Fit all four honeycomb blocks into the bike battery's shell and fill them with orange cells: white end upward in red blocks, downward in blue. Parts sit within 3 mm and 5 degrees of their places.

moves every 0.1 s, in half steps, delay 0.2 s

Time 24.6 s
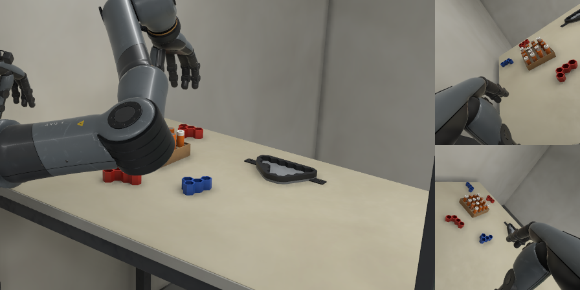C520 R479599602500600500536500593096t517487622i529606624m506607625r482607621e473587496 L382630664499600500463499407096t517513622i529394623m506393625r482393621e323651613

hold
Lm500502500
Lm500519499r501511502
Lm500544486r504542495
Li500501500m500554464r505562468
Lm500540458r503549450
Lm500517471r501522458
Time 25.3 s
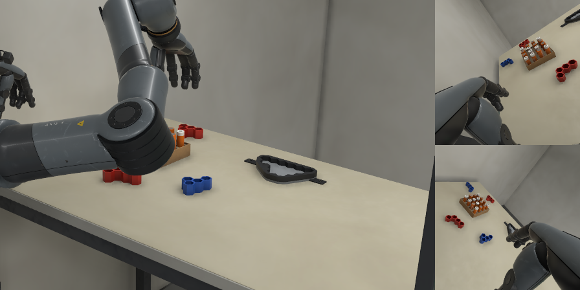C520 R479599602500600500536500593096t517487622i529606624m506607625r482607621e473587496 L382630664499600500463499407084t517513622i529394624m506429616r485425620e323651613

hold
Lm500501494r500501493
Lm500500495r500499495
B501500496
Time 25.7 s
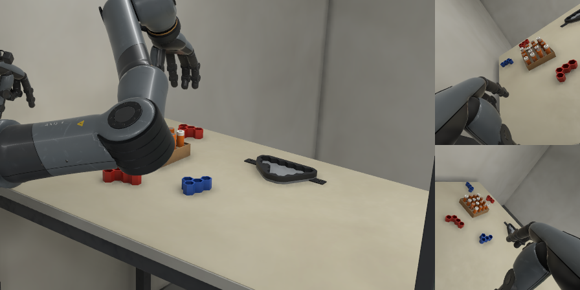C520 R479599602500600500536500593096t517487622i529606624m506607625r482607621e473587496 L382630664499600500463499407070t517513622i529395624m506456579r487461571e323651613

B504500487
B509500473
R504502500 L504500500 B513500460
R506502500 B516499448
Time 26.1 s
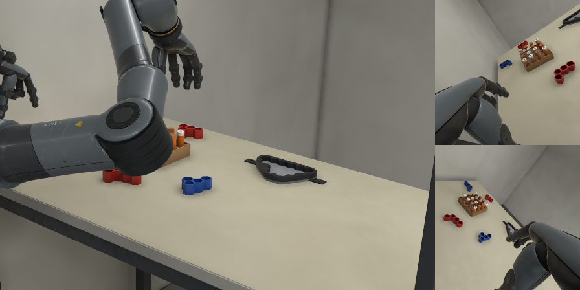C520 R481599600501600500538500592096t517487622i529606624m506607625r482607621e473587495 L385630664499600500461499408071t517513622i529395624m506456575r487460567e324651614

R504502498 B519499439
L502500498 B522499433
R500500498 L502500498 B524498429
R500500500 B525498425
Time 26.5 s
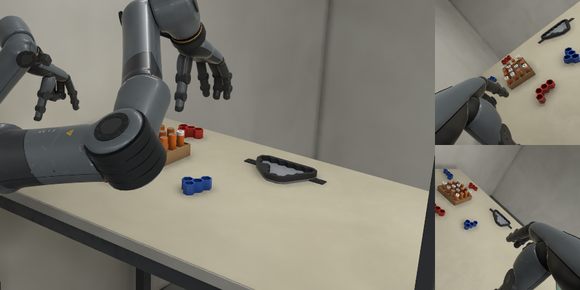C520 R496599584500600500553500585096t517487622i529606623m506607625r482607621e471587483 L412630663499600500447499415071t517513622i529395624m506456575r487460567e341651622

B525498424
B524498427
B523498431
B521499438
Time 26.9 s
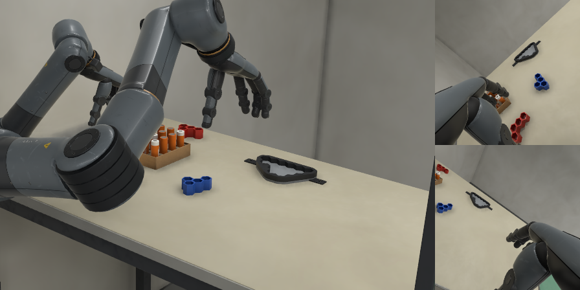C520 R512599558500600500571500571096t517487622i529606623m506607625r482607621e464588466 L448630654499600500429499430071t517513622i529395624m506456575r487460567e369651630

B518499446
L498500502 B514499456
B511499467
R498498502 L496498502 B507500480
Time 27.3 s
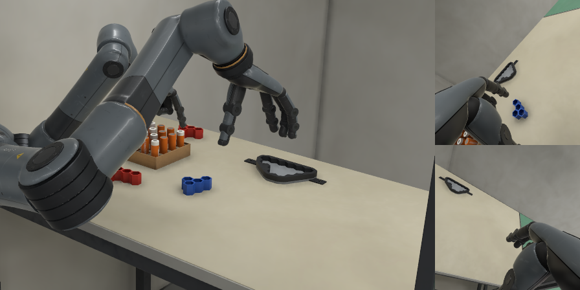C520 R520599536500600500582500557096t517487622i529606623m506607625r482607621e456588453 L474630642499600500417499444071t517513622i529395624m506456575r487460567e394651633

hold
R498498504 L496500504
hold
hold
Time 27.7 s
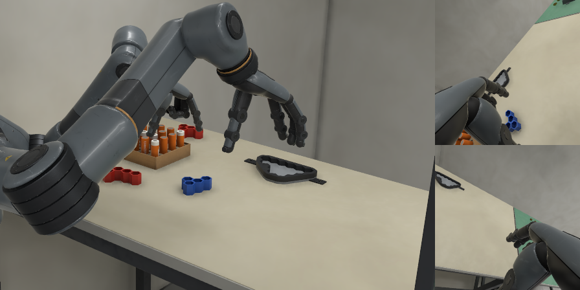C520 R521599529500600500585500553096t517487622i529606623m506607625r482607621e452587449 L481630638499600500415499448071t517513622i529395624m506456575r487460567e403651632

hold
hold
hold
hold
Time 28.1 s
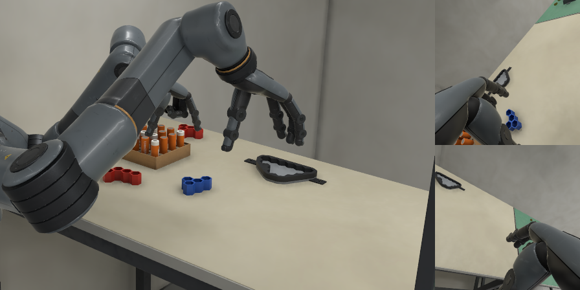C520 R521599530500600500585500553096t517487622i529606623m506607625r482607621e452587449 L480630638499600500415499448071t517513622i529395624m506456575r487460567e402651632

R496502510500492500500 L492502508500498500500t500498501i500501501
R491504518500482500500 L485508515500494500500i500504502e483504517
R487506525500474500500 L481512523500490500500i499506502e473504533
R485508533500468500500 L477514531500490500500t500491502i499514503m500500498r500500498e469504535
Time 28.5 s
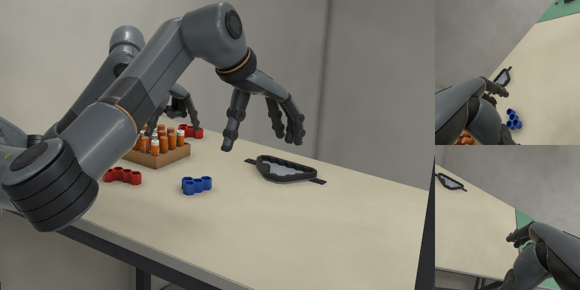C520 R520599531500600500583500556096t517487622i529606623m506607625r482607621e452587449 L479631639499600500415499447069t517512622i529395624m506456575r487460567e402651632

R482510537500466500500 L475516533500490500500t500495501i500501500m500499500r500501500
R484510537500466500500 L475516533500488500500t500492502i500499500m500500501r500500501
R484510537500464500500 L473516533500488500500t500480503i499510501m500500498r500499498
R482510537502464500500 L473516535500488500500t500497500i501497498m500501500r500499500
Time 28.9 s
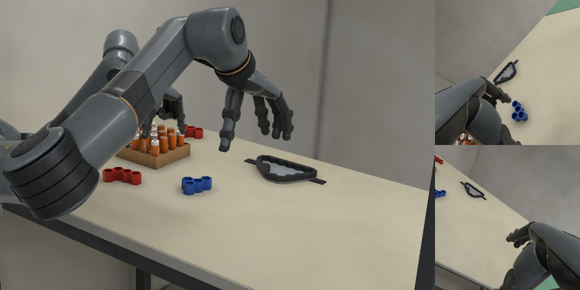C520 R517601539500600499567500574096t517487622i529606623m506607625r482607621e452583450 L474634645499600500420499440057t517505624i528408627m506456574r487460566e396652639

R482510539502466500500 L473516533500488500500i500500497m500500501r500500501
R484510537500466500500 L473514533500488500500i501494497
R485510535500466500500 L473514533500488502500t500501499i500500499
R484510537500466500500 L473516533500488502500t500496499i500505500e474508511
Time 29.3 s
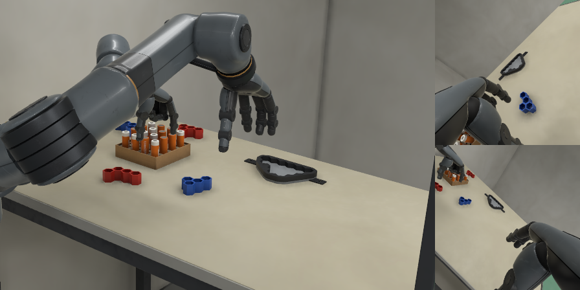C520 R514603547501600499544500590096t517487622i529606623m506607625r482607621e451574454 L468638653500600500426500433050t517499625i528409625m506456575r487460567e390656640

R484510537500466500500 L475516533500488500500
R484510537502464500500 L475516533500488500500t500496500i500505500
R484510537502464502500 L475516531500490500500t500495500i500505500
R482510537500466502500 L475516531500490500500i500505500
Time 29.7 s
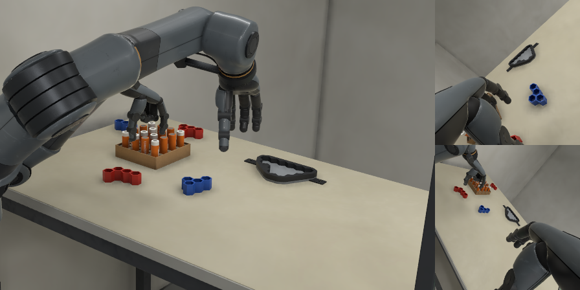C520 R510606556501600499519501598096t517487622i529606623m506607625r482607621e450562462 L462641660499600500432499427045t517497624i527413625m506456575r487460567e384658642

R482510537500466500500e523494535 L475516531500488500500t500496500i500505500
R482510539502466500500 L475516533500488500500t500495500i500505500
R482512537502466500500e527504535 L473516533500488500500t500491500i500505500
R484510537500466500500 L473516533500488500500t500490500i500505500
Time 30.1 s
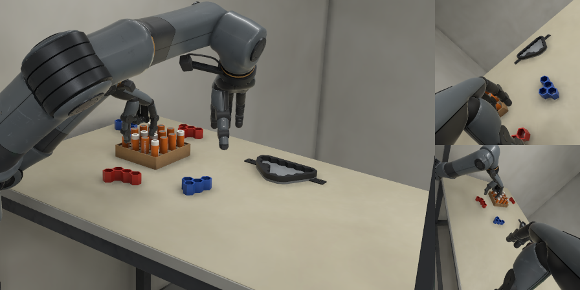C520 R506608564501600500492501600096t517487622i529606623m506607625r482607621e454558471 L457645667499600500439499421038t517492624i527419625m506456575r487460567e379660642

R485510535500466500500e528508539 L475516533502488500500i500505500
R485508535500466500500 L475514533502488500500t500497500i500505500
R487508533500468500500e526512537 L477514529500490502500t500498500i500505500
R487506529502472500500 L479512525500492502500t500497500i500505500
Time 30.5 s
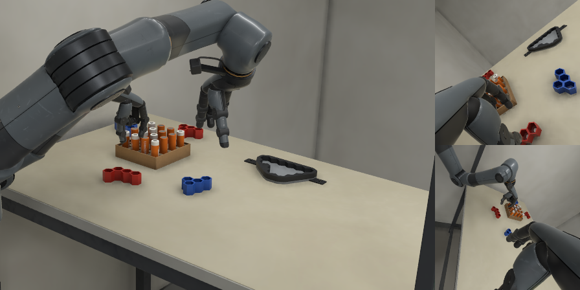C520 R503610573501600500467500594096t517487622i529606623m506607625r482607621e459558479 L451648674500600500446500416024t517482624i526425625m506456575r487460567e373662642

R489506522502478500500 L483510519500492500500t500496500
R491504516500484500500 L487506513i500503499
R496502508 L494504508500498500500t500488498i499512497m500500498r500500498
R498500504500498500500 Lt500498500i500502500m500500499r500500499
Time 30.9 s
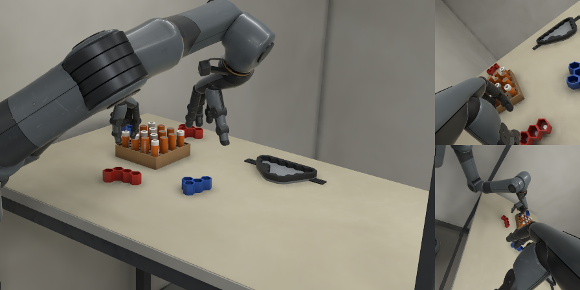C520 R500612579501600500449500586096t517487622i529606623m506607625r482607621e464560487 L447651679499600500451499413018t517478624i526431625m506456575r487460567e370662642

R500500500 Li500496501m500500501r500500501
L500498498m500500501r500500501
hold
hold
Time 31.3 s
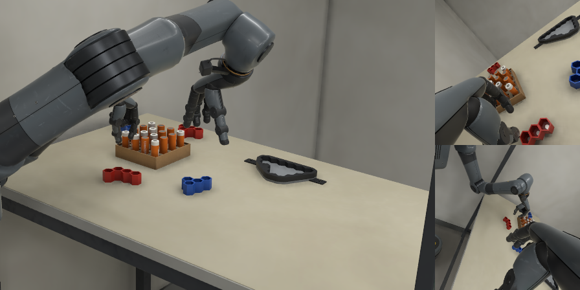C520 R500612579501600500447500585096t517487622i529606623m506607625r482607621e464560489 L446651680499600500452499412014t517475624i525433625m506456575r487460567e369663642

hold
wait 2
L496512500500492500500
L494528500500482500500
L492542500500478500500
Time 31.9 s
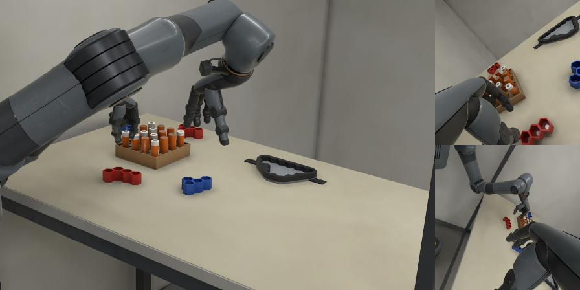C520 R500612579501600500447500585096t517487622i529606623m506607625r482607621e464560489 L446651680499600500452499412016t517476624i526431625m506456575r487460567e369663642

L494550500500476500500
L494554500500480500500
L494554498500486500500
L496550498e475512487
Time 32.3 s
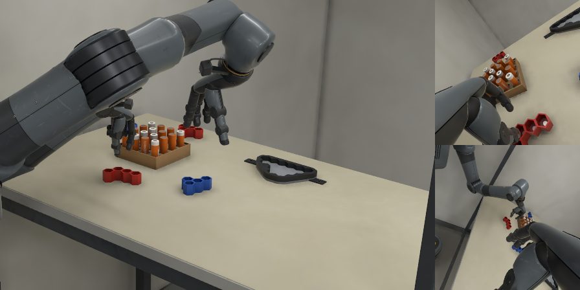C520 R500612579501600500447500585096t517487622i529606623m506607625r482607621e464560489 L445660680499600499468499405016t517476624i526431625m506456575r487460567e367665639

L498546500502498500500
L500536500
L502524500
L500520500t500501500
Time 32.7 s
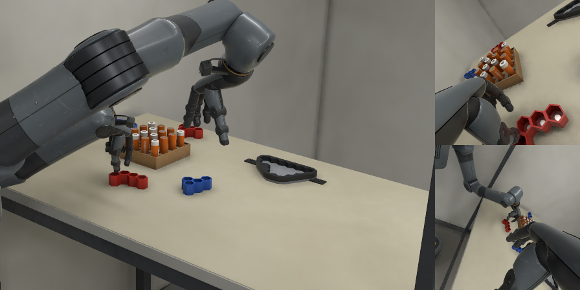C520 R500612579501600500447500585096t517487622i529606623m506607625r482607621e464560488 L444671680499600500472500404016t517476624i526431625m506456575r487460567e362668635

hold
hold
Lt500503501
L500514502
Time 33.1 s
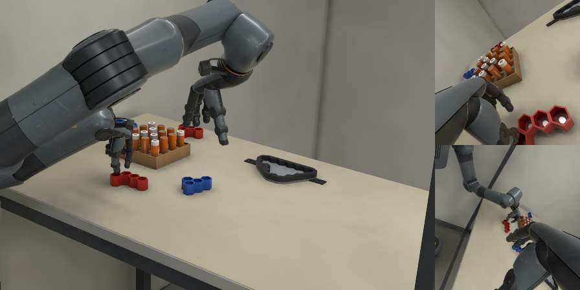C520 R499612579501600500447500585096t517487622i529606623m506607625r482607621e464560488 L444671680500600500472500404015t517475623i526431625m506456575r487460567e361668635

L502504502
L502492500t500503501
L502482500500500500500
R500498500 L500474500
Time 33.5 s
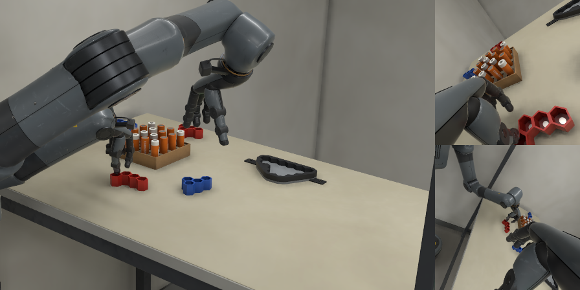C520 R500612579501600500447500585096t517487622i529606623m506607625r482607621e464560488 L444671680499600500472500404016t516476623i526431625m506456575r487460567e362668635

L500480498t500499500
L500492498
hold
hold
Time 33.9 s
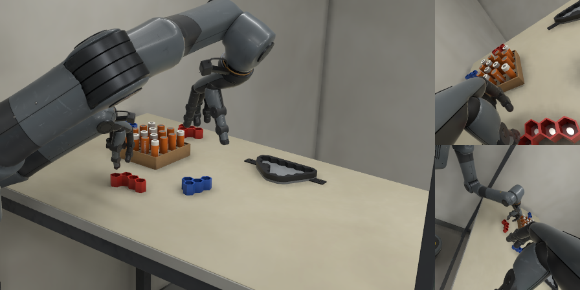C520 R500612579501600500447500585096t517487622i529606623m506607625r482607621e464560489 L444667680500600500472500404018t517478624i526431625m506456575r487460567e364668636

L504502494500506500500
L509502486500512500500
L513504479500518500500
L517504477500522500500
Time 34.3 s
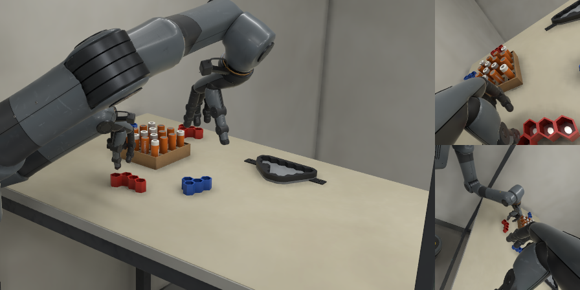C520 R500612579501600500447500585096t517487622i529606623m506607625r482607621e464560489 L445668679499600500469500405017t517477624i526431625m506456575r487460567e364668636

L517506477500522500500
L515506477500520500500
L511504482500516500500
L509502486500512498500
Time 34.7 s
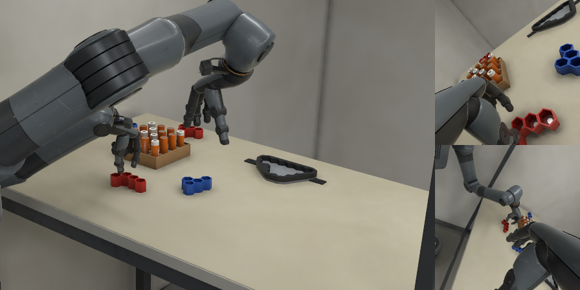C520 R500612579501600500447500585096t517487622i529606623m506607625r482607621e464560489 L449669674499600500455500411017t517477624i526431625m506456575r487460567e363668635

hold
L502500498498502500500
L500500500
L500500500500500500500
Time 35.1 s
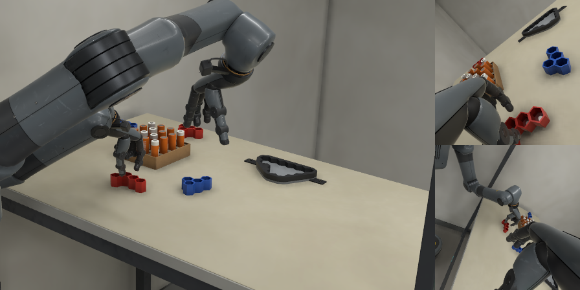C520 R500612579501600500447500585096t517487622i529606623m506607625r482607621e464560489 L450669671500600500448500415017t517477624i526431625m506456575r487460567e362668635

L500502500
L498508500
L498516500e488500501
L500522500
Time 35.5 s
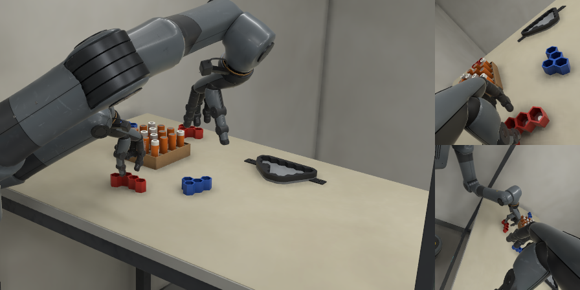C520 R500612579501600500447500585096t517487622i529606623m506607625r482607621e464560489 L450669671500600500448500415017t517477624i526431625m506456575r487460567e362668635

L500520500
L498512500
hold
hold
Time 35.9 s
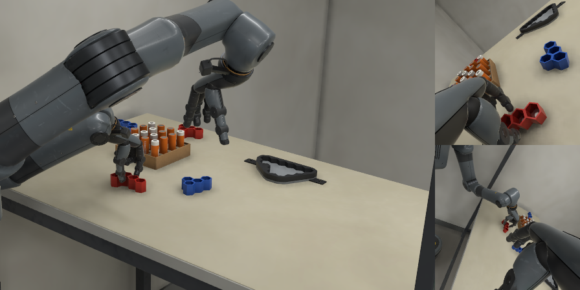C520 R500612579501600500447500585096t517487622i529606623m506607625r482607621e464560489 L450674671499600500448499415017t517477624i526431625m506456575r487460567e360669635

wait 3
Lt500494500i500504500
hold
Lt500494500i499504500
Lt500495500i500504500
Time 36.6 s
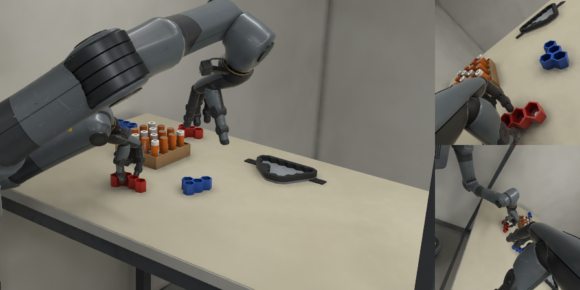C520 R500612579501600500447500585096t517487622i529606623m506607625r482607621e464560489 L450674671500600500448500415013t517474624i525433625m506456575r487460567e359669634

Lt500495500i500504500
Lt500495500i500505500
Lt500499500i500501500
Lt501495498i500505498m500500499r500500499
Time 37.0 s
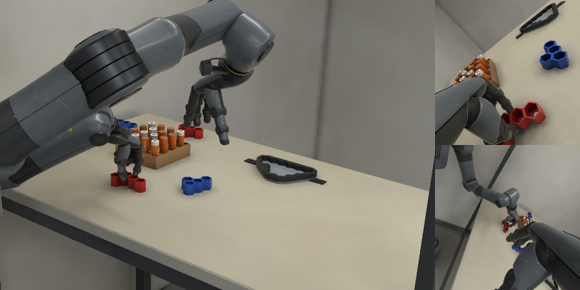C520 R500612579501600500447500585096t517487622i529606623m506607625r482607621e464560489 L450674671500600500448500415005t517468624i525437625m506456575r487460567e359669634

Lt501489496i499510496m500500497r500500497
Lt502485495i499513495
Lm500500497r500500497
Lt502489497i499510497m500500497r500500497
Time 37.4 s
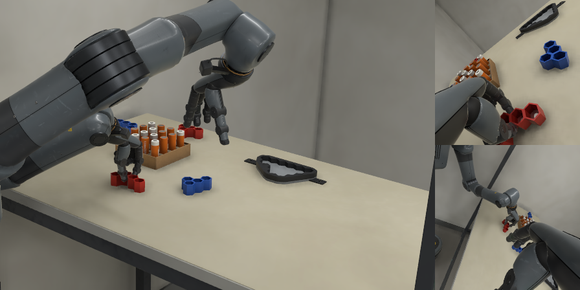C520 R500612579501600500447500585096t517487622i529606623m506607625r482607621e464560489 L450674671500600500448500415003t516467623i525439624m506456573r487460565e359669634

Lt502495499i499505499m500500497r500500497
Lm500500497r500500497
Lm500500497r500500497
L500490500m500500497
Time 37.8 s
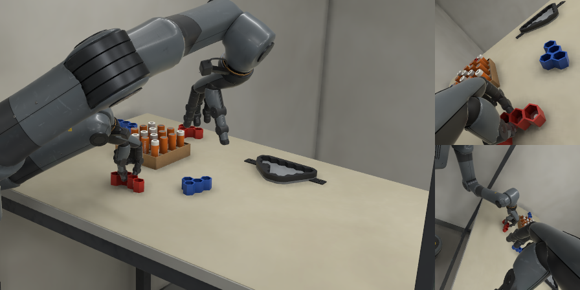C520 R500612579501600500447500585096t517487622i529606623m506607625r482607621e464560489 L450674671500600500448500415003t516466623i525438625m506456569r487460561e359669634

L500470500
L506452500500502500500t502494498m500499498r500499499
L514442501500504500500
L532440505500508500500
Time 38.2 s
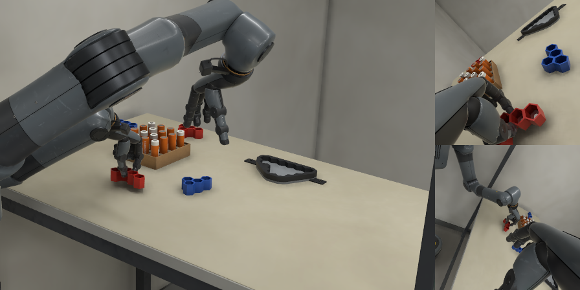C520 R500612579501600500447500585096t517487622i529606623m506607625r482607621e464560489 L450669671500600500448500415003t516467623i525438625m506456566r487460559e360668635

L553442514500512500500i499506498r500499499
L565456519500516500500
L567470521500518500500t502493499i499507498m500500499
L565478523500518500500t502491498i499509497
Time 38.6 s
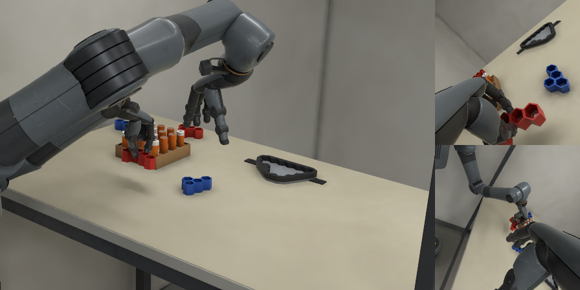C520 R500612579501600500447500585096t517487622i529606623m506607625r482607621e464560489 L459657673500600500442500419004t516467623i525438625m506455565r487458557e371664640

L565482523500520500500t502490497i499510496
L567484523502520498500t503488497i499512496r500499499
L573488523502522498500t503487496i499513496
L573492521500522498500t503485495i499514495
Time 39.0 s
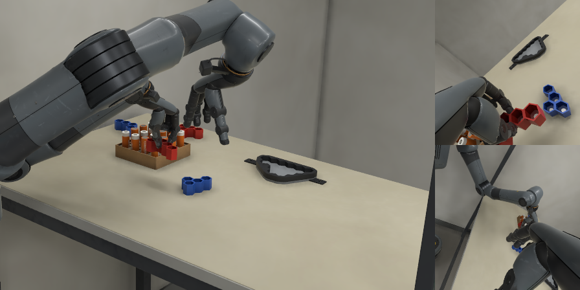C520 R500612579501600500447500585096t517487622i529606623m506607625r482607621e464560489 L474652678498600500431499428003t516467623i525439624m506455564r487458557e383656645

L567496521500522498500
L557498516500520498500
L543500514500514498500m500500499
L528502509502508498500
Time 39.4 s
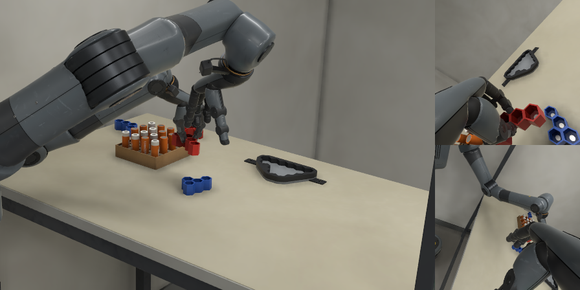C520 R500612579501600500447500585096t517487622i529606623m506607625r482607621e464560488 L489651682499600500420499440002t516466623i525439625m506455564r486457556e393647647

L512502504
Lt504489497i499512496
L500500500t503494498i499507497
Lt503495499i499506498
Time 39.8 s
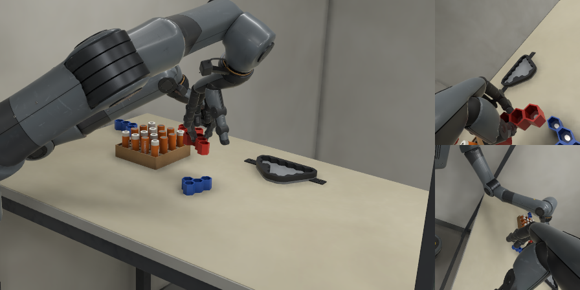C520 R500612579501600500447500585096t517487622i529606623m506607625r482607621e464560489 L495651684499600501417500445002t516466623i525439625m506455563r486457556e397643648

Lm500500501e489494516
Lr500500501e479482533
Lt502493498e474474541
Le474468541
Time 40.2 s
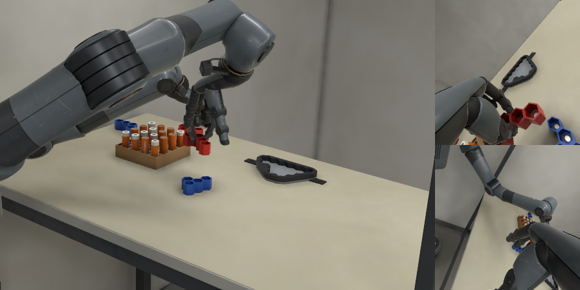C520 R500612579501600500447500585096t517487622i529606623m506607625r482607621e464560489 L495651684499600501417500445004t517467624i525439624m506455564r486457556e396643649

Le476466539
Lt502492498i499508498
Lt502493498i500507498e494490510
Lt502494499
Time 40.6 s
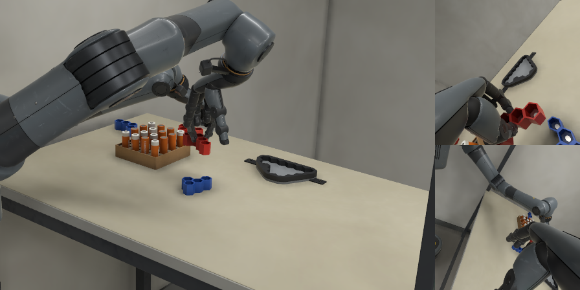C520 R500612579501600500447500585096t517487622i529606623m506607625r482607621e464560489 L495651684499600501417500444003t517467623i525438625m506455564r486457557e390636658

hold
Li499506498
hold
L496500502 B500500499
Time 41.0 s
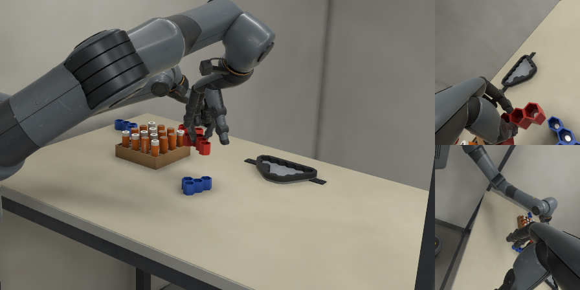C520 R500612579501600500447500585096t517487622i529606623m506607625r482607621e464560489 L495651684499600501417500444004t517467624i525439625m506455564r486457557e390635659

R500500498 L492500504 B501500497
R500500492500502500500 L488498503 B503500493
R502500488 L486500503500498500500 B504500489
R505500484500502500500 L484502503 B504500485
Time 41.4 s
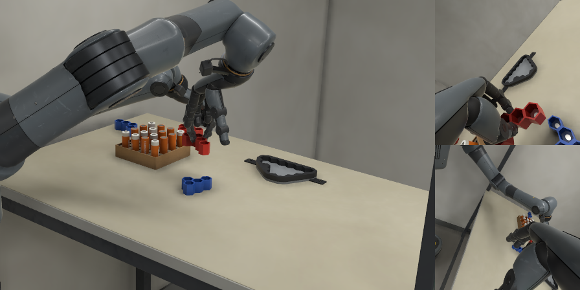C520 R500612579501600500447500585096t517487622i529606623m506607625r482607621e464560488 L494651684500600501417500445004t517467624i525439625m506455564r486457557e389635659

R505500484500504500500 L478500507500496500500 B505500483
R503498486 L467498513500494500500 B506500482
R500500492500502500500 L459500520498494502500 B506500481
R500500496 L455500524498494502500 B507500479
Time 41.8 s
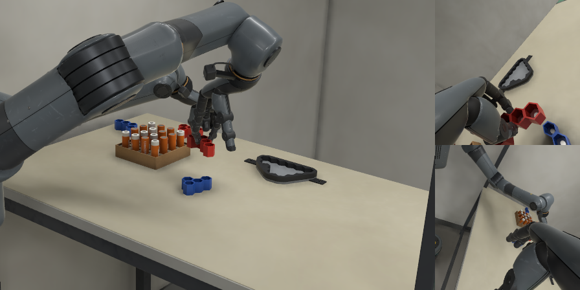C520 R504612571501600500453500588096t517487622i529606623m506607625r482607621e463561483 L498651681500600501416500446004t517467624i525439625m506455564r486457557e392637660

R500500494500502500500 L453500526500494500500 B507500477
R502500492 L451500526500492500500 B508500477
L449498528500492500500 B508500477
L447498530500492500500t501493498r500501500 B507500478
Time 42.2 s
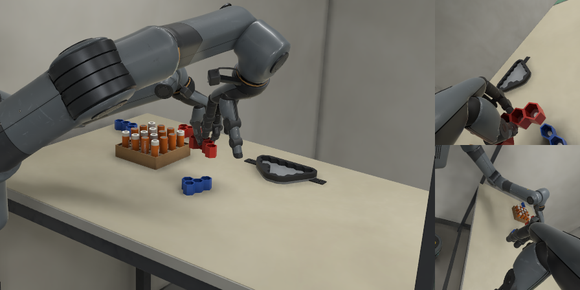C520 R508612562501600500460500592096t517487622i529606623m506607625r482607621e461561477 L499651680500600500415500448004t517467624i525439625m506455564r486457557e394639663

L447502532500492502500 B507500478
R498498504 L447500532500492502500 B507500480
L451498530500492500500 B506500482
R500500506500498500500 L455500528500492500500 B505500484
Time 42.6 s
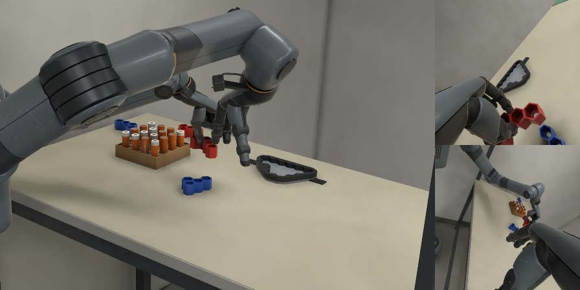C520 R512612554501600500466500594096t517487622i529606623m506607625r482607621e459561472 L499651680499600500414500448003t517467624i525439625m506455564r487458557e395641666

R498500508 L457500526500492500500 B505500486
R498500510500498500500 L463498522500494502500e468496511 B504500489
R500500510 L471498521500494502500 B503500492
R499500512500498500500 L477500517 B502500495
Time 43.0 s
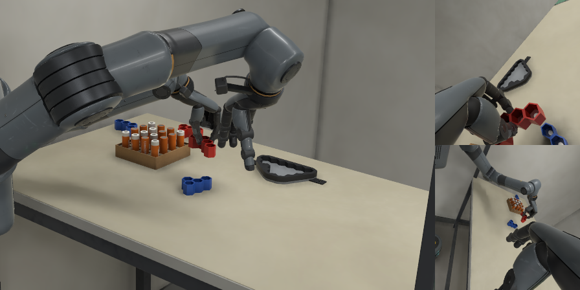C520 R514612549501600500470500595096t517487622i529606623m506607625r482607621e457561470 L498651681500600500415500447003t517467624i525439625m506455564r487458557e395642667

R499500512500496500500 L481500515500496500500
R499500512 L483500513500496500500 B500500499
R500500508 L484500511 B501500499
L486500507500498500500 B501500497
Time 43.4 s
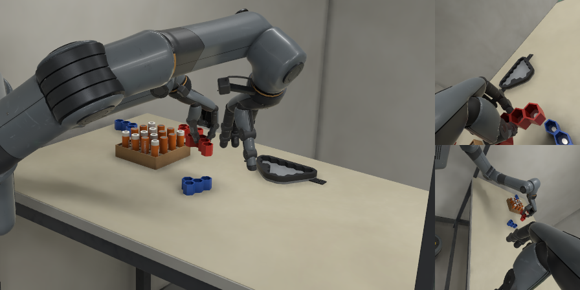C520 R515612550501600500469500595096t517487622i529606623m506607625r482607621e458560470 L496651683499600500416500446003t517467624i525439625m506455564r487458557e393642669

R500500498 L490500504500498500500 B502500495
R500500494 L490500502 B502500493
R500500490500502500500 L488498503500498500500 B503500491
R500500492 L484498507 B503500490
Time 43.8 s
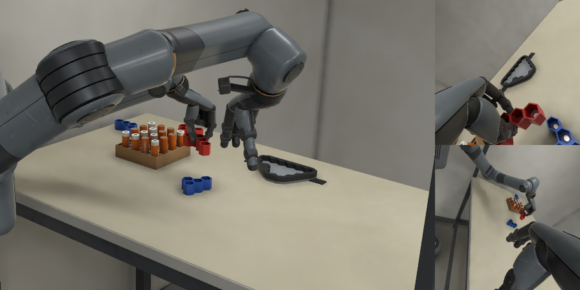C520 R515612550501600500470500595096t517487622i529606623m506607625r482607621e458560471 L495651683500600500416500445003t517467624i525439625m506455564r487458557e392642669

R500498494 L480500511500496500500 B503500489
R500500494 L475502513 B504500488
R498500494500502500500 L473498515500496500500 B505500487
R498500494 L471500515500496502500 B505500486
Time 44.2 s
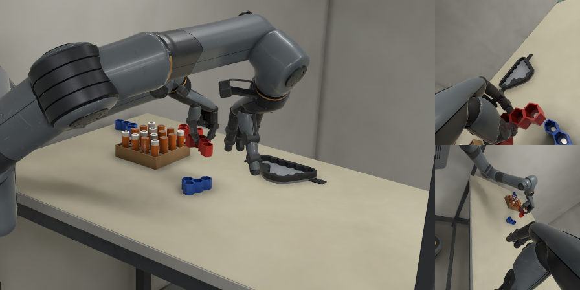C520 R516612544501600500474500597096t517487622i529606623m506607625r482607621e456560468 L497651682500600500416500446003t517467624i525439625m506455564r487458557e393642669

R500500496 L469500515500496502500 B505500485
R500500496 L465500517500494500500 B505500484
R498500496 L461498520500494500500 B505500484
L461498522500494500500 B505500483
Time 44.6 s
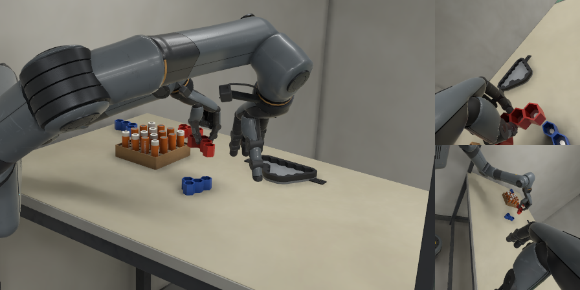C520 R518612538501600500479500598096t517487622i529606623m506607625r482607621e454561464 L498651681499600500415499447003t517467624i525439625m506455564r487458557e395643670

R498498498500502500500 L459500522500494500500e462498502 B506500483
R500500498 L459500522500494500500 B506500482
R500500498 L459500524500492502500 B506500482
L459500524500492502500 B506500482
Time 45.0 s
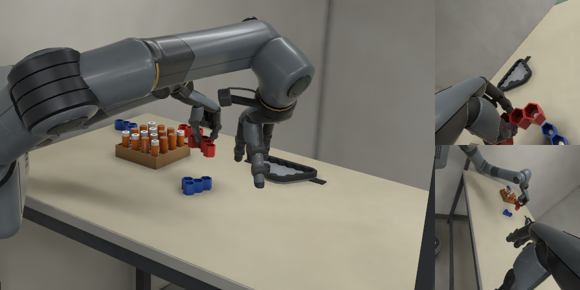C520 R519612531501600500485500599096t517487622i529606623m506607625r482607621e452561460 L498651681500600500415500447003t517467624i525439625m506455564r487458557e395643670

L457500524500494500500 B506500483
L457500524500494500500 B506500483
L457500524500492500500 B505500483
R500500502 L459500524500492502500 B505500484
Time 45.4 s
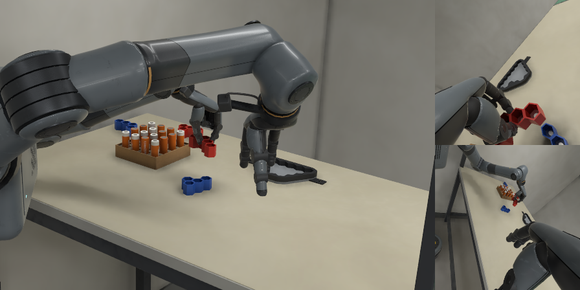C520 R521612523501600500490500600096t517487622i529606623m506607625r482607621e449561457 L499651681500600500415500448003t517467624i525439625m506455564r487458557e396644669

L459500522500494502500 B505500485
R502500502500498500500 L461498522500494500500e464500497 B505500486
R502500504 L463500522500494500500 B505500486
L465500521502494500500 B505500487
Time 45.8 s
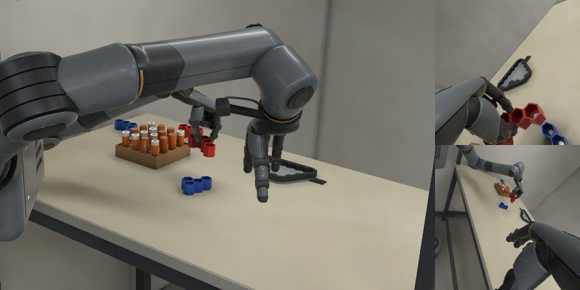C520 R521612517501600500495500600096t517487622i529606623m506607625r482607621e447561454 L498651681499600500415499447003t517467624i525439625m506455564r487458557e397646668

R500500502 L469500519502494502500 B504500488
R500500502 L471500517500496502500 B503500489
R500500504 L471498517500496500500 B503500491
R500500506500498500500 L475498515500496500500 B503500492
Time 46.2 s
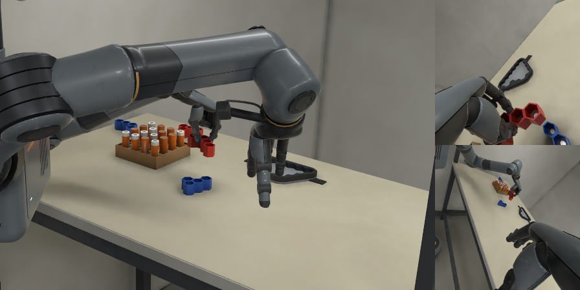C520 R522612513500600500498500600096t517487622i529606623m506607625r482607621e445561453 L498651681499600501415500447003t517467624i525439625m506455564r487458557e397646667

R502500508 L479500513500496500500 B502500494
R504500506 L483502513500496500500 B502500495
R502498504 L484500509 B501500497
R502498506500498500500 L488498507500498500500
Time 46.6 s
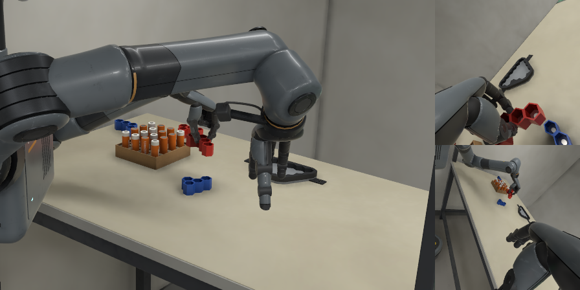C520 R523612512500600500499500600096t517487622i529606623m506607625r482607621e445560452 L497651682500600500416500446003t517467624i525439625m506455564r487458557e397647665

R500500506 L492498506
R500500506 L494500504
R502500506500498500500 L496502504500498500500
L498500502
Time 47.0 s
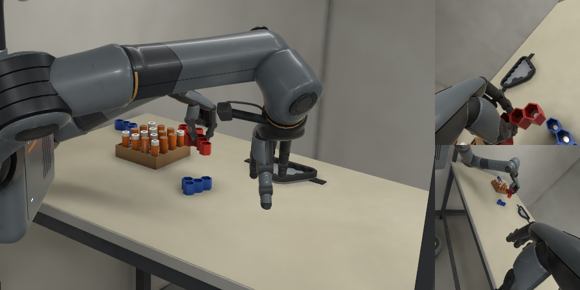C520 R523612512500600500499500600096t517487622i529606623m506607625r482607621e445560453 L495651683500600500416500446003t517467624i525439625m506455564r487458557e396648664

hold
hold
hold
hold
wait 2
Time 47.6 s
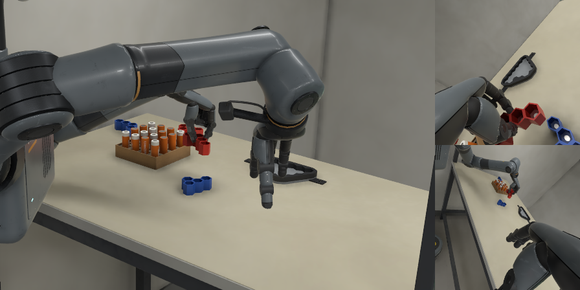C520 R523612513500600500498500600096t517487622i529606623m506607625r482607621e446560453 L495651684500600500417500445003t517467624i525439625m506455564r487458557e395648664

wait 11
L518500509500508500500
L539502518498516500500
L559504526498524498500
L573508533498528498500t501494498i500507498
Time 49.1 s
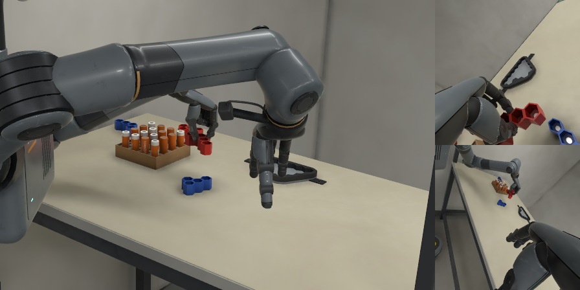C520 R523612513500600500498500600096t517487622i529606623m506607625r482607621e446560453 L497651685500600500415500448003t517467624i525439625m506455564r487458557e396648665

L579508533500528498500t501492498i499509497
L579510529500526498500t501490497i499510496
L575514527498524498500t502489497i499511496r500499499
L571518527498520498500t503487496i499512496
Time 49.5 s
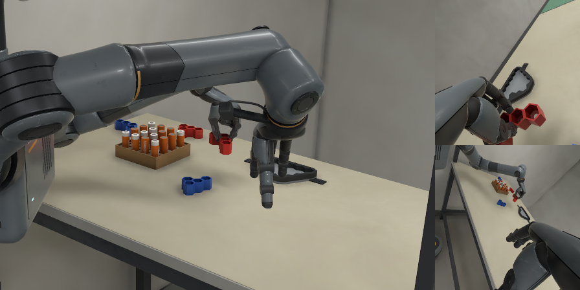C520 R523612513500600500498500600096t517487622i529606623m506607625r482607621e446560453 L513653691500600499406499466003t516467623i525439624m506455564r487458557e407643669

L569518527500516496500t503486495i499513495m500500499
L565520525500514496500
L561522523500510498500
L559526520
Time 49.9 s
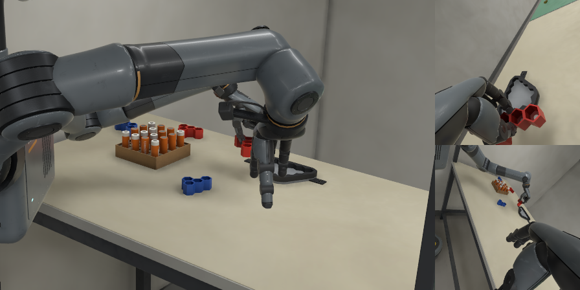C520 R523612513500600500498500600096t517487622i529606623m506607625r482607621e446560453 L529657697500600498402500480002t515466623i525439624m506455563r486457556e421639670

L553530516502502498500
L548534510
L536532505
L524526505
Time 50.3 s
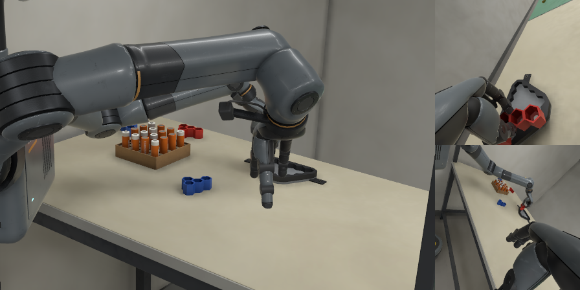C520 R523612513500600500498500600096t517487622i529606623m506607625r482607621e446560453 L541663701500600498401500484002t515466623i525440624m506455563r486457556e434636668

L512516502
Lt504491498i499509497
Lt504495499i500505498
Lm500500501
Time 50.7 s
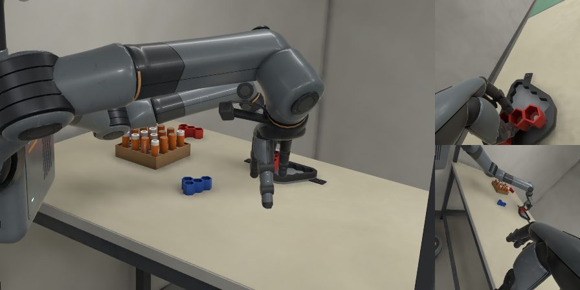C520 R523612513500600500498500600096t517487622i529606623m506607625r482607621e446560453 L546668702501600498401500484002t515466623i525440624m506455563r486457556e439636666

Lr500501501
L500500500498496500500
L498502498498492498500
L496504498498492498500
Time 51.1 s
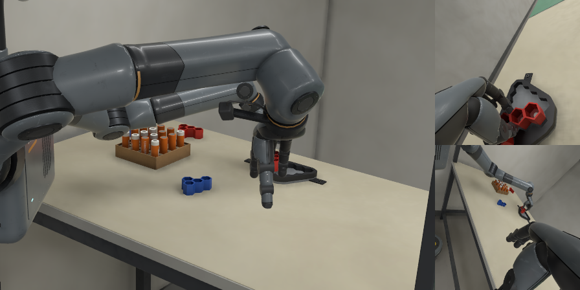C520 R523612513500600500498500600096t517487622i529606623m506607625r482607621e446560453 L546668702501600498401500484003t517467623i525439624m506455564r486457557e439636666

L496502500498492500500
hold
hold
hold
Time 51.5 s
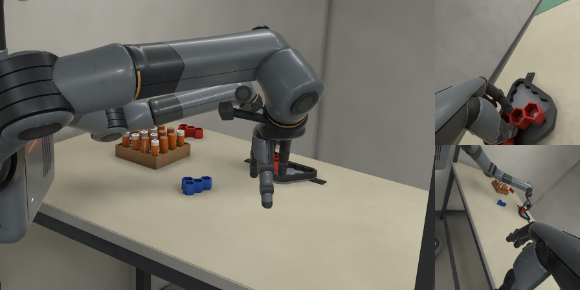C520 R523612513500600500498500600096t517487622i529606623m506607625r482607621e446560453 L545668702502600496403501478003t517467623i525439624m506455564r487458557e438637666

L500500500
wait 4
Lt501494499
hold
hold
hold
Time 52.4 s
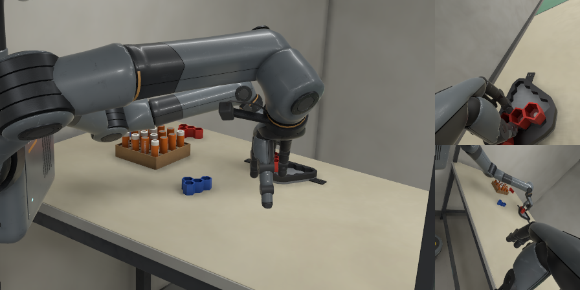C520 R523612513500600500498500600096t517487622i529606623m506607625r482607621e446560453 L545668702502600496403501478003t517467624i525439624m506455564r487458557e438637666

L504502502502506502500
L508504504504512504500
L506508502504510504500
L502510502
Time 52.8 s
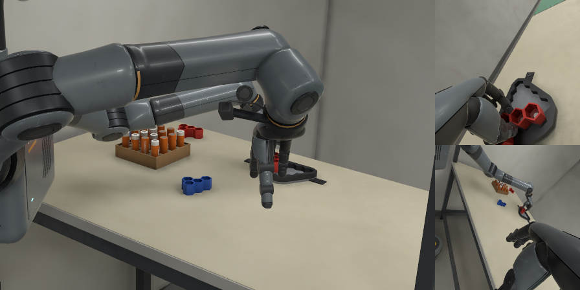C520 R523612513500600500498500600096t517487622i529606623m506607625r482607621e446560453 L546669702500600497402500481003t517467624i525439624m506455564r487458557e439637666

L498514500
L498514498
hold
hold
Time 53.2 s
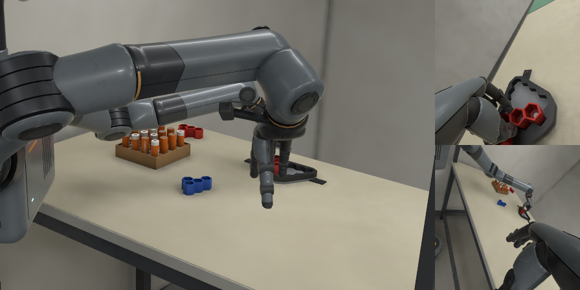C520 R523612513500600500498500600096t517487622i529606623m506607625r482607621e446560453 L546671702499600499401499484003t517467624i525439624m506455564r487458557e441636665

hold
L496500500500500504500
L492500498498502506500
L494502498
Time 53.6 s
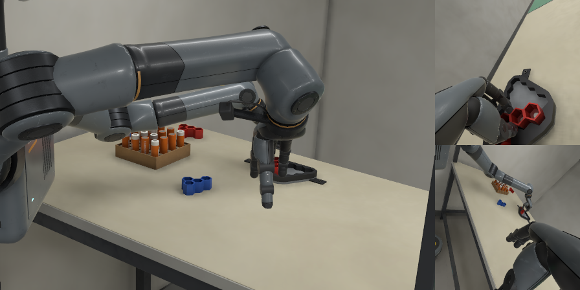C520 R523612513500600500498500600096t517487622i529606623m506607625r482607621e446560453 L546672702499600499401498484003t517467624i525439624m506455564r487458557e440637665

L498502500500500502500
hold
hold
Lt501497499i500503499
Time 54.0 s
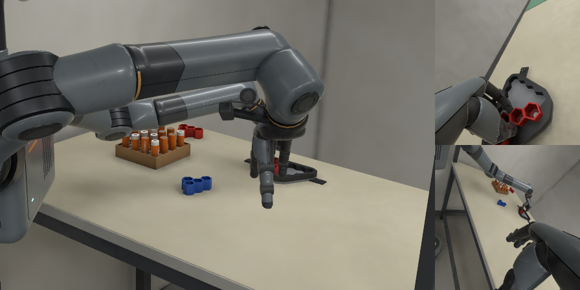C520 R523612513500600500498500600096t517487622i529606623m506607625r482607621e446560453 L545672702496600498401496485003t517466624i525438624m506455564r487458557e441636665

Lt500501500i500501500
Li500499500
Lt500502500i500499500
Lt500502500i500498500
Lt500503500i500497500
Lt500503500i500496500
Li500498500
Lt500504500m500501502r500501502
Li500501500m500501505r500501505
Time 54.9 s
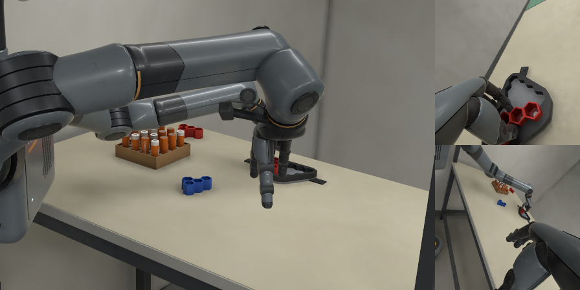C520 R523612513500600500498500600096t517487622i529606623m506607625r482607621e446560453 L545673702496600498401495484010t517471624i525433624m506455564r487458557e441636665

Lm500500506r500502506
Li500500501m500500506r500501506
Lm500500505
Lm500501504r500500503
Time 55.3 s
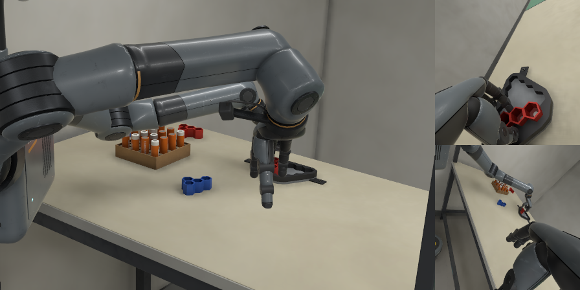C520 R523612513500600500498500600096t517487622i529606623m506607625r482607621e446560454 L545673702496600498401495484013t516474624i525434624m506456570r487460563e441636665

hold
L500494500
L500482498
L500466500
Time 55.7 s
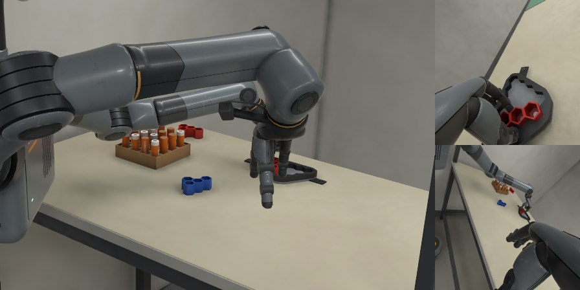C520 R523612513500600500498500600096t517487622i529606623m506607625r482607621e446560454 L545672702496600498401495484012t516474624i525433625m506457574r487460566e441636665

L498456502
L496452504500496498500
L490454508500490498500
L483458515502484498500
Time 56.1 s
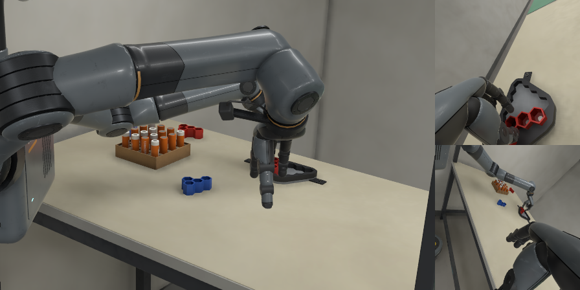C520 R523612513500600500498500600096t517487622i529606623m506607625r482607621e446560453 L545665702496600498401496484012t516474624i525433625m506457574r487460567e441634666

L479462519502480498500
L479472517502480496500
L481480513502482496500
L486488509502488498500
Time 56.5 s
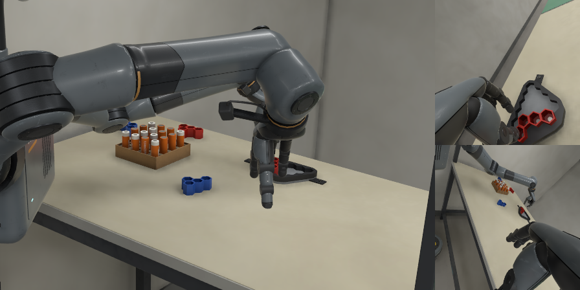C520 R523612513500600500498500600096t517487622i529606623m506607625r482607621e446560453 L541656706498600499404498472012t516474624i525433625m506457574r487460567e438633668

L494494504
hold
hold
L484496511500492502500
L465490523500482502500
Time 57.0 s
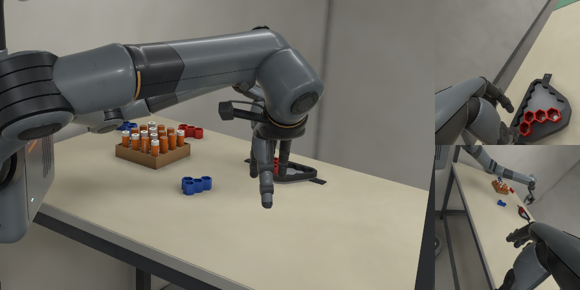C520 R523612513500600500498500600096t517487622i529606623m506607625r482607621e446560454 L539654707500600500406500465012t516474624i525433625m506457574r487460567e435633669

L448484536500474500500
L436484543500470500500
L432486547500466500500
L432486547500466500500
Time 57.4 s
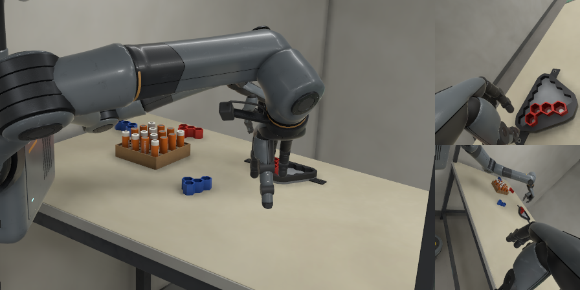C520 R523612513500600500498500600096t517487622i529606623m506607625r482607621e446560453 L532652712499600500411499454012t517474624i525433625m506457574r487460567e430634671

L434488545500466502500e462496508
L434490543500466502500
L434492541500466500500
L434496541500466500500
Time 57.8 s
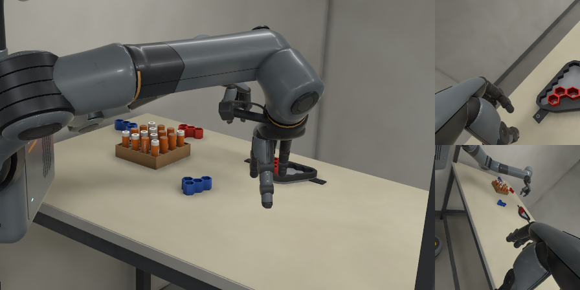C520 R523612513500600500498500600096t517487622i529606623m506607625r482607621e446560453 L517649722500600500426499433012t517474624i525433625m506457574r487460567e421634673

L434496543500466502500
L436494543500466502500
L436496541500466502500
L436498539500466502500
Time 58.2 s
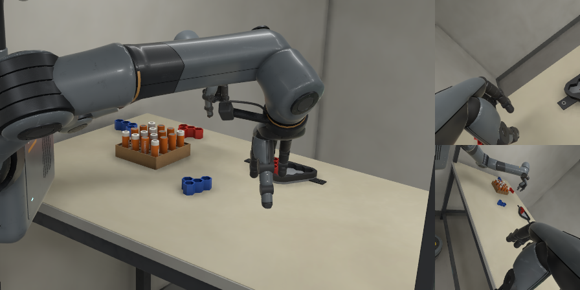C520 R523612513500600500498500600096t517487622i529606623m506607625r482607621e446560453 L502648732500600499446499416012t517474624i525433625m506457574r487460567e414635673

L436500537500466502500
L434502537500464502500
L434504539500464502500
L436504541500464500500t500501500i500499500e484496503
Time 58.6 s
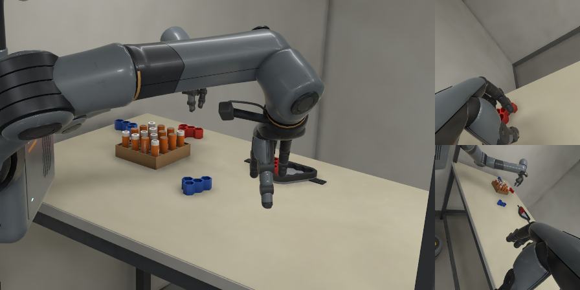C520 R523612513500600500498500600096t517487622i529606623m506607625r482607621e446560453 L488647741500600499469499405012t517474624i525433625m506457574r487460567e410636673

L436506539500464500500
L434506539502464502500
L434510539500464502500
L436512537500464502500
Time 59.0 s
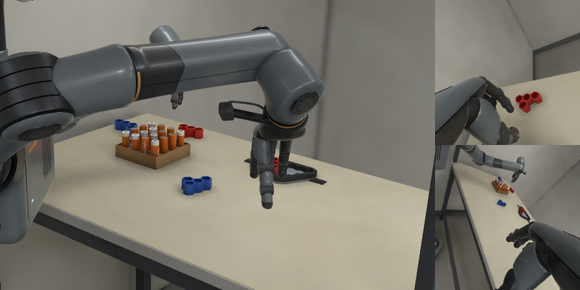C520 R523612513500600500498500600096t517487622i529606623m506607625r482607621e446560454 L474648750500600498496498400013t516475624i525432625m506457574r487460567e407636673

L436514535500464502500
L436516535502466500500
L439518533502468500500
L441522534500468502500e496490504
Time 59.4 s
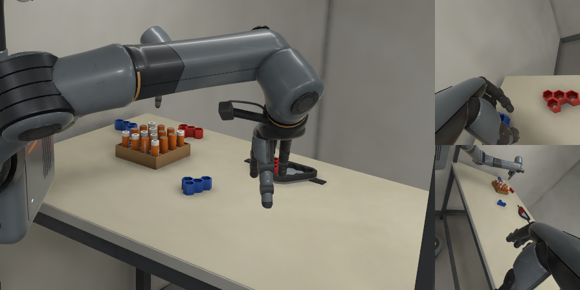C520 R523612513500600500498500600096t517487622i529606623m506607625r482607621e446560454 L459651758500600498524498403014t516475624i525432625m506457574r487460567e406635673

L445524530500470502500
L451530526500472500500
L459544524500476500500
L467556521502480502500
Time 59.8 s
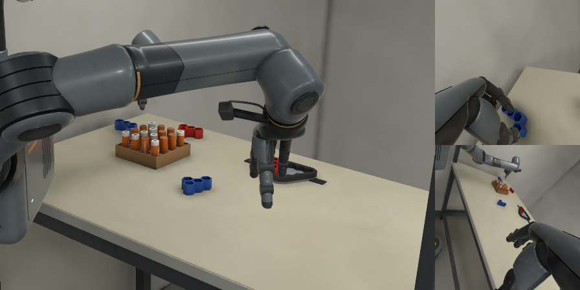C520 R523612513500600500498500600096t517487622i529606623m506607625r482607621e446560454 L446655765500600498546498411014t516475624i525432625m506457574r487460567e405634674

L475554515502486502500
L482540509500490500500
L490522504
hold
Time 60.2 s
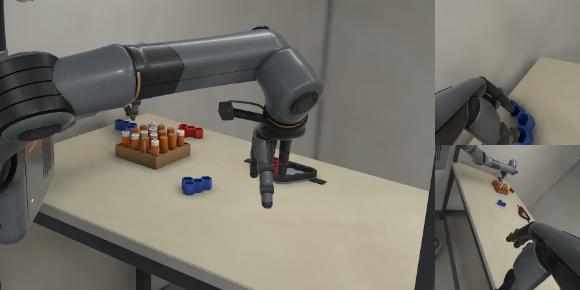C520 R523612513500600500498500600096t517487622i529606623m506607625r482607621e446560454 L438666769500600498559499420014t516475624i525432625m506457574r487460567e407635673

hold
hold
L500502500502500500500t500499500i500502500
L500506500504500500500
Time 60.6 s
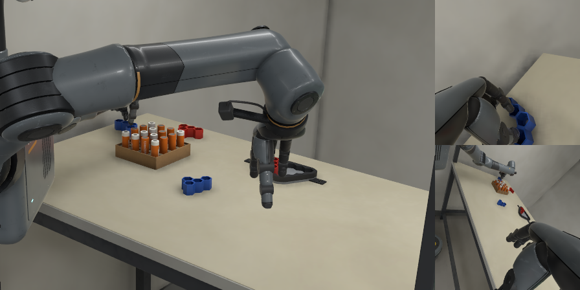C520 R523612513500600500498500600096t517487622i529606623m506607625r482607621e446560454 L437669770500600498561499421014t516475624i525432625m506457574r487460567e407636673

L500506498
L500504500
L500502500
L500502500
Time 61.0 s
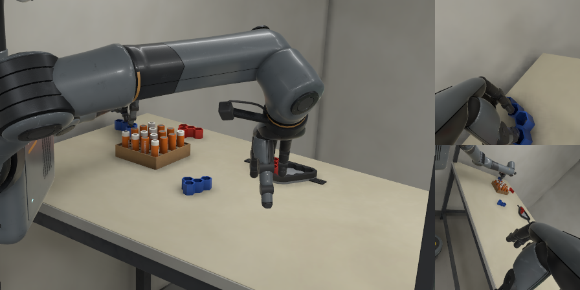C520 R523612513500600500498500600096t517487622i529606623m506607625r482607621e446560454 L437670770500600500561500421012t517474624i525434625m506457574r487460567e406637672

L500508500
L500514500
L500516500
L500514500
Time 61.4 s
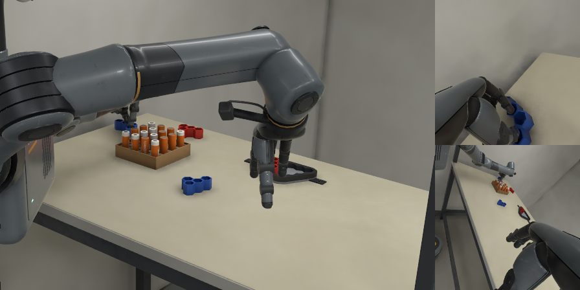C520 R523612513500600500498500600096t517487622i529606623m506607625r482607621e446560454 L437671770500600500561500421012t517474624i525434625m506457574r487460567e406637672

hold
hold
hold
hold
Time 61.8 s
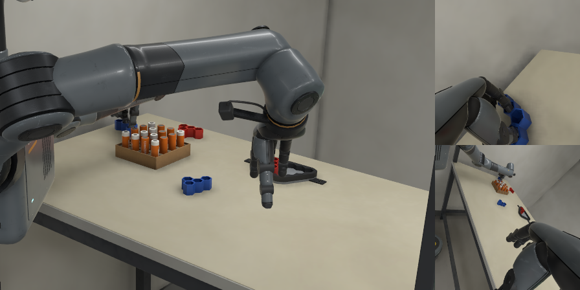C520 R523612513500600500498500600096t517487622i529606623m506607625r482607621e446560454 L437674770500600500561500421012t517474624i525434625m506457574r487460567e407638672

Lt500497500i500502500
Li500505499
Lt501490498i499511497m500500498r500500498
Lt502484495i499517494m500500497r500500497
Lt502487497i499513496m500500497r500500497
Lt502491498i499510497m500500497r500500497
Lt502493498i499508497m500500497r500500497
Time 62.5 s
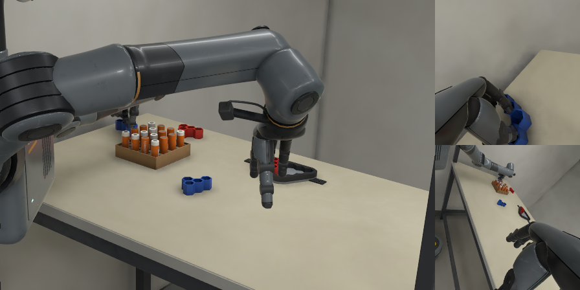C520 R523612513500600500498500600096t517487622i529606623m506607625r482607621e446560454 L437674770500600500561500421007t516471623i525437625m506457572r487460564e407638672

L500498500t502496499i499505498m500500497r500500497
L500484500t502497499i500504499m500500497r500500497
L500466500t502494499i500505499m500499498r500499498
L502448498t502490498i499509498m500499498
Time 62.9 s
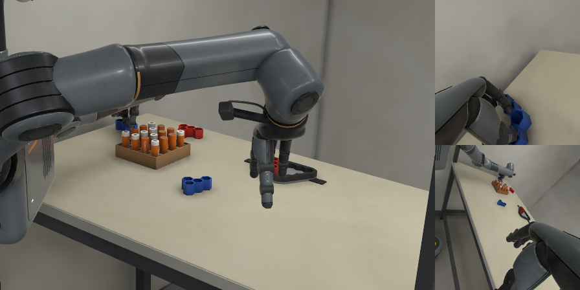C520 R523612513500600500498500600096t517487622i529606623m506607625r482607621e446560454 L437673770500600500561500421009t516472623i525437625m506457568r487460561e407638672

L504438496t502488497i499511496m500499498r500499499
L512430493t501490498i499511497m500499498r500499498
L520432491t501492498i499509497m500500498e507470512
L526440489t502493499i499508498r500499499
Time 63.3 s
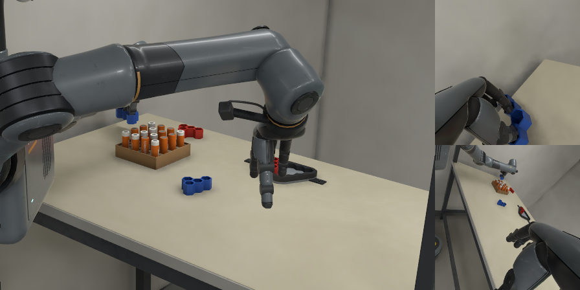C520 R523612513500600500498500600096t517487622i529606623m506607625r482607621e446560454 L438661769500600500561500421009t516472623i525437625m506455565r487459559e407635673

L528448489t502494499i499506498
L524460491t502495499i499505499m500500501
L518470493t502496499i500504499m500500502r500501502
L510486494t502497499i500503499m500500503r500501503
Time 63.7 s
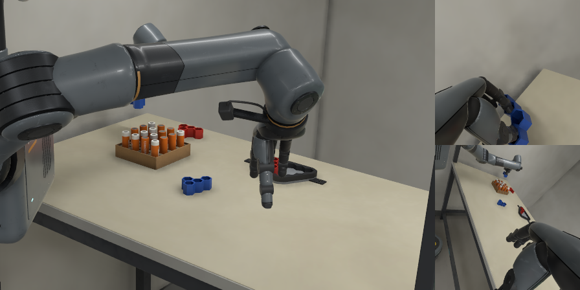C520 R523612513500600500498500600096t517487622i529606623m506607625r482607621e446560454 L444649767500600500561500421009t516472624i525437625m506455564r486458557e409630676

Lm500501504r500501503
Lt501497499i500503499m500501504r500501503
Lt500493499i499506499m500500502
Lt501489498i499510497m500500499r500500499 B500500499
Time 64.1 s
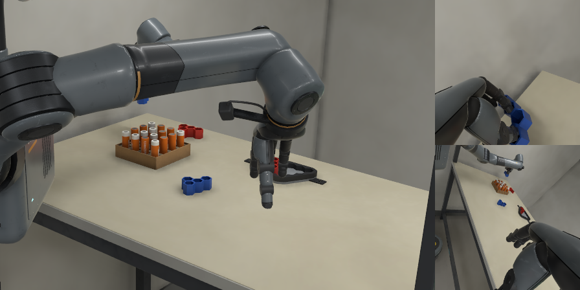C520 R523612513500600500498500600096t517487622i529606623m506607625r482607621e446560453 L446646766500600500561500421010t517473623i525436625m506456568r487459560e411628676

Lt501487497i499513496m500500497r500499498 B500500491
Lt502490498i499510497m500500497r500500497 B500500474
L502498498t502493499i499508498m500500497r500499497 B500500455
R500500494 L504496496t502495499i499506498m500499498r500499498 B500500441
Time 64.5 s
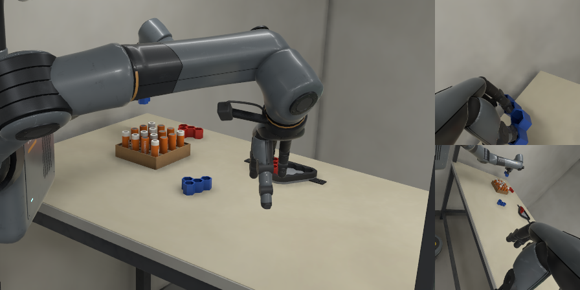C520 R522612511500600500500500600096t517487622i529606623m506607625r482607621e445560453 L449647766500600500560500420008t516471623i525437625m506456567r487459560e412628676

L504496494t502496499i500505498m500499500r500499500 B500500435
Lt502497499i500504499m500500502r500500502 B500500434
R498500500 L500500500t501497499i500503499m500501503r500501503 B500500439
Lt501495499i500504499m500501503r500501503 B500500450
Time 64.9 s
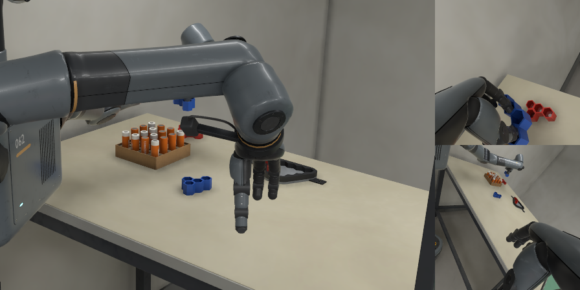C520 R513612488500600500517500598096t517487622i529606623m506607625r482607621e429560446 L486646752500600500545500411010t516472624i525437625m506455565r487458558e432628671

L498500502t501494499i500506499 B500500464
L496500502t501491498i499508498m500499499r500500499 B500500482
L496500504m500500497r500499497
R502498506 Lt501494499i499507498m500500497
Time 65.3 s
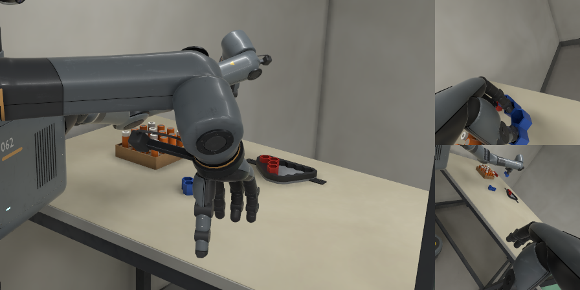C520 R503612472500600500531500595096t517487622i529606623m506607625r482607621e412560441 L513646736500600500532500405009t517472623i525437625m506456569r487459561e450628663

Lt501496499i499505498m500500499
R500500500 L500500500i500504499m500500501r500500501
Lt502497500i500503499m500500502r500501502
L498498498t502496499i500504499m500500503r500501503
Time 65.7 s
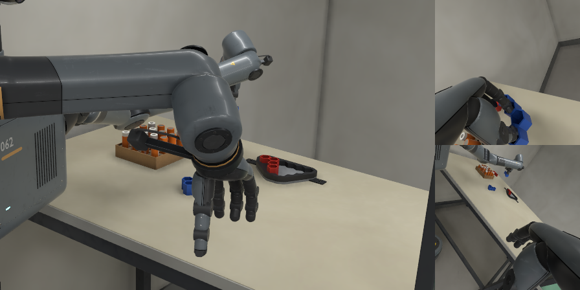C520 R503612473500600500531500595096t517487622i529606623m506607625r482607621e411560441 L512647737500600500532500405009t516472623i525437625m506456566r487458558e451628663

Lt501495499m500500502
hold
hold
L502500498i500505498m500500499r500500499
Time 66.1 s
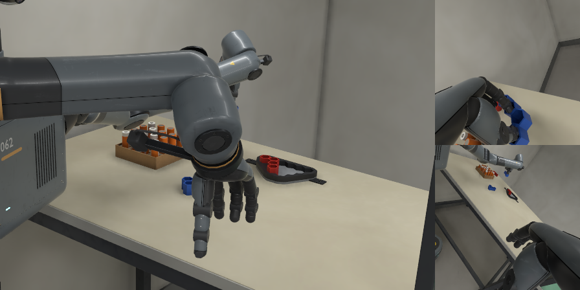C520 R503612472500600500531500595096t517487622i529606623m506607625r482607621e411560441 L512646737500600500532500405009t517472623i525437625m506456569r487459561e450628663

L513500487500494500500
L525500473502488500500t501494499
L542504462502482502500t501491498i499509498m500500499r500499499
L554508452502478502500t502487496i499513496m500499498r500499498
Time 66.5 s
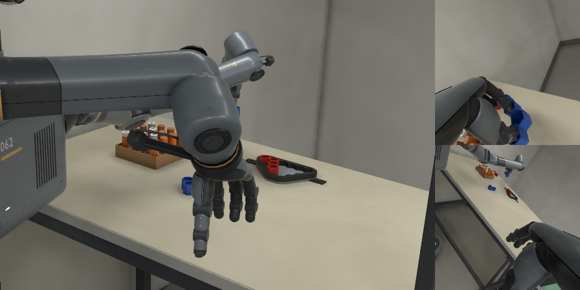C520 R503612472500600500531500595096t517487622i529606623m506607625r482607621e411560441 L514647735500600500535500406009t516472623i525437625m506456568r487459560e451628663

L558510450502478500500t502487497i499514496m500500497r500499498
L554514452502482500500t502489497i499511496m500500497r500499498
L550518452500484500500t502491498i499510497m500500498r500499498
L548520454500486500500t502492499i499508498
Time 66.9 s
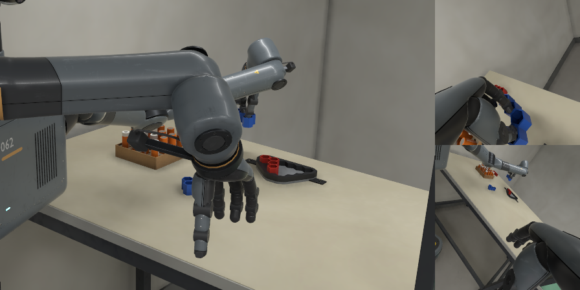C520 R503612472500600500531500595096t517487622i529606623m506607625r482607621e411560441 L525649725499600502549502413008t516471623i525437625m506456565r487458558e462627658

L546524456500488500500t503493499i500507498
L546526458502492500500t503494499i500506498
L544528460500496500500t502496499i500505499m500500501r500501501
L540530462500498500500t501497499i500504499m500500503r500501503
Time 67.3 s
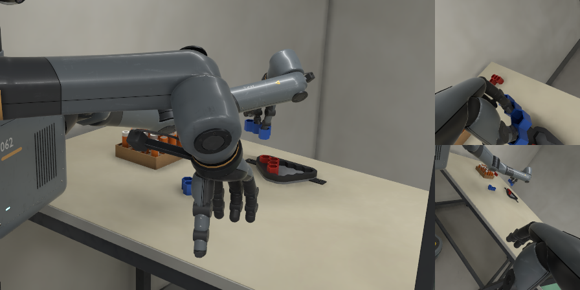C520 R503612472500600500531500595096t517487622i529606623m506607625r482607621e411560441 L536653715499600502558503418009t516472624i525437625m506456564r486457557e473626651

L535532465i500503499m500500504r500502503
L531534473t501498499m500500504r500501503
L523530479t501497500m500500503r500501503
L515522485t501493499i499506499
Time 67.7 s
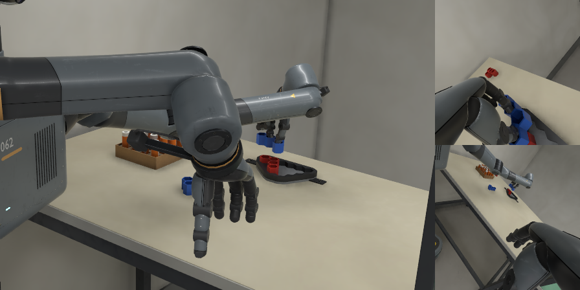C520 R503612472500600500531500595096t517487622i529606623m506607625r482607621e411560441 L544660707498600503559503419010t517472623i525437625m506456567r487459560e480626644

Lt501489498i499509498m500500499r500500499
L502502498t501489497i499511497m500500497r500500497
Lt501493498i499508497
Lt502495499i500506498m500500497r500499498
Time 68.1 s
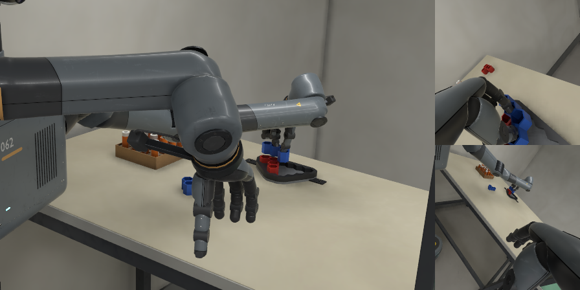C520 R503612472500600500531500595096t517487622i529606623m506607625r482607621e411560441 L547664704498600503559503419008t516471623i525437625m506456569r487459561e483626640

Lt502496500i500504499m500500499
Lt502497499i500503499m500500501r500500501
Lm500500502r500500502
L498498502t501497499i500503499m500500503r500501503
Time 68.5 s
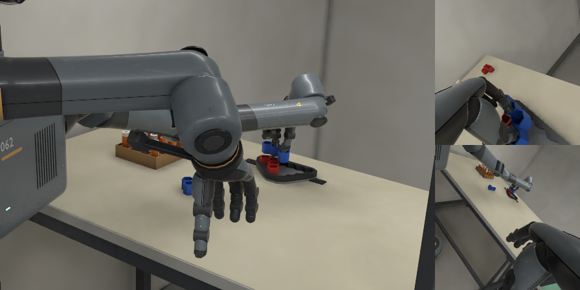C520 R503612472500600500531500595096t517487622i529606623m506607625r482607621e411560441 L547664704498600503559503419009t516472624i525437625m506456566r487458558e483626640

Lt501496499i500504499m500500503
Lt501492499i499508498m500500501r500500501
Lt501488497i499512496m500500498r500499498
Lt501488497m500500497
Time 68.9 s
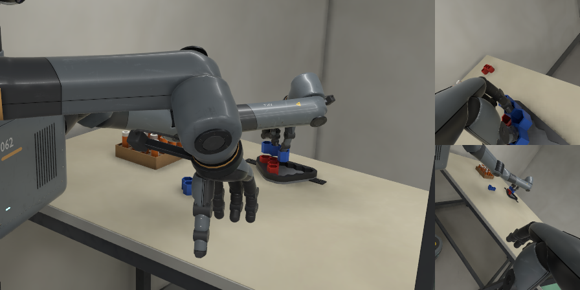C520 R503612472500600500531500595096t517487622i529606623m506607625r482607621e411560441 L547664704498600503559503419009t517472623i525437625m506456569r487459561e483626640

L498504500500498500500t502491498i499509497m500500497r500500497
L498510500t502492499i499508498m500500497r500499497
L500514500t503493499i500507498
L500512500500500502500t502493499i499506499
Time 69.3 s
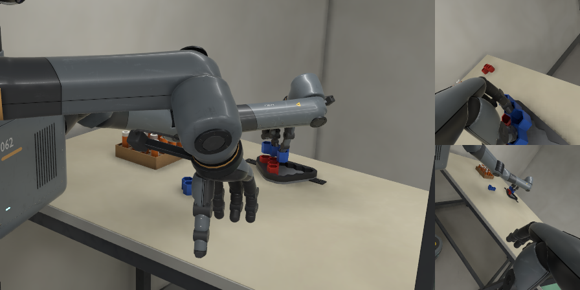C520 R503612472500600500531500595096t517487622i529606623m506607625r482607621e411560441 L546665704498600503560503420008t516472623i525437625m506456566r487458559e483626640

L500510498t502495499i500505499r500500501
L498508498t501496499i499504499m500500502r500501502
Lt501497499m500500503r500501503
Lt501498499i500503499m500500504r500501503
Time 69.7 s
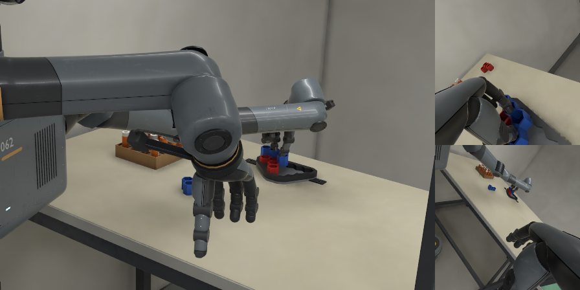C520 R503612472500600500531500595096t517487622i529606623m506607625r482607621e411560441 L546668704497600502560504420009t516472624i525436625m506456564r486458558e484627639

Li500502499m500500504r500501503
Lt501498500r500501503
Lt501496499i500504499m500500502
L500500500t501492498i499508498
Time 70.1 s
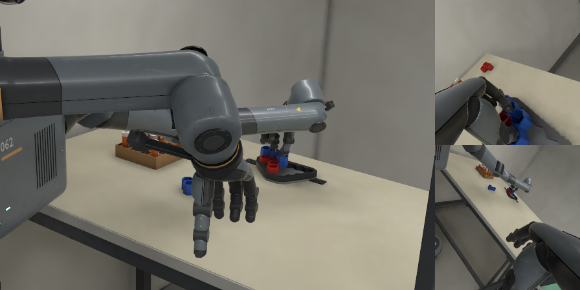C520 R503612472500600500531500595096t517487622i529606623m506607625r482607621e411560441 L546668704497600502560503420010t517473623i525436625m506456569r487459561e484627639

L502502500t501489497i499510497m500500497r500499498
L502504500502500500500t501490498r500500497
L500506500t502491498m500500497r500500497
L500506500m500500497r500500497
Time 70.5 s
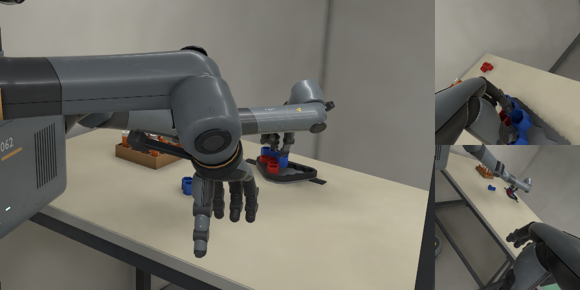C520 R503612472500600500531500595096t517487622i529606623m506607625r482607621e411560441 L547668704497600503560504420008t516471623i525437625m506456569r487459562e484627639

L500506500t502492499i499508498m500500497
L500506500t502493499r500499498
Li499507498m500499499
Lt502494499i500505499
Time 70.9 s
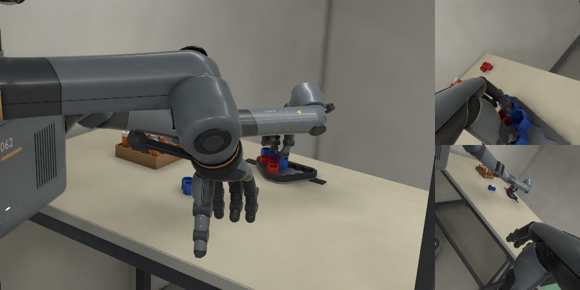C520 R503612472500600500531500595096t517487622i529606623m506607625r482607621e411560441 L547670704497600503560504420009t516472623i525437625m506456565r487459558e484627639

Lt502496499i500504499m500500502r500500501
Lt501497499i500503499m500501503r500500502
L498500500498500498500i500502499m500501504r500501504
L496504502498498496500t501498499m500501504r500501504
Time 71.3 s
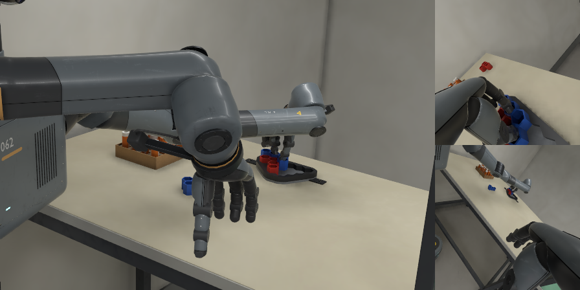C520 R503612472500600500531500595096t517487622i529606623m506607625r482607621e411560441 L547670704497600503560504420010t517472624i525437625m506455565r487458558e484627638

L496506502498498496500t501496499i500503499m500500503
L500508500t501492498i499507498m500500501
L500508500t501488498i499511497m500500498r500499498
Lt502485496i499514495m500500497
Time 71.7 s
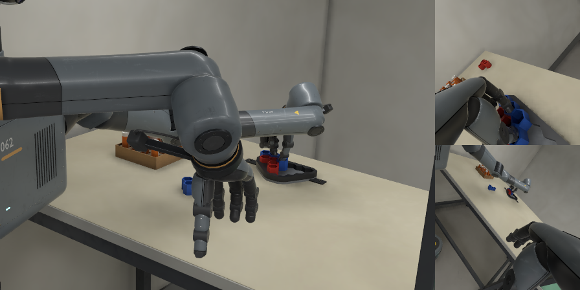C520 R503612472500600500531500595096t517487622i529606623m506607625r482607621e411560441 L546671705500600502560502420010t517473623i525437625m506456570r487459562e483629639

Lm500500497r500500497
Lt502488497i499511496m500500497r500499497
Lt502490498i499509497m500500497
Lt501495499i500505499m500500499r500500499
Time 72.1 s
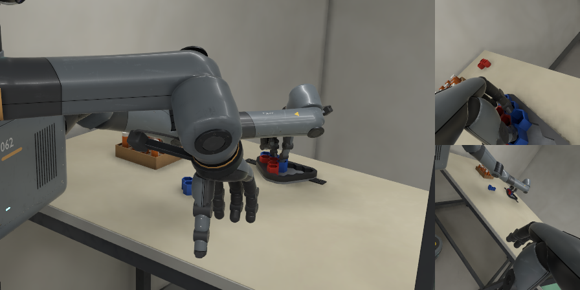C520 R503612472500600500531500595096t517487622i529606623m506607625r482607621e411560441 L546672704500600502560502420008t516471623i525438625m506456567r487459559e483629639

Lt500499500i500501500m500500502r500501502
Lt500501500i500499500
Lt500501500i500499500
Lt500502500i500498500
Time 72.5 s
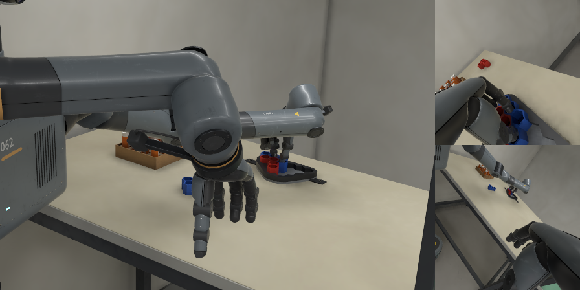C520 R503612472500600500531500595096t517487622i529606623m506607625r482607621e411560441 L546672704500600502560502420010t516473623i525437625m506456566r487458559e483629639

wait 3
Lt501500500i500499500m500500504r500501503
Lm500500506r500501505
Li500499500r500501505
Li500499500
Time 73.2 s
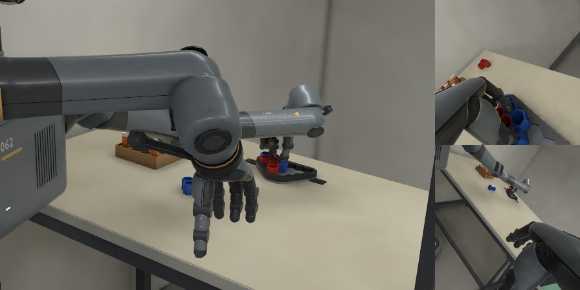C520 R503612472500600500531500595096t517487622i529606623m506607625r482607621e411560441 L546672705500600502560502420013t516475623i525434625m506456569r487459562e483629639

Lm500500501
L500496500
L500492500
L500486500
L498480500
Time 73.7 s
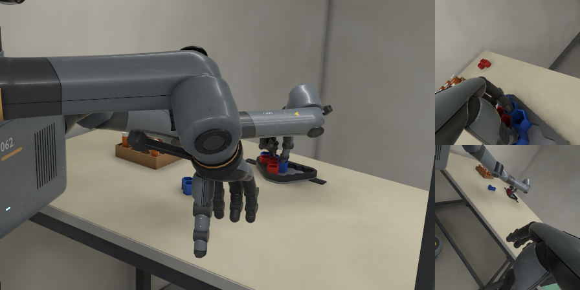C520 R503612472500600500531500595096t517487622i529606623m506607625r482607621e411560441 L546672705500600502560502420013t516475623i525433625m506456573r487460565e483629639

L498472502498504500500m500500501
L496462506496510500500r500500501
L489458514496516500500m500500501
L477460523496522500500e456506542
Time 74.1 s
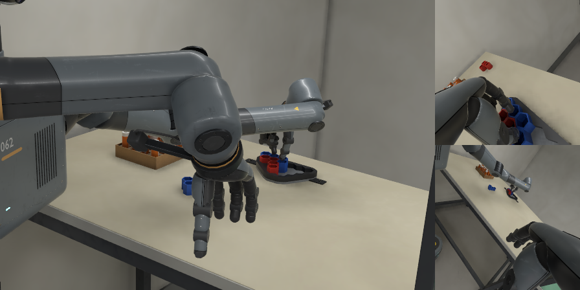C520 R503612472500600500531500595096t517487622i529606623m506607625r482607621e411560441 L546667705500600501559501420013t516475623i525433625m506456574r487460565e482628640

L477472521498518500500
L488486511500510500500
hold
hold
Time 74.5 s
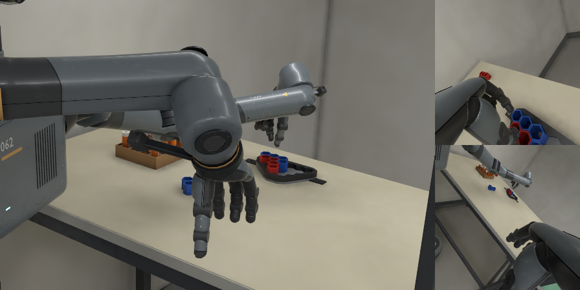C520 R503612472500600500531500595096t517487622i529606623m506607625r482607621e411560441 L542659709500600499548499412013t516475623i525433625m506456574r487460566e475629648

hold
hold
L481500519500506500500
L464500541500514500500
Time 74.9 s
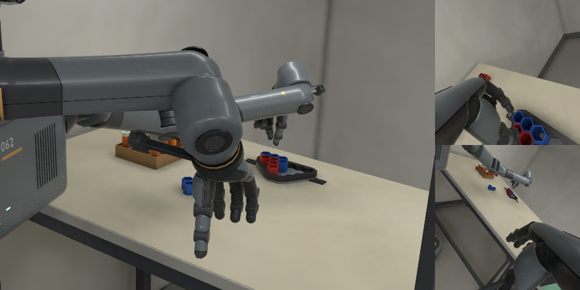C520 R504612472500600500531500595096t517487622i529606623m506607625r482607621e411560441 L542659709500600499547499412013t516475623i525433625m506456574r487460566e474629648

L445502560500522500500
L433502571500526500500
L427502575500526500500
L429502571500526498500
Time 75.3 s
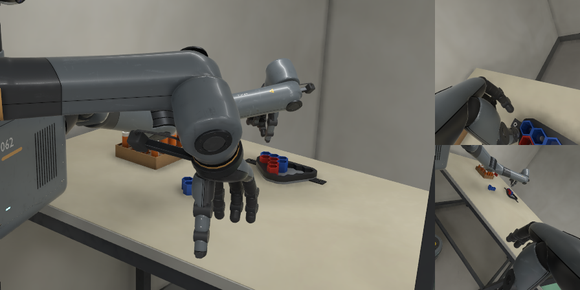C520 R503612472500600500531500595096t517487622i529606623m506607625r482607621e411560441 L536659717500600499538499407013t516475623i525433625m506456574r487460566e466631653

L433502565500528498500
L437500565500526500500
L437500565502524500500e443494522
L435502565502524500500
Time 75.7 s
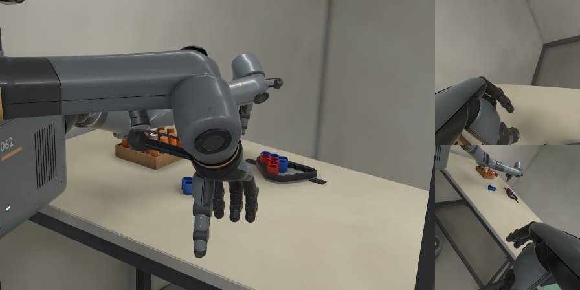C520 R503612472500600500531500595096t517487622i529606623m506607625r482607621e411560441 L520660733500600499518499402013t516475623i525433625m506456574r487460566e450633661

L435500565500524500500
L437498561500524500500
L439498560502524500500
L439502562502522500500
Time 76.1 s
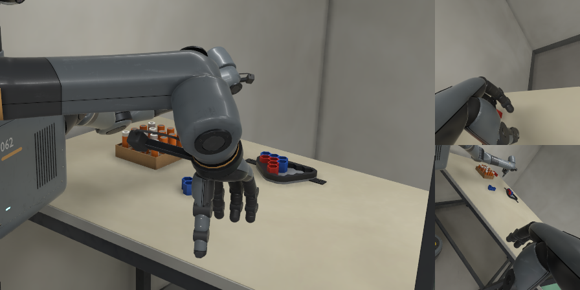C520 R503612472500600500531500595096t517487622i529606623m506607625r482607621e411560441 L507660748500600499499499400013t516475623i525433625m506456574r487460566e439632665

L439504560500520500500
L440508556500520500500
L444524550502520500500
L452538544502516500500
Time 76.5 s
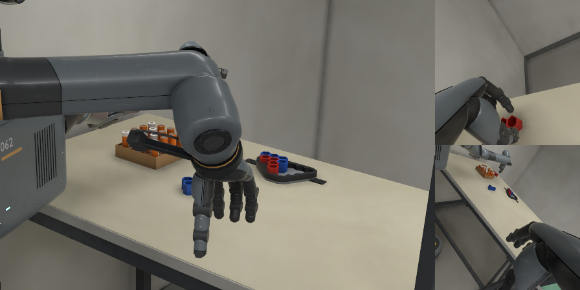C520 R503612472500600500531500595096t517487622i529606623m506607625r482607621e411560441 L494660761500600499482499402013t516475623i525433625m506456574r487460566e434629667

L465538533500512500500
L477528521502508500500
L488516509502504500500
hold
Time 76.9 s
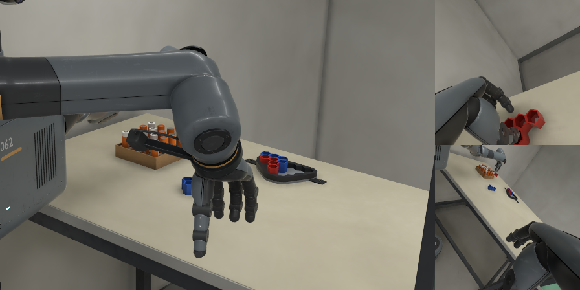C520 R503612472500600500531500595096t517487622i529606623m506607625r482607621e411560441 L484667771499600499470499405013t516475623i525433625m506456574r487460566e434626668

hold
L500498500
L500500502
L502506502
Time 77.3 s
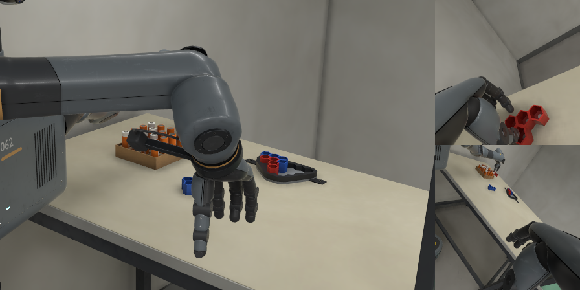C520 R503612472500600500531500595096t517487622i529606623m506607625r482607621e411560441 L482669772500600500468500405013t516475623i525433625m506456574r487460566e434626668

L504512500
L504516498500502500500
L502516498
L500514500
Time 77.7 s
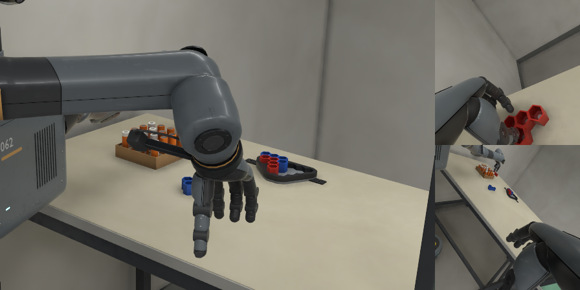C520 R503612472500600500531500595096t517487622i529606623m506607625r482607621e411560441 L483670772499600500468500405013t516475623i525433625m506456574r487460566e435626668

L500512500
hold
hold
hold
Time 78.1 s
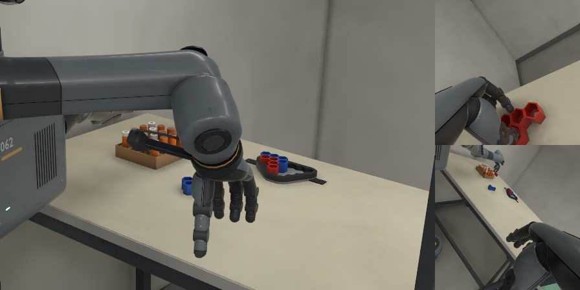C520 R503612472500600500531500595096t517487622i529606623m506607625r482607621e411560441 L483673772499600500467500406013t516475623i525433625m506456574r487460566e436627667

Lt500495500i499505500
hold
Lt500495500
Lt501492498i499509497m500500499r500500499
Lt502485495i499515494m500500497r500500497
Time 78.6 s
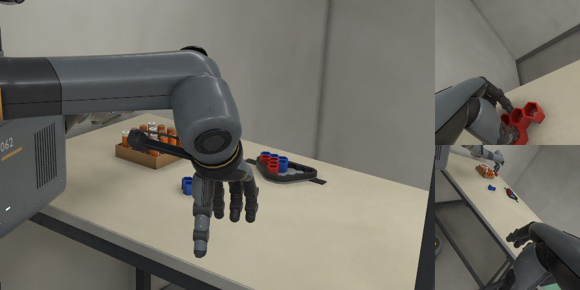C520 R503612472500600500531500595096t517487622i529606623m506607625r482607621e411560441 L483674772499600500467500406008t516471624i525436625m506456574r487460566e436627667

Lt502487496i499514495
Li499512496m500500497r500500497
Lt503487497i499513496m500500497r500500497
Lm500500497r500500497
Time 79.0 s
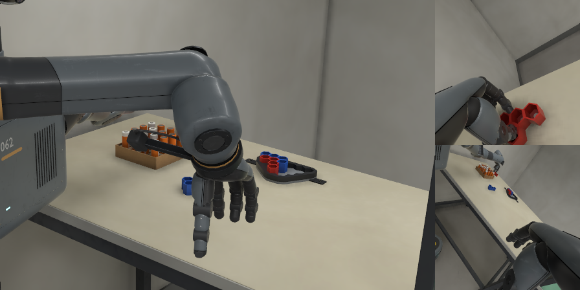C520 R503612472500600500531500595096t517487622i529606623m506607625r482607621e411560441 L483674772499600500467500406005t516469623i525439624m506456572r487460564e436627667

Lt503488497m500500497r500500497
Lt503490497i499511496m500500497r500500497
L500490500t502493498i499508497m500500497
L500472500t502495499i499506498m500500497r500499498
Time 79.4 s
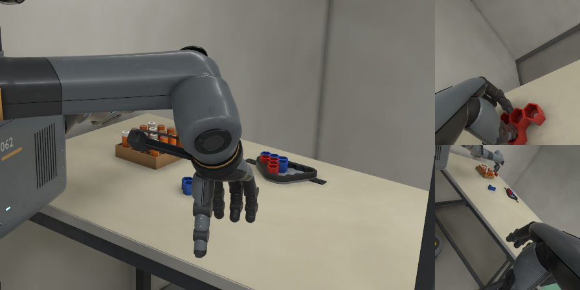C520 R503612472500600500531500595096t517487622i529606623m506607625r482607621e411560441 L483674772499600500467500406005t516469623i525438625m506456568r487460560e436627667

L504454498m500499498
L508444492t502493498i499507498r500498499
L517444483t502492498m500499499
L527452473e482498503
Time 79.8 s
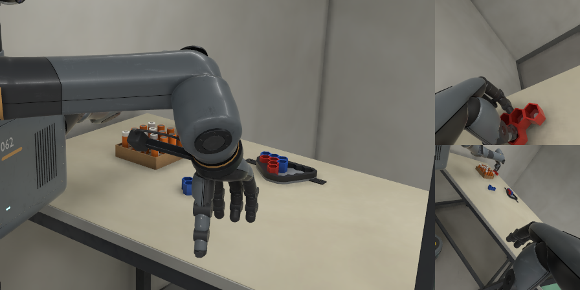C520 R503612472500600500531500595096t517487622i529606623m506607625r482607621e411560441 L483668772499600500467500406006t516470623i525438625m506456565r487459557e435626668

L531464471t502492498i499508497
L529474475500500500500t502491498i499509497
L519484485t502490498i499510497
L508494492t503488497i499511497
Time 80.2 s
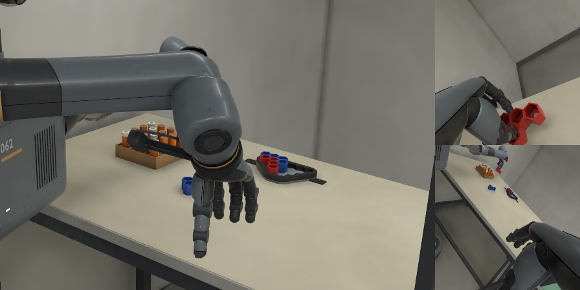C520 R503612472500600500531500595096t517487622i529606623m506607625r482607621e411561441 L488658767499600500467500406007t516470623i525438625m506455564r486458557e431625669

L502500498i499511496r500499499
Lt502490497i499510496
Lt502495499i500505499
L508498490t502497499i500503499m500501502r500501502
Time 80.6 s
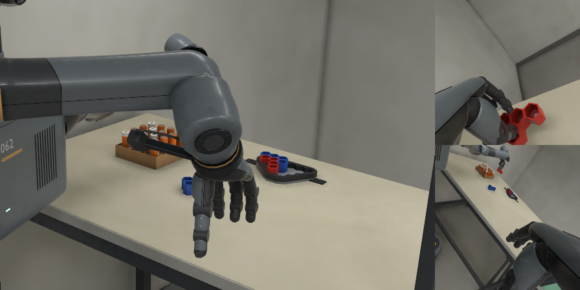C520 R503612472500600500531500595096t517487622i529606623m506607625r482607621e411561441 L491656765499600500467500406006t516469623i525438625m506455564r486457557e431625669

L525498475t502496499i500504499
L544500460t501496499m500500503r500501503
L558498446500502498500m500500502
L567498439498502498500t501494499i499506498m500500501
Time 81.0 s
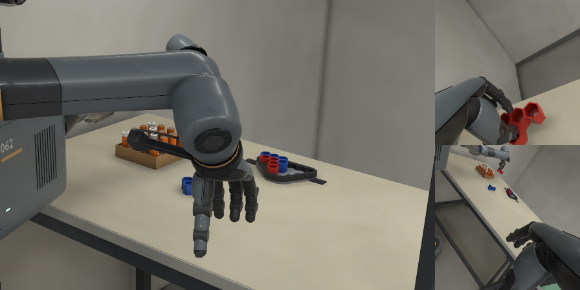C520 R503612472500600500531500595096t517487622i529606623m506607625r482607621e411561441 L493656763500600500467500406007t517470623i525438625m506456565r487458558e431627668

L567498435t501492498i499508497m500500499r500500499
L565500433t502491498i499509497m500500498r500500498
L565500435498502498500t502489497i499510497m500500497r500499498e514508493
L567500437t503486496i499513496
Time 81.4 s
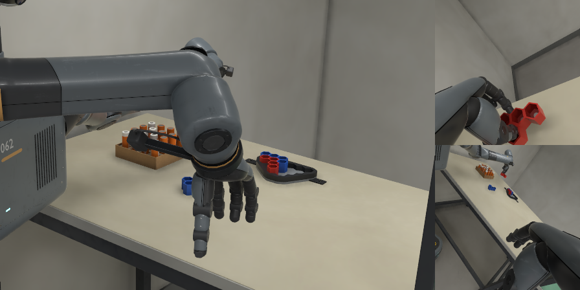C520 R503612472500600500531500595096t517487622i529606623m506607625r482607621e411561441 L507656750501600500466500406006t516470623i525438625m506456567r487458559e433631667

L567502439t503485495i499514495m500499499
L565504441t503486496r500500499
L564502443500502500500t503488497i499512496
L560500444t503489497
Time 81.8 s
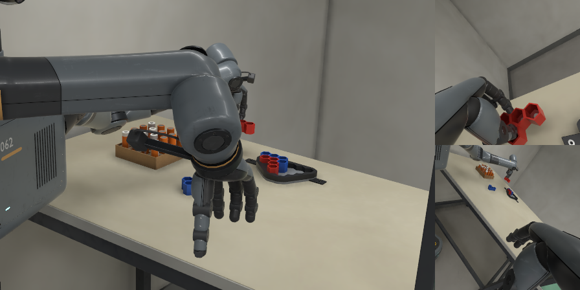C520 R503612472500600500531500595096t517487622i529606623m506607625r482607621e411560441 L521656736501600499466500406005t516469623i525439625m506455564r486457557e438633665

L558500444i499511496
L560500442498502498500t503490498i499510497
L560500442i499509497e536494490
L560502442t502491498
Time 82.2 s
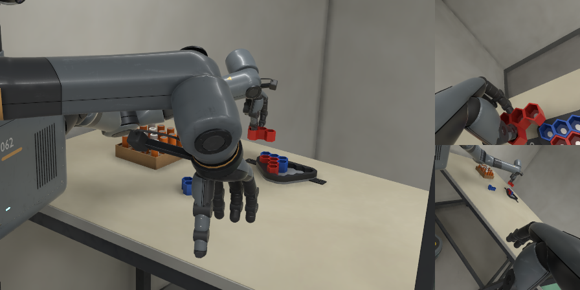C520 R503612472500600500531500595096t517487622i529606623m506607625r482607621e411560441 L535657723501600499465500406006t516469623i525439625m506455564r486457556e446633663

L558504442t502492498i499508498
L554512446t502493498i499507498
L548522456t502494498i499506498
L540530464t502497499i500504498m500501501r500500501
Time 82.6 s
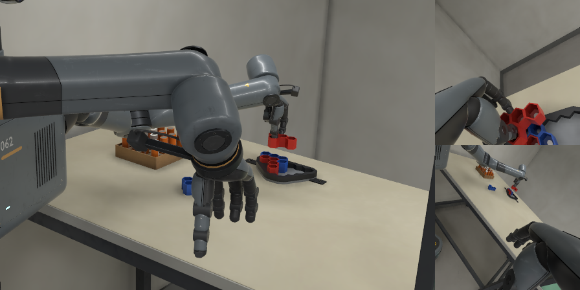C520 R503612472500600500531500595096t517487622i529606623m506607625r482607621e411560441 L548657710502600499464499407006t516469623i525438625m506455564r486457556e454633659

L531528471i500503499m500501502r500501502
L519518481m500501503r500501503
Lt501493498i499507498
Lm500500499r500499500
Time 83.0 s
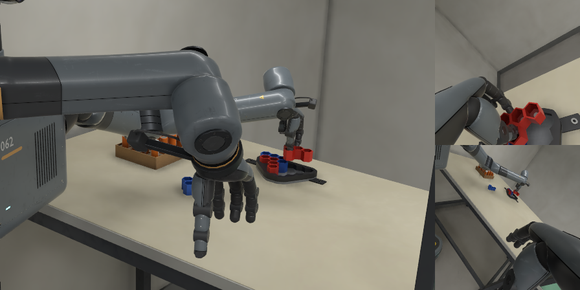C520 R503612472500600500531500595096t517487622i529606623m506607625r482607621e411560441 L557663702502600499464499407007t517470623i525438625m506456565r487458557e461634655

L500498500m500499498r500499498
hold
L500504500500500498500t501493499i499508498m500499498
L500512502502504496500r500500499
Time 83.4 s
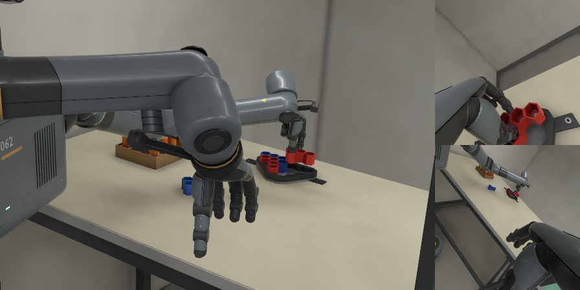C520 R503612472500600500531500595096t517487622i529606623m506607625r482607621e411560441 L558664701502600499464499407006t517470623i525438625m506456565r486457558e462634655

L500516502502504496500m500500499
L498516502500502496500t502493498i500506498
L498516502t502495499i500505499m500501501
L498512500t502496499i500504499m500501502r500501501
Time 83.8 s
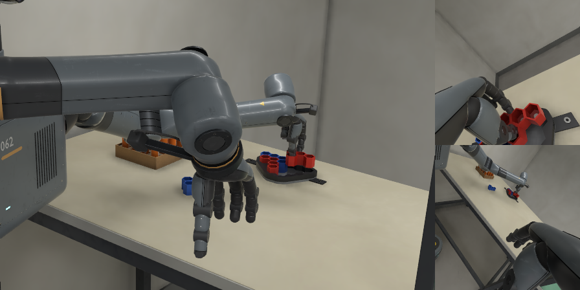C520 R503612472500600500531500595096t517487622i529606623m506607625r482607621e411560441 L558666701504600500463501407007t516470623i525438625m506455563r486457557e460636655

L498508500t501497499i499503499m500501503r500501502
Lm500500503r500501503
hold
L500498500m500500502r500500502
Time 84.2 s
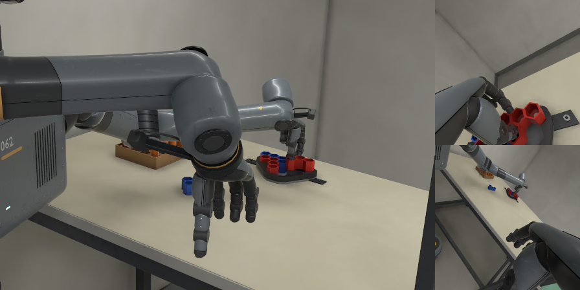C520 R503612472500600500531500595096t517487622i529606623m506607625r482607621e411560441 L558669701505600499462501407007t517470623i525438625m506456565r487458558e459637655

Lt501495499i500505498m500500501
hold
L500500500t501494499m500500498r500500499
L500502500t501492498i499507498r500500498
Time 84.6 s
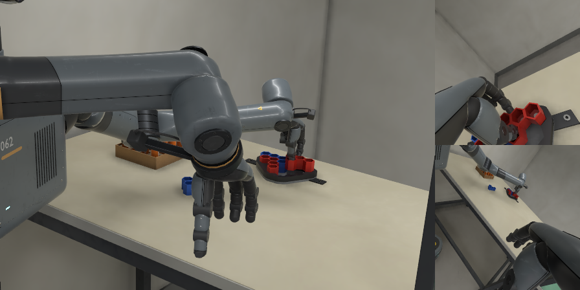C520 R503612472500600500531500595096t517487622i529606623m506607625r482607621e411560441 L558669701505600499462501407007t517470623i525438625m506456568r487458560e459637655

L500504500t501491498i499508498m500500497r500499497
L500506500498502500500
L500506500t502492498m500499498r500499498
L500508500500500500500t502493499i500507498
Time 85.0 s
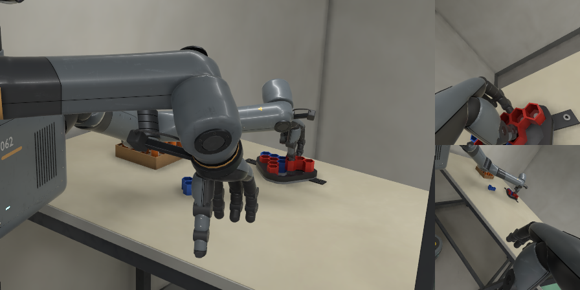C520 R503612472500600500531500595096t517487622i529606623m506607625r482607621e411560441 L558669701505600499462501407006t516469623i525438625m506456566r487458558e459637655

L500510500
Lt501493498i499506498
Lt501495499i500504499r500500501
Lt501496499i500503499m500501502r500501502
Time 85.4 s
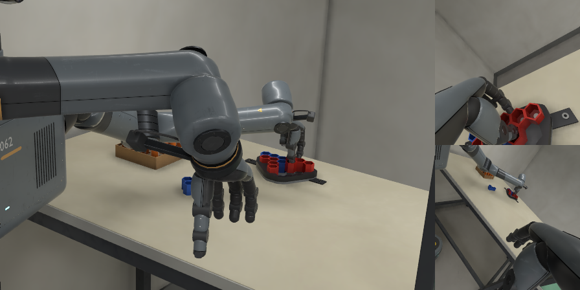C520 R503612472500600500531500595096t517487622i529606623m506607625r482607621e411560441 L558670701505600499462501408007t516470624i525439625m506455564r486457557e459638654

Lm500501503
Lt501496499i500503499m500501503r500501502
L500504502498500498500m500500502r500501502
L500506502496500498500
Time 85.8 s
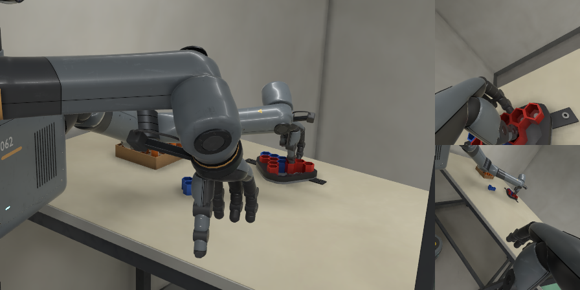C520 R503612472500600500531500595096t517487622i529606623m506607625r482607621e411560441 L558671701505600499462501408007t516470623i525438625m506456566r487458558e459638654

L500506502t501495499i500504499
L500504502
Lm500500499r500499499
L500502502
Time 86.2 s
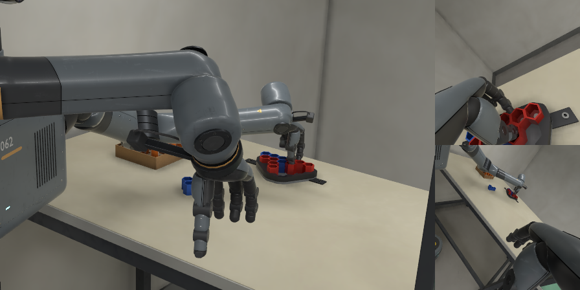C520 R503612472500600500531500595096t517487622i529606623m506607625r482607621e411560441 L558672701506600497462499408007t516470623i525438625m506456568r487459560e459638654

hold
Lt501494499i500504499
Lt501495499
Lt500498500i500501500
Lt500501500i500499500
Lt500501500i500498500
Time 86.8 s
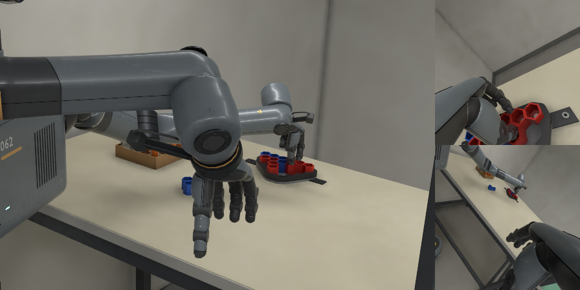C520 R503612472500600500531500595096t517487622i529606623m506607625r482607621e411560441 L558672702506600497462499408007t516471624i525438625m506456567r487458559e459638654

Lt500502500i500498500
Lt500502500i500498500
Li500498500
Lm500500501r500500501
Li500499500m500500504r500501504
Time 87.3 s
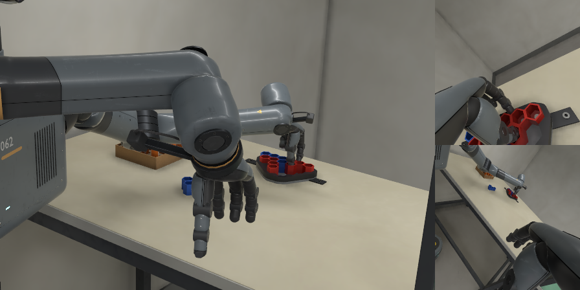C520 R503612472500600500531500595096t517487622i529606623m506607625r482607621e411560441 L558672702506600497462499408011t516474624i525435625m506456567r487458559e459638654

Lt501500500i500499500m500500506r500501505
Lm500500505r500501505
Lm500500504
Lr500501502
hold
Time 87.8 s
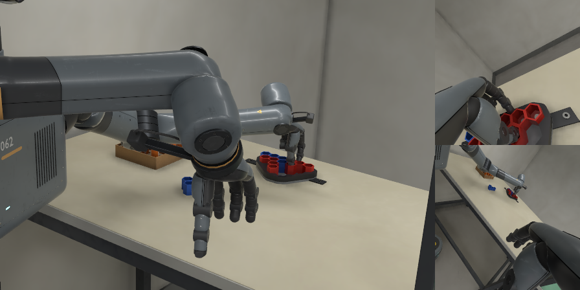C520 R503612472500600500531500595096t517487622i529606623m506607625r482607621e411560441 L558672702506600497462499408012t517474624i525434625m506456572r487459564e459638654

L500494500r500500501
L500488498
L500478498e500490508
L498472498
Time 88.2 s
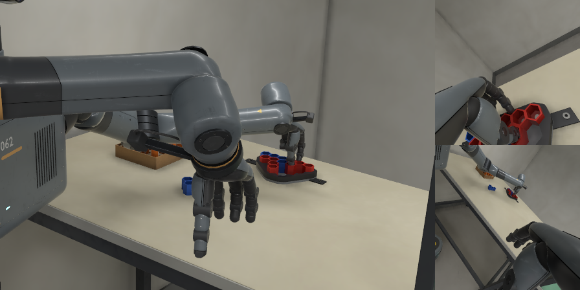C520 R503612472500600500531500595096t517487622i529606623m506607625r482607621e411560441 L558671702506600497462499408012t517474624i525434625m506456574r487460566e459638654

L490462494504504506500
L483458487505508512500
L486470489504506510500
hold
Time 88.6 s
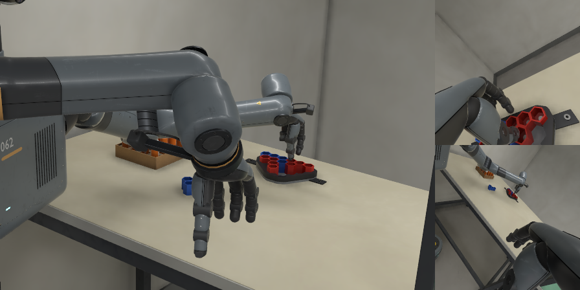C520 R503612472500600500531500595096t517487622i529606623m506607625r482607621e411560441 L557665701503600499460500408012t517474624i525434625m506456574r487460567e459636656

hold
hold
hold
L478498489500506500500
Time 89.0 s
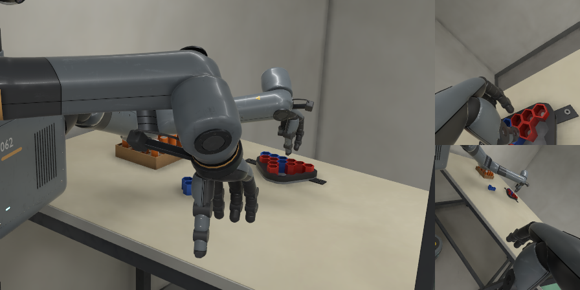C520 R503612472500600500531500595096t517487622i529606623m506607625r482607621e411560441 L556662700500600500458500409012t517474624i525434625m506456574r487460567e458634657

L453498476500514500500
L429500465500522500500
L416496458500526500500
L410496456500528502500
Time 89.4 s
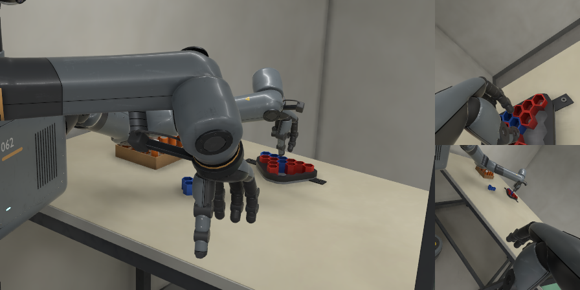C520 R503612472500600500531500595096t517487622i529606623m506607625r482607621e411560441 L549662696500600500452500412012t517474624i525434625m506456574r487460567e452637659

L410498458500528502500e398520504
L414498460500530502500
L416500460500530502500
L415502462498530502500
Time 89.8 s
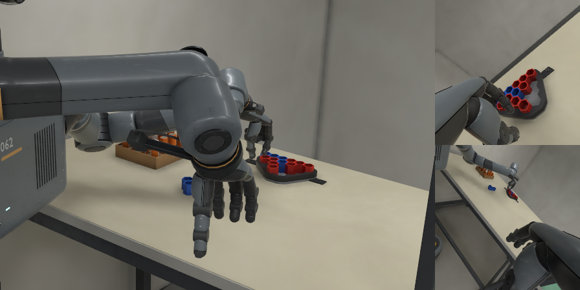C520 R503612472500600500531500595096t517487622i529606623m506607625r482607621e411560441 L530662687500600501435501424012t517474624i525434625m506456574r487460567e430643661

L415502464498530500500
L415502464498530500500
L419506463500530502500
L427520465500528502500e415494464
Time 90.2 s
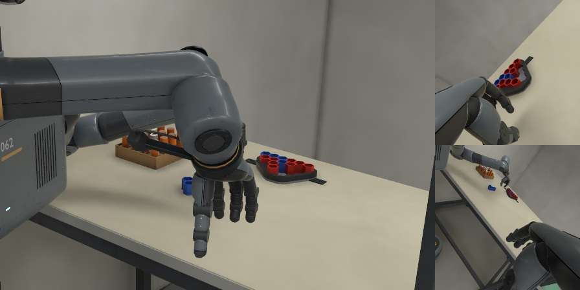C520 R503612472500600500531500595096t517487622i529606623m506607625r482607621e411560441 L512662680500600501419501441012t517474624i525434625m506456574r487460567e409646657

L437532471498524502500
L451534478498518502500
L469526485498514500500
L484514491
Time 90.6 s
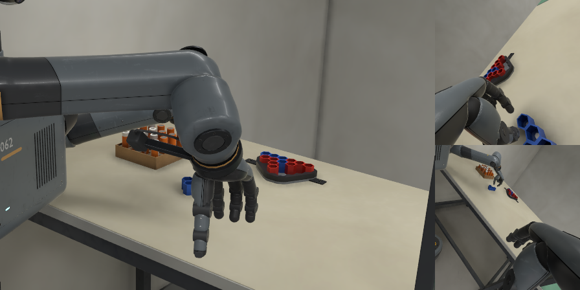C520 R503612472500600500531500595096t517487622i529606623m506607625r482607621e411560441 L497666673500600501410500457012t517474624i525434625m506456574r487460567e391645649

L494506498
hold
hold
L500506498
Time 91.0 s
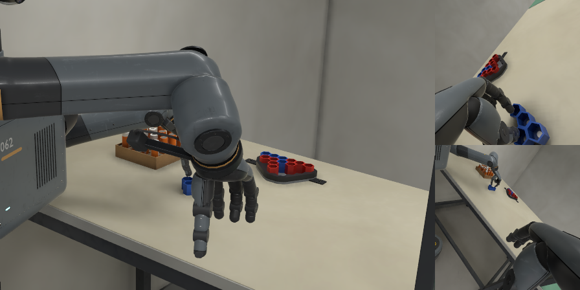C520 R503612472500600500531500595096t517487622i529606623m506607625r482607621e411560441 L494669671500600500408500462012t517474624i525434625m506456574r487460567e385645645

L500512494
L500514496
L500514498
L500514498
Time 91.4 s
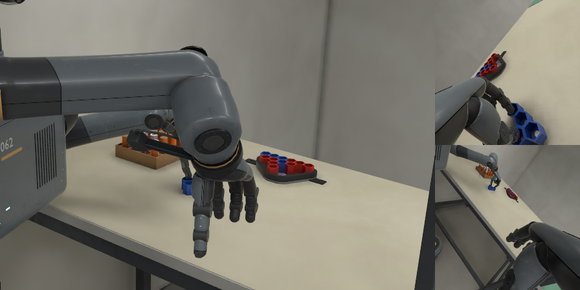C520 R503612472500600500531500595096t517487622i529606623m506607625r482607621e411560441 L494671670500600500408500461012t517474624i525434625m506456574r487460567e385646645

L500512500
hold
hold
hold
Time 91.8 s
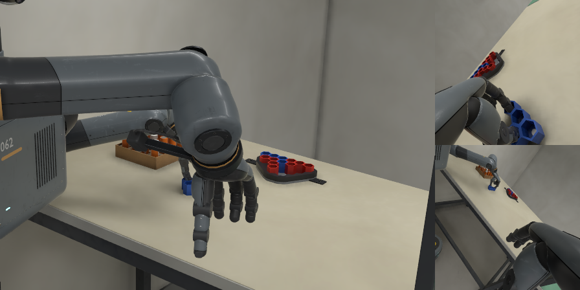C520 R503612472500600500531500595096t517487622i529606623m506607625r482607621e411560441 L494674670500600500408500461012t517474624i525434625m506456574r487460567e385647644

Lt500495499i500504499
Lt501485496i499513496m500500498r500500498
Lt500497499i500502499m500500501r500501500
Lt501489497i499510497m500500499r500500498
Lt503481494i498519493m500500497r500500497
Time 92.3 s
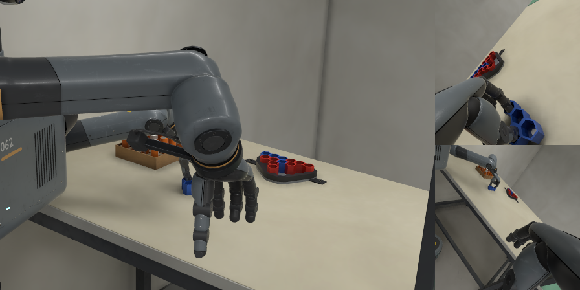C520 R503612472500600500531500595096t517487622i529606623m506607625r482607621e411560441 L494674670500600500408500461009t517471623i525436624m506456574r487460566e385647644

Lt504474491i498525490
Lt504476491m500500497r500500497
Lt505477492i498522491m500500497r500500497
Lt506480493i498519492m500500497
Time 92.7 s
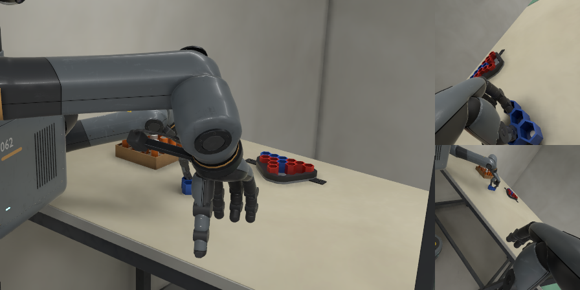C520 R503612472500600500531500595096t517487622i529606623m506607625r482607621e411560441 L494674670500600500408500461007t515470623i525437624m506456571r487460563e385647644

Lt506483495i499517494m500500497r500500497
Lt506485496i499515495m500500497
L500490500t505487497i499513496m500500497r500499498
L498474498t504489497i499511496m500500497r500499498
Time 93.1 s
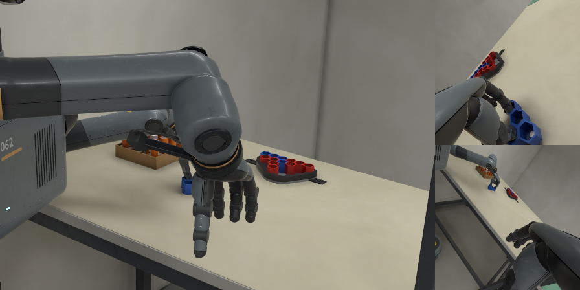C520 R503612472500600500531500595096t517487622i529606623m506607625r482607621e411560441 L494674670500600500408500461007t515470623i525437624m506456568r487460560e385647644

L502458500500502500500t503490498i499510497m500499498
L510450504t503491498i499509497r500499499
L524450509500504500500
L537458516500506502500r500499499
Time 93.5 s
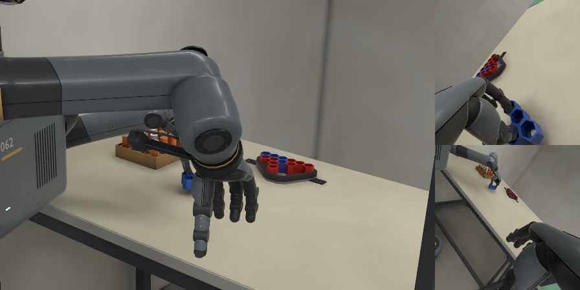C520 R503612472500600500531500595096t517487622i529606623m506607625r482607621e411560441 L494669670500600500408500462008t516471623i525436624m506455564r487459557e385645645

L543470518500506502500
L539480514500504500500
L526488509
L510494502500502498500
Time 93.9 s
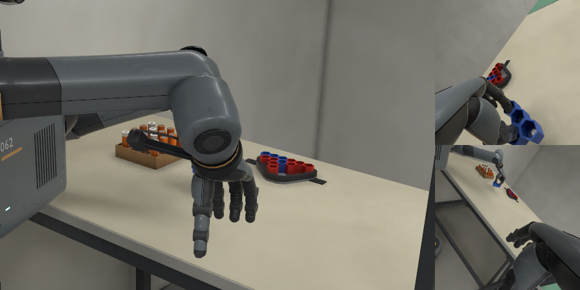C520 R503612472500600500531500595096t517487622i529606623m506607625r482607621e411560441 L501660673499600500406499465009t517471623i525436624m506455564r486458556e394643653

L502498500
hold
hold
hold
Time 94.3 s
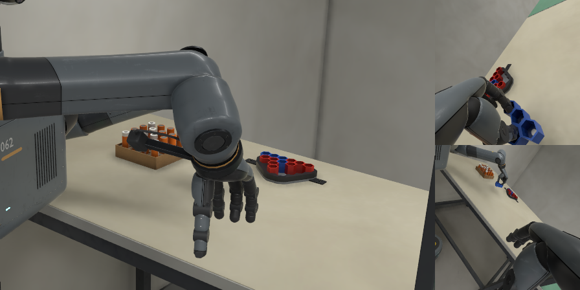C520 R503612472500600500531500595096t517487622i529606623m506607625r482607621e411560441 L505658674500600500406500467009t517471623i525436624m506455564r486458556e397642655

L522500511500504500500
L543500524500510500500
L565500535498516500500
L578502539498518500500
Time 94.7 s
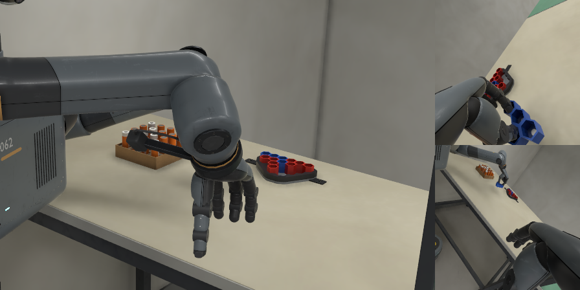C520 R503612472500600500531500595096t517487622i529606623m506607625r482607621e411560441 L508658676500600500405500469009t517471623i525436624m506455564r486458556e399642656

L586500540498516498500
L585500536500514498500
L583498531500512498500
L581500527500510498500e575470515
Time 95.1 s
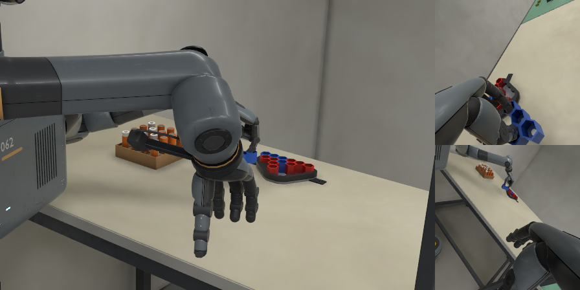C520 R503612472500600500531500595096t517487622i529606623m506607625r482607621e411560441 L525659684499600498402499481009t517471623i525436624m506455564r486458556e415639662

L579500523500508498500
L575502521
L569510519
L563518515t502489497i499510497
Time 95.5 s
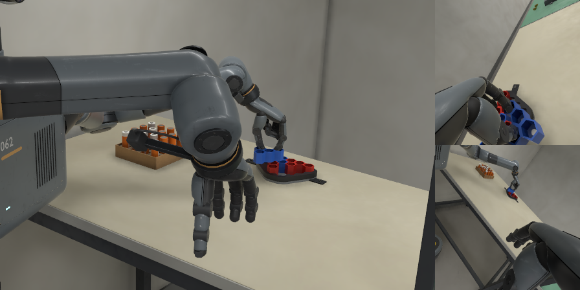C520 R503612472500600500531500595096t517487622i529606623m506607625r482607621e411560441 L543659689499600497401499488009t517471623i525436624m506455564r486458556e432632666

L550522510
L534520507
L518514505
hold
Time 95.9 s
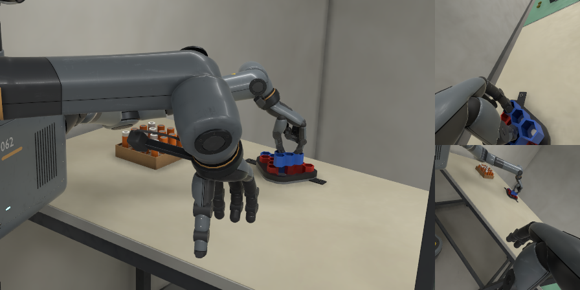C520 R503612472500600500531500595096t517487622i529606623m506607625r482607621e411560441 L555663692500600497401499488008t517471623i525436624m506455564r486458556e445629664

hold
hold
L500504502
L500510504
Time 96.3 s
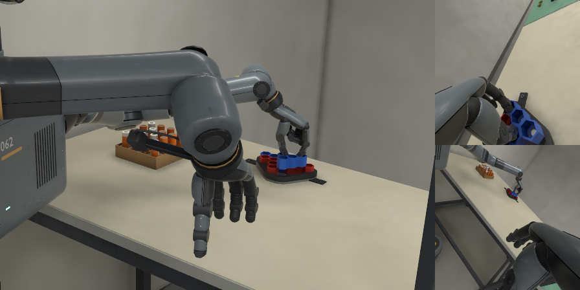C520 R503612472500600500531500595096t517487622i529606623m506607625r482607621e411560441 L557664693500600498401500488008t517471623i525436624m506455564r486458556e448629664

L498512504498500500500
L498512504
L498510504
L498510502
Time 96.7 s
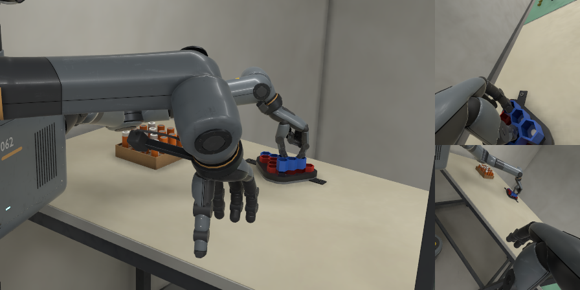C520 R503612472500600500531500595096t517487622i529606623m506607625r482607621e411560441 L557666693500600497401500488008t517471623i525436624m506455564r486458556e448630663

L500508502
L500506502
L500502502
hold
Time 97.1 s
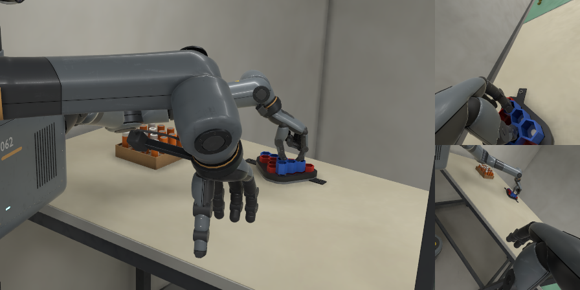C520 R503612472500600500531500595096t517487622i529606623m506607625r482607621e411560441 L557668694500600497401500488008t517471623i525436624m506455564r486458556e448631663

hold
L498502500502500500500
L500504498504500500500
L500506498
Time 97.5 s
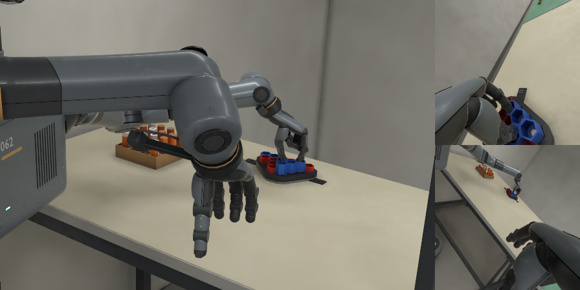C520 R503612472500600500531500595096t517487622i529606623m506607625r482607621e411560441 L557668694500600497401500488008t517471623i525436624m506455564r486458556e448631663

L500506500
L500508500
L502508500
hold
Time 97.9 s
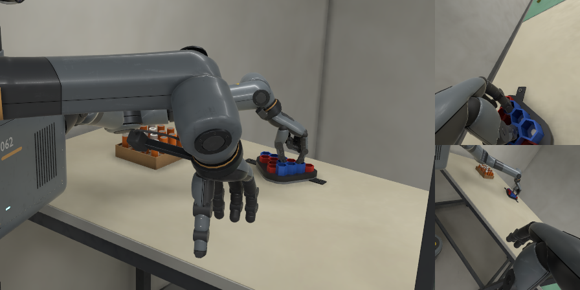C520 R503612472500600500531500595096t517487622i529606623m506607625r482607621e411560441 L557670694500600499401500488008t517471623i525436624m506455564r486458556e447631663

hold
hold
L498502498500500498500
L498506498500502496500
L498508500
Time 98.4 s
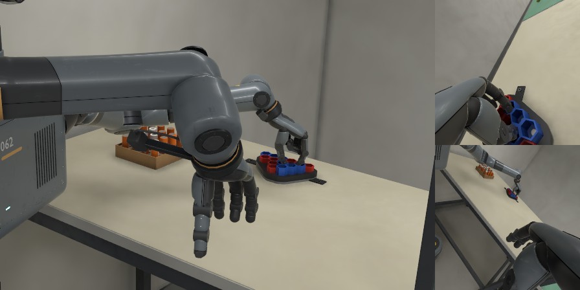C520 R503612472500600500531500595096t517487622i529606623m506607625r482607621e411560441 L557671694500600499401500488008t517471623i525436624m506455564r486458556e448632663

L498508500
hold
hold
hold
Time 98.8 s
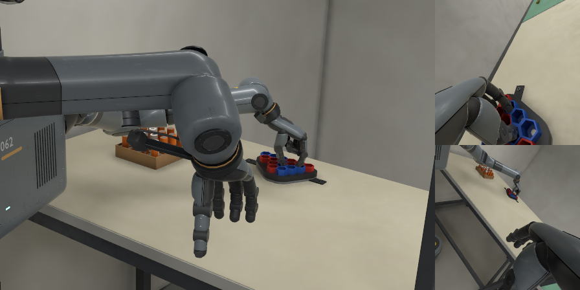C520 R503612472500600500531500595096t517487622i529606623m506607625r482607621e411560441 L557672694502600499401502489008t517471623i525436624m506455564r486458556e447633662

Lt501495499i499506499
Lt500501500i500501500
Li500499500
Lt500501500i500498500
Lt500501500
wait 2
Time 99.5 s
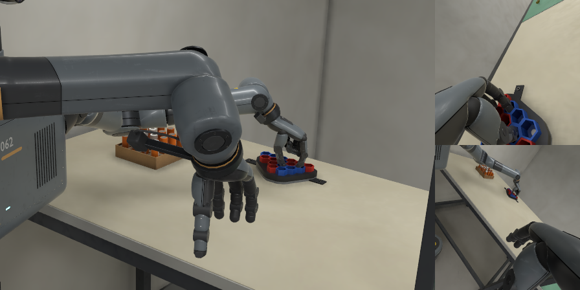C520 R503612472500600500531500595096t517487622i529606623m506607625r482607621e411560441 L556672694502600499401502489012t516473623i525434625m506455564r486458556e447633662

hold
L500494500
L500488500
L500480500
L496474500500498500500t500502500m500501502r500501502
L486464503502494502500i500499500m500501505r500501505
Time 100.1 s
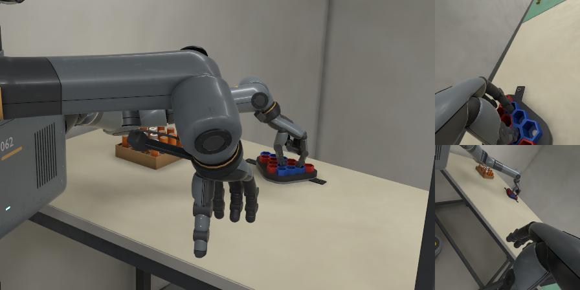C520 R503612472500600500531500595096t517487622i529606623m506607625r482607621e411560441 L557670694502600499401502489012t516473623i525434625m506455564r486458556e447632663

L472456509502490502500t500503500i500498500m500500506r500502506
L453452516502488502500i500497500m500500506r500502506
L439454519502484502500i500498500m500500505r500501505
L431466523500484502500m500501504r500500504
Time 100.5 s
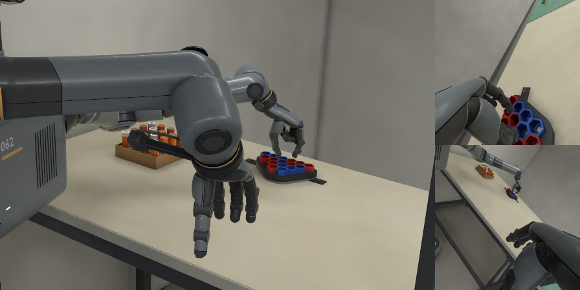C520 R503612472500600500531500595096t517487622i529606623m506607625r482607621e411560441 L552662695501600500401501484015t516475623i525432625m506456569r487460562e444630664

L423480527500486502500m500500503
L417488527500486502500e434508503
L413492528498486502500
L411492530498486500500
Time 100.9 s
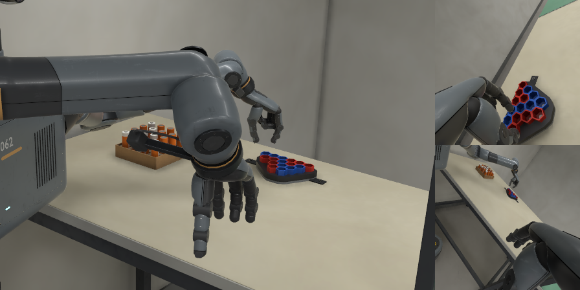C520 R503612472500600500531500595096t517487622i529606623m506607625r482607621e411560441 L536656701500600501404501472016t516476623i526431625m506456574r487460566e431631666

L407494532500486502500
L407494532500488502500
L405496532500490502500
L405496532498492500500
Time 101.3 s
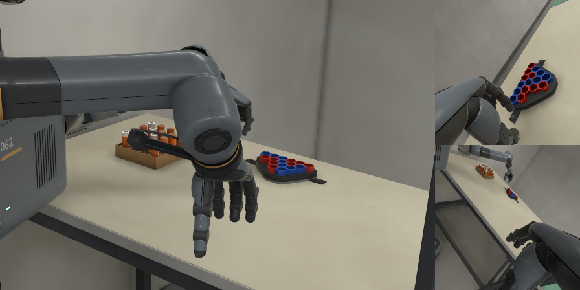C520 R503612472500600500531500595096t517487622i529606623m506607625r482607621e411560441 L516654708500600501407500462016t516476623i526431625m506456575r487460566e416634665

L405496532498492500500
L407498532e443500482
L411500528500498502500
L419510527500498502500
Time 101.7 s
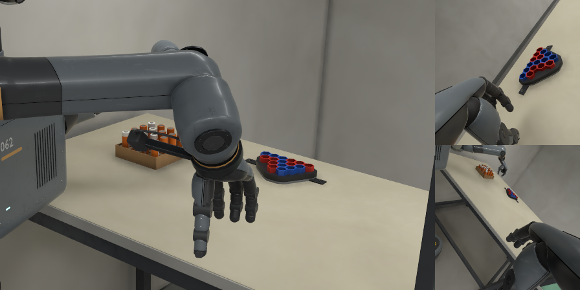C520 R503612472500600500531500595096t517487622i529606623m506607625r482607621e411560441 L496653715501600500410501457016t516476623i526431625m506456575r487460566e403637661

L431520521
L447524516
L466520511
L482512503
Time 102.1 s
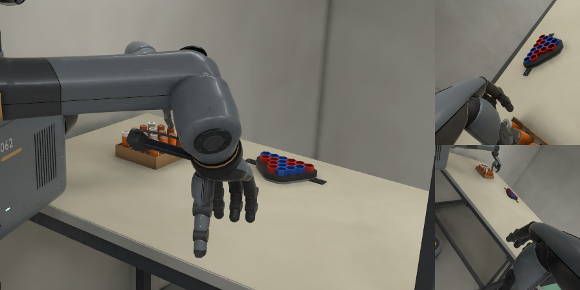C520 R503612472500600500531500595096t517487622i529606623m506607625r482607621e411560441 L479655720500600500410500456016t516476623i526431625m506456575r487460566e392638656

hold
hold
hold
hold
L500510500
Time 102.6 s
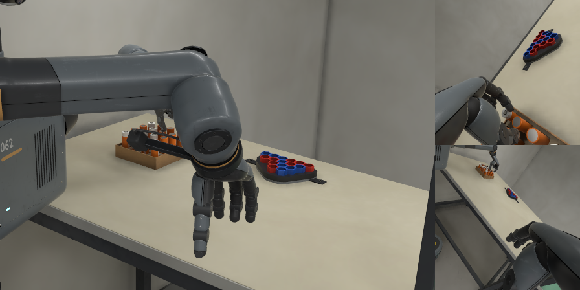C520 R503612472500600500531500595096t517487622i529606623m506607625r482607621e411560441 L476657721500600500410500456016t516476623i526431625m506456575r487460566e390639654

L502522498
L502524498
L500518500
L500512500
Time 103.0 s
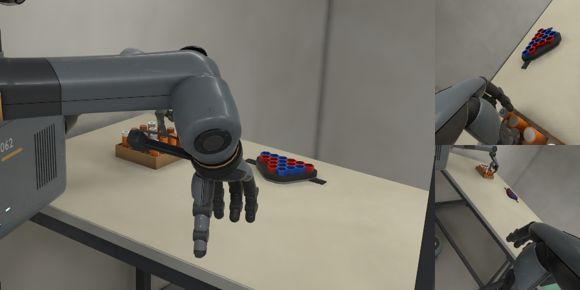C520 R503612472500600500531500595096t517487622i529606623m506607625r482607621e411560441 L476660721500600500410500456016t516476623i526431625m506456575r487460566e390640653

L500508500
L500504500
L500502500
hold
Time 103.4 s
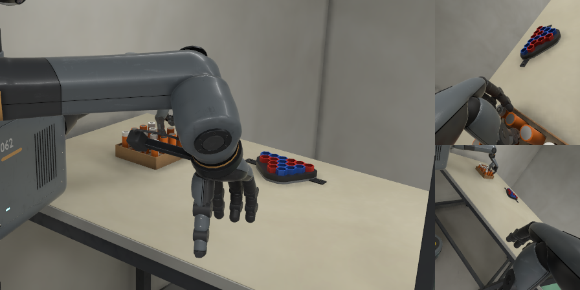C520 R503612472500600500531500595096t517487622i529606623m506607625r482607621e411560441 L476663721500600500410500456016t516476623i526431625m506456575r487460566e390641653

hold
Lt501498500i500503500
Lt501496500i500505500
Lt500496500i499505500
Lt500496500i500505500
Lt500497500i500503500
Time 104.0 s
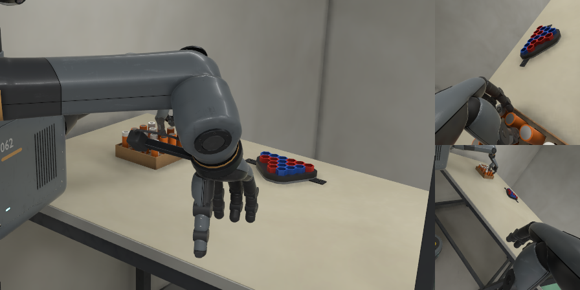C520 R503612472500600500531500595096t517487622i529606623m506607625r482607621e411560441 L476663721500600500410500456013t517474623i525433625m506456575r487460566e390641653

Lt501495499i500506498
Lt502485496i499517494m500500497r500500498
Lt502476491i498524489r500500497
Lt502479493i498520492m500500497r500500497
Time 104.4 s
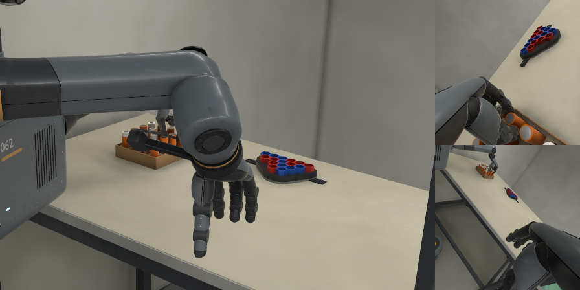C520 R503612472500600500531500595096t517487622i529606623m506607625r482607621e411560441 L476663721500600500410500456008t517471623i525438625m506456575r487460566e390641653

Lt504481494m500500497r500500497
Lt505483495i498517493m500500497r500500497
Lt506486496i499514495m500500497r500500497
Lt505488497i499512496m500500497r500500497
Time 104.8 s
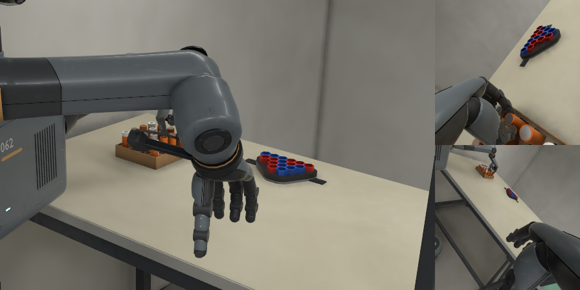C520 R503612472500600500531500595096t517487622i529606623m506607625r482607621e411560441 L476663721500600500410500456005t514469623i525440624m506456571r487460563e390641653

L500498500t504491498i499510497m500500497
L500486500t503492498i499509497m500500497r500499498
L500474500t502493499i499508498m500500497r500499498
L500460498t502494499i499506498m500499498
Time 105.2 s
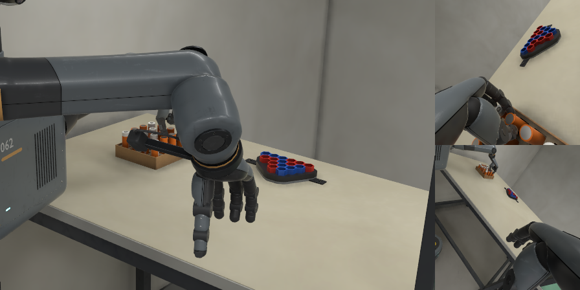C520 R503612472500600500531500595096t517487622i529606623m506607625r482607621e411560441 L476663721500600500410500456006t516470623i525439625m506456567r487460559e390641653

L500450498t502494499r500499499
L502448496t502496499i500504499m500500501r500499500
L506448496t502497499i500503499m500501502r500500502
L510452496t501497499m500501503r500500503
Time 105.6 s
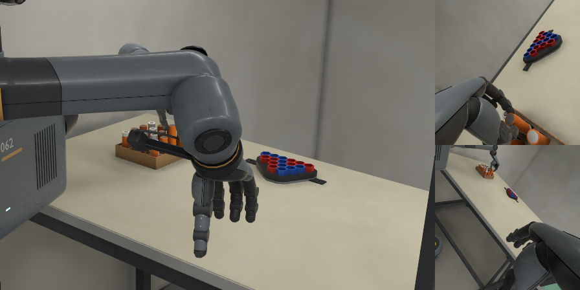C520 R503612472500600500531500595096t517487622i529606623m506607625r482607621e411560441 L476655721500600500410500456007t517471624i525439625m506455564r487459557e390638655

L512456497m500500503
L510466496t501493498i500507498m500500502
L506476498t501489498i499510497m500500499r500500499
L504488498t501488497i499511496m500500497r500500498
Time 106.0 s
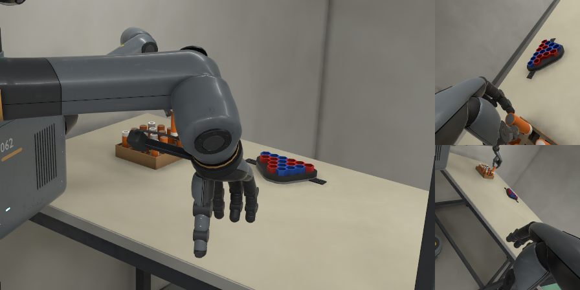C520 R503612472500600500531500595096t517487622i529606623m506607625r482607621e411560441 L478645720500600500410500456008t517472623i525438625m506456567r487458560e392634658

Li499512496r500499498
Lt502490497i499510496m500499498r500499498
Lt502491498i499509497
L504500500t502492498i499508497
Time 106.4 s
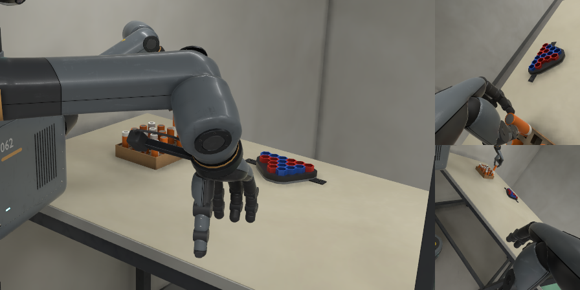C520 R503612472500600500531500595096t517487622i529606623m506607625r482607621e411560441 L479642720500600500410500456006t516470623i525439625m506456565r487458558e393633659

L522500503t502491498i499509497m500500499
L546502506t503491498
L572502507
L586502508
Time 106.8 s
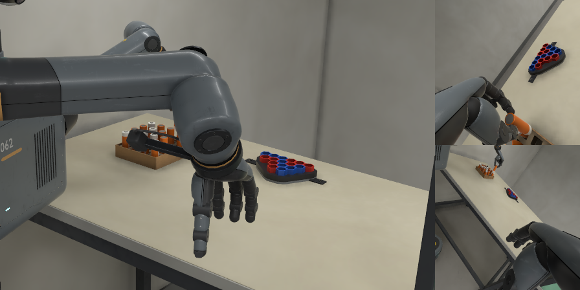C520 R503612472500600500531500595096t517487622i529606623m506607625r482607621e411560441 L481642720500600500410500456007t516470623i525439625m506455564r486457557e394632660

L592502504500498498500
L592502502e559478522
L592502498
L590502496
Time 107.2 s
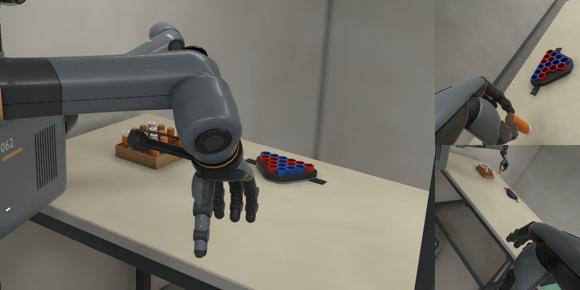C520 R503612472500600500531500595096t517487622i529606623m506607625r482607621e411560441 L498642721500600500411500455007t517471623i525439625m506455563r486457557e406630665

L588502494502500498500
L590504492
L593514490
L591522488
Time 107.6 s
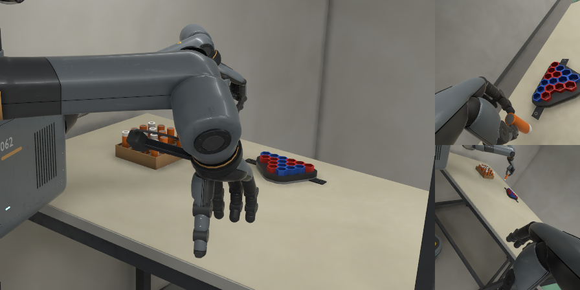C520 R503612472500600500531500595096t517487622i529606623m506607625r482607621e411560441 L518643720500600500411500455007t517471623i525439625m506455563r486457557e420624669

L575530487
L555534488e536492498
L530538491
L514534493
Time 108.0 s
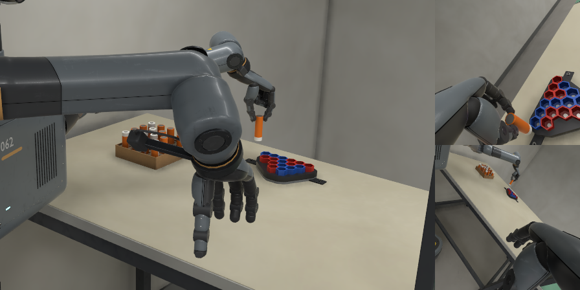C520 R503612472500600500531500595096t517487622i529606623m506607625r482607621e411560441 L537648718500600500411500455007t517471623i525439625m506455563r486457557e435621669

L504522496
L500508498
hold
hold
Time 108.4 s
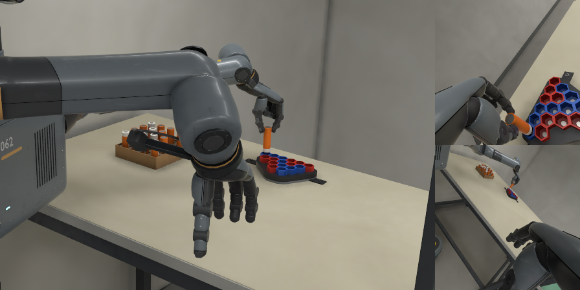C520 R503612472500600500531500595096t517487622i529606623m506607625r482607621e411560441 L541654716500600500411500455007t517471623i525439625m506455563r486457557e437621669

L500500500
L500502500502500500500
L500502500
L498502500
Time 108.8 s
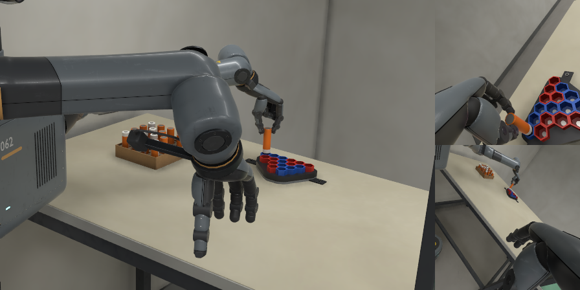C520 R503612472500600500531500595096t517487622i529606623m506607625r482607621e411560441 L541655716501600501411501455007t517471623i525439625m506455563r486457557e437622669

L498502500
L500502500
L500504500
L498504500
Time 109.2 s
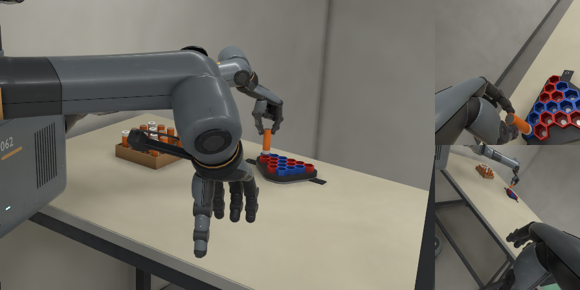C520 R503612472500600500531500595096t517487622i529606623m506607625r482607621e411560441 L541656716501600501411501455007t517471623i525439625m506455563r486457557e437622669

hold
hold
Lt501490497
hold
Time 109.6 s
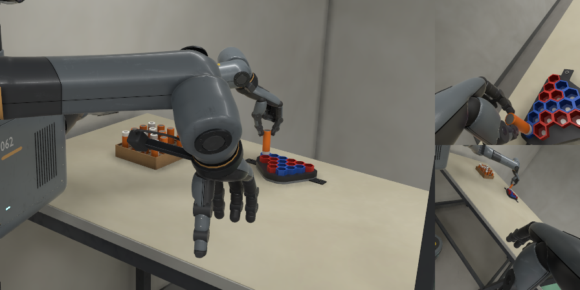C520 R503612472500600500531500595096t517487622i529606623m506607625r482607621e411560441 L541656717501600501411501455007t517471623i525439625m506455563r486457557e436622669

L500500500500500502500
L500506500
L500512498t502489497i499511497
L500518498
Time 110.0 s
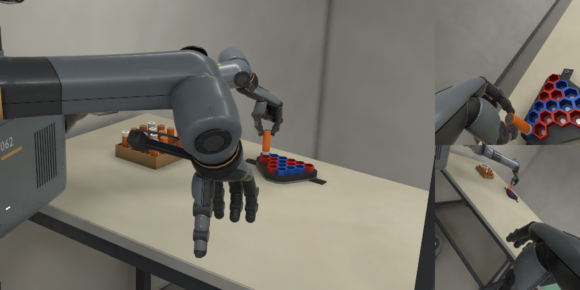C520 R503612472500600500531500595096t517487622i529606623m506607625r482607621e411560441 L541657717500600501411500455006t516470623i525439625m506455563r486457557e437622669

L498518500t503489497
L498516500t503490498i499510497
L500512500t502492498i499508497
L500506500t502494499i500506498
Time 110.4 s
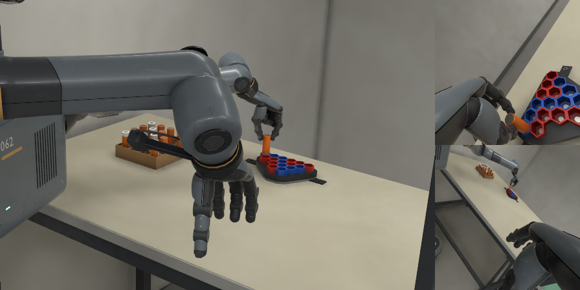C520 R503612472500600500531500595096t517487622i529606623m506607625r482607621e411560441 L541660716500600501411500455006t516470623i525439625m506455563r486457557e437623668

L498504500t502495499i500504499m500500501
Lt502496499m500501502r500501501
Lr500501502
Lm500500502
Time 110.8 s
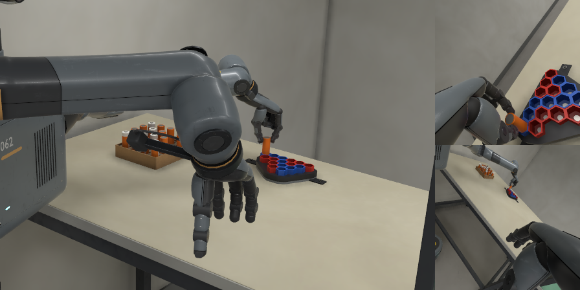C520 R503612472500600500531500595096t517487622i529606623m506607625r482607621e411560441 L541662716500600501411501455007t517471623i525438625m506455564r486457557e437624668

Lm500500502
Lt501496499i500503499m500500501
Lt500499500i500501500m500500499
Lt500501500i500499500
Lt500502500i500499500
Lt500502500i500498500
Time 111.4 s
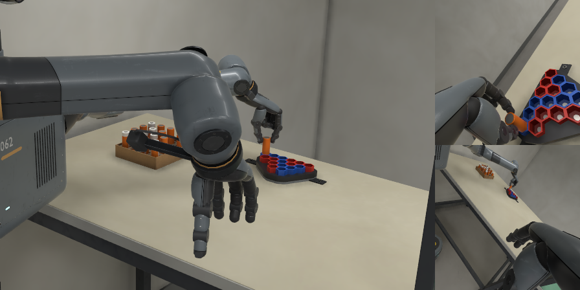C520 R503612472500600500531500595096t517487622i529606623m506607625r482607621e411560441 L541662716500600501411500455008t517471623i525437625m506456566r487458559e436624668

Lt500503500i500498500
Lt500505500i500494500m500500501r500500501
Lt500503500m500501505r500501504
Lm500500506r500501505
Lm500500506r500501505
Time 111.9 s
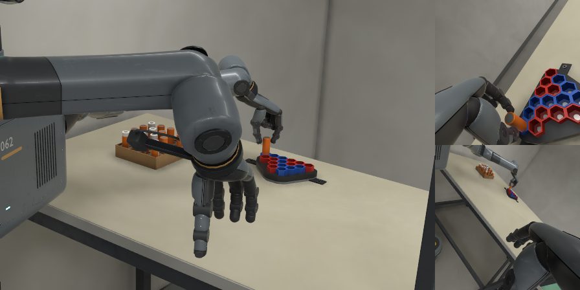C520 R503612472500600500531500595096t517487622i529606623m506607625r482607621e411560441 L541662716500600501411500455013t516475623i525434625m506456565r487458559e436624668

Lm500500505r500501504
hold
hold
L500492500
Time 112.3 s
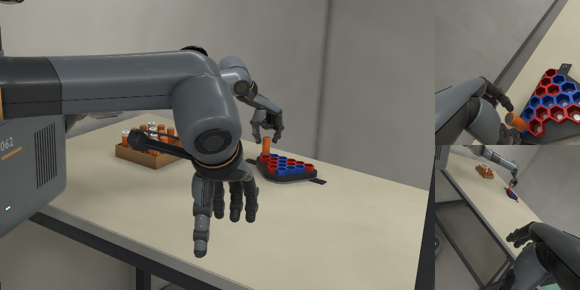C520 R503612472500600500531500595096t517487622i529606623m506607625r482607621e411560441 L541662716500600501411500455016t516476623i526430625m506456573r487460565e436624668

L500482500
L500474500
L496468498
L480470497
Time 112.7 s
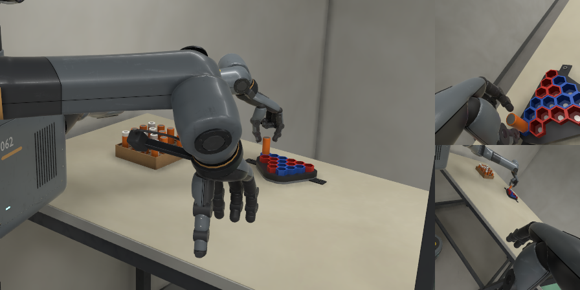C520 R503612472500600500531500595096t517487622i529606623m506607625r482607621e411560441 L541660716500600501411500455016t516476623i526430625m506456575r487460566e437624668

L458472498498502500500
L432480499
L412484498498500502500
L402490496e416516494
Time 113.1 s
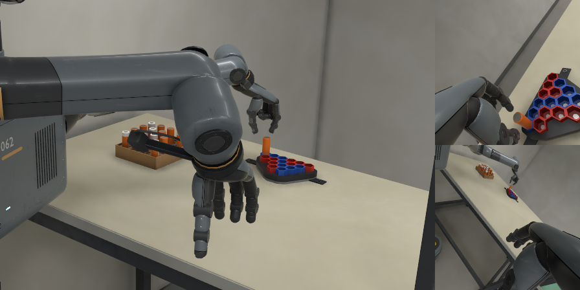C520 R503612472500600500531500595096t517487622i529606623m506607625r482607621e411560441 L537654716500600501410500456016t516476623i526430625m506456575r487460566e433623669

L400496496
L400502496
L402504496
L402506494
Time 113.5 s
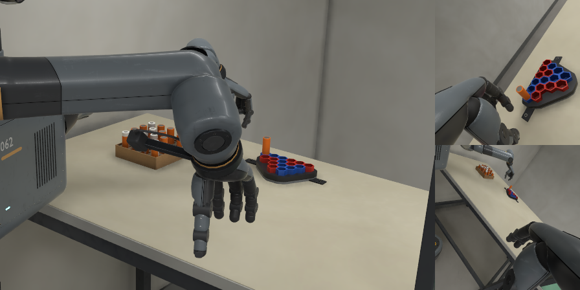C520 R503612472500600500531500595096t517487622i529606623m506607625r482607621e411560441 L516651715500600500410500455016t516476623i526430625m506456575r487460566e415627668

L400506492
L404506494e442536460
L406510496
L414514498
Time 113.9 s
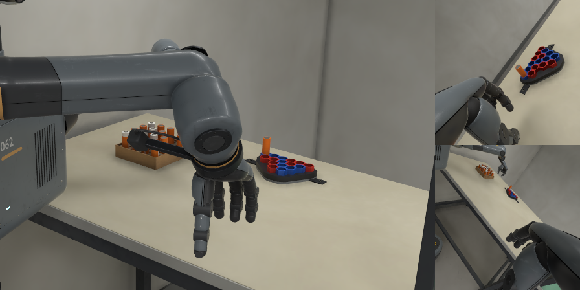C520 R503612472500600500531500595096t517487622i529606623m506607625r482607621e411560441 L495652714500600501410500455016t516476623i526430625m506456575r487460566e398632661

L426516499e466526461
L442518498e488540463
L458518498
L478512499
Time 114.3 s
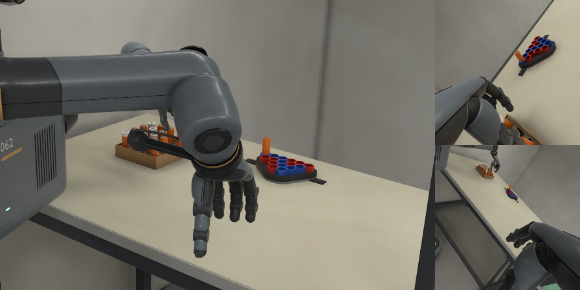C520 R503612472500600500531500595096t517487622i529606623m506607625r482607621e411560441 L476655714500600500411500455016t516476623i526430625m506456575r487460566e388639652

hold
L500502500
hold
hold
hold
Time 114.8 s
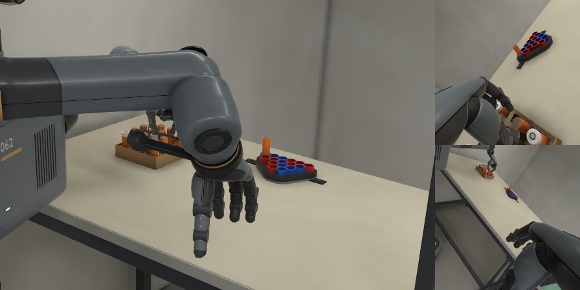C520 R503612472500600500531500595096t517487622i529606623m506607625r482607621e411560441 L470657714499600500410499456016t516476623i526430625m506456575r487460566e386643648

L500508498
L500518498500500498500
L500522498
L500520498
L500514500
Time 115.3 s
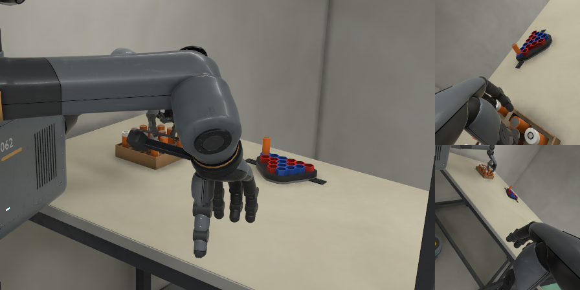C520 R503612472500600500531500595096t517487622i529606623m506607625r482607621e411560441 L470659714499600500410499456016t516476623i526430625m506456575r487460566e386643648

L500508500
L500504500
hold
hold
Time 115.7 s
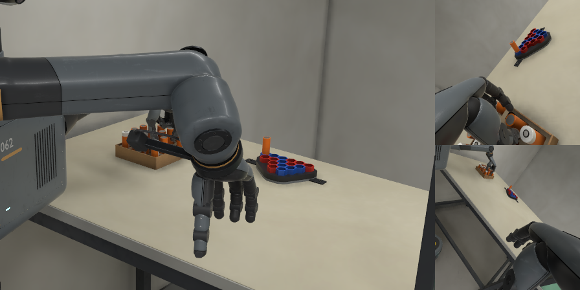C520 R503612472500600500531500595096t517487622i529606623m506607625r482607621e411560441 L471662714500600500410500455016t516476623i526430625m506456575r487460566e386645646

Lt500498500i499505499
Lt500496500i499507499
hold
Lt500497500
Lt500497500i500502500
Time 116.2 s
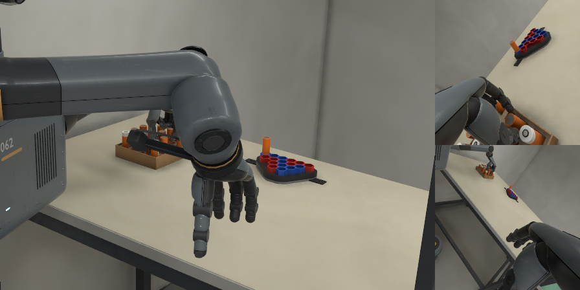C520 R503612472500600500531500595096t517487622i529606623m506607625r482607621e411560441 L471663714500600500410500455012t517475623i525435625m506456575r487460566e386645646

Lt500497500
Lt501494498i500506498
Lt502480494i498520492m500500497r500499498
Lt504470488i498530485r500500497
Lt504472489i498527487m500500497r500500497
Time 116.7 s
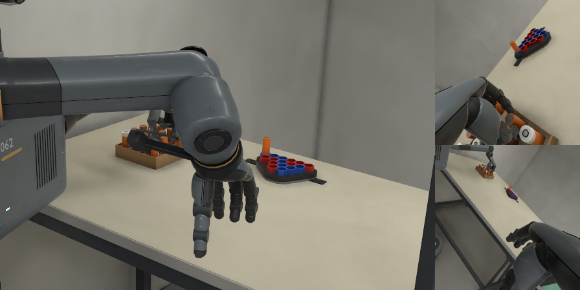C520 R503612472500600500531500595096t517487622i529606623m506607625r482607621e411560441 L471663714500600500410500456007t516471623i525438625m506456575r487460566e386645646

Lt506473490i498525488m500500497r500500497
Lt508477492i498522490m500500497r500500497
Lt508480494i498519492m500500497r500500497
L498498500t508486496i499514495m500500497r500500497
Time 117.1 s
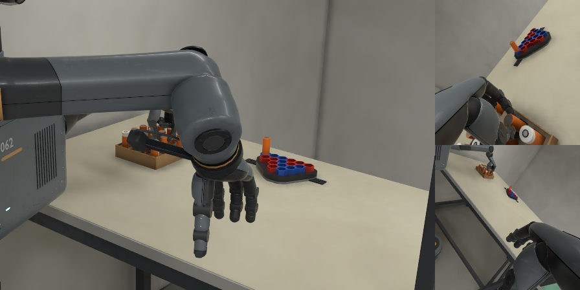C520 R503612472500600500531500595096t517487622i529606623m506607625r482607621e411560441 L471663714500600500410500456004t512469622i525440624m506456571r487460563e386645646

L498488500t507489497i499511496m500500497
L500474500t506491498i499509497m500500497r500499498
L502456500t504492498i499508497m500500497r500499498
L500442500t503492498m500499498
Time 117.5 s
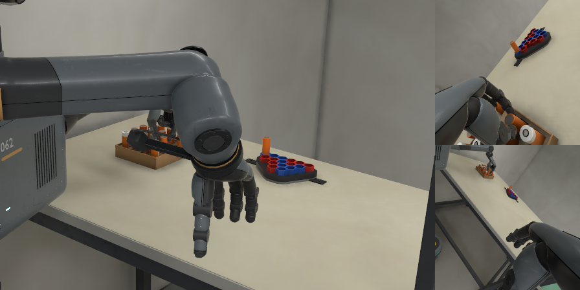C520 R503612472500600500531500595096t517487622i529606623m506607625r482607621e411560441 L470662714500600500410500455005t515470623i525439624m506456567r487460559e386645646

L502438500t502490498i499509497r500499499
L506440500t502487497i499513496
L520444499t503485496i499515495r500499499
L540450498t503486496i499514495
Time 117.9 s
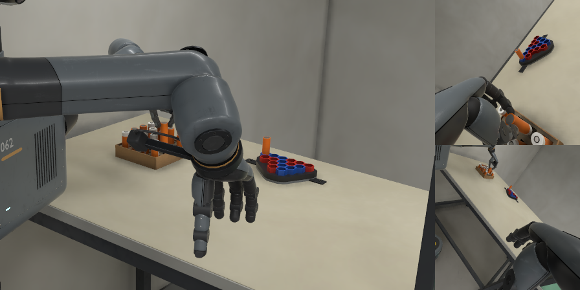C520 R503612472500600500531500595096t517487622i529606623m506607625r482607621e411560441 L471651714500600500410500456007t517471623i525439624m506455564r487459557e386640650

L568466497t503488497i499512496
L590484496t502490497i499510496
L596496494t502492498i499508497
L595500490t502493498
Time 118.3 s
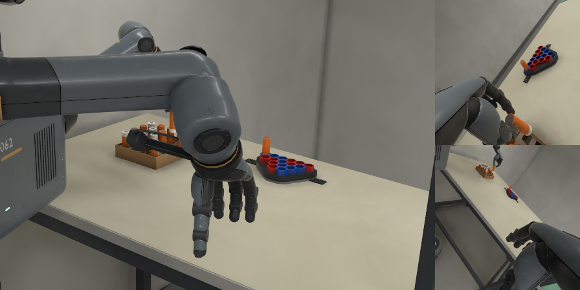C520 R503612472500600500531500595096t517487622i529606623m506607625r482607621e411560441 L479640713500600500410500456006t517470623i525439625m506455564r486458556e392635657

L595500488t502491498
L595498486t503489497i499510497
L593498486t503488497i499511497
L591496488i499511496
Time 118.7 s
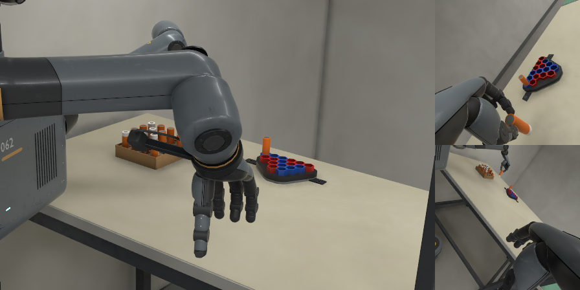C520 R503612472500600500531500595096t517487622i529606623m506607625r482607621e411560441 L500640711499600499410499456007t516471623i525439624m506455564r486458556e406632664

L591496490
L588498492t502491498i499509497e564468513
L586500496i499508497
L586502498
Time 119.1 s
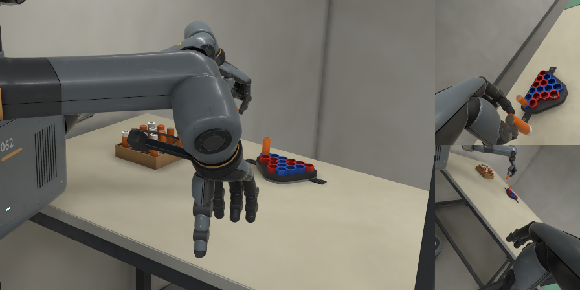C520 R503612472500600500531500595096t517487622i529606623m506607625r482607621e411560441 L520639708499600500410499456006t517470623i525439624m506455564r486458556e420627668

L584514502
L578528507
L549546516t502489497i499511497
L521556523i499511496
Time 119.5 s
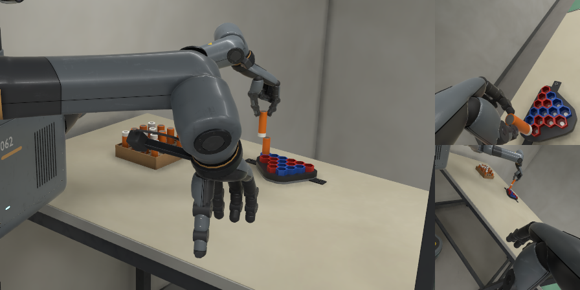C520 R503612472500600500531500595096t517487622i529606623m506607625r482607621e411560441 L539640708499600500410499456007t517470623i525439624m506455564r486458556e435619669

L503554520t503488497i499512496e502510498
L500542510t503489497i499511496
L500522502i499510497
L502506498t502490498i499509497
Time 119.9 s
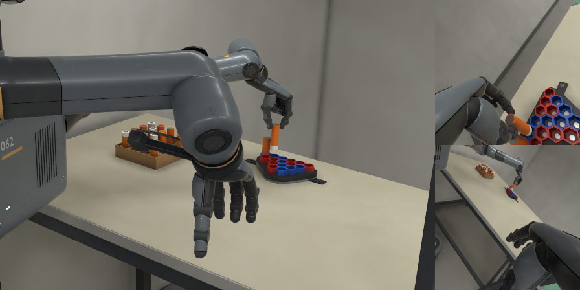C520 R503612472500600500531500595096t517487622i529606623m506607625r482607621e411560441 L546651712499600500410499456006t516470623i525439624m506455564r486458556e441619668

Lt502491498
Li499509497
Lt502493498i499507498
L498500500502500498500
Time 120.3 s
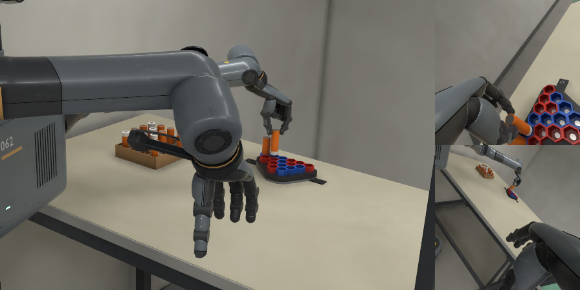C520 R503612472500600500531500595096t517487622i529606623m506607625r482607621e411560441 L547654712500600500410500456007t516470623i525439625m506455564r486458556e441620668

L500502498504500496500t502494498i499506498r500500501
Lt502494499m500500501
L498500500t502493499i499508498
Lt502490498i499510497
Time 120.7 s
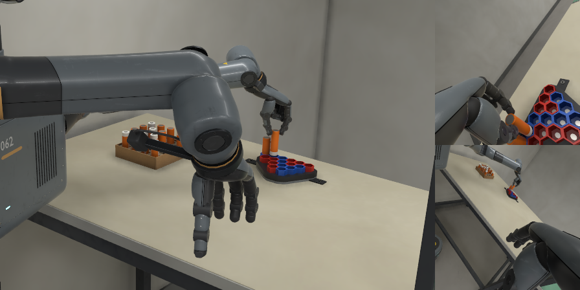C520 R503612472500600500531500595096t517487622i529606623m506607625r482607621e411560441 L546654712501600501410502455007t517471623i525439625m506455564r486458556e440621668

Lt502489497m500500499
L500500500t501492498i499507497r500500499
Lt502494499i500505498
Lt502496499i500504499m500500501r500500501
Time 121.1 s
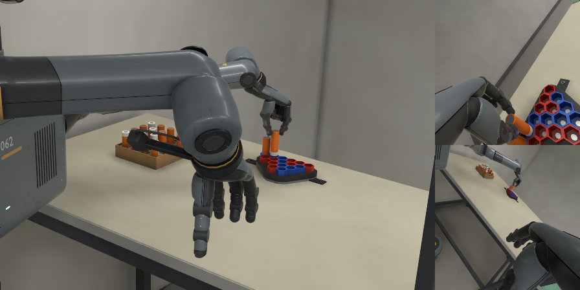C520 R503612472500600500531500595096t517487622i529606623m506607625r482607621e411560441 L546654712502600502410502456007t517471623i525439625m506455564r486458557e439621668

Lt502494499i500506499m500500503r500501502
L502500500t501492498i499508498m500500502r500500501
L502502500t501493498i499507497m500500499
L500502500t501495499i500505498m500500499
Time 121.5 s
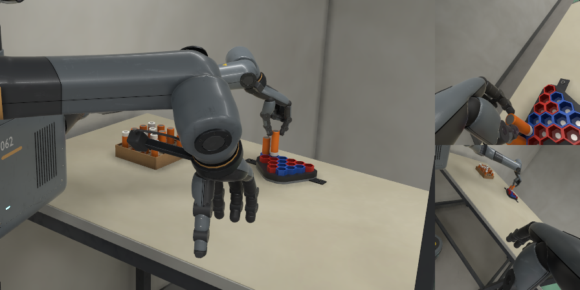C520 R503612472500600500531500595096t517487622i529606623m506607625r482607621e411560441 L546655712501600502410502456007t517471624i525438625m506455565r487458558e439621668

L500502500t501496499i499504499m500500501r500500501
L500502500t501494498i499506498r500501502
L500504500t502491498i499510497m500500501r500500501
Li499509497m500500499r500500499
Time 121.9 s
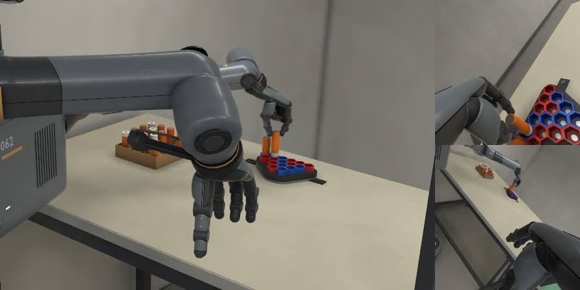C520 R503612472500600500531500595096t517487622i529606623m506607625r482607621e411560441 L547655712501600502410502456007t517471623i525438625m506455565r487458558e440621668

Lt502489497i499511496m500500498r500499498
hold
Lt502490498i499510497
Lm500500499r500500499
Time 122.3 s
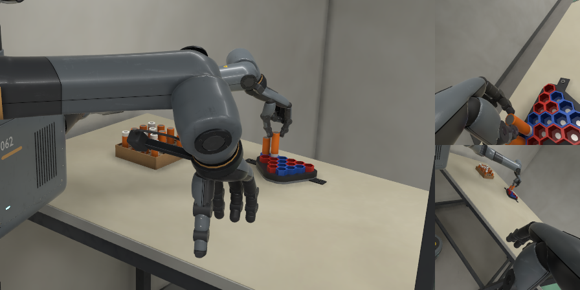C520 R503612472500600500531500595096t517487622i529606623m506607625r482607621e411560441 L547656712501600502410502456007t516470623i525439625m506455565r487458558e440622668

L500500500
L498506500502500500500t502492498i499508497
L498514498t502494498i499506498
L498518498t502496499i500505499m500500501r500500501
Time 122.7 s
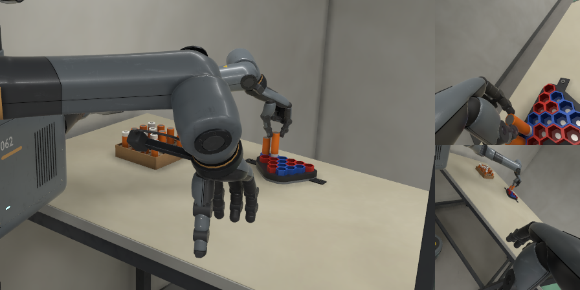C520 R503612472500600500531500595096t517487622i529606623m506607625r482607621e411560441 L547656712502600502410502456006t516470623i525439625m506455564r486457557e440622668

L500518500i500504499m500500502r500501502
L500514500t502493499i500506498
L500510500t501494499
L500506500i499505498
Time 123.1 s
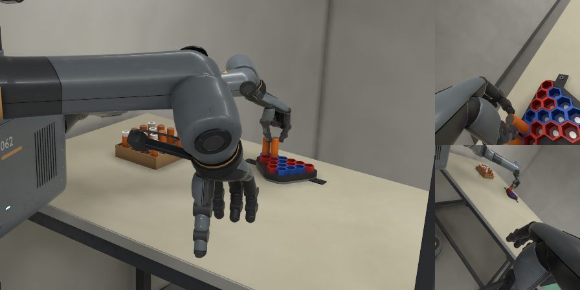C520 R503612472500600500531500595096t517487622i529606623m506607625r482607621e411560441 L547660712501600503410502456007t517471623i525439625m506455565r487458558e439623668

Lt501495499m500500501
L500502500r500500501
Lt501493498i499507498
Lt501491498i499508498m500500499r500499499
Li499509498m500500498r500499498
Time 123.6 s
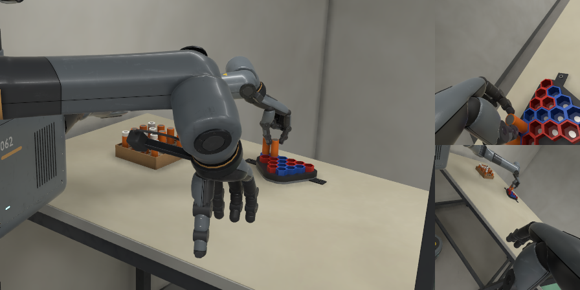C520 R503612472500600500531500595096t517487622i529606623m506607625r482607621e411560441 L547661712502600503410503456007t517471624i525439625m506455566r487458559e439624668

Lt501493498i499507498
Lt501498499i500502499m500500501r500501501
Lt500501500i500499500
Lt500501500i500498500
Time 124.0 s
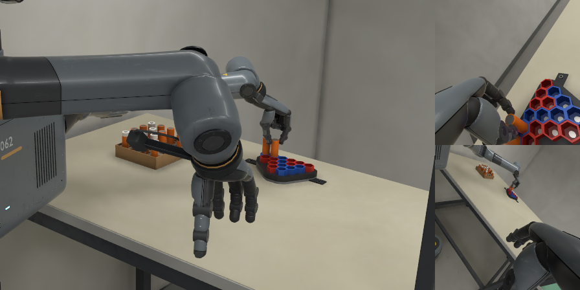C520 R503612472500600500531500595096t517487622i529606623m506607625r482607621e411560441 L547661712502600503410503456007t516471623i525439625m506455565r486457557e439624668

Lt500502500i500498500
Lt500502500i500498500
Lt501504500i501495500m500500502r500500502
Lm500501505r500501504
Lm500500505r500501505
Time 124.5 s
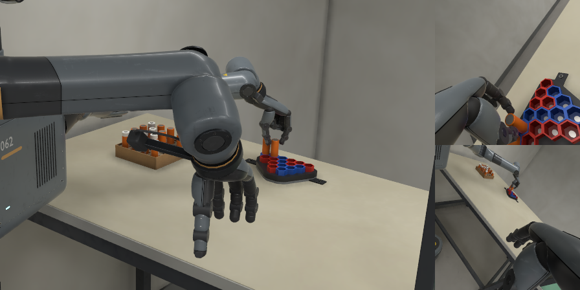C520 R503612472500600500531500595096t517487622i529606623m506607625r482607621e411560441 L547661712501600503410502456011t516473623i525436625m506455566r487458559e439624668

Li500498500m500500505r500501505
Lm500500504
Lr500500502
hold
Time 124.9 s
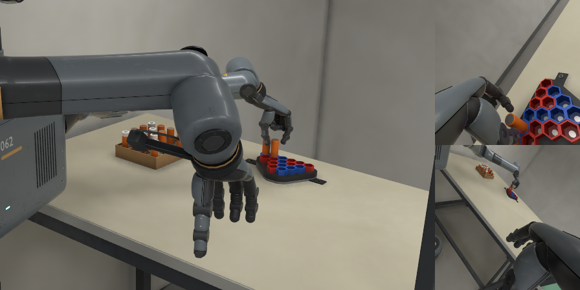C520 R503612472500600500531500595096t517487622i529606623m506607625r482607621e411560441 L547661712501600503410502456016t517476623i525432625m506456572r487460564e439624668

Lm500500501r500500501
hold
L500498500
L500492500
L498484500
L498474500
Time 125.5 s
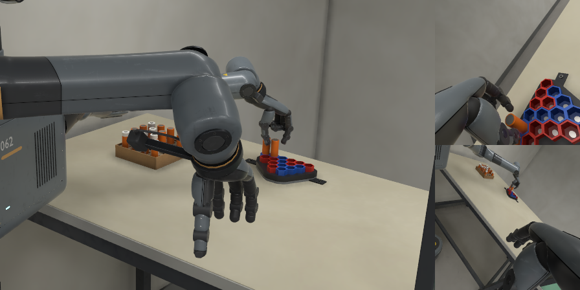C520 R503612472500600500531500595096t517487622i529606623m506607625r482607621e411560441 L547661712501600503410502456016t517476623i526431625m506456575r487460567e439624668

L496468500
L480472503
L458478508498500502500
L431482513496500504500
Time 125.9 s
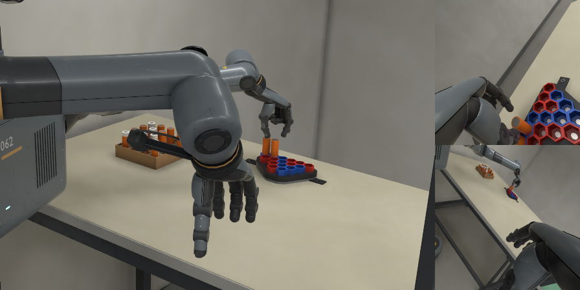C520 R503612472500600500531500595096t517487622i529606623m506607625r482607621e411560441 L546655712502600503410503456016t517476623i526431625m506456575r487460567e439622668

L413484516
L407492518498500502500
L407500518e428514497
L407504516
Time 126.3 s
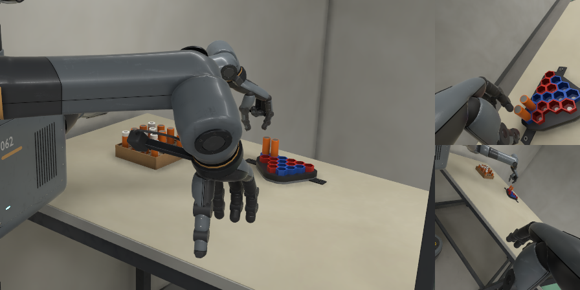C520 R503612472500600500531500595096t517487622i529606623m506607625r482607621e411560441 L530652715500600501410501455016t517476623i526431625m506456575r487460567e429624669

L405506516
L403504516
L403502514
L403502514
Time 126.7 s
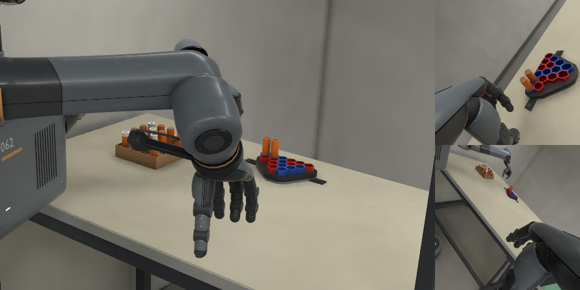C520 R503612472500600500531500595096t517487622i529606623m506607625r482607621e411560441 L510652719500600501410501455016t517476623i526431625m506456575r487460567e412628667

L405504516
L409506516e453518472
L411508518e463526470
L419512517
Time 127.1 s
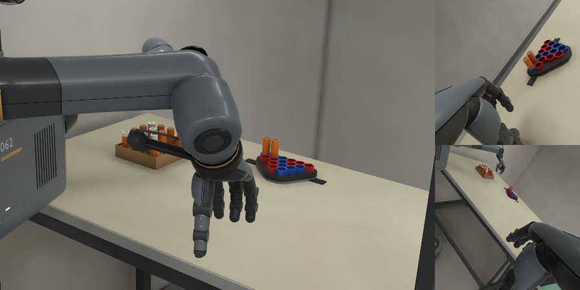C520 R503612472500600500531500595096t517487622i529606623m506607625r482607621e411560441 L489653723500600501410500455016t517476623i526431625m506456575r487460567e398632662

L429516513
L446516508
L464516504
L480510503
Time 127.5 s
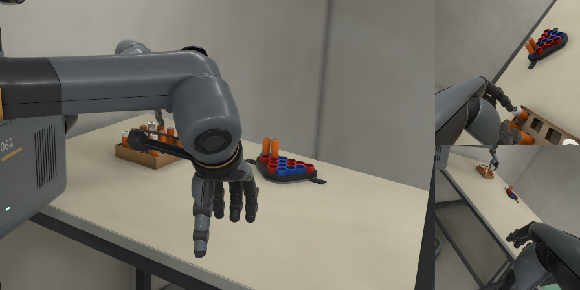C520 R503612472500600500531500595096t517487622i529606623m506607625r482607621e411560441 L472655726500600501410500455016t517476623i526431625m506456575r487460567e390636656

hold
hold
hold
L500510498
L500520498
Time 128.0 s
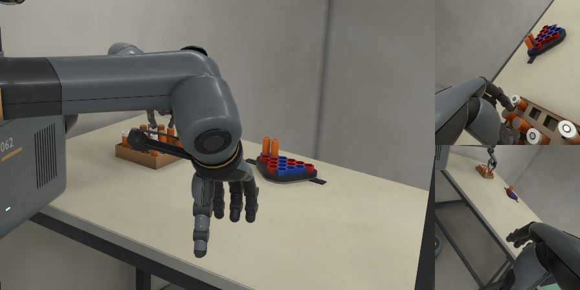C520 R503612472500600500531500595096t517487622i529606623m506607625r482607621e411560441 L469657726500600501410500456016t517476623i526431625m506456575r487460567e388637654

L502522498
L502518500
L500512500
L500508500
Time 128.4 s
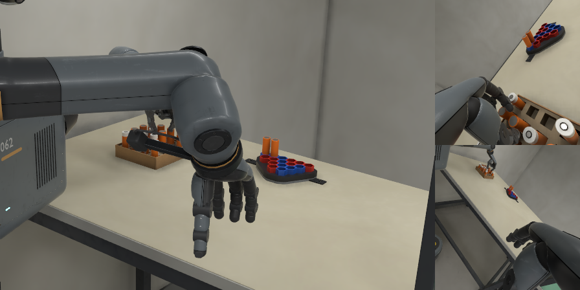C520 R503612472500600500531500595096t517487622i529606623m506607625r482607621e411560441 L469660726500600500410500456016t517476623i526431625m506456575r487460567e388638653

L500504500
hold
hold
Lt500496500i499505500
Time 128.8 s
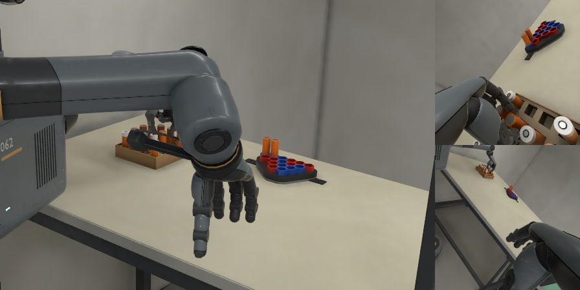C520 R503612472500600500531500595096t517487622i529606623m506607625r482607621e411560441 L469663726500600500410500456016t517476623i526431625m506456575r487460567e388639653

hold
Lt500496500i499505500
Lt500497500i500503500
Lt500497500i500502500
Lt500495499i499506498
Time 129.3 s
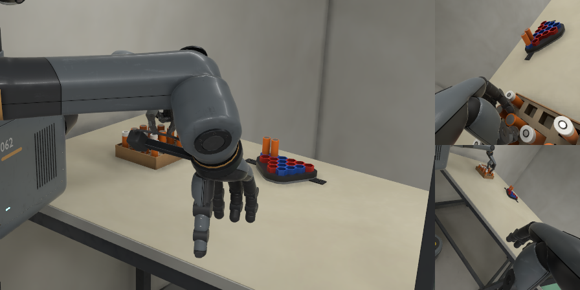C520 R503612472500600500531500595096t517487622i529606623m506607625r482607621e411560441 L469662726500600500410500455009t517472623i525436625m506456575r487460567e388639653

Lt502485496i499517494m500500497r500500497
Lt503476491i498525489
L500500500t503478492i498521491m500500497r500500497
Lt504480493i498519492m500500497r500500497
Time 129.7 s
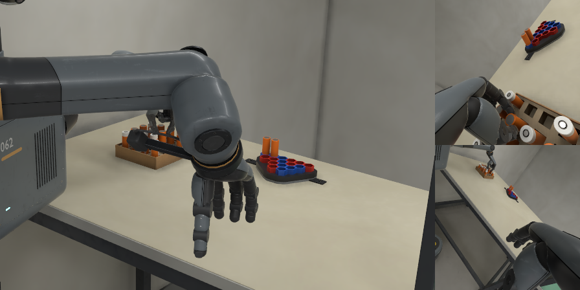C520 R503612472500600500531500595096t517487622i529606623m506607625r482607621e411560441 L469663726500600500410500456006t516470623i525440624m506456573r487460565e388639653

Lt506483495i499518493m500500497r500500497
Lt506485496i499515494m500500497r500500497
Lt506488497i499513496m500500497r500500497
L500494500t505491498i499510497m500500497
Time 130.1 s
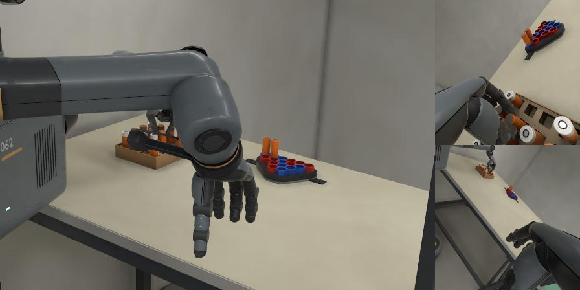C520 R503612472500600500531500595096t517487622i529606623m506607625r482607621e411560441 L469663726500600500410500456005t514469623i525440624m506456569r487460561e388639652

L500482498t504492498i499508497m500500497r500499498
L500466498t502494499i499507498m500500497r500499498
L498450498t502495499i500506498m500499498r500499499e516498511
L500440498t502494499r500499499e523504513
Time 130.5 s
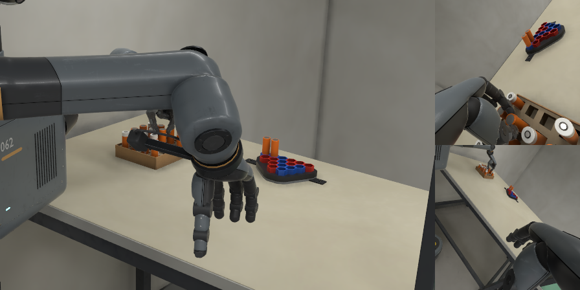C520 R503612472500600500531500595096t517487622i529606623m506607625r482607621e411560441 L469660726500600500410500455006t517470623i525439625m506456566r487459558e388638653

L502438500r500499500
L514442499498500502500
L530446495
L553458488
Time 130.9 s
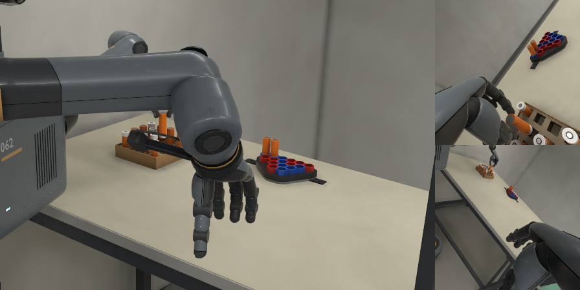C520 R503612472500600500531500595096t517487622i529606623m506607625r482607621e411560441 L469647726500600500410500455008t517471624i525439625m506455564r487458557e391637655

L575476481
L589488476
L589494474m500500501
L587496474
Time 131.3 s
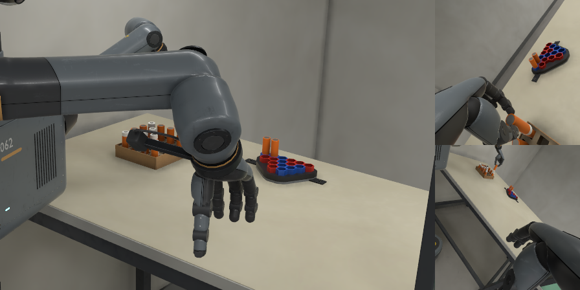C520 R503612472500600500531500595096t517487622i529606623m506607625r482607621e411560441 L482640723499600499410499455008t517471624i525439625m506455564r487458557e397632661

L587498472
L589500470i499505498r500500501
L591500472
L591500472
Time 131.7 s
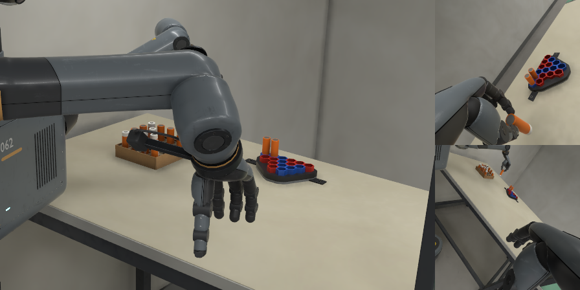C520 R503612472500600500531500595096t517487622i529606623m506607625r482607621e411560441 L502639717499600499410498455008t517471624i525439625m506455565r487458557e408630665

L591502472t501491498i499508498r500500499
L587502474t501489497i499511497m500500499e556476510
L587498476
L585500478t502491498i499509497
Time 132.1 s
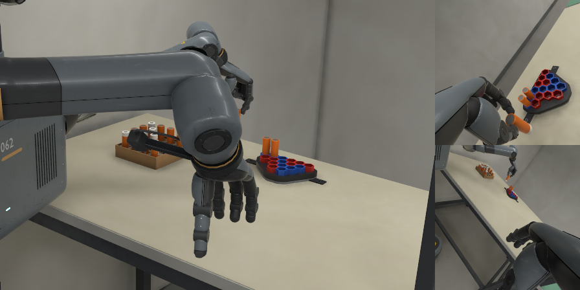C520 R503612472500600500531500595096t517487622i529606623m506607625r482607621e411560441 L522640710498600499410498455007t517470623i525438625m506455565r487458558e420627668

L583502479t502494498i499507498m500500499r500499499
L581510483t502495499i499505499
L581520489t502497499i499504499m500501501r500500501
L564536503m500501503r500501503
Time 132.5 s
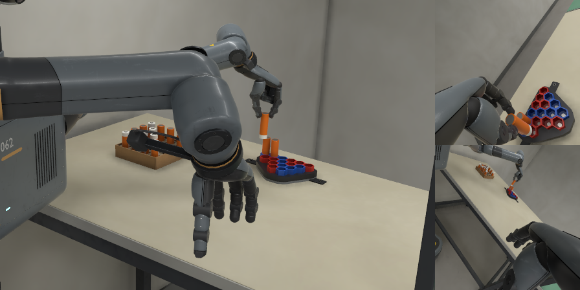C520 R503612472500600500531500595096t517487622i529606623m506607625r482607621e411560441 L540640706498600499410498455007t516471623i525439625m506455564r486457557e434620670

L535550517t502498500i500503499m500501504e526496495
L511554520r500501503
R498498502 L499546514t501496499m500500502
L498530506t500495499
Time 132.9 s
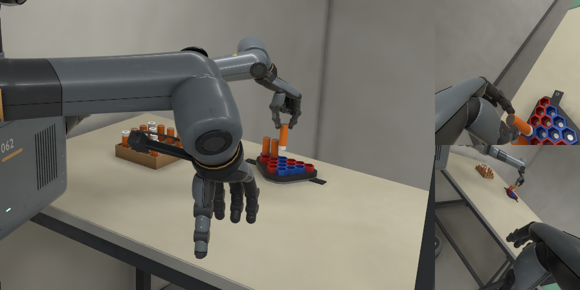C520 R504612472500600500531500595096t517487622i529606623m506607625r482607621e411561441 L552649707498600500411498455008t517472624i525439625m506456567r487458559e445616668

L498514500
Li499505499
Lt501495499i500505498m500500499r500500499
Li499506498
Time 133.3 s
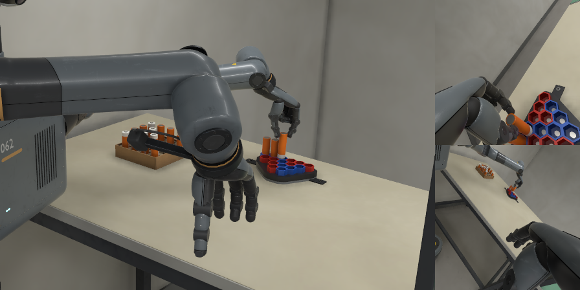C520 R503612472500600500531500595096t517487622i529606623m506607625r482607621e411561441 L551655708499600500410499455007t517471623i525438625m506456568r487459561e445619668

L500498500502500498500t501496499i500504499
L502496500506498494500t501494499i499506499m500500501
L504496498508500494500t501492498i499508498m500500499
L502498498504500496500t501493499i499507498r500500499
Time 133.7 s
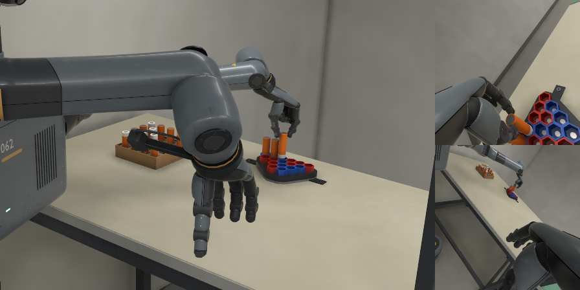C520 R503612472500600500531500595096t517487622i529606623m506607625r482607621e411561441 L552654708500600501411501455007t517471623i525438625m506456567r487459560e444619668

L500500500t501495499i499505498
Lt502496499i500504498m500500501r500500501
Lt502497499i500503499m500500502
Lt501497499m500500503r500500502
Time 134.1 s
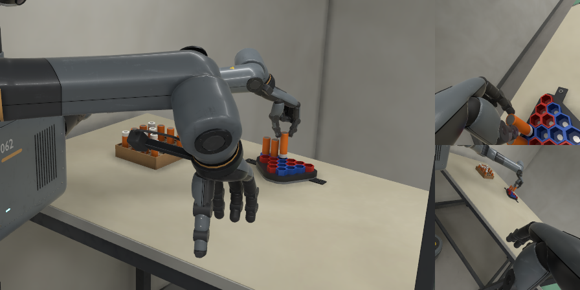C520 R503612472500600500531500595096t517487622i529606623m506607625r482607621e411561441 L552654708503600504411504455007t516471624i525439625m506456567r487459559e443620668

Lt501494499i500506499
L500500498500500502500t501491498i499509497m500500499r500500499
L498500498t501492498m500500497r500500498
L498500498500500502500t501494499i499506498
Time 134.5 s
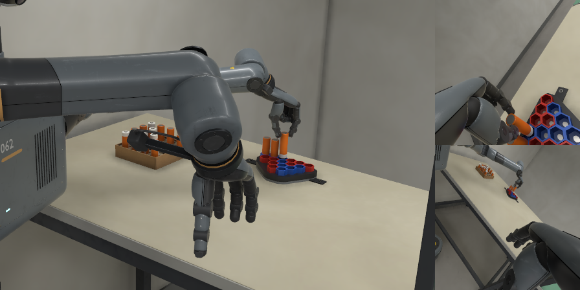C520 R503612472500600500531500595096t517487622i529606623m506607625r482607621e411561441 L552654708502600504411504455007t517471623i525439625m506456569r487459561e443620668

Lt501495499i499504499
hold
Lt502495499m500500501r500500501
Lt502496499i500504499m500500502r500500502
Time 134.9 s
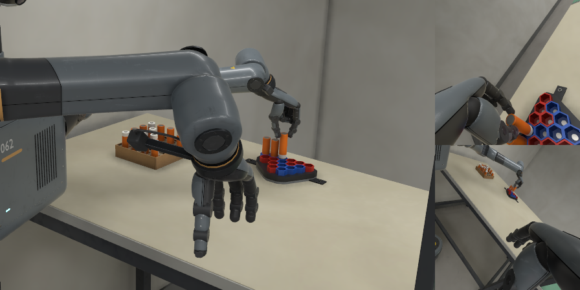C520 R503612472500600500531500595096t517487622i529606623m506607625r482607621e411561441 L552654708501600503411503455007t516471624i525439625m506456567r487459559e443620668

Lt501497499i500503499m500500503
Lm500500503r500500502
Lt500498500r500501502
L502500498t501494499i500505499
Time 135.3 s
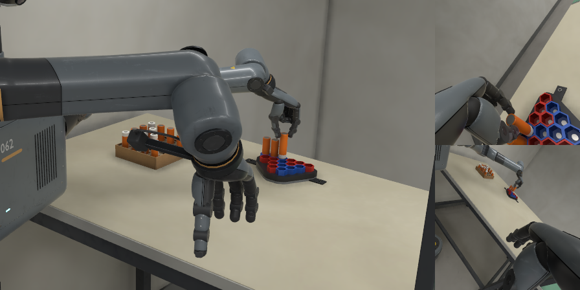C520 R503612472500600500531500595096t517487622i529606623m506607625r482607621e411561441 L552654708501600503411503455007t517471623i525438625m506456569r487459561e443620668

L502502498t501492498i499507498m500500499r500500499
L500504500m500500497r500499497
L498504500t501495499i500506498
Lt501496500i499505499
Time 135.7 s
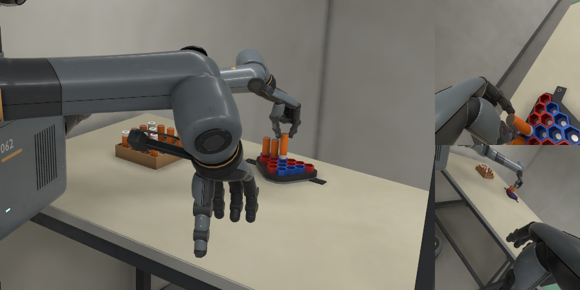C520 R503612472500600500531500595096t517487622i529606623m506607625r482607621e411561441 L552655708501600504411503455006t516471623i525439625m506456570r487459562e443620668

L500500500t501497500i499504499m500500501r500500501
Li500503499
Lm500500502r500501502
Lt501497499i500502499m500500502r500501502
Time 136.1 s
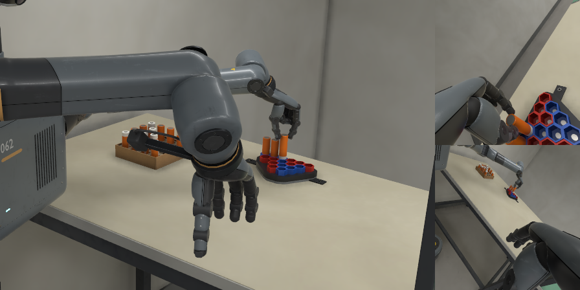C520 R503612472500600500531500595096t517487622i529606623m506607625r482607621e411561441 L552655708501600503411503455007t516471624i525439625m506456568r487459560e443620668

Lt501498499m500500502
L498504500m500500502r500500502
L498510502498500500500t501497499i500504499
L498516502t501493498i499507498
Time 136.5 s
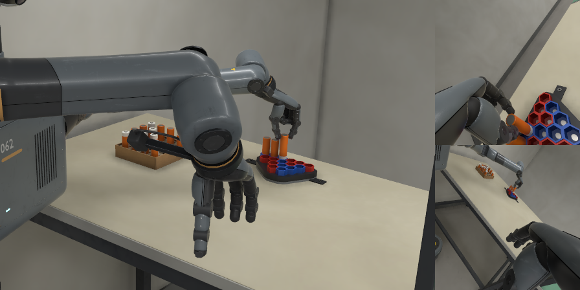C520 R503612472500600500531500595096t517487622i529606623m506607625r482607621e411561441 L552655708501600504411503455008t517472624i525438625m506456571r487460563e443620668

L500518500t501489498i499510497m500500497r500500497
L500518500t501489498i499511497
L500512500m500500497
L500508500t502492498i499509497m500500497r500500497
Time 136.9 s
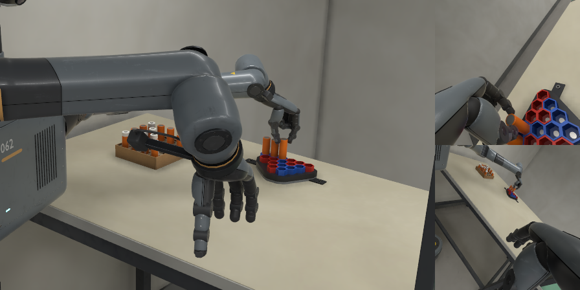C520 R503612472500600500531500595096t517487622i529606623m506607625r482607621e411561441 L552659708501600503411502455006t516470623i525439625m506456570r487459562e443621668

L500504498t503494499i500506498m500500497
Lt503495499i500505499m500499498r500499498
Lt502496499i499504499m500499500r500499500
Lt502497499i500503499m500500502r500500502
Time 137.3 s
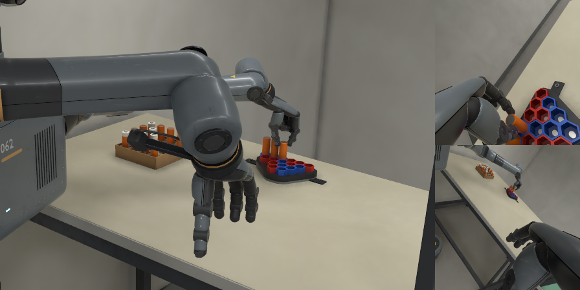C520 R503612472500600500531500595096t517487622i529606623m506607625r482607621e411561441 L552661708501600503411502455007t516471624i525439625m506456566r487459559e443622667

Lt501497499m500501503r500500503
Lt501497499m500501504r500500503
L500502500t500499500i500501500m500500501r500500501
Lt500499500i500500501m500499498r500500498
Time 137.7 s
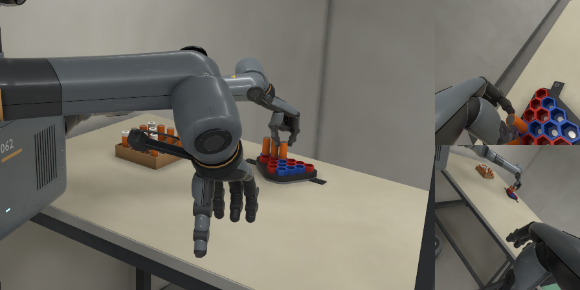C520 R503612472500600500531500595096t517487622i529606623m506607625r482607621e411561441 L552661708501600503411502455007t517471623i525438625m506456568r487459561e443622667

L500500500t500501500i500499500
Lt500502500i500499500
Lt500503500i500498499
Lt500503500i500497500
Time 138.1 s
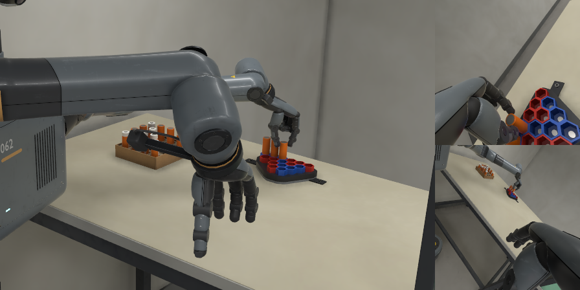C520 R503612472500600500531500595096t517487622i529606623m506607625r482607621e411561441 L552661708501600503411502455009t517473624i525437626m506455567r487459559e443622667

Lt500504500i500493500m500501503r500501503
Lt500502500m500501505r500501505
Li500497500m500500505r500501505
Lm500500504r500500504
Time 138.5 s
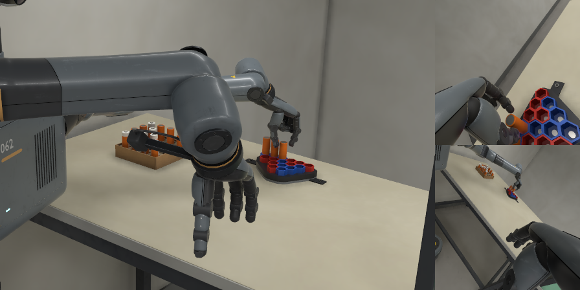C520 R503612472500600500531500595096t517487622i529606623m506607625r482607621e411561441 L552661708501600503411502455016t516477624i525432626m506456569r487460561e443622667

Lm500500503
hold
Li500500499r500500501
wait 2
L500492500
L500484500
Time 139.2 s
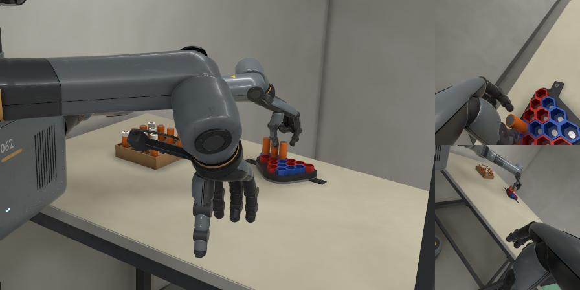C520 R503612472500600500531500595096t517487622i529606623m506607625r482607621e411561441 L552661708501600503411502455017t516477624i526431625m506456574r487460566e443622667

L500474500
L496468502
L478470507498500502500
L455478512496502502500
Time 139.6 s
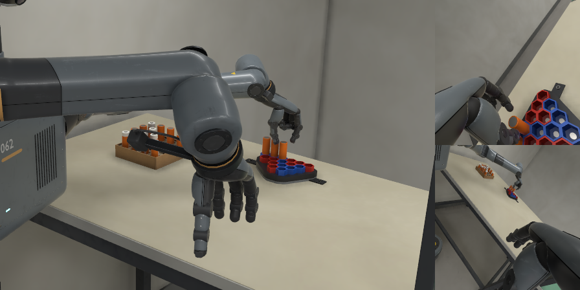C520 R503612472500600500531500595096t517487622i529606623m506607625r482607621e411561441 L552658708501600503411502455017t516477624i526431625m506456574r487460567e443621667

L429486517496502502500e444504508
L411488524496500502500
L403492530
L403498528
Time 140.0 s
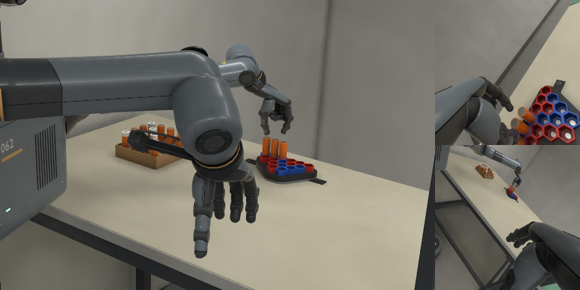C520 R504612472500600500531500595096t517487622i529606623m506607625r482607621e411560441 L543653710500600501410501456017t516477624i526430625m506456574r487460567e436621669

L405502526
L403504528
L401506530e428514489
L397508530
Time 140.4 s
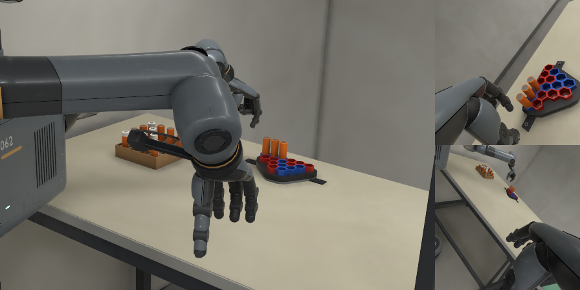C520 R503612472500600500531500595096t517487622i529606623m506607625r482607621e411560441 L522652716500600500411500455017t516477624i526430625m506456574r487460567e420626668

L397508528
L401508526
L413512522
L427516521
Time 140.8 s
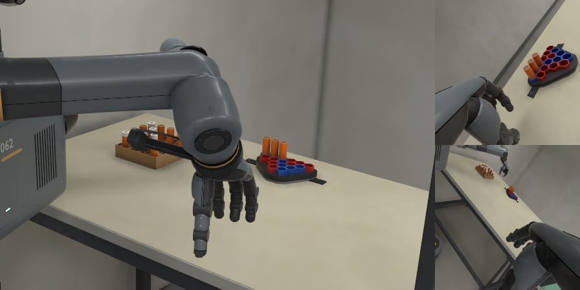C520 R503612472500600500531500595096t517487622i529606623m506607625r482607621e411560441 L500653723500600500411500455017t516477624i526430625m506456574r487460567e405629665

L445518516
L461518512
L482510507e496512492
L494504502
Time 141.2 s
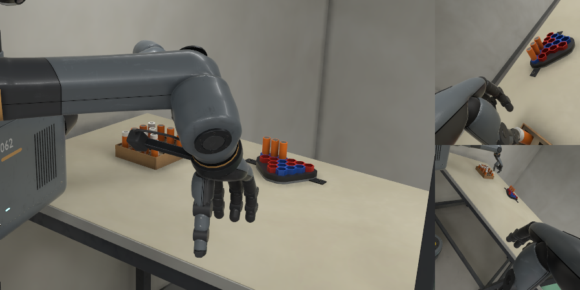C520 R503612472500600500531500595096t517487622i529606623m506607625r482607621e411560441 L484656728500600500411500455017t516477624i526430625m506456574r487460567e396632661

hold
hold
L500508498
L498516496502500502500
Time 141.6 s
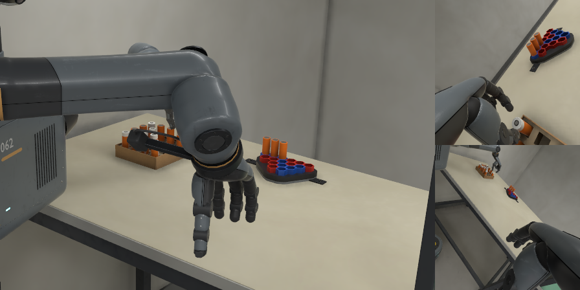C520 R503612472500600500531500595096t517487622i529606623m506607625r482607621e411560441 L481658728500600499410500455017t516477624i526430625m506456574r487460567e395633660

L498520498
L498518498
L498514500
L500508500
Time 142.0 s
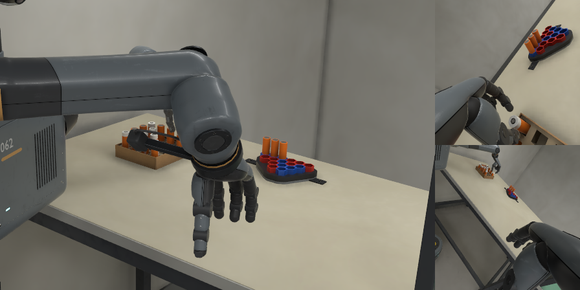C520 R503612472500600500531500595096t517487622i529606623m506607625r482607621e411560441 L481660728499600500410499455017t516477624i526430625m506456574r487460567e395634659

L500504500
hold
hold
hold
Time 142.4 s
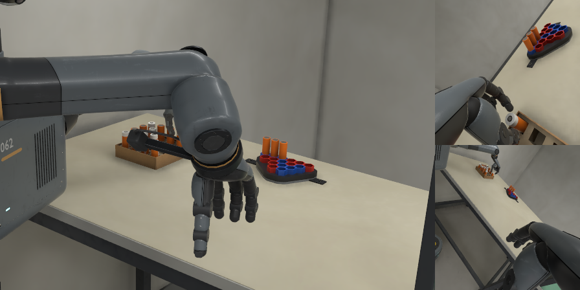C520 R503612472500600500531500595096t517487622i529606623m506607625r482607621e411560441 L481663728499600500410499455017t516477624i526430625m506456574r487460567e395635658

Lt501495500i500504500
hold
Lt500495500
Lt500496500i500504500
hold
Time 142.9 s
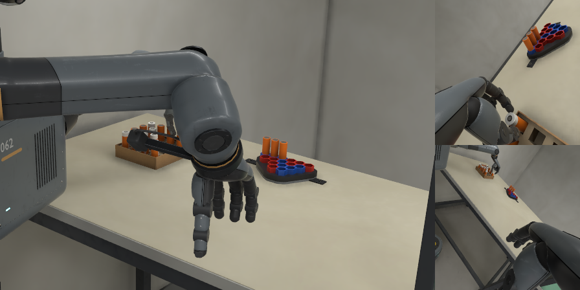C520 R503612472500600500531500595096t517487622i529606623m506607625r482607621e411560441 L481663728499600500410499455011t517473624i525434625m506456574r487460567e395635658

Lt500497499
Lt501486496i499513496m500500498r500500498
Lt502476491i498523490m500500497r500500497
Lt503476491m500500497r500500497
Lt505478492i498521491m500500497r500500497
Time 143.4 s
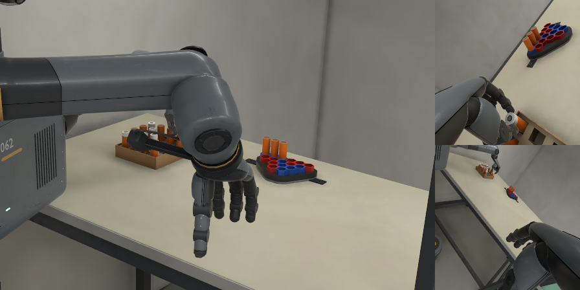C520 R503612472500600500531500595096t517487622i529606623m506607625r482607621e411560441 L481663728499600500410499455006t516469623i525437625m506456574r487460566e395635658

Lt507480493i499519492m500500497r500500497
Lt507482494i499518493m500500497r500500497
Lt507483495i499516494m500500497r500500497
L500492500t506485496i499514495m500500497
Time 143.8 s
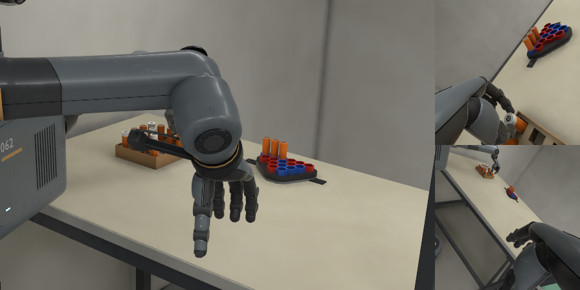C520 R503612472500600500531500595096t517487622i529606623m506607625r482607621e411560441 L481663728499600500410499455003t514467622i525438624m506456570r487460562e395635658

L500480498t506486496i499513495m500500497r500499497
L500464498t505487496i499512496m500500497
L500450498t504488497i499511497m500499498
L500442496r500499499
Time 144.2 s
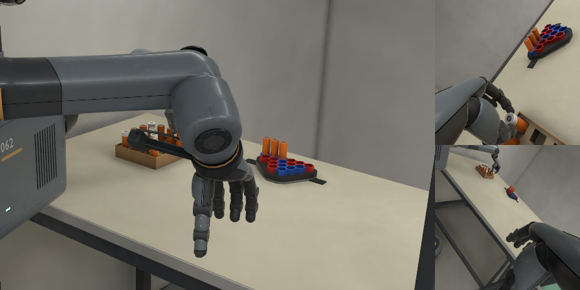C520 R503612472500600500531500595096t517487622i529606623m506607625r482607621e411560441 L481661728499600500411499455005t515468623i525438624m506456566r487459559e395635659

L502440496t504489497m500499499e518496509
L510444496t504490497i499510496r500498499
L524448493t503492498i499508497e527492515
L545458486t502493499i499507498
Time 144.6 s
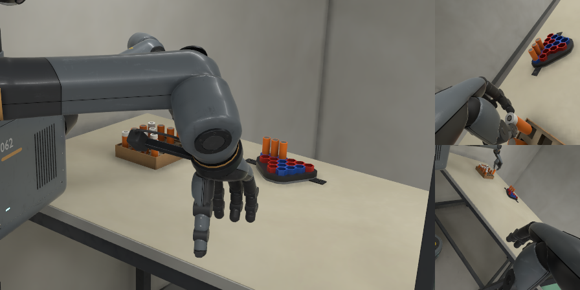C520 R503612472500600500531500595096t517487622i529606623m506607625r482607621e411560441 L481649727499600500410499455005t516468623i525437625m506455564r487458557e396632661

L569474477t502491498i499509497
L581490471t503488496i499512496
L583498469t502489497i499511497
L583500467
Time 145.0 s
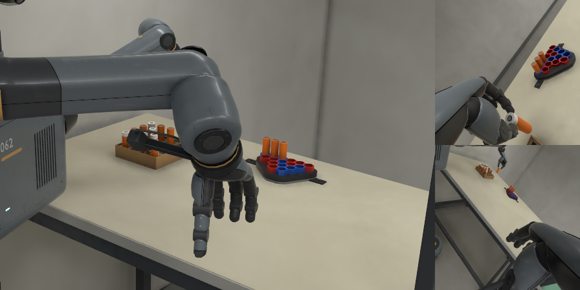C520 R503612472500600500531500595096t517487622i529606623m506607625r482607621e411560441 L491640724499600500410499455006t517469624i525437625m506455563r486457556e403630665

L583500467i499512496
L583498467i499511496
L584498465t503491498i499509497e546480510
L584500463t503491498i499508498
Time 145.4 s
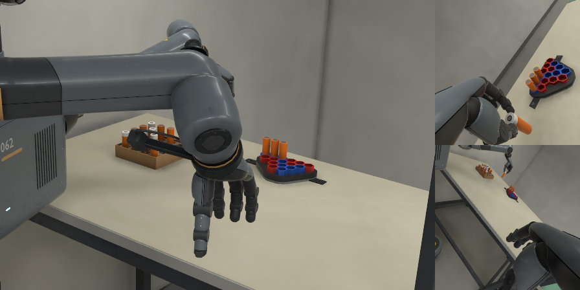C520 R503612472500600500531500595096t517487622i529606623m506607625r482607621e411560441 L509640717498600500410499455006t517469623i525437625m506455563r486457556e414627668

L582500463t503492498
L580498465i499508498
L579496469t502493498i500507498r500501501
L575498473t501495499i499505498m500500501r500501502
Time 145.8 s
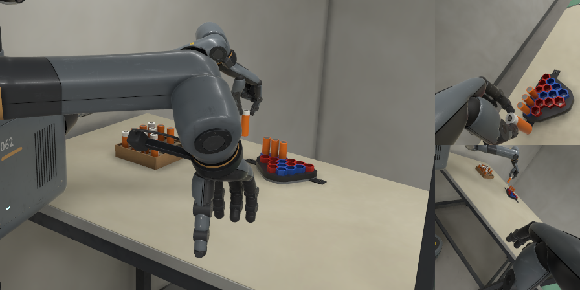C520 R503612472500600500531500595096t517487622i529606623m506607625r482607621e411560441 L527640709498600500410498455006t517469624i525437625m506455563r486457556e425623670

L573500473t501496499i499504499m500501503r500501503e550470498
L573508473m500501504r500501503
L575522479t501494498i499506498
L560536495m500500501
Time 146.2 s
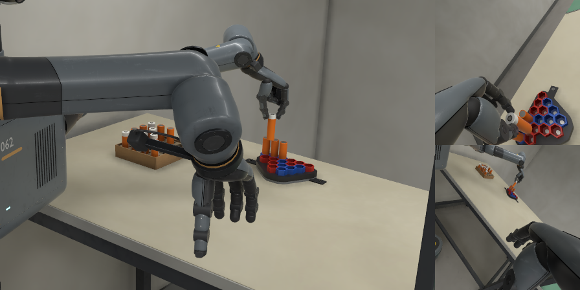C520 R503612472500600500531500595096t517487622i529606623m506607625r482607621e411560441 L544640703498600500411498455007t517469624i525437625m506455565r487458558e438617670

L533548515t501494499
L513552521t501491498i499509497m500500499r500500499
L501544518t502486497i499513496m500500498r500499498
L498526510t503486496
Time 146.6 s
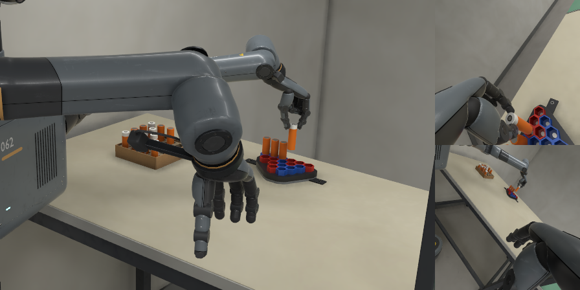C520 R504612472500600500531500595096t517487622i529606623m506607625r482607621e411560441 L557647702498600500411499455006t517469623i525437625m506456567r487458560e448613667

L500512500t503487496m500499498r500499498
Lt503490497i499510497m500499498
Lt502493498i499508497
Lt502494499i499507498
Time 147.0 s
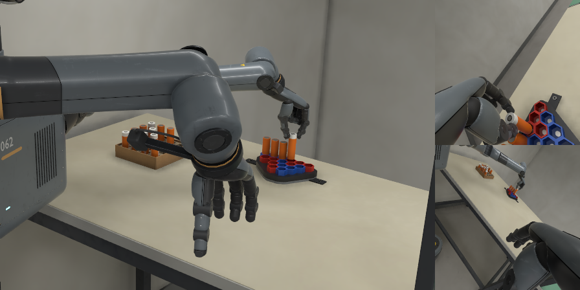C520 R503612472500600500531500595096t517487622i529606623m506607625r482607621e411560441 L557654704499600500411499455005t517468623i525437625m506456565r486457558e449616667

L498500500500500498500t502495499i499506499m500500501
L498500498502500498500t502493498i499507498r500500501
L498500498502500498500
L500500500t502495499i500505498m500501501r500501501e496494502
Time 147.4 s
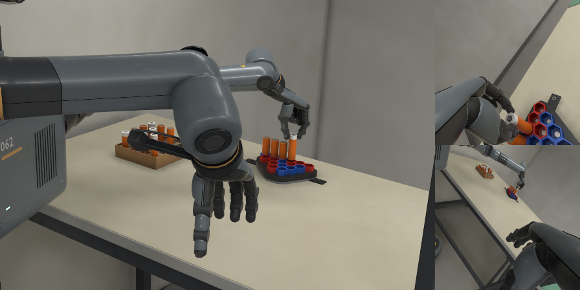C520 R503612472500600500531500595096t517487622i529606623m506607625r482607621e411560441 L557654704499600500410500455007t517469624i525437625m506455564r486457557e448616667

L500502500m500501502r500501501
Lt502493498i500506498r500501501
Lt501490497i499509497m500499500
Lt501489497i499510497m500499498r500499499
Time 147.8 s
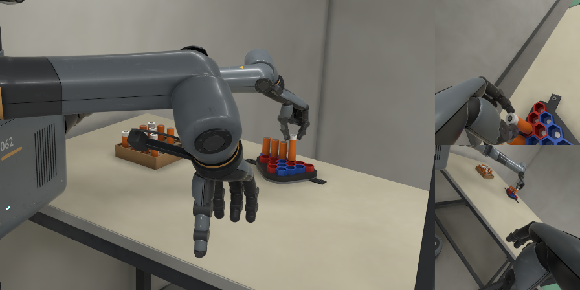C520 R503612472500600500531500595096t517487622i529606623m506607625r482607621e411560441 L557654704500600501410501455006t517470624i525437625m506456566r487458558e447616667

Lt502488497i499512496
Lt503487497i499513496r500499498
L498498502m500500499
L498500504t503488497i499512496
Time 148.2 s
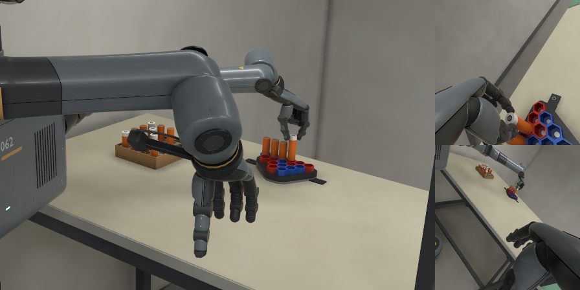C520 R503612472500600500531500595096t517487622i529606623m506607625r482607621e411560441 L557655704500600501410501455006t516468623i525437624m506455565r486457558e447616667

Lt503490497i499510497
L500502500t502493498i499508498
L500502500t502494498i499506498
L500502500t502495499i499505499m500500501r500501501
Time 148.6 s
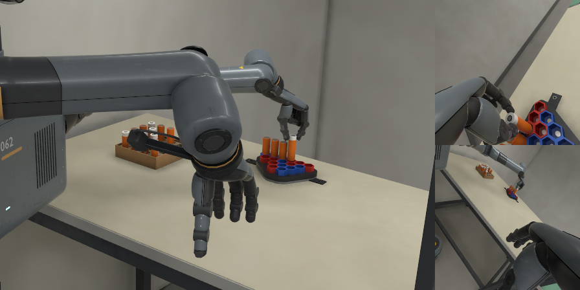C520 R503612472500600500531500595096t517487622i529606623m506607625r482607621e411560441 L557655704500600501410501455006t517468624i525437625m506455564r486457557e447616667

Lt502496499m500501502r500501502
Lt502494499i500506498
Lt501495499
Lt501496499i500504499m500500502r500500501
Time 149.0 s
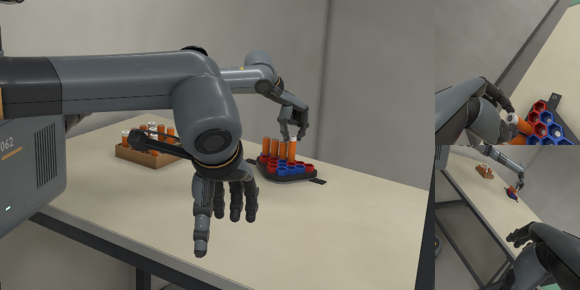C520 R503612472500600500531500595096t517487622i529606623m506607625r482607621e411560441 L557655704500600501410501455006t517469624i525437625m506456565r487458558e447616667

Lt501494499i499505499r500500502
L500500500t501492498i499507498m500500501r500500501
Lt501493498m500500499r500500499
L500502500t501495499i499505499r500500499
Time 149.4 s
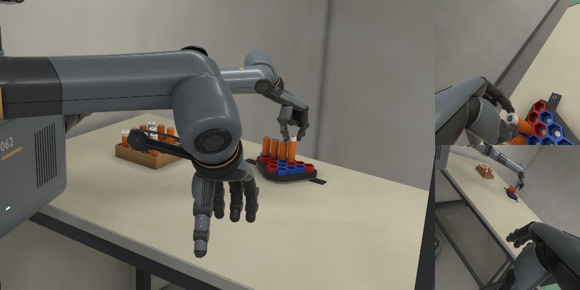C520 R503612472500600500531500595096t517487622i529606623m506607625r482607621e411560441 L557655704500600501410501455006t517469624i525437625m506456567r487458560e447616667

Lt502496499
L500504498m500500501r500500501
Lt501496499i499504498m500500502r500501502
Lt500497499i500503499m500500503r500501502
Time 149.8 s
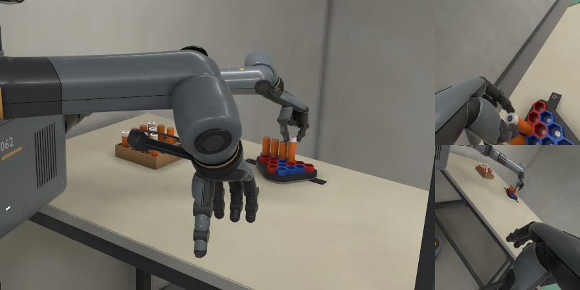C520 R503612472500600500531500595096t517487622i529606623m506607625r482607621e411560441 L557656704500600501411501455006t517469624i525437625m506456566r487458559e447616667

Li500502499r500501502
Lt501494499i500505499m500500502
Lt501490498i499509497m500500499r500499499
L500502500t501488497i499512496m500500497r500499498
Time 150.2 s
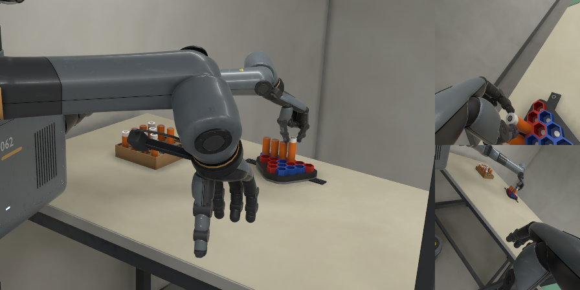C520 R503612472500600500531500595096t517487622i529606623m506607625r482607621e411560441 L557656704500600501410501455007t517470624i525436625m506456569r487459561e447617667

L500508502t501490498i499510497r500500497
L500514502t502492498i499509498m500500497r500499497
L500516500t503493498i499508498m500500497
L500516498t503494498i500506498
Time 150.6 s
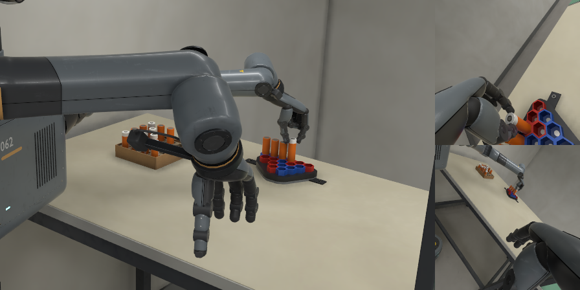C520 R503612472500600500531500595096t517487622i529606623m506607625r482607621e411560441 L557657704500600501410501455005t516468624i525437625m506456567r487459559e448617667

L500512498t502496499i499505498m500500501r500500501
L498508500t502496499i500504499m500500503r500501502
L498504500t502495499i500505499m500500503r500501503
Lt501492498i499507498m500500501r500500501
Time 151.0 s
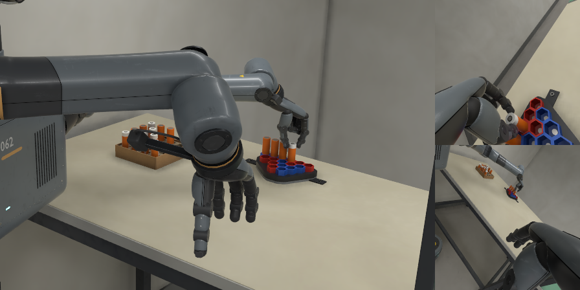C520 R503612472500600500531500595096t517487622i529606623m506607625r482607621e411560441 L557661704500600501410501455006t517469624i525437625m506456565r487458558e448618667

L500500500m500500499r500500499
Lt501494499i499506498
hold
hold
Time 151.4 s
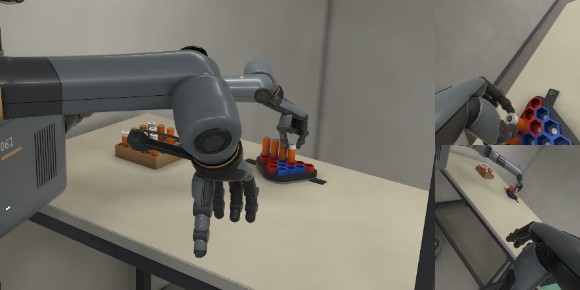C520 R503612472500600500531500595096t517487622i529606623m506607625r482607621e411560441 L557661704500600501410501455006t516469623i525437625m506456566r487458559e447619667

Lt501497499i500503499
Lt500500499i500500501
Lt500501500i500499500
Lt500501500i500499500
Lt500502500i500498499
Lt500503500i500497500
Lt500505500i500495500m500500503r500501503
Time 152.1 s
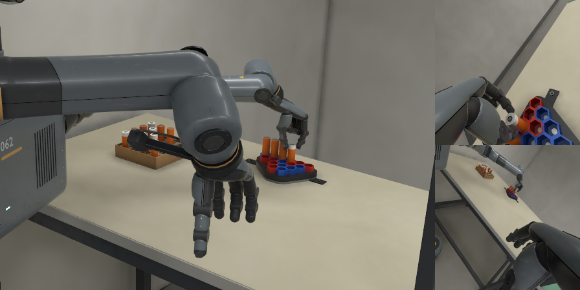C520 R503612472500600500531500595096t517487622i529606623m506607625r482607621e411560441 L557661704500600501410501455009t516471624i525436625m506456566r487458559e447619667

Li500497500m500500506r500501505
Lm500500506r500501506
Lt501501500m500500505
Lm500500503r500500503
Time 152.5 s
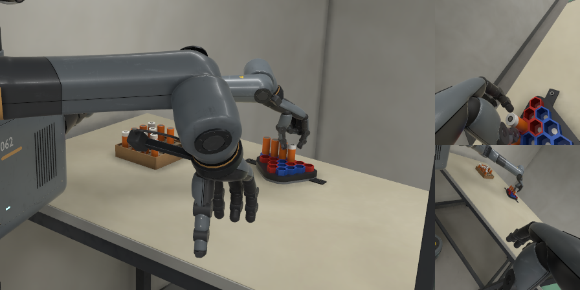C520 R503612472500600500531500595096t517487622i529606623m506607625r482607621e411560441 L557661704500600501410501455015t516476624i525431625m506456569r487459561e447619667

hold
Lm500500501
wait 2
L500492500
L500482500
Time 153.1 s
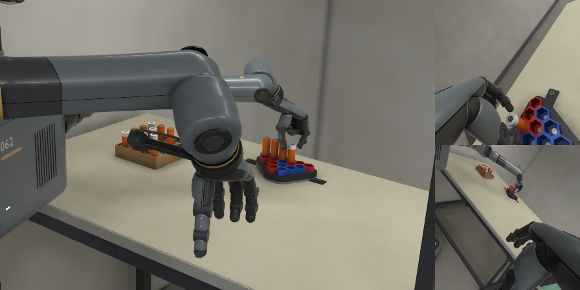C520 R503612472500600500531500595096t517487622i529606623m506607625r482607621e411560441 L557661704500600501410501455016t517476624i525431625m506456575r487460566e447619667

L500472498
L496468498
L478472499
L456478500498500502500
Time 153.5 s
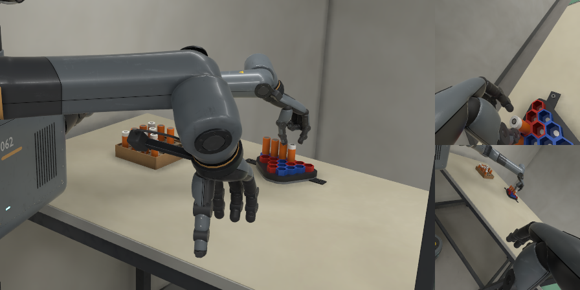C520 R503612472500600500531500595096t517487622i529606623m506607625r482607621e411560441 L557657704500600501410501455016t517476624i525431625m506456575r487460566e447617667

L432482501
L416486502498500502500
L406492502
L402496502
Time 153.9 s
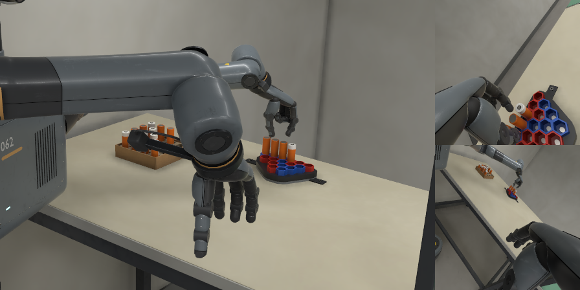C520 R503612472500600500531500595096t517487622i529606623m506607625r482607621e411560441 L546652704500600501410500455016t517476624i525431625m506456575r487460566e439618669

L402498504e414522494
L400502504
L398502504
L398500506
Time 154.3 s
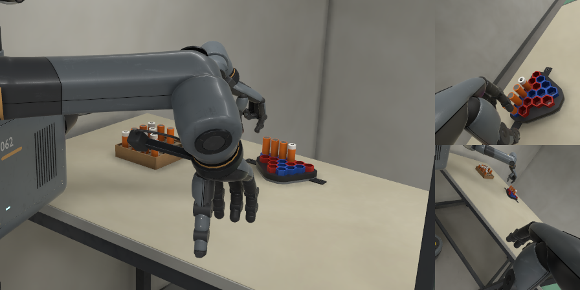C520 R503612472500600500531500595096t517487622i529606623m506607625r482607621e411560441 L525651705500600501411500455016t517476624i525431625m506456575r487460566e420624669

L398500504
L398502502e431536463
L402506500e442544458
L404508500e454552452
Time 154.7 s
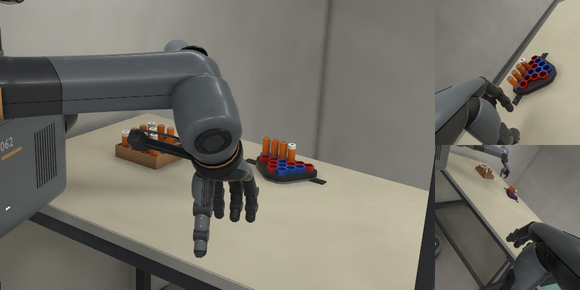C520 R503612472500600500531500595096t517487622i529606623m506607625r482607621e411560441 L503651706500600501411500455016t517476624i525431625m506456575r487460566e402629664

L406506500
L410508500e454524454
L414512500e468534451
L426518501e478536453
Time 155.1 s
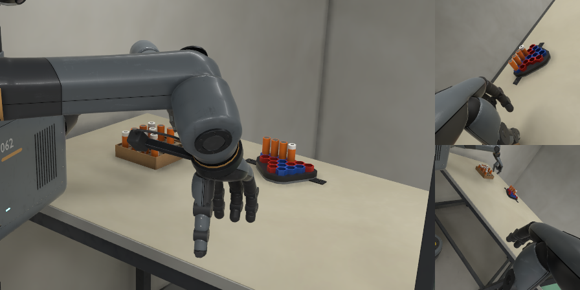C520 R503612472500600500531500595096t517487622i529606623m506607625r482607621e411560441 L482652706500600501411500455016t517476624i525431625m506456575r487460566e390638654

L442522502
L460522502
L478514501
hold
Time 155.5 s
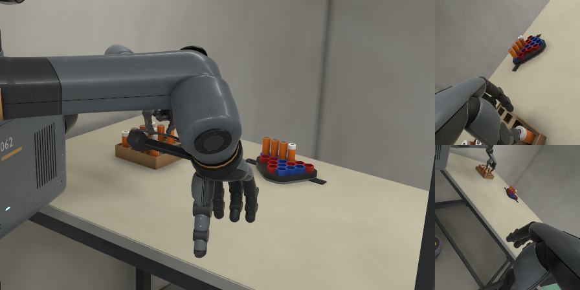C520 R503612472500600500531500595096t517487622i529606623m506607625r482607621e411560441 L467656707499600500411500455016t517476624i525431625m506456575r487460566e383644644

L500500500
hold
L500502500
L498512498
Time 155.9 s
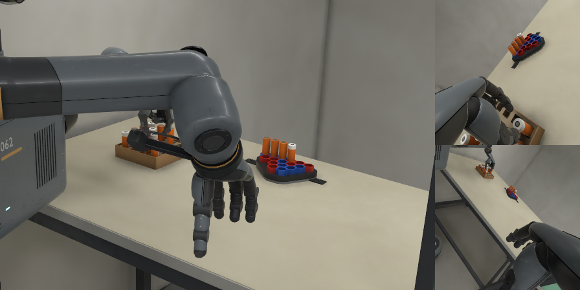C520 R503612472500600500531500595096t517487622i529606623m506607625r482607621e411560441 L465657707499600500411499455016t517476624i525431625m506456575r487460566e382645642

L496522496
L498522498
L498518500
L500514500
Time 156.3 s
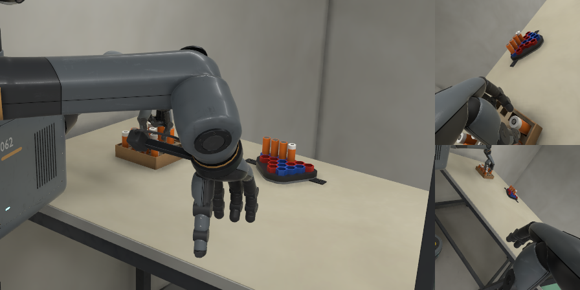C520 R503612472500600500531500595096t517487622i529606623m506607625r482607621e411560441 L465660706499600500410499455016t517476624i525431625m506456575r487460566e381646641

L500508500
hold
L498500500
hold
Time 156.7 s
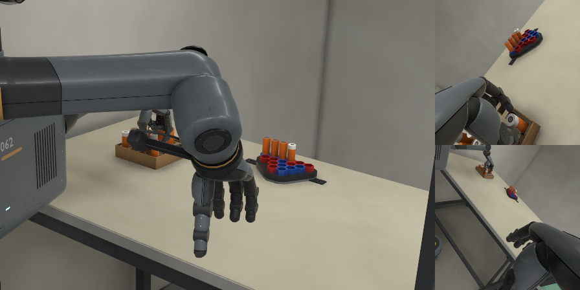C520 R503612472500600500531500595096t517487622i529606623m506607625r482607621e411560441 L465662706499600500411499455016t517476624i525431625m506456575r487460566e381647640

hold
Lt500497500i500502500
Lt500495500i500504500
Lt500495500i500504500
Lt500496500i500504500
Lt500496499i500504499
Lt501485496i499515495m500500498r500500498
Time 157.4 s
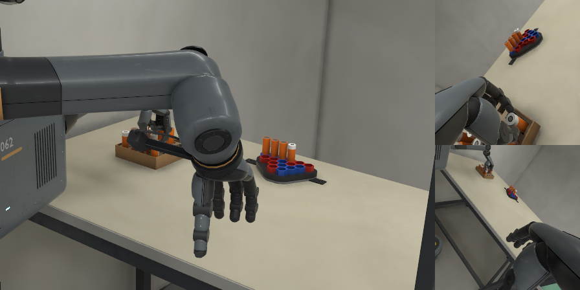C520 R503612472500600500531500595096t517487622i529606623m506607625r482607621e411560441 L465662706499600500411499455010t517472624i525435625m506456575r487460566e381647640

Lt503474490i498525489m500500497r500500497
Lt504473489i498526488m500500497r500500497
Lt505475490i498524489m500500497r500500497
Lt506478492i498523490m500500497r500500497
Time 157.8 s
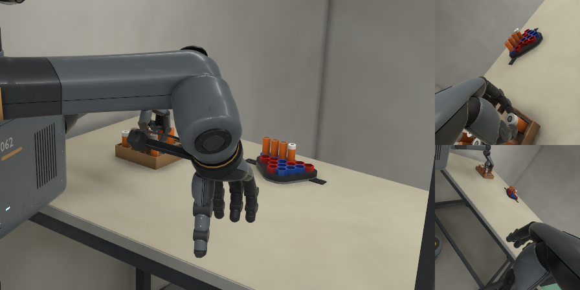C520 R503612472500600500531500595096t517487622i529606623m506607625r482607621e411560441 L465662706499600500411499455005t515468623i525438624m506456573r487460565e381647640

Lt506481494i498520492m500500497r500500497
L500498500t507484495i499517494m500500497r500500497
L500490500t507487496i499514495m500500497
L500476498t506489497i499512496m500500497r500499498
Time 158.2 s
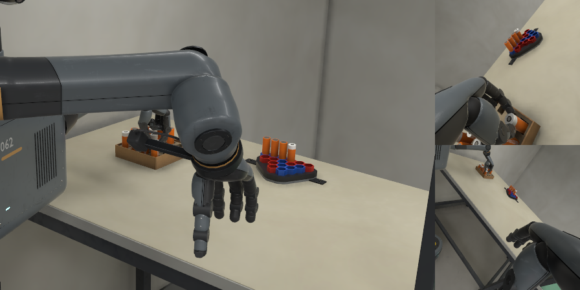C520 R503612472500600500531500595096t517487622i529606623m506607625r482607621e411560441 L465662706499600500411499455004t514467622i525438624m506456569r487460561e381647640

L498456498t504490497i499511496m500500497r500499498
L498440498
L500436498m500499498r500499499
L506442500t503487496i499513495e523496525
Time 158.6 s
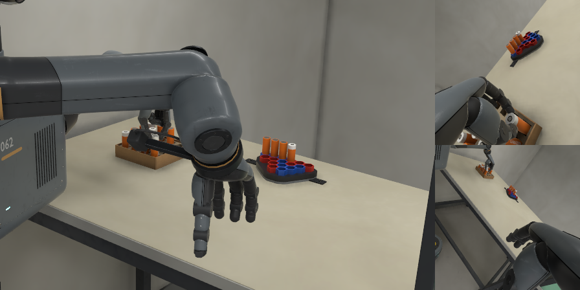C520 R503612472500600500531500595096t517487622i529606623m506607625r482607621e411560441 L465657706499600500411499455005t517469623i525438624m506456565r487459558e381645642

L518446501t503485496i499515495r500499499e539508528
L534452499t503483495i498516494
L560464497i499517494
L580478493
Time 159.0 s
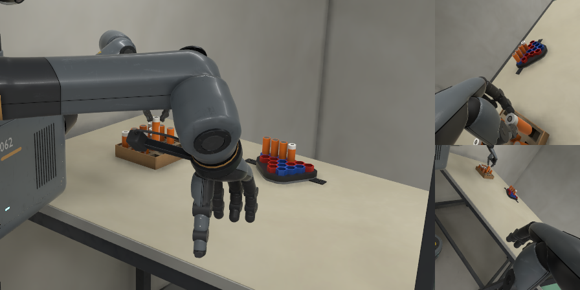C520 R503612472500600500531500595096t517487622i529606623m506607625r482607621e411560441 L466644706499600500411499455006t517469623i525438624m506455563r486458557e385643647

L589492490t505485495i499516494
L589502488t505486496i499515495
L585504488t504487496i499513495
L583500485
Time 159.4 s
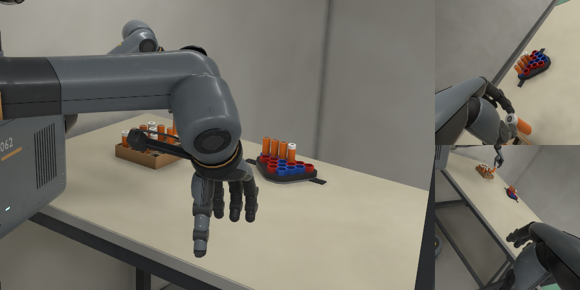C520 R503612472500600500531500595096t517487622i529606623m506607625r482607621e411560441 L482639705499600500411499455005t516469623i525438624m506455563r486457556e395640656

L585498484t503488497i499512496
L587500484502500498500
L589500486t503487496i499513495
L589500488
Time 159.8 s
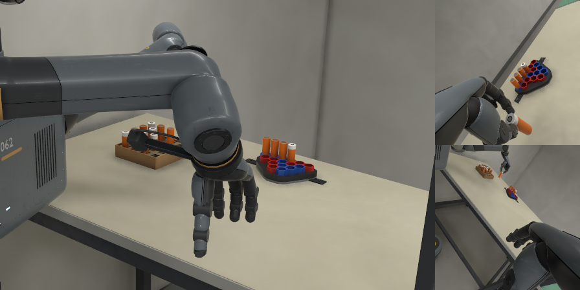C520 R503612472500600500531500595096t517487622i529606623m506607625r482607621e411560441 L501640701499600500411499455006t517469623i525438624m506455563r486457556e406637662

L587500488
L585498486502500496500
L585498488t503486496i499514495
L587500488t504485496e560470508
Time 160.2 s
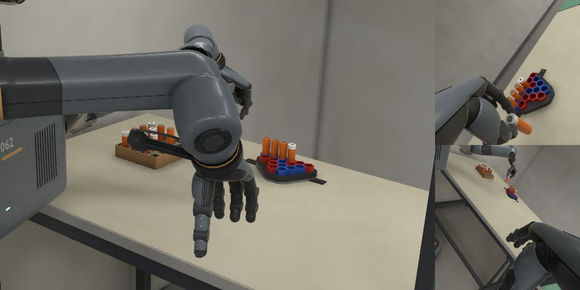C520 R503612472500600500531500595096t517487622i529606623m506607625r482607621e411560441 L520640698499600500411499455006t517469623i525438624m506455563r486457556e420633666

L584500492
L580500493
L580500495
L580502497t503486496
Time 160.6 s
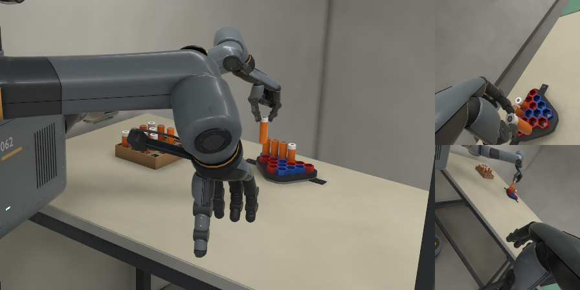C520 R503612472500600500531500595096t517487622i529606623m506607625r482607621e411560441 L539640696499600501411500455006t517469623i525438624m506455563r486457556e434626668

L578514501t503487496i499513496
L570528507
L545544514i499512496
L519552521t503489497i499511496e510510492
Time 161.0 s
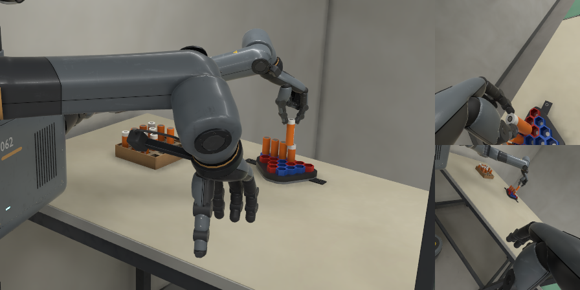C520 R503612472500600500531500595096t517487622i529606623m506607625r482607621e411560441 L556641695499600501411500455006t517469623i525438624m506455563r486457556e448619666

L503550520t502490498i499510497
L497536514t502491498i499509497
L500518504
L500506498t502492498i499508498
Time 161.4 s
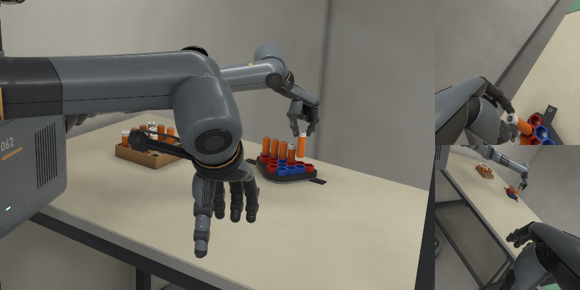C520 R503612472500600500531500595096t517487622i529606623m506607625r482607621e411560441 L562651699500600501411500455006t517469623i525438625m506455563r486457556e454619664

Lt502493498i499507498
Lt502494498
L500500500500500498500t502495499i499505498m500500501r500500501
L500502500t502495499m500500502r500500502
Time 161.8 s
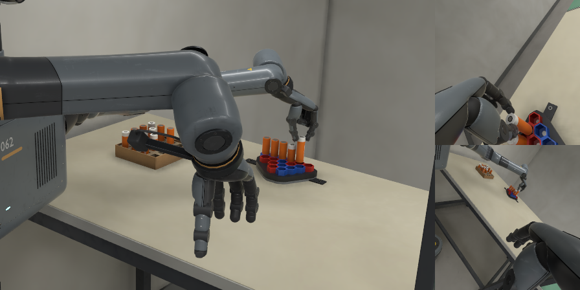C520 R503612472500600500531500595096t517487622i529606623m506607625r482607621e411560441 L562654700500600501411501455006t517469623i525437625m506455563r486457556e453621664

L500504500t502492498i499507498
L502504500t502489497i499511497
L502504500t502486496i499513496m500500499r500500499
L500502502t502487496
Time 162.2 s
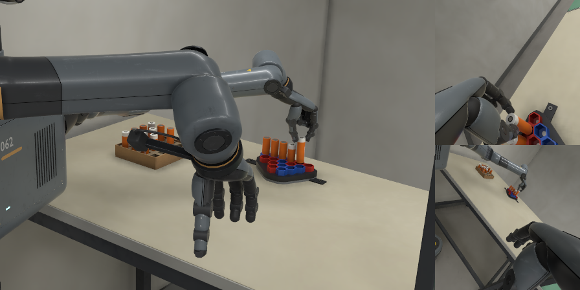C520 R503612472500600500531500595096t517487622i529606623m506607625r482607621e411560441 L562654700501600501411501455007t518470624i525437625m506455565r486457558e453621664

L498504502t502488497i499511496
Lt502489498i499510497m500500499
L500502498t502490498i499509497
Lt502491498
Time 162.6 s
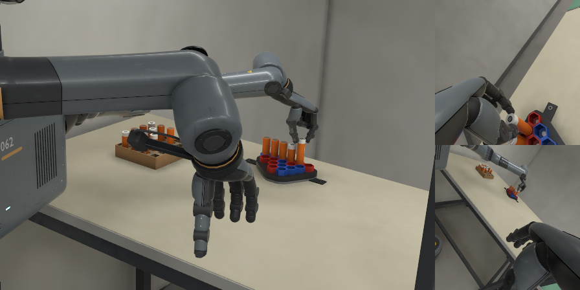C520 R503612472500600500531500595096t517487622i529606623m506607625r482607621e411560441 L563655700501600501411501455006t517469623i525438625m506455564r486457557e453621664

Lt502493498i499506498
Lt502495499i500505499m500500501
Lt502496499i500504499m500501503r500501502
L500500500t501497499i499503499m500501504r500501503
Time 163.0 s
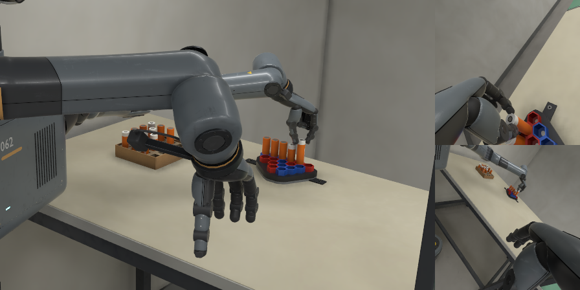C520 R503612472500600500531500595096t517487622i529606623m506607625r482607621e411560441 L563656700501600501410501455006t517469624i525438625m506455563r486457557e453622664

L500506500t501498499m500501504r500501504
L498512500t500498499i500502499m500500504r500501503
L498516500t500495499i499505499
L500518500t501491498i499508498m500499500
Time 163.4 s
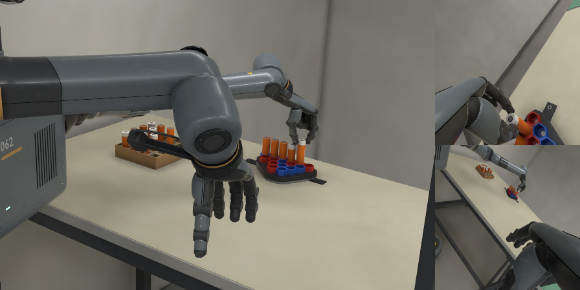C520 R503612472500600500531500595096t517487622i529606623m506607625r482607621e411560441 L563656700501600501410502455007t518470624i525437625m506456567r487459560e453622664

L500514500t502486496i499513495m500500497r500499498
L500510500i499513495
L500506500t502489497i499511496m500500497r500500497
Lm500500497r500499497
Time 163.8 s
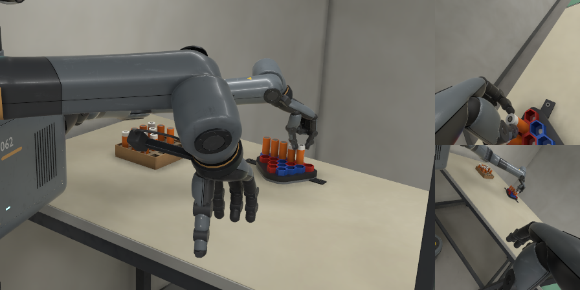C520 R503612472500600500531500595096t517487622i529606623m506607625r482607621e411560441 L563660700501600501411501455006t517469623i525438625m506456568r487459561e453623664

L500500500t503488497
Lm500499498
hold
hold
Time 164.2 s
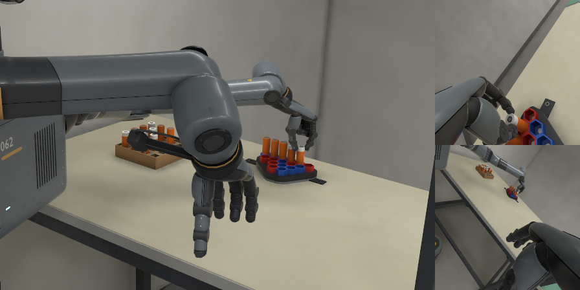C520 R503612472500600500531500595096t517487622i529606623m506607625r482607621e411560441 L563661700501600501411502455006t516469623i525438624m506456564r486457557e453624663

Lt501494499i499505499
Lt499500500i500501500m500501501
Lt500501500i500499500
Lt500502500i500499500
Lt501502500i500498500
Lt500502500i500497500
Lt500504500i500495500m500500504r500501504
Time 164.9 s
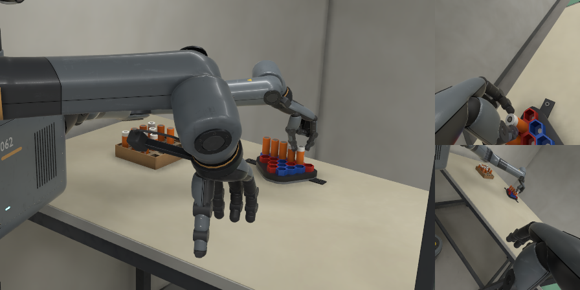C520 R503612472500600500531500595096t517487622i529606623m506607625r482607621e411560441 L563661700501600501410502455008t516471624i525436625m506456564r486457557e453624663

Lt500504500m500500506r500501505
Lm500500506r500501505
Lm500500506r500501505
Lr500501504
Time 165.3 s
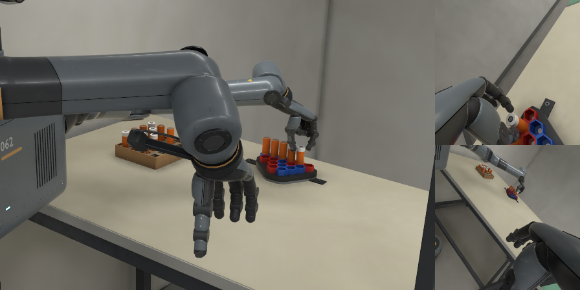C520 R503612472500600500531500595096t517487622i529606623m506607625r482607621e411560441 L563661700501600501411502455014t516475624i525432625m506456568r487458560e453624663

Lm500500503r500501503
hold
Lr500500501
hold
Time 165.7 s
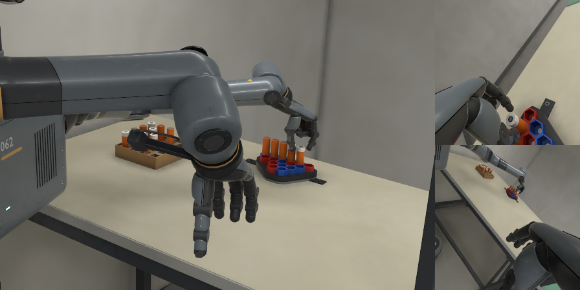C520 R503612472500600500531500595096t517487622i529606623m506607625r482607621e411560441 L563661700501600501411502455016t516476624i526431625m506456575r487460566e453624663

L500496500
L500488500
L500478500
L500468500
L488468501500500502500
L468478505
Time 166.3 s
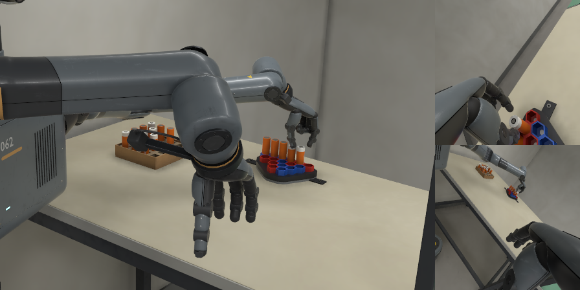C520 R503612472500600500531500595096t517487622i529606623m506607625r482607621e411560441 L563657700501600501411502455016t516476624i526431625m506456575r487460567e453623664

L442484510498500502500
L417486515
L405488518498500502500
L401494516
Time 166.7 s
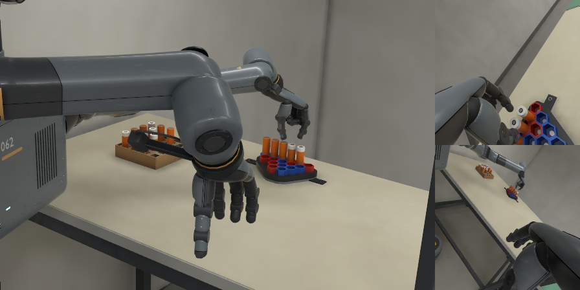C520 R503612472500600500531500595096t517487622i529606623m506607625r482607621e411560441 L554653701500600501410501455016t516476624i526431625m506456575r487460567e447622666

R500500498 L403500514e418520503
L407502518
L407500520
L407502520
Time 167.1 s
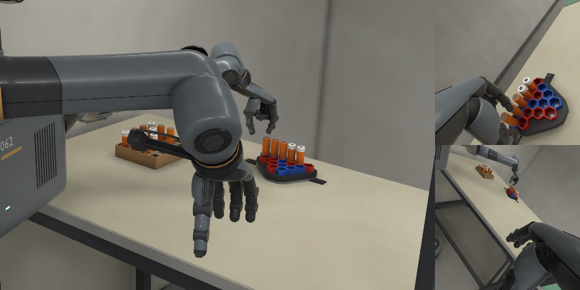C520 R503612472500600500531500595096t517487622i529606623m506607625r482607621e411560441 L533651705500600500411500455016t516476624i526431625m506456575r487460567e429627668

L405502518
L403502518
L403504518
L407504516
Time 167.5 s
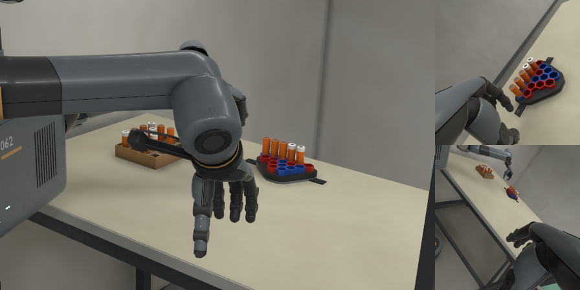C520 R503612472500600500531500595096t517487622i529606623m506607625r482607621e411560441 L512651710500600500411500455016t516476624i526431625m506456575r487460567e413632666

L407504516e435506477
L405504518
L405502520e453520468
L407504520e468530463
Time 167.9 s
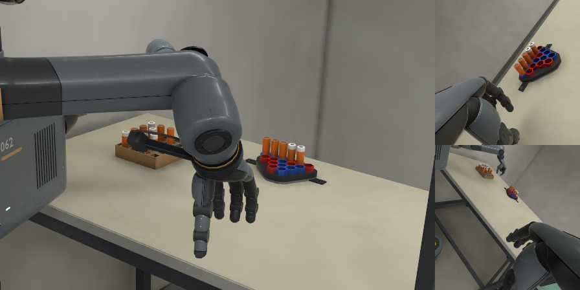C520 R503612472500600500531500595096t517487622i529606623m506607625r482607621e411560441 L492652714500600500411500455016t516476624i526431625m506456575r487460567e398635660

L413510516
L423514515
L435518513
L452520508
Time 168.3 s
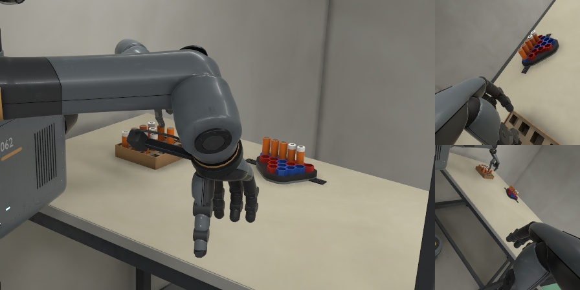C520 R503612472500600500531500595096t517487622i529606623m506607625r482607621e411560441 L472653718500600500411500455016t516476624i526431625m506456575r487460567e389639653

L472516505
L490508502
hold
L500500500
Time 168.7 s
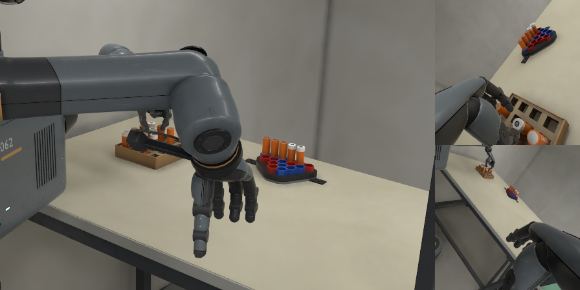C520 R503612472500600500531500595096t517487622i529606623m506607625r482607621e411560441 L463657719500600500411500455016t516476624i526431625m506456575r487460567e384640648

hold
L498504500
L498514498
L498520498
L500520498
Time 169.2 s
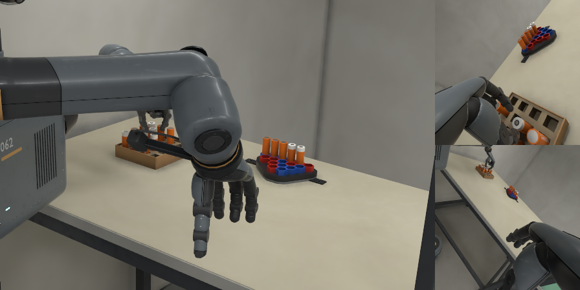C520 R503612472500600500531500595096t517487622i529606623m506607625r482607621e411560441 L463657719499600500411499455016t516476624i526431625m506456575r487460567e383640648

L500516498
L500512498
L500506500
hold
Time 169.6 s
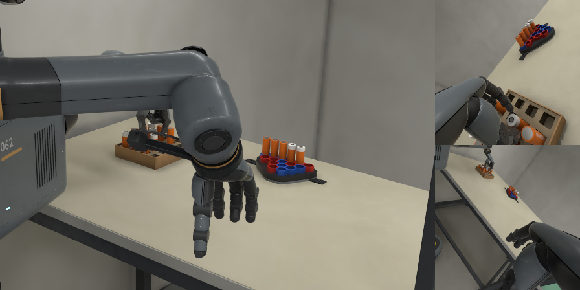C520 R503612472500600500531500595096t517487622i529606623m506607625r482607621e411560441 L463662719499600500410499455016t516476624i526431625m506456575r487460567e383642646

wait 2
Lt501495500i500505500
hold
Lt500495500i499505500
Lt500497499i500504499
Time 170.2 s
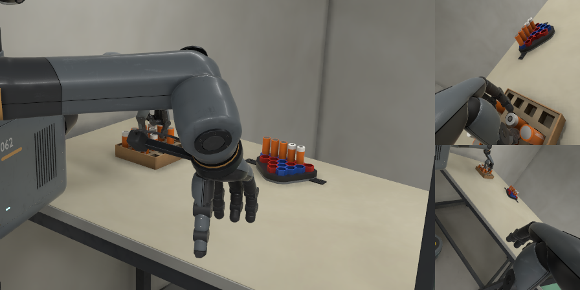C520 R503612472500600500531500595096t517487622i529606623m506607625r482607621e411560441 L463662719499600500411499455014t516475624i525432625m506456575r487460567e383642646

Lt501486496i499514495m500500498r500500498
Lt503476492i498523490m500500497r500500497
Lt503474490i498525489m500500497r500500497
Lm500500497r500500497
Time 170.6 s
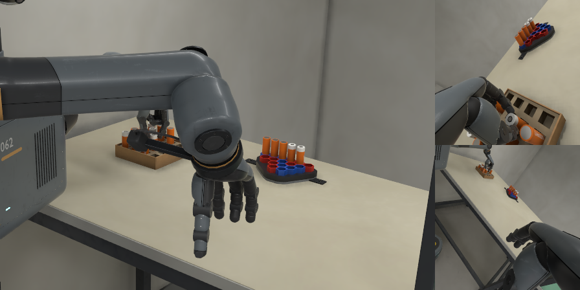C520 R503612472500600500531500595096t517487622i529606623m506607625r482607621e411560441 L463662719499600500411499455006t516470623i525438624m506456574r487460566e383642646

Lt506478492i498522491m500500497r500500497
Lt507480494i498520492m500500497r500500497
Lt507483495i498518493m500500497r500500497
L500494500t507488496i499513495m500500497
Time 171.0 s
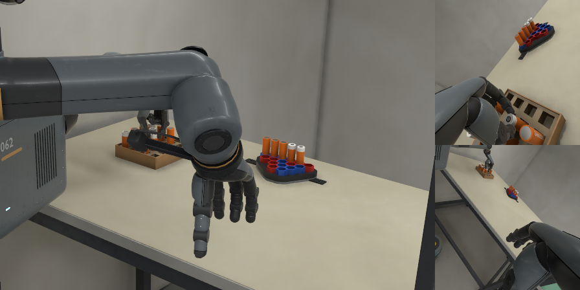C520 R503612472500600500531500595096t517487622i529606623m506607625r482607621e411560441 L463662719499600500411499455003t513468622i525439624m506456570r487460562e383642646

L498482500t506491498i499510497m500500497r500499497
L498464498t504493498i499508497m500500497
L500446498e515500513
L500440498m500499498r500499499e525506515
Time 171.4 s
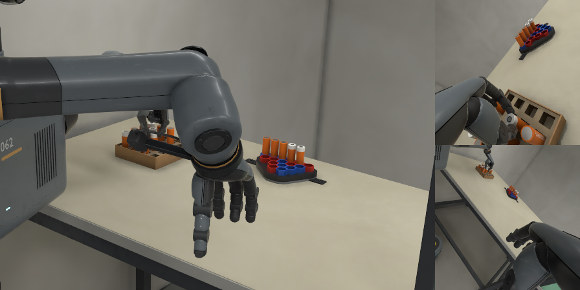C520 R503612472500600500531500595096t517487622i529606623m506607625r482607621e411560441 L463661719500600500411500455005t516469623i525439624m506456566r487459559e383642647

L502442498t503488497i499511497r500498499
L512446499t503483495i499516494
L524450497t503481494i498518493
L546460490t503483495
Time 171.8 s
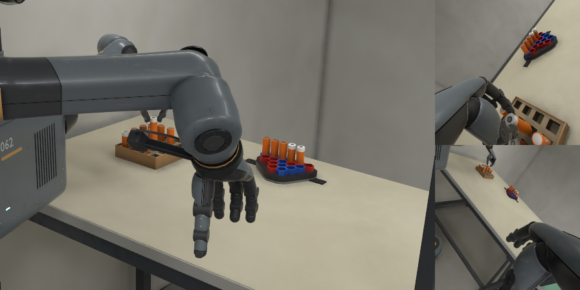C520 R503612472500600500531500595096t517487622i529606623m506607625r482607621e411560441 L463649719500600500411500455006t517470623i525438624m506455564r486458557e386641650

L571476481t504484495i499516494
L585490476t504485496i499515495
L585496476t504487496i499513495
L583498475t504487497i499513496
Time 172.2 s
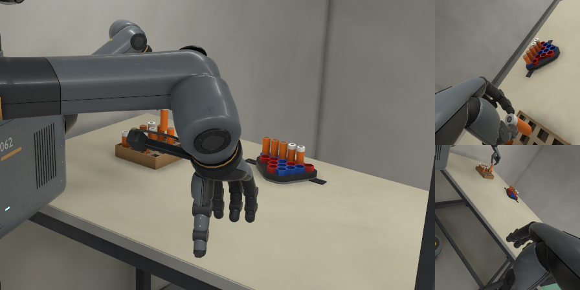C520 R503612472500600500531500595096t517487622i529606623m506607625r482607621e411560441 L473640716499600500411499455005t516469623i525439624m506455563r486457556e391637656

L581498475t504489497i499511496
L581498475t503490498
L583498475502500498500t503491498i499509497
L585500474t502492498i499508498
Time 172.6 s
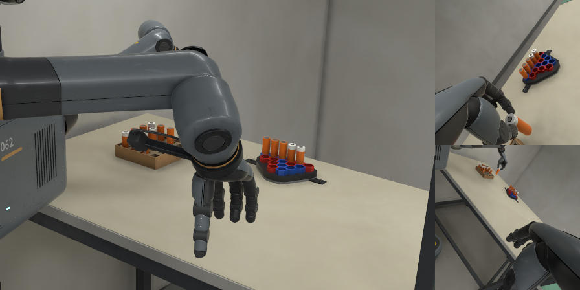C520 R503612472500600500531500595096t517487622i529606623m506607625r482607621e411560441 L491640711499600500411499455006t517469623i525438625m506455563r486457556e401635661

L585500474i499507498
L583498475t502493498
L585498474502500498500t502494499i499506498
L585498474t502495499m500500501r500501501e555476514
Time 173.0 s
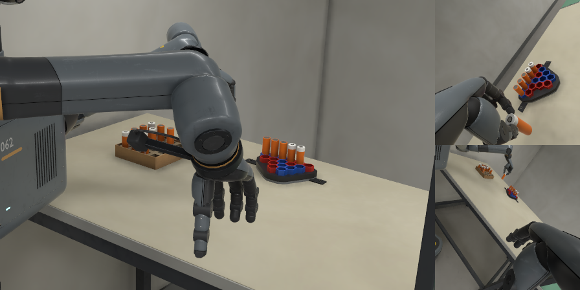C520 R503612472500600500531500595096t517487622i529606623m506607625r482607621e411560441 L510640705499600500411500455007t517470623i525438625m506455563r486457556e412633665

L585500476i500505499r500501502
L585500478m500501502
L583500477
L579498477t501495499i500504498m500500502r500500501
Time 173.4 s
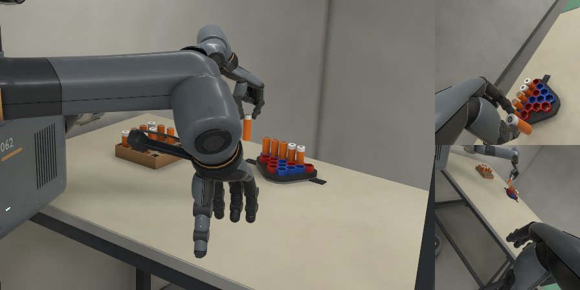C520 R503612472500600500531500595096t517487622i529606623m506607625r482607621e411560441 L528640700499600501411500455007t517471624i525438625m506455564r487458557e425628668

L579498479t501497499i500503499m500500502r500501502
L579500483i500502499m500500503r500501502e556464496
L579500485500500496500t501494499i500505499r500501502
L577508489t501490498i499510497m500500499r500499500
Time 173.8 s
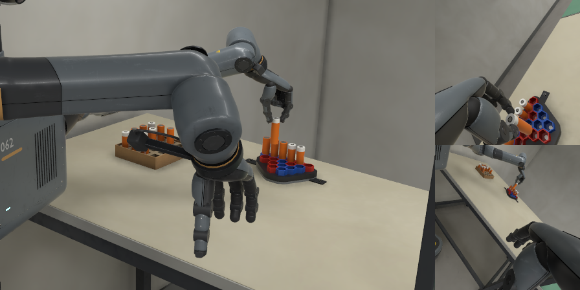C520 R503612472500600500531500595096t517487622i529606623m506607625r482607621e411560441 L546640695499600501411500455007t518471624i525438625m506456566r487458559e439621668

L574522495t501488497i499513496m500500497r500499498
L560536505t501489497i499511496
L533550513t501492498i499508497m500499498r500499497
L513554517t502494498i500506498m500499498
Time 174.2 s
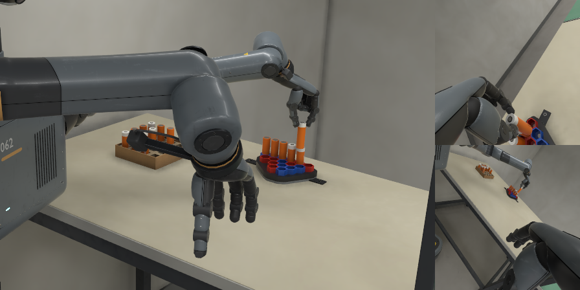C520 R503612472500600500531500595096t517487622i529606623m506607625r482607621e411560441 L563642693500600501411501455006t517470623i525438625m506456567r487458560e453614666

R498498502 L501546516t502495499m500500499r500500499
L500528508
L500514502t502491498i499508498
L502502498502500500500
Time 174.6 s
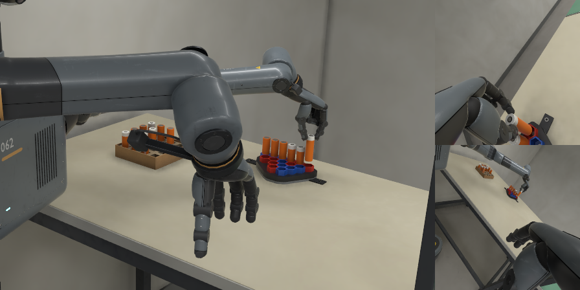C520 R503612472500600500531500595096t517487622i529606623m506607625r482607621e411560441 L568652696501600501411501455007t517470623i525438625m506455564r486457557e457617663

L500498498
Lt501493498
R498500500 Lt501495499i499505498r500500501
L500500498t502497499i500504499m500500502r500501502
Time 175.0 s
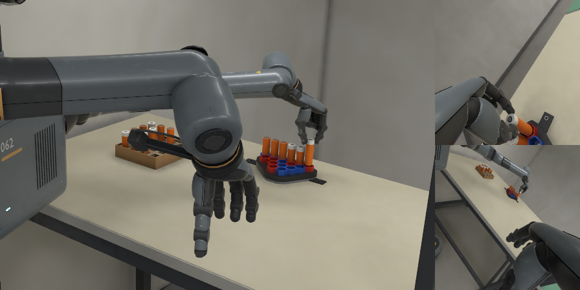C520 R504612472500600500531500595096t517487622i529606623m506607625r482607621e411560441 L568654696501600502411501455006t517470623i525438625m506455564r486457557e457618663

L500502496i500503499m500501503r500501503
Lt501496499m500501504r500501503
L498502500t501493499i500506498m500500502
L498504500t500491498i499509497m500499499r500500499
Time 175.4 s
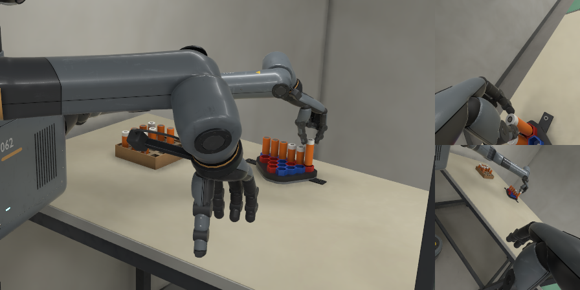C520 R503612472500600500531500595096t517487622i529606623m506607625r482607621e411560441 L568654696501600502411502455007t517470623i525438625m506456566r487458559e457618663

Lt501490498m500500497r500499498
Lt501492498m500500497r500499497
L500500498t502493498i499508498
Li499507498m500499499
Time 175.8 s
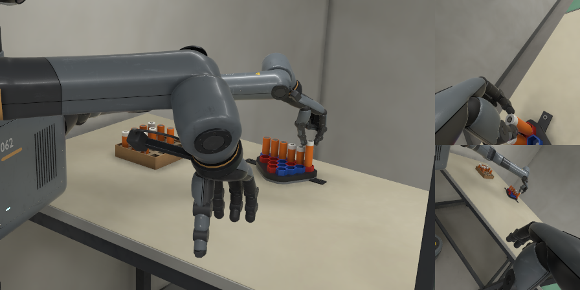C520 R503612472500600500531500595096t517487622i529606623m506607625r482607621e411560441 L568655696501600502411502455006t516470623i525438625m506456566r487458559e457618663

Lt502494499i499506499
Lt502495499i500505499m500500501r500500501
L500500500t502496499m500501502
Lt501497499i499504498m500501503r500501502
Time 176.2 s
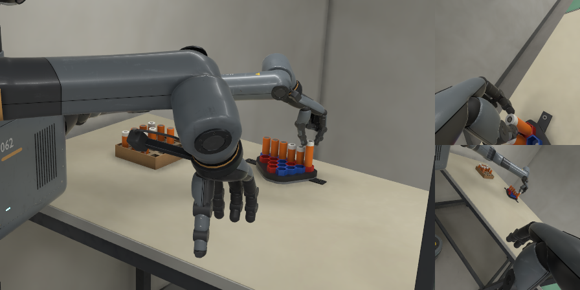C520 R503612472500600500531500595096t517487622i529606623m506607625r482607621e411560441 L568655695501600502411502455006t516470623i525438625m506455564r487458557e457618663

L500502500i500503499m500500503r500501503
L500502500t501497499i500502499m500500503r500501503
L500502500t501494499i499505499
L500502500t501491498i499509497m500500499r500500499
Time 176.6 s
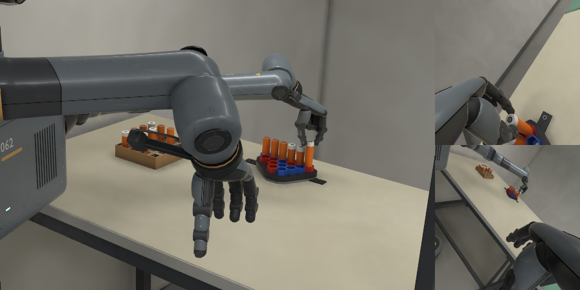C520 R503612472500600500531500595096t517487622i529606623m506607625r482607621e411560441 L568655695501600502411502455007t517471623i525438625m506456567r487459560e457619663

Lt501489497i499511496m500500497r500499497
Lt501490498i499510497
Lt502491498i499508498m500500497r500499498
Lt503492498r500499498
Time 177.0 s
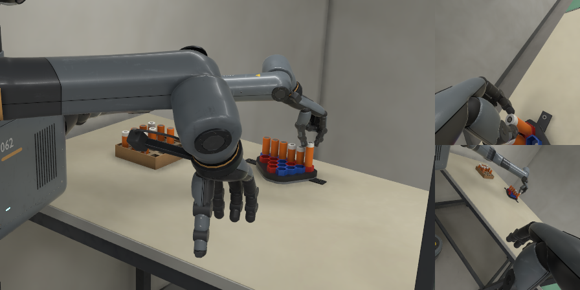C520 R503612472500600500531500595096t517487622i529606623m506607625r482607621e411560441 L568656695501600502411502455006t516470623i525439625m506456567r487459560e457619663

L500502500t503494499i500506498m500499498
L500508498t502496499i499505498m500499500
L498514498t501497499i499504499m500500502r500501502
L498518500i500503499m500501503r500501503
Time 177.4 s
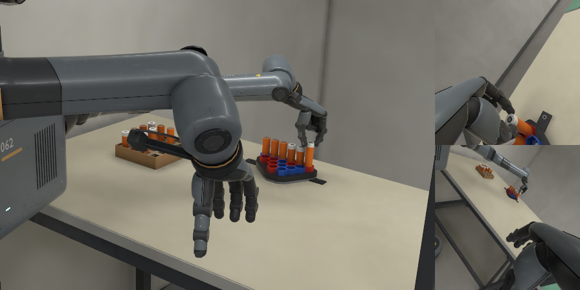C520 R503612472500600500531500595096t517487622i529606623m506607625r482607621e411560441 L568656696501600502411502455006t517470623i525438625m506456564r486457557e457619663

L500516500t501496499m500501503r500501503
L500512500t501495499i499505499
L500508500t501492498i499507498
Lt501491498i499509497m500499498r500499498
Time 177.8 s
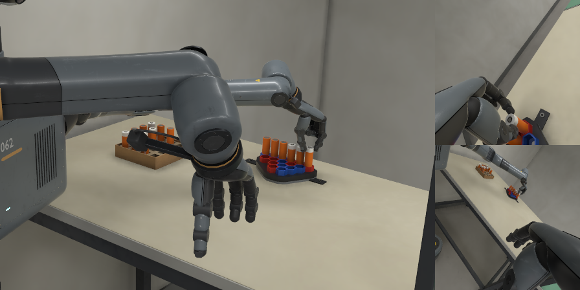C520 R503612472500600500531500595096t517487622i529606623m506607625r482607621e411560441 L568660695501600502411502455007t517470623i525438625m506456567r487458560e457620663

Lt501492498i499508497m500500497
Lt502493499i500507498m500500497r500499498
Lm500500499
Lt502492498m500499499r500500499
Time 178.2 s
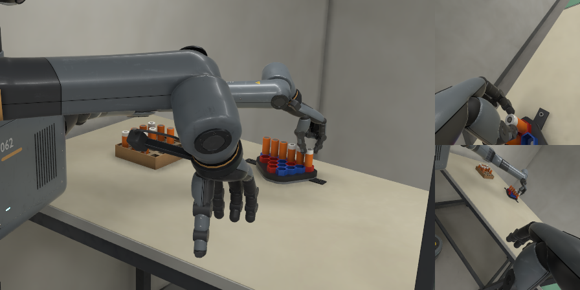C520 R503612472500600500531500595096t517487622i529606623m506607625r482607621e411560441 L568661695501600502411502455006t516470623i525439625m506456566r487458559e457621663

Lt502494498i500506498
Lt501497499i500503499
Lt500500501i500501500m500501500
Lt500501500i500499500r500500501
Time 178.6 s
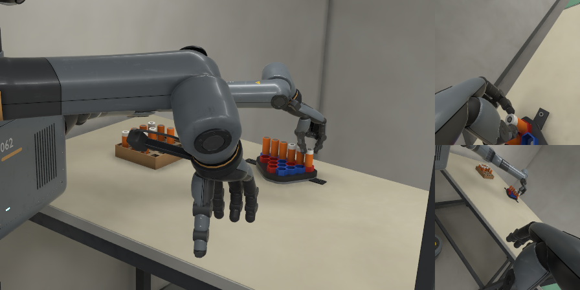C520 R503612472500600500531500595096t517487622i529606623m506607625r482607621e411560441 L568661695501600502411502455006t516470623i525438625m506455564r486457557e457621663

Lt500501500i500498500
L500502500t500502500i500498500
Lt500503500i500497500
Lt500505500i500495500m500500504r500501503
Lm500500506r500501505
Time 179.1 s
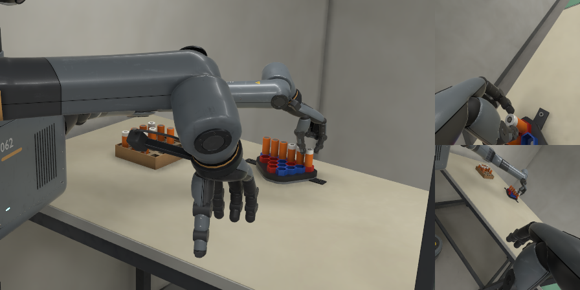C520 R503612472500600500531500595096t517487622i529606623m506607625r482607621e411560441 L568661695501600502411502455009t516472624i525436625m506456564r487457558e457621663

Lm500501507r500502506
Lt501501500m500500506r500501505
hold
Lm500499502
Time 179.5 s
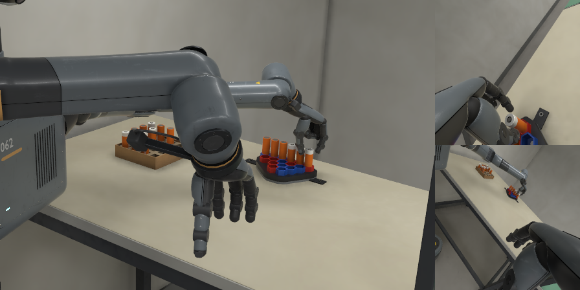C520 R503612472500600500531500595096t517487622i529606623m506607625r482607621e411560441 L568661695501600502411502455016t516477624i525431625m506457570r487459563e457621663

Lm500500501r500500501
Lm500500501
hold
L500494500
L500488500
L500478500
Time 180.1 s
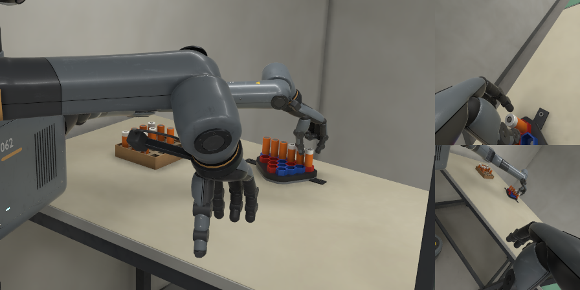C520 R503612472500600500531500595096t517487622i529606623m506607625r482607621e411560441 L568661695501600502411502455016t517477624i526431625m506456575r487459567e457621663

L500470500
L488468503e490480510
L470474511498500502500
L445482518496502502500
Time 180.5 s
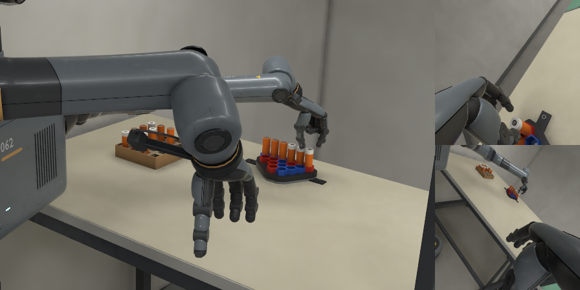C520 R503612472500600500531500595096t517487622i529606623m506607625r482607621e411560441 L568656695501600502411502455016t517477624i526431625m506456575r487459567e457619663

L425488527
L413494530498500502500
L409496530
L407498530
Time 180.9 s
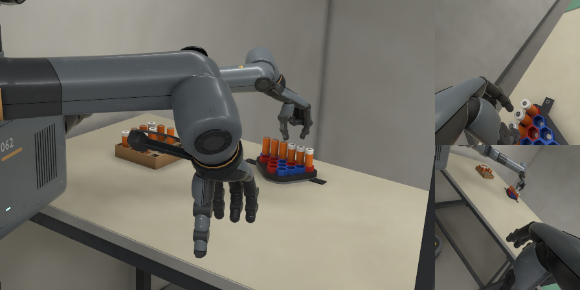C520 R503612472500600500531500595096t517487622i529606623m506607625r482607621e411560441 L555652700500600500410500456016t517477624i526431625m506456575r487459567e447618667

L405500532
L404502534
L405504532e426518495
L407504530
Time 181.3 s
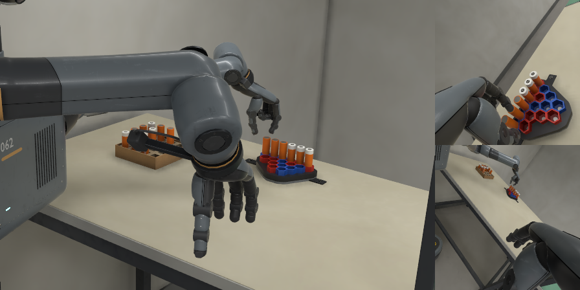C520 R503612472500600500531500595096t517487622i529606623m506607625r482607621e411560441 L535652707500600500410500456016t517477624i526431625m506456575r487459567e430623669

L409504530
L409506530
L409506530
L409504530
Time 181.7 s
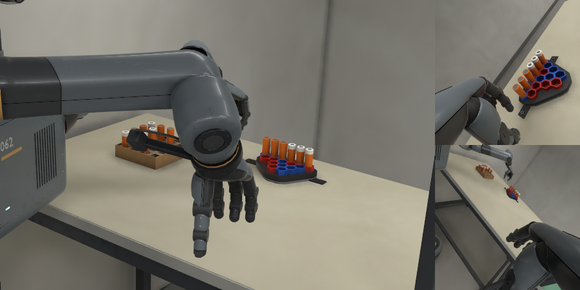C520 R503612472500600500531500595096t517487622i529606623m506607625r482607621e411560441 L514652714500600500410500456016t517477624i526431625m506456575r487459567e414627667

L409502530e443502482
L409502532
L409504532e465526475
L409506532
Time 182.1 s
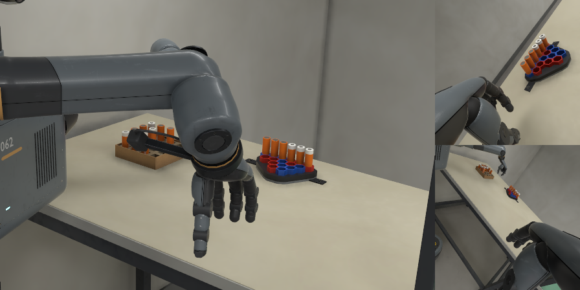C520 R503612472500600500531500595096t517487622i529606623m506607625r482607621e411560441 L494653721500600500410500456016t517477624i526431625m506456575r487459567e401630663

L411504532
L415504528e475514479
L423510525e491530478
L439518519
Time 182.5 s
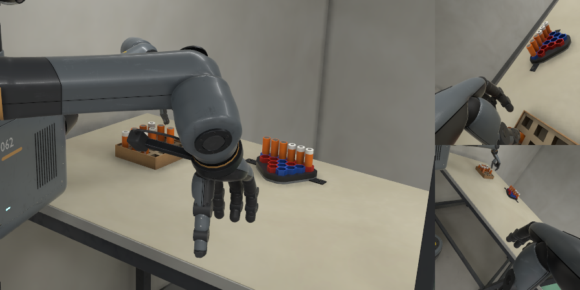C520 R503612472500600500531500595096t517487622i529606623m506607625r482607621e411560441 L475654728500600500410500456016t517477624i526431625m506456575r487459567e392633658

L457520516
L474514509
L488506503
hold
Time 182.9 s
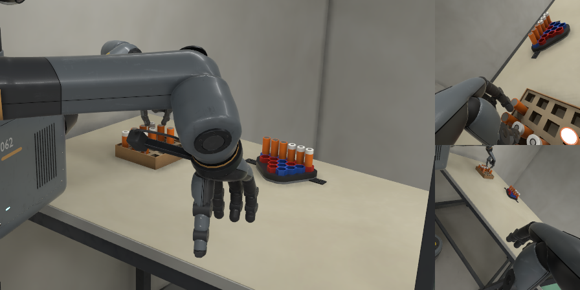C520 R503612472500600500531500595096t517487622i529606623m506607625r482607621e411560441 L463657732500600500410500456016t517477624i526431625m506456575r487459567e390638654

hold
hold
L498506496
L496514494
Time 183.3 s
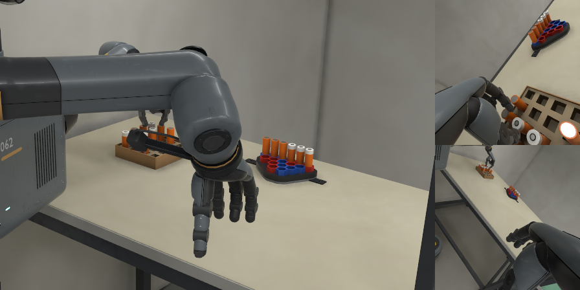C520 R503612472500600500531500595096t517487622i529606623m506607625r482607621e411560441 L462658732500600500410500456016t517477624i526431625m506456575r487459567e389638654

L498516496
L500516498
L500512498
L500508500
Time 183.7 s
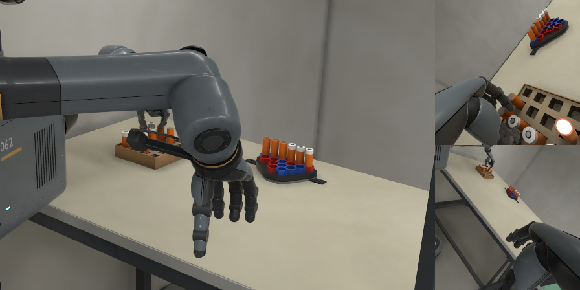C520 R503612472500600500531500595096t517487622i529606623m506607625r482607621e411560441 L461660731500600500410500456016t517477624i526431625m506456575r487459567e389639653

L500504500
hold
hold
Lt500497500i500503500
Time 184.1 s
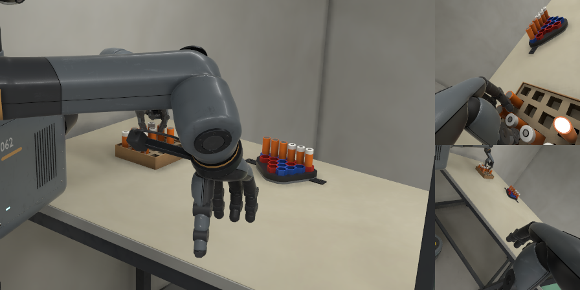C520 R503612472500600500531500595096t517487622i529606623m506607625r482607621e411560441 L461662731499600500410499456016t517477624i526431625m506456575r487459567e389640652

Lt500494500i500505500
Li500505500
Lt500495500i500504500
Lt500492498i499509498m500500499r500500499
Lt501483495i498517494m500500497r500500497
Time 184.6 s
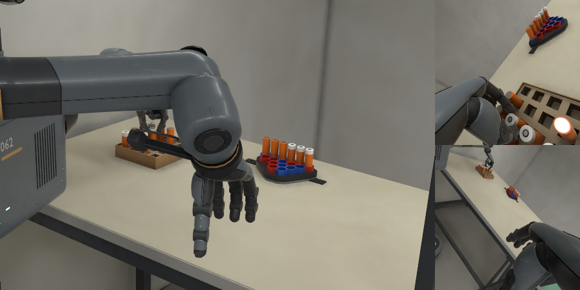C520 R503612472500600500531500595096t517487622i529606623m506607625r482607621e411560441 L461662731499600500410499456009t517472624i525436625m506456575r487459567e389640652

Lt502483494i499517493
Lt503486496i499515495m500500497r500500497
Lt504489497i499512496m500500497r500500497
Li499511496m500500497r500500497
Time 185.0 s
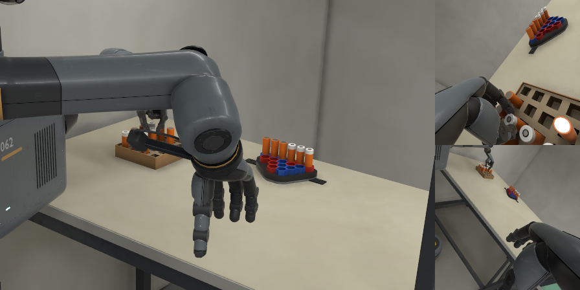C520 R503612472500600500531500595096t517487622i529606623m506607625r482607621e411560441 L461662731499600500410499456004t515469623i525439624m506456572r487459564e389640652

Lt503491498i499510497m500500497r500500497
L500498500t503493499i499507498m500500497r500500497
L500488500t503494499i500506498m500500497
L498474498t503495499i500505499r500499498
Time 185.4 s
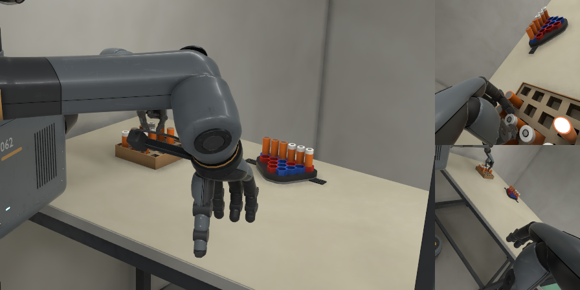C520 R503612472500600500531500595096t517487622i529606623m506607625r482607621e411560441 L461662731499600500410499456005t516469623i525438625m506456568r487459560e389640652

L498456498t502496499i500504499r500499500
L500442500t501497499i500503499m500500501r500499502
L502438500t501498499m500500503r500500503
L504442496i500502499m500500504r500501503e515492515
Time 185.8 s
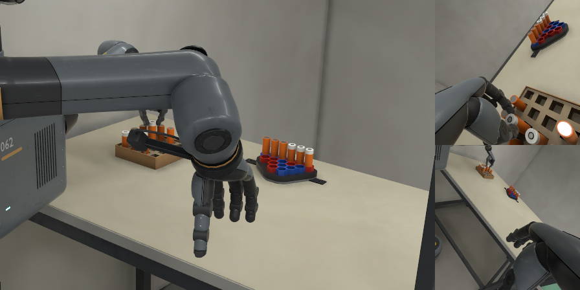C520 R503612472500600500531500595096t517487622i529606623m506607625r482607621e411560441 L461655731500600500410500456007t517470624i525438625m506456566r487459558e388638653

L518446493t501495499i500504499e529504515
L537452488t501491498i499508498m500500501
L561464481t501487497i499513496m500500498r500499498
L579480471t501487496i499514495m500500497r500500497
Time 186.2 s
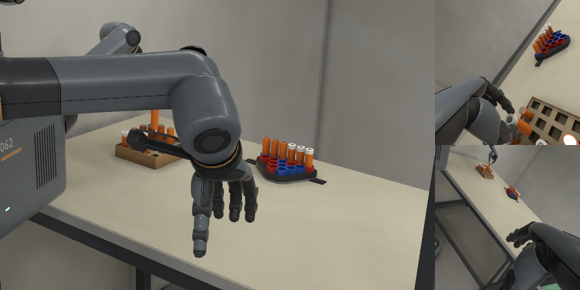C520 R503612472500600500531500595096t517487622i529606623m506607625r482607621e411560441 L464643730500600500410500455007t517470623i525438625m506456570r487459562e392636657

L585492468t502489497i499511496m500500497r500500497
L585498468502500500500t502492498i499509497m500500497r500499498
L585500468t503493499i499507498r500499498
L583500469t503494499m500499498r500499499
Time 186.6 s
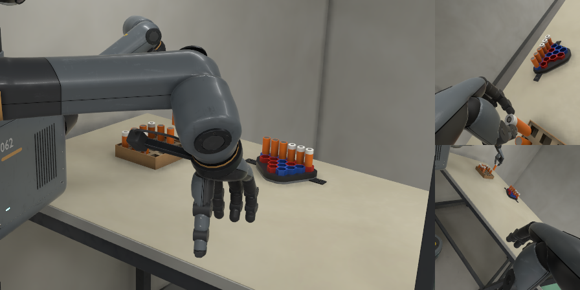C520 R503612472500600500531500595096t517487622i529606623m506607625r482607621e411560441 L481639724499600500410499455005t516469623i525439625m506456566r487459559e399634661

L585498472500500498500t503494499i500506498
L587496472t502495499i500504499m500500501r500500501
L587496470502500498500t501497499i500503499m500500502r500500502
L585498470m500501504r500501503
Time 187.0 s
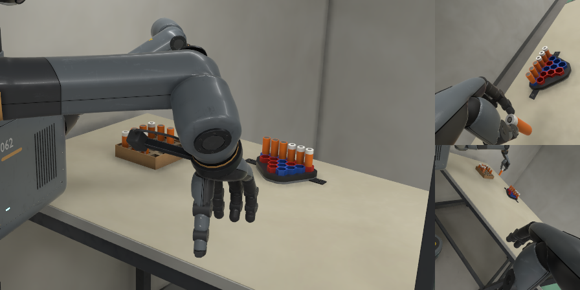C520 R503612472500600500531500595096t517487622i529606623m506607625r482607621e411560441 L499639717499600500410500455007t517470624i525438625m506455564r487458557e408633664

L583498469t501498499i500502499m500501504r500501503
L581498471502500496500t501495499i500504499r500501503
L579500473t501492498i499507498r500500501
L577504475t501488497i499512496m500499498r500499498
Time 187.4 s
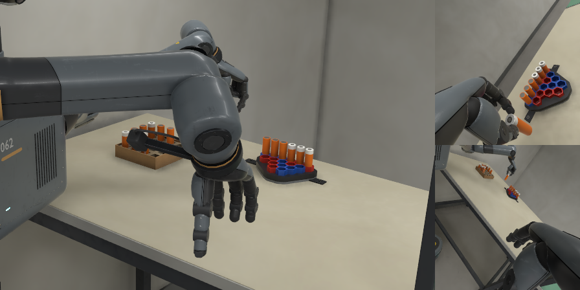C520 R503612472500600500531500595096t517487622i529606623m506607625r482607621e411560441 L518639711500600501410500455007t517471623i525438625m506457569r487459561e419630667

L577514483t502487497i499513496m500500497e548476506
L570528491t502488497i499512496m500500497r500499497
L548544504t502490498i499510497m500500497r500499497
L521556515t502492498i499508497
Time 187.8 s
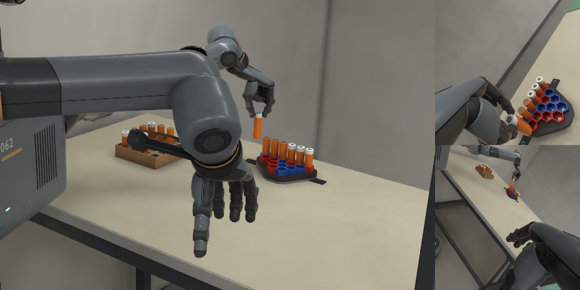C520 R503612472500600500531500595096t517487622i529606623m506607625r482607621e411560441 L535641706501600502410501455005t516469623i525439625m506456567r487458559e430626669

L505552514t502494499i499506498m500499498
L500540510t502496499i499505499m500499500r500500501
L500520504t502497499i500504499m500500502r500501502
Lt502497499i500503499m500501503r500501503
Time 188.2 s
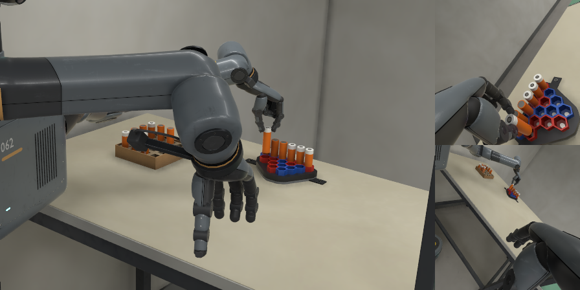C520 R503612472500600500531500595096t517487622i529606623m506607625r482607621e411560441 L540652708501600502410502455006t516470624i525438625m506455564r486457557e435626668

Lt501498500m500501504r500501503
Lt501497499r500501503
Lt501493498i500507498r500501501
L498500502t501492498m500499499r500500499
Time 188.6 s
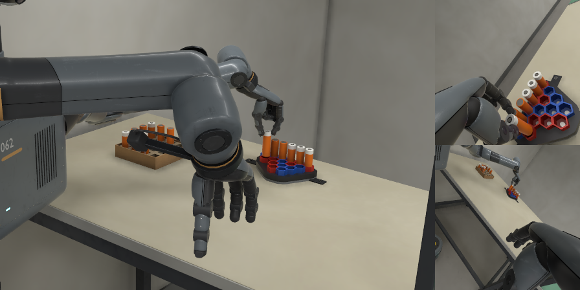C520 R503612472500600500531500595096t517487622i529606623m506607625r482607621e411560441 L540653709501600502410502455007t517471624i525438625m506456568r487458560e434628667

L498502502502500500500t501491498i499509497m500500497r500499497
L498502502t501489498i499510497m500500497
L498502500m500500497r500499498
Lt502491498m500499498r500499498
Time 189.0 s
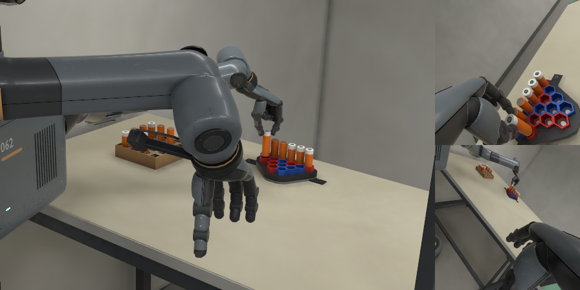C520 R503612472500600500531500595096t517487622i529606623m506607625r482607621e411560441 L540654709501600503410502455006t517470623i525438625m506456567r487458559e434628667

L500500500t502493498i499508497
Lt502495499i499506498
Lt502497499i500504499m500500501r500501501
Lt502497499i500503499m500501503r500501503
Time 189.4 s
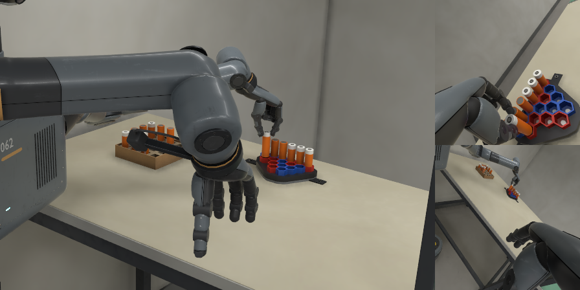C520 R503612472500600500531500595096t517487622i529606623m506607625r482607621e411560441 L540654709501600503411502455006t516470624i525439625m506455564r486457557e434628667

L500500500t502498499i500502499m500501504r500501504
L500502498t501497499i500503499m500501504
Lt501493499i500506499m500500502
L498504500t501489497i499510497m500500499
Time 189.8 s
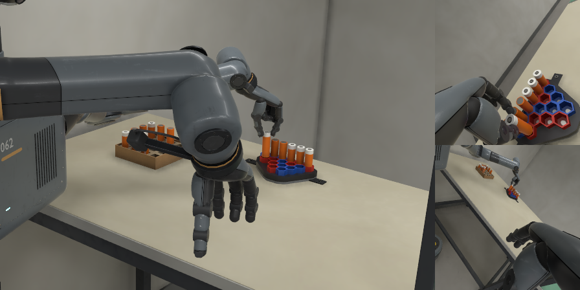C520 R503612472500600500531500595096t517487622i529606623m506607625r482607621e411560441 L540654709501600503410502455007t518471623i525438625m506456568r487458560e434628667

L498504502t502484496i499515495m500500498r500500498
L500504502t501488497i499512496m500500497
L500504502t502491498i499510497m500500497r500499497
Lt502494499i499508498
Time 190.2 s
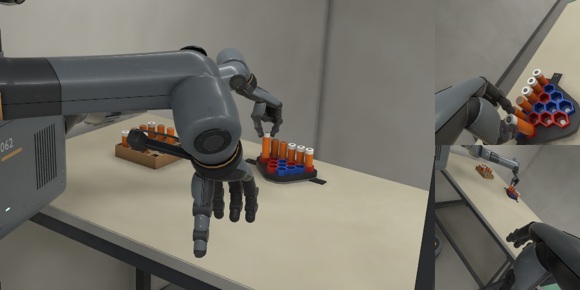C520 R503612472500600500531500595096t517487622i529606623m506607625r482607621e411560441 L540655709501600503410503455005t517469623i525438625m506456567r487458560e434628667

Lt502496499i499506498m500499499
Lt502497499i500504498m500499501
Lt502498499i500503499m500500502r500501502
L500500500m500500503r500501503
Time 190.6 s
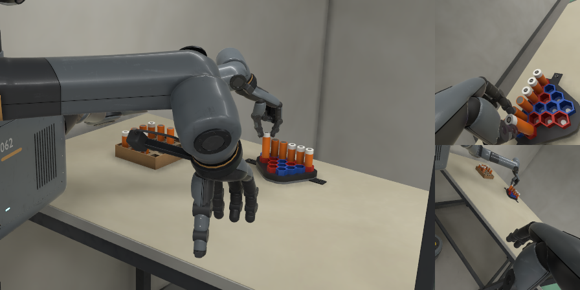C520 R503612472500600500531500595096t517487622i529606623m506607625r482607621e411560441 L540655709502600503410503456006t516470623i525439625m506456565r486457558e434628667

L500498500t501493499i499506499m500501503r500501503
L500496500t501488497i499511496m500500501r500500501
L500494500t502486496i499514495m500500498r500500498
Lt502489497i499511496m500500497
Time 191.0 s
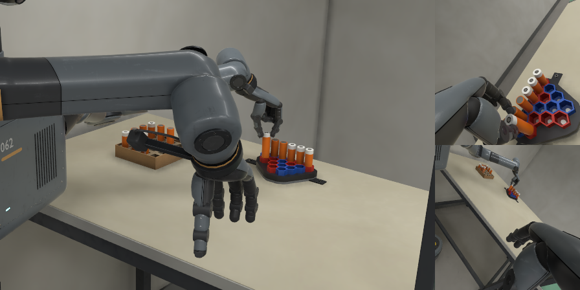C520 R503612472500600500531500595096t517487622i529606623m506607625r482607621e411560441 L540655709501600503410502455006t517470623i525438625m506456568r487459561e434628667

Lt502491498i499509497m500500497r500499497
Lt502492498i499508497m500499498
Lt502493499i499507498m500499498
Lt502494499i499506499m500500499
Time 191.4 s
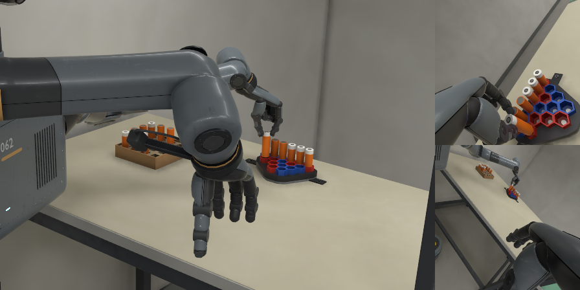C520 R503612472500600500531500595096t517487622i529606623m506607625r482607621e411560441 L540654709501600503410502455005t516470623i525439625m506456565r487458558e434628667

L498498498502500500500t502495499i499505499m500500501
L500498498504500500500t502496499i500505499r500500501
L500498496506500502500t502497499i500504498m500500503r500501502
L500498494508500502500t501497499i499503499m500501503r500501503
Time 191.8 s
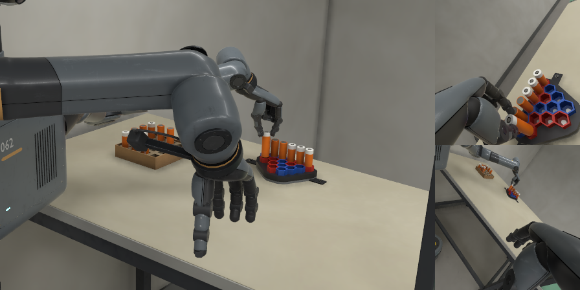C520 R503612472500600500531500595096t517487622i529606623m506607625r482607621e411560441 L540654709501600504410503456006t517470624i525438625m506455564r486457557e434628667

L500500494506500500500t501498499i500502499m500501504r500501503
L500500498504500500500t501496499i500503499r500501503
Lt501494499i500506499m500500501r500500501
L500498500502500500500t501490498i499509497m500500498r500499499
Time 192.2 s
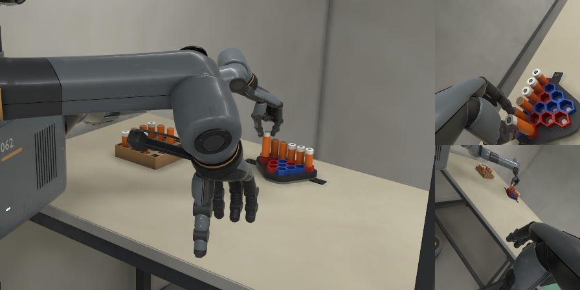C520 R503612472500600500531500595096t517487622i529606623m506607625r482607621e411560441 L540654708500600508410504456007t518471623i525438625m506456569r487459561e433628667

Lt501489497i499511496m500500497r500500497
L500500498t501492498i499508497m500500497r500500497
Lt501495499i499505499m500499498r500499498
L500500500r500499499
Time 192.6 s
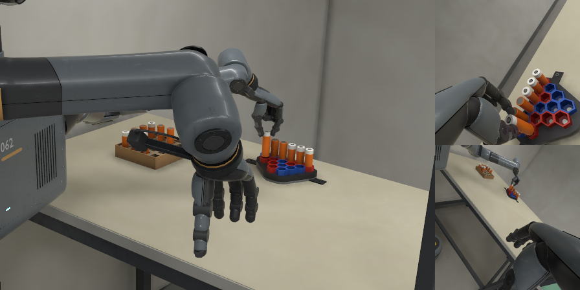C520 R503612472500600500531500595096t517487622i529606623m506607625r482607621e411560441 L540654708500600509410504456005t517470623i525439625m506456567r487459559e433628667

Li500505499
L500500500502500500500t502496499i500504498m500500501r500501501
L500500500t502497500i500503499m500501503r500501502
L500502500t501498500i500502499m500501503r500501503
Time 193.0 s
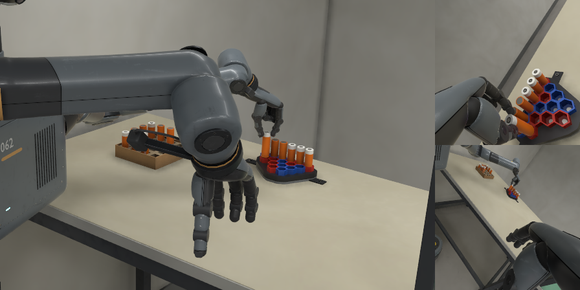C520 R503612472500600500531500595096t517487622i529606623m506607625r482607621e411560441 L540654708500600510410505456006t517470623i525438625m506455565r487458558e433628667

Lt500496499i499503499m500500503r500500503
Lt500497499r500500502
Li500503499
Lt501496499i500504499m500500501
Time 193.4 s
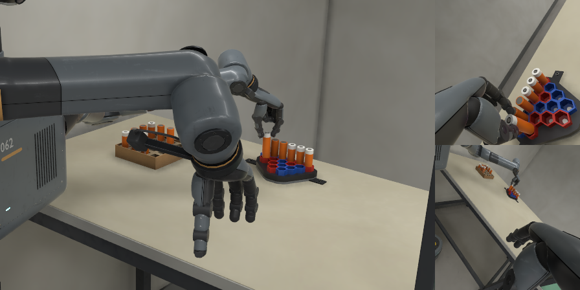C520 R503612472500600500531500595096t517487622i529606623m506607625r482607621e411560441 L540655709500599510410505456007t517470624i525438625m506456569r487459561e433628667

Lt501494499i500506499m500500499
Lt501492498i499508498m500500497r500500498
Li499507498r500500497
Lt501494499i500505498m500500497
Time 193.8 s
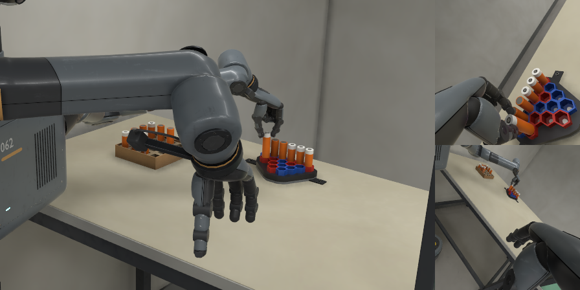C520 R503612472500600500531500595096t517487622i529606623m506607625r482607621e411560441 L540655708500599510410505456006t517470624i525438625m506456569r487459562e433628667

Lt501496499i500504499m500500499r500499499
Lt501497499i500503499m500500501r500500501
Lm500500503r500500502
L500498500502500500500t501498499i500503499m500500503r500501503
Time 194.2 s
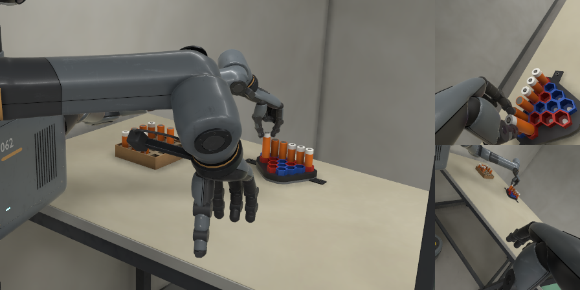C520 R503612472500600500531500595096t517487622i529606623m506607625r482607621e411560441 L540655709500599510410505456006t517470624i525438625m506456566r487458559e433628667

L500498500504500502500t501496499i500504499m500500503
Lt501493499i499506498m500500501r500500501
L500500498502500500500t501490498i499509497m500500498r500499498
L500500498502500500500m500500497
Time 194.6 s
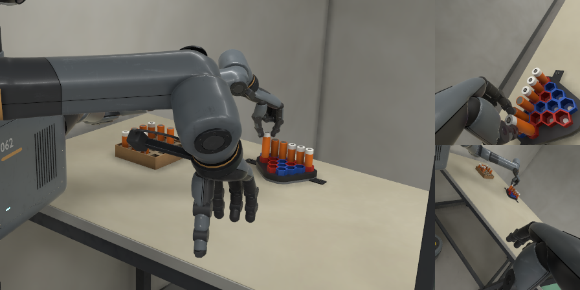C520 R503612472500600500531500595096t517487622i529606623m506607625r482607621e411560441 L540654709499599512410505456006t517470623i525438625m506456570r487459562e433628667

Lt501493498i499507498m500500497r500500497
L500502500t499506501i500493502m500500506r500501505
Lt499507502m500500506
L500502502t499506502m500500506r500500506
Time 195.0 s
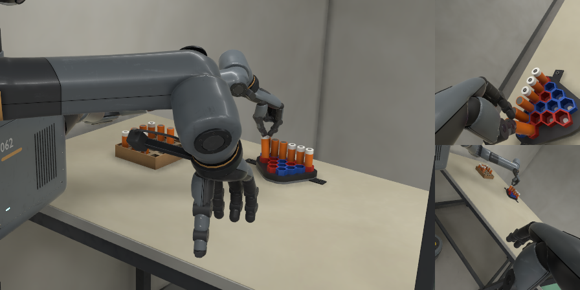C520 R503612472500600500531500595096t517487622i529606623m506607625r482607621e411560441 L540654708499599513410505456000t518462622i524446622m506456567r487459560e433628667

Lm500500503r500500503
hold
hold
Lt500504500i500495501
Lt500508500i501491501
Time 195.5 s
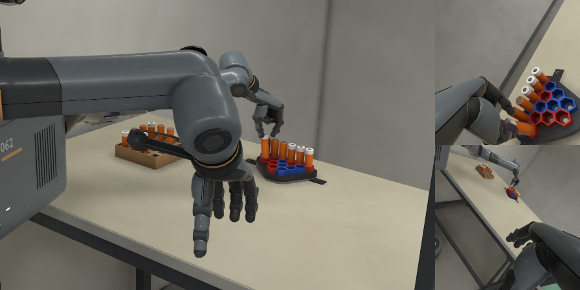C520 R503612472500600500531500595096t517487622i529606623m506607625r482607621e411560441 L540655709499599513410505456006t517470624i525439625m506456575r487459567e433628667

Li501493500
hold
hold
Li500499500
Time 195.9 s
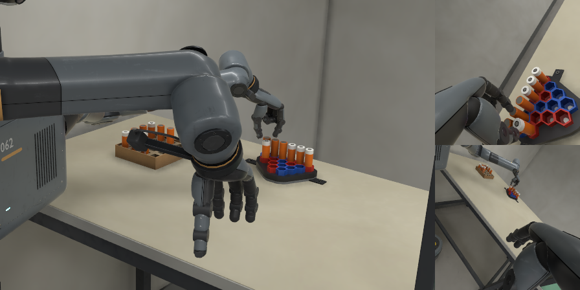C520 R503612472500600500531500595096t517487622i529606623m506607625r482607621e411560441 L540655709499599513410505456016t517476624i525431625m506456575r487459567e433628667

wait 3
L498498500498500500500
L496500502494500500500
L496502508492500500500
L496504512490500500500
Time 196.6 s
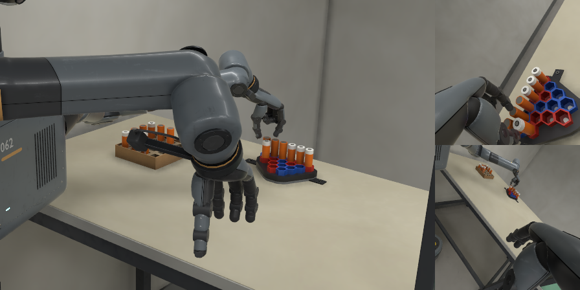C520 R503612472500600500531500595096t517487622i529606623m506607625r482607621e411560441 L540655709499599512410505456018t516478624i526430625m506456575r487459567e433628667

L495506514488500499500
L496510512488500499500
L496508508490500500500
L498506504
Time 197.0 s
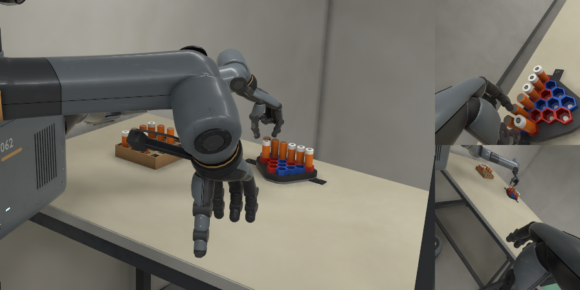C520 R503612472500600500531500595096t517487622i529606623m506607625r482607621e411560441 L539656711499600505410502456018t516478624i526430625m506456575r487459567e434628667

hold
hold
L500494500t500499500i500501500
L500488500
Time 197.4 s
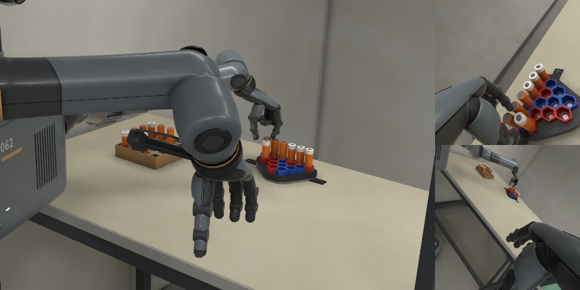C520 R503612472500600500531500595096t517487622i529606623m506607625r482607621e411560441 L539657712500600500410500456018t516478624i526430625m506456575r487459567e435628667

L498480498
L492478500e494488504
L474480503
L452484506
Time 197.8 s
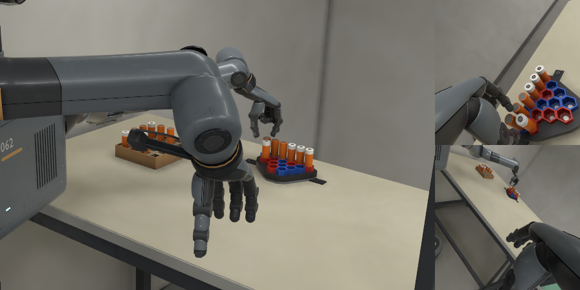C520 R503612472500600500531500595096t517487622i529606623m506607625r482607621e411560441 L539655712500600500410500456017t517477624i526431625m506456575r487459567e435628667

L428488509
L411490512
L403496514500500500500
L401500514
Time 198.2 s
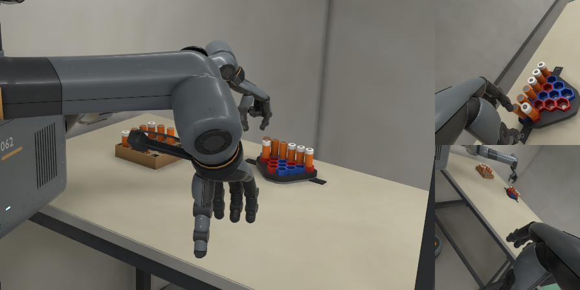C520 R503612472500600500531500595096t517487622i529606623m506607625r482607621e411560441 L529651713500600500410500455017t517477624i526431625m506456575r487459567e427629668

L399502514e425514483
L399502516
L399504516
L399508514
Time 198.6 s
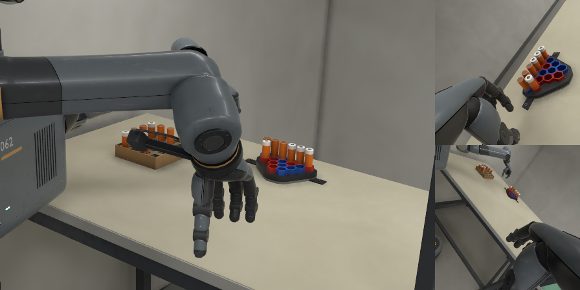C520 R503612472500600500531500595096t517487622i529606623m506607625r482607621e411560441 L508651716500600501411501455017t517477624i526431625m506456575r487459567e410633664

L399510514
L401508514
L403506514
L405508514e467524465
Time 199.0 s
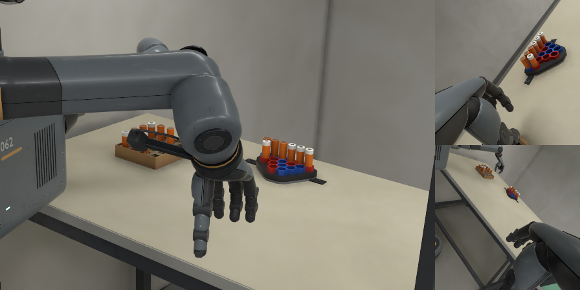C520 R503612472500600500531500595096t517487622i529606623m506607625r482607621e411560441 L486652719500600501410501455017t517477624i526431625m506456575r487459567e396636658

L413514514
L425518513
L442520510
L460518506
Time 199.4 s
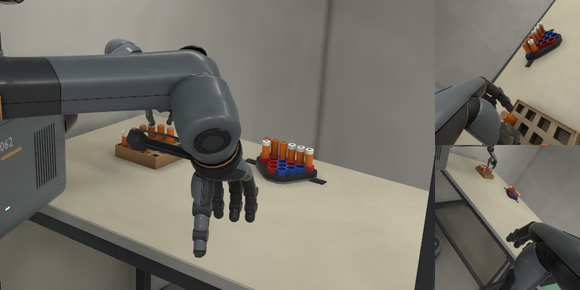C520 R503612472500600500531500595096t517487622i529606623m506607625r482607621e411560441 L465654723500600501410501455017t517477624i526431625m506456575r487459567e387640651

L480510505
L494504502
hold
hold
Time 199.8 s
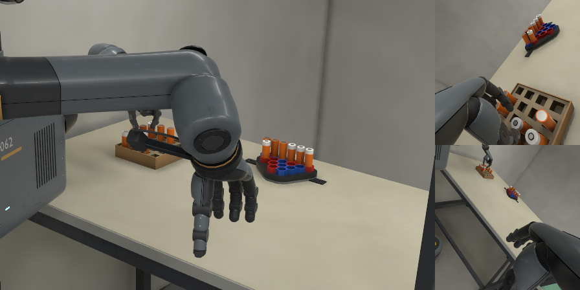C520 R503612472500600500531500595096t517487622i529606623m506607625r482607621e411560441 L456658724500600501410500456017t517477624i526431625m506456575r487459567e383641647

L502506500
L502514502
L500518502
L500518500
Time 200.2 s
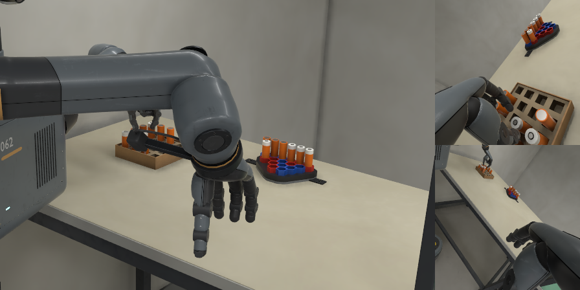C520 R503612472500600500531500595096t517487622i529606623m506607625r482607621e411560441 L456658724500600501410500456017t517477624i526431625m506456575r487459567e383641647

L500514500
L500510500
hold
hold
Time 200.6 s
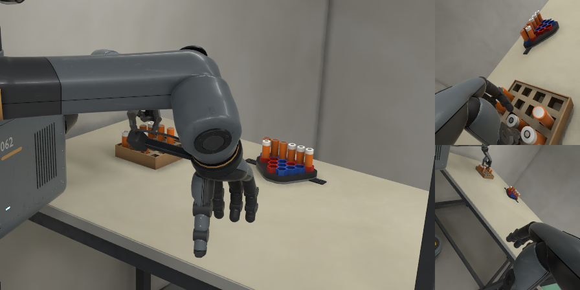C520 R503612472500600500531500595096t517487622i529606623m506607625r482607621e411560441 L456662725500600500410500455017t517477624i526431625m506456575r487459567e383643646

hold
Lt500494500i499505500
hold
Lt500494500i499505500
Lt501496499i500504499
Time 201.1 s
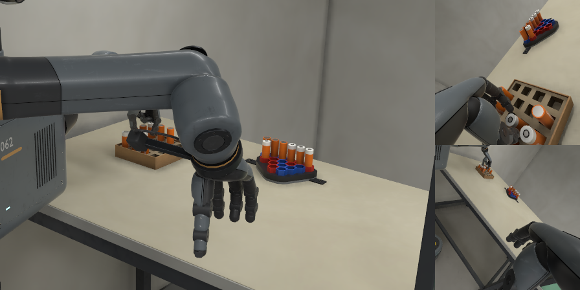C520 R503612472500600500531500595096t517487622i529606623m506607625r482607621e411560441 L456663725500600500410500455012t517474624i525433625m506456575r487459567e383643646

Lt501486496i499514496m500500498r500500498
Lt502482495i499517494m500500497r500500497
Lt502483494i499517493m500500497r500500497
Li499515494m500500497r500500497
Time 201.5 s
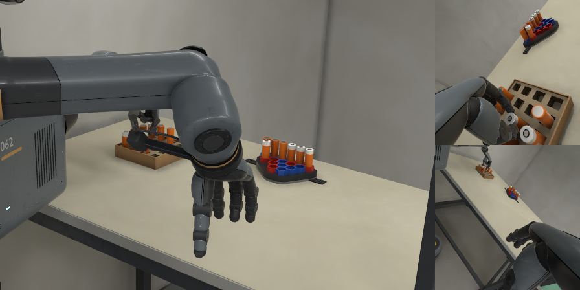C520 R503612472500600500531500595096t517487622i529606623m506607625r482607621e411560441 L456663725500600500410500455005t516469623i525438625m506456574r487459566e383643646

Lt504487496i499513495m500500497r500500497
Lt504488497i499512496m500500497r500500497
Lt505487496i499513495m500500497r500500497
L498492500t504487496m500500497r500500497
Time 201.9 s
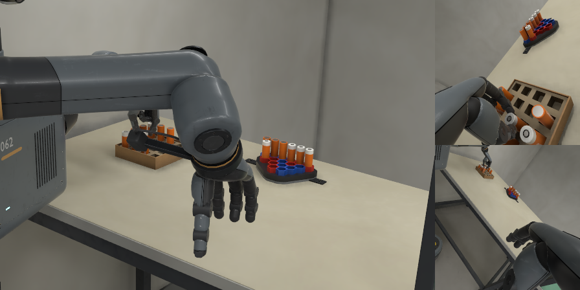C520 R503612472500600500531500595096t517487622i529606623m506607625r482607621e411560441 L456663725500600500410500455005t515469623i525438624m506456570r487459562e383643646

L498482500i499512496m500500497
L500466500m500500497r500499498
L502450502
L502442502e507482520
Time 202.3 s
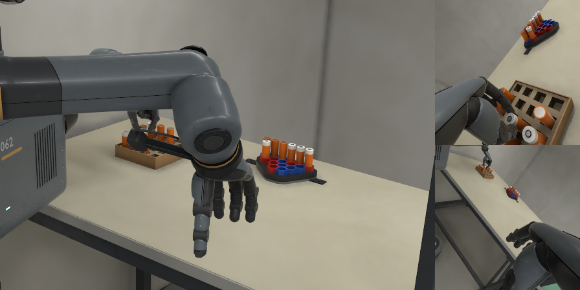C520 R503612472500600500531500595096t517487622i529606623m506607625r482607621e411560441 L456660725500600500410500455005t516469623i525438624m506456566r487459558e383642646

L500442500m500499499r500499499e521496519
L510444496e529502521
L526448493
L549458486
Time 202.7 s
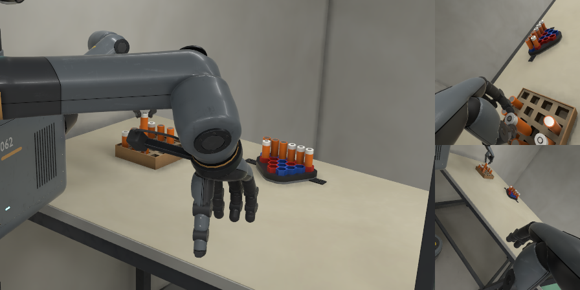C520 R503612472500600500531500595096t517487622i529606623m506607625r482607621e411560441 L456648725500600500410500455005t516469623i525438624m506455564r487458557e385640650

L575474479498500502500
L589488474
L589496474500500500500t504488497
L587500474
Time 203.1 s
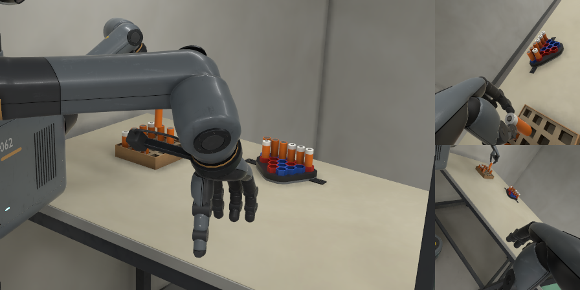C520 R503612472500600500531500595096t517487622i529606623m506607625r482607621e411560441 L469640721499600500410499455005t516469623i525438624m506455564r486458557e391637655

L585500474
L587498472502500498500
L591498472i499512496
L589498474t503488497
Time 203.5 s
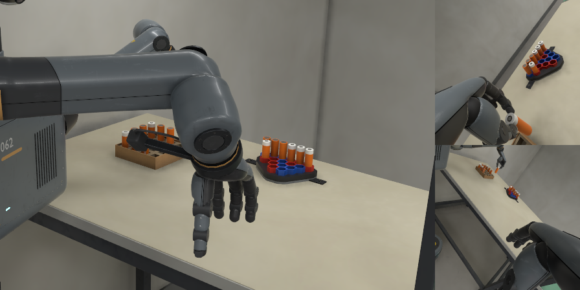C520 R503612472500600500531500595096t517487622i529606623m506607625r482607621e411560441 L488640715499600500411499455006t516469623i525438624m506455564r486458557e400636660

L585498474i499511496
L583498473502500498500
L583498473
L585496476
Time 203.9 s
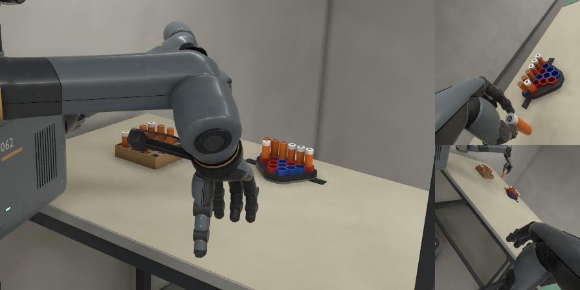C520 R503612472500600500531500595096t517487622i529606623m506607625r482607621e411560441 L507640709499600501411500455006t516469623i525438624m506455564r486458557e411634664

L585496480
L583498481
L581498483e552472508
L577508485502500498500
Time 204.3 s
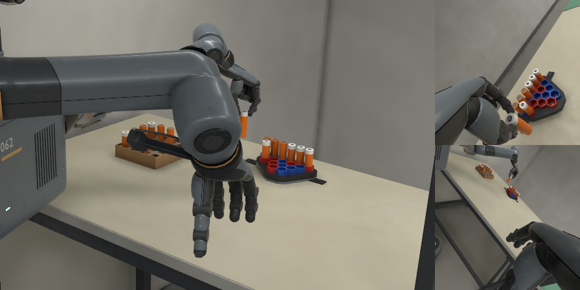C520 R503612472500600500531500595096t517487622i529606623m506607625r482607621e411560441 L526639704499600501411500455006t516469623i525438624m506455564r486458557e424630667

L576522491
L560538501
L531552513
L509554520
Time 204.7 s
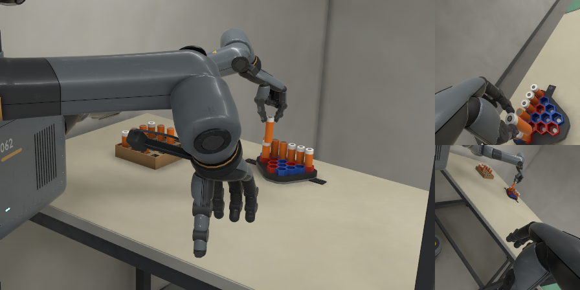C520 R503612472500600500531500595096t517487622i529606623m506607625r482607621e411560441 L543643702500600502411500455006t516469623i525438624m506455564r486458557e436624668

L499544518
L498526510500500498500
L498512502
L500502498
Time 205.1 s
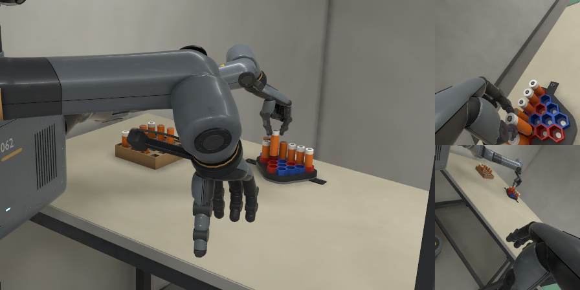C520 R503612472500600500531500595096t517487622i529606623m506607625r482607621e411560441 L545653705500600502411501455006t516469623i525438624m506455564r486458557e439626667

hold
hold
L502502500
L502504500
L502504500
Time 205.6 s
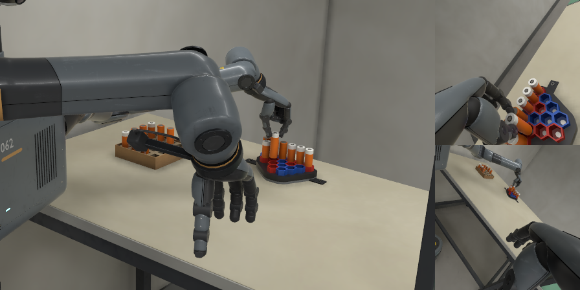C520 R503612472500600500531500595096t517487622i529606623m506607625r482607621e411560441 L545654705500600502411501455006t516469623i525438624m506455564r486458557e438627667

L500504500
hold
L498502500
hold
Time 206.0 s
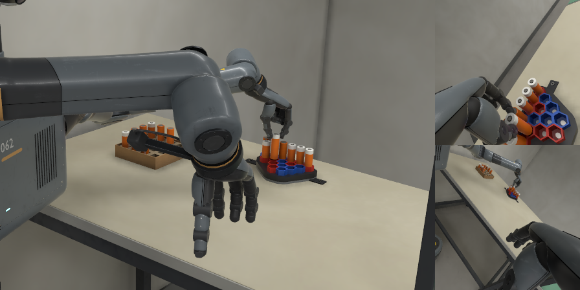C520 R503612472500600500531500595096t517487622i529606623m506607625r482607621e411560441 L546655705500600502411501455006t516469623i525438624m506455564r486458557e439627667

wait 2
L500500500
hold
L502502500
hold
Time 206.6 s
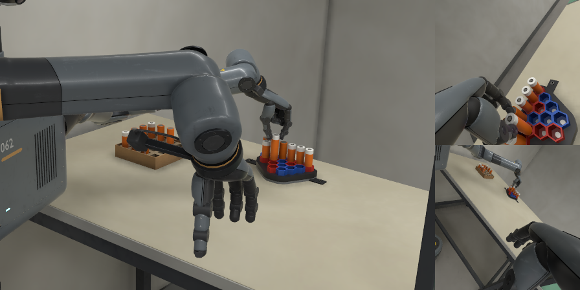C520 R503612472500600500531500595096t517487622i529606623m506607625r482607621e411560441 L546655705500600502411501455006t516469623i525438624m506455564r486458557e438627667

L500500500
L500500500
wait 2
L498500500
hold
L500500500
L500502500
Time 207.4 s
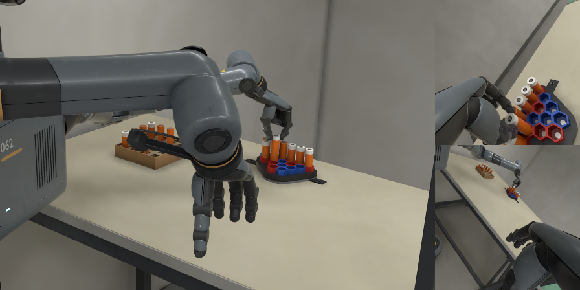C520 R503612472500600500531500595096t517487622i529606623m506607625r482607621e411560441 L546656705500600502411501455006t516469623i525438624m506455564r486458557e439628667

L500504500
L498506500
L498506500
hold
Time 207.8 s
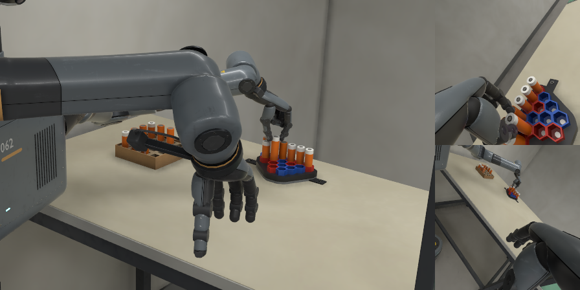C520 R503612472500600500531500595096t517487622i529606623m506607625r482607621e411560441 L546656705500600502411501455006t516469623i525438624m506455564r486458557e439628667

hold
hold
Lt502495499i500505499
Lt500499500i500501500
L500500500t500501500i500499500
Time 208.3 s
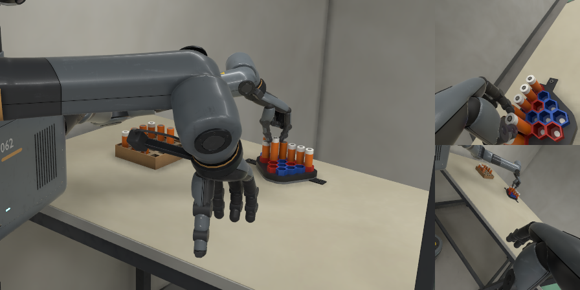C520 R503612472500600500531500595096t517487622i529606623m506607625r482607621e411560441 L546657705500600502411501455006t516469623i525438624m506455564r486458557e438628667

Lt500501500i500499500
Lt500502500i500498500
Lt500502500i500497500
Lt500505500i500496500m500501504r500501504
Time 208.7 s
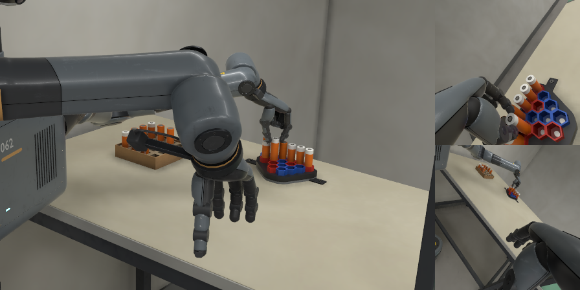C520 R503612472500600500531500595096t517487622i529606623m506607625r482607621e411560441 L546657705500600502411501455009t516471624i525436625m506455564r486458557e438628667

Lm500500506r500501505
Li500498500m500500506r500501505
Lt501501500m500500506r500501505
Li500499500m500501505r500501505
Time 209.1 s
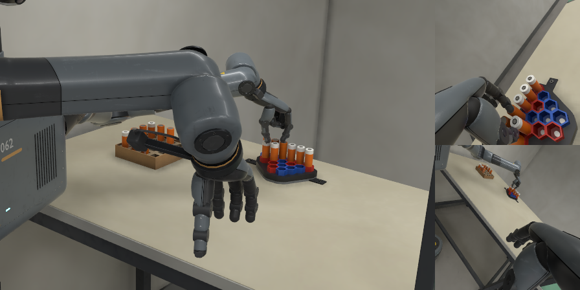C520 R503612472500600500531500595096t517487622i529606623m506607625r482607621e411560441 L546657705500600502411501455014t516475624i525433625m506456567r487459560e438628667

hold
Lm500500502
hold
hold
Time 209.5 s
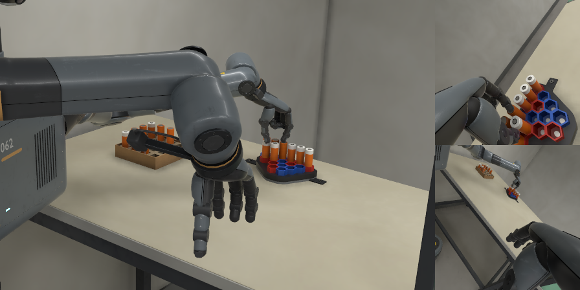C520 R503612472500600500531500595096t517487622i529606623m506607625r482607621e411560441 L546657705500600502411501455016t517476624i526431625m506456574r487460566e438628667

L500494498
L500488498
L500482500
L496478502
L480480509498500500500
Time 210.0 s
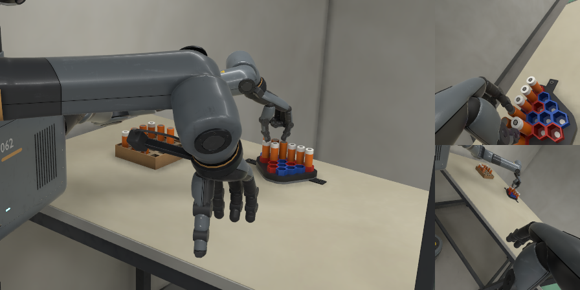C520 R503612472500600500531500595096t517487622i529606623m506607625r482607621e411560441 L546656705500600502411501455016t517476624i526431625m506456575r487460566e438628667

L459484516e470496505
L437486523498500502500
L421488529
L417494533
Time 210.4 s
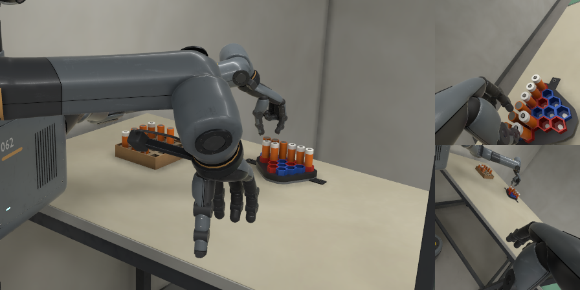C520 R503612472500600500531500595096t517487622i529606623m506607625r482607621e411560441 L540652708501600501411501455016t517476624i526431625m506456575r487460566e435627667

L417500533
L414504534
L414504536
L414506534
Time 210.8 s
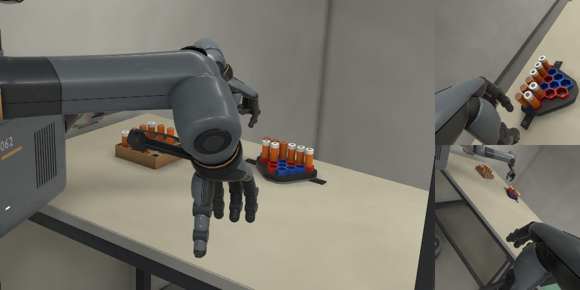C520 R503612472500600500531500595096t517487622i529606623m506607625r482607621e411560441 L521651715500600501411501455016t517476624i526431625m506456575r487460566e423630667

L415508532
L415508530e446504488
L413508530498500500500
L415508530
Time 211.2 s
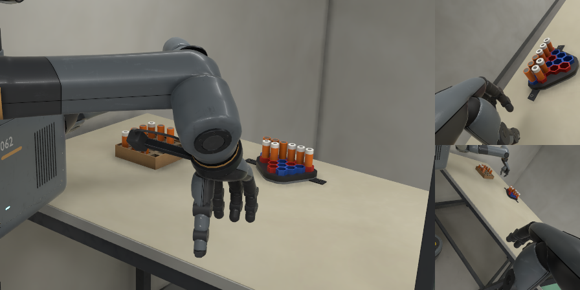C520 R503612472500600500531500595096t517487622i529606623m506607625r482607621e411560441 L503652723500600501411500455016t517476624i526431625m506456575r487460566e411634664

L417510531
L425514529
L435516525500500502500
L449518520
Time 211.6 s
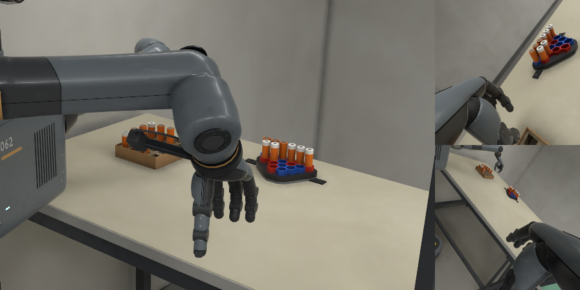C520 R503612472500600500531500595096t517487622i529606623m506607625r482607621e411560441 L484654729501600500411500455016t517476624i526431625m506456575r487460566e401635661

L463518514
L480510507
hold
L500500500
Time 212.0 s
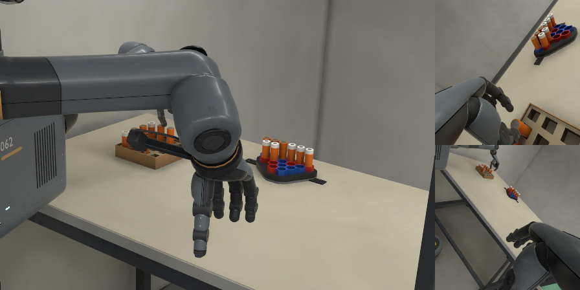C520 R503612472500600500531500595096t517487622i529606623m506607625r482607621e411560441 L474658733500600500411500455016t517476624i526431625m506456575r487460566e396636659

hold
L500502500
L500508500
L500514502
L500516502
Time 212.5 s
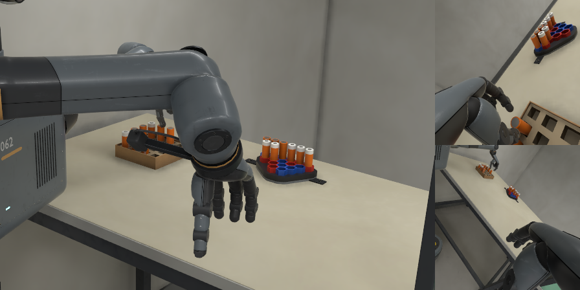C520 R503612472500600500531500595096t517487622i529606623m506607625r482607621e411560441 L474658733500600500411500455016t517476624i526431625m506456575r487460566e396636658

L500516500
L498512500
L498508500
hold
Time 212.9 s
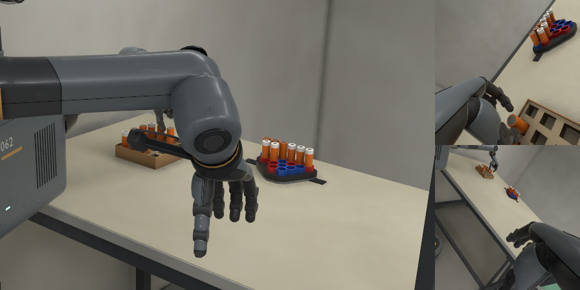C520 R503612472500600500531500595096t517487622i529606623m506607625r482607621e411560441 L474662734500600500411500455016t517476624i526431625m506456575r487460566e396637658

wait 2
Lt500495500i500504500
hold
Lt500495500i500505500
Lt500497499i500503499
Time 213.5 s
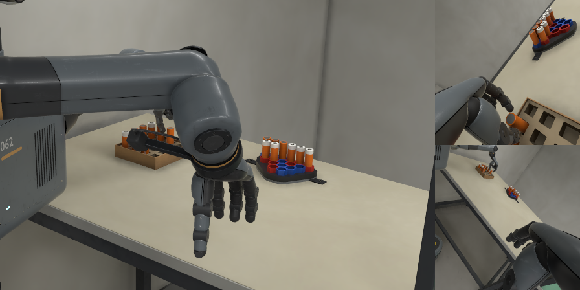C520 R503612472500600500531500595096t517487622i529606623m506607625r482607621e411560441 L474663734500600500411500455014t517475624i525432625m506456575r487460566e396637657

Lt501485496i499515495m500500498r500500498
Lt502475491i498524490m500500497r500500497
Lt504470487i498529486m500500497r500500497
Lt506472488i498527487m500500497r500500497
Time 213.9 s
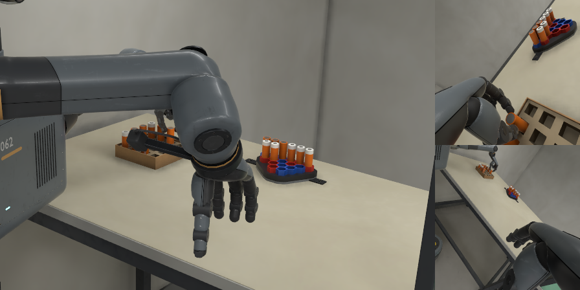C520 R503612472500600500531500595096t517487622i529606623m506607625r482607621e411560441 L474663734500600500411500455006t517470623i525437624m506456574r487460566e396637657

Lt507474490i498525489m500500497r500500497
Lt507478492i498523490m500500497r500500497
Lt507481493i498520492m500500497r500500497
L500494500t507486496i499515495m500500497
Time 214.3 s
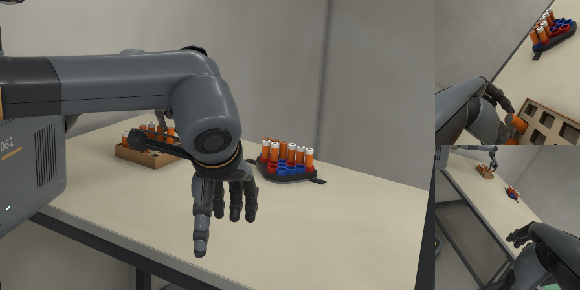C520 R503612472500600500531500595096t517487622i529606623m506607625r482607621e411560441 L474663734500600500411500455003t513467622i525438624m506456570r487460562e396637657

L500482500t507489497i499512496m500500497r500499498
L500466500t505491498i499511497m500500497r500499498
L500448500t503492498i499509497
L500440500t502492498m500499498r500499499
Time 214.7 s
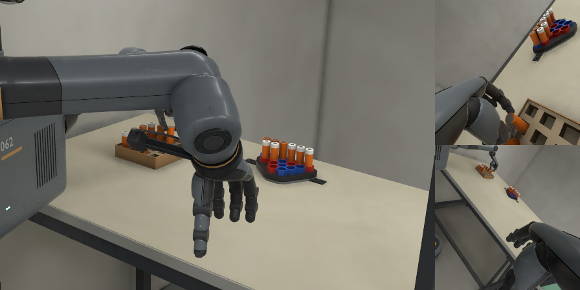C520 R503612472500600500531500595096t517487622i529606623m506607625r482607621e411560441 L474661734500600500411500455005t516468623i525438625m506456566r487459559e396637658

L500438498t502492498i499508497
L508442492r500499499
L525446487t502490497i499510497
L547456478t503487496i499512496
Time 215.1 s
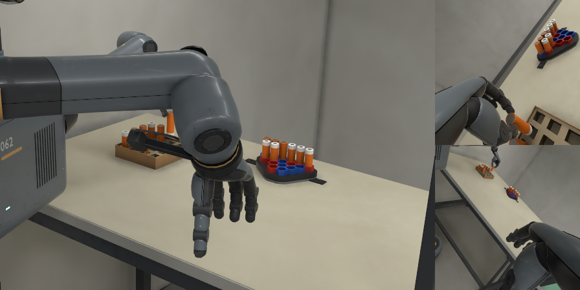C520 R503612472500600500531500595096t517487622i529606623m506607625r482607621e411560441 L474649734500600500411500455006t517470623i525438624m506455564r487458557e396632660

L571476467t503486496i499514495
L584490459t503485496i499515495e529490515
L584496455
L578498455
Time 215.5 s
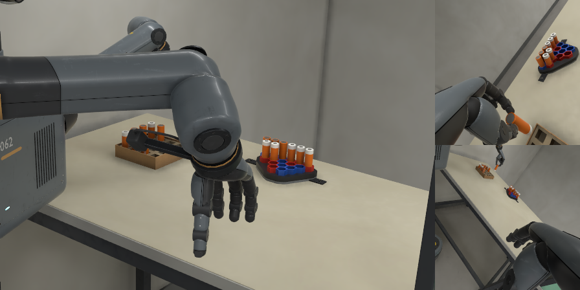C520 R503612472500600500531500595096t517487622i529606623m506607625r482607621e411560441 L483640729500600500411500455006t517469623i525438624m506455563r486457556e401629664

L580498455t503487496i499513495
L582498457502502500500t503489497i499512496
L586498458t502490498i499510497
L586500460502500498500t502491498
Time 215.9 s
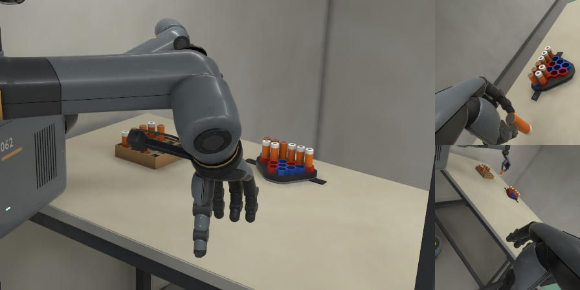C520 R503612472500600500531500595096t517487622i529606623m506607625r482607621e411560441 L501640719499600500411499455006t517469623i525438625m506455563r486457556e408627666

L584500459i499509497e546482510
L580500459t502492498i499508498
L578498459t502494498i499506498
L578498463m500500501r500500501
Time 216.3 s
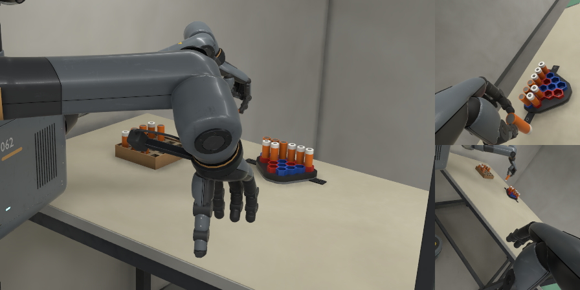C520 R503612472500600500531500595096t517487622i529606623m506607625r482607621e411560441 L520640710499600501410500456006t517469624i525438625m506455563r486457556e419624669

L577500467502500498500t502496499i500505498
L577508471t502494499i500506498m500501502r500500502
L577522475t502489497i499510497e554472498
L563538489t502484495i499514495m500501500r500501500
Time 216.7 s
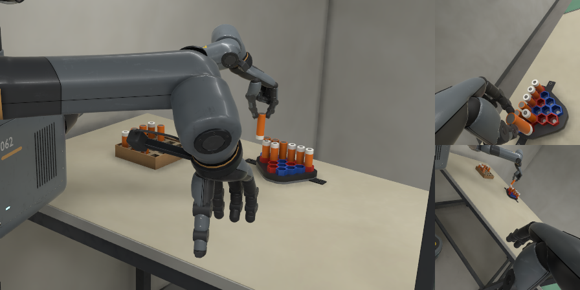C520 R503612472500600500531500595096t517487622i529606623m506607625r482607621e411560441 L537640702500600502410500456007t517470623i525437625m506455564r486457557e431620670

L534550505i499515495m500499499r500500499
L511552514t502486496
L499544516i499514495m500499499r500499499
L498528510t503487496
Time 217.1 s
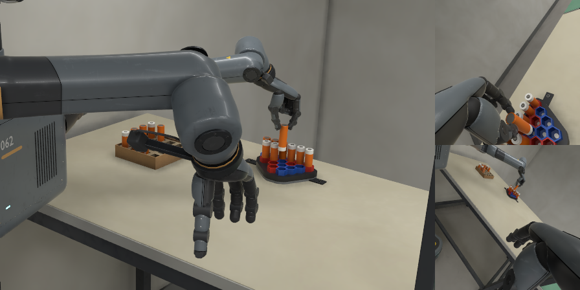C520 R503612472500600500531500595096t517487622i529606623m506607625r482607621e411560441 L550647699499600502410500456005t517469623i525438624m506456565r487458558e440616669

L500512502t503488497i499512496
Lt503489497
Li499511496
Lt503490497
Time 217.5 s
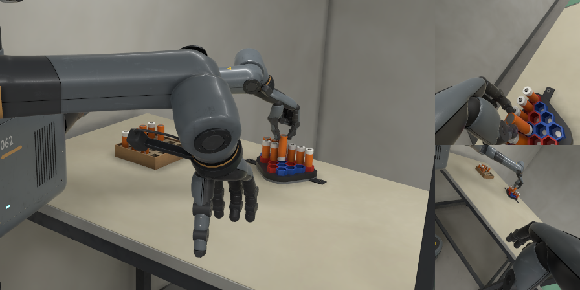C520 R503612472500600500531500595096t517487622i529606623m506607625r482607621e411560441 L551654701500600502410501456006t517469623i525438625m506455564r486457557e440618669

L500500500i499510497
L500504500
L500504500t502488497i499511496
L500504500i499512496
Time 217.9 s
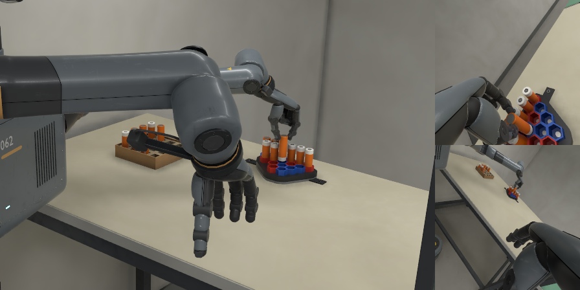C520 R503612472500600500531500595096t517487622i529606623m506607625r482607621e411560441 L551654701500600502410501456006t517469623i525438624m506455564r486457557e440618669

hold
hold
hold
L500500500
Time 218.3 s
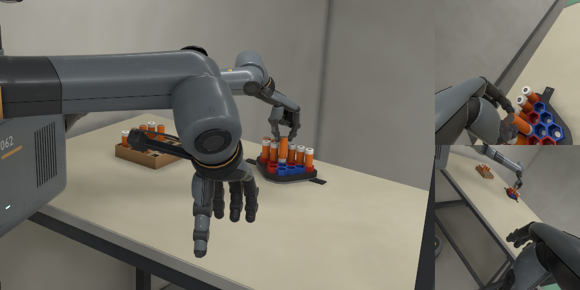C520 R503612472500600500531500595096t517487622i529606623m506607625r482607621e411560441 L551655701500600502410501456006t517469623i525438624m506455564r486457557e440619669

Lt502489497i499510496
L500500500i499510497
L500502500
Lt503488497i499512496
L498502500
Lt503489497i499511496
Lt502490498i499510497
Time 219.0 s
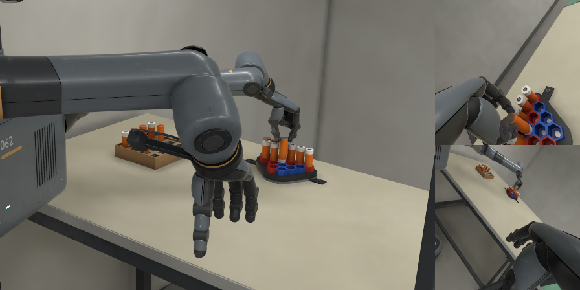C520 R503612472500600500531500595096t517487622i529606623m506607625r482607621e411560441 L551655701500600502410501456006t517469623i525438625m506455564r486457557e440619668

L500498500t502491498
Li499509497
Lt502492498i499508498
L500502500t502493498i499507498
L500506500t502494498i499506498
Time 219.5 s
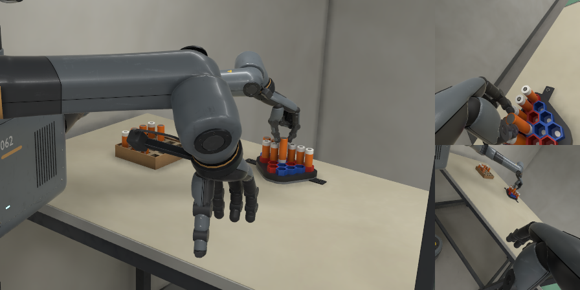C520 R503612472500600500531500595096t517487622i529606623m506607625r482607621e411560441 L551656701500600502410501456006t517469624i525438625m506455564r486457557e440619668

L500508500t502495499i500505499m500501501r500501501
L500506500t502495499m500501502r500501502
Lt501492498i499508497
Lt501493498i499507497m500499500r500499500
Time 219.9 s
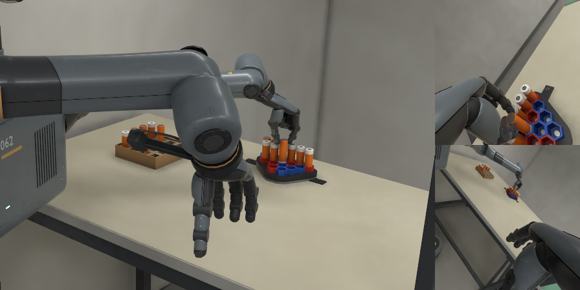C520 R503612472500600500531500595096t517487622i529606623m506607625r482607621e411560441 L551657701500600502410501456007t517470623i525437625m506455564r487458557e440619668

Lt501494499i500505498m500500499r500500499
Lt501493498i499507498
L498500500
Lt501498499i500502499
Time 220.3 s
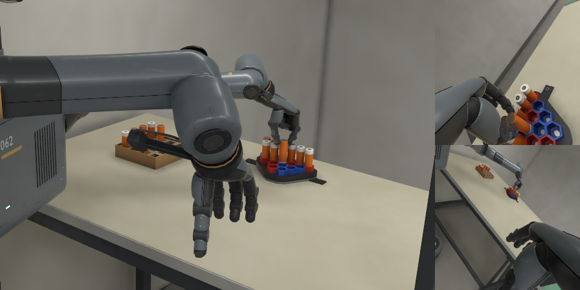C520 R503612472500600500531500595096t517487622i529606623m506607625r482607621e411560441 L551657701500600502410501456007t517470623i525437624m506455565r487458558e440620668

Lt500501500i500499500r500499501
Lt500501500m500499501
Lt500502500i500498500
Lt500503500i500498500
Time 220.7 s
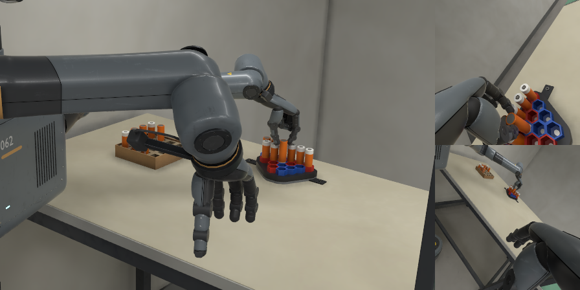C520 R503612472500600500531500595096t517487622i529606623m506607625r482607621e411560441 L551657701500600502410501456008t517471623i525436625m506456565r486457558e440620668

Lt500505500i500496500m500501504r500502503
Li500496500m500501506r500501505
Lm500501507r500501505
Lm500500505r500501505
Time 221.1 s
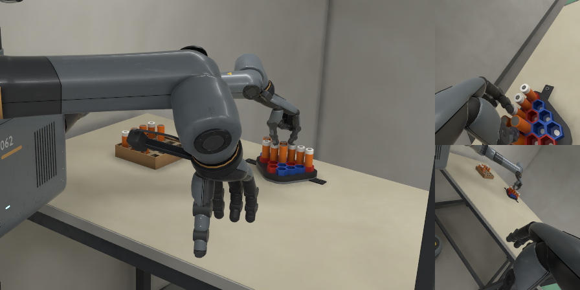C520 R503612472500600500531500595096t517487622i529606623m506607625r482607621e411560441 L551657701500600502410501456014t517475623i525433625m506456568r487458560e440620668

Lm500500503
Lr500501502
Lm500500501
hold
hold
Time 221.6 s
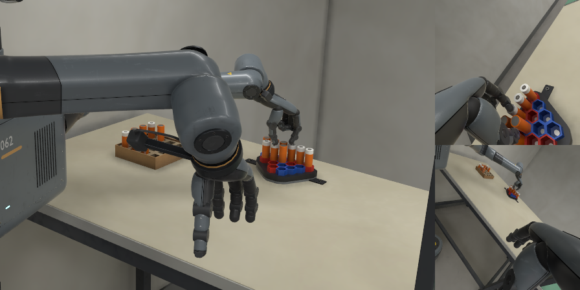C520 R503612472500600500531500595096t517487622i529606623m506607625r482607621e411560441 L551657701500600502410501456016t517476623i526431625m506456575r487460566e440620668

L500494500
L500486500
L500480498
L498480500
L482484509498500500500
L459488518496500500500
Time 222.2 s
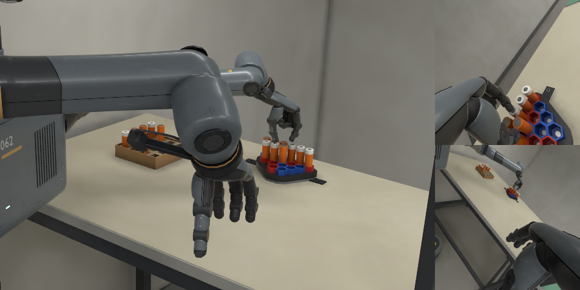C520 R503612472500600500531500595096t517487622i529606623m506607625r482607621e411560441 L551655701500600502410501456016t517476623i526431625m506456575r487460566e440619668

L435490529496500502500e450506508
L418492539
L412496544498500500500
L414498542
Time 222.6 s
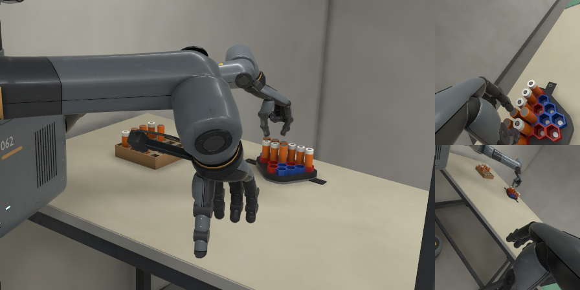C520 R503612472500600500531500595096t517487622i529606623m506607625r482607621e411560441 L543652705500600500410500456016t517476623i526431625m506456575r487460566e434620670

L414500540
L414500540500500502500e442508494
L412502542
L414504542
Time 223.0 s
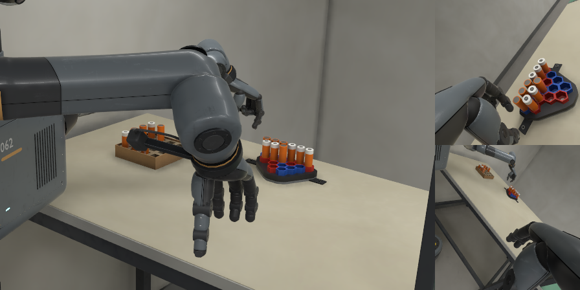C520 R503612472500600500531500595096t517487622i529606623m506607625r482607621e411560441 L524651714501600499410500456016t517476623i526431625m506456575r487460566e420624669

L414504540
L412504538
L408506538
L410506538
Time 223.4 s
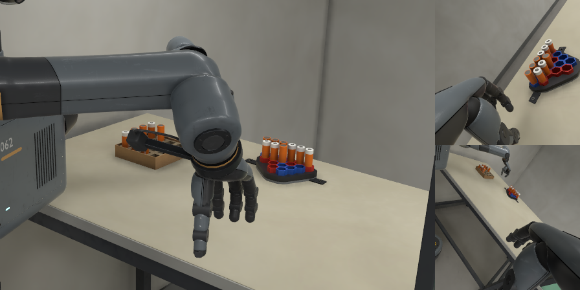C520 R503612472500600500531500595096t517487622i529606623m506607625r482607621e411560441 L505652724500600499410500456016t517476623i526431625m506456575r487460566e408626667

L416506541e477518485
L418506543
L418508541
L416508539
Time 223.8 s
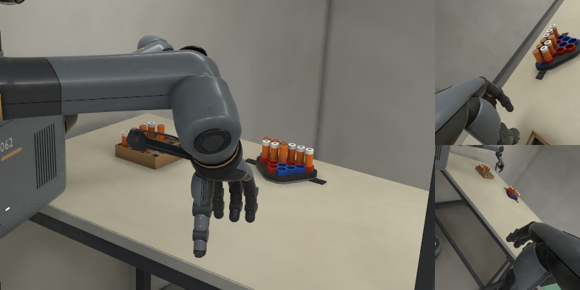C520 R503612472500600500531500595096t517487622i529606623m506607625r482607621e411560441 L486653733500600500410500456016t517476623i526431625m506456575r487460566e400629663

L422512535
L433516531
L449516522
L463516514
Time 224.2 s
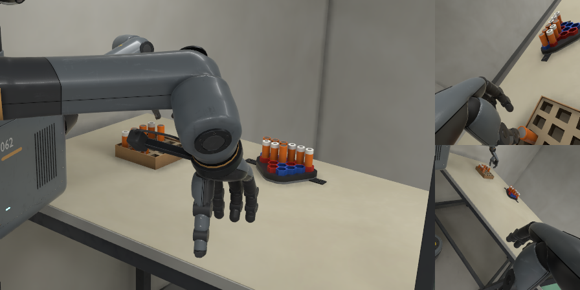C520 R503612472500600500531500595096t517487622i529606623m506607625r482607621e411560441 L468655741500600499410500456016t517476623i526431625m506456575r487460566e395630661

L482510507
hold
L500500500
hold
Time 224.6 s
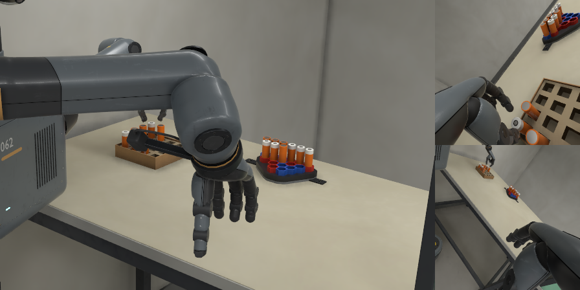C520 R503612472500600500531500595096t517487622i529606623m506607625r482607621e411560441 L460658745500600499410500456016t517476623i526431625m506456575r487460566e393630660

hold
L500506498
L498510496502500502500
L498514496
L498516496
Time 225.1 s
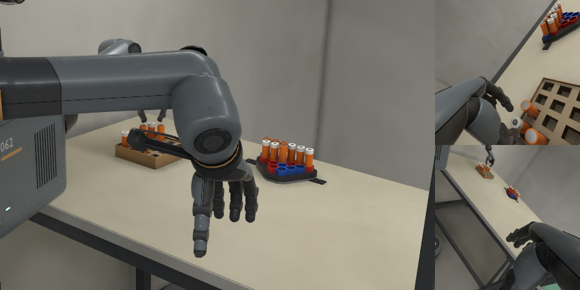C520 R503612472500600500531500595096t517487622i529606623m506607625r482607621e411560441 L460659745500600500410500456016t517476623i526431625m506456575r487460566e393630660

L500514498
L500508500
hold
hold
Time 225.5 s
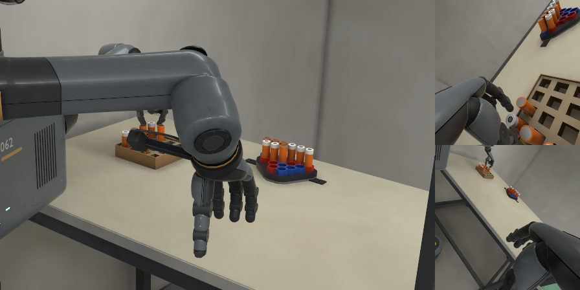C520 R503612472500600500531500595096t517487622i529606623m506607625r482607621e411560441 L459662744499600500410499456016t517476623i526431625m506456575r487460566e393632659

L500500500
hold
Lt500498500i500502500
Lt500496500i500504500
Lt500496500
Lt500496500i500504500
Lt500497500i500504500
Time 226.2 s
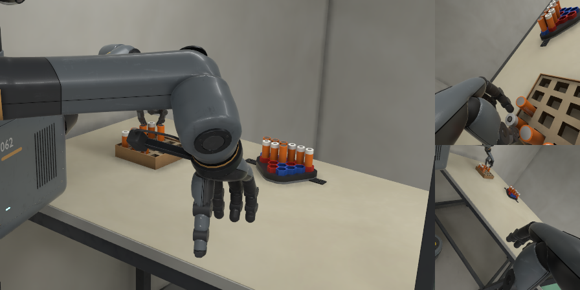C520 R503612472500600500531500595096t517487622i529606623m506607625r482607621e411560441 L459663744499600500410499456012t517473623i525434625m506456575r487460566e393632659

Lt500497499i500503499
Lt502483495i499517494m500500498r500500498
Lt504470488i498528486m500500497r500500497
Lt504469487i497529485m500500497r500500497
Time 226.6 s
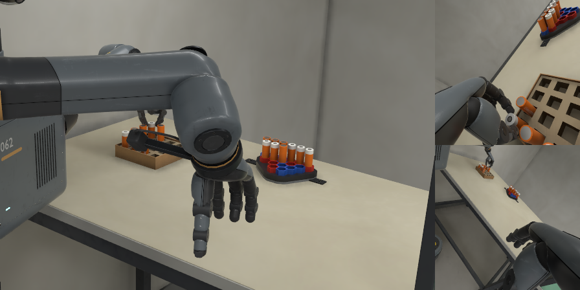C520 R503612472500600500531500595096t517487622i529606623m506607625r482607621e411560441 L459662744499600500410499456007t517470623i525437624m506456575r487460566e393632659

Li498528486m500500497r500500497
Lt508473489i498526488m500500497r500500497
Lt509477491i498523490m500500497r500500497
Lt509480493i498520492m500500497r500500497
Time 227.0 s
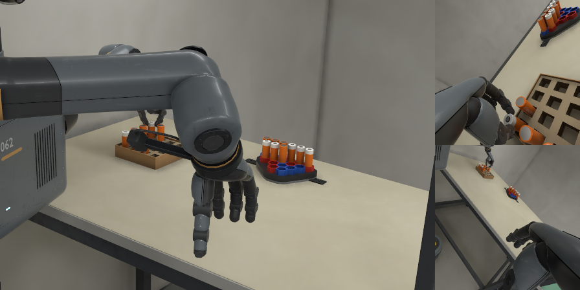C520 R503612472500600500531500595096t517487622i529606623m506607625r482607621e411560441 L459663744499600500410499456003t512467622i525440624m506456571r487460562e393632659

L498498500t508485496i499515495m500500497
L498488500t507488497i499513496m500500497r500499498
L500474500t506491498i499511496m500500497r500499498
L502456498t504492498i499508497e512502504
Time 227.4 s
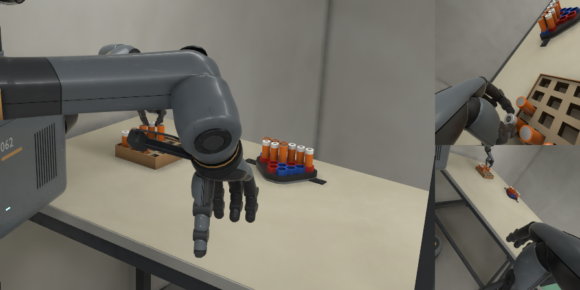C520 R503612472500600500531500595096t517487622i529606623m506607625r482607621e411560441 L459662744499600500410499456005t515468623i525438625m506456567r487460559e393632659

L502444496t503494499i500506498m500499498r500499499
L502440498t502493498i499507498
L504442500t502489497i499510497r500499499
L512446495t502488496i499511496
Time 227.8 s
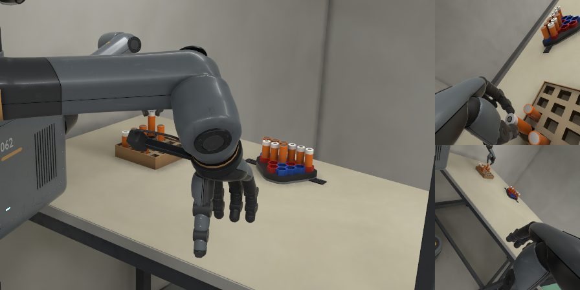C520 R503612472500600500531500595096t517487622i529606623m506607625r482607621e411560441 L460652744499600500410499456007t518470623i525438624m506455564r487458557e394631660

L531452485t502487497i499512496
L555464470t502487496i499513495
L576478459t503485496i499515495
L580492457t503486496i499514495
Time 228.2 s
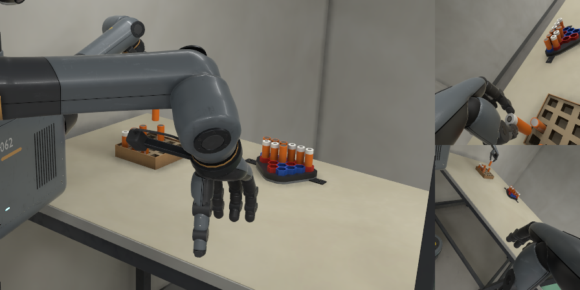C520 R503612472500600500531500595096t517487622i529606623m506607625r482607621e411560441 L464641742499600500410499455006t517469623i525438624m506455563r486458556e395627663

L578498459
L578498457t503487497i499513496
L578498455500500498500t503488497i499512496
L578496455t503489497i499511496
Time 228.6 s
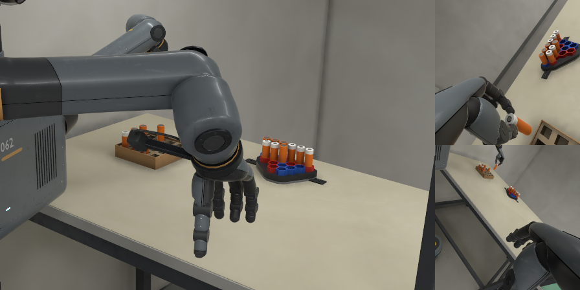C520 R503612472500600500531500595096t517487622i529606623m506607625r482607621e411560441 L481640732499600500410499455006t517469623i525438624m506455563r486458556e400627664

L578498455t502491498i499509497
L578498457t502493498i499507498
L578498457500500498500t502494498
L578498457i499506498r500500501
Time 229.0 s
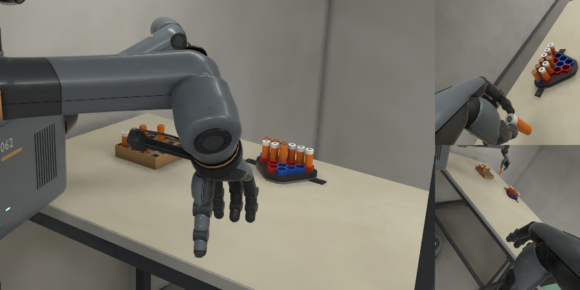C520 R503612472500600500531500595096t517487622i529606623m506607625r482607621e411560441 L498639722499600500410499455006t517469623i525438625m506455563r486458556e407628666

L576498457502500498500t502494499m500500501
L576500455t502492498i499508497
L576500455t502489497i499511496
L576500455t502488497
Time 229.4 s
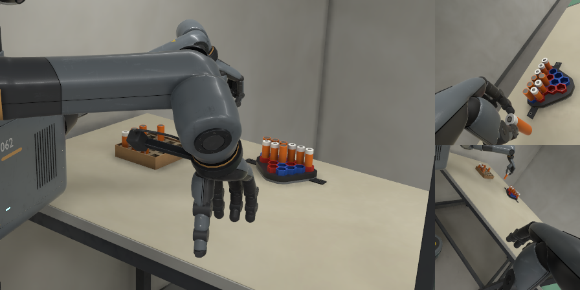C520 R503612472500600500531500595096t517487622i529606623m506607625r482607621e411560441 L515639713500600501411501455007t517470623i525438625m506455564r486458557e415626668

L574500455t502487496i499512496m500500499e544478506
L572500459t503486496r500500499
L572498463
L571498467500500498500t503487497
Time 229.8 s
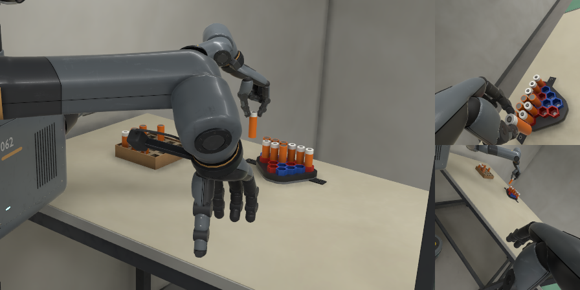C520 R503612472500600500531500595096t517487622i529606623m506607625r482607621e411560441 L532639703500600501411500455006t517469623i525438624m506455564r486458557e425623670

L571500471
L571514479e550470498
L569530485t502490497i499510497
L546546498t502491497i499509497
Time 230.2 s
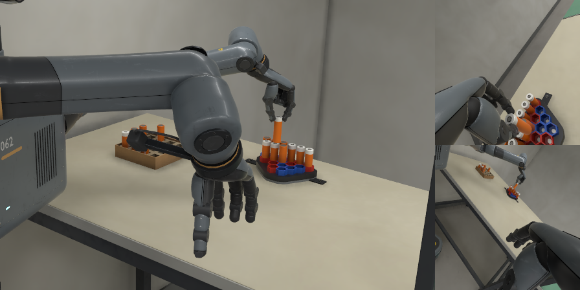C520 R503612472500600500531500595096t517487622i529606623m506607625r482607621e411560441 L548640696500600501410501455006t517469623i525438624m506455563r486458556e437617670

L520554511t502493498i499508498
L505552514t502494499i499507498
L499536514t502493499
L500520506
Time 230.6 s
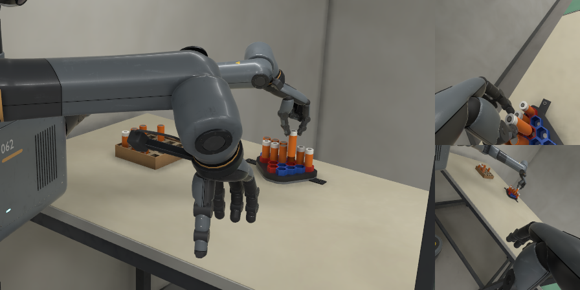C520 R503612472500600500531500595096t517487622i529606623m506607625r482607621e411561441 L556650696500600501411501455006t517469623i525438625m506455563r486458556e445615668

Lt502494498i500506498m500500501r500500501
Lt502496499i500504499
Lt502497499i500503499m500501503r500501503
Lt501495499i499505499m500501503
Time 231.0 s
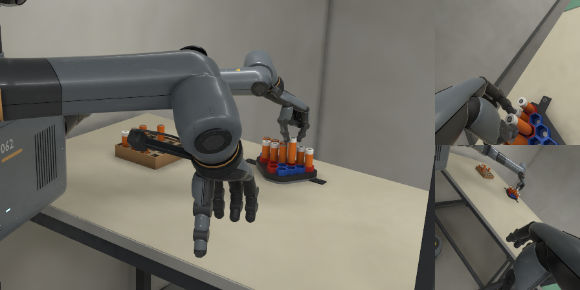C520 R503612472500600500531500595096t517487622i529606623m506607625r482607621e411561441 L556654698501600501411501455007t517470623i525438625m506455564r486458557e445617668

L498502498
L500504496t501493498i500507498m500500499r500499500
Lt501494499i499506498r500499499
Lt501496499i500504498m500500499
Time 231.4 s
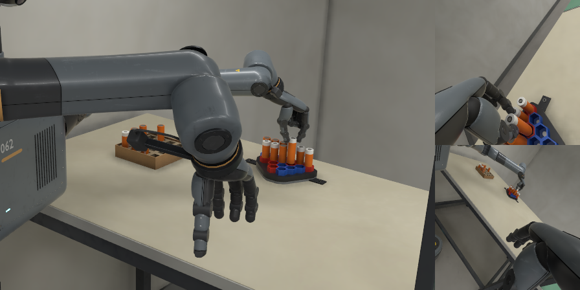C520 R503612472500600500531500595096t517487622i529606623m506607625r482607621e411561441 L556654697501600501411501455006t517470624i525438625m506456567r487458559e445617668

L500500500m500500501r500501501
Lm500500502
Lt501492498i499507498
Lt502487496i499512496m500500499r500500499
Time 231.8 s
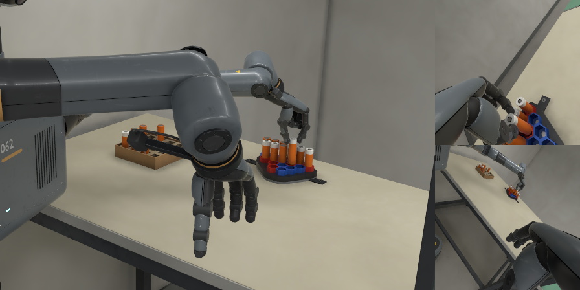C520 R503612472500600500531500595096t517487622i529606623m506607625r482607621e411561441 L557654697501600501410501455007t517470623i525438624m506456566r487458559e445617668

Lt502483495i499516495r500499498
L496500500m500499498
Lt503485496m500499498r500499498
L498500502t504487496i499513495
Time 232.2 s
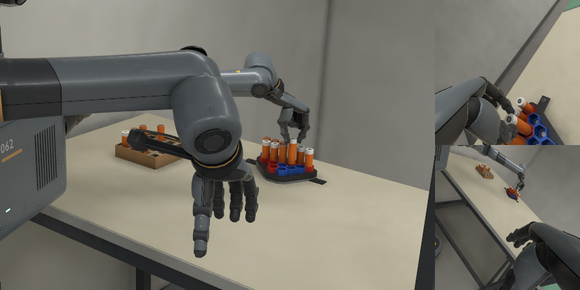C520 R503612472500600500531500595096t517487622i529606623m506607625r482607621e411561441 L557654697501600501410501455005t516469623i525438625m506456566r487458558e445617668

Lt503491498i499510497
L500500500t503493499i499507498
Lt503495499i500505498
Lt503496499i500504499m500501501r500500501
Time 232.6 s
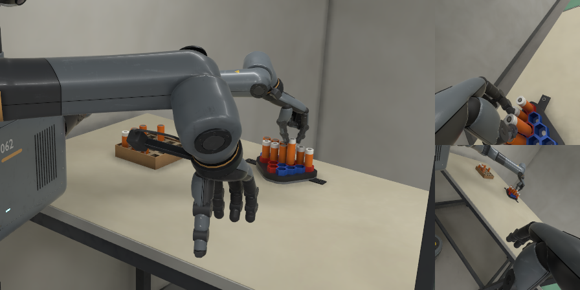C520 R503612472500600500531500595096t517487622i529606623m506607625r482607621e411561441 L556655697501600501410501455006t516469623i525438625m506455564r486457557e444617668

Lt502497499i500503499m500501502r500501502
Lt501497499m500501503r500501503
Lt500496499m500500503r500501503
Lt500493498i499506498r500500501
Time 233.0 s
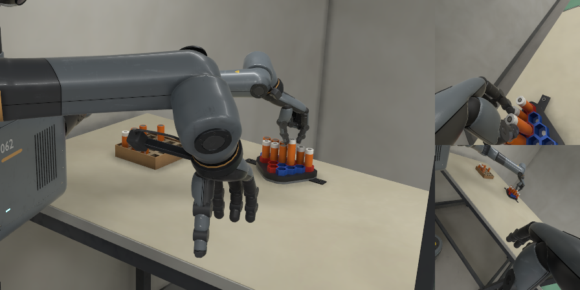C520 R503612472500600500531500595096t517487622i529606623m506607625r482607621e411561441 L556655697501600501410501455007t518470624i525437625m506456565r487458558e444617668

L500500500t501491498i499508498m500500499r500500499
L500502500t501490498i499509497m500500497r500499498
Lt502490497i499510496r500499498
L500502498t502491498i499509497m500499498r500499498
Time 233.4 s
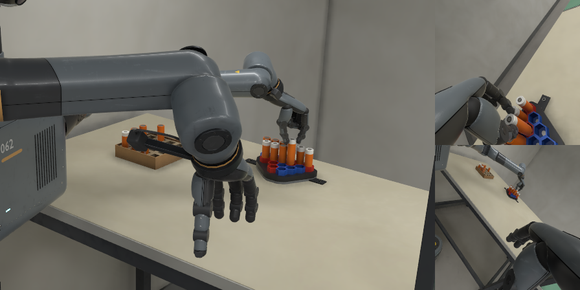C520 R503612472500600500531500595096t517487622i529606623m506607625r482607621e411561441 L556655697501600501410501455006t517469623i525438625m506456567r487458559e444617668

Lt502493498i499507498
Lt502491497i499509497
L498498500m500500499
Lt502491498
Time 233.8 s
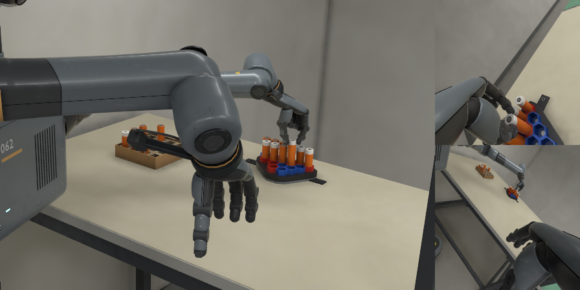C520 R503612472500600500531500595096t517487622i529606623m506607625r482607621e411561441 L556655697501600501411501455006t516469623i525438625m506455564r486457557e444618668

Lt503488497i499512496
L500504500t503486496i499514495
L500506500
L500506500i499512496
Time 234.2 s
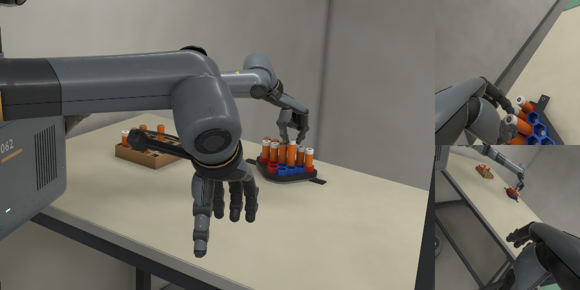C520 R503612472500600500531500595096t517487622i529606623m506607625r482607621e411561441 L556655697501600501410501455006t516469623i525438624m506455563r486457557e444618668

L500506498t503488497
hold
L500500500i499511496
Lt503489497
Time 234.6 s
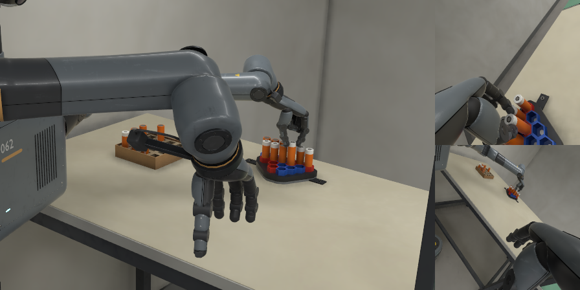C520 R503612472500600500531500595096t517487622i529606623m506607625r482607621e411561441 L556657697501600501411501455006t516469623i525438624m506455563r486457557e444618668

Lt503490497i499510497
Lt502493498i499507498
Lt501497499i500502499
Lt500501500i500499500
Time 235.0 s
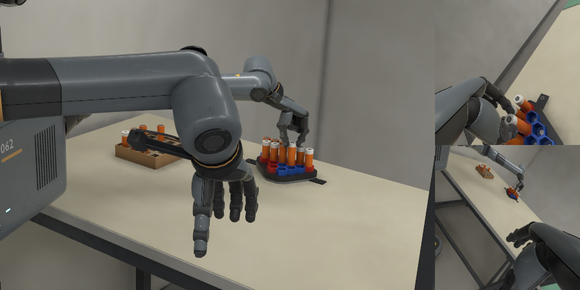C520 R503612472500600500531500595096t517487622i529606623m506607625r482607621e411561441 L556657697501600501410501455006t517469623i525438625m506455563r486457557e444618668

Lt500501500i500499500
Lt500502500i500499500
Lt500502500i500498500
Lt500505500i500495500m500501505r500502504
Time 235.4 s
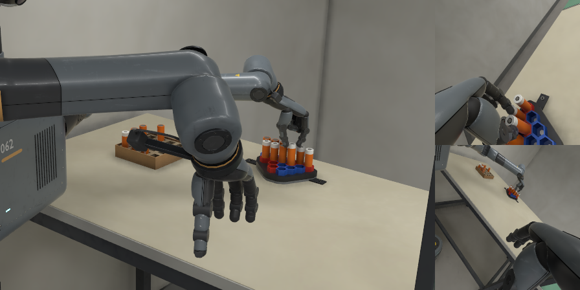C520 R503612472500600500531500595096t517487622i529606623m506607625r482607621e411561441 L556657697501600501410501455008t516471623i525437625m506455563r486457557e444618668

Lt500505500m500500506r500501505
Li500497500m500500506r500501505
Lm500500506r500501505
Li500499500m500501505r500501505
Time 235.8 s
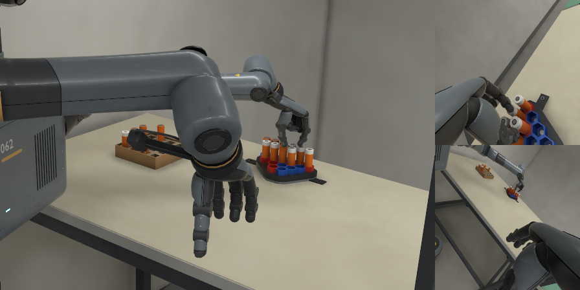C520 R503612472500600500531500595096t517487622i529606623m506607625r482607621e411561441 L556657697501600501410501455015t516476623i525432625m506456568r487458561e444618668

hold
Lm500500502
hold
hold
L498496500
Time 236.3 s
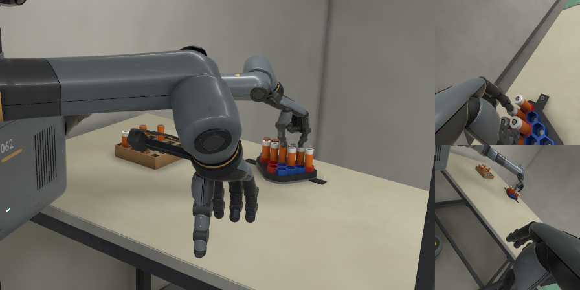C520 R503612472500600500531500595096t517487622i529606623m506607625r482607621e411561441 L556657697501600501410501455016t516476623i526431625m506456575r487460566e444618668

L498490500
L500482498
L498478498
L480480501
L456486506498500502500
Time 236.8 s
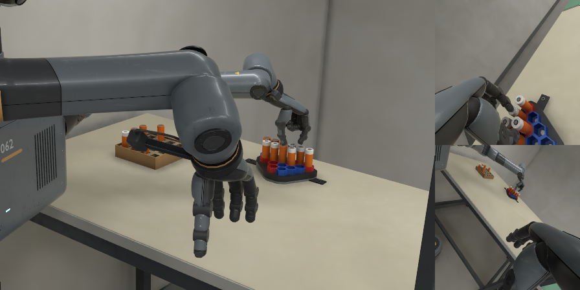C520 R503612472500600500531500595096t517487622i529606623m506607625r482607621e411561441 L556655697501600501411501455016t516476623i526431625m506456575r487459566e444618668

L429492511e442510510
L415492512498500502500
L407494516
L407498516
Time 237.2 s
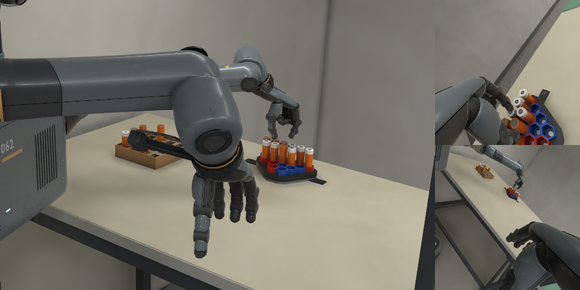C520 R503612472500600500531500595096t517487622i529606623m506607625r482607621e411560441 L547652698500600500411500455016t516476623i526431625m506456575r487459566e436619670

L407502514
L407502512
L407500514e423514485
L403500514
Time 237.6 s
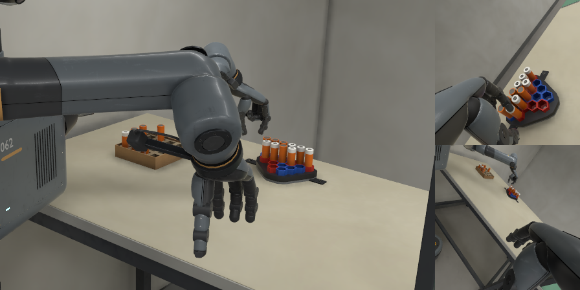C520 R503612472500600500531500595096t517487622i529606623m506607625r482607621e411560441 L527651702500600500411500455016t516476623i526431625m506456575r487459566e419625669

L401502514
L403504512e441538464
L405506512
L407506512e454540458
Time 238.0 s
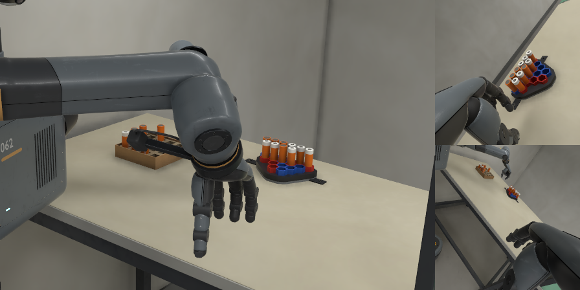C520 R503612472500600500531500595096t517487622i529606623m506607625r482607621e411560441 L506651705500600500411500455016t516476623i526431625m506456575r487459566e402629664

L407506512e460542456
L407508512
L407508512e464526456
L409508512e476534455
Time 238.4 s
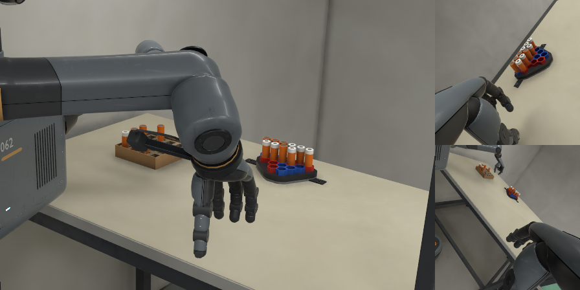C520 R503612472500600500531500595096t517487622i529606623m506607625r482607621e411560441 L486652708500600500411500455016t516476623i526431625m506456575r487459566e391638655

L420514509
L430520509
L446520508
L462520506
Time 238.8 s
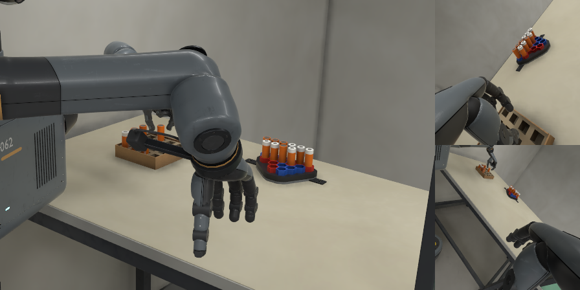C520 R503612472500600500531500595096t517487622i529606623m506607625r482607621e411560441 L466654711500600500411500455016t516476623i526431625m506456575r487459566e383644645

L482512503
hold
L500500500
hold
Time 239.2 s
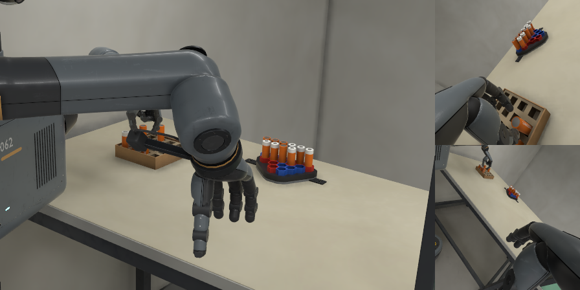C520 R503612472500600500531500595096t517487622i529606623m506607625r482607621e411560441 L457658712500600500411500455016t516476623i526431625m506456575r487459566e379644641

L500500500
L500508500
L502514500
L502518500
L500518502
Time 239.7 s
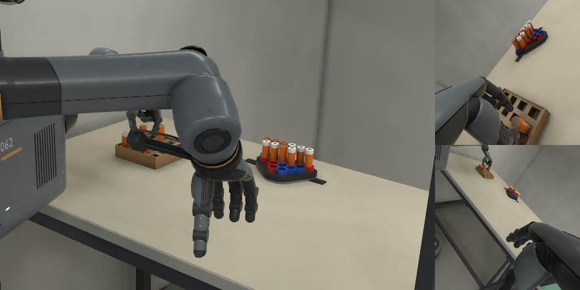C520 R503612472500600500531500595096t517487622i529606623m506607625r482607621e411560441 L457658712500600500410500455016t516476623i526431625m506456575r487459566e379645641

L498514502
L500508500
hold
hold
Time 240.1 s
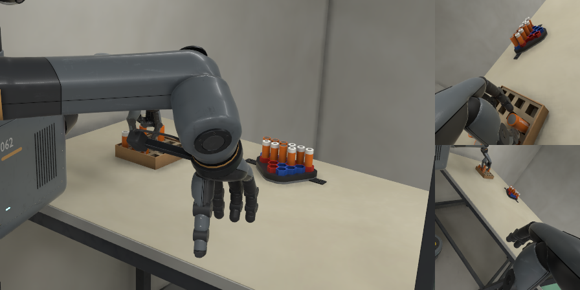C520 R503612472500600500531500595096t517487622i529606623m506607625r482607621e411560441 L457662712500600500411499455016t516476623i526431625m506456575r487459566e380646640

hold
Lt501496500i500504500
hold
Li499504500
Lt500497500i500504500
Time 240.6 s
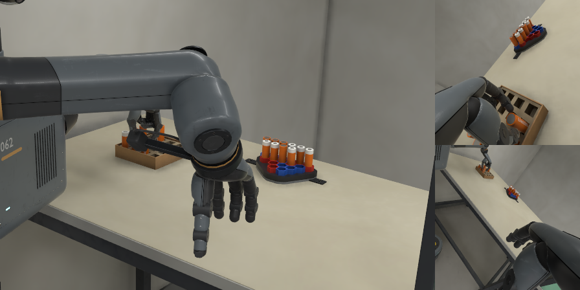C520 R503612472500600500531500595096t517487622i529606623m506607625r482607621e411560441 L458662712500600500411500455013t517475623i525433625m506456575r487459566e380646639

hold
Lt500497500
Lt501489497i499512496m500500499r500500499
Lt502477492i498524490m500500497r500500497
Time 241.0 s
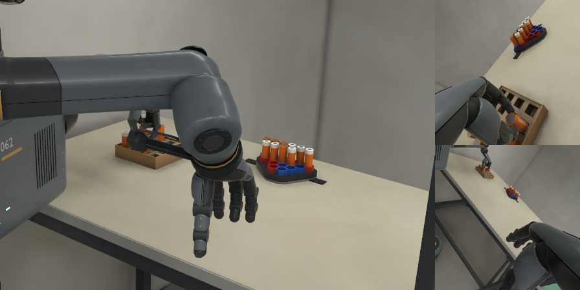C520 R503612472500600500531500595096t517487622i529606623m506607625r482607621e411560441 L458662712500600500411500455009t517472623i525437625m506456575r487459566e380646639

Lt504472489i498528486
Lt504475490i498525488m500500497r500500497
Lt506477492i498523490m500500497r500500497
Lt506480493i498520491m500500497r500500497
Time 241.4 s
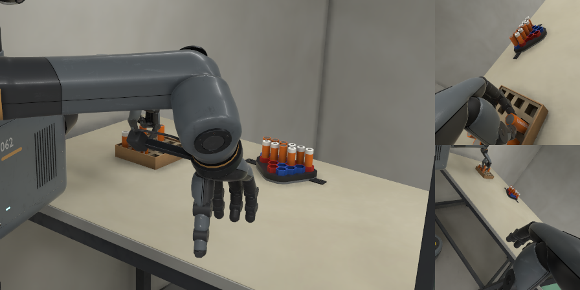C520 R503612472500600500531500595096t517487622i529606623m506607625r482607621e411560441 L458662712500600500411500455004t514469622i525440624m506456572r487459564e380646639

Lt507483495i499518493m500500497r500500497
L500494500t506488497i499513496m500500497r500500497
L500482500t506490498i499511497m500500497
L500464500t504492498i499509497m500500497r500499498
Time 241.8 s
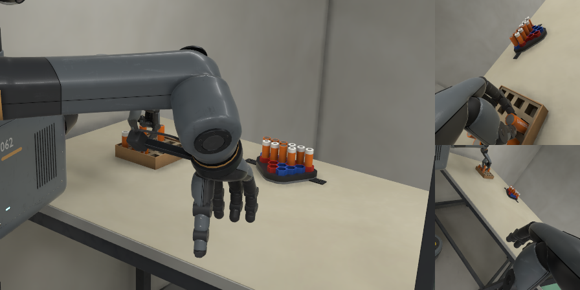C520 R503612472500600500531500595096t517487622i529606623m506607625r482607621e411560441 L458662712500600500411500455005t515469623i525439624m506456568r487459560e380646639

L500448498t503494499i499507498m500500497e505488516
L500438498t502495499i500505498m500499498r500499499e521500521
L502438500t502496499i500504498m500499500r500499500
L512444499m500500502r500500501e517488527
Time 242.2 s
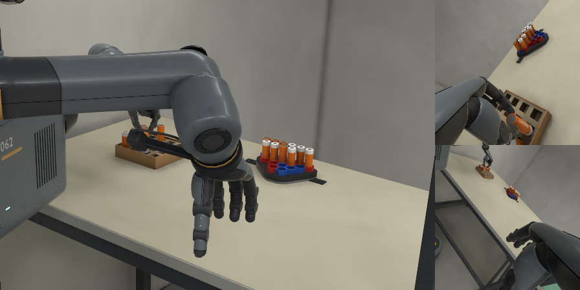C520 R503612472500600500531500595096t517487622i529606623m506607625r482607621e411560441 L458654712500600500411500455007t517471623i525439625m506456564r487458557e380644642

L528450495t501494498i499506498
L553460488t501489497i499511497
L577474483t502482495i499517494
L591490478t503479493i499520492m500500499r500499499
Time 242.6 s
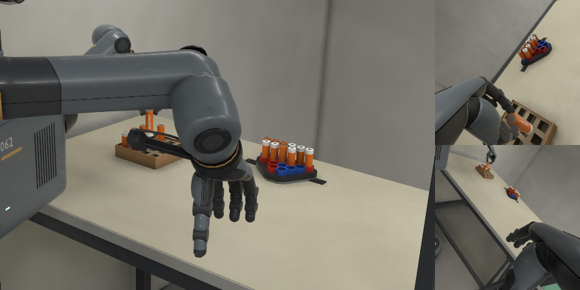C520 R503612472500600500531500595096t517487622i529606623m506607625r482607621e411560441 L462642711500600500411500455007t518471623i525438624m506456566r487458558e384642647

L595496478t503481494m500500498
L593498478t504483495i499517494
L591498476t504485496i499515495r500500499
L589496476t504487496i499513495
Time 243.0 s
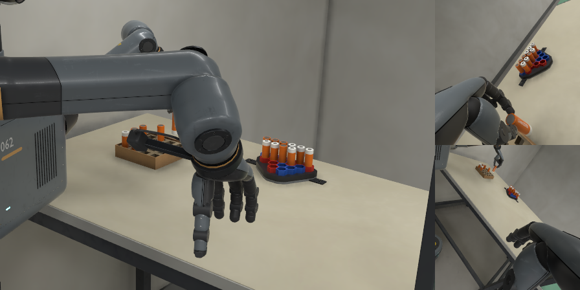C520 R503612472500600500531500595096t517487622i529606623m506607625r482607621e411560441 L482640706499600499411499455005t516469623i525439624m506456564r486457557e393640655

L591496474502500498500t504490497i499511496
L591498476t503492498i499508497m500499499
L591498476t503493499i499507498
L589500476
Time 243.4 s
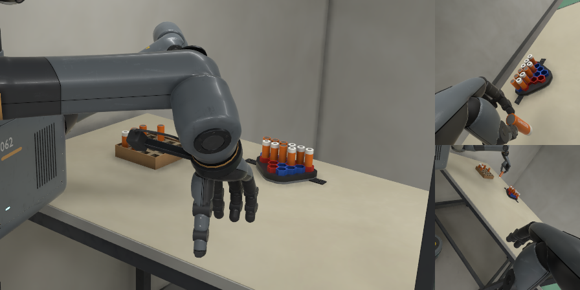C520 R503612472500600500531500595096t517487622i529606623m506607625r482607621e411560441 L502639701499600500411499455006t516470623i525439625m506456564r486458557e405637661

L589502476t502491498i499509497
L589500476502500498500t502492498i499508497
L589498476t501494498i499507498e559470514
L587498478i500506498m500501501
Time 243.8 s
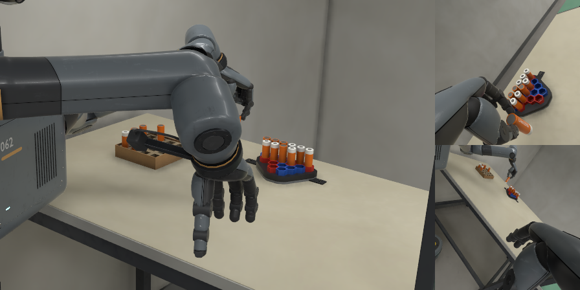C520 R503612472500600500531500595096t517487622i529606623m506607625r482607621e411560441 L521639696499600500411500455007t517470623i525439625m506455563r486458557e419633666

L585500482t502493498r500500501
L585502486t502491498i499509497
L583502489t502488497i499511496
L584508492t502487497i499512496r500500499
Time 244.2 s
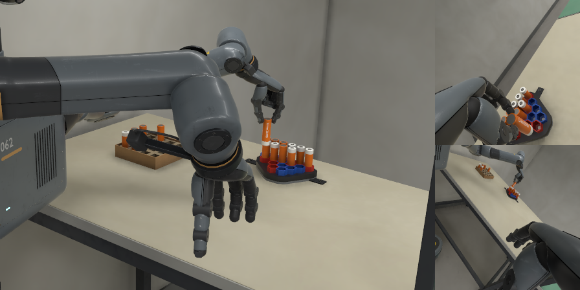C520 R503612472500600500531500595096t517487622i529606623m506607625r482607621e411560441 L541639691499600501411500455007t517471623i525439625m506456564r486458557e433626668

L584520496
L566534505
L533550515t503489497m500499499e520502493
L511554518t503490498i499510497
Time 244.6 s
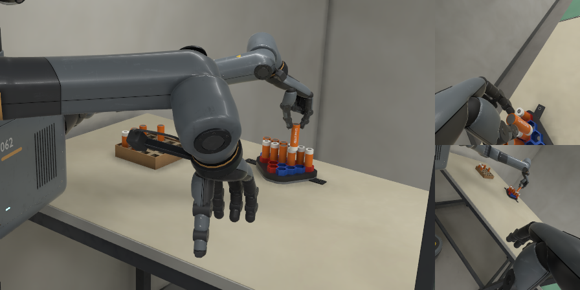C520 R503612472500600500531500595096t517487622i529606623m506607625r482607621e411560441 L559642690499600501411500455006t517470623i525439625m506456564r486458556e448619667

R498498502 L499548518t502492498i499509497
L498530512
R500500498 L500514502t502494499i500507498
Lm500501501
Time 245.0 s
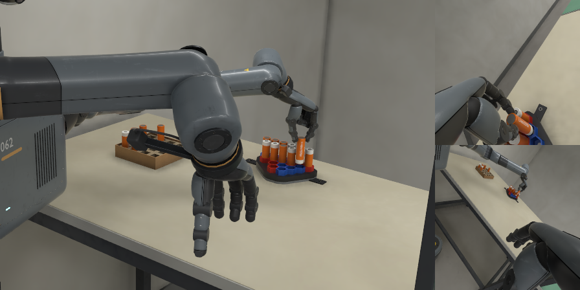C520 R503612472500600500531500595096t517487622i529606623m506607625r482607621e411560441 L561653694500600501411500455007t517470623i525438625m506455563r486458556e451620665

L500498498500500498500t502495499i500506499r500500501
Li499505499m500501502r500500502
R498500500 L498500500t501496499i500504499m500500502
Lt501497499i500503499m500500503r500501502
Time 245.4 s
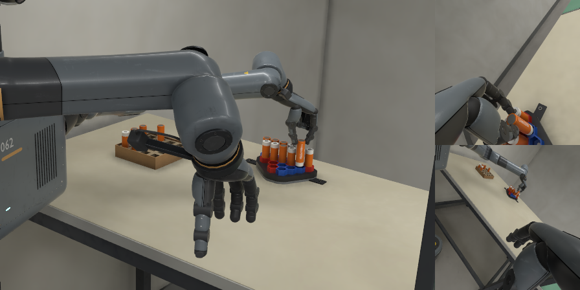C520 R503612472500600500531500595096t517487622i529606623m506607625r482607621e411560441 L561654693501600501411501455007t518471624i525438625m506456564r486458557e450621665

L502500500t500498499i500502499m500500504r500501503
L504500500m500501504r500501504
L502502500i500503499
L500504500t501494499i500506498m500500501
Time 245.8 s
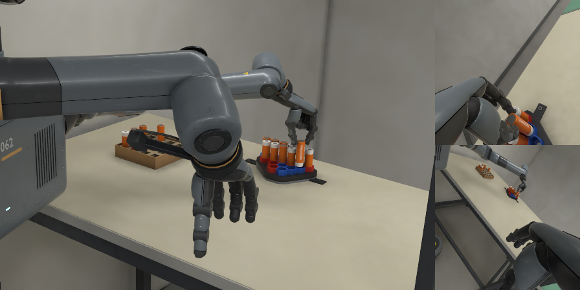C520 R503612472500600500531500595096t517487622i529606623m506607625r482607621e411560441 L562654694501600501411501455008t517471623i525438625m506456568r487459560e450621665

Lt501489498i499510497m500499498r500500498
L500500500t501487497i499512496m500500497
Li499512496m500500497r500500497
Lt502489497i499511496m500500497r500499497
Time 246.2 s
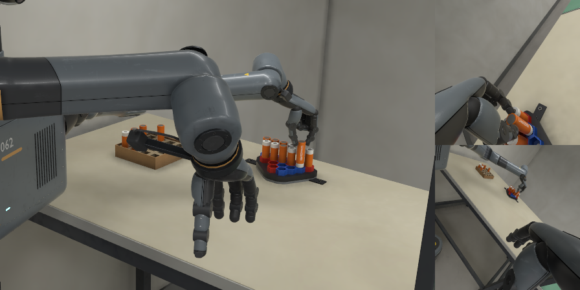C520 R503612472500600500531500595096t517487622i529606623m506607625r482607621e411560441 L562655694501600501411501455006t517470623i525439625m506456568r487459561e451622665

Lt503492498i499509497
Lt503494498i500507498m500499498r500499498
Lt502494499
L500500498i500506499
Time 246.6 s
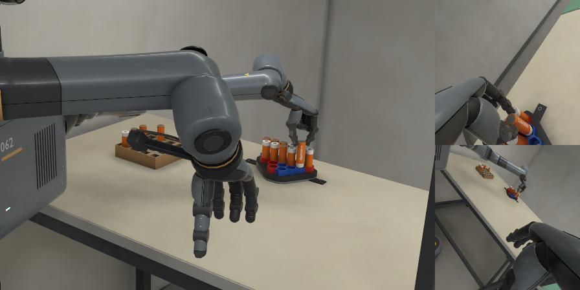C520 R503612472500600500531500595096t517487622i529606623m506607625r482607621e411560441 L562655694501600501411501455006t516470623i525439625m506456565r487458558e451622665

L500502498t501492498i499507498r500500501
Lt501493498
L500502500t502495499i500505498m500500501
Lt502496499i500504499m500501502r500501501
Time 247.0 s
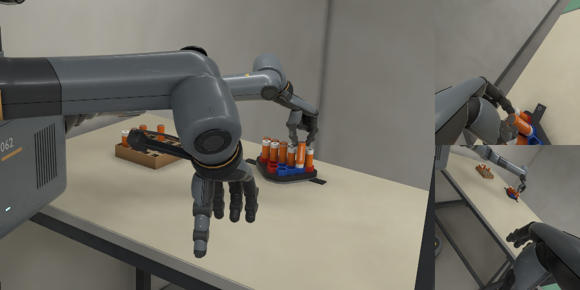C520 R503612472500600500531500595096t517487622i529606623m506607625r482607621e411560441 L562655693501600501411501455007t516470623i525438625m506455564r487458557e451622665

Lt502497499i500503499m500501503r500501502
Lt501495499i499505499m500501503r500501502
Lr500500502
Lt501493499i499507498r500500501
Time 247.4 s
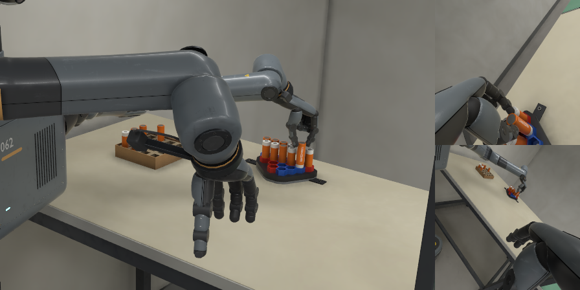C520 R503612472500600500531500595096t517487622i529606623m506607625r482607621e411560441 L562655693501600501411501455007t517471623i525438625m506456567r487459559e451622665

L500502500t501494499m500499499r500500499
L500506500t501495499i500505498
L500508500t501496499i500504499m500499500r500499500
L498508500t501497499i500503499m500501502r500500502
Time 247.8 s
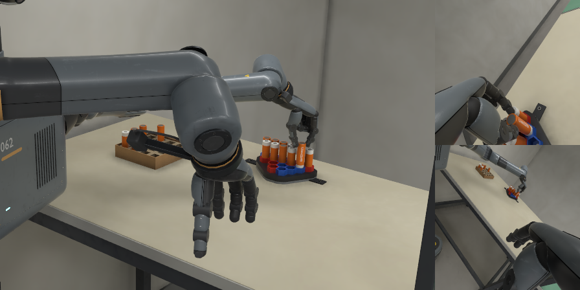C520 R503612472500600500531500595096t517487622i529606623m506607625r482607621e411560441 L562656693501600501411501455007t517471624i525439625m506456567r487459560e451622665

L498506500i500503499
Lm500501502r500501502
Lt501495499i500505499
Lt501491498i499508498m500500499r500500499
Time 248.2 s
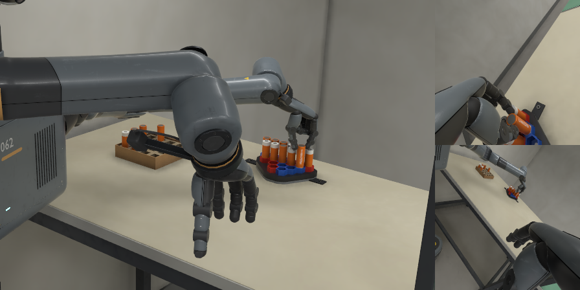C520 R503612472500600500531500595096t517487622i529606623m506607625r482607621e411560441 L562657693501600501411501455007t517471623i525438625m506456569r487459561e451623665

Lt501490498i499510497m500500497r500500497
L500500500t501495499i500505499m500500499r500500499
Lt500501500i500499500m500500501r500500501
Lt501502500m500500502r500500502
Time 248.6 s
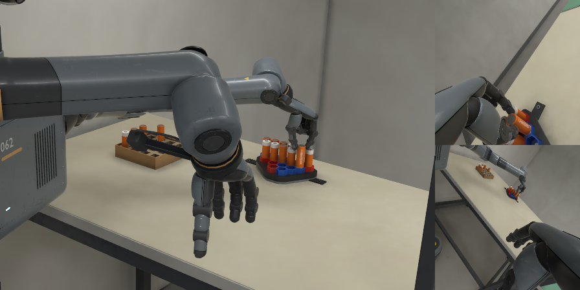C520 R503612472500600500531500595096t517487622i529606623m506607625r482607621e411560441 L562657693501600501411501455006t516470623i525438625m506457568r487459560e451623665

Lt500502500i500498500
Lt500502500i500497500
Lt500503500i500496500
Lt500504500i501493500m500500502r500500502
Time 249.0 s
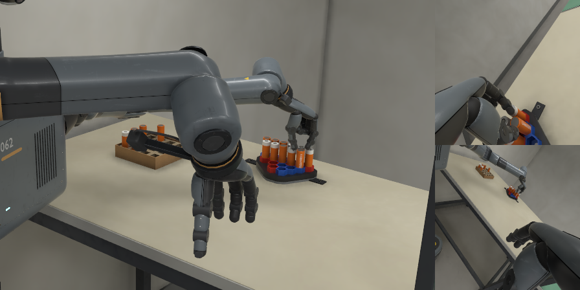C520 R503612472500600500531500595096t517487622i529606623m506607625r482607621e411560441 L562657693501600501411501455009t517473624i525437625m506457569r487459562e451623665

Lm500500504r500501503
Li500497500m500500504r500501504
hold
Li500501500m500500502
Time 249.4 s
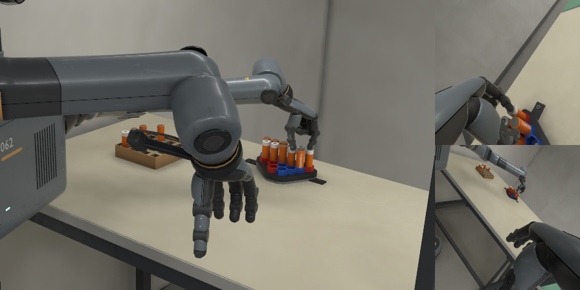C520 R503612472500600500531500595096t517487622i529606623m506607625r482607621e411560441 L562657693501600501411501455016t517476623i526430625m506457572r487460564e451623665

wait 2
L498494500
L498488500
L500482500
L496480500
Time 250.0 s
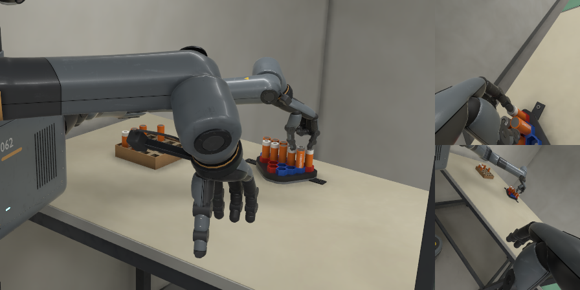C520 R503612472500600500531500595096t517487622i529606623m506607625r482607621e411560441 L562657693501600501411501455016t517477623i526431625m506457575r487460566e450623665

L478482505500500502500
L456484510
L431488515498500502500
L415488518
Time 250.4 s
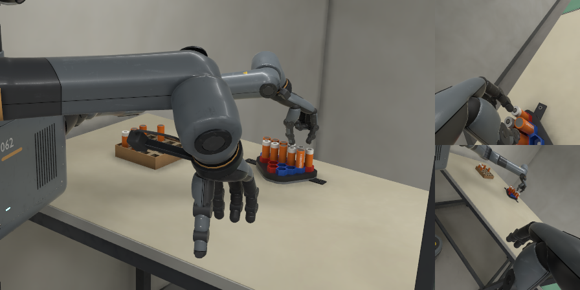C520 R503612472500600500531500595096t517487622i529606623m506607625r482607621e411560441 L560653694500600501411501455016t517477623i526431625m506457575r487460566e449622666

L407494520
L403498522e418520503
L401500522
L401500522
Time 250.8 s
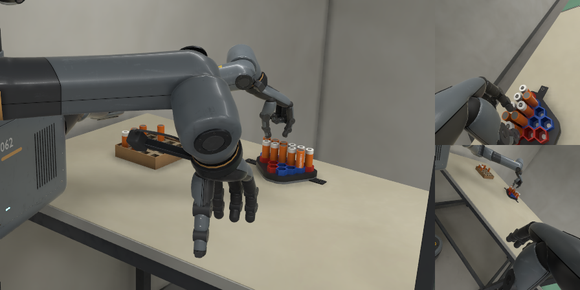C520 R503612472500600500531500595096t517487622i529606623m506607625r482607621e411560441 L543651698500600500411500455016t517477623i526431625m506457575r487460566e434626668

L401504522
L405504522
L405504522
L405502522
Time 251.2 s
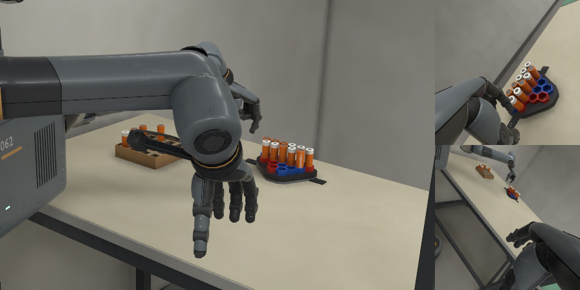C520 R503612472500600500531500595096t517487622i529606623m506607625r482607621e411560441 L521651703500600501411501455016t517477623i526431625m506457575r487460566e416631666

L405502518
L403502516
L403502516
L403504518e453524464
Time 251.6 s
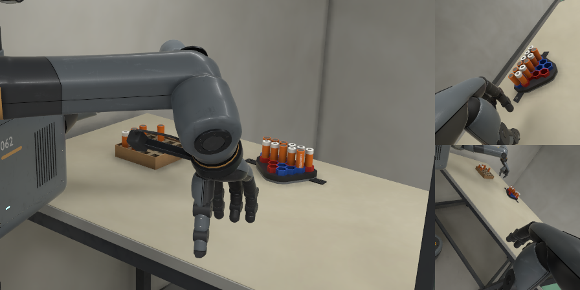C520 R503612472500600500531500595096t517487622i529606623m506607625r482607621e411560441 L501651708500600501411500455016t517477623i526431625m506457575r487460566e401635661

L405506520
L405508520
L403506522e469520465
L405504520500500502500e485530465
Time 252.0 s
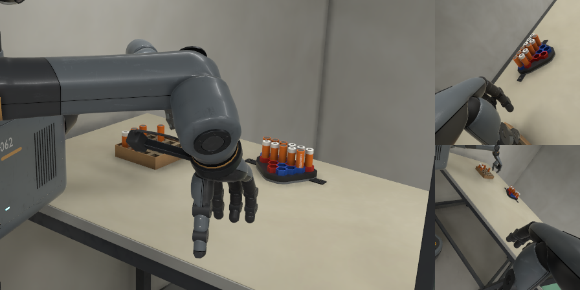C520 R503612472500600500531500595096t517487622i529606623m506607625r482607621e411560441 L480652712500600500411500455016t517477623i526431625m506457575r487460566e389639653

L415510518
L427516515
L445518512
L462518506
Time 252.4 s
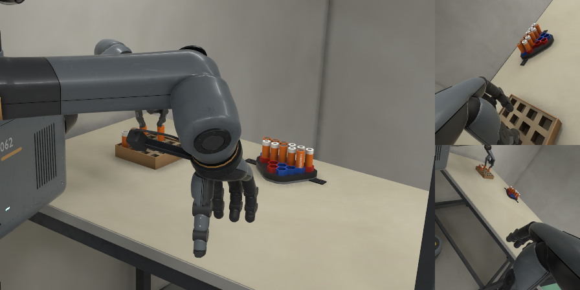C520 R503612472500600500531500595096t517487622i529606623m506607625r482607621e411560441 L459653716500600501411500455016t517477623i526431625m506457575r487460566e383643645

L482512503
hold
hold
hold
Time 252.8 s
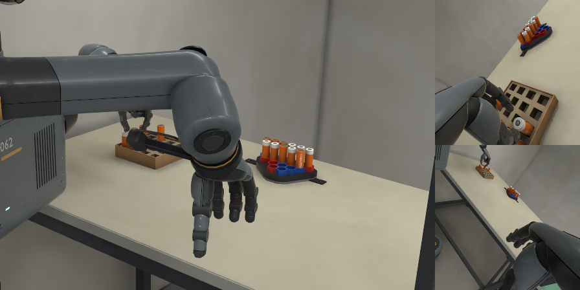C520 R503612472500600500531500595096t517487622i529606623m506607625r482607621e411560441 L450657718499600501411500455016t517477623i526431625m506457575r487460566e380644641

L498510498
L498520496498502500500
L500522496
L500520498500500500500
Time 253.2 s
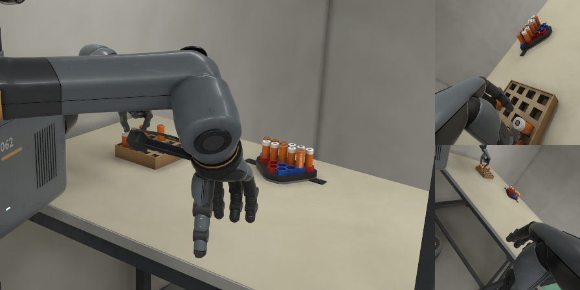C520 R503612472500600500531500595096t517487622i529606623m506607625r482607621e411560441 L450658718499600500411499455016t517477623i526431625m506457575r487460566e380644641

L500514498
L500508498
L500504500
hold
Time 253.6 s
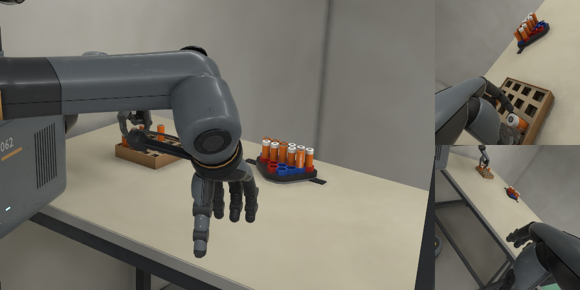C520 R503612472500600500531500595096t517487622i529606623m506607625r482607621e411560441 L450662717499600500410499456016t517477623i526431625m506457575r487460566e380646640

hold
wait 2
L500498500
hold
hold
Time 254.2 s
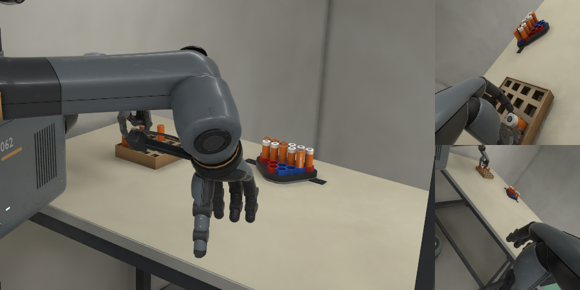C520 R503612472500600500531500595096t517487622i529606623m506607625r482607621e411560441 L450663717499600500410499456016t517477623i526431625m506457575r487460566e380646639

hold
Lt500495500i499506500
hold
Lt500495500i499506500
Lt500496500
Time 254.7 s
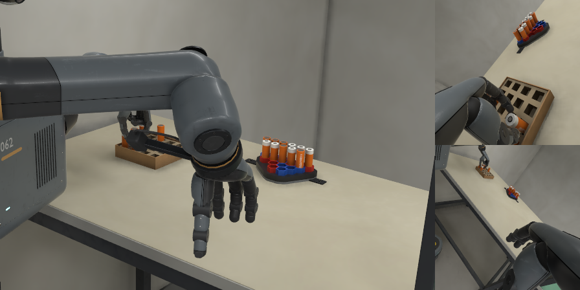C520 R503612472500600500531500595096t517487622i529606623m506607625r482607621e411560441 L450662717499600500410499456012t517474624i525434625m506457575r487460566e380646640

Lt500494499i499508498m500500499
Lt502486496i499516494m500500497r500500497
Lt501489496i499512495
Lt502491498i499510497m500500497r500500497
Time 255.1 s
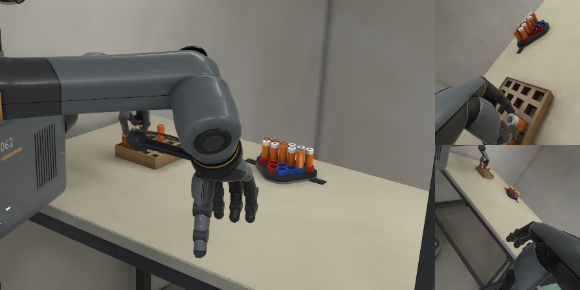C520 R503612472500600500531500595096t517487622i529606623m506607625r482607621e411560441 L450662717499600500410499456007t516471624i525439625m506457574r487460566e380646640

Li499508498m500500497r500500497
Lt503490498i499510497m500500497r500500497
Lt502492498i499509497m500500497r500500497
L500494500t502495499i499506498m500500497r500500497
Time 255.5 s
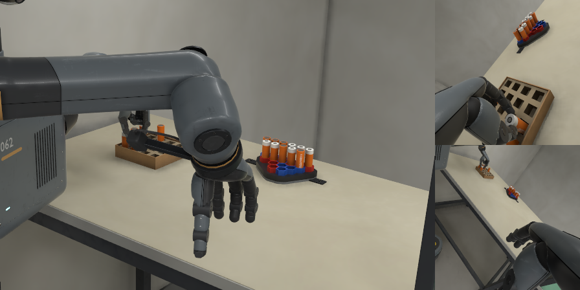C520 R503612472500600500531500595096t517487622i529606623m506607625r482607621e411560441 L450662717499600500410499456006t516471623i525439625m506457570r487460562e380646639

L500482500t502496499i500505498r500499499
L498466500t502496499i500504499m500499499r500498500
L498448500t502497499m500499501r500499501
L500438500t501495499i499505499r500500501e511490520
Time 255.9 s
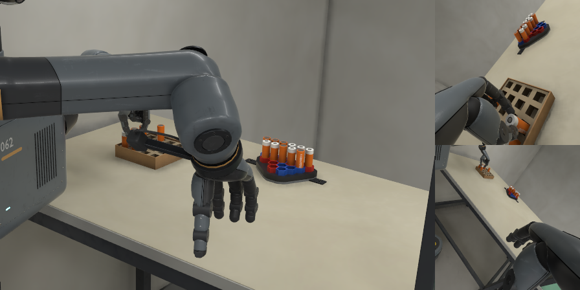C520 R503612472500600500531500595096t517487622i529606623m506607625r482607621e411560441 L450660717499600500410499456007t516471623i525439625m506457567r487459559e380645640

L502436500t501494499i500506498e525502523
L512440499
L530448493t501495499m500500499
L555460486i500505499
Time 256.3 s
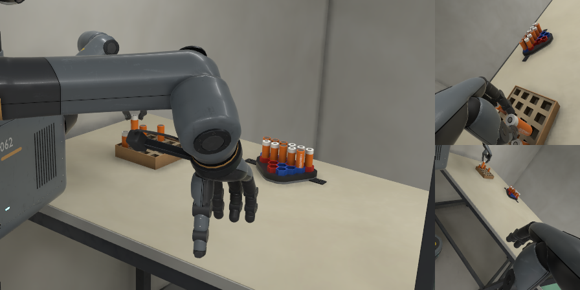C520 R503612472500600500531500595096t517487622i529606623m506607625r482607621e411560441 L451647717499600500410499456007t517471623i525439625m506456568r487459560e382643644

L579478479t501494499
L591492476i499506499
L593498476t501495499i500505498
L593498474t501496499i500504498m500500501
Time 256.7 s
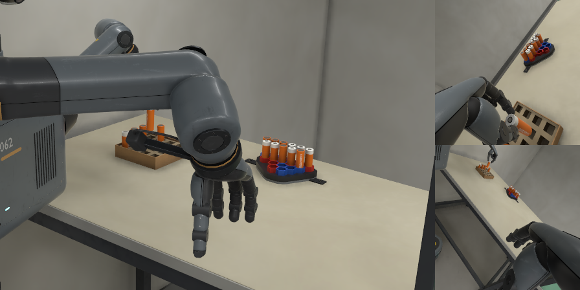C520 R503612472500600500531500595096t517487622i529606623m506607625r482607621e411560441 L464640714499600500410499456007t517471623i525439625m506456567r487459560e387640651

L591498474t501497500i500503499m500500502r500500501
L589498474m500501503r500500502
L589498474502500498500t501494499i499506499m500500501
L591498474t501495499i500505499
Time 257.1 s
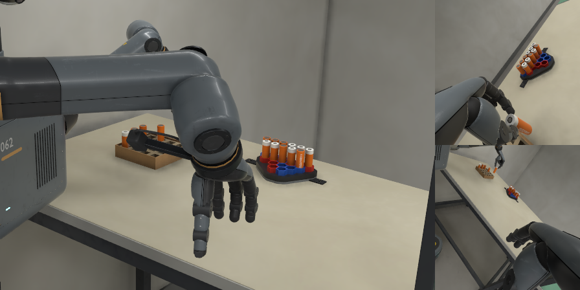C520 R503612472500600500531500595096t517487622i529606623m506607625r482607621e411560441 L484640708499600500410499456008t517472624i525438625m506456568r487459561e396639657

L591500476t501497499i500504499
L591500476500500498500i500503499m500500501
L589500476t501498499r500500501
L587498476502500498500i500502499m500500502
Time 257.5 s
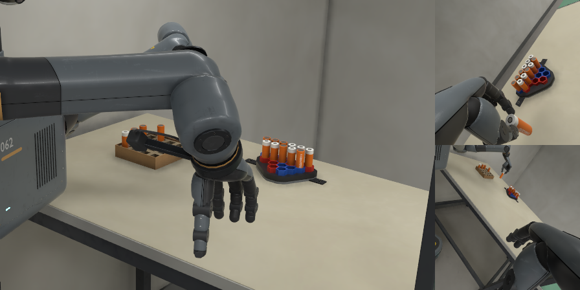C520 R503612472500600500531500595096t517487622i529606623m506607625r482607621e411560441 L504640702499600500410499456008t517472624i525439625m506456569r487459562e408637662

L585500478r500500502
L583498481m500500502
L581498483t501495499i500505499
L581504487t501491498i499508497m500500498r500500498
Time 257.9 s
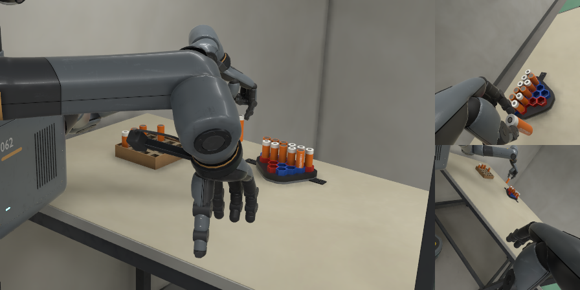C520 R503612472500600500531500595096t517487622i529606623m506607625r482607621e411560441 L523640697499600501410500456008t517472623i525438625m506456571r487459564e421633666

L580518495i499509497m500500497r500500497
L566534505i500508498m500500497e540486500
L537552516m500500497r500500497
L513556521m500500497
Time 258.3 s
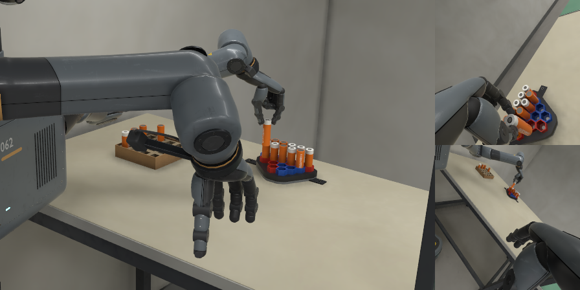C520 R503612472500600500531500595096t517487622i529606623m506607625r482607621e411560441 L541642695499600501410500456007t516471623i525439625m506456569r487459562e434627667

R500498502 L501546518t501494499i499506498m500500497r500499497
L498530510t501495499i499505498
R498500498 L500514502500500498500t502496500i500504499m500500501r500500501
Lt502497499i500503499m500500503
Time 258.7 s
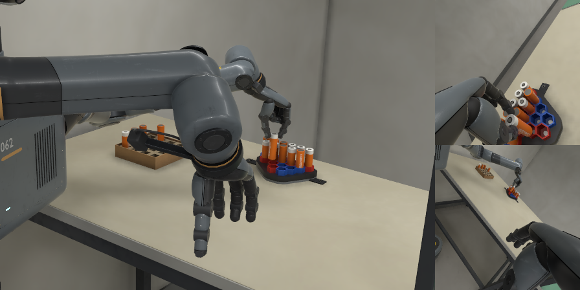C520 R503612472500600500531500595096t517487622i529606623m506607625r482607621e411560441 L544653699500600501410500456007t516471623i525439625m506456566r487458558e437628667

Li500502499m500500503r500501503
R500500500 Lt500498499m500500503r500501503
L500500500m500500503
L502500498t500493499i499507498
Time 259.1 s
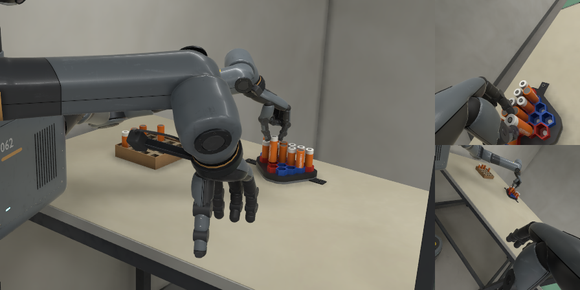C520 R503612472500600500531500595096t517487622i529606623m506607625r482607621e411560441 L544654699500600501410501456008t517472623i525438625m506456568r487459561e437630666

L504500496t501489498i499510497m500500499r500499499
L502500498t502486497i499513496m500500497r500499498
Lt502488497i499512496r500500497
Lt502491498i499509497m500500497r500500497
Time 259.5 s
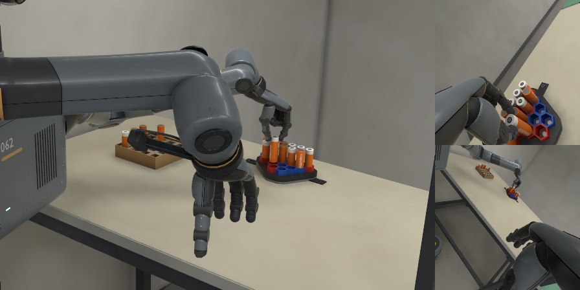C520 R503612472500600500531500595096t517487622i529606623m506607625r482607621e411560441 L545654699500600501410501456006t516470623i525439625m506456570r487459562e437630666

Lt502494499i499507498m500500497
Lt503496499i500505498r500499499
Lt503496499i500504499m500499500r500499500
L500500498t502497499i500503499m500500502r500500502
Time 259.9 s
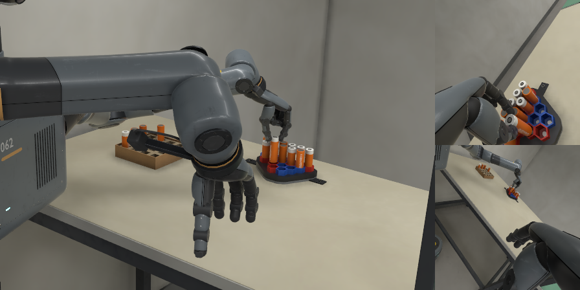C520 R503612472500600500531500595096t517487622i529606623m506607625r482607621e411560441 L545654699500600501410501456007t516471624i525439625m506456566r487459558e437630666

Lt501497499m500501504r500501503
L500500498i500503499m500501504r500501504
L500502498t500495499i499504499
L500504498t500493498i499507498m500499500r500500501
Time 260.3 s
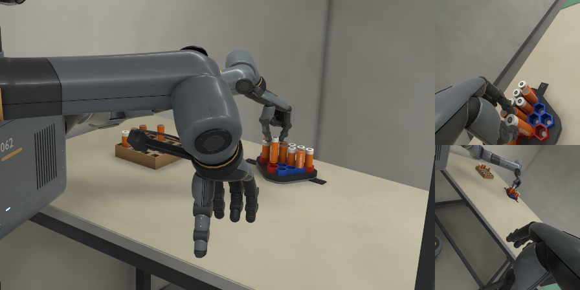C520 R503612472500600500531500595096t517487622i529606623m506607625r482607621e411560441 L545654698500600501410501456007t517472623i525439625m506456569r487459561e437630666

Lt501491498i499508497m500500497r500500497
L500502500i499508498
Lt502493499m500500497
Lt502492499m500500497r500499498
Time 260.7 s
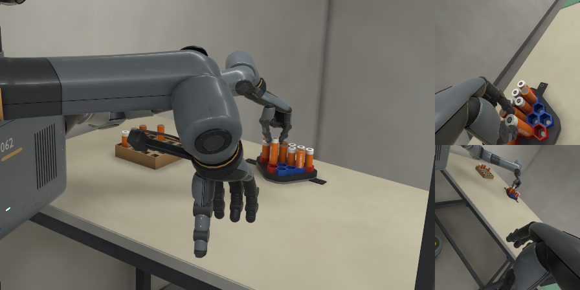C520 R503612472500600500531500595096t517487622i529606623m506607625r482607621e411560441 L545655698501600501410501456006t516471623i525439625m506456568r487459561e437630666

Lt502494499i500507498m500499498
Lt502495499i500505498
L500500500t502497499i500503499m500500502r500500501
L502500500t501497499m500501503r500501503
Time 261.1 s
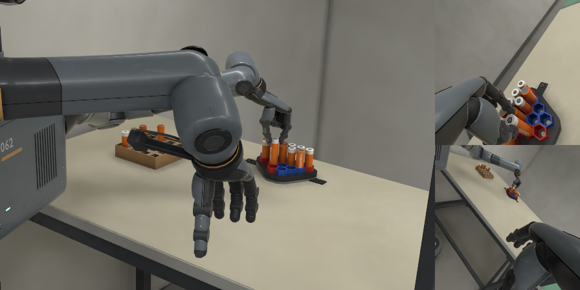C520 R503612472500600500531500595096t517487622i529606623m506607625r482607621e411560441 L545655698501600501410501456007t516471624i525439625m506456565r487458558e437630666

L502500500t501498499i500503499m500501504r500501503
L502500500i500502499m500500504r500501503
L500502500t500497500r500500503
L500502500t500494499i499505499r500500501
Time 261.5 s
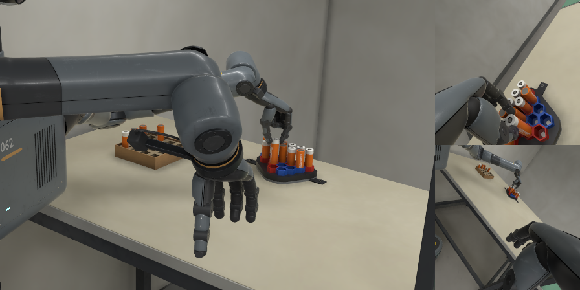C520 R503612472500600500531500595096t517487622i529606623m506607625r482607621e411560441 L545655698500600501410501456008t517472623i525439625m506457569r487459561e437630666

Lt500490498i499509498m500500499r500500499
Lt501489497i499511496m500500497r500500497
Lt502492498i499508497
Lt503495499i500506498m500500497r500500497
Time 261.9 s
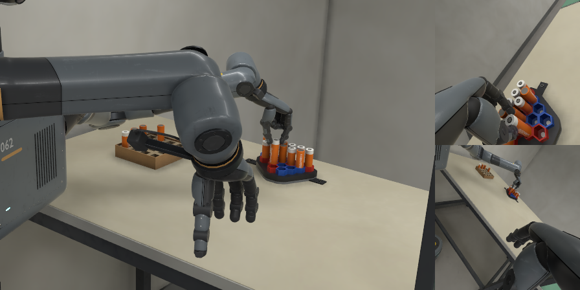C520 R503612472500600500531500595096t517487622i529606623m506607625r482607621e411560441 L546656698500600501410501456006t516471623i525439625m506456570r487459562e437630666

Lt503496499i500504499r500499498
L498502500t502496499m500500499r500499500
L498504500t501497499i500503499m500500502r500500502
L498506500
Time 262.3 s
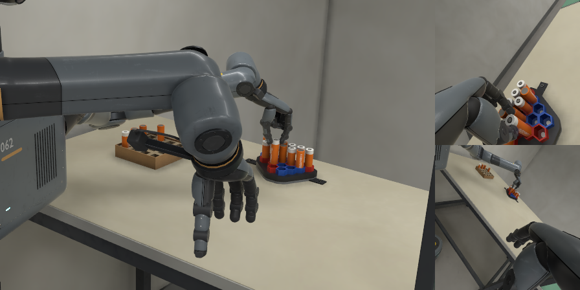C520 R503612472500600500531500595096t517487622i529606623m506607625r482607621e411560441 L546656698501600501410501456007t517471623i525439625m506456566r487459559e437630666

L498508498m500500502r500500502
L498506498t501493499i500506499r500500501
L498502500t501490498i499509497m500500499r500500499
Lm500500497r500500497
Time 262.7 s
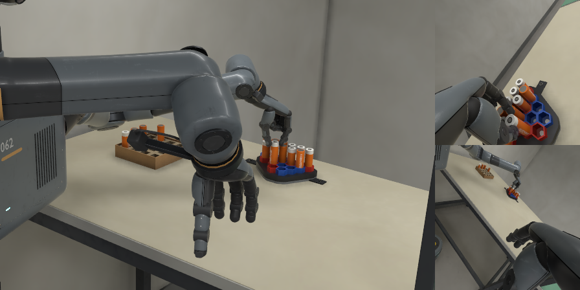C520 R503612472500600500531500595096t517487622i529606623m506607625r482607621e411560441 L545657698500600501410501456007t517472623i525439625m506456569r487459561e437631666

Lt501493499i499507498
Lt501495499i499505499r500499498
Lt501497499i500503499r500499500
Lt500500499i500500499m500500501r500500501
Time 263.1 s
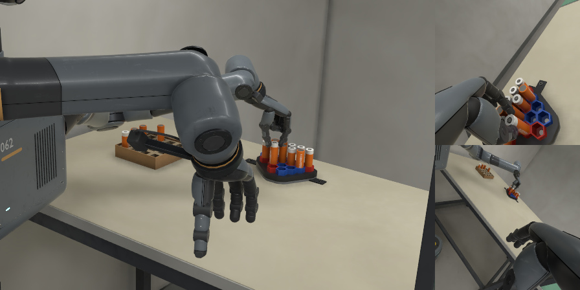C520 R503612472500600500531500595096t517487622i529606623m506607625r482607621e411560441 L545658698501600501410501456006t516471624i525439625m506456566r487459559e436631666

Lt500501500i500499500
Lt500501500i500499500
Lt500502500i500498500
Lt500503500i500497500
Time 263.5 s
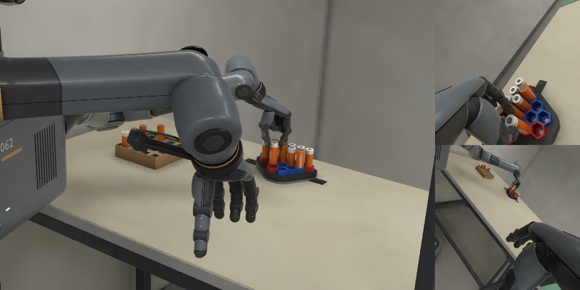C520 R503612472500600500531500595096t517487622i529606623m506607625r482607621e411560441 L545658698500600501410501456009t516472623i525438625m506456567r487458559e436631666

Lt501504500i501493500m500500503r500501503
Li501493500m500500506r500501505
Li501493500m500500506r500501505
Lm500500504r500500504
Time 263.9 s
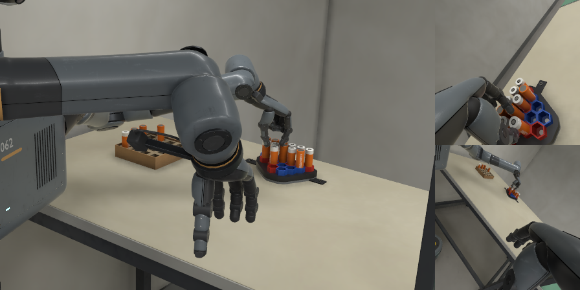C520 R503612472500600500531500595096t517487622i529606623m506607625r482607621e411560441 L545657698501600501410501456014t516476623i525435624m506456569r487459561e436631666

Li500499500m500500502
hold
Lm500500501r500500501
Li500501500
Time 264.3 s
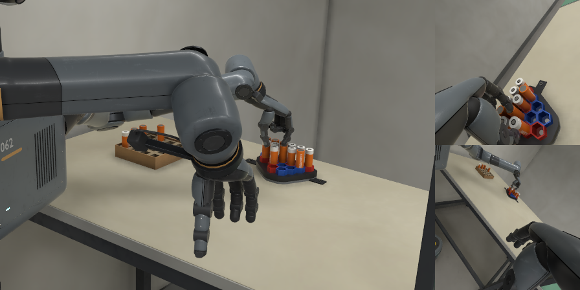C520 R503612472500600500531500595096t517487622i529606623m506607625r482607621e411560441 L545658698501600501410501456017t517477623i526430625m506456574r487459566e436631666

hold
L500498500i500501501
L500492500i500501501
L500484498
L500480498
L490480506
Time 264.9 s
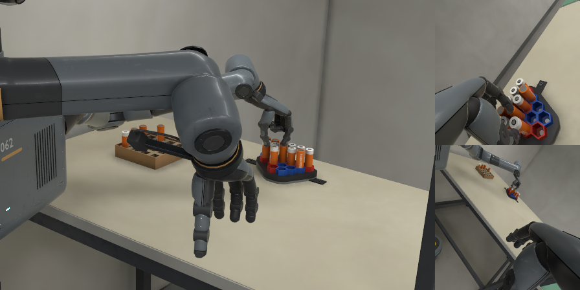C520 R503612472500600500531500595096t517487622i529606623m506607625r482607621e411560441 L545657698501600501410501456017t517477623i526431625m506456575r487459567e437631666

L471482517i500500499
L449486526e462498504
L430490537498500502500
L420492543
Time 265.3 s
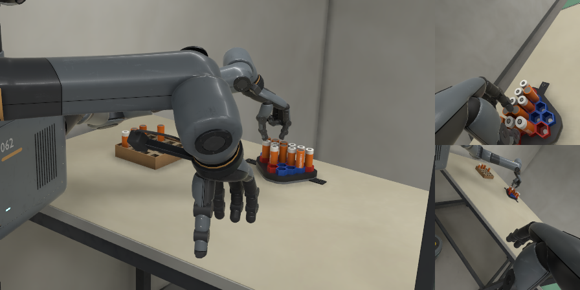C520 R503612472500600500531500595096t517487622i529606623m506607625r482607621e411560441 L543653700501600501410501456016t517477623i525431625m506456575r487459567e435630666

L420498541
L418502541
L418502541
L416502543
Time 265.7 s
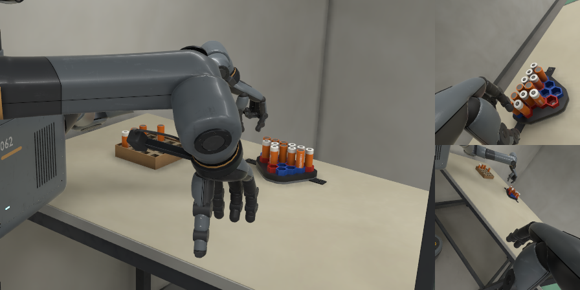C520 R503612472500600500531500595096t517487622i529606623m506607625r482607621e411560441 L526651708500600500410500456016t517477623i526431625m506456575r487459567e423632666

L414502542
L412504544
L414504544e452500490
L416506543
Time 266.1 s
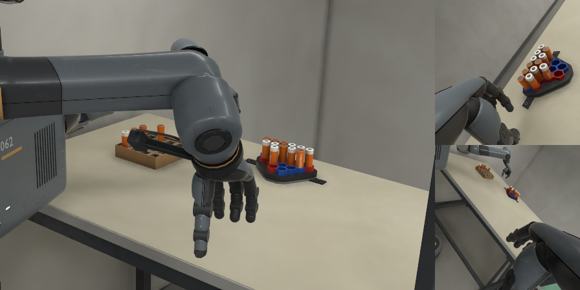C520 R503612472500600500531500595096t517487622i529606623m506607625r482607621e411560441 L508652718500600500410500456016t517477623i526431625m506456575r487459567e412635664

L416506543
L416506543
L418506543
L424510539
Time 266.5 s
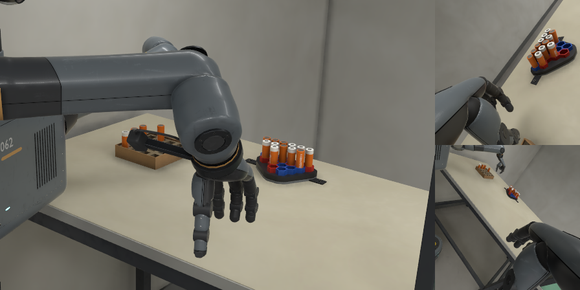C520 R503612472500600500531500595096t517487622i529606623m506607625r482607621e411560441 L489653727500600500410500456016t517477623i526431625m506456575r487459567e403635662

L430514535
L443518528
L459518520
L476514511
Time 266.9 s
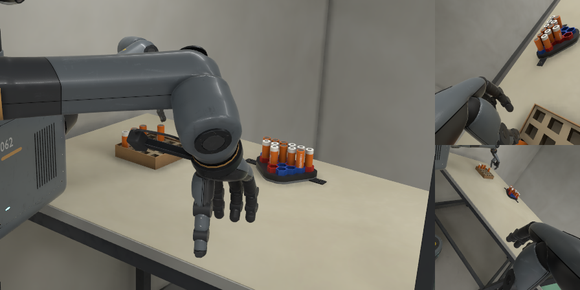C520 R503612472500600500531500595096t517487622i529606623m506607625r482607621e411560441 L472655736500600500410500456016t517477623i526431625m506456575r487459567e397635660

L490506504
L498500500
hold
hold
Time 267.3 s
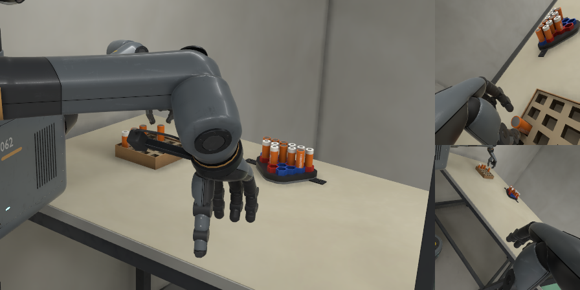C520 R503612472500600500531500595096t517487622i529606623m506607625r482607621e411560441 L466658739500600500410500456016t517477623i526431625m506456575r487459567e395635659

L502506500
L504514500502498502500
L502518500
L502516500500500500500
L500514500
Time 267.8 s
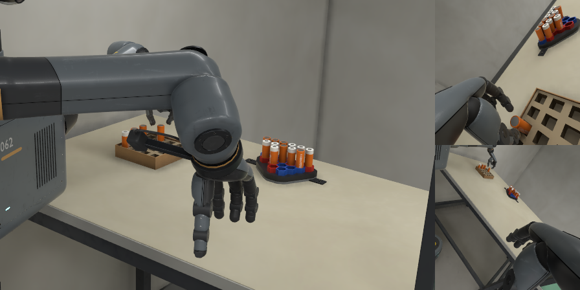C520 R503612472500600500531500595096t517487622i529606623m506607625r482607621e411560441 L467659739499600501411499455016t517477623i526431625m506456575r487459567e395636658

L500508500
hold
hold
L500502498t500498500i500501500
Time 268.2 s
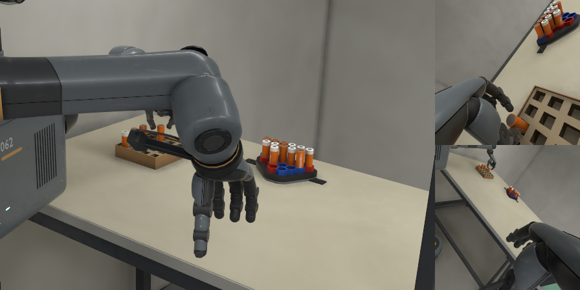C520 R503612472500600500531500595096t517487622i529606623m506607625r482607621e411560441 L467662739499600501411499455016t517477623i526431625m506456575r487459567e395637658

Lt500496500i500503500
L500502500t501487497i499512497m500500498r500500498
Lt500498500i500502500m500500501r500501500
Lt499503501i500497501m500500501r500500501
Lt500505501i501495501r500500501
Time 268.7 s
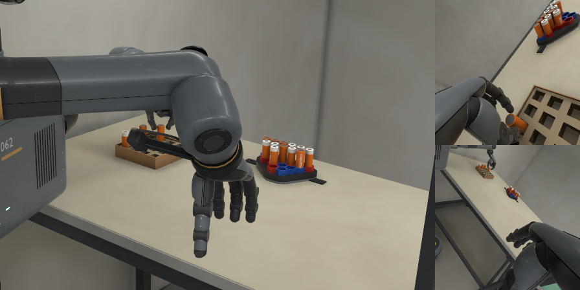C520 R503612472500600500531500595096t517487622i529606623m506607625r482607621e411560441 L467663739499600501411499455009t517472623i525436624m506456574r487459566e395637658

Lt500500501i500500501
Lt501493499i500506499
Lt502477493i498522492m500500497r500500498
Lt500497500i500503500m500500499r500501500
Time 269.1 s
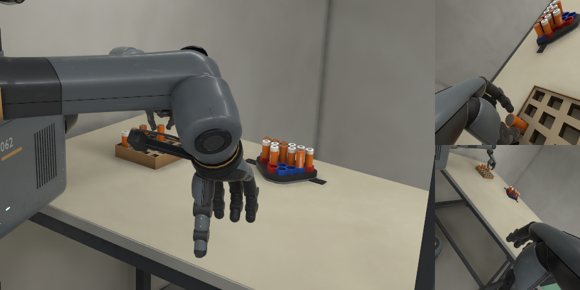C520 R503612472500600500531500595096t517487622i529606623m506607625r482607621e411560441 L467663739499600501411499455013t517474624i525433625m506456575r487460567e395637658

Lt502488496i499512496m500500499r500500499
Lt505475490i498524489m500500497r500500497
Lt505471488i498528486
Lt505475491i498524489m500500497r500500497
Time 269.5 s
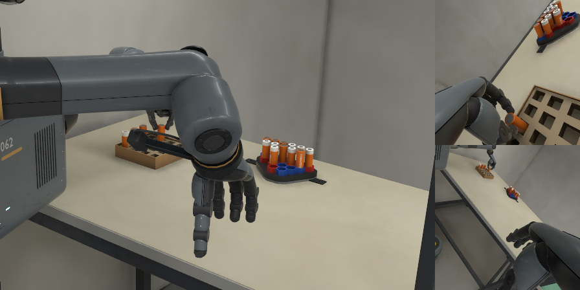C520 R503612472500600500531500595096t517487622i529606623m506607625r482607621e411560441 L467663739499600501411499455006t516469623i525438625m506456574r487460566e395637658

Lt506478492i498522490m500500497r500500497
Lt507481493i499519492m500500497
Lt507485495i499516494m500500497r500500497
L500498500t506488497i499512496m500500497
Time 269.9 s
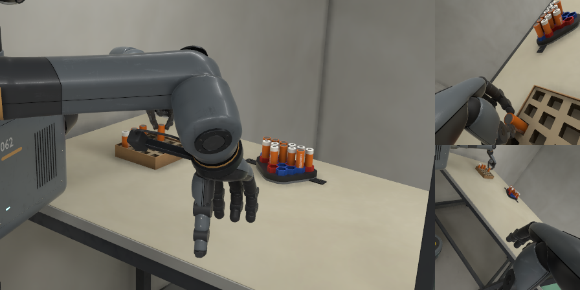C520 R503612472500600500531500595096t517487622i529606623m506607625r482607621e411560441 L467663739499600500411499455004t514468622i525439624m506456569r487460562e395637658

L500488500t505489497i499511496m500500497r500499497
L500472500t504489497i499511496
L500454500t503489497i499510496m500499498
L500442498i499511496r500499499
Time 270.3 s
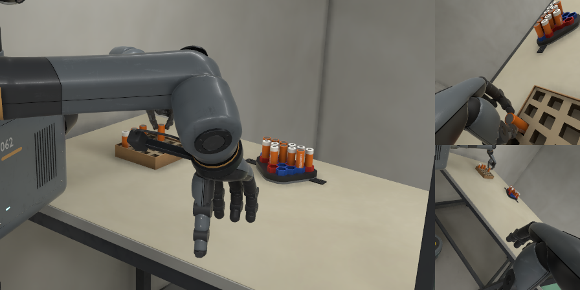C520 R503612472500600500531500595096t517487622i529606623m506607625r482607621e411560441 L467662739499600500411499455005t516469623i525438624m506456565r487459558e395637658

L502436498t504487496i499513495
L504440498t504483495i499516494r500498499
L518444491t504482494i499517493
L537452478t504481494i498519493
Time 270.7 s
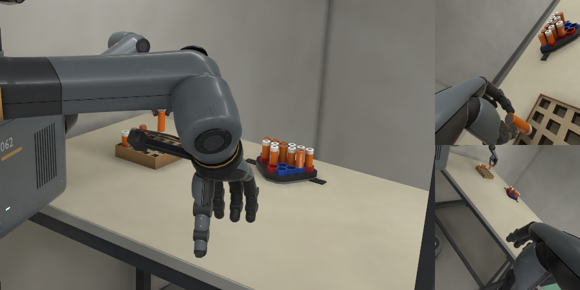C520 R503612472500600500531500595096t517487622i529606623m506607625r482607621e411560441 L467650739499600501411500455006t516469623i525438624m506455564r487458557e396632660

L558468462e512488510
L572484453
L578492451t505482494i499517493
L578496453t505484495i499515494
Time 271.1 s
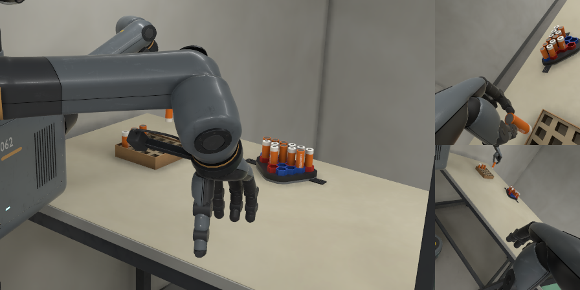C520 R503612472500600500531500595096t517487622i529606623m506607625r482607621e411560441 L474641734499600501411499455005t516469623i525439624m506455563r486457556e398629663

L578498453500500498500t504486496i499513495
L576498451t504487496
L576498449i499512496
L578498447e532492511
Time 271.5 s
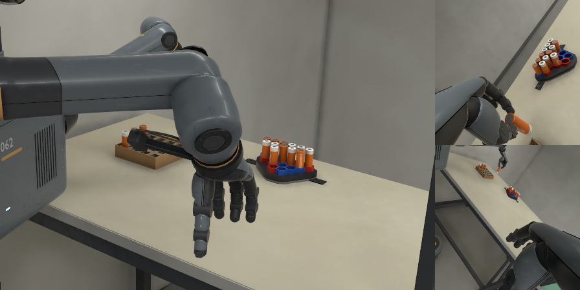C520 R503612472500600500531500595096t517487622i529606623m506607625r482607621e411560441 L492640724499600501411500455006t516469623i525438624m506455563r486457556e403629665

L578496447502500498500
L580496445
L580498449
L580500455500500498500
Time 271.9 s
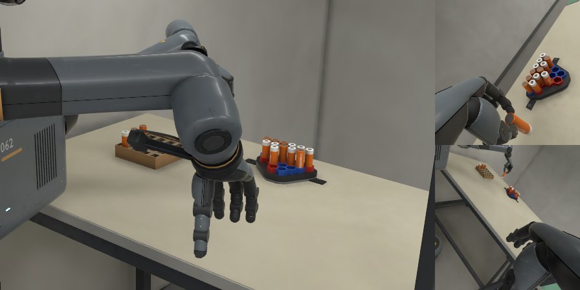C520 R503612472500600500531500595096t517487622i529606623m506607625r482607621e411560441 L509639712500600501411500455006t517469623i525438624m506455563r486457556e411628667

L580498457
L578498459e550476508
L578498459
L576500463500500498500
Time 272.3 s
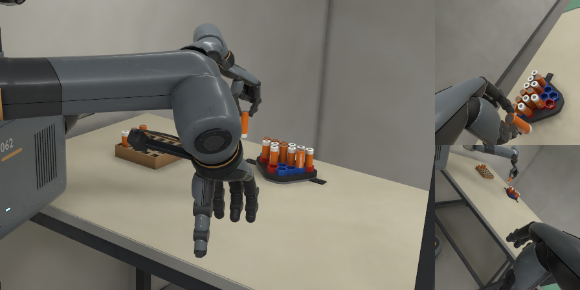C520 R503612472500600500531500595096t517487622i529606623m506607625r482607621e411560441 L526639702500600501411501455006t517469623i525438624m506455563r486457556e422625669

L575510469
L571526477
L548546496e530490497
L521558513
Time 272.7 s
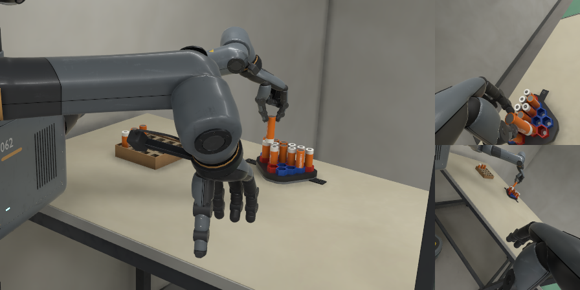C520 R503612472500600500531500595096t517487622i529606623m506607625r482607621e411560441 L543640694500600502411501455006t517469623i525438624m506455563r486457556e434619670

L505554516
L499540512
L500522504
hold
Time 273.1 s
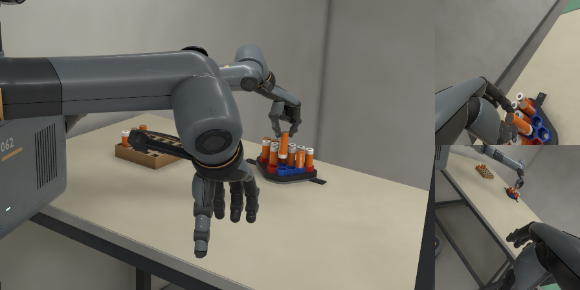C520 R503612472500600500531500595096t517487622i529606623m506607625r482607621e411560441 L550651694501600502411501455006t517469623i525438624m506455563r486457556e439619669

hold
hold
L498502500502500498500
L498506498
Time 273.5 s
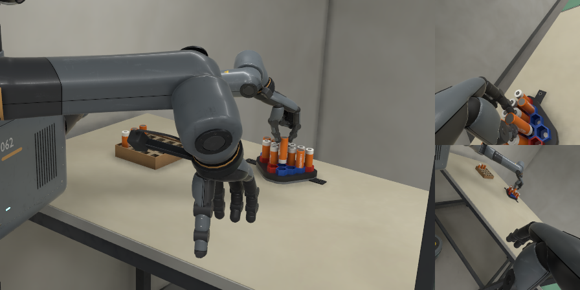C520 R503612472500600500531500595096t517487622i529606623m506607625r482607621e411560441 L550653695501600502411502455006t517469623i525438624m506455563r486457556e438620669

L498508498
L498506498
L498504498
hold
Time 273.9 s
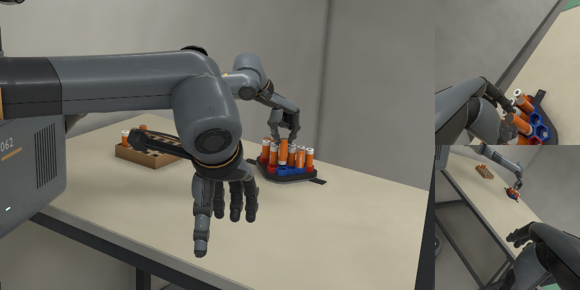C520 R503612472500600500531500595096t517487622i529606623m506607625r482607621e411560441 L550655695502600503411503455006t517469623i525438624m506455563r486457556e437621669

hold
L500500500
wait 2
L500500500
hold
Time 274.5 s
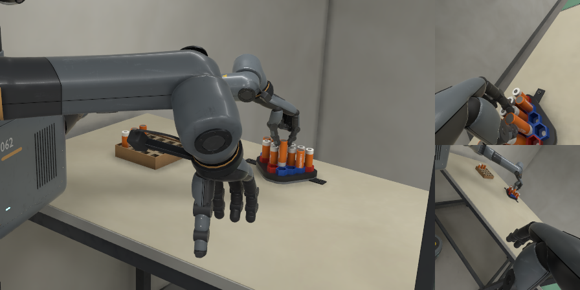C520 R503612472500600500531500595096t517487622i529606623m506607625r482607621e411560441 L550655695502600503411503455006t517469623i525438624m506455563r486457556e437621669

hold
L500500500
L500502500
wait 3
L500502500
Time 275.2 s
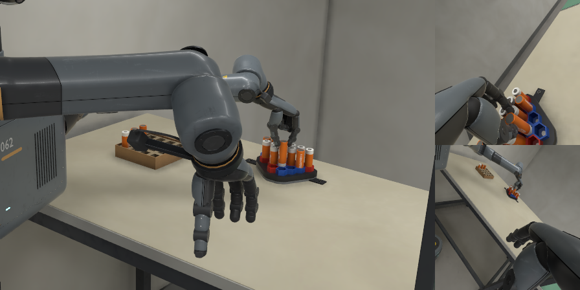C520 R503612472500600500531500595096t517487622i529606623m506607625r482607621e411560441 L550656695502600503411503455006t517469623i525438624m506455563r486457556e437621669

L500504500
L500504500
L500504500
hold
hold
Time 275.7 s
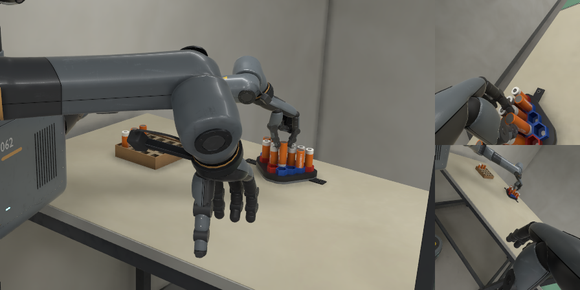C520 R503612472500600500531500595096t517487622i529606623m506607625r482607621e411560441 L550657695502600503411503455006t517469623i525438624m506455563r486457556e437622669

hold
Lt501494499i499507498
Lt499500500i500501500
Lt500501500i500499500
Lt501501500i500498500
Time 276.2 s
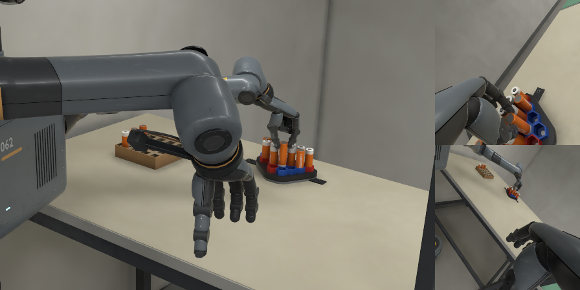C520 R503612472500600500531500595096t517487622i529606623m506607625r482607621e411560441 L550657695502600503411503455007t517470623i525438625m506455563r486457556e437622669

Lt501502500i500498500
Lt500503500i500497500m500500501
Lt500504500i500496500m500501505r500501505
Lt500504500i500496500m500502507r500503506
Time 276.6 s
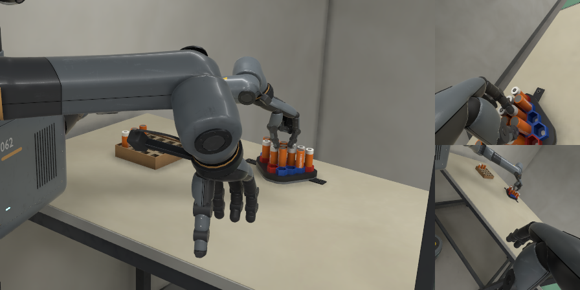C520 R503612472500600500531500595096t517487622i529606623m506607625r482607621e411560441 L550657695502600503411503455010t517472623i525435625m506455564r486457556e437622669

Lm500501507r500502506
Lm500500506r500501505
Lr500500504
Lr500500503
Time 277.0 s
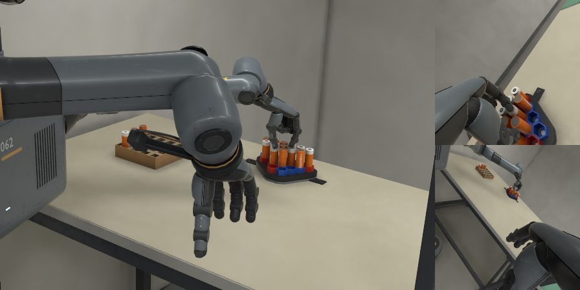C520 R503612472500600500531500595096t517487622i529606623m506607625r482607621e411560441 L550657695502600503411503455015t517476623i526431625m506457571r487459563e437622669

Lm500500501
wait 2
L500494500
L500488500
L500482500
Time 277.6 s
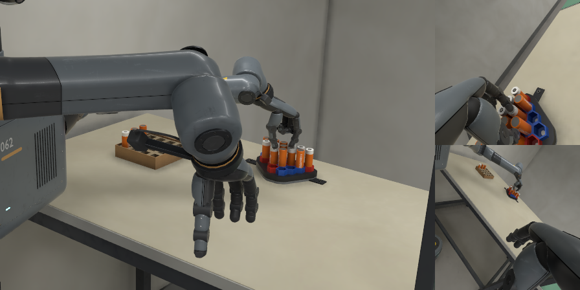C520 R503612472500600500531500595096t517487622i529606623m506607625r482607621e411560441 L550657695502600503411503455016t517476623i526431625m506457574r487459566e437622669

L496478502
L478480509500500502500
L455484518498500504500
L433488529496500504500e450506504
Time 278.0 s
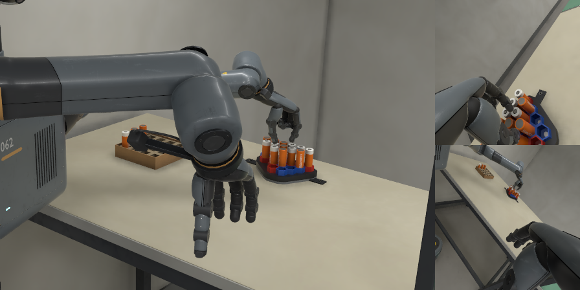C520 R503612472500600500531500595096t517487622i529606623m506607625r482607621e411560441 L549653695502600503411503455016t517476623i526431625m506457574r487459566e437621669

L416492535
L410496536498502502500
L410500536
L410502536
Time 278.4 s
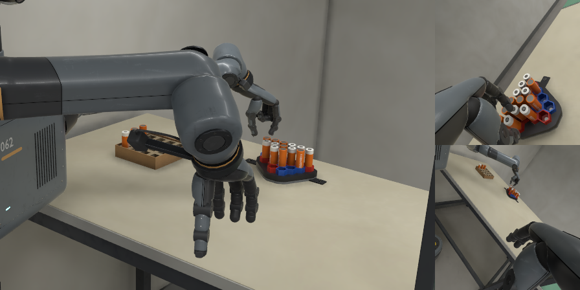C520 R503612472500600500531500595096t517487622i529606623m506607625r482607621e411560441 L534651702500600501411501455016t517476623i526431625m506457574r487459566e427623669

L410502538e434512489
L408502542
L406502542
L406502540
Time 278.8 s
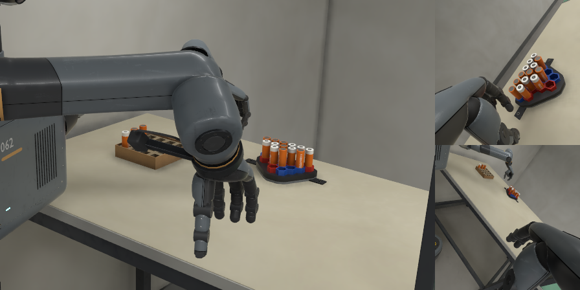C520 R503612472500600500531500595096t517487622i529606623m506607625r482607621e411560441 L514651710500600501410500456016t517476623i526431625m506457574r487459566e412627667

L408502540
L408502540e463524474
L410504538
L410506538
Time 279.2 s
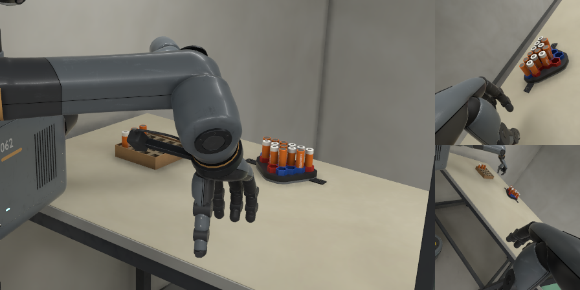C520 R503612472500600500531500595096t517487622i529606623m506607625r482607621e411560441 L494651719500600501410500456016t517476623i526431625m506457574r487459566e400630663

L412504538e475518479
L414504536e489526480
L416508537
L420514537
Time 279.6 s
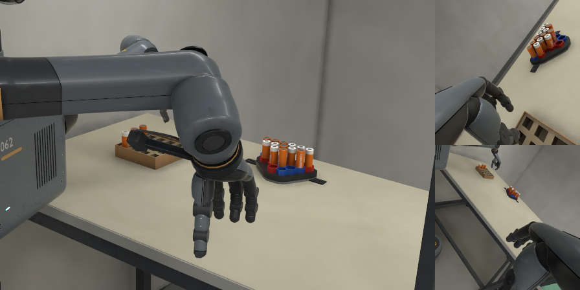C520 R503612472500600500531500595096t517487622i529606623m506607625r482607621e411560441 L475652728500600501410500456016t517476623i526431625m506457574r487459566e393634658

L427518533
L441520526
L461518516
L482510509
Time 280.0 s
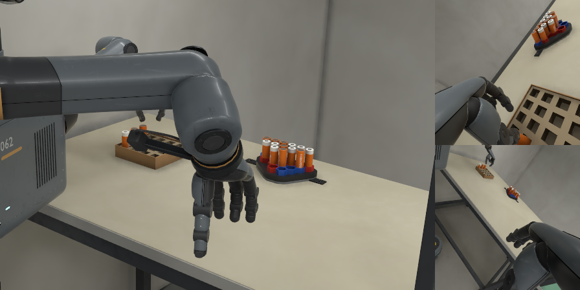C520 R503612472500600500531500595096t517487622i529606623m506607625r482607621e411560441 L458655735500600500410500456016t517476623i526431625m506457574r487459566e389636655

hold
hold
hold
hold
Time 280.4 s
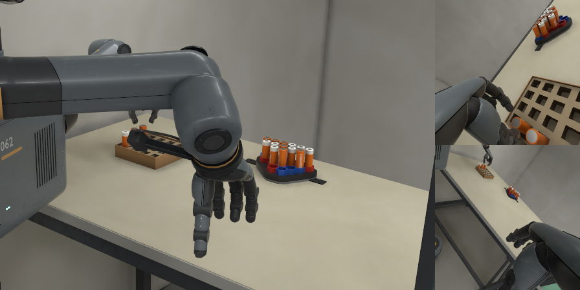C520 R503612472500600500531500595096t517487622i529606623m506607625r482607621e411560441 L454657737500600500410500456016t517476623i526431625m506457574r487459566e388636654

hold
L500510502500498500500
L498518502
L498520500
L498518500
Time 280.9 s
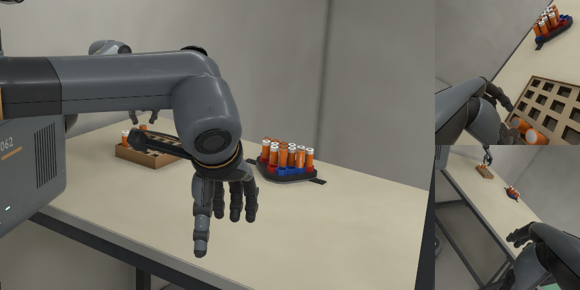C520 R503612472500600500531500595096t517487622i529606623m506607625r482607621e411560441 L454659737499600500411500455016t517476623i526431625m506457574r487459566e388636654

L500512500
L500508500
hold
hold
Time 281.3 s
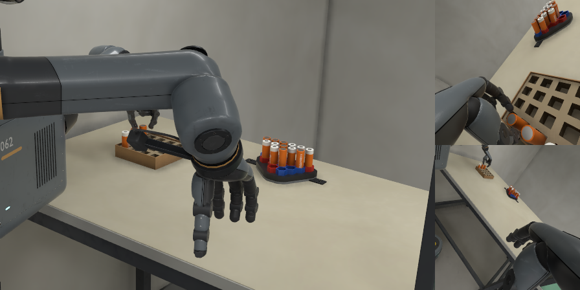C520 R503612472500600500531500595096t517487622i529606623m506607625r482607621e411560441 L454662737499600500411500455016t517476623i526431625m506457574r487459566e388638653

hold
Lt500496500i500505500
hold
Lt500496500i500505500
Lt500496500i500503500
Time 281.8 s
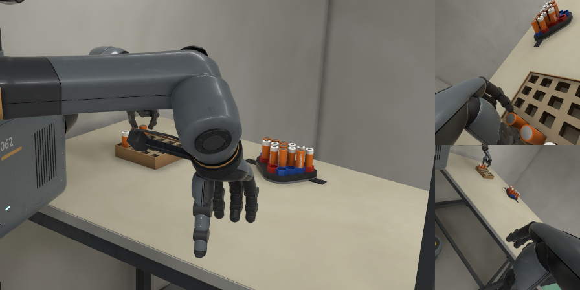C520 R503612472500600500531500595096t517487622i529606623m506607625r482607621e411560441 L454662737500600500411500455013t517475623i525433625m506457574r487459566e388638653

Li500502500
Lt500493498i499509497m500500499
Lt502482494i499519492m500500497r500500497
Lt503476491i498524489
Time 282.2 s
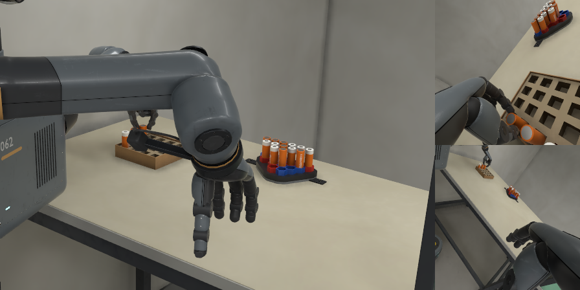C520 R503612472500600500531500595096t517487622i529606623m506607625r482607621e411560441 L454662737500600500411500455008t517471623i525437625m506457574r487459566e388638653

Lt504478492i498521491m500500497r500500497
Li498522491m500500497r500500497
Lt506480493i498521491m500500497
Lt506481494i498520492m500500497r500500497
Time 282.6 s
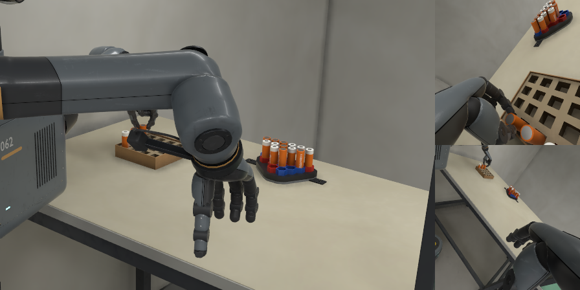C520 R503612472500600500531500595096t517487622i529606623m506607625r482607621e411560441 L454663737499600500411500455004t514468622i525439624m506457571r487459563e388638653

Lt506484495i499518493m500500497
L500494500t505487496i499514495m500500497r500499497
L500482500t505489497i499513496m500500497
L500464500t504490497i499511496m500499498r500499498
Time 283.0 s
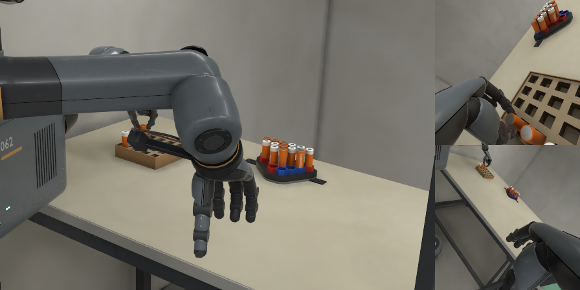C520 R503612472500600500531500595096t517487622i529606623m506607625r482607621e411560441 L454662737500600500411500455005t515469623i525439624m506456567r487459560e388638653

L502448502t503491498i499511496m500499498r500499498
L502440500t503491498i499510497e519496515
L502438498t503489497i499511496
L510444494t503488497
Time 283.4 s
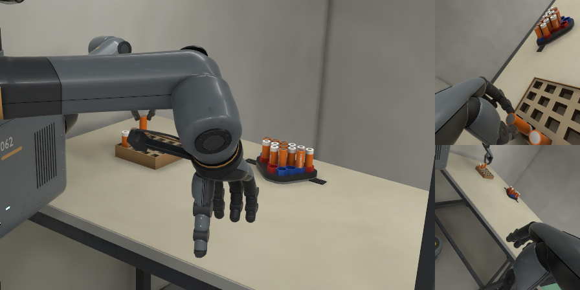C520 R503612472500600500531500595096t517487622i529606623m506607625r482607621e411560441 L454654738499600501411500455006t516470623i525439624m506456564r486458557e388635655

L522446489t503489497
L543460478t503488497
L568476465i499512496
L580488457
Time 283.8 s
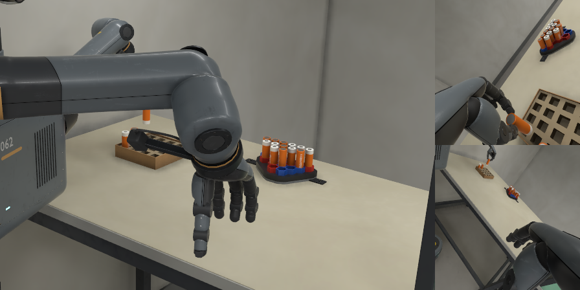C520 R503612472500600500531500595096t517487622i529606623m506607625r482607621e411560441 L458642736500600500411500455006t517470623i525439624m506455563r486457556e391633658

L582494457
L582498459
L582498457
L582498455
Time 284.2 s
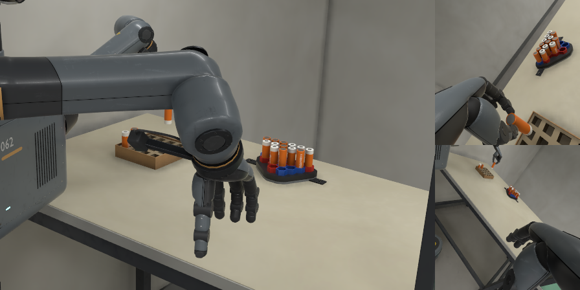C520 R503612472500600500531500595096t517487622i529606623m506607625r482607621e411560441 L475640727499600500411499455006t517470623i525439625m506455563r486457556e396633660

L582500453500500498500t502489497i499511496
L582498453i499510496
L582496455t503490497
L582496455502500498500t503489497
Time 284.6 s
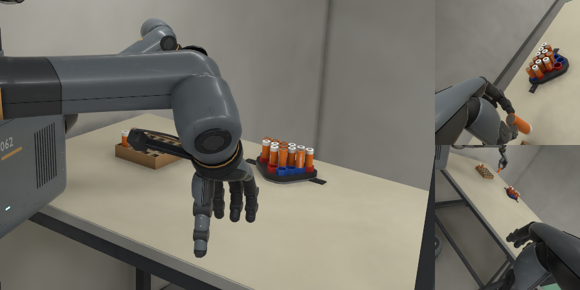C520 R503612472500600500531500595096t517487622i529606623m506607625r482607621e411560441 L493639717500600500411500455006t516470623i525439624m506455563r486457556e403634662

L580500455t503487496i499513495
L580500455t503483495i498516494
L580500457500500498500t503482494i498517493
L580500459i499518493
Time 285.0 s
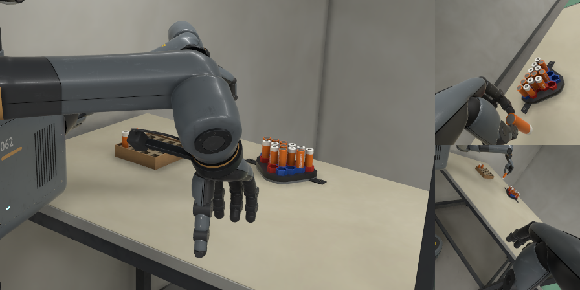C520 R503612472500600500531500595096t517487622i529606623m506607625r482607621e411560441 L511639707500600501411501455006t516470623i525439624m506455563r486457556e412632665

L580498459
L578496461e550476510
L576498463
L574500465502500498500t505484495i499517494
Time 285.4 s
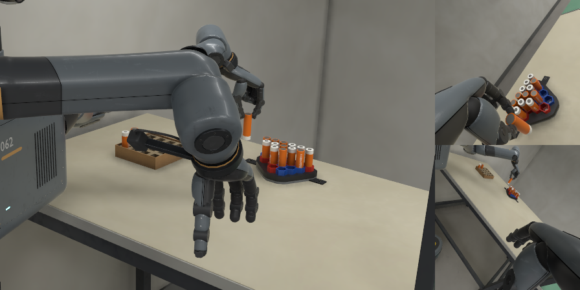C520 R503612472500600500531500595096t517487622i529606623m506607625r482607621e411560441 L528639698501600501411501455005t515469623i525439624m506455563r486457556e423629667

L573498467
L575506469t505485496i499515494
L579520473t504487497i499514495
L561540489t504489497i499512496e540484496
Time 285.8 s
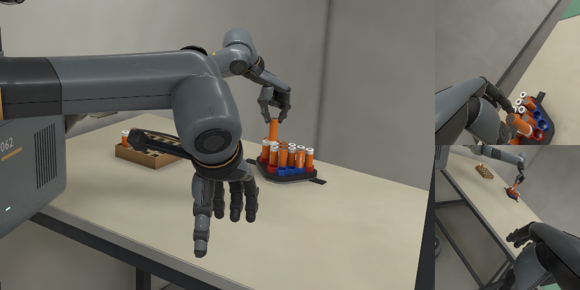C520 R503612472500600500531500595096t517487622i529606623m506607625r482607621e411560441 L545639690501600502411502455005t516469623i525439625m506455563r486457556e435624668

L532556507t503489497i499510496
L509556516t503491498i499509497
R498498502 L497546516
L496528510
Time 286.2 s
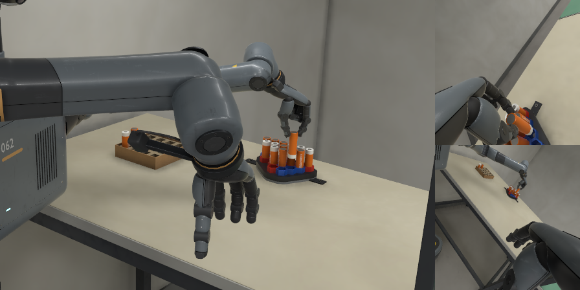C520 R504612472500600500531500595096t517487622i529606623m506607625r482607621e411560441 L556649689501600502411501455006t517470623i525439624m506455563r486457556e444620667

L498512502t502490497
hold
R498500498
hold
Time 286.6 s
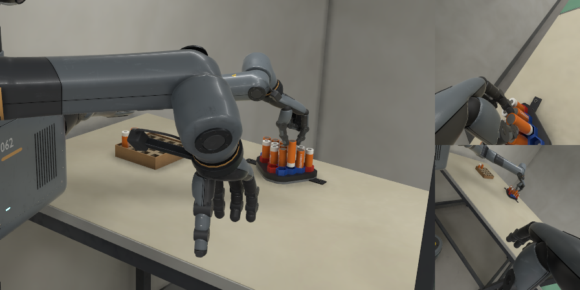C520 R504612472500600500531500595096t517487622i529606623m506607625r482607621e411560441 L555654691501600502411502455006t517470623i525439625m506455563r486457556e443623667

L500500500t502488497i499512496
R500500500 L500502500t503487497i499513496
L500504500
L500504500t503488497
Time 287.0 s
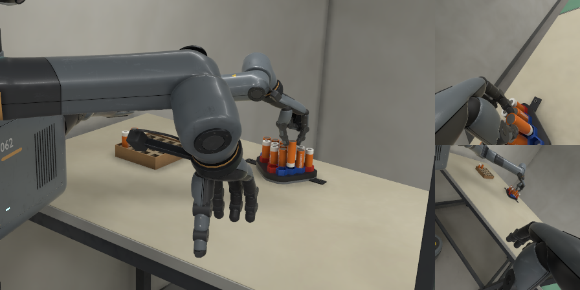C520 R503612472500600500531500595096t517487622i529606623m506607625r482607621e411560441 L555654691501600502411502455006t517470623i525439625m506455563r486457556e443623667

L498504500t502490497i499510496
Lt502493498i499508497
Lt502495499i499506498
L500498500t502493498m500500501r500500501
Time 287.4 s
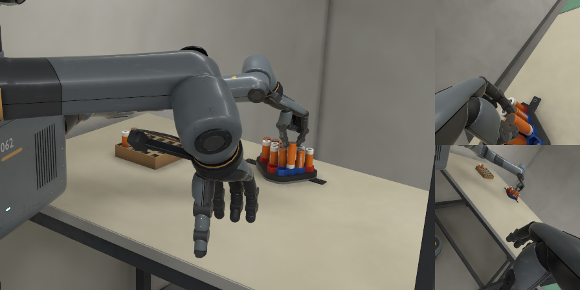C520 R503612472500600500531500595096t517487622i529606623m506607625r482607621e411560441 L555655691501600502411502455006t517470623i525439625m506455563r486457556e443623667

Lt502491498i499508498
Li499509497
Lt502490498i499510497m500500499
L500500500t501491498i499509497r500500499
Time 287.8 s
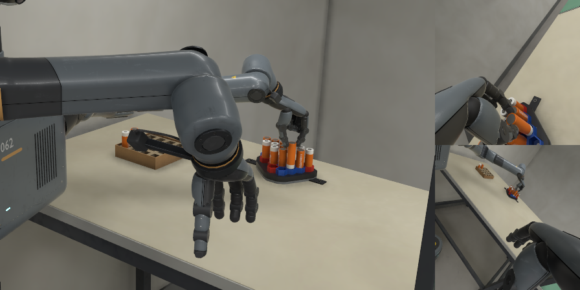C520 R503612472500600500531500595096t517487622i529606623m506607625r482607621e411560441 L555655691501600502411502455007t517470623i525439625m506455564r486457557e443623667

L502500502t501492498i499508497
L502502502t502493498i500507498
L500504500t502494499i499506499m500500501r500500501
hold
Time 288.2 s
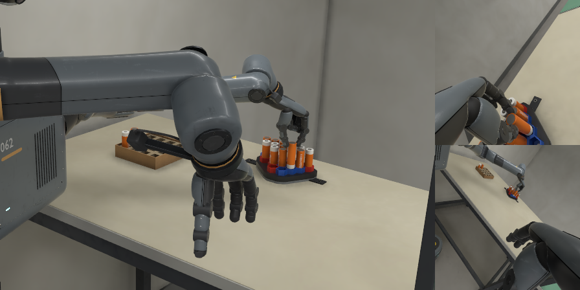C520 R503612472500600500531500595096t517487622i529606623m506607625r482607621e411560441 L556655691501600502411502455006t517470623i525439625m506456563r486457556e443623667

Li499507498
Lt501495499i499505498m500500502r500500501
Lt501496499i499504498m500500503r500501502
Lt501497499i500503499m500500503r500501503
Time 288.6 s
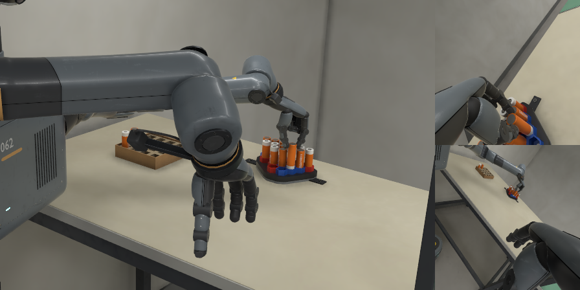C520 R503612472500600500531500595096t517487622i529606623m506607625r482607621e411560441 L556655691501600502411502455007t517471624i525439625m506456564r486457557e443624667

L500502500t501498499i500502499m500501503r500501503
L498506500t501496499i500504499m500501503r500501503
L498508500t501493498i499507498m500500501r500500501
L500508500t501489498i499510497m500499498r500500499
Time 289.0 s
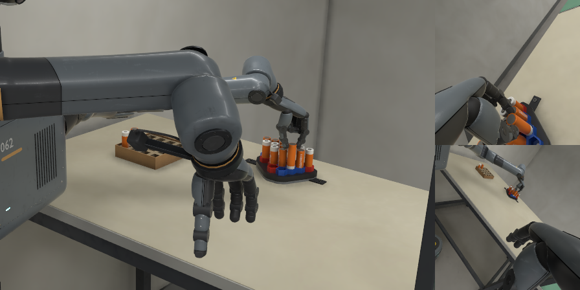C520 R503612472500600500531500595096t517487622i529606623m506607625r482607621e411560441 L556656691501600502411502455007t517471623i525438625m506456568r487459561e443624667

L500506500t501488497i499511496m500500497r500500497
Lm500500497r500500497
Lt502491498i499510497m500500497
L500498500t503492498i499508498r500499498
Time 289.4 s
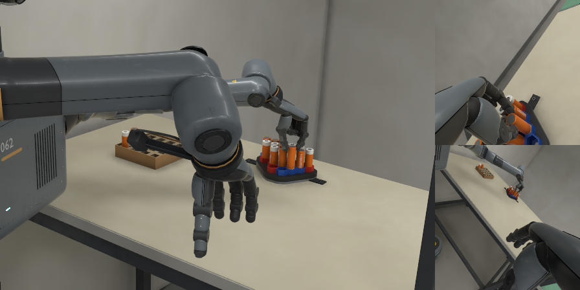C520 R503612472500600500531500595096t517487622i529606623m506607625r482607621e411560441 L555658691501600502411502455006t516470623i525439625m506456567r487459559e443625667

Lm500499498
Lt501496499i500504499m500499500
Lt499500500i500500499m500500501r500501501
Lt499501500i500499500
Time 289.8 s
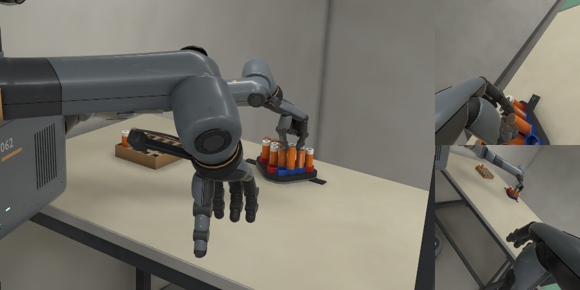C520 R503612472500600500531500595096t517487622i529606623m506607625r482607621e411560441 L555658691501600502411502455007t517470623i525439625m506455564r487458557e443625667

Lt500501500i500499500
Lt500502500i500498500
Lt500503500i500497500
Lt500504500i500494500m500501504r500500503
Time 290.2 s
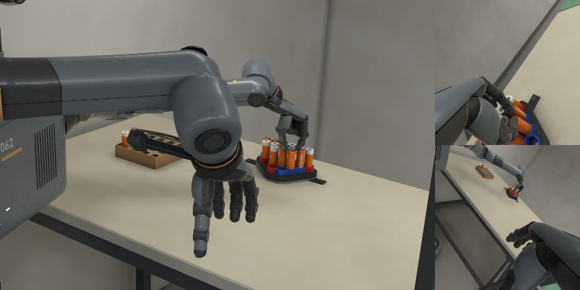C520 R503612472500600500531500595096t517487622i529606623m506607625r482607621e411560441 L555657691501600502411502455009t516472623i525437625m506456565r487459558e443625667

Lt501503500i501494500m500500506r500501506
Li501494500m500500506
Li500498500m500500505r500500505
Lm500500504
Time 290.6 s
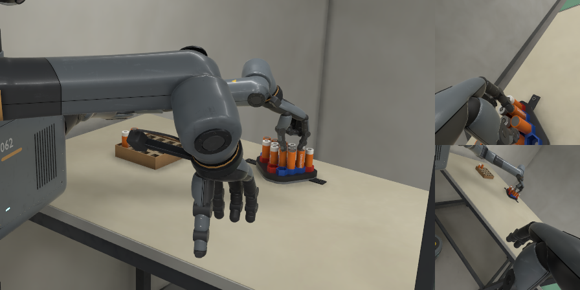C520 R503612472500600500531500595096t517487622i529606623m506607625r482607621e411560441 L555657691501600502411502455015t516476624i525431625m506456570r487460562e443624667

Li500501500r500500502
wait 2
L500494500
L500488500
L500482498
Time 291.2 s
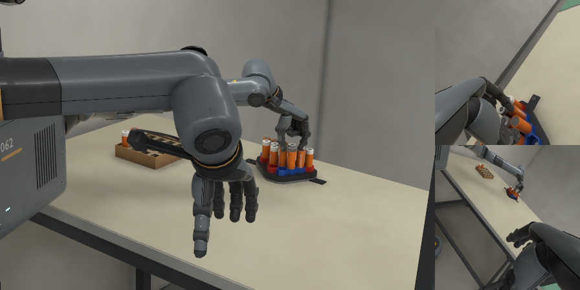C520 R503612472500600500531500595096t517487622i529606623m506607625r482607621e411560441 L555657691501600502411502455016t517476624i526431625m506456574r487460566e443624667

L496480500
L476482505498500502500
L453486512496502502500
L429490521e442508508
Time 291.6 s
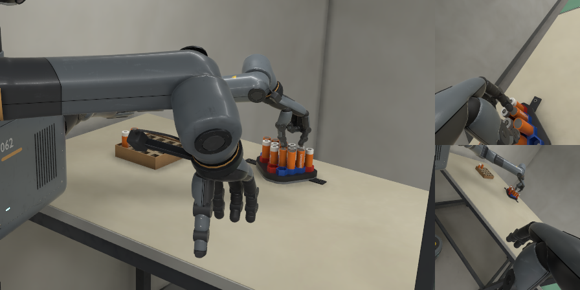C520 R503612472500600500531500595096t517487622i529606623m506607625r482607621e411560441 L555654691502600502411502455016t517476624i526431625m506456574r487460566e443623667

L411490526498500502500
L403494528
L405498526
L405502524
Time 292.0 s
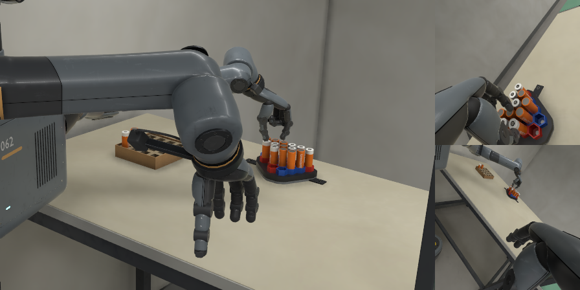C520 R503612472500600500531500595096t517487622i529606623m506607625r482607621e411560441 L541651695501600500411501455016t517476624i526431625m506456574r487460566e431626668

L403504524
L403504524
L401502526
L403502528e429506479
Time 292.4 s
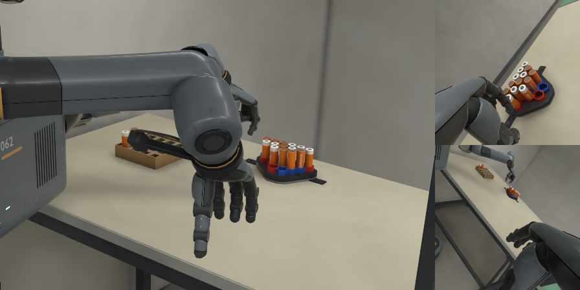C520 R503612472500600500531500595096t517487622i529606623m506607625r482607621e411560441 L520651701501600500411501455016t517476624i526431625m506456574r487460566e414631666

L405502526
L405502528
L407502528e455518468
L407504528e465530465
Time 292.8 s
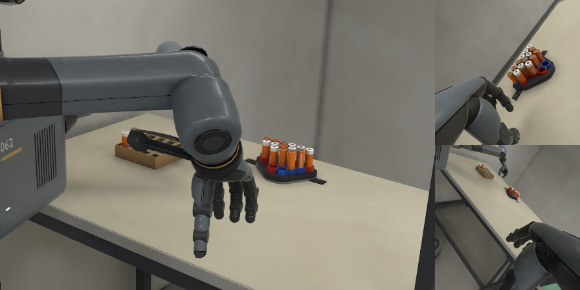C520 R503612472500600500531500595096t517487622i529606623m506607625r482607621e411560441 L498652707500600500411501455016t517476624i526431625m506456574r487460566e398634661

L405506528
L405506528e471522465
L405506526e481526465
L407508524
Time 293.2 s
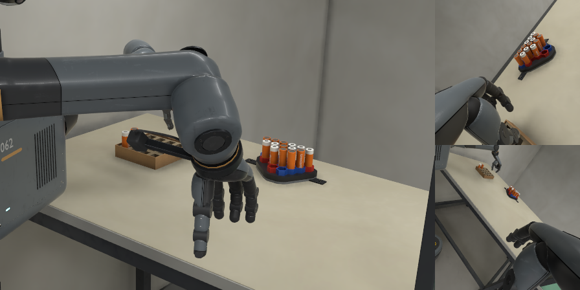C520 R503612472500600500531500595096t517487622i529606623m506607625r482607621e411560441 L478653713501600500411500455016t517476624i526431625m506456574r487460566e388639653

L409508526500500502500
L413510524
L423512521e489512480
L443516518e507524484
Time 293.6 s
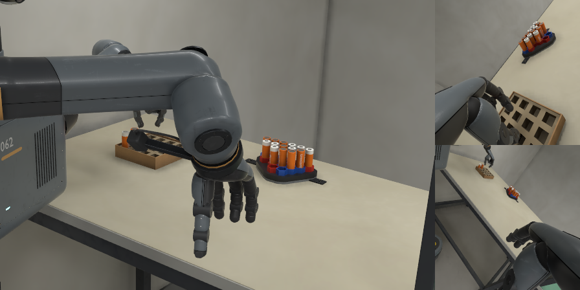C520 R503612472500600500531500595096t517487622i529606623m506607625r482607621e411560441 L457654719500600500411500455016t517476624i526431625m506456574r487460566e382642646

L464520510
L482512505
hold
L498500500
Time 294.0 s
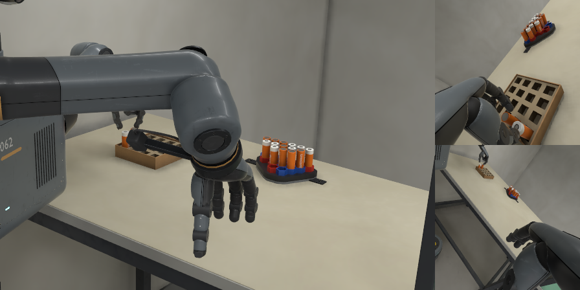C520 R503612472500600500531500595096t517487622i529606623m506607625r482607621e411560441 L444657723500600500410500455016t517476624i526431625m506456574r487460566e381645642

hold
L500502500
L500508498
L498514498
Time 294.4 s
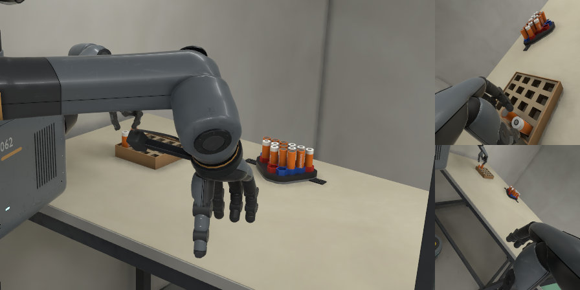C520 R503612472500600500531500595096t517487622i529606623m506607625r482607621e411560441 L443658723500600500411500455016t517476624i526431625m506456574r487460566e381645642

L498518498
L500518498
L502512500
L502508502
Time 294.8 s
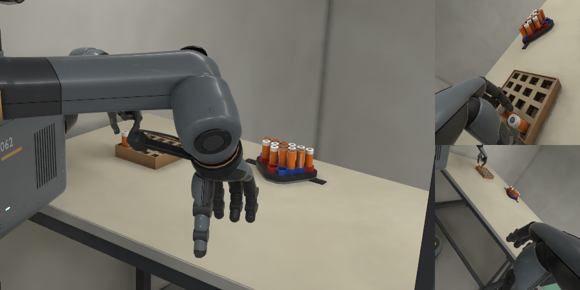C520 R503612472500600500531500595096t517487622i529606623m506607625r482607621e411560441 L443661723500600500411500455016t517476624i526431625m506456574r487460566e381646641

hold
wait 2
Lt500495500i500504500
hold
Lt500495500i500504500
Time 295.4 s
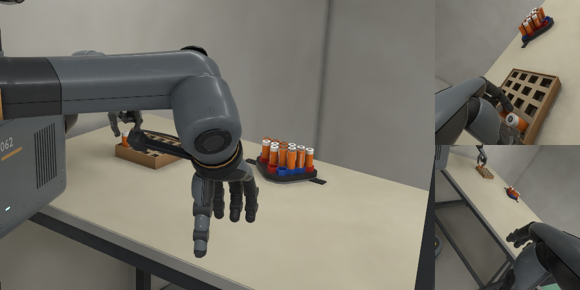C520 R503612472500600500531500595096t517487622i529606623m506607625r482607621e411560441 L443663723500600500411500455016t517476624i526431625m506456574r487460566e381647640

Lt500497500i500504500
Lt501491498i499509498m500500499r500500499
Lt502479493i498520492m500500497r500500497
Lt503473489i498525488
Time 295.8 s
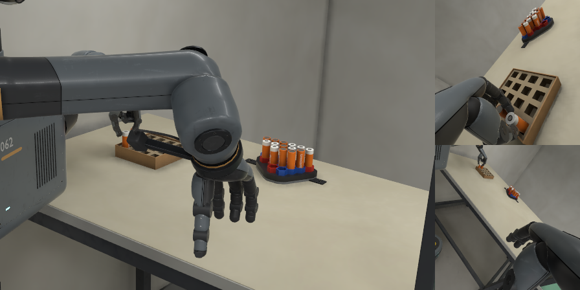C520 R503612472500600500531500595096t517487622i529606623m506607625r482607621e411560441 L443663723500600500411500455008t517471624i525436625m506456574r487460566e381647640

Lt503477491i498522490m500500497r500500497
Lt505478492i498521491m500500497r500500497
Lt507480493i498520492m500500497r500500497
Lt507482494i498518493m500500497r500500497
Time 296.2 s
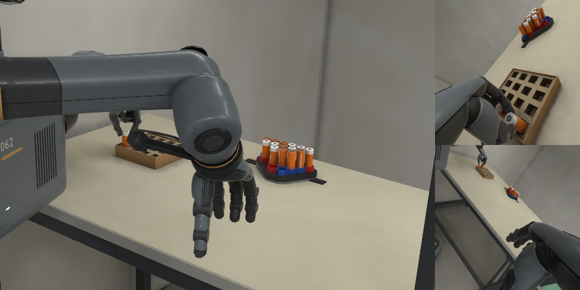C520 R503612472500600500531500595096t517487622i529606623m506607625r482607621e411560441 L443663723500600500411500455003t513467622i525438624m506456571r487460563e381647640

Lt507484495i499516494m500500497r500500497
Lt506486496i499514495m500500497
L500492498t505488497i499512496m500500497r500499498
L500482498t504489497m500500497
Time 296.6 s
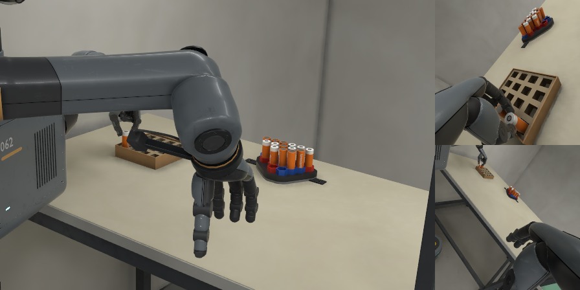C520 R503612472500600500531500595096t517487622i529606623m506607625r482607621e411560441 L443663723500600500411500455004t515468623i525438624m506456567r487460559e381647640

L500466500t504489497i499511497m500499498r500499499
L500448500i499510497r500499499
L500436500t503489497r500499499
L502436500t502490498r500499499
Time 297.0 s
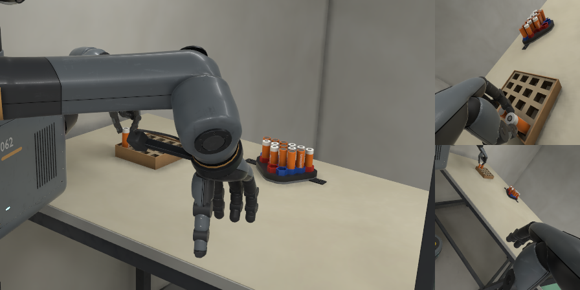C520 R503612472500600500531500595096t517487622i529606623m506607625r482607621e411560441 L443659723500600500411500455005t516469623i525438624m506455564r487459557e381645641

L512442497t502491498i499510497
L530446489i499509497
L553458482t502492498
L575476473t502493498i499507498
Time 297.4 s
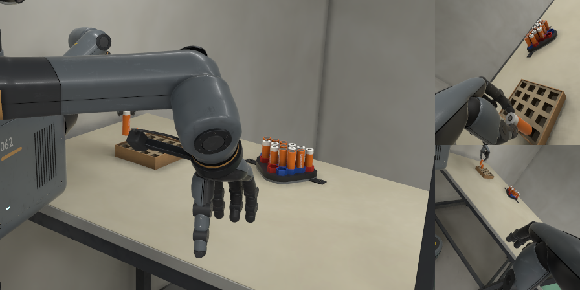C520 R503612472500600500531500595096t517487622i529606623m506607625r482607621e411560441 L444646723500600500411500455006t517469623i525438625m506455563r486457556e380640646

L587488468
L589494468
L589498468
L590500466
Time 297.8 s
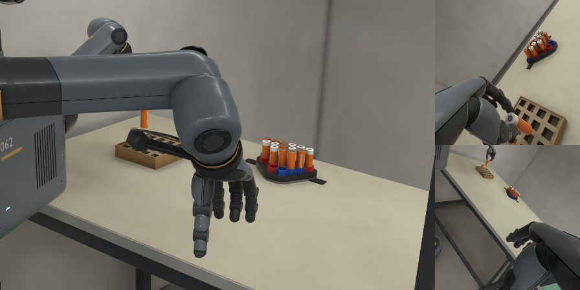C520 R503612472500600500531500595096t517487622i529606623m506607625r482607621e411560441 L459639717500600500411500455006t517469623i525437625m506455563r486457556e385638651

L590500466
L590498466t502491498i499508497
L588500466502500498500
L588500464
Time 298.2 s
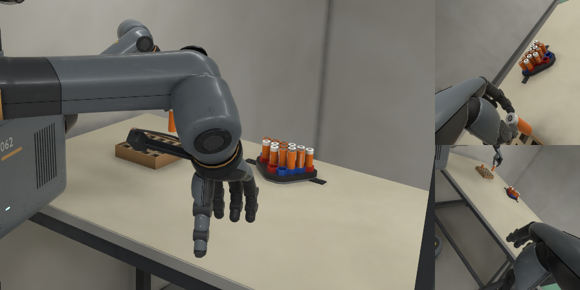C520 R503612472500600500531500595096t517487622i529606623m506607625r482607621e411560441 L479639710499600500411499455006t517469623i525437625m506455563r486457556e393638656

L588500464t502489497i499511497
L585500468t503488496i499512496
L585502470
L583502469502500498500t503489497i499511496
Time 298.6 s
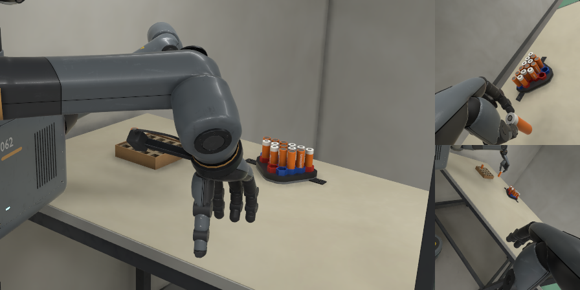C520 R503612472500600500531500595096t517487622i529606623m506607625r482607621e411560441 L498639702500600501411500455006t517469623i525437624m506455563r486457556e403637661

L583500469
L581498469t502487497i499512496
L581498471i499513495
L579498475t503487496
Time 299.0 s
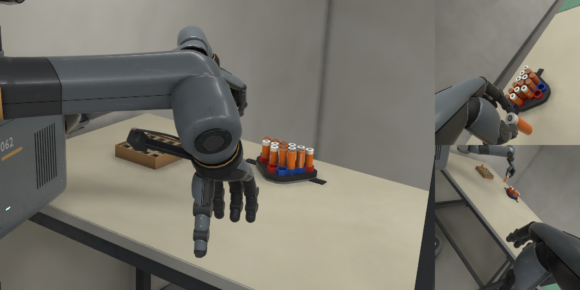C520 R503612472500600500531500595096t517487622i529606623m506607625r482607621e411560441 L517640695500600501411501455006t517469623i525438624m506455563r486457556e416634665

L579504477t503488496i499512496
L579518481t503489497i499510497
L562536495
L536554511t503488497i499511496e512502499
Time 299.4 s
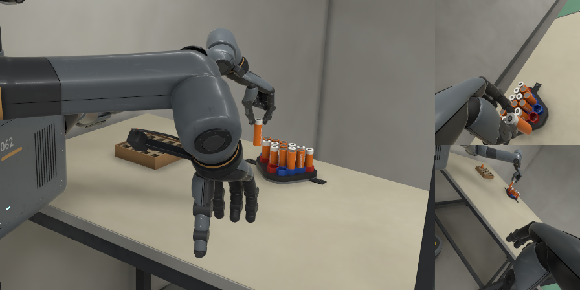C520 R503612472500600500531500595096t517487622i529606623m506607625r482607621e411560441 L534640689500600501411501455006t516469623i525438624m506455563r486457556e429629667

L513558519t503489497
R498498502 L499550518
L498534512
L500514502
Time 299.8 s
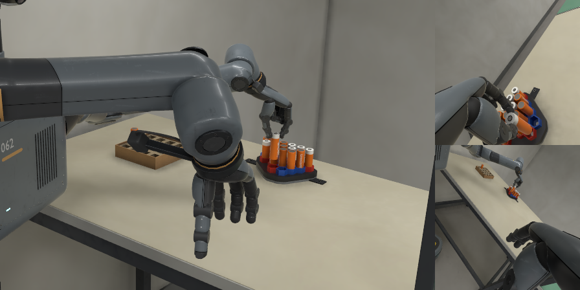C520 R503612472500600500531500595096t517487622i529606623m506607625r482607621e411560441 L544650690500600502411501455006t517469623i525438624m506455563r486457556e435628667

L500502498500500498500
hold
hold
L500500502
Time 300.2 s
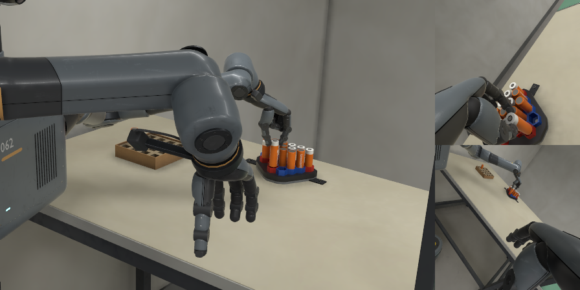C520 R503612472500600500531500595096t517487622i529606623m506607625r482607621e411560441 L544655691501600501411502455006t517469623i525438624m506455563r486457556e434630667

hold
hold
L500500500
hold
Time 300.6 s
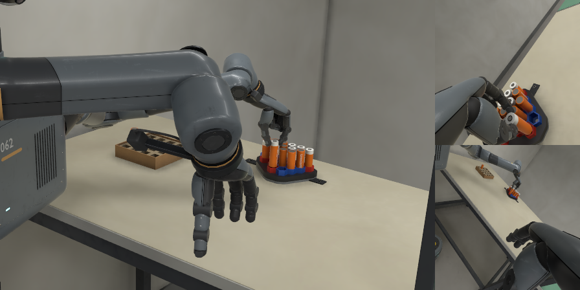C520 R503612472500600500531500595096t517487622i529606623m506607625r482607621e411560441 L544655692501600501411502455006t517469623i525438624m506455563r486457556e434630667

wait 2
L500502500
hold
L498502502
L498502500
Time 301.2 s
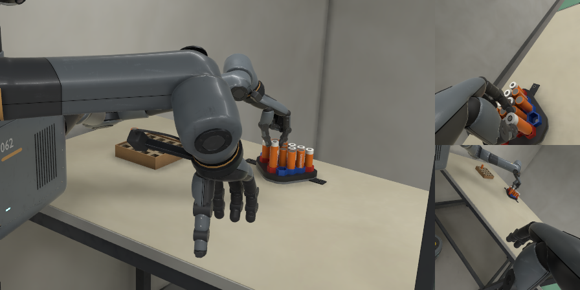C520 R503612472500600500531500595096t517487622i529606623m506607625r482607621e411560441 L544655692501600501411502455006t517469623i525438624m506455563r486457556e434630667

L498502500
hold
L500500500
hold
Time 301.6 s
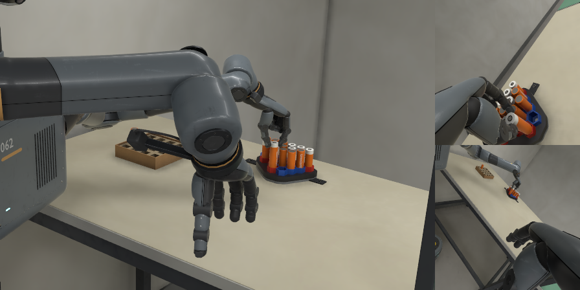C520 R503612472500600500531500595096t517487622i529606623m506607625r482607621e411560441 L544656692501600501411502455006t517469623i525438624m506455563r486457556e433630666

hold
L500502500
L500504500
L500506500
L500506500
hold
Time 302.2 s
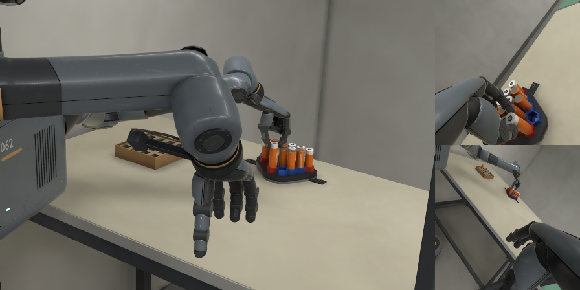C520 R503612472500600500531500595096t517487622i529606623m506607625r482607621e411560441 L544657692501600501411502455006t517469623i525438624m506455563r486457556e433631666

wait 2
Lt501494498i499506498
L500500498t500499500i500501500
Lt500501500i500499500
Lt500501500i500498500
Lt500502500i500498500
Lt500502500i500497500
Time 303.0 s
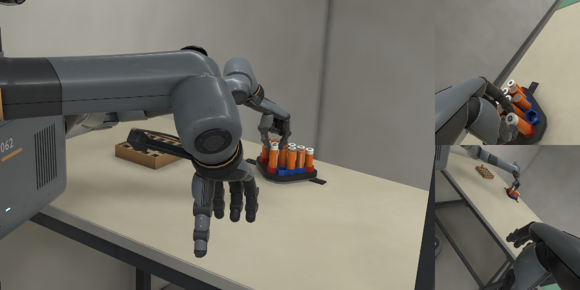C520 R503612472500600500531500595096t517487622i529606623m506607625r482607621e411560441 L544658692501600501411502455008t516470623i525437625m506455563r486457556e433631666

Lt500505500i500496500m500501505r500501505
Lm500502507
Lm500502507r500501505
Li500499500m500500506r500501505
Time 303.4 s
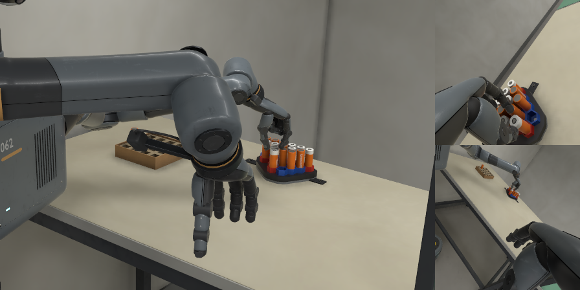C520 R503612472500600500531500595096t517487622i529606623m506607625r482607621e411560441 L544657692501600501411502455012t516473623i525433625m506455565r487458557e433631666

Lt501501500m500499504r500501505
Lm500499503
Lr500500502
hold
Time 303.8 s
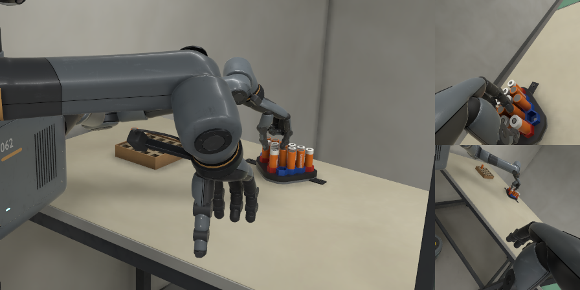C520 R503612472500600500531500595096t517487622i529606623m506607625r482607621e411560441 L544657692501600501411502455015t516476623i526431625m506456573r487460565e433631666

hold
L500494500
L500486500
L500480500
L496480502
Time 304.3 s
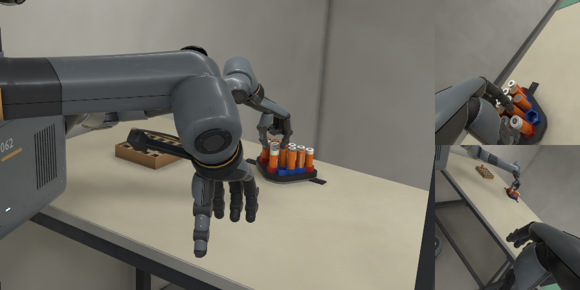C520 R503612472500600500531500595096t517487622i529606623m506607625r482607621e411560441 L544657692501600501411502455016t517476623i526431625m506456575r487460566e433631666

L480480507500502502500
L457484516
L435486527498500502500
L419490533
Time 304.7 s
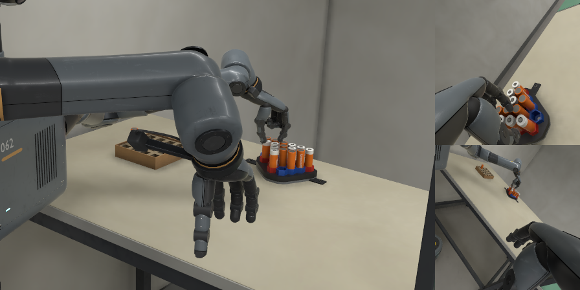C520 R504612472500600500531500595096t517487622i529606623m506607625r482607621e411560441 L541652693501600502410501456016t517476623i526431625m506456575r487460566e433630667

L412496534498500502500e434510493
L410502536
L410502536
L412502536
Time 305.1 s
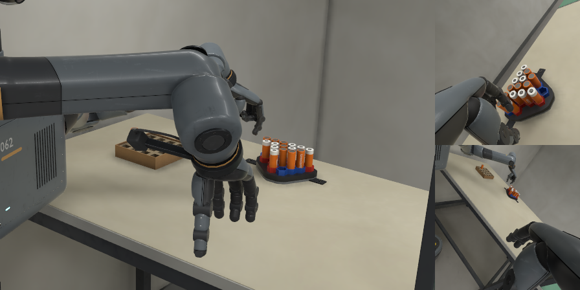C520 R503612472500600500531500595096t517487622i529606623m506607625r482607621e411560441 L523651700500600500410500456016t517476623i526431625m506456575r487460566e420633666

L410502534
L410504534
L408504536
L406502538e445498480
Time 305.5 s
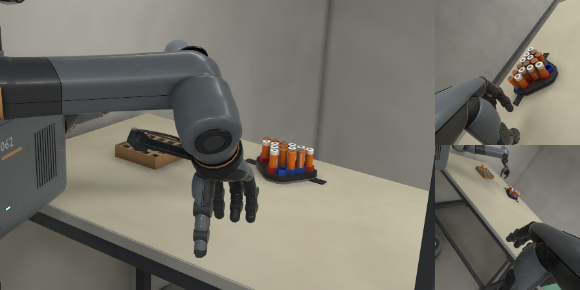C520 R503612472500600500531500595096t517487622i529606623m506607625r482607621e411560441 L504651708500600500410500456016t517476623i526431625m506456575r487460566e406636662

L406502538
L406502536
L408504534
L412504534e479520475
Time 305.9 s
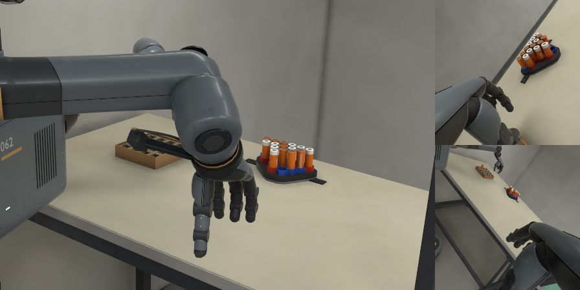C520 R503612472500600500531500595096t517487622i529606623m506607625r482607621e411560441 L483652717500600500410500456016t517476623i526431625m506456575r487460566e394636657

L412506534
L414508534
L421510533
L431514529
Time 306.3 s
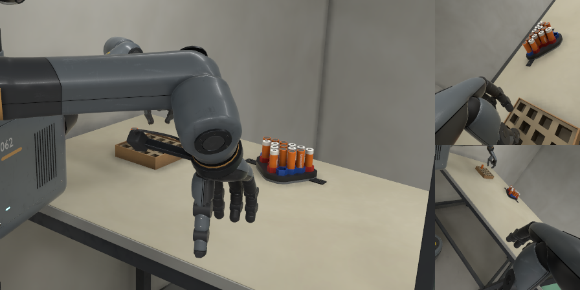C520 R503612472500600500531500595096t517487622i529606623m506607625r482607621e411560441 L464653724500600500410500456016t517476623i526431625m506456575r487460566e388639652

L449518522
L465520515
L482514507
hold
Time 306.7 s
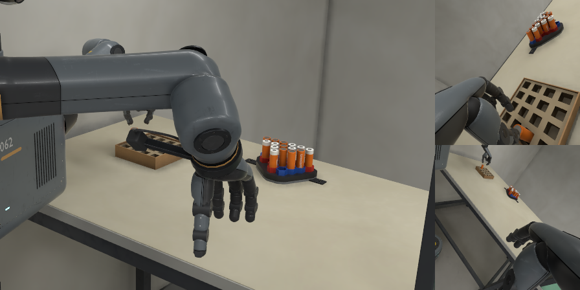C520 R503612472500600500531500595096t517487622i529606623m506607625r482607621e411560441 L451656730500600500410500456016t517476623i526431625m506456575r487460566e384639649

hold
hold
hold
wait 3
L498508498
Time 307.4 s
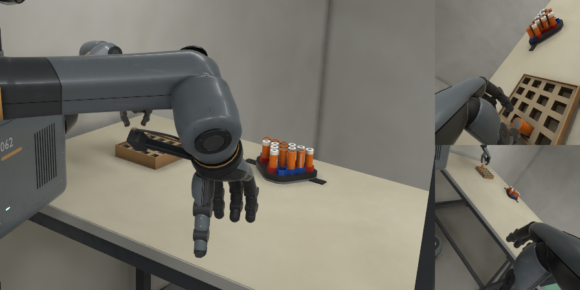C520 R503612472500600500531500595096t517487622i529606623m506607625r482607621e411560441 L449658731499600500410500456016t517476623i526431625m506456575r487460566e383639649

L496516496
L496518498
L500516498
L500514498
L500510500
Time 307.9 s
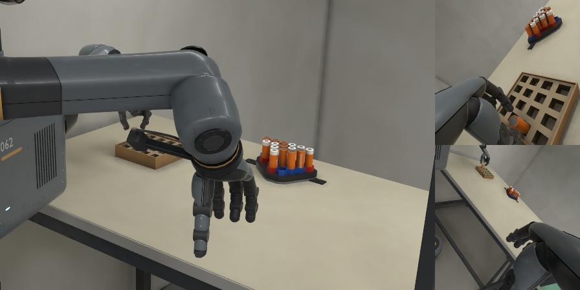C520 R503612472500600500531500595096t517487622i529606623m506607625r482607621e411560441 L449660730500600500410500456016t517476623i526431625m506456575r487460566e383640648

hold
hold
hold
Lt500495500i500504500
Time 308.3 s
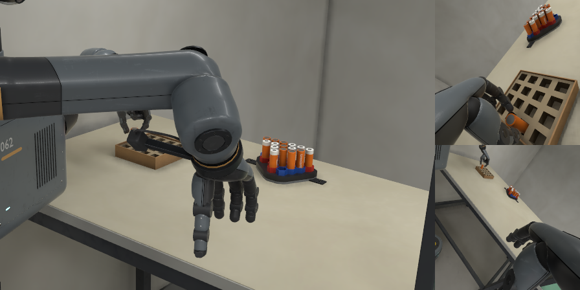C520 R503612472500600500531500595096t517487622i529606623m506607625r482607621e411560441 L449662730499600500410500456016t517476623i526431625m506456575r487460566e383641647

hold
Li500504500
Lt500497500i500504500
Lt500496499i500504499
Lt501483495i499516494m500500498r500500498
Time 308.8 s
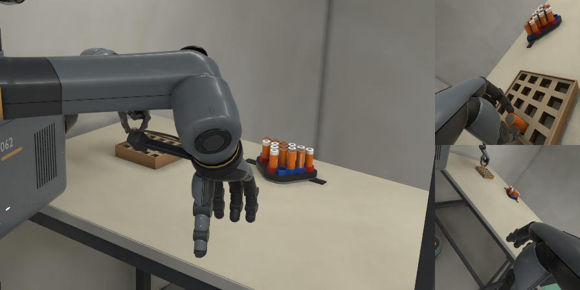C520 R503612472500600500531500595096t517487622i529606623m506607625r482607621e411560441 L449662730499600500410500456009t517472623i525435625m506456575r487460566e383641647

Lt503471488i498527487m500500497r500500497
Lt505469486i498529485m500500497r500500497
Lt506471488i498528486m500500497r500500497
Lt508473489i498528487m500500497r500500497
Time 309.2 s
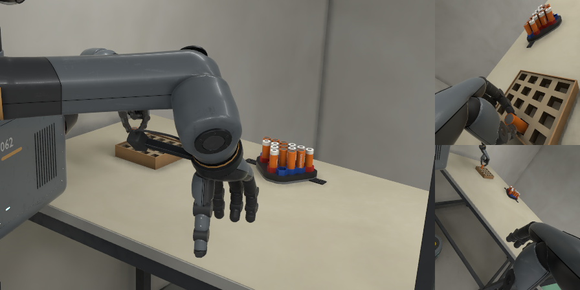C520 R503612472500600500531500595096t517487622i529606623m506607625r482607621e411560441 L449662730499600500410499456004t514468622i525439624m506456572r487459564e383641647

Lt508475490i498525488m500500497r500500497
Lt508478492i498522490m500500497r500500497
Lt508482494i498518493m500500497
L498494498t508486496i499514495m500500497r500499497
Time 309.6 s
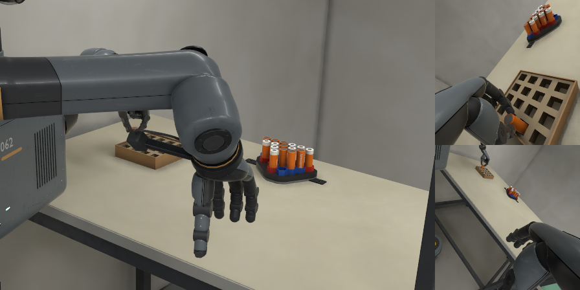C520 R503612472500600500531500595096t517487622i529606623m506607625r482607621e411560441 L449662730500600500410500456003t513468622i525439624m506456569r487459560e383641647

L500482498t507488497i499513496m500500497
L500464498t505489497i499511496e502494506
L498446498t503489497m500499498r500499499e514502511
L500438498t503490497i499510496e519502515
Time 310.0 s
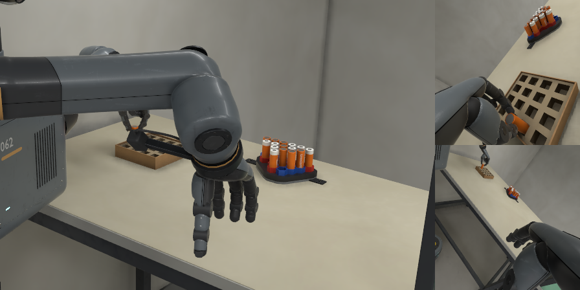C520 R503612472500600500531500595096t517487622i529606623m506607625r482607621e411560441 L449660730499600500410500456005t517469623i525438624m506456565r487458557e383640647

L502440498t503487497i499512496
L510444496t503485496i499515495
L524448489t503481494i498518493
L547460480t503482494i499517493
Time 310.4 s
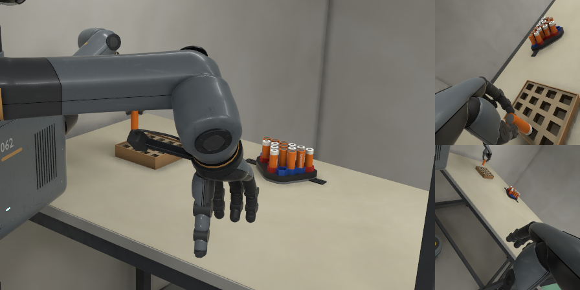C520 R503612472500600500531500595096t517487622i529606623m506607625r482607621e411560441 L449647729499600500410500456006t517469623i525438624m506455563r486458556e385639650

L569474471t504484495i499515494
L586486464t504486496i499514495
L586496462i499513495
L582500461
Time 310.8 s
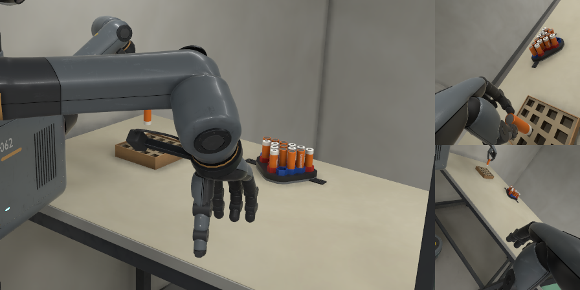C520 R503612472500600500531500595096t517487622i529606623m506607625r482607621e411560441 L461640724499600500410499456006t517469623i525438624m506455563r486458556e388636654

L580500461t503486496
L580498461502500498500t503487496
L580498459
L580498459
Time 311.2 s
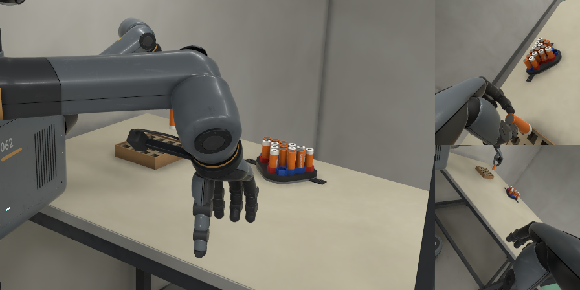C520 R503612472500600500531500595096t517487622i529606623m506607625r482607621e411560441 L479640716499600500410499456006t517469623i525438624m506455563r486458556e395637657

L582498459
L582498459t503486495
L582500459
L582500459
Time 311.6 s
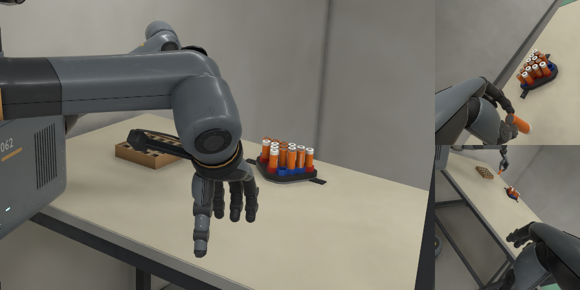C520 R503612472500600500531500595096t517487622i529606623m506607625r482607621e411560441 L496639707500600501410500456006t517469623i525438624m506455563r486458556e403637661

L582500461502500498500t504482495i499517494
L580498463t504480494i499519493
L580498463t504480493i498519492
L578498463500500498500t504482494i499518493
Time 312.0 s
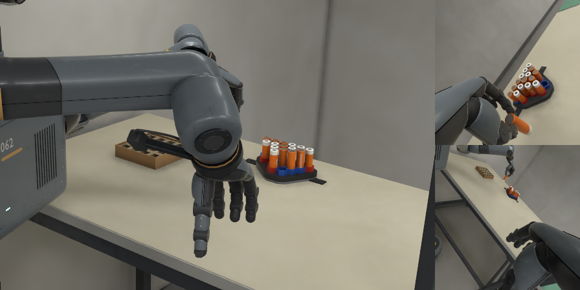C520 R503612472500600500531500595096t517487622i529606623m506607625r482607621e411560441 L514639698500600502410501456005t517469623i525438624m506455563r486458556e413635665

L576498465t504485495i499515494e550476510
L573496469t504486496i499513495
L569498471t504488496i499512495
L571508475t503488497i499512496
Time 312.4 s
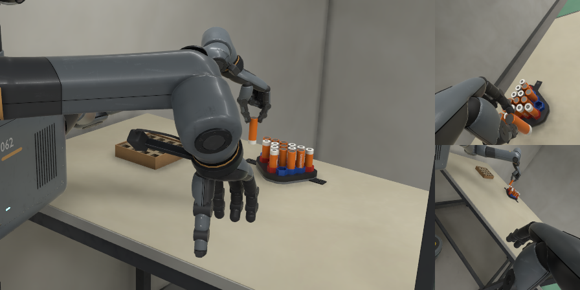C520 R503612472500600500531500595096t517487622i529606623m506607625r482607621e411560441 L531639690500600502410501455005t517469623i525438624m506455563r486458556e425630667

L573522479
L558538492t503485495i499515494
L532554511
L509554518i499515495e494512498
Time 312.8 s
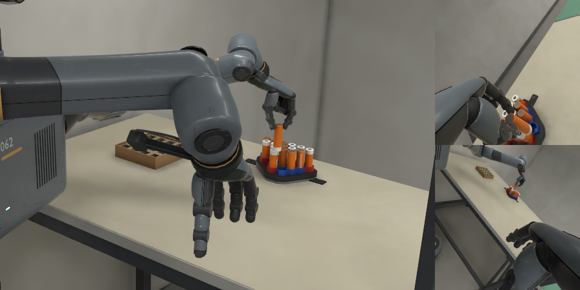C520 R503612472500600500531500595096t517487622i529606623m506607625r482607621e411560441 L547642685500600502410501455006t517469623i525438624m506455563r486458556e437625668

L497544516t504484495i499515495
L496528508t504482495i499517494
L498512500
L500502498t503484495i498516494
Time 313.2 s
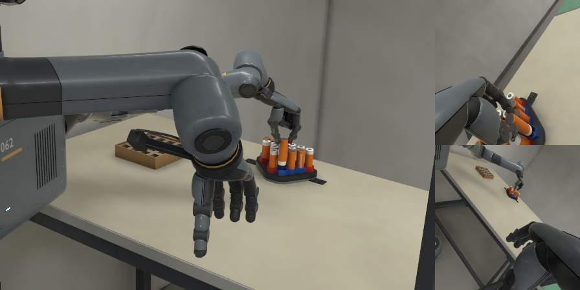C520 R503612472500600500531500595096t517487622i529606623m506607625r482607621e411560441 L549653688501600502410501455005t517469623i525438624m506455563r486458556e439626667

Lt503487496i499514495
Lt503489497i499511496
L500500500t503491498i499509497
L500504500t503492498
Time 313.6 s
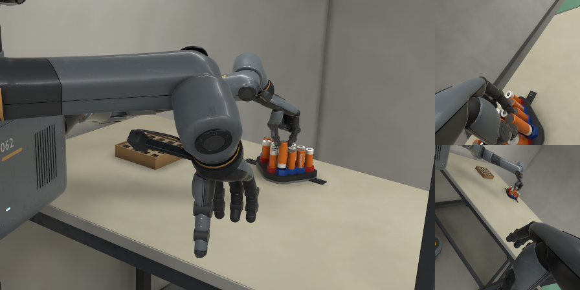C520 R503612472500600500531500595096t517487622i529606623m506607625r482607621e411560441 L549654688501600502410501455006t517469623i525438624m506455563r486458556e438627667

L502504500i499508498
L502504500
Lt502492498
Lt501493498i499507497
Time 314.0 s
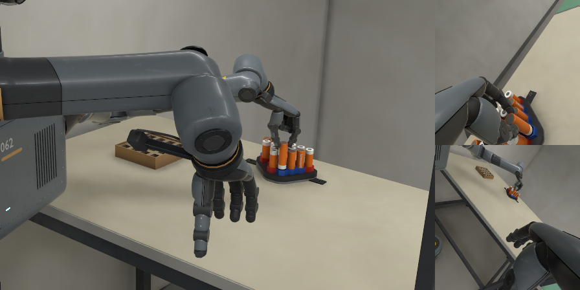C520 R503612472500600500531500595096t517487622i529606623m506607625r482607621e411560441 L550654688501600502410502455006t518469623i525438625m506455563r486458556e438628667

Lt501494499i499506498m500500501
Lt501495499i499505499r500500501
Lt502492498i499508498
L498500498t502490497i499510496
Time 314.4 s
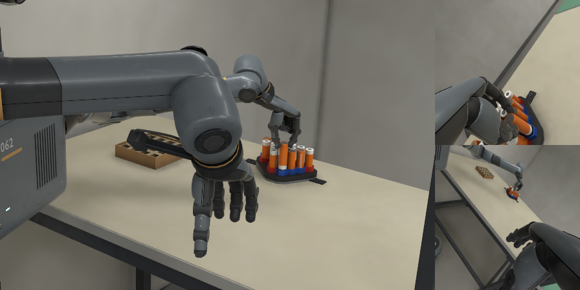C520 R503612472500600500531500595096t517487622i529606623m506607625r482607621e411560441 L550655688501600502410502456007t517470624i525438625m506455564r486458556e438628667

Lt502492498i499508497
L498498498t501494498i499506498
L498500498t501491498i499508498
Lt502488497i499511497
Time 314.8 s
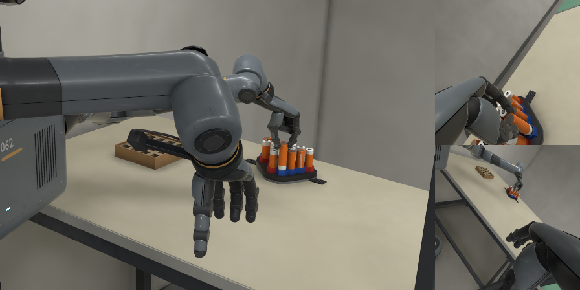C520 R503612472500600500531500595096t517487622i529606623m506607625r482607621e411560441 L549655688501600502410502455006t517470623i525438624m506455564r486458557e438628667

L500502500t502487497i499512496r500500499
L500502500t502489497i499511496m500500499
Lt502492498i499509497
Lt502494498i499507498
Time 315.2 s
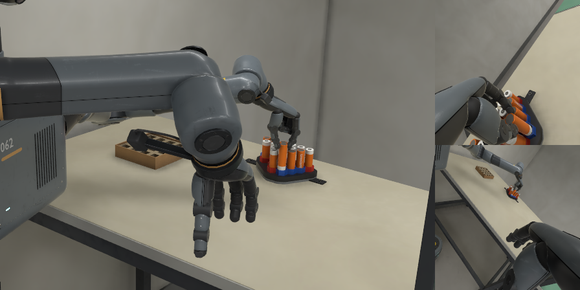C520 R503612472500600500531500595096t517487622i529606623m506607625r482607621e411560441 L549655688501600502410502455006t517469623i525438625m506455564r486458557e438628667

Li499506498
Lt502494499m500500501r500500501
L500502500t502493498
L500504500t502490497i499509497
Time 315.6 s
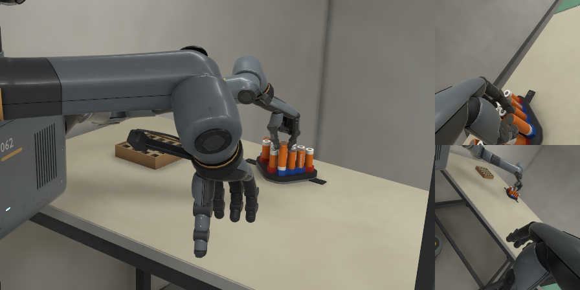C520 R503612472500600500531500595096t517487622i529606623m506607625r482607621e411560441 L549655688501600502410502455007t517470623i525438625m506455563r486458556e438628667

L500508498
L500510498t502489497i499511496r500500499
Lt502488497i499513496m500500499
L500502500t502487497
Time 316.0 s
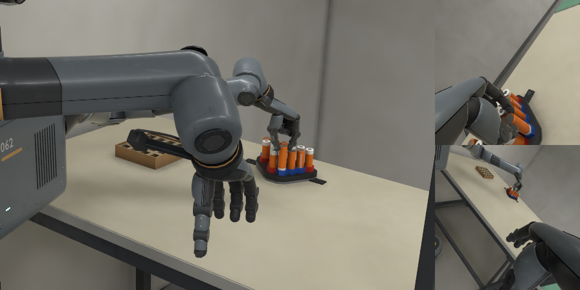C520 R503612472500600500531500595096t517487622i529606623m506607625r482607621e411560441 L549657688501600502410501456006t517469623i525438625m506455564r486458557e438628667

Lt503486496
Lt503488497i499512496
Lt503491498i499509497
Lt501495499i499505499
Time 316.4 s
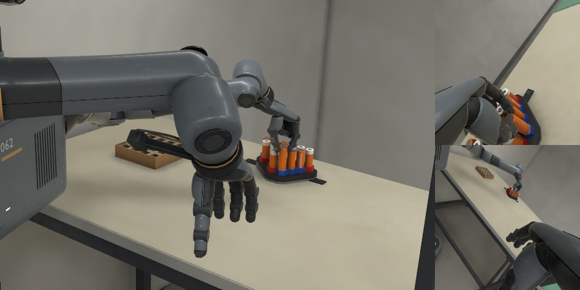C520 R503612472500600500531500595096t517487622i529606623m506607625r482607621e411560441 L550657688501600502410502456006t517469623i525438625m506455563r486458556e438629666

Lt499500500i500501500
Lt500501500i500499500
Lt500501500i500499500
Lt500501500i500498500
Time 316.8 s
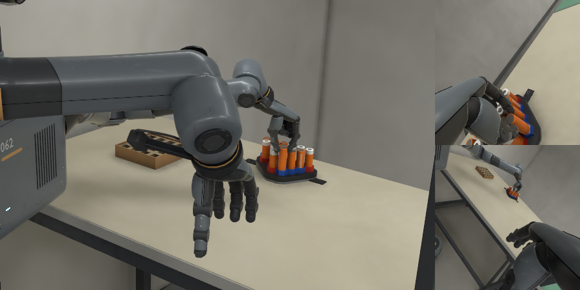C520 R503612472500600500531500595096t517487622i529606623m506607625r482607621e411560441 L550657688501600502410502455008t516471624i525437625m506455563r486458556e438629666

Lt500504500i500496500m500501502r500501502
Lt500505500i500495500m500501506r500501505
Lm500502507r500502507
Lm500501507r500501506
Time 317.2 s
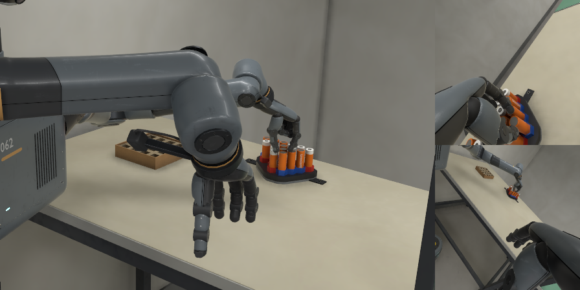C520 R503612472500600500531500595096t517487622i529606623m506607625r482607621e411560441 L549657688501600502410502455012t516473624i525434625m506456565r487458558e438629666

Lt500501500i500499500m500500505r500501505
Lm500499504r500500503
hold
hold
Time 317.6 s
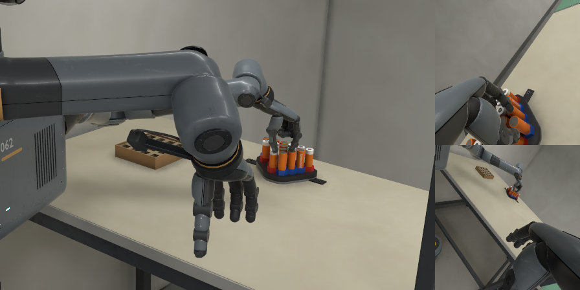C520 R503612472500600500531500595096t517487622i529606623m506607625r482607621e411560441 L549657688501600502410502455015t516476624i525431625m506457573r487460565e438629666

hold
L500494500
L500488500
L500480500
L498474498t500502500i500498500
L490464496t500505500i500495500
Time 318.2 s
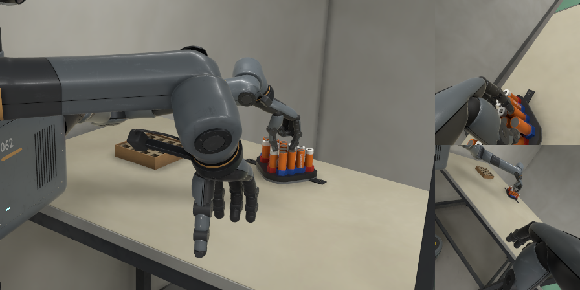C520 R503612472500600500531500595096t517487622i529606623m506607625r482607621e411560441 L550656688501600502410502455016t516476624i526431625m506456575r487460566e438628666

L480456491t500502500i500499500
L466446491t500506500i500495500
L452440492t500502500i500499500
L440442492t501507500i501493500
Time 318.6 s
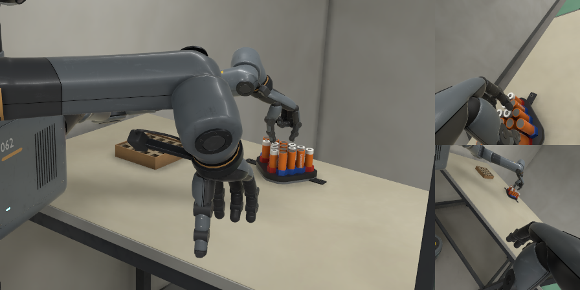C520 R503612472500600500531500595096t517487622i529606623m506607625r482607621e411560441 L548649687501600502410502455021t516479624i526428625m506456575r487460566e437627667

L432448493t500501500i500499500e458502502
L428454497t500506500i500494500
L422458501t500501500i500499500
L416466504t500506500i500494500
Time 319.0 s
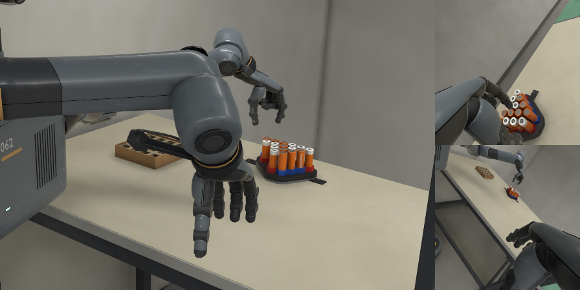C520 R503612472500600500531500595096t517487622i529606623m506607625r482607621e411560441 L535636685502600502410502456028t517484624i526423625m506456575r487460566e430627668

L412472506t500502500i500498500
L414480506t500507500i500494500
L418484507t500502500i500498500
L434490507t500507500i500494500e458514488
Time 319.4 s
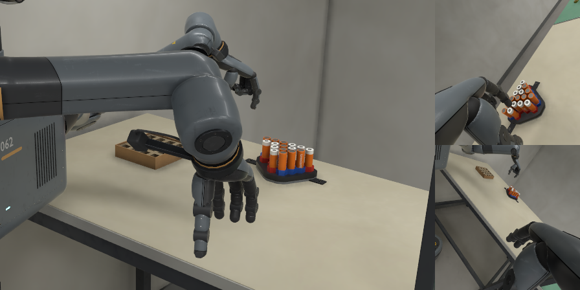C520 R503612472500600500531500595096t517487622i529606623m506607625r482607621e411560441 L517628686502600502410502455034t517489624i527419625m506456575r487460566e419632666

L452496508t500510500i501490500
L474500505t500515500i501485500
Lt500516498i501485499
Lt501511498i501489498
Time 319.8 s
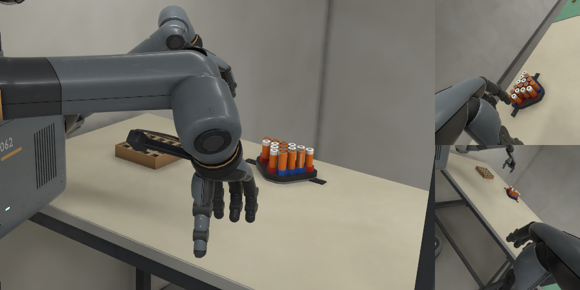C520 R503612472500600500531500595096t517487622i529606623m506607625r482607621e411560441 L503626687502600502410502456046t516496624i527411626m506456575r487460566e410636663

hold
hold
hold
hold
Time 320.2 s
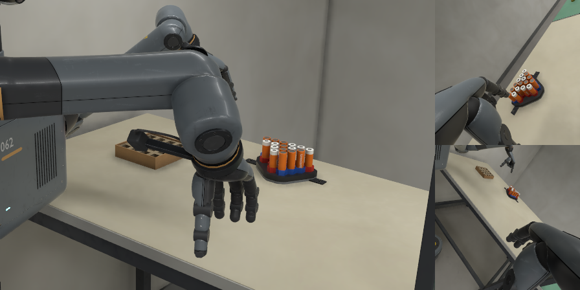C520 R503612472500600500531500595096t517487622i529606623m506607625r482607621e411560441 L502626688501600502410502456070t517512622i529395624m506456575r487460566e410636663

hold
hold
hold
hold
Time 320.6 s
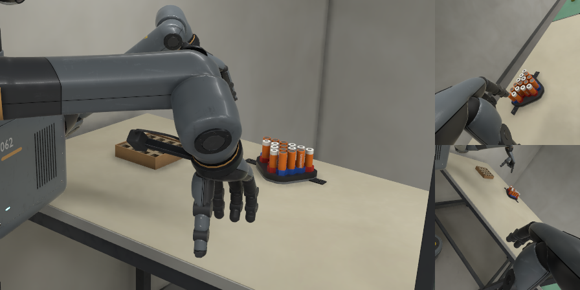C520 R503612472500600500531500595096t517487622i529606623m506607625r482607621e411560441 L502626688501600502410502456070t517512622i529394624m506456575r487460566e410636663

hold
hold
hold
hold
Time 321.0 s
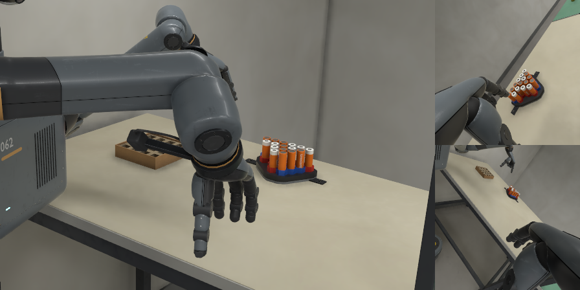C520 R503612472500600500531500595096t517487622i529606623m506607625r482607621e411560441 L502626688501600502410501456070t517512622i529394624m506456575r487460566e410636663

done
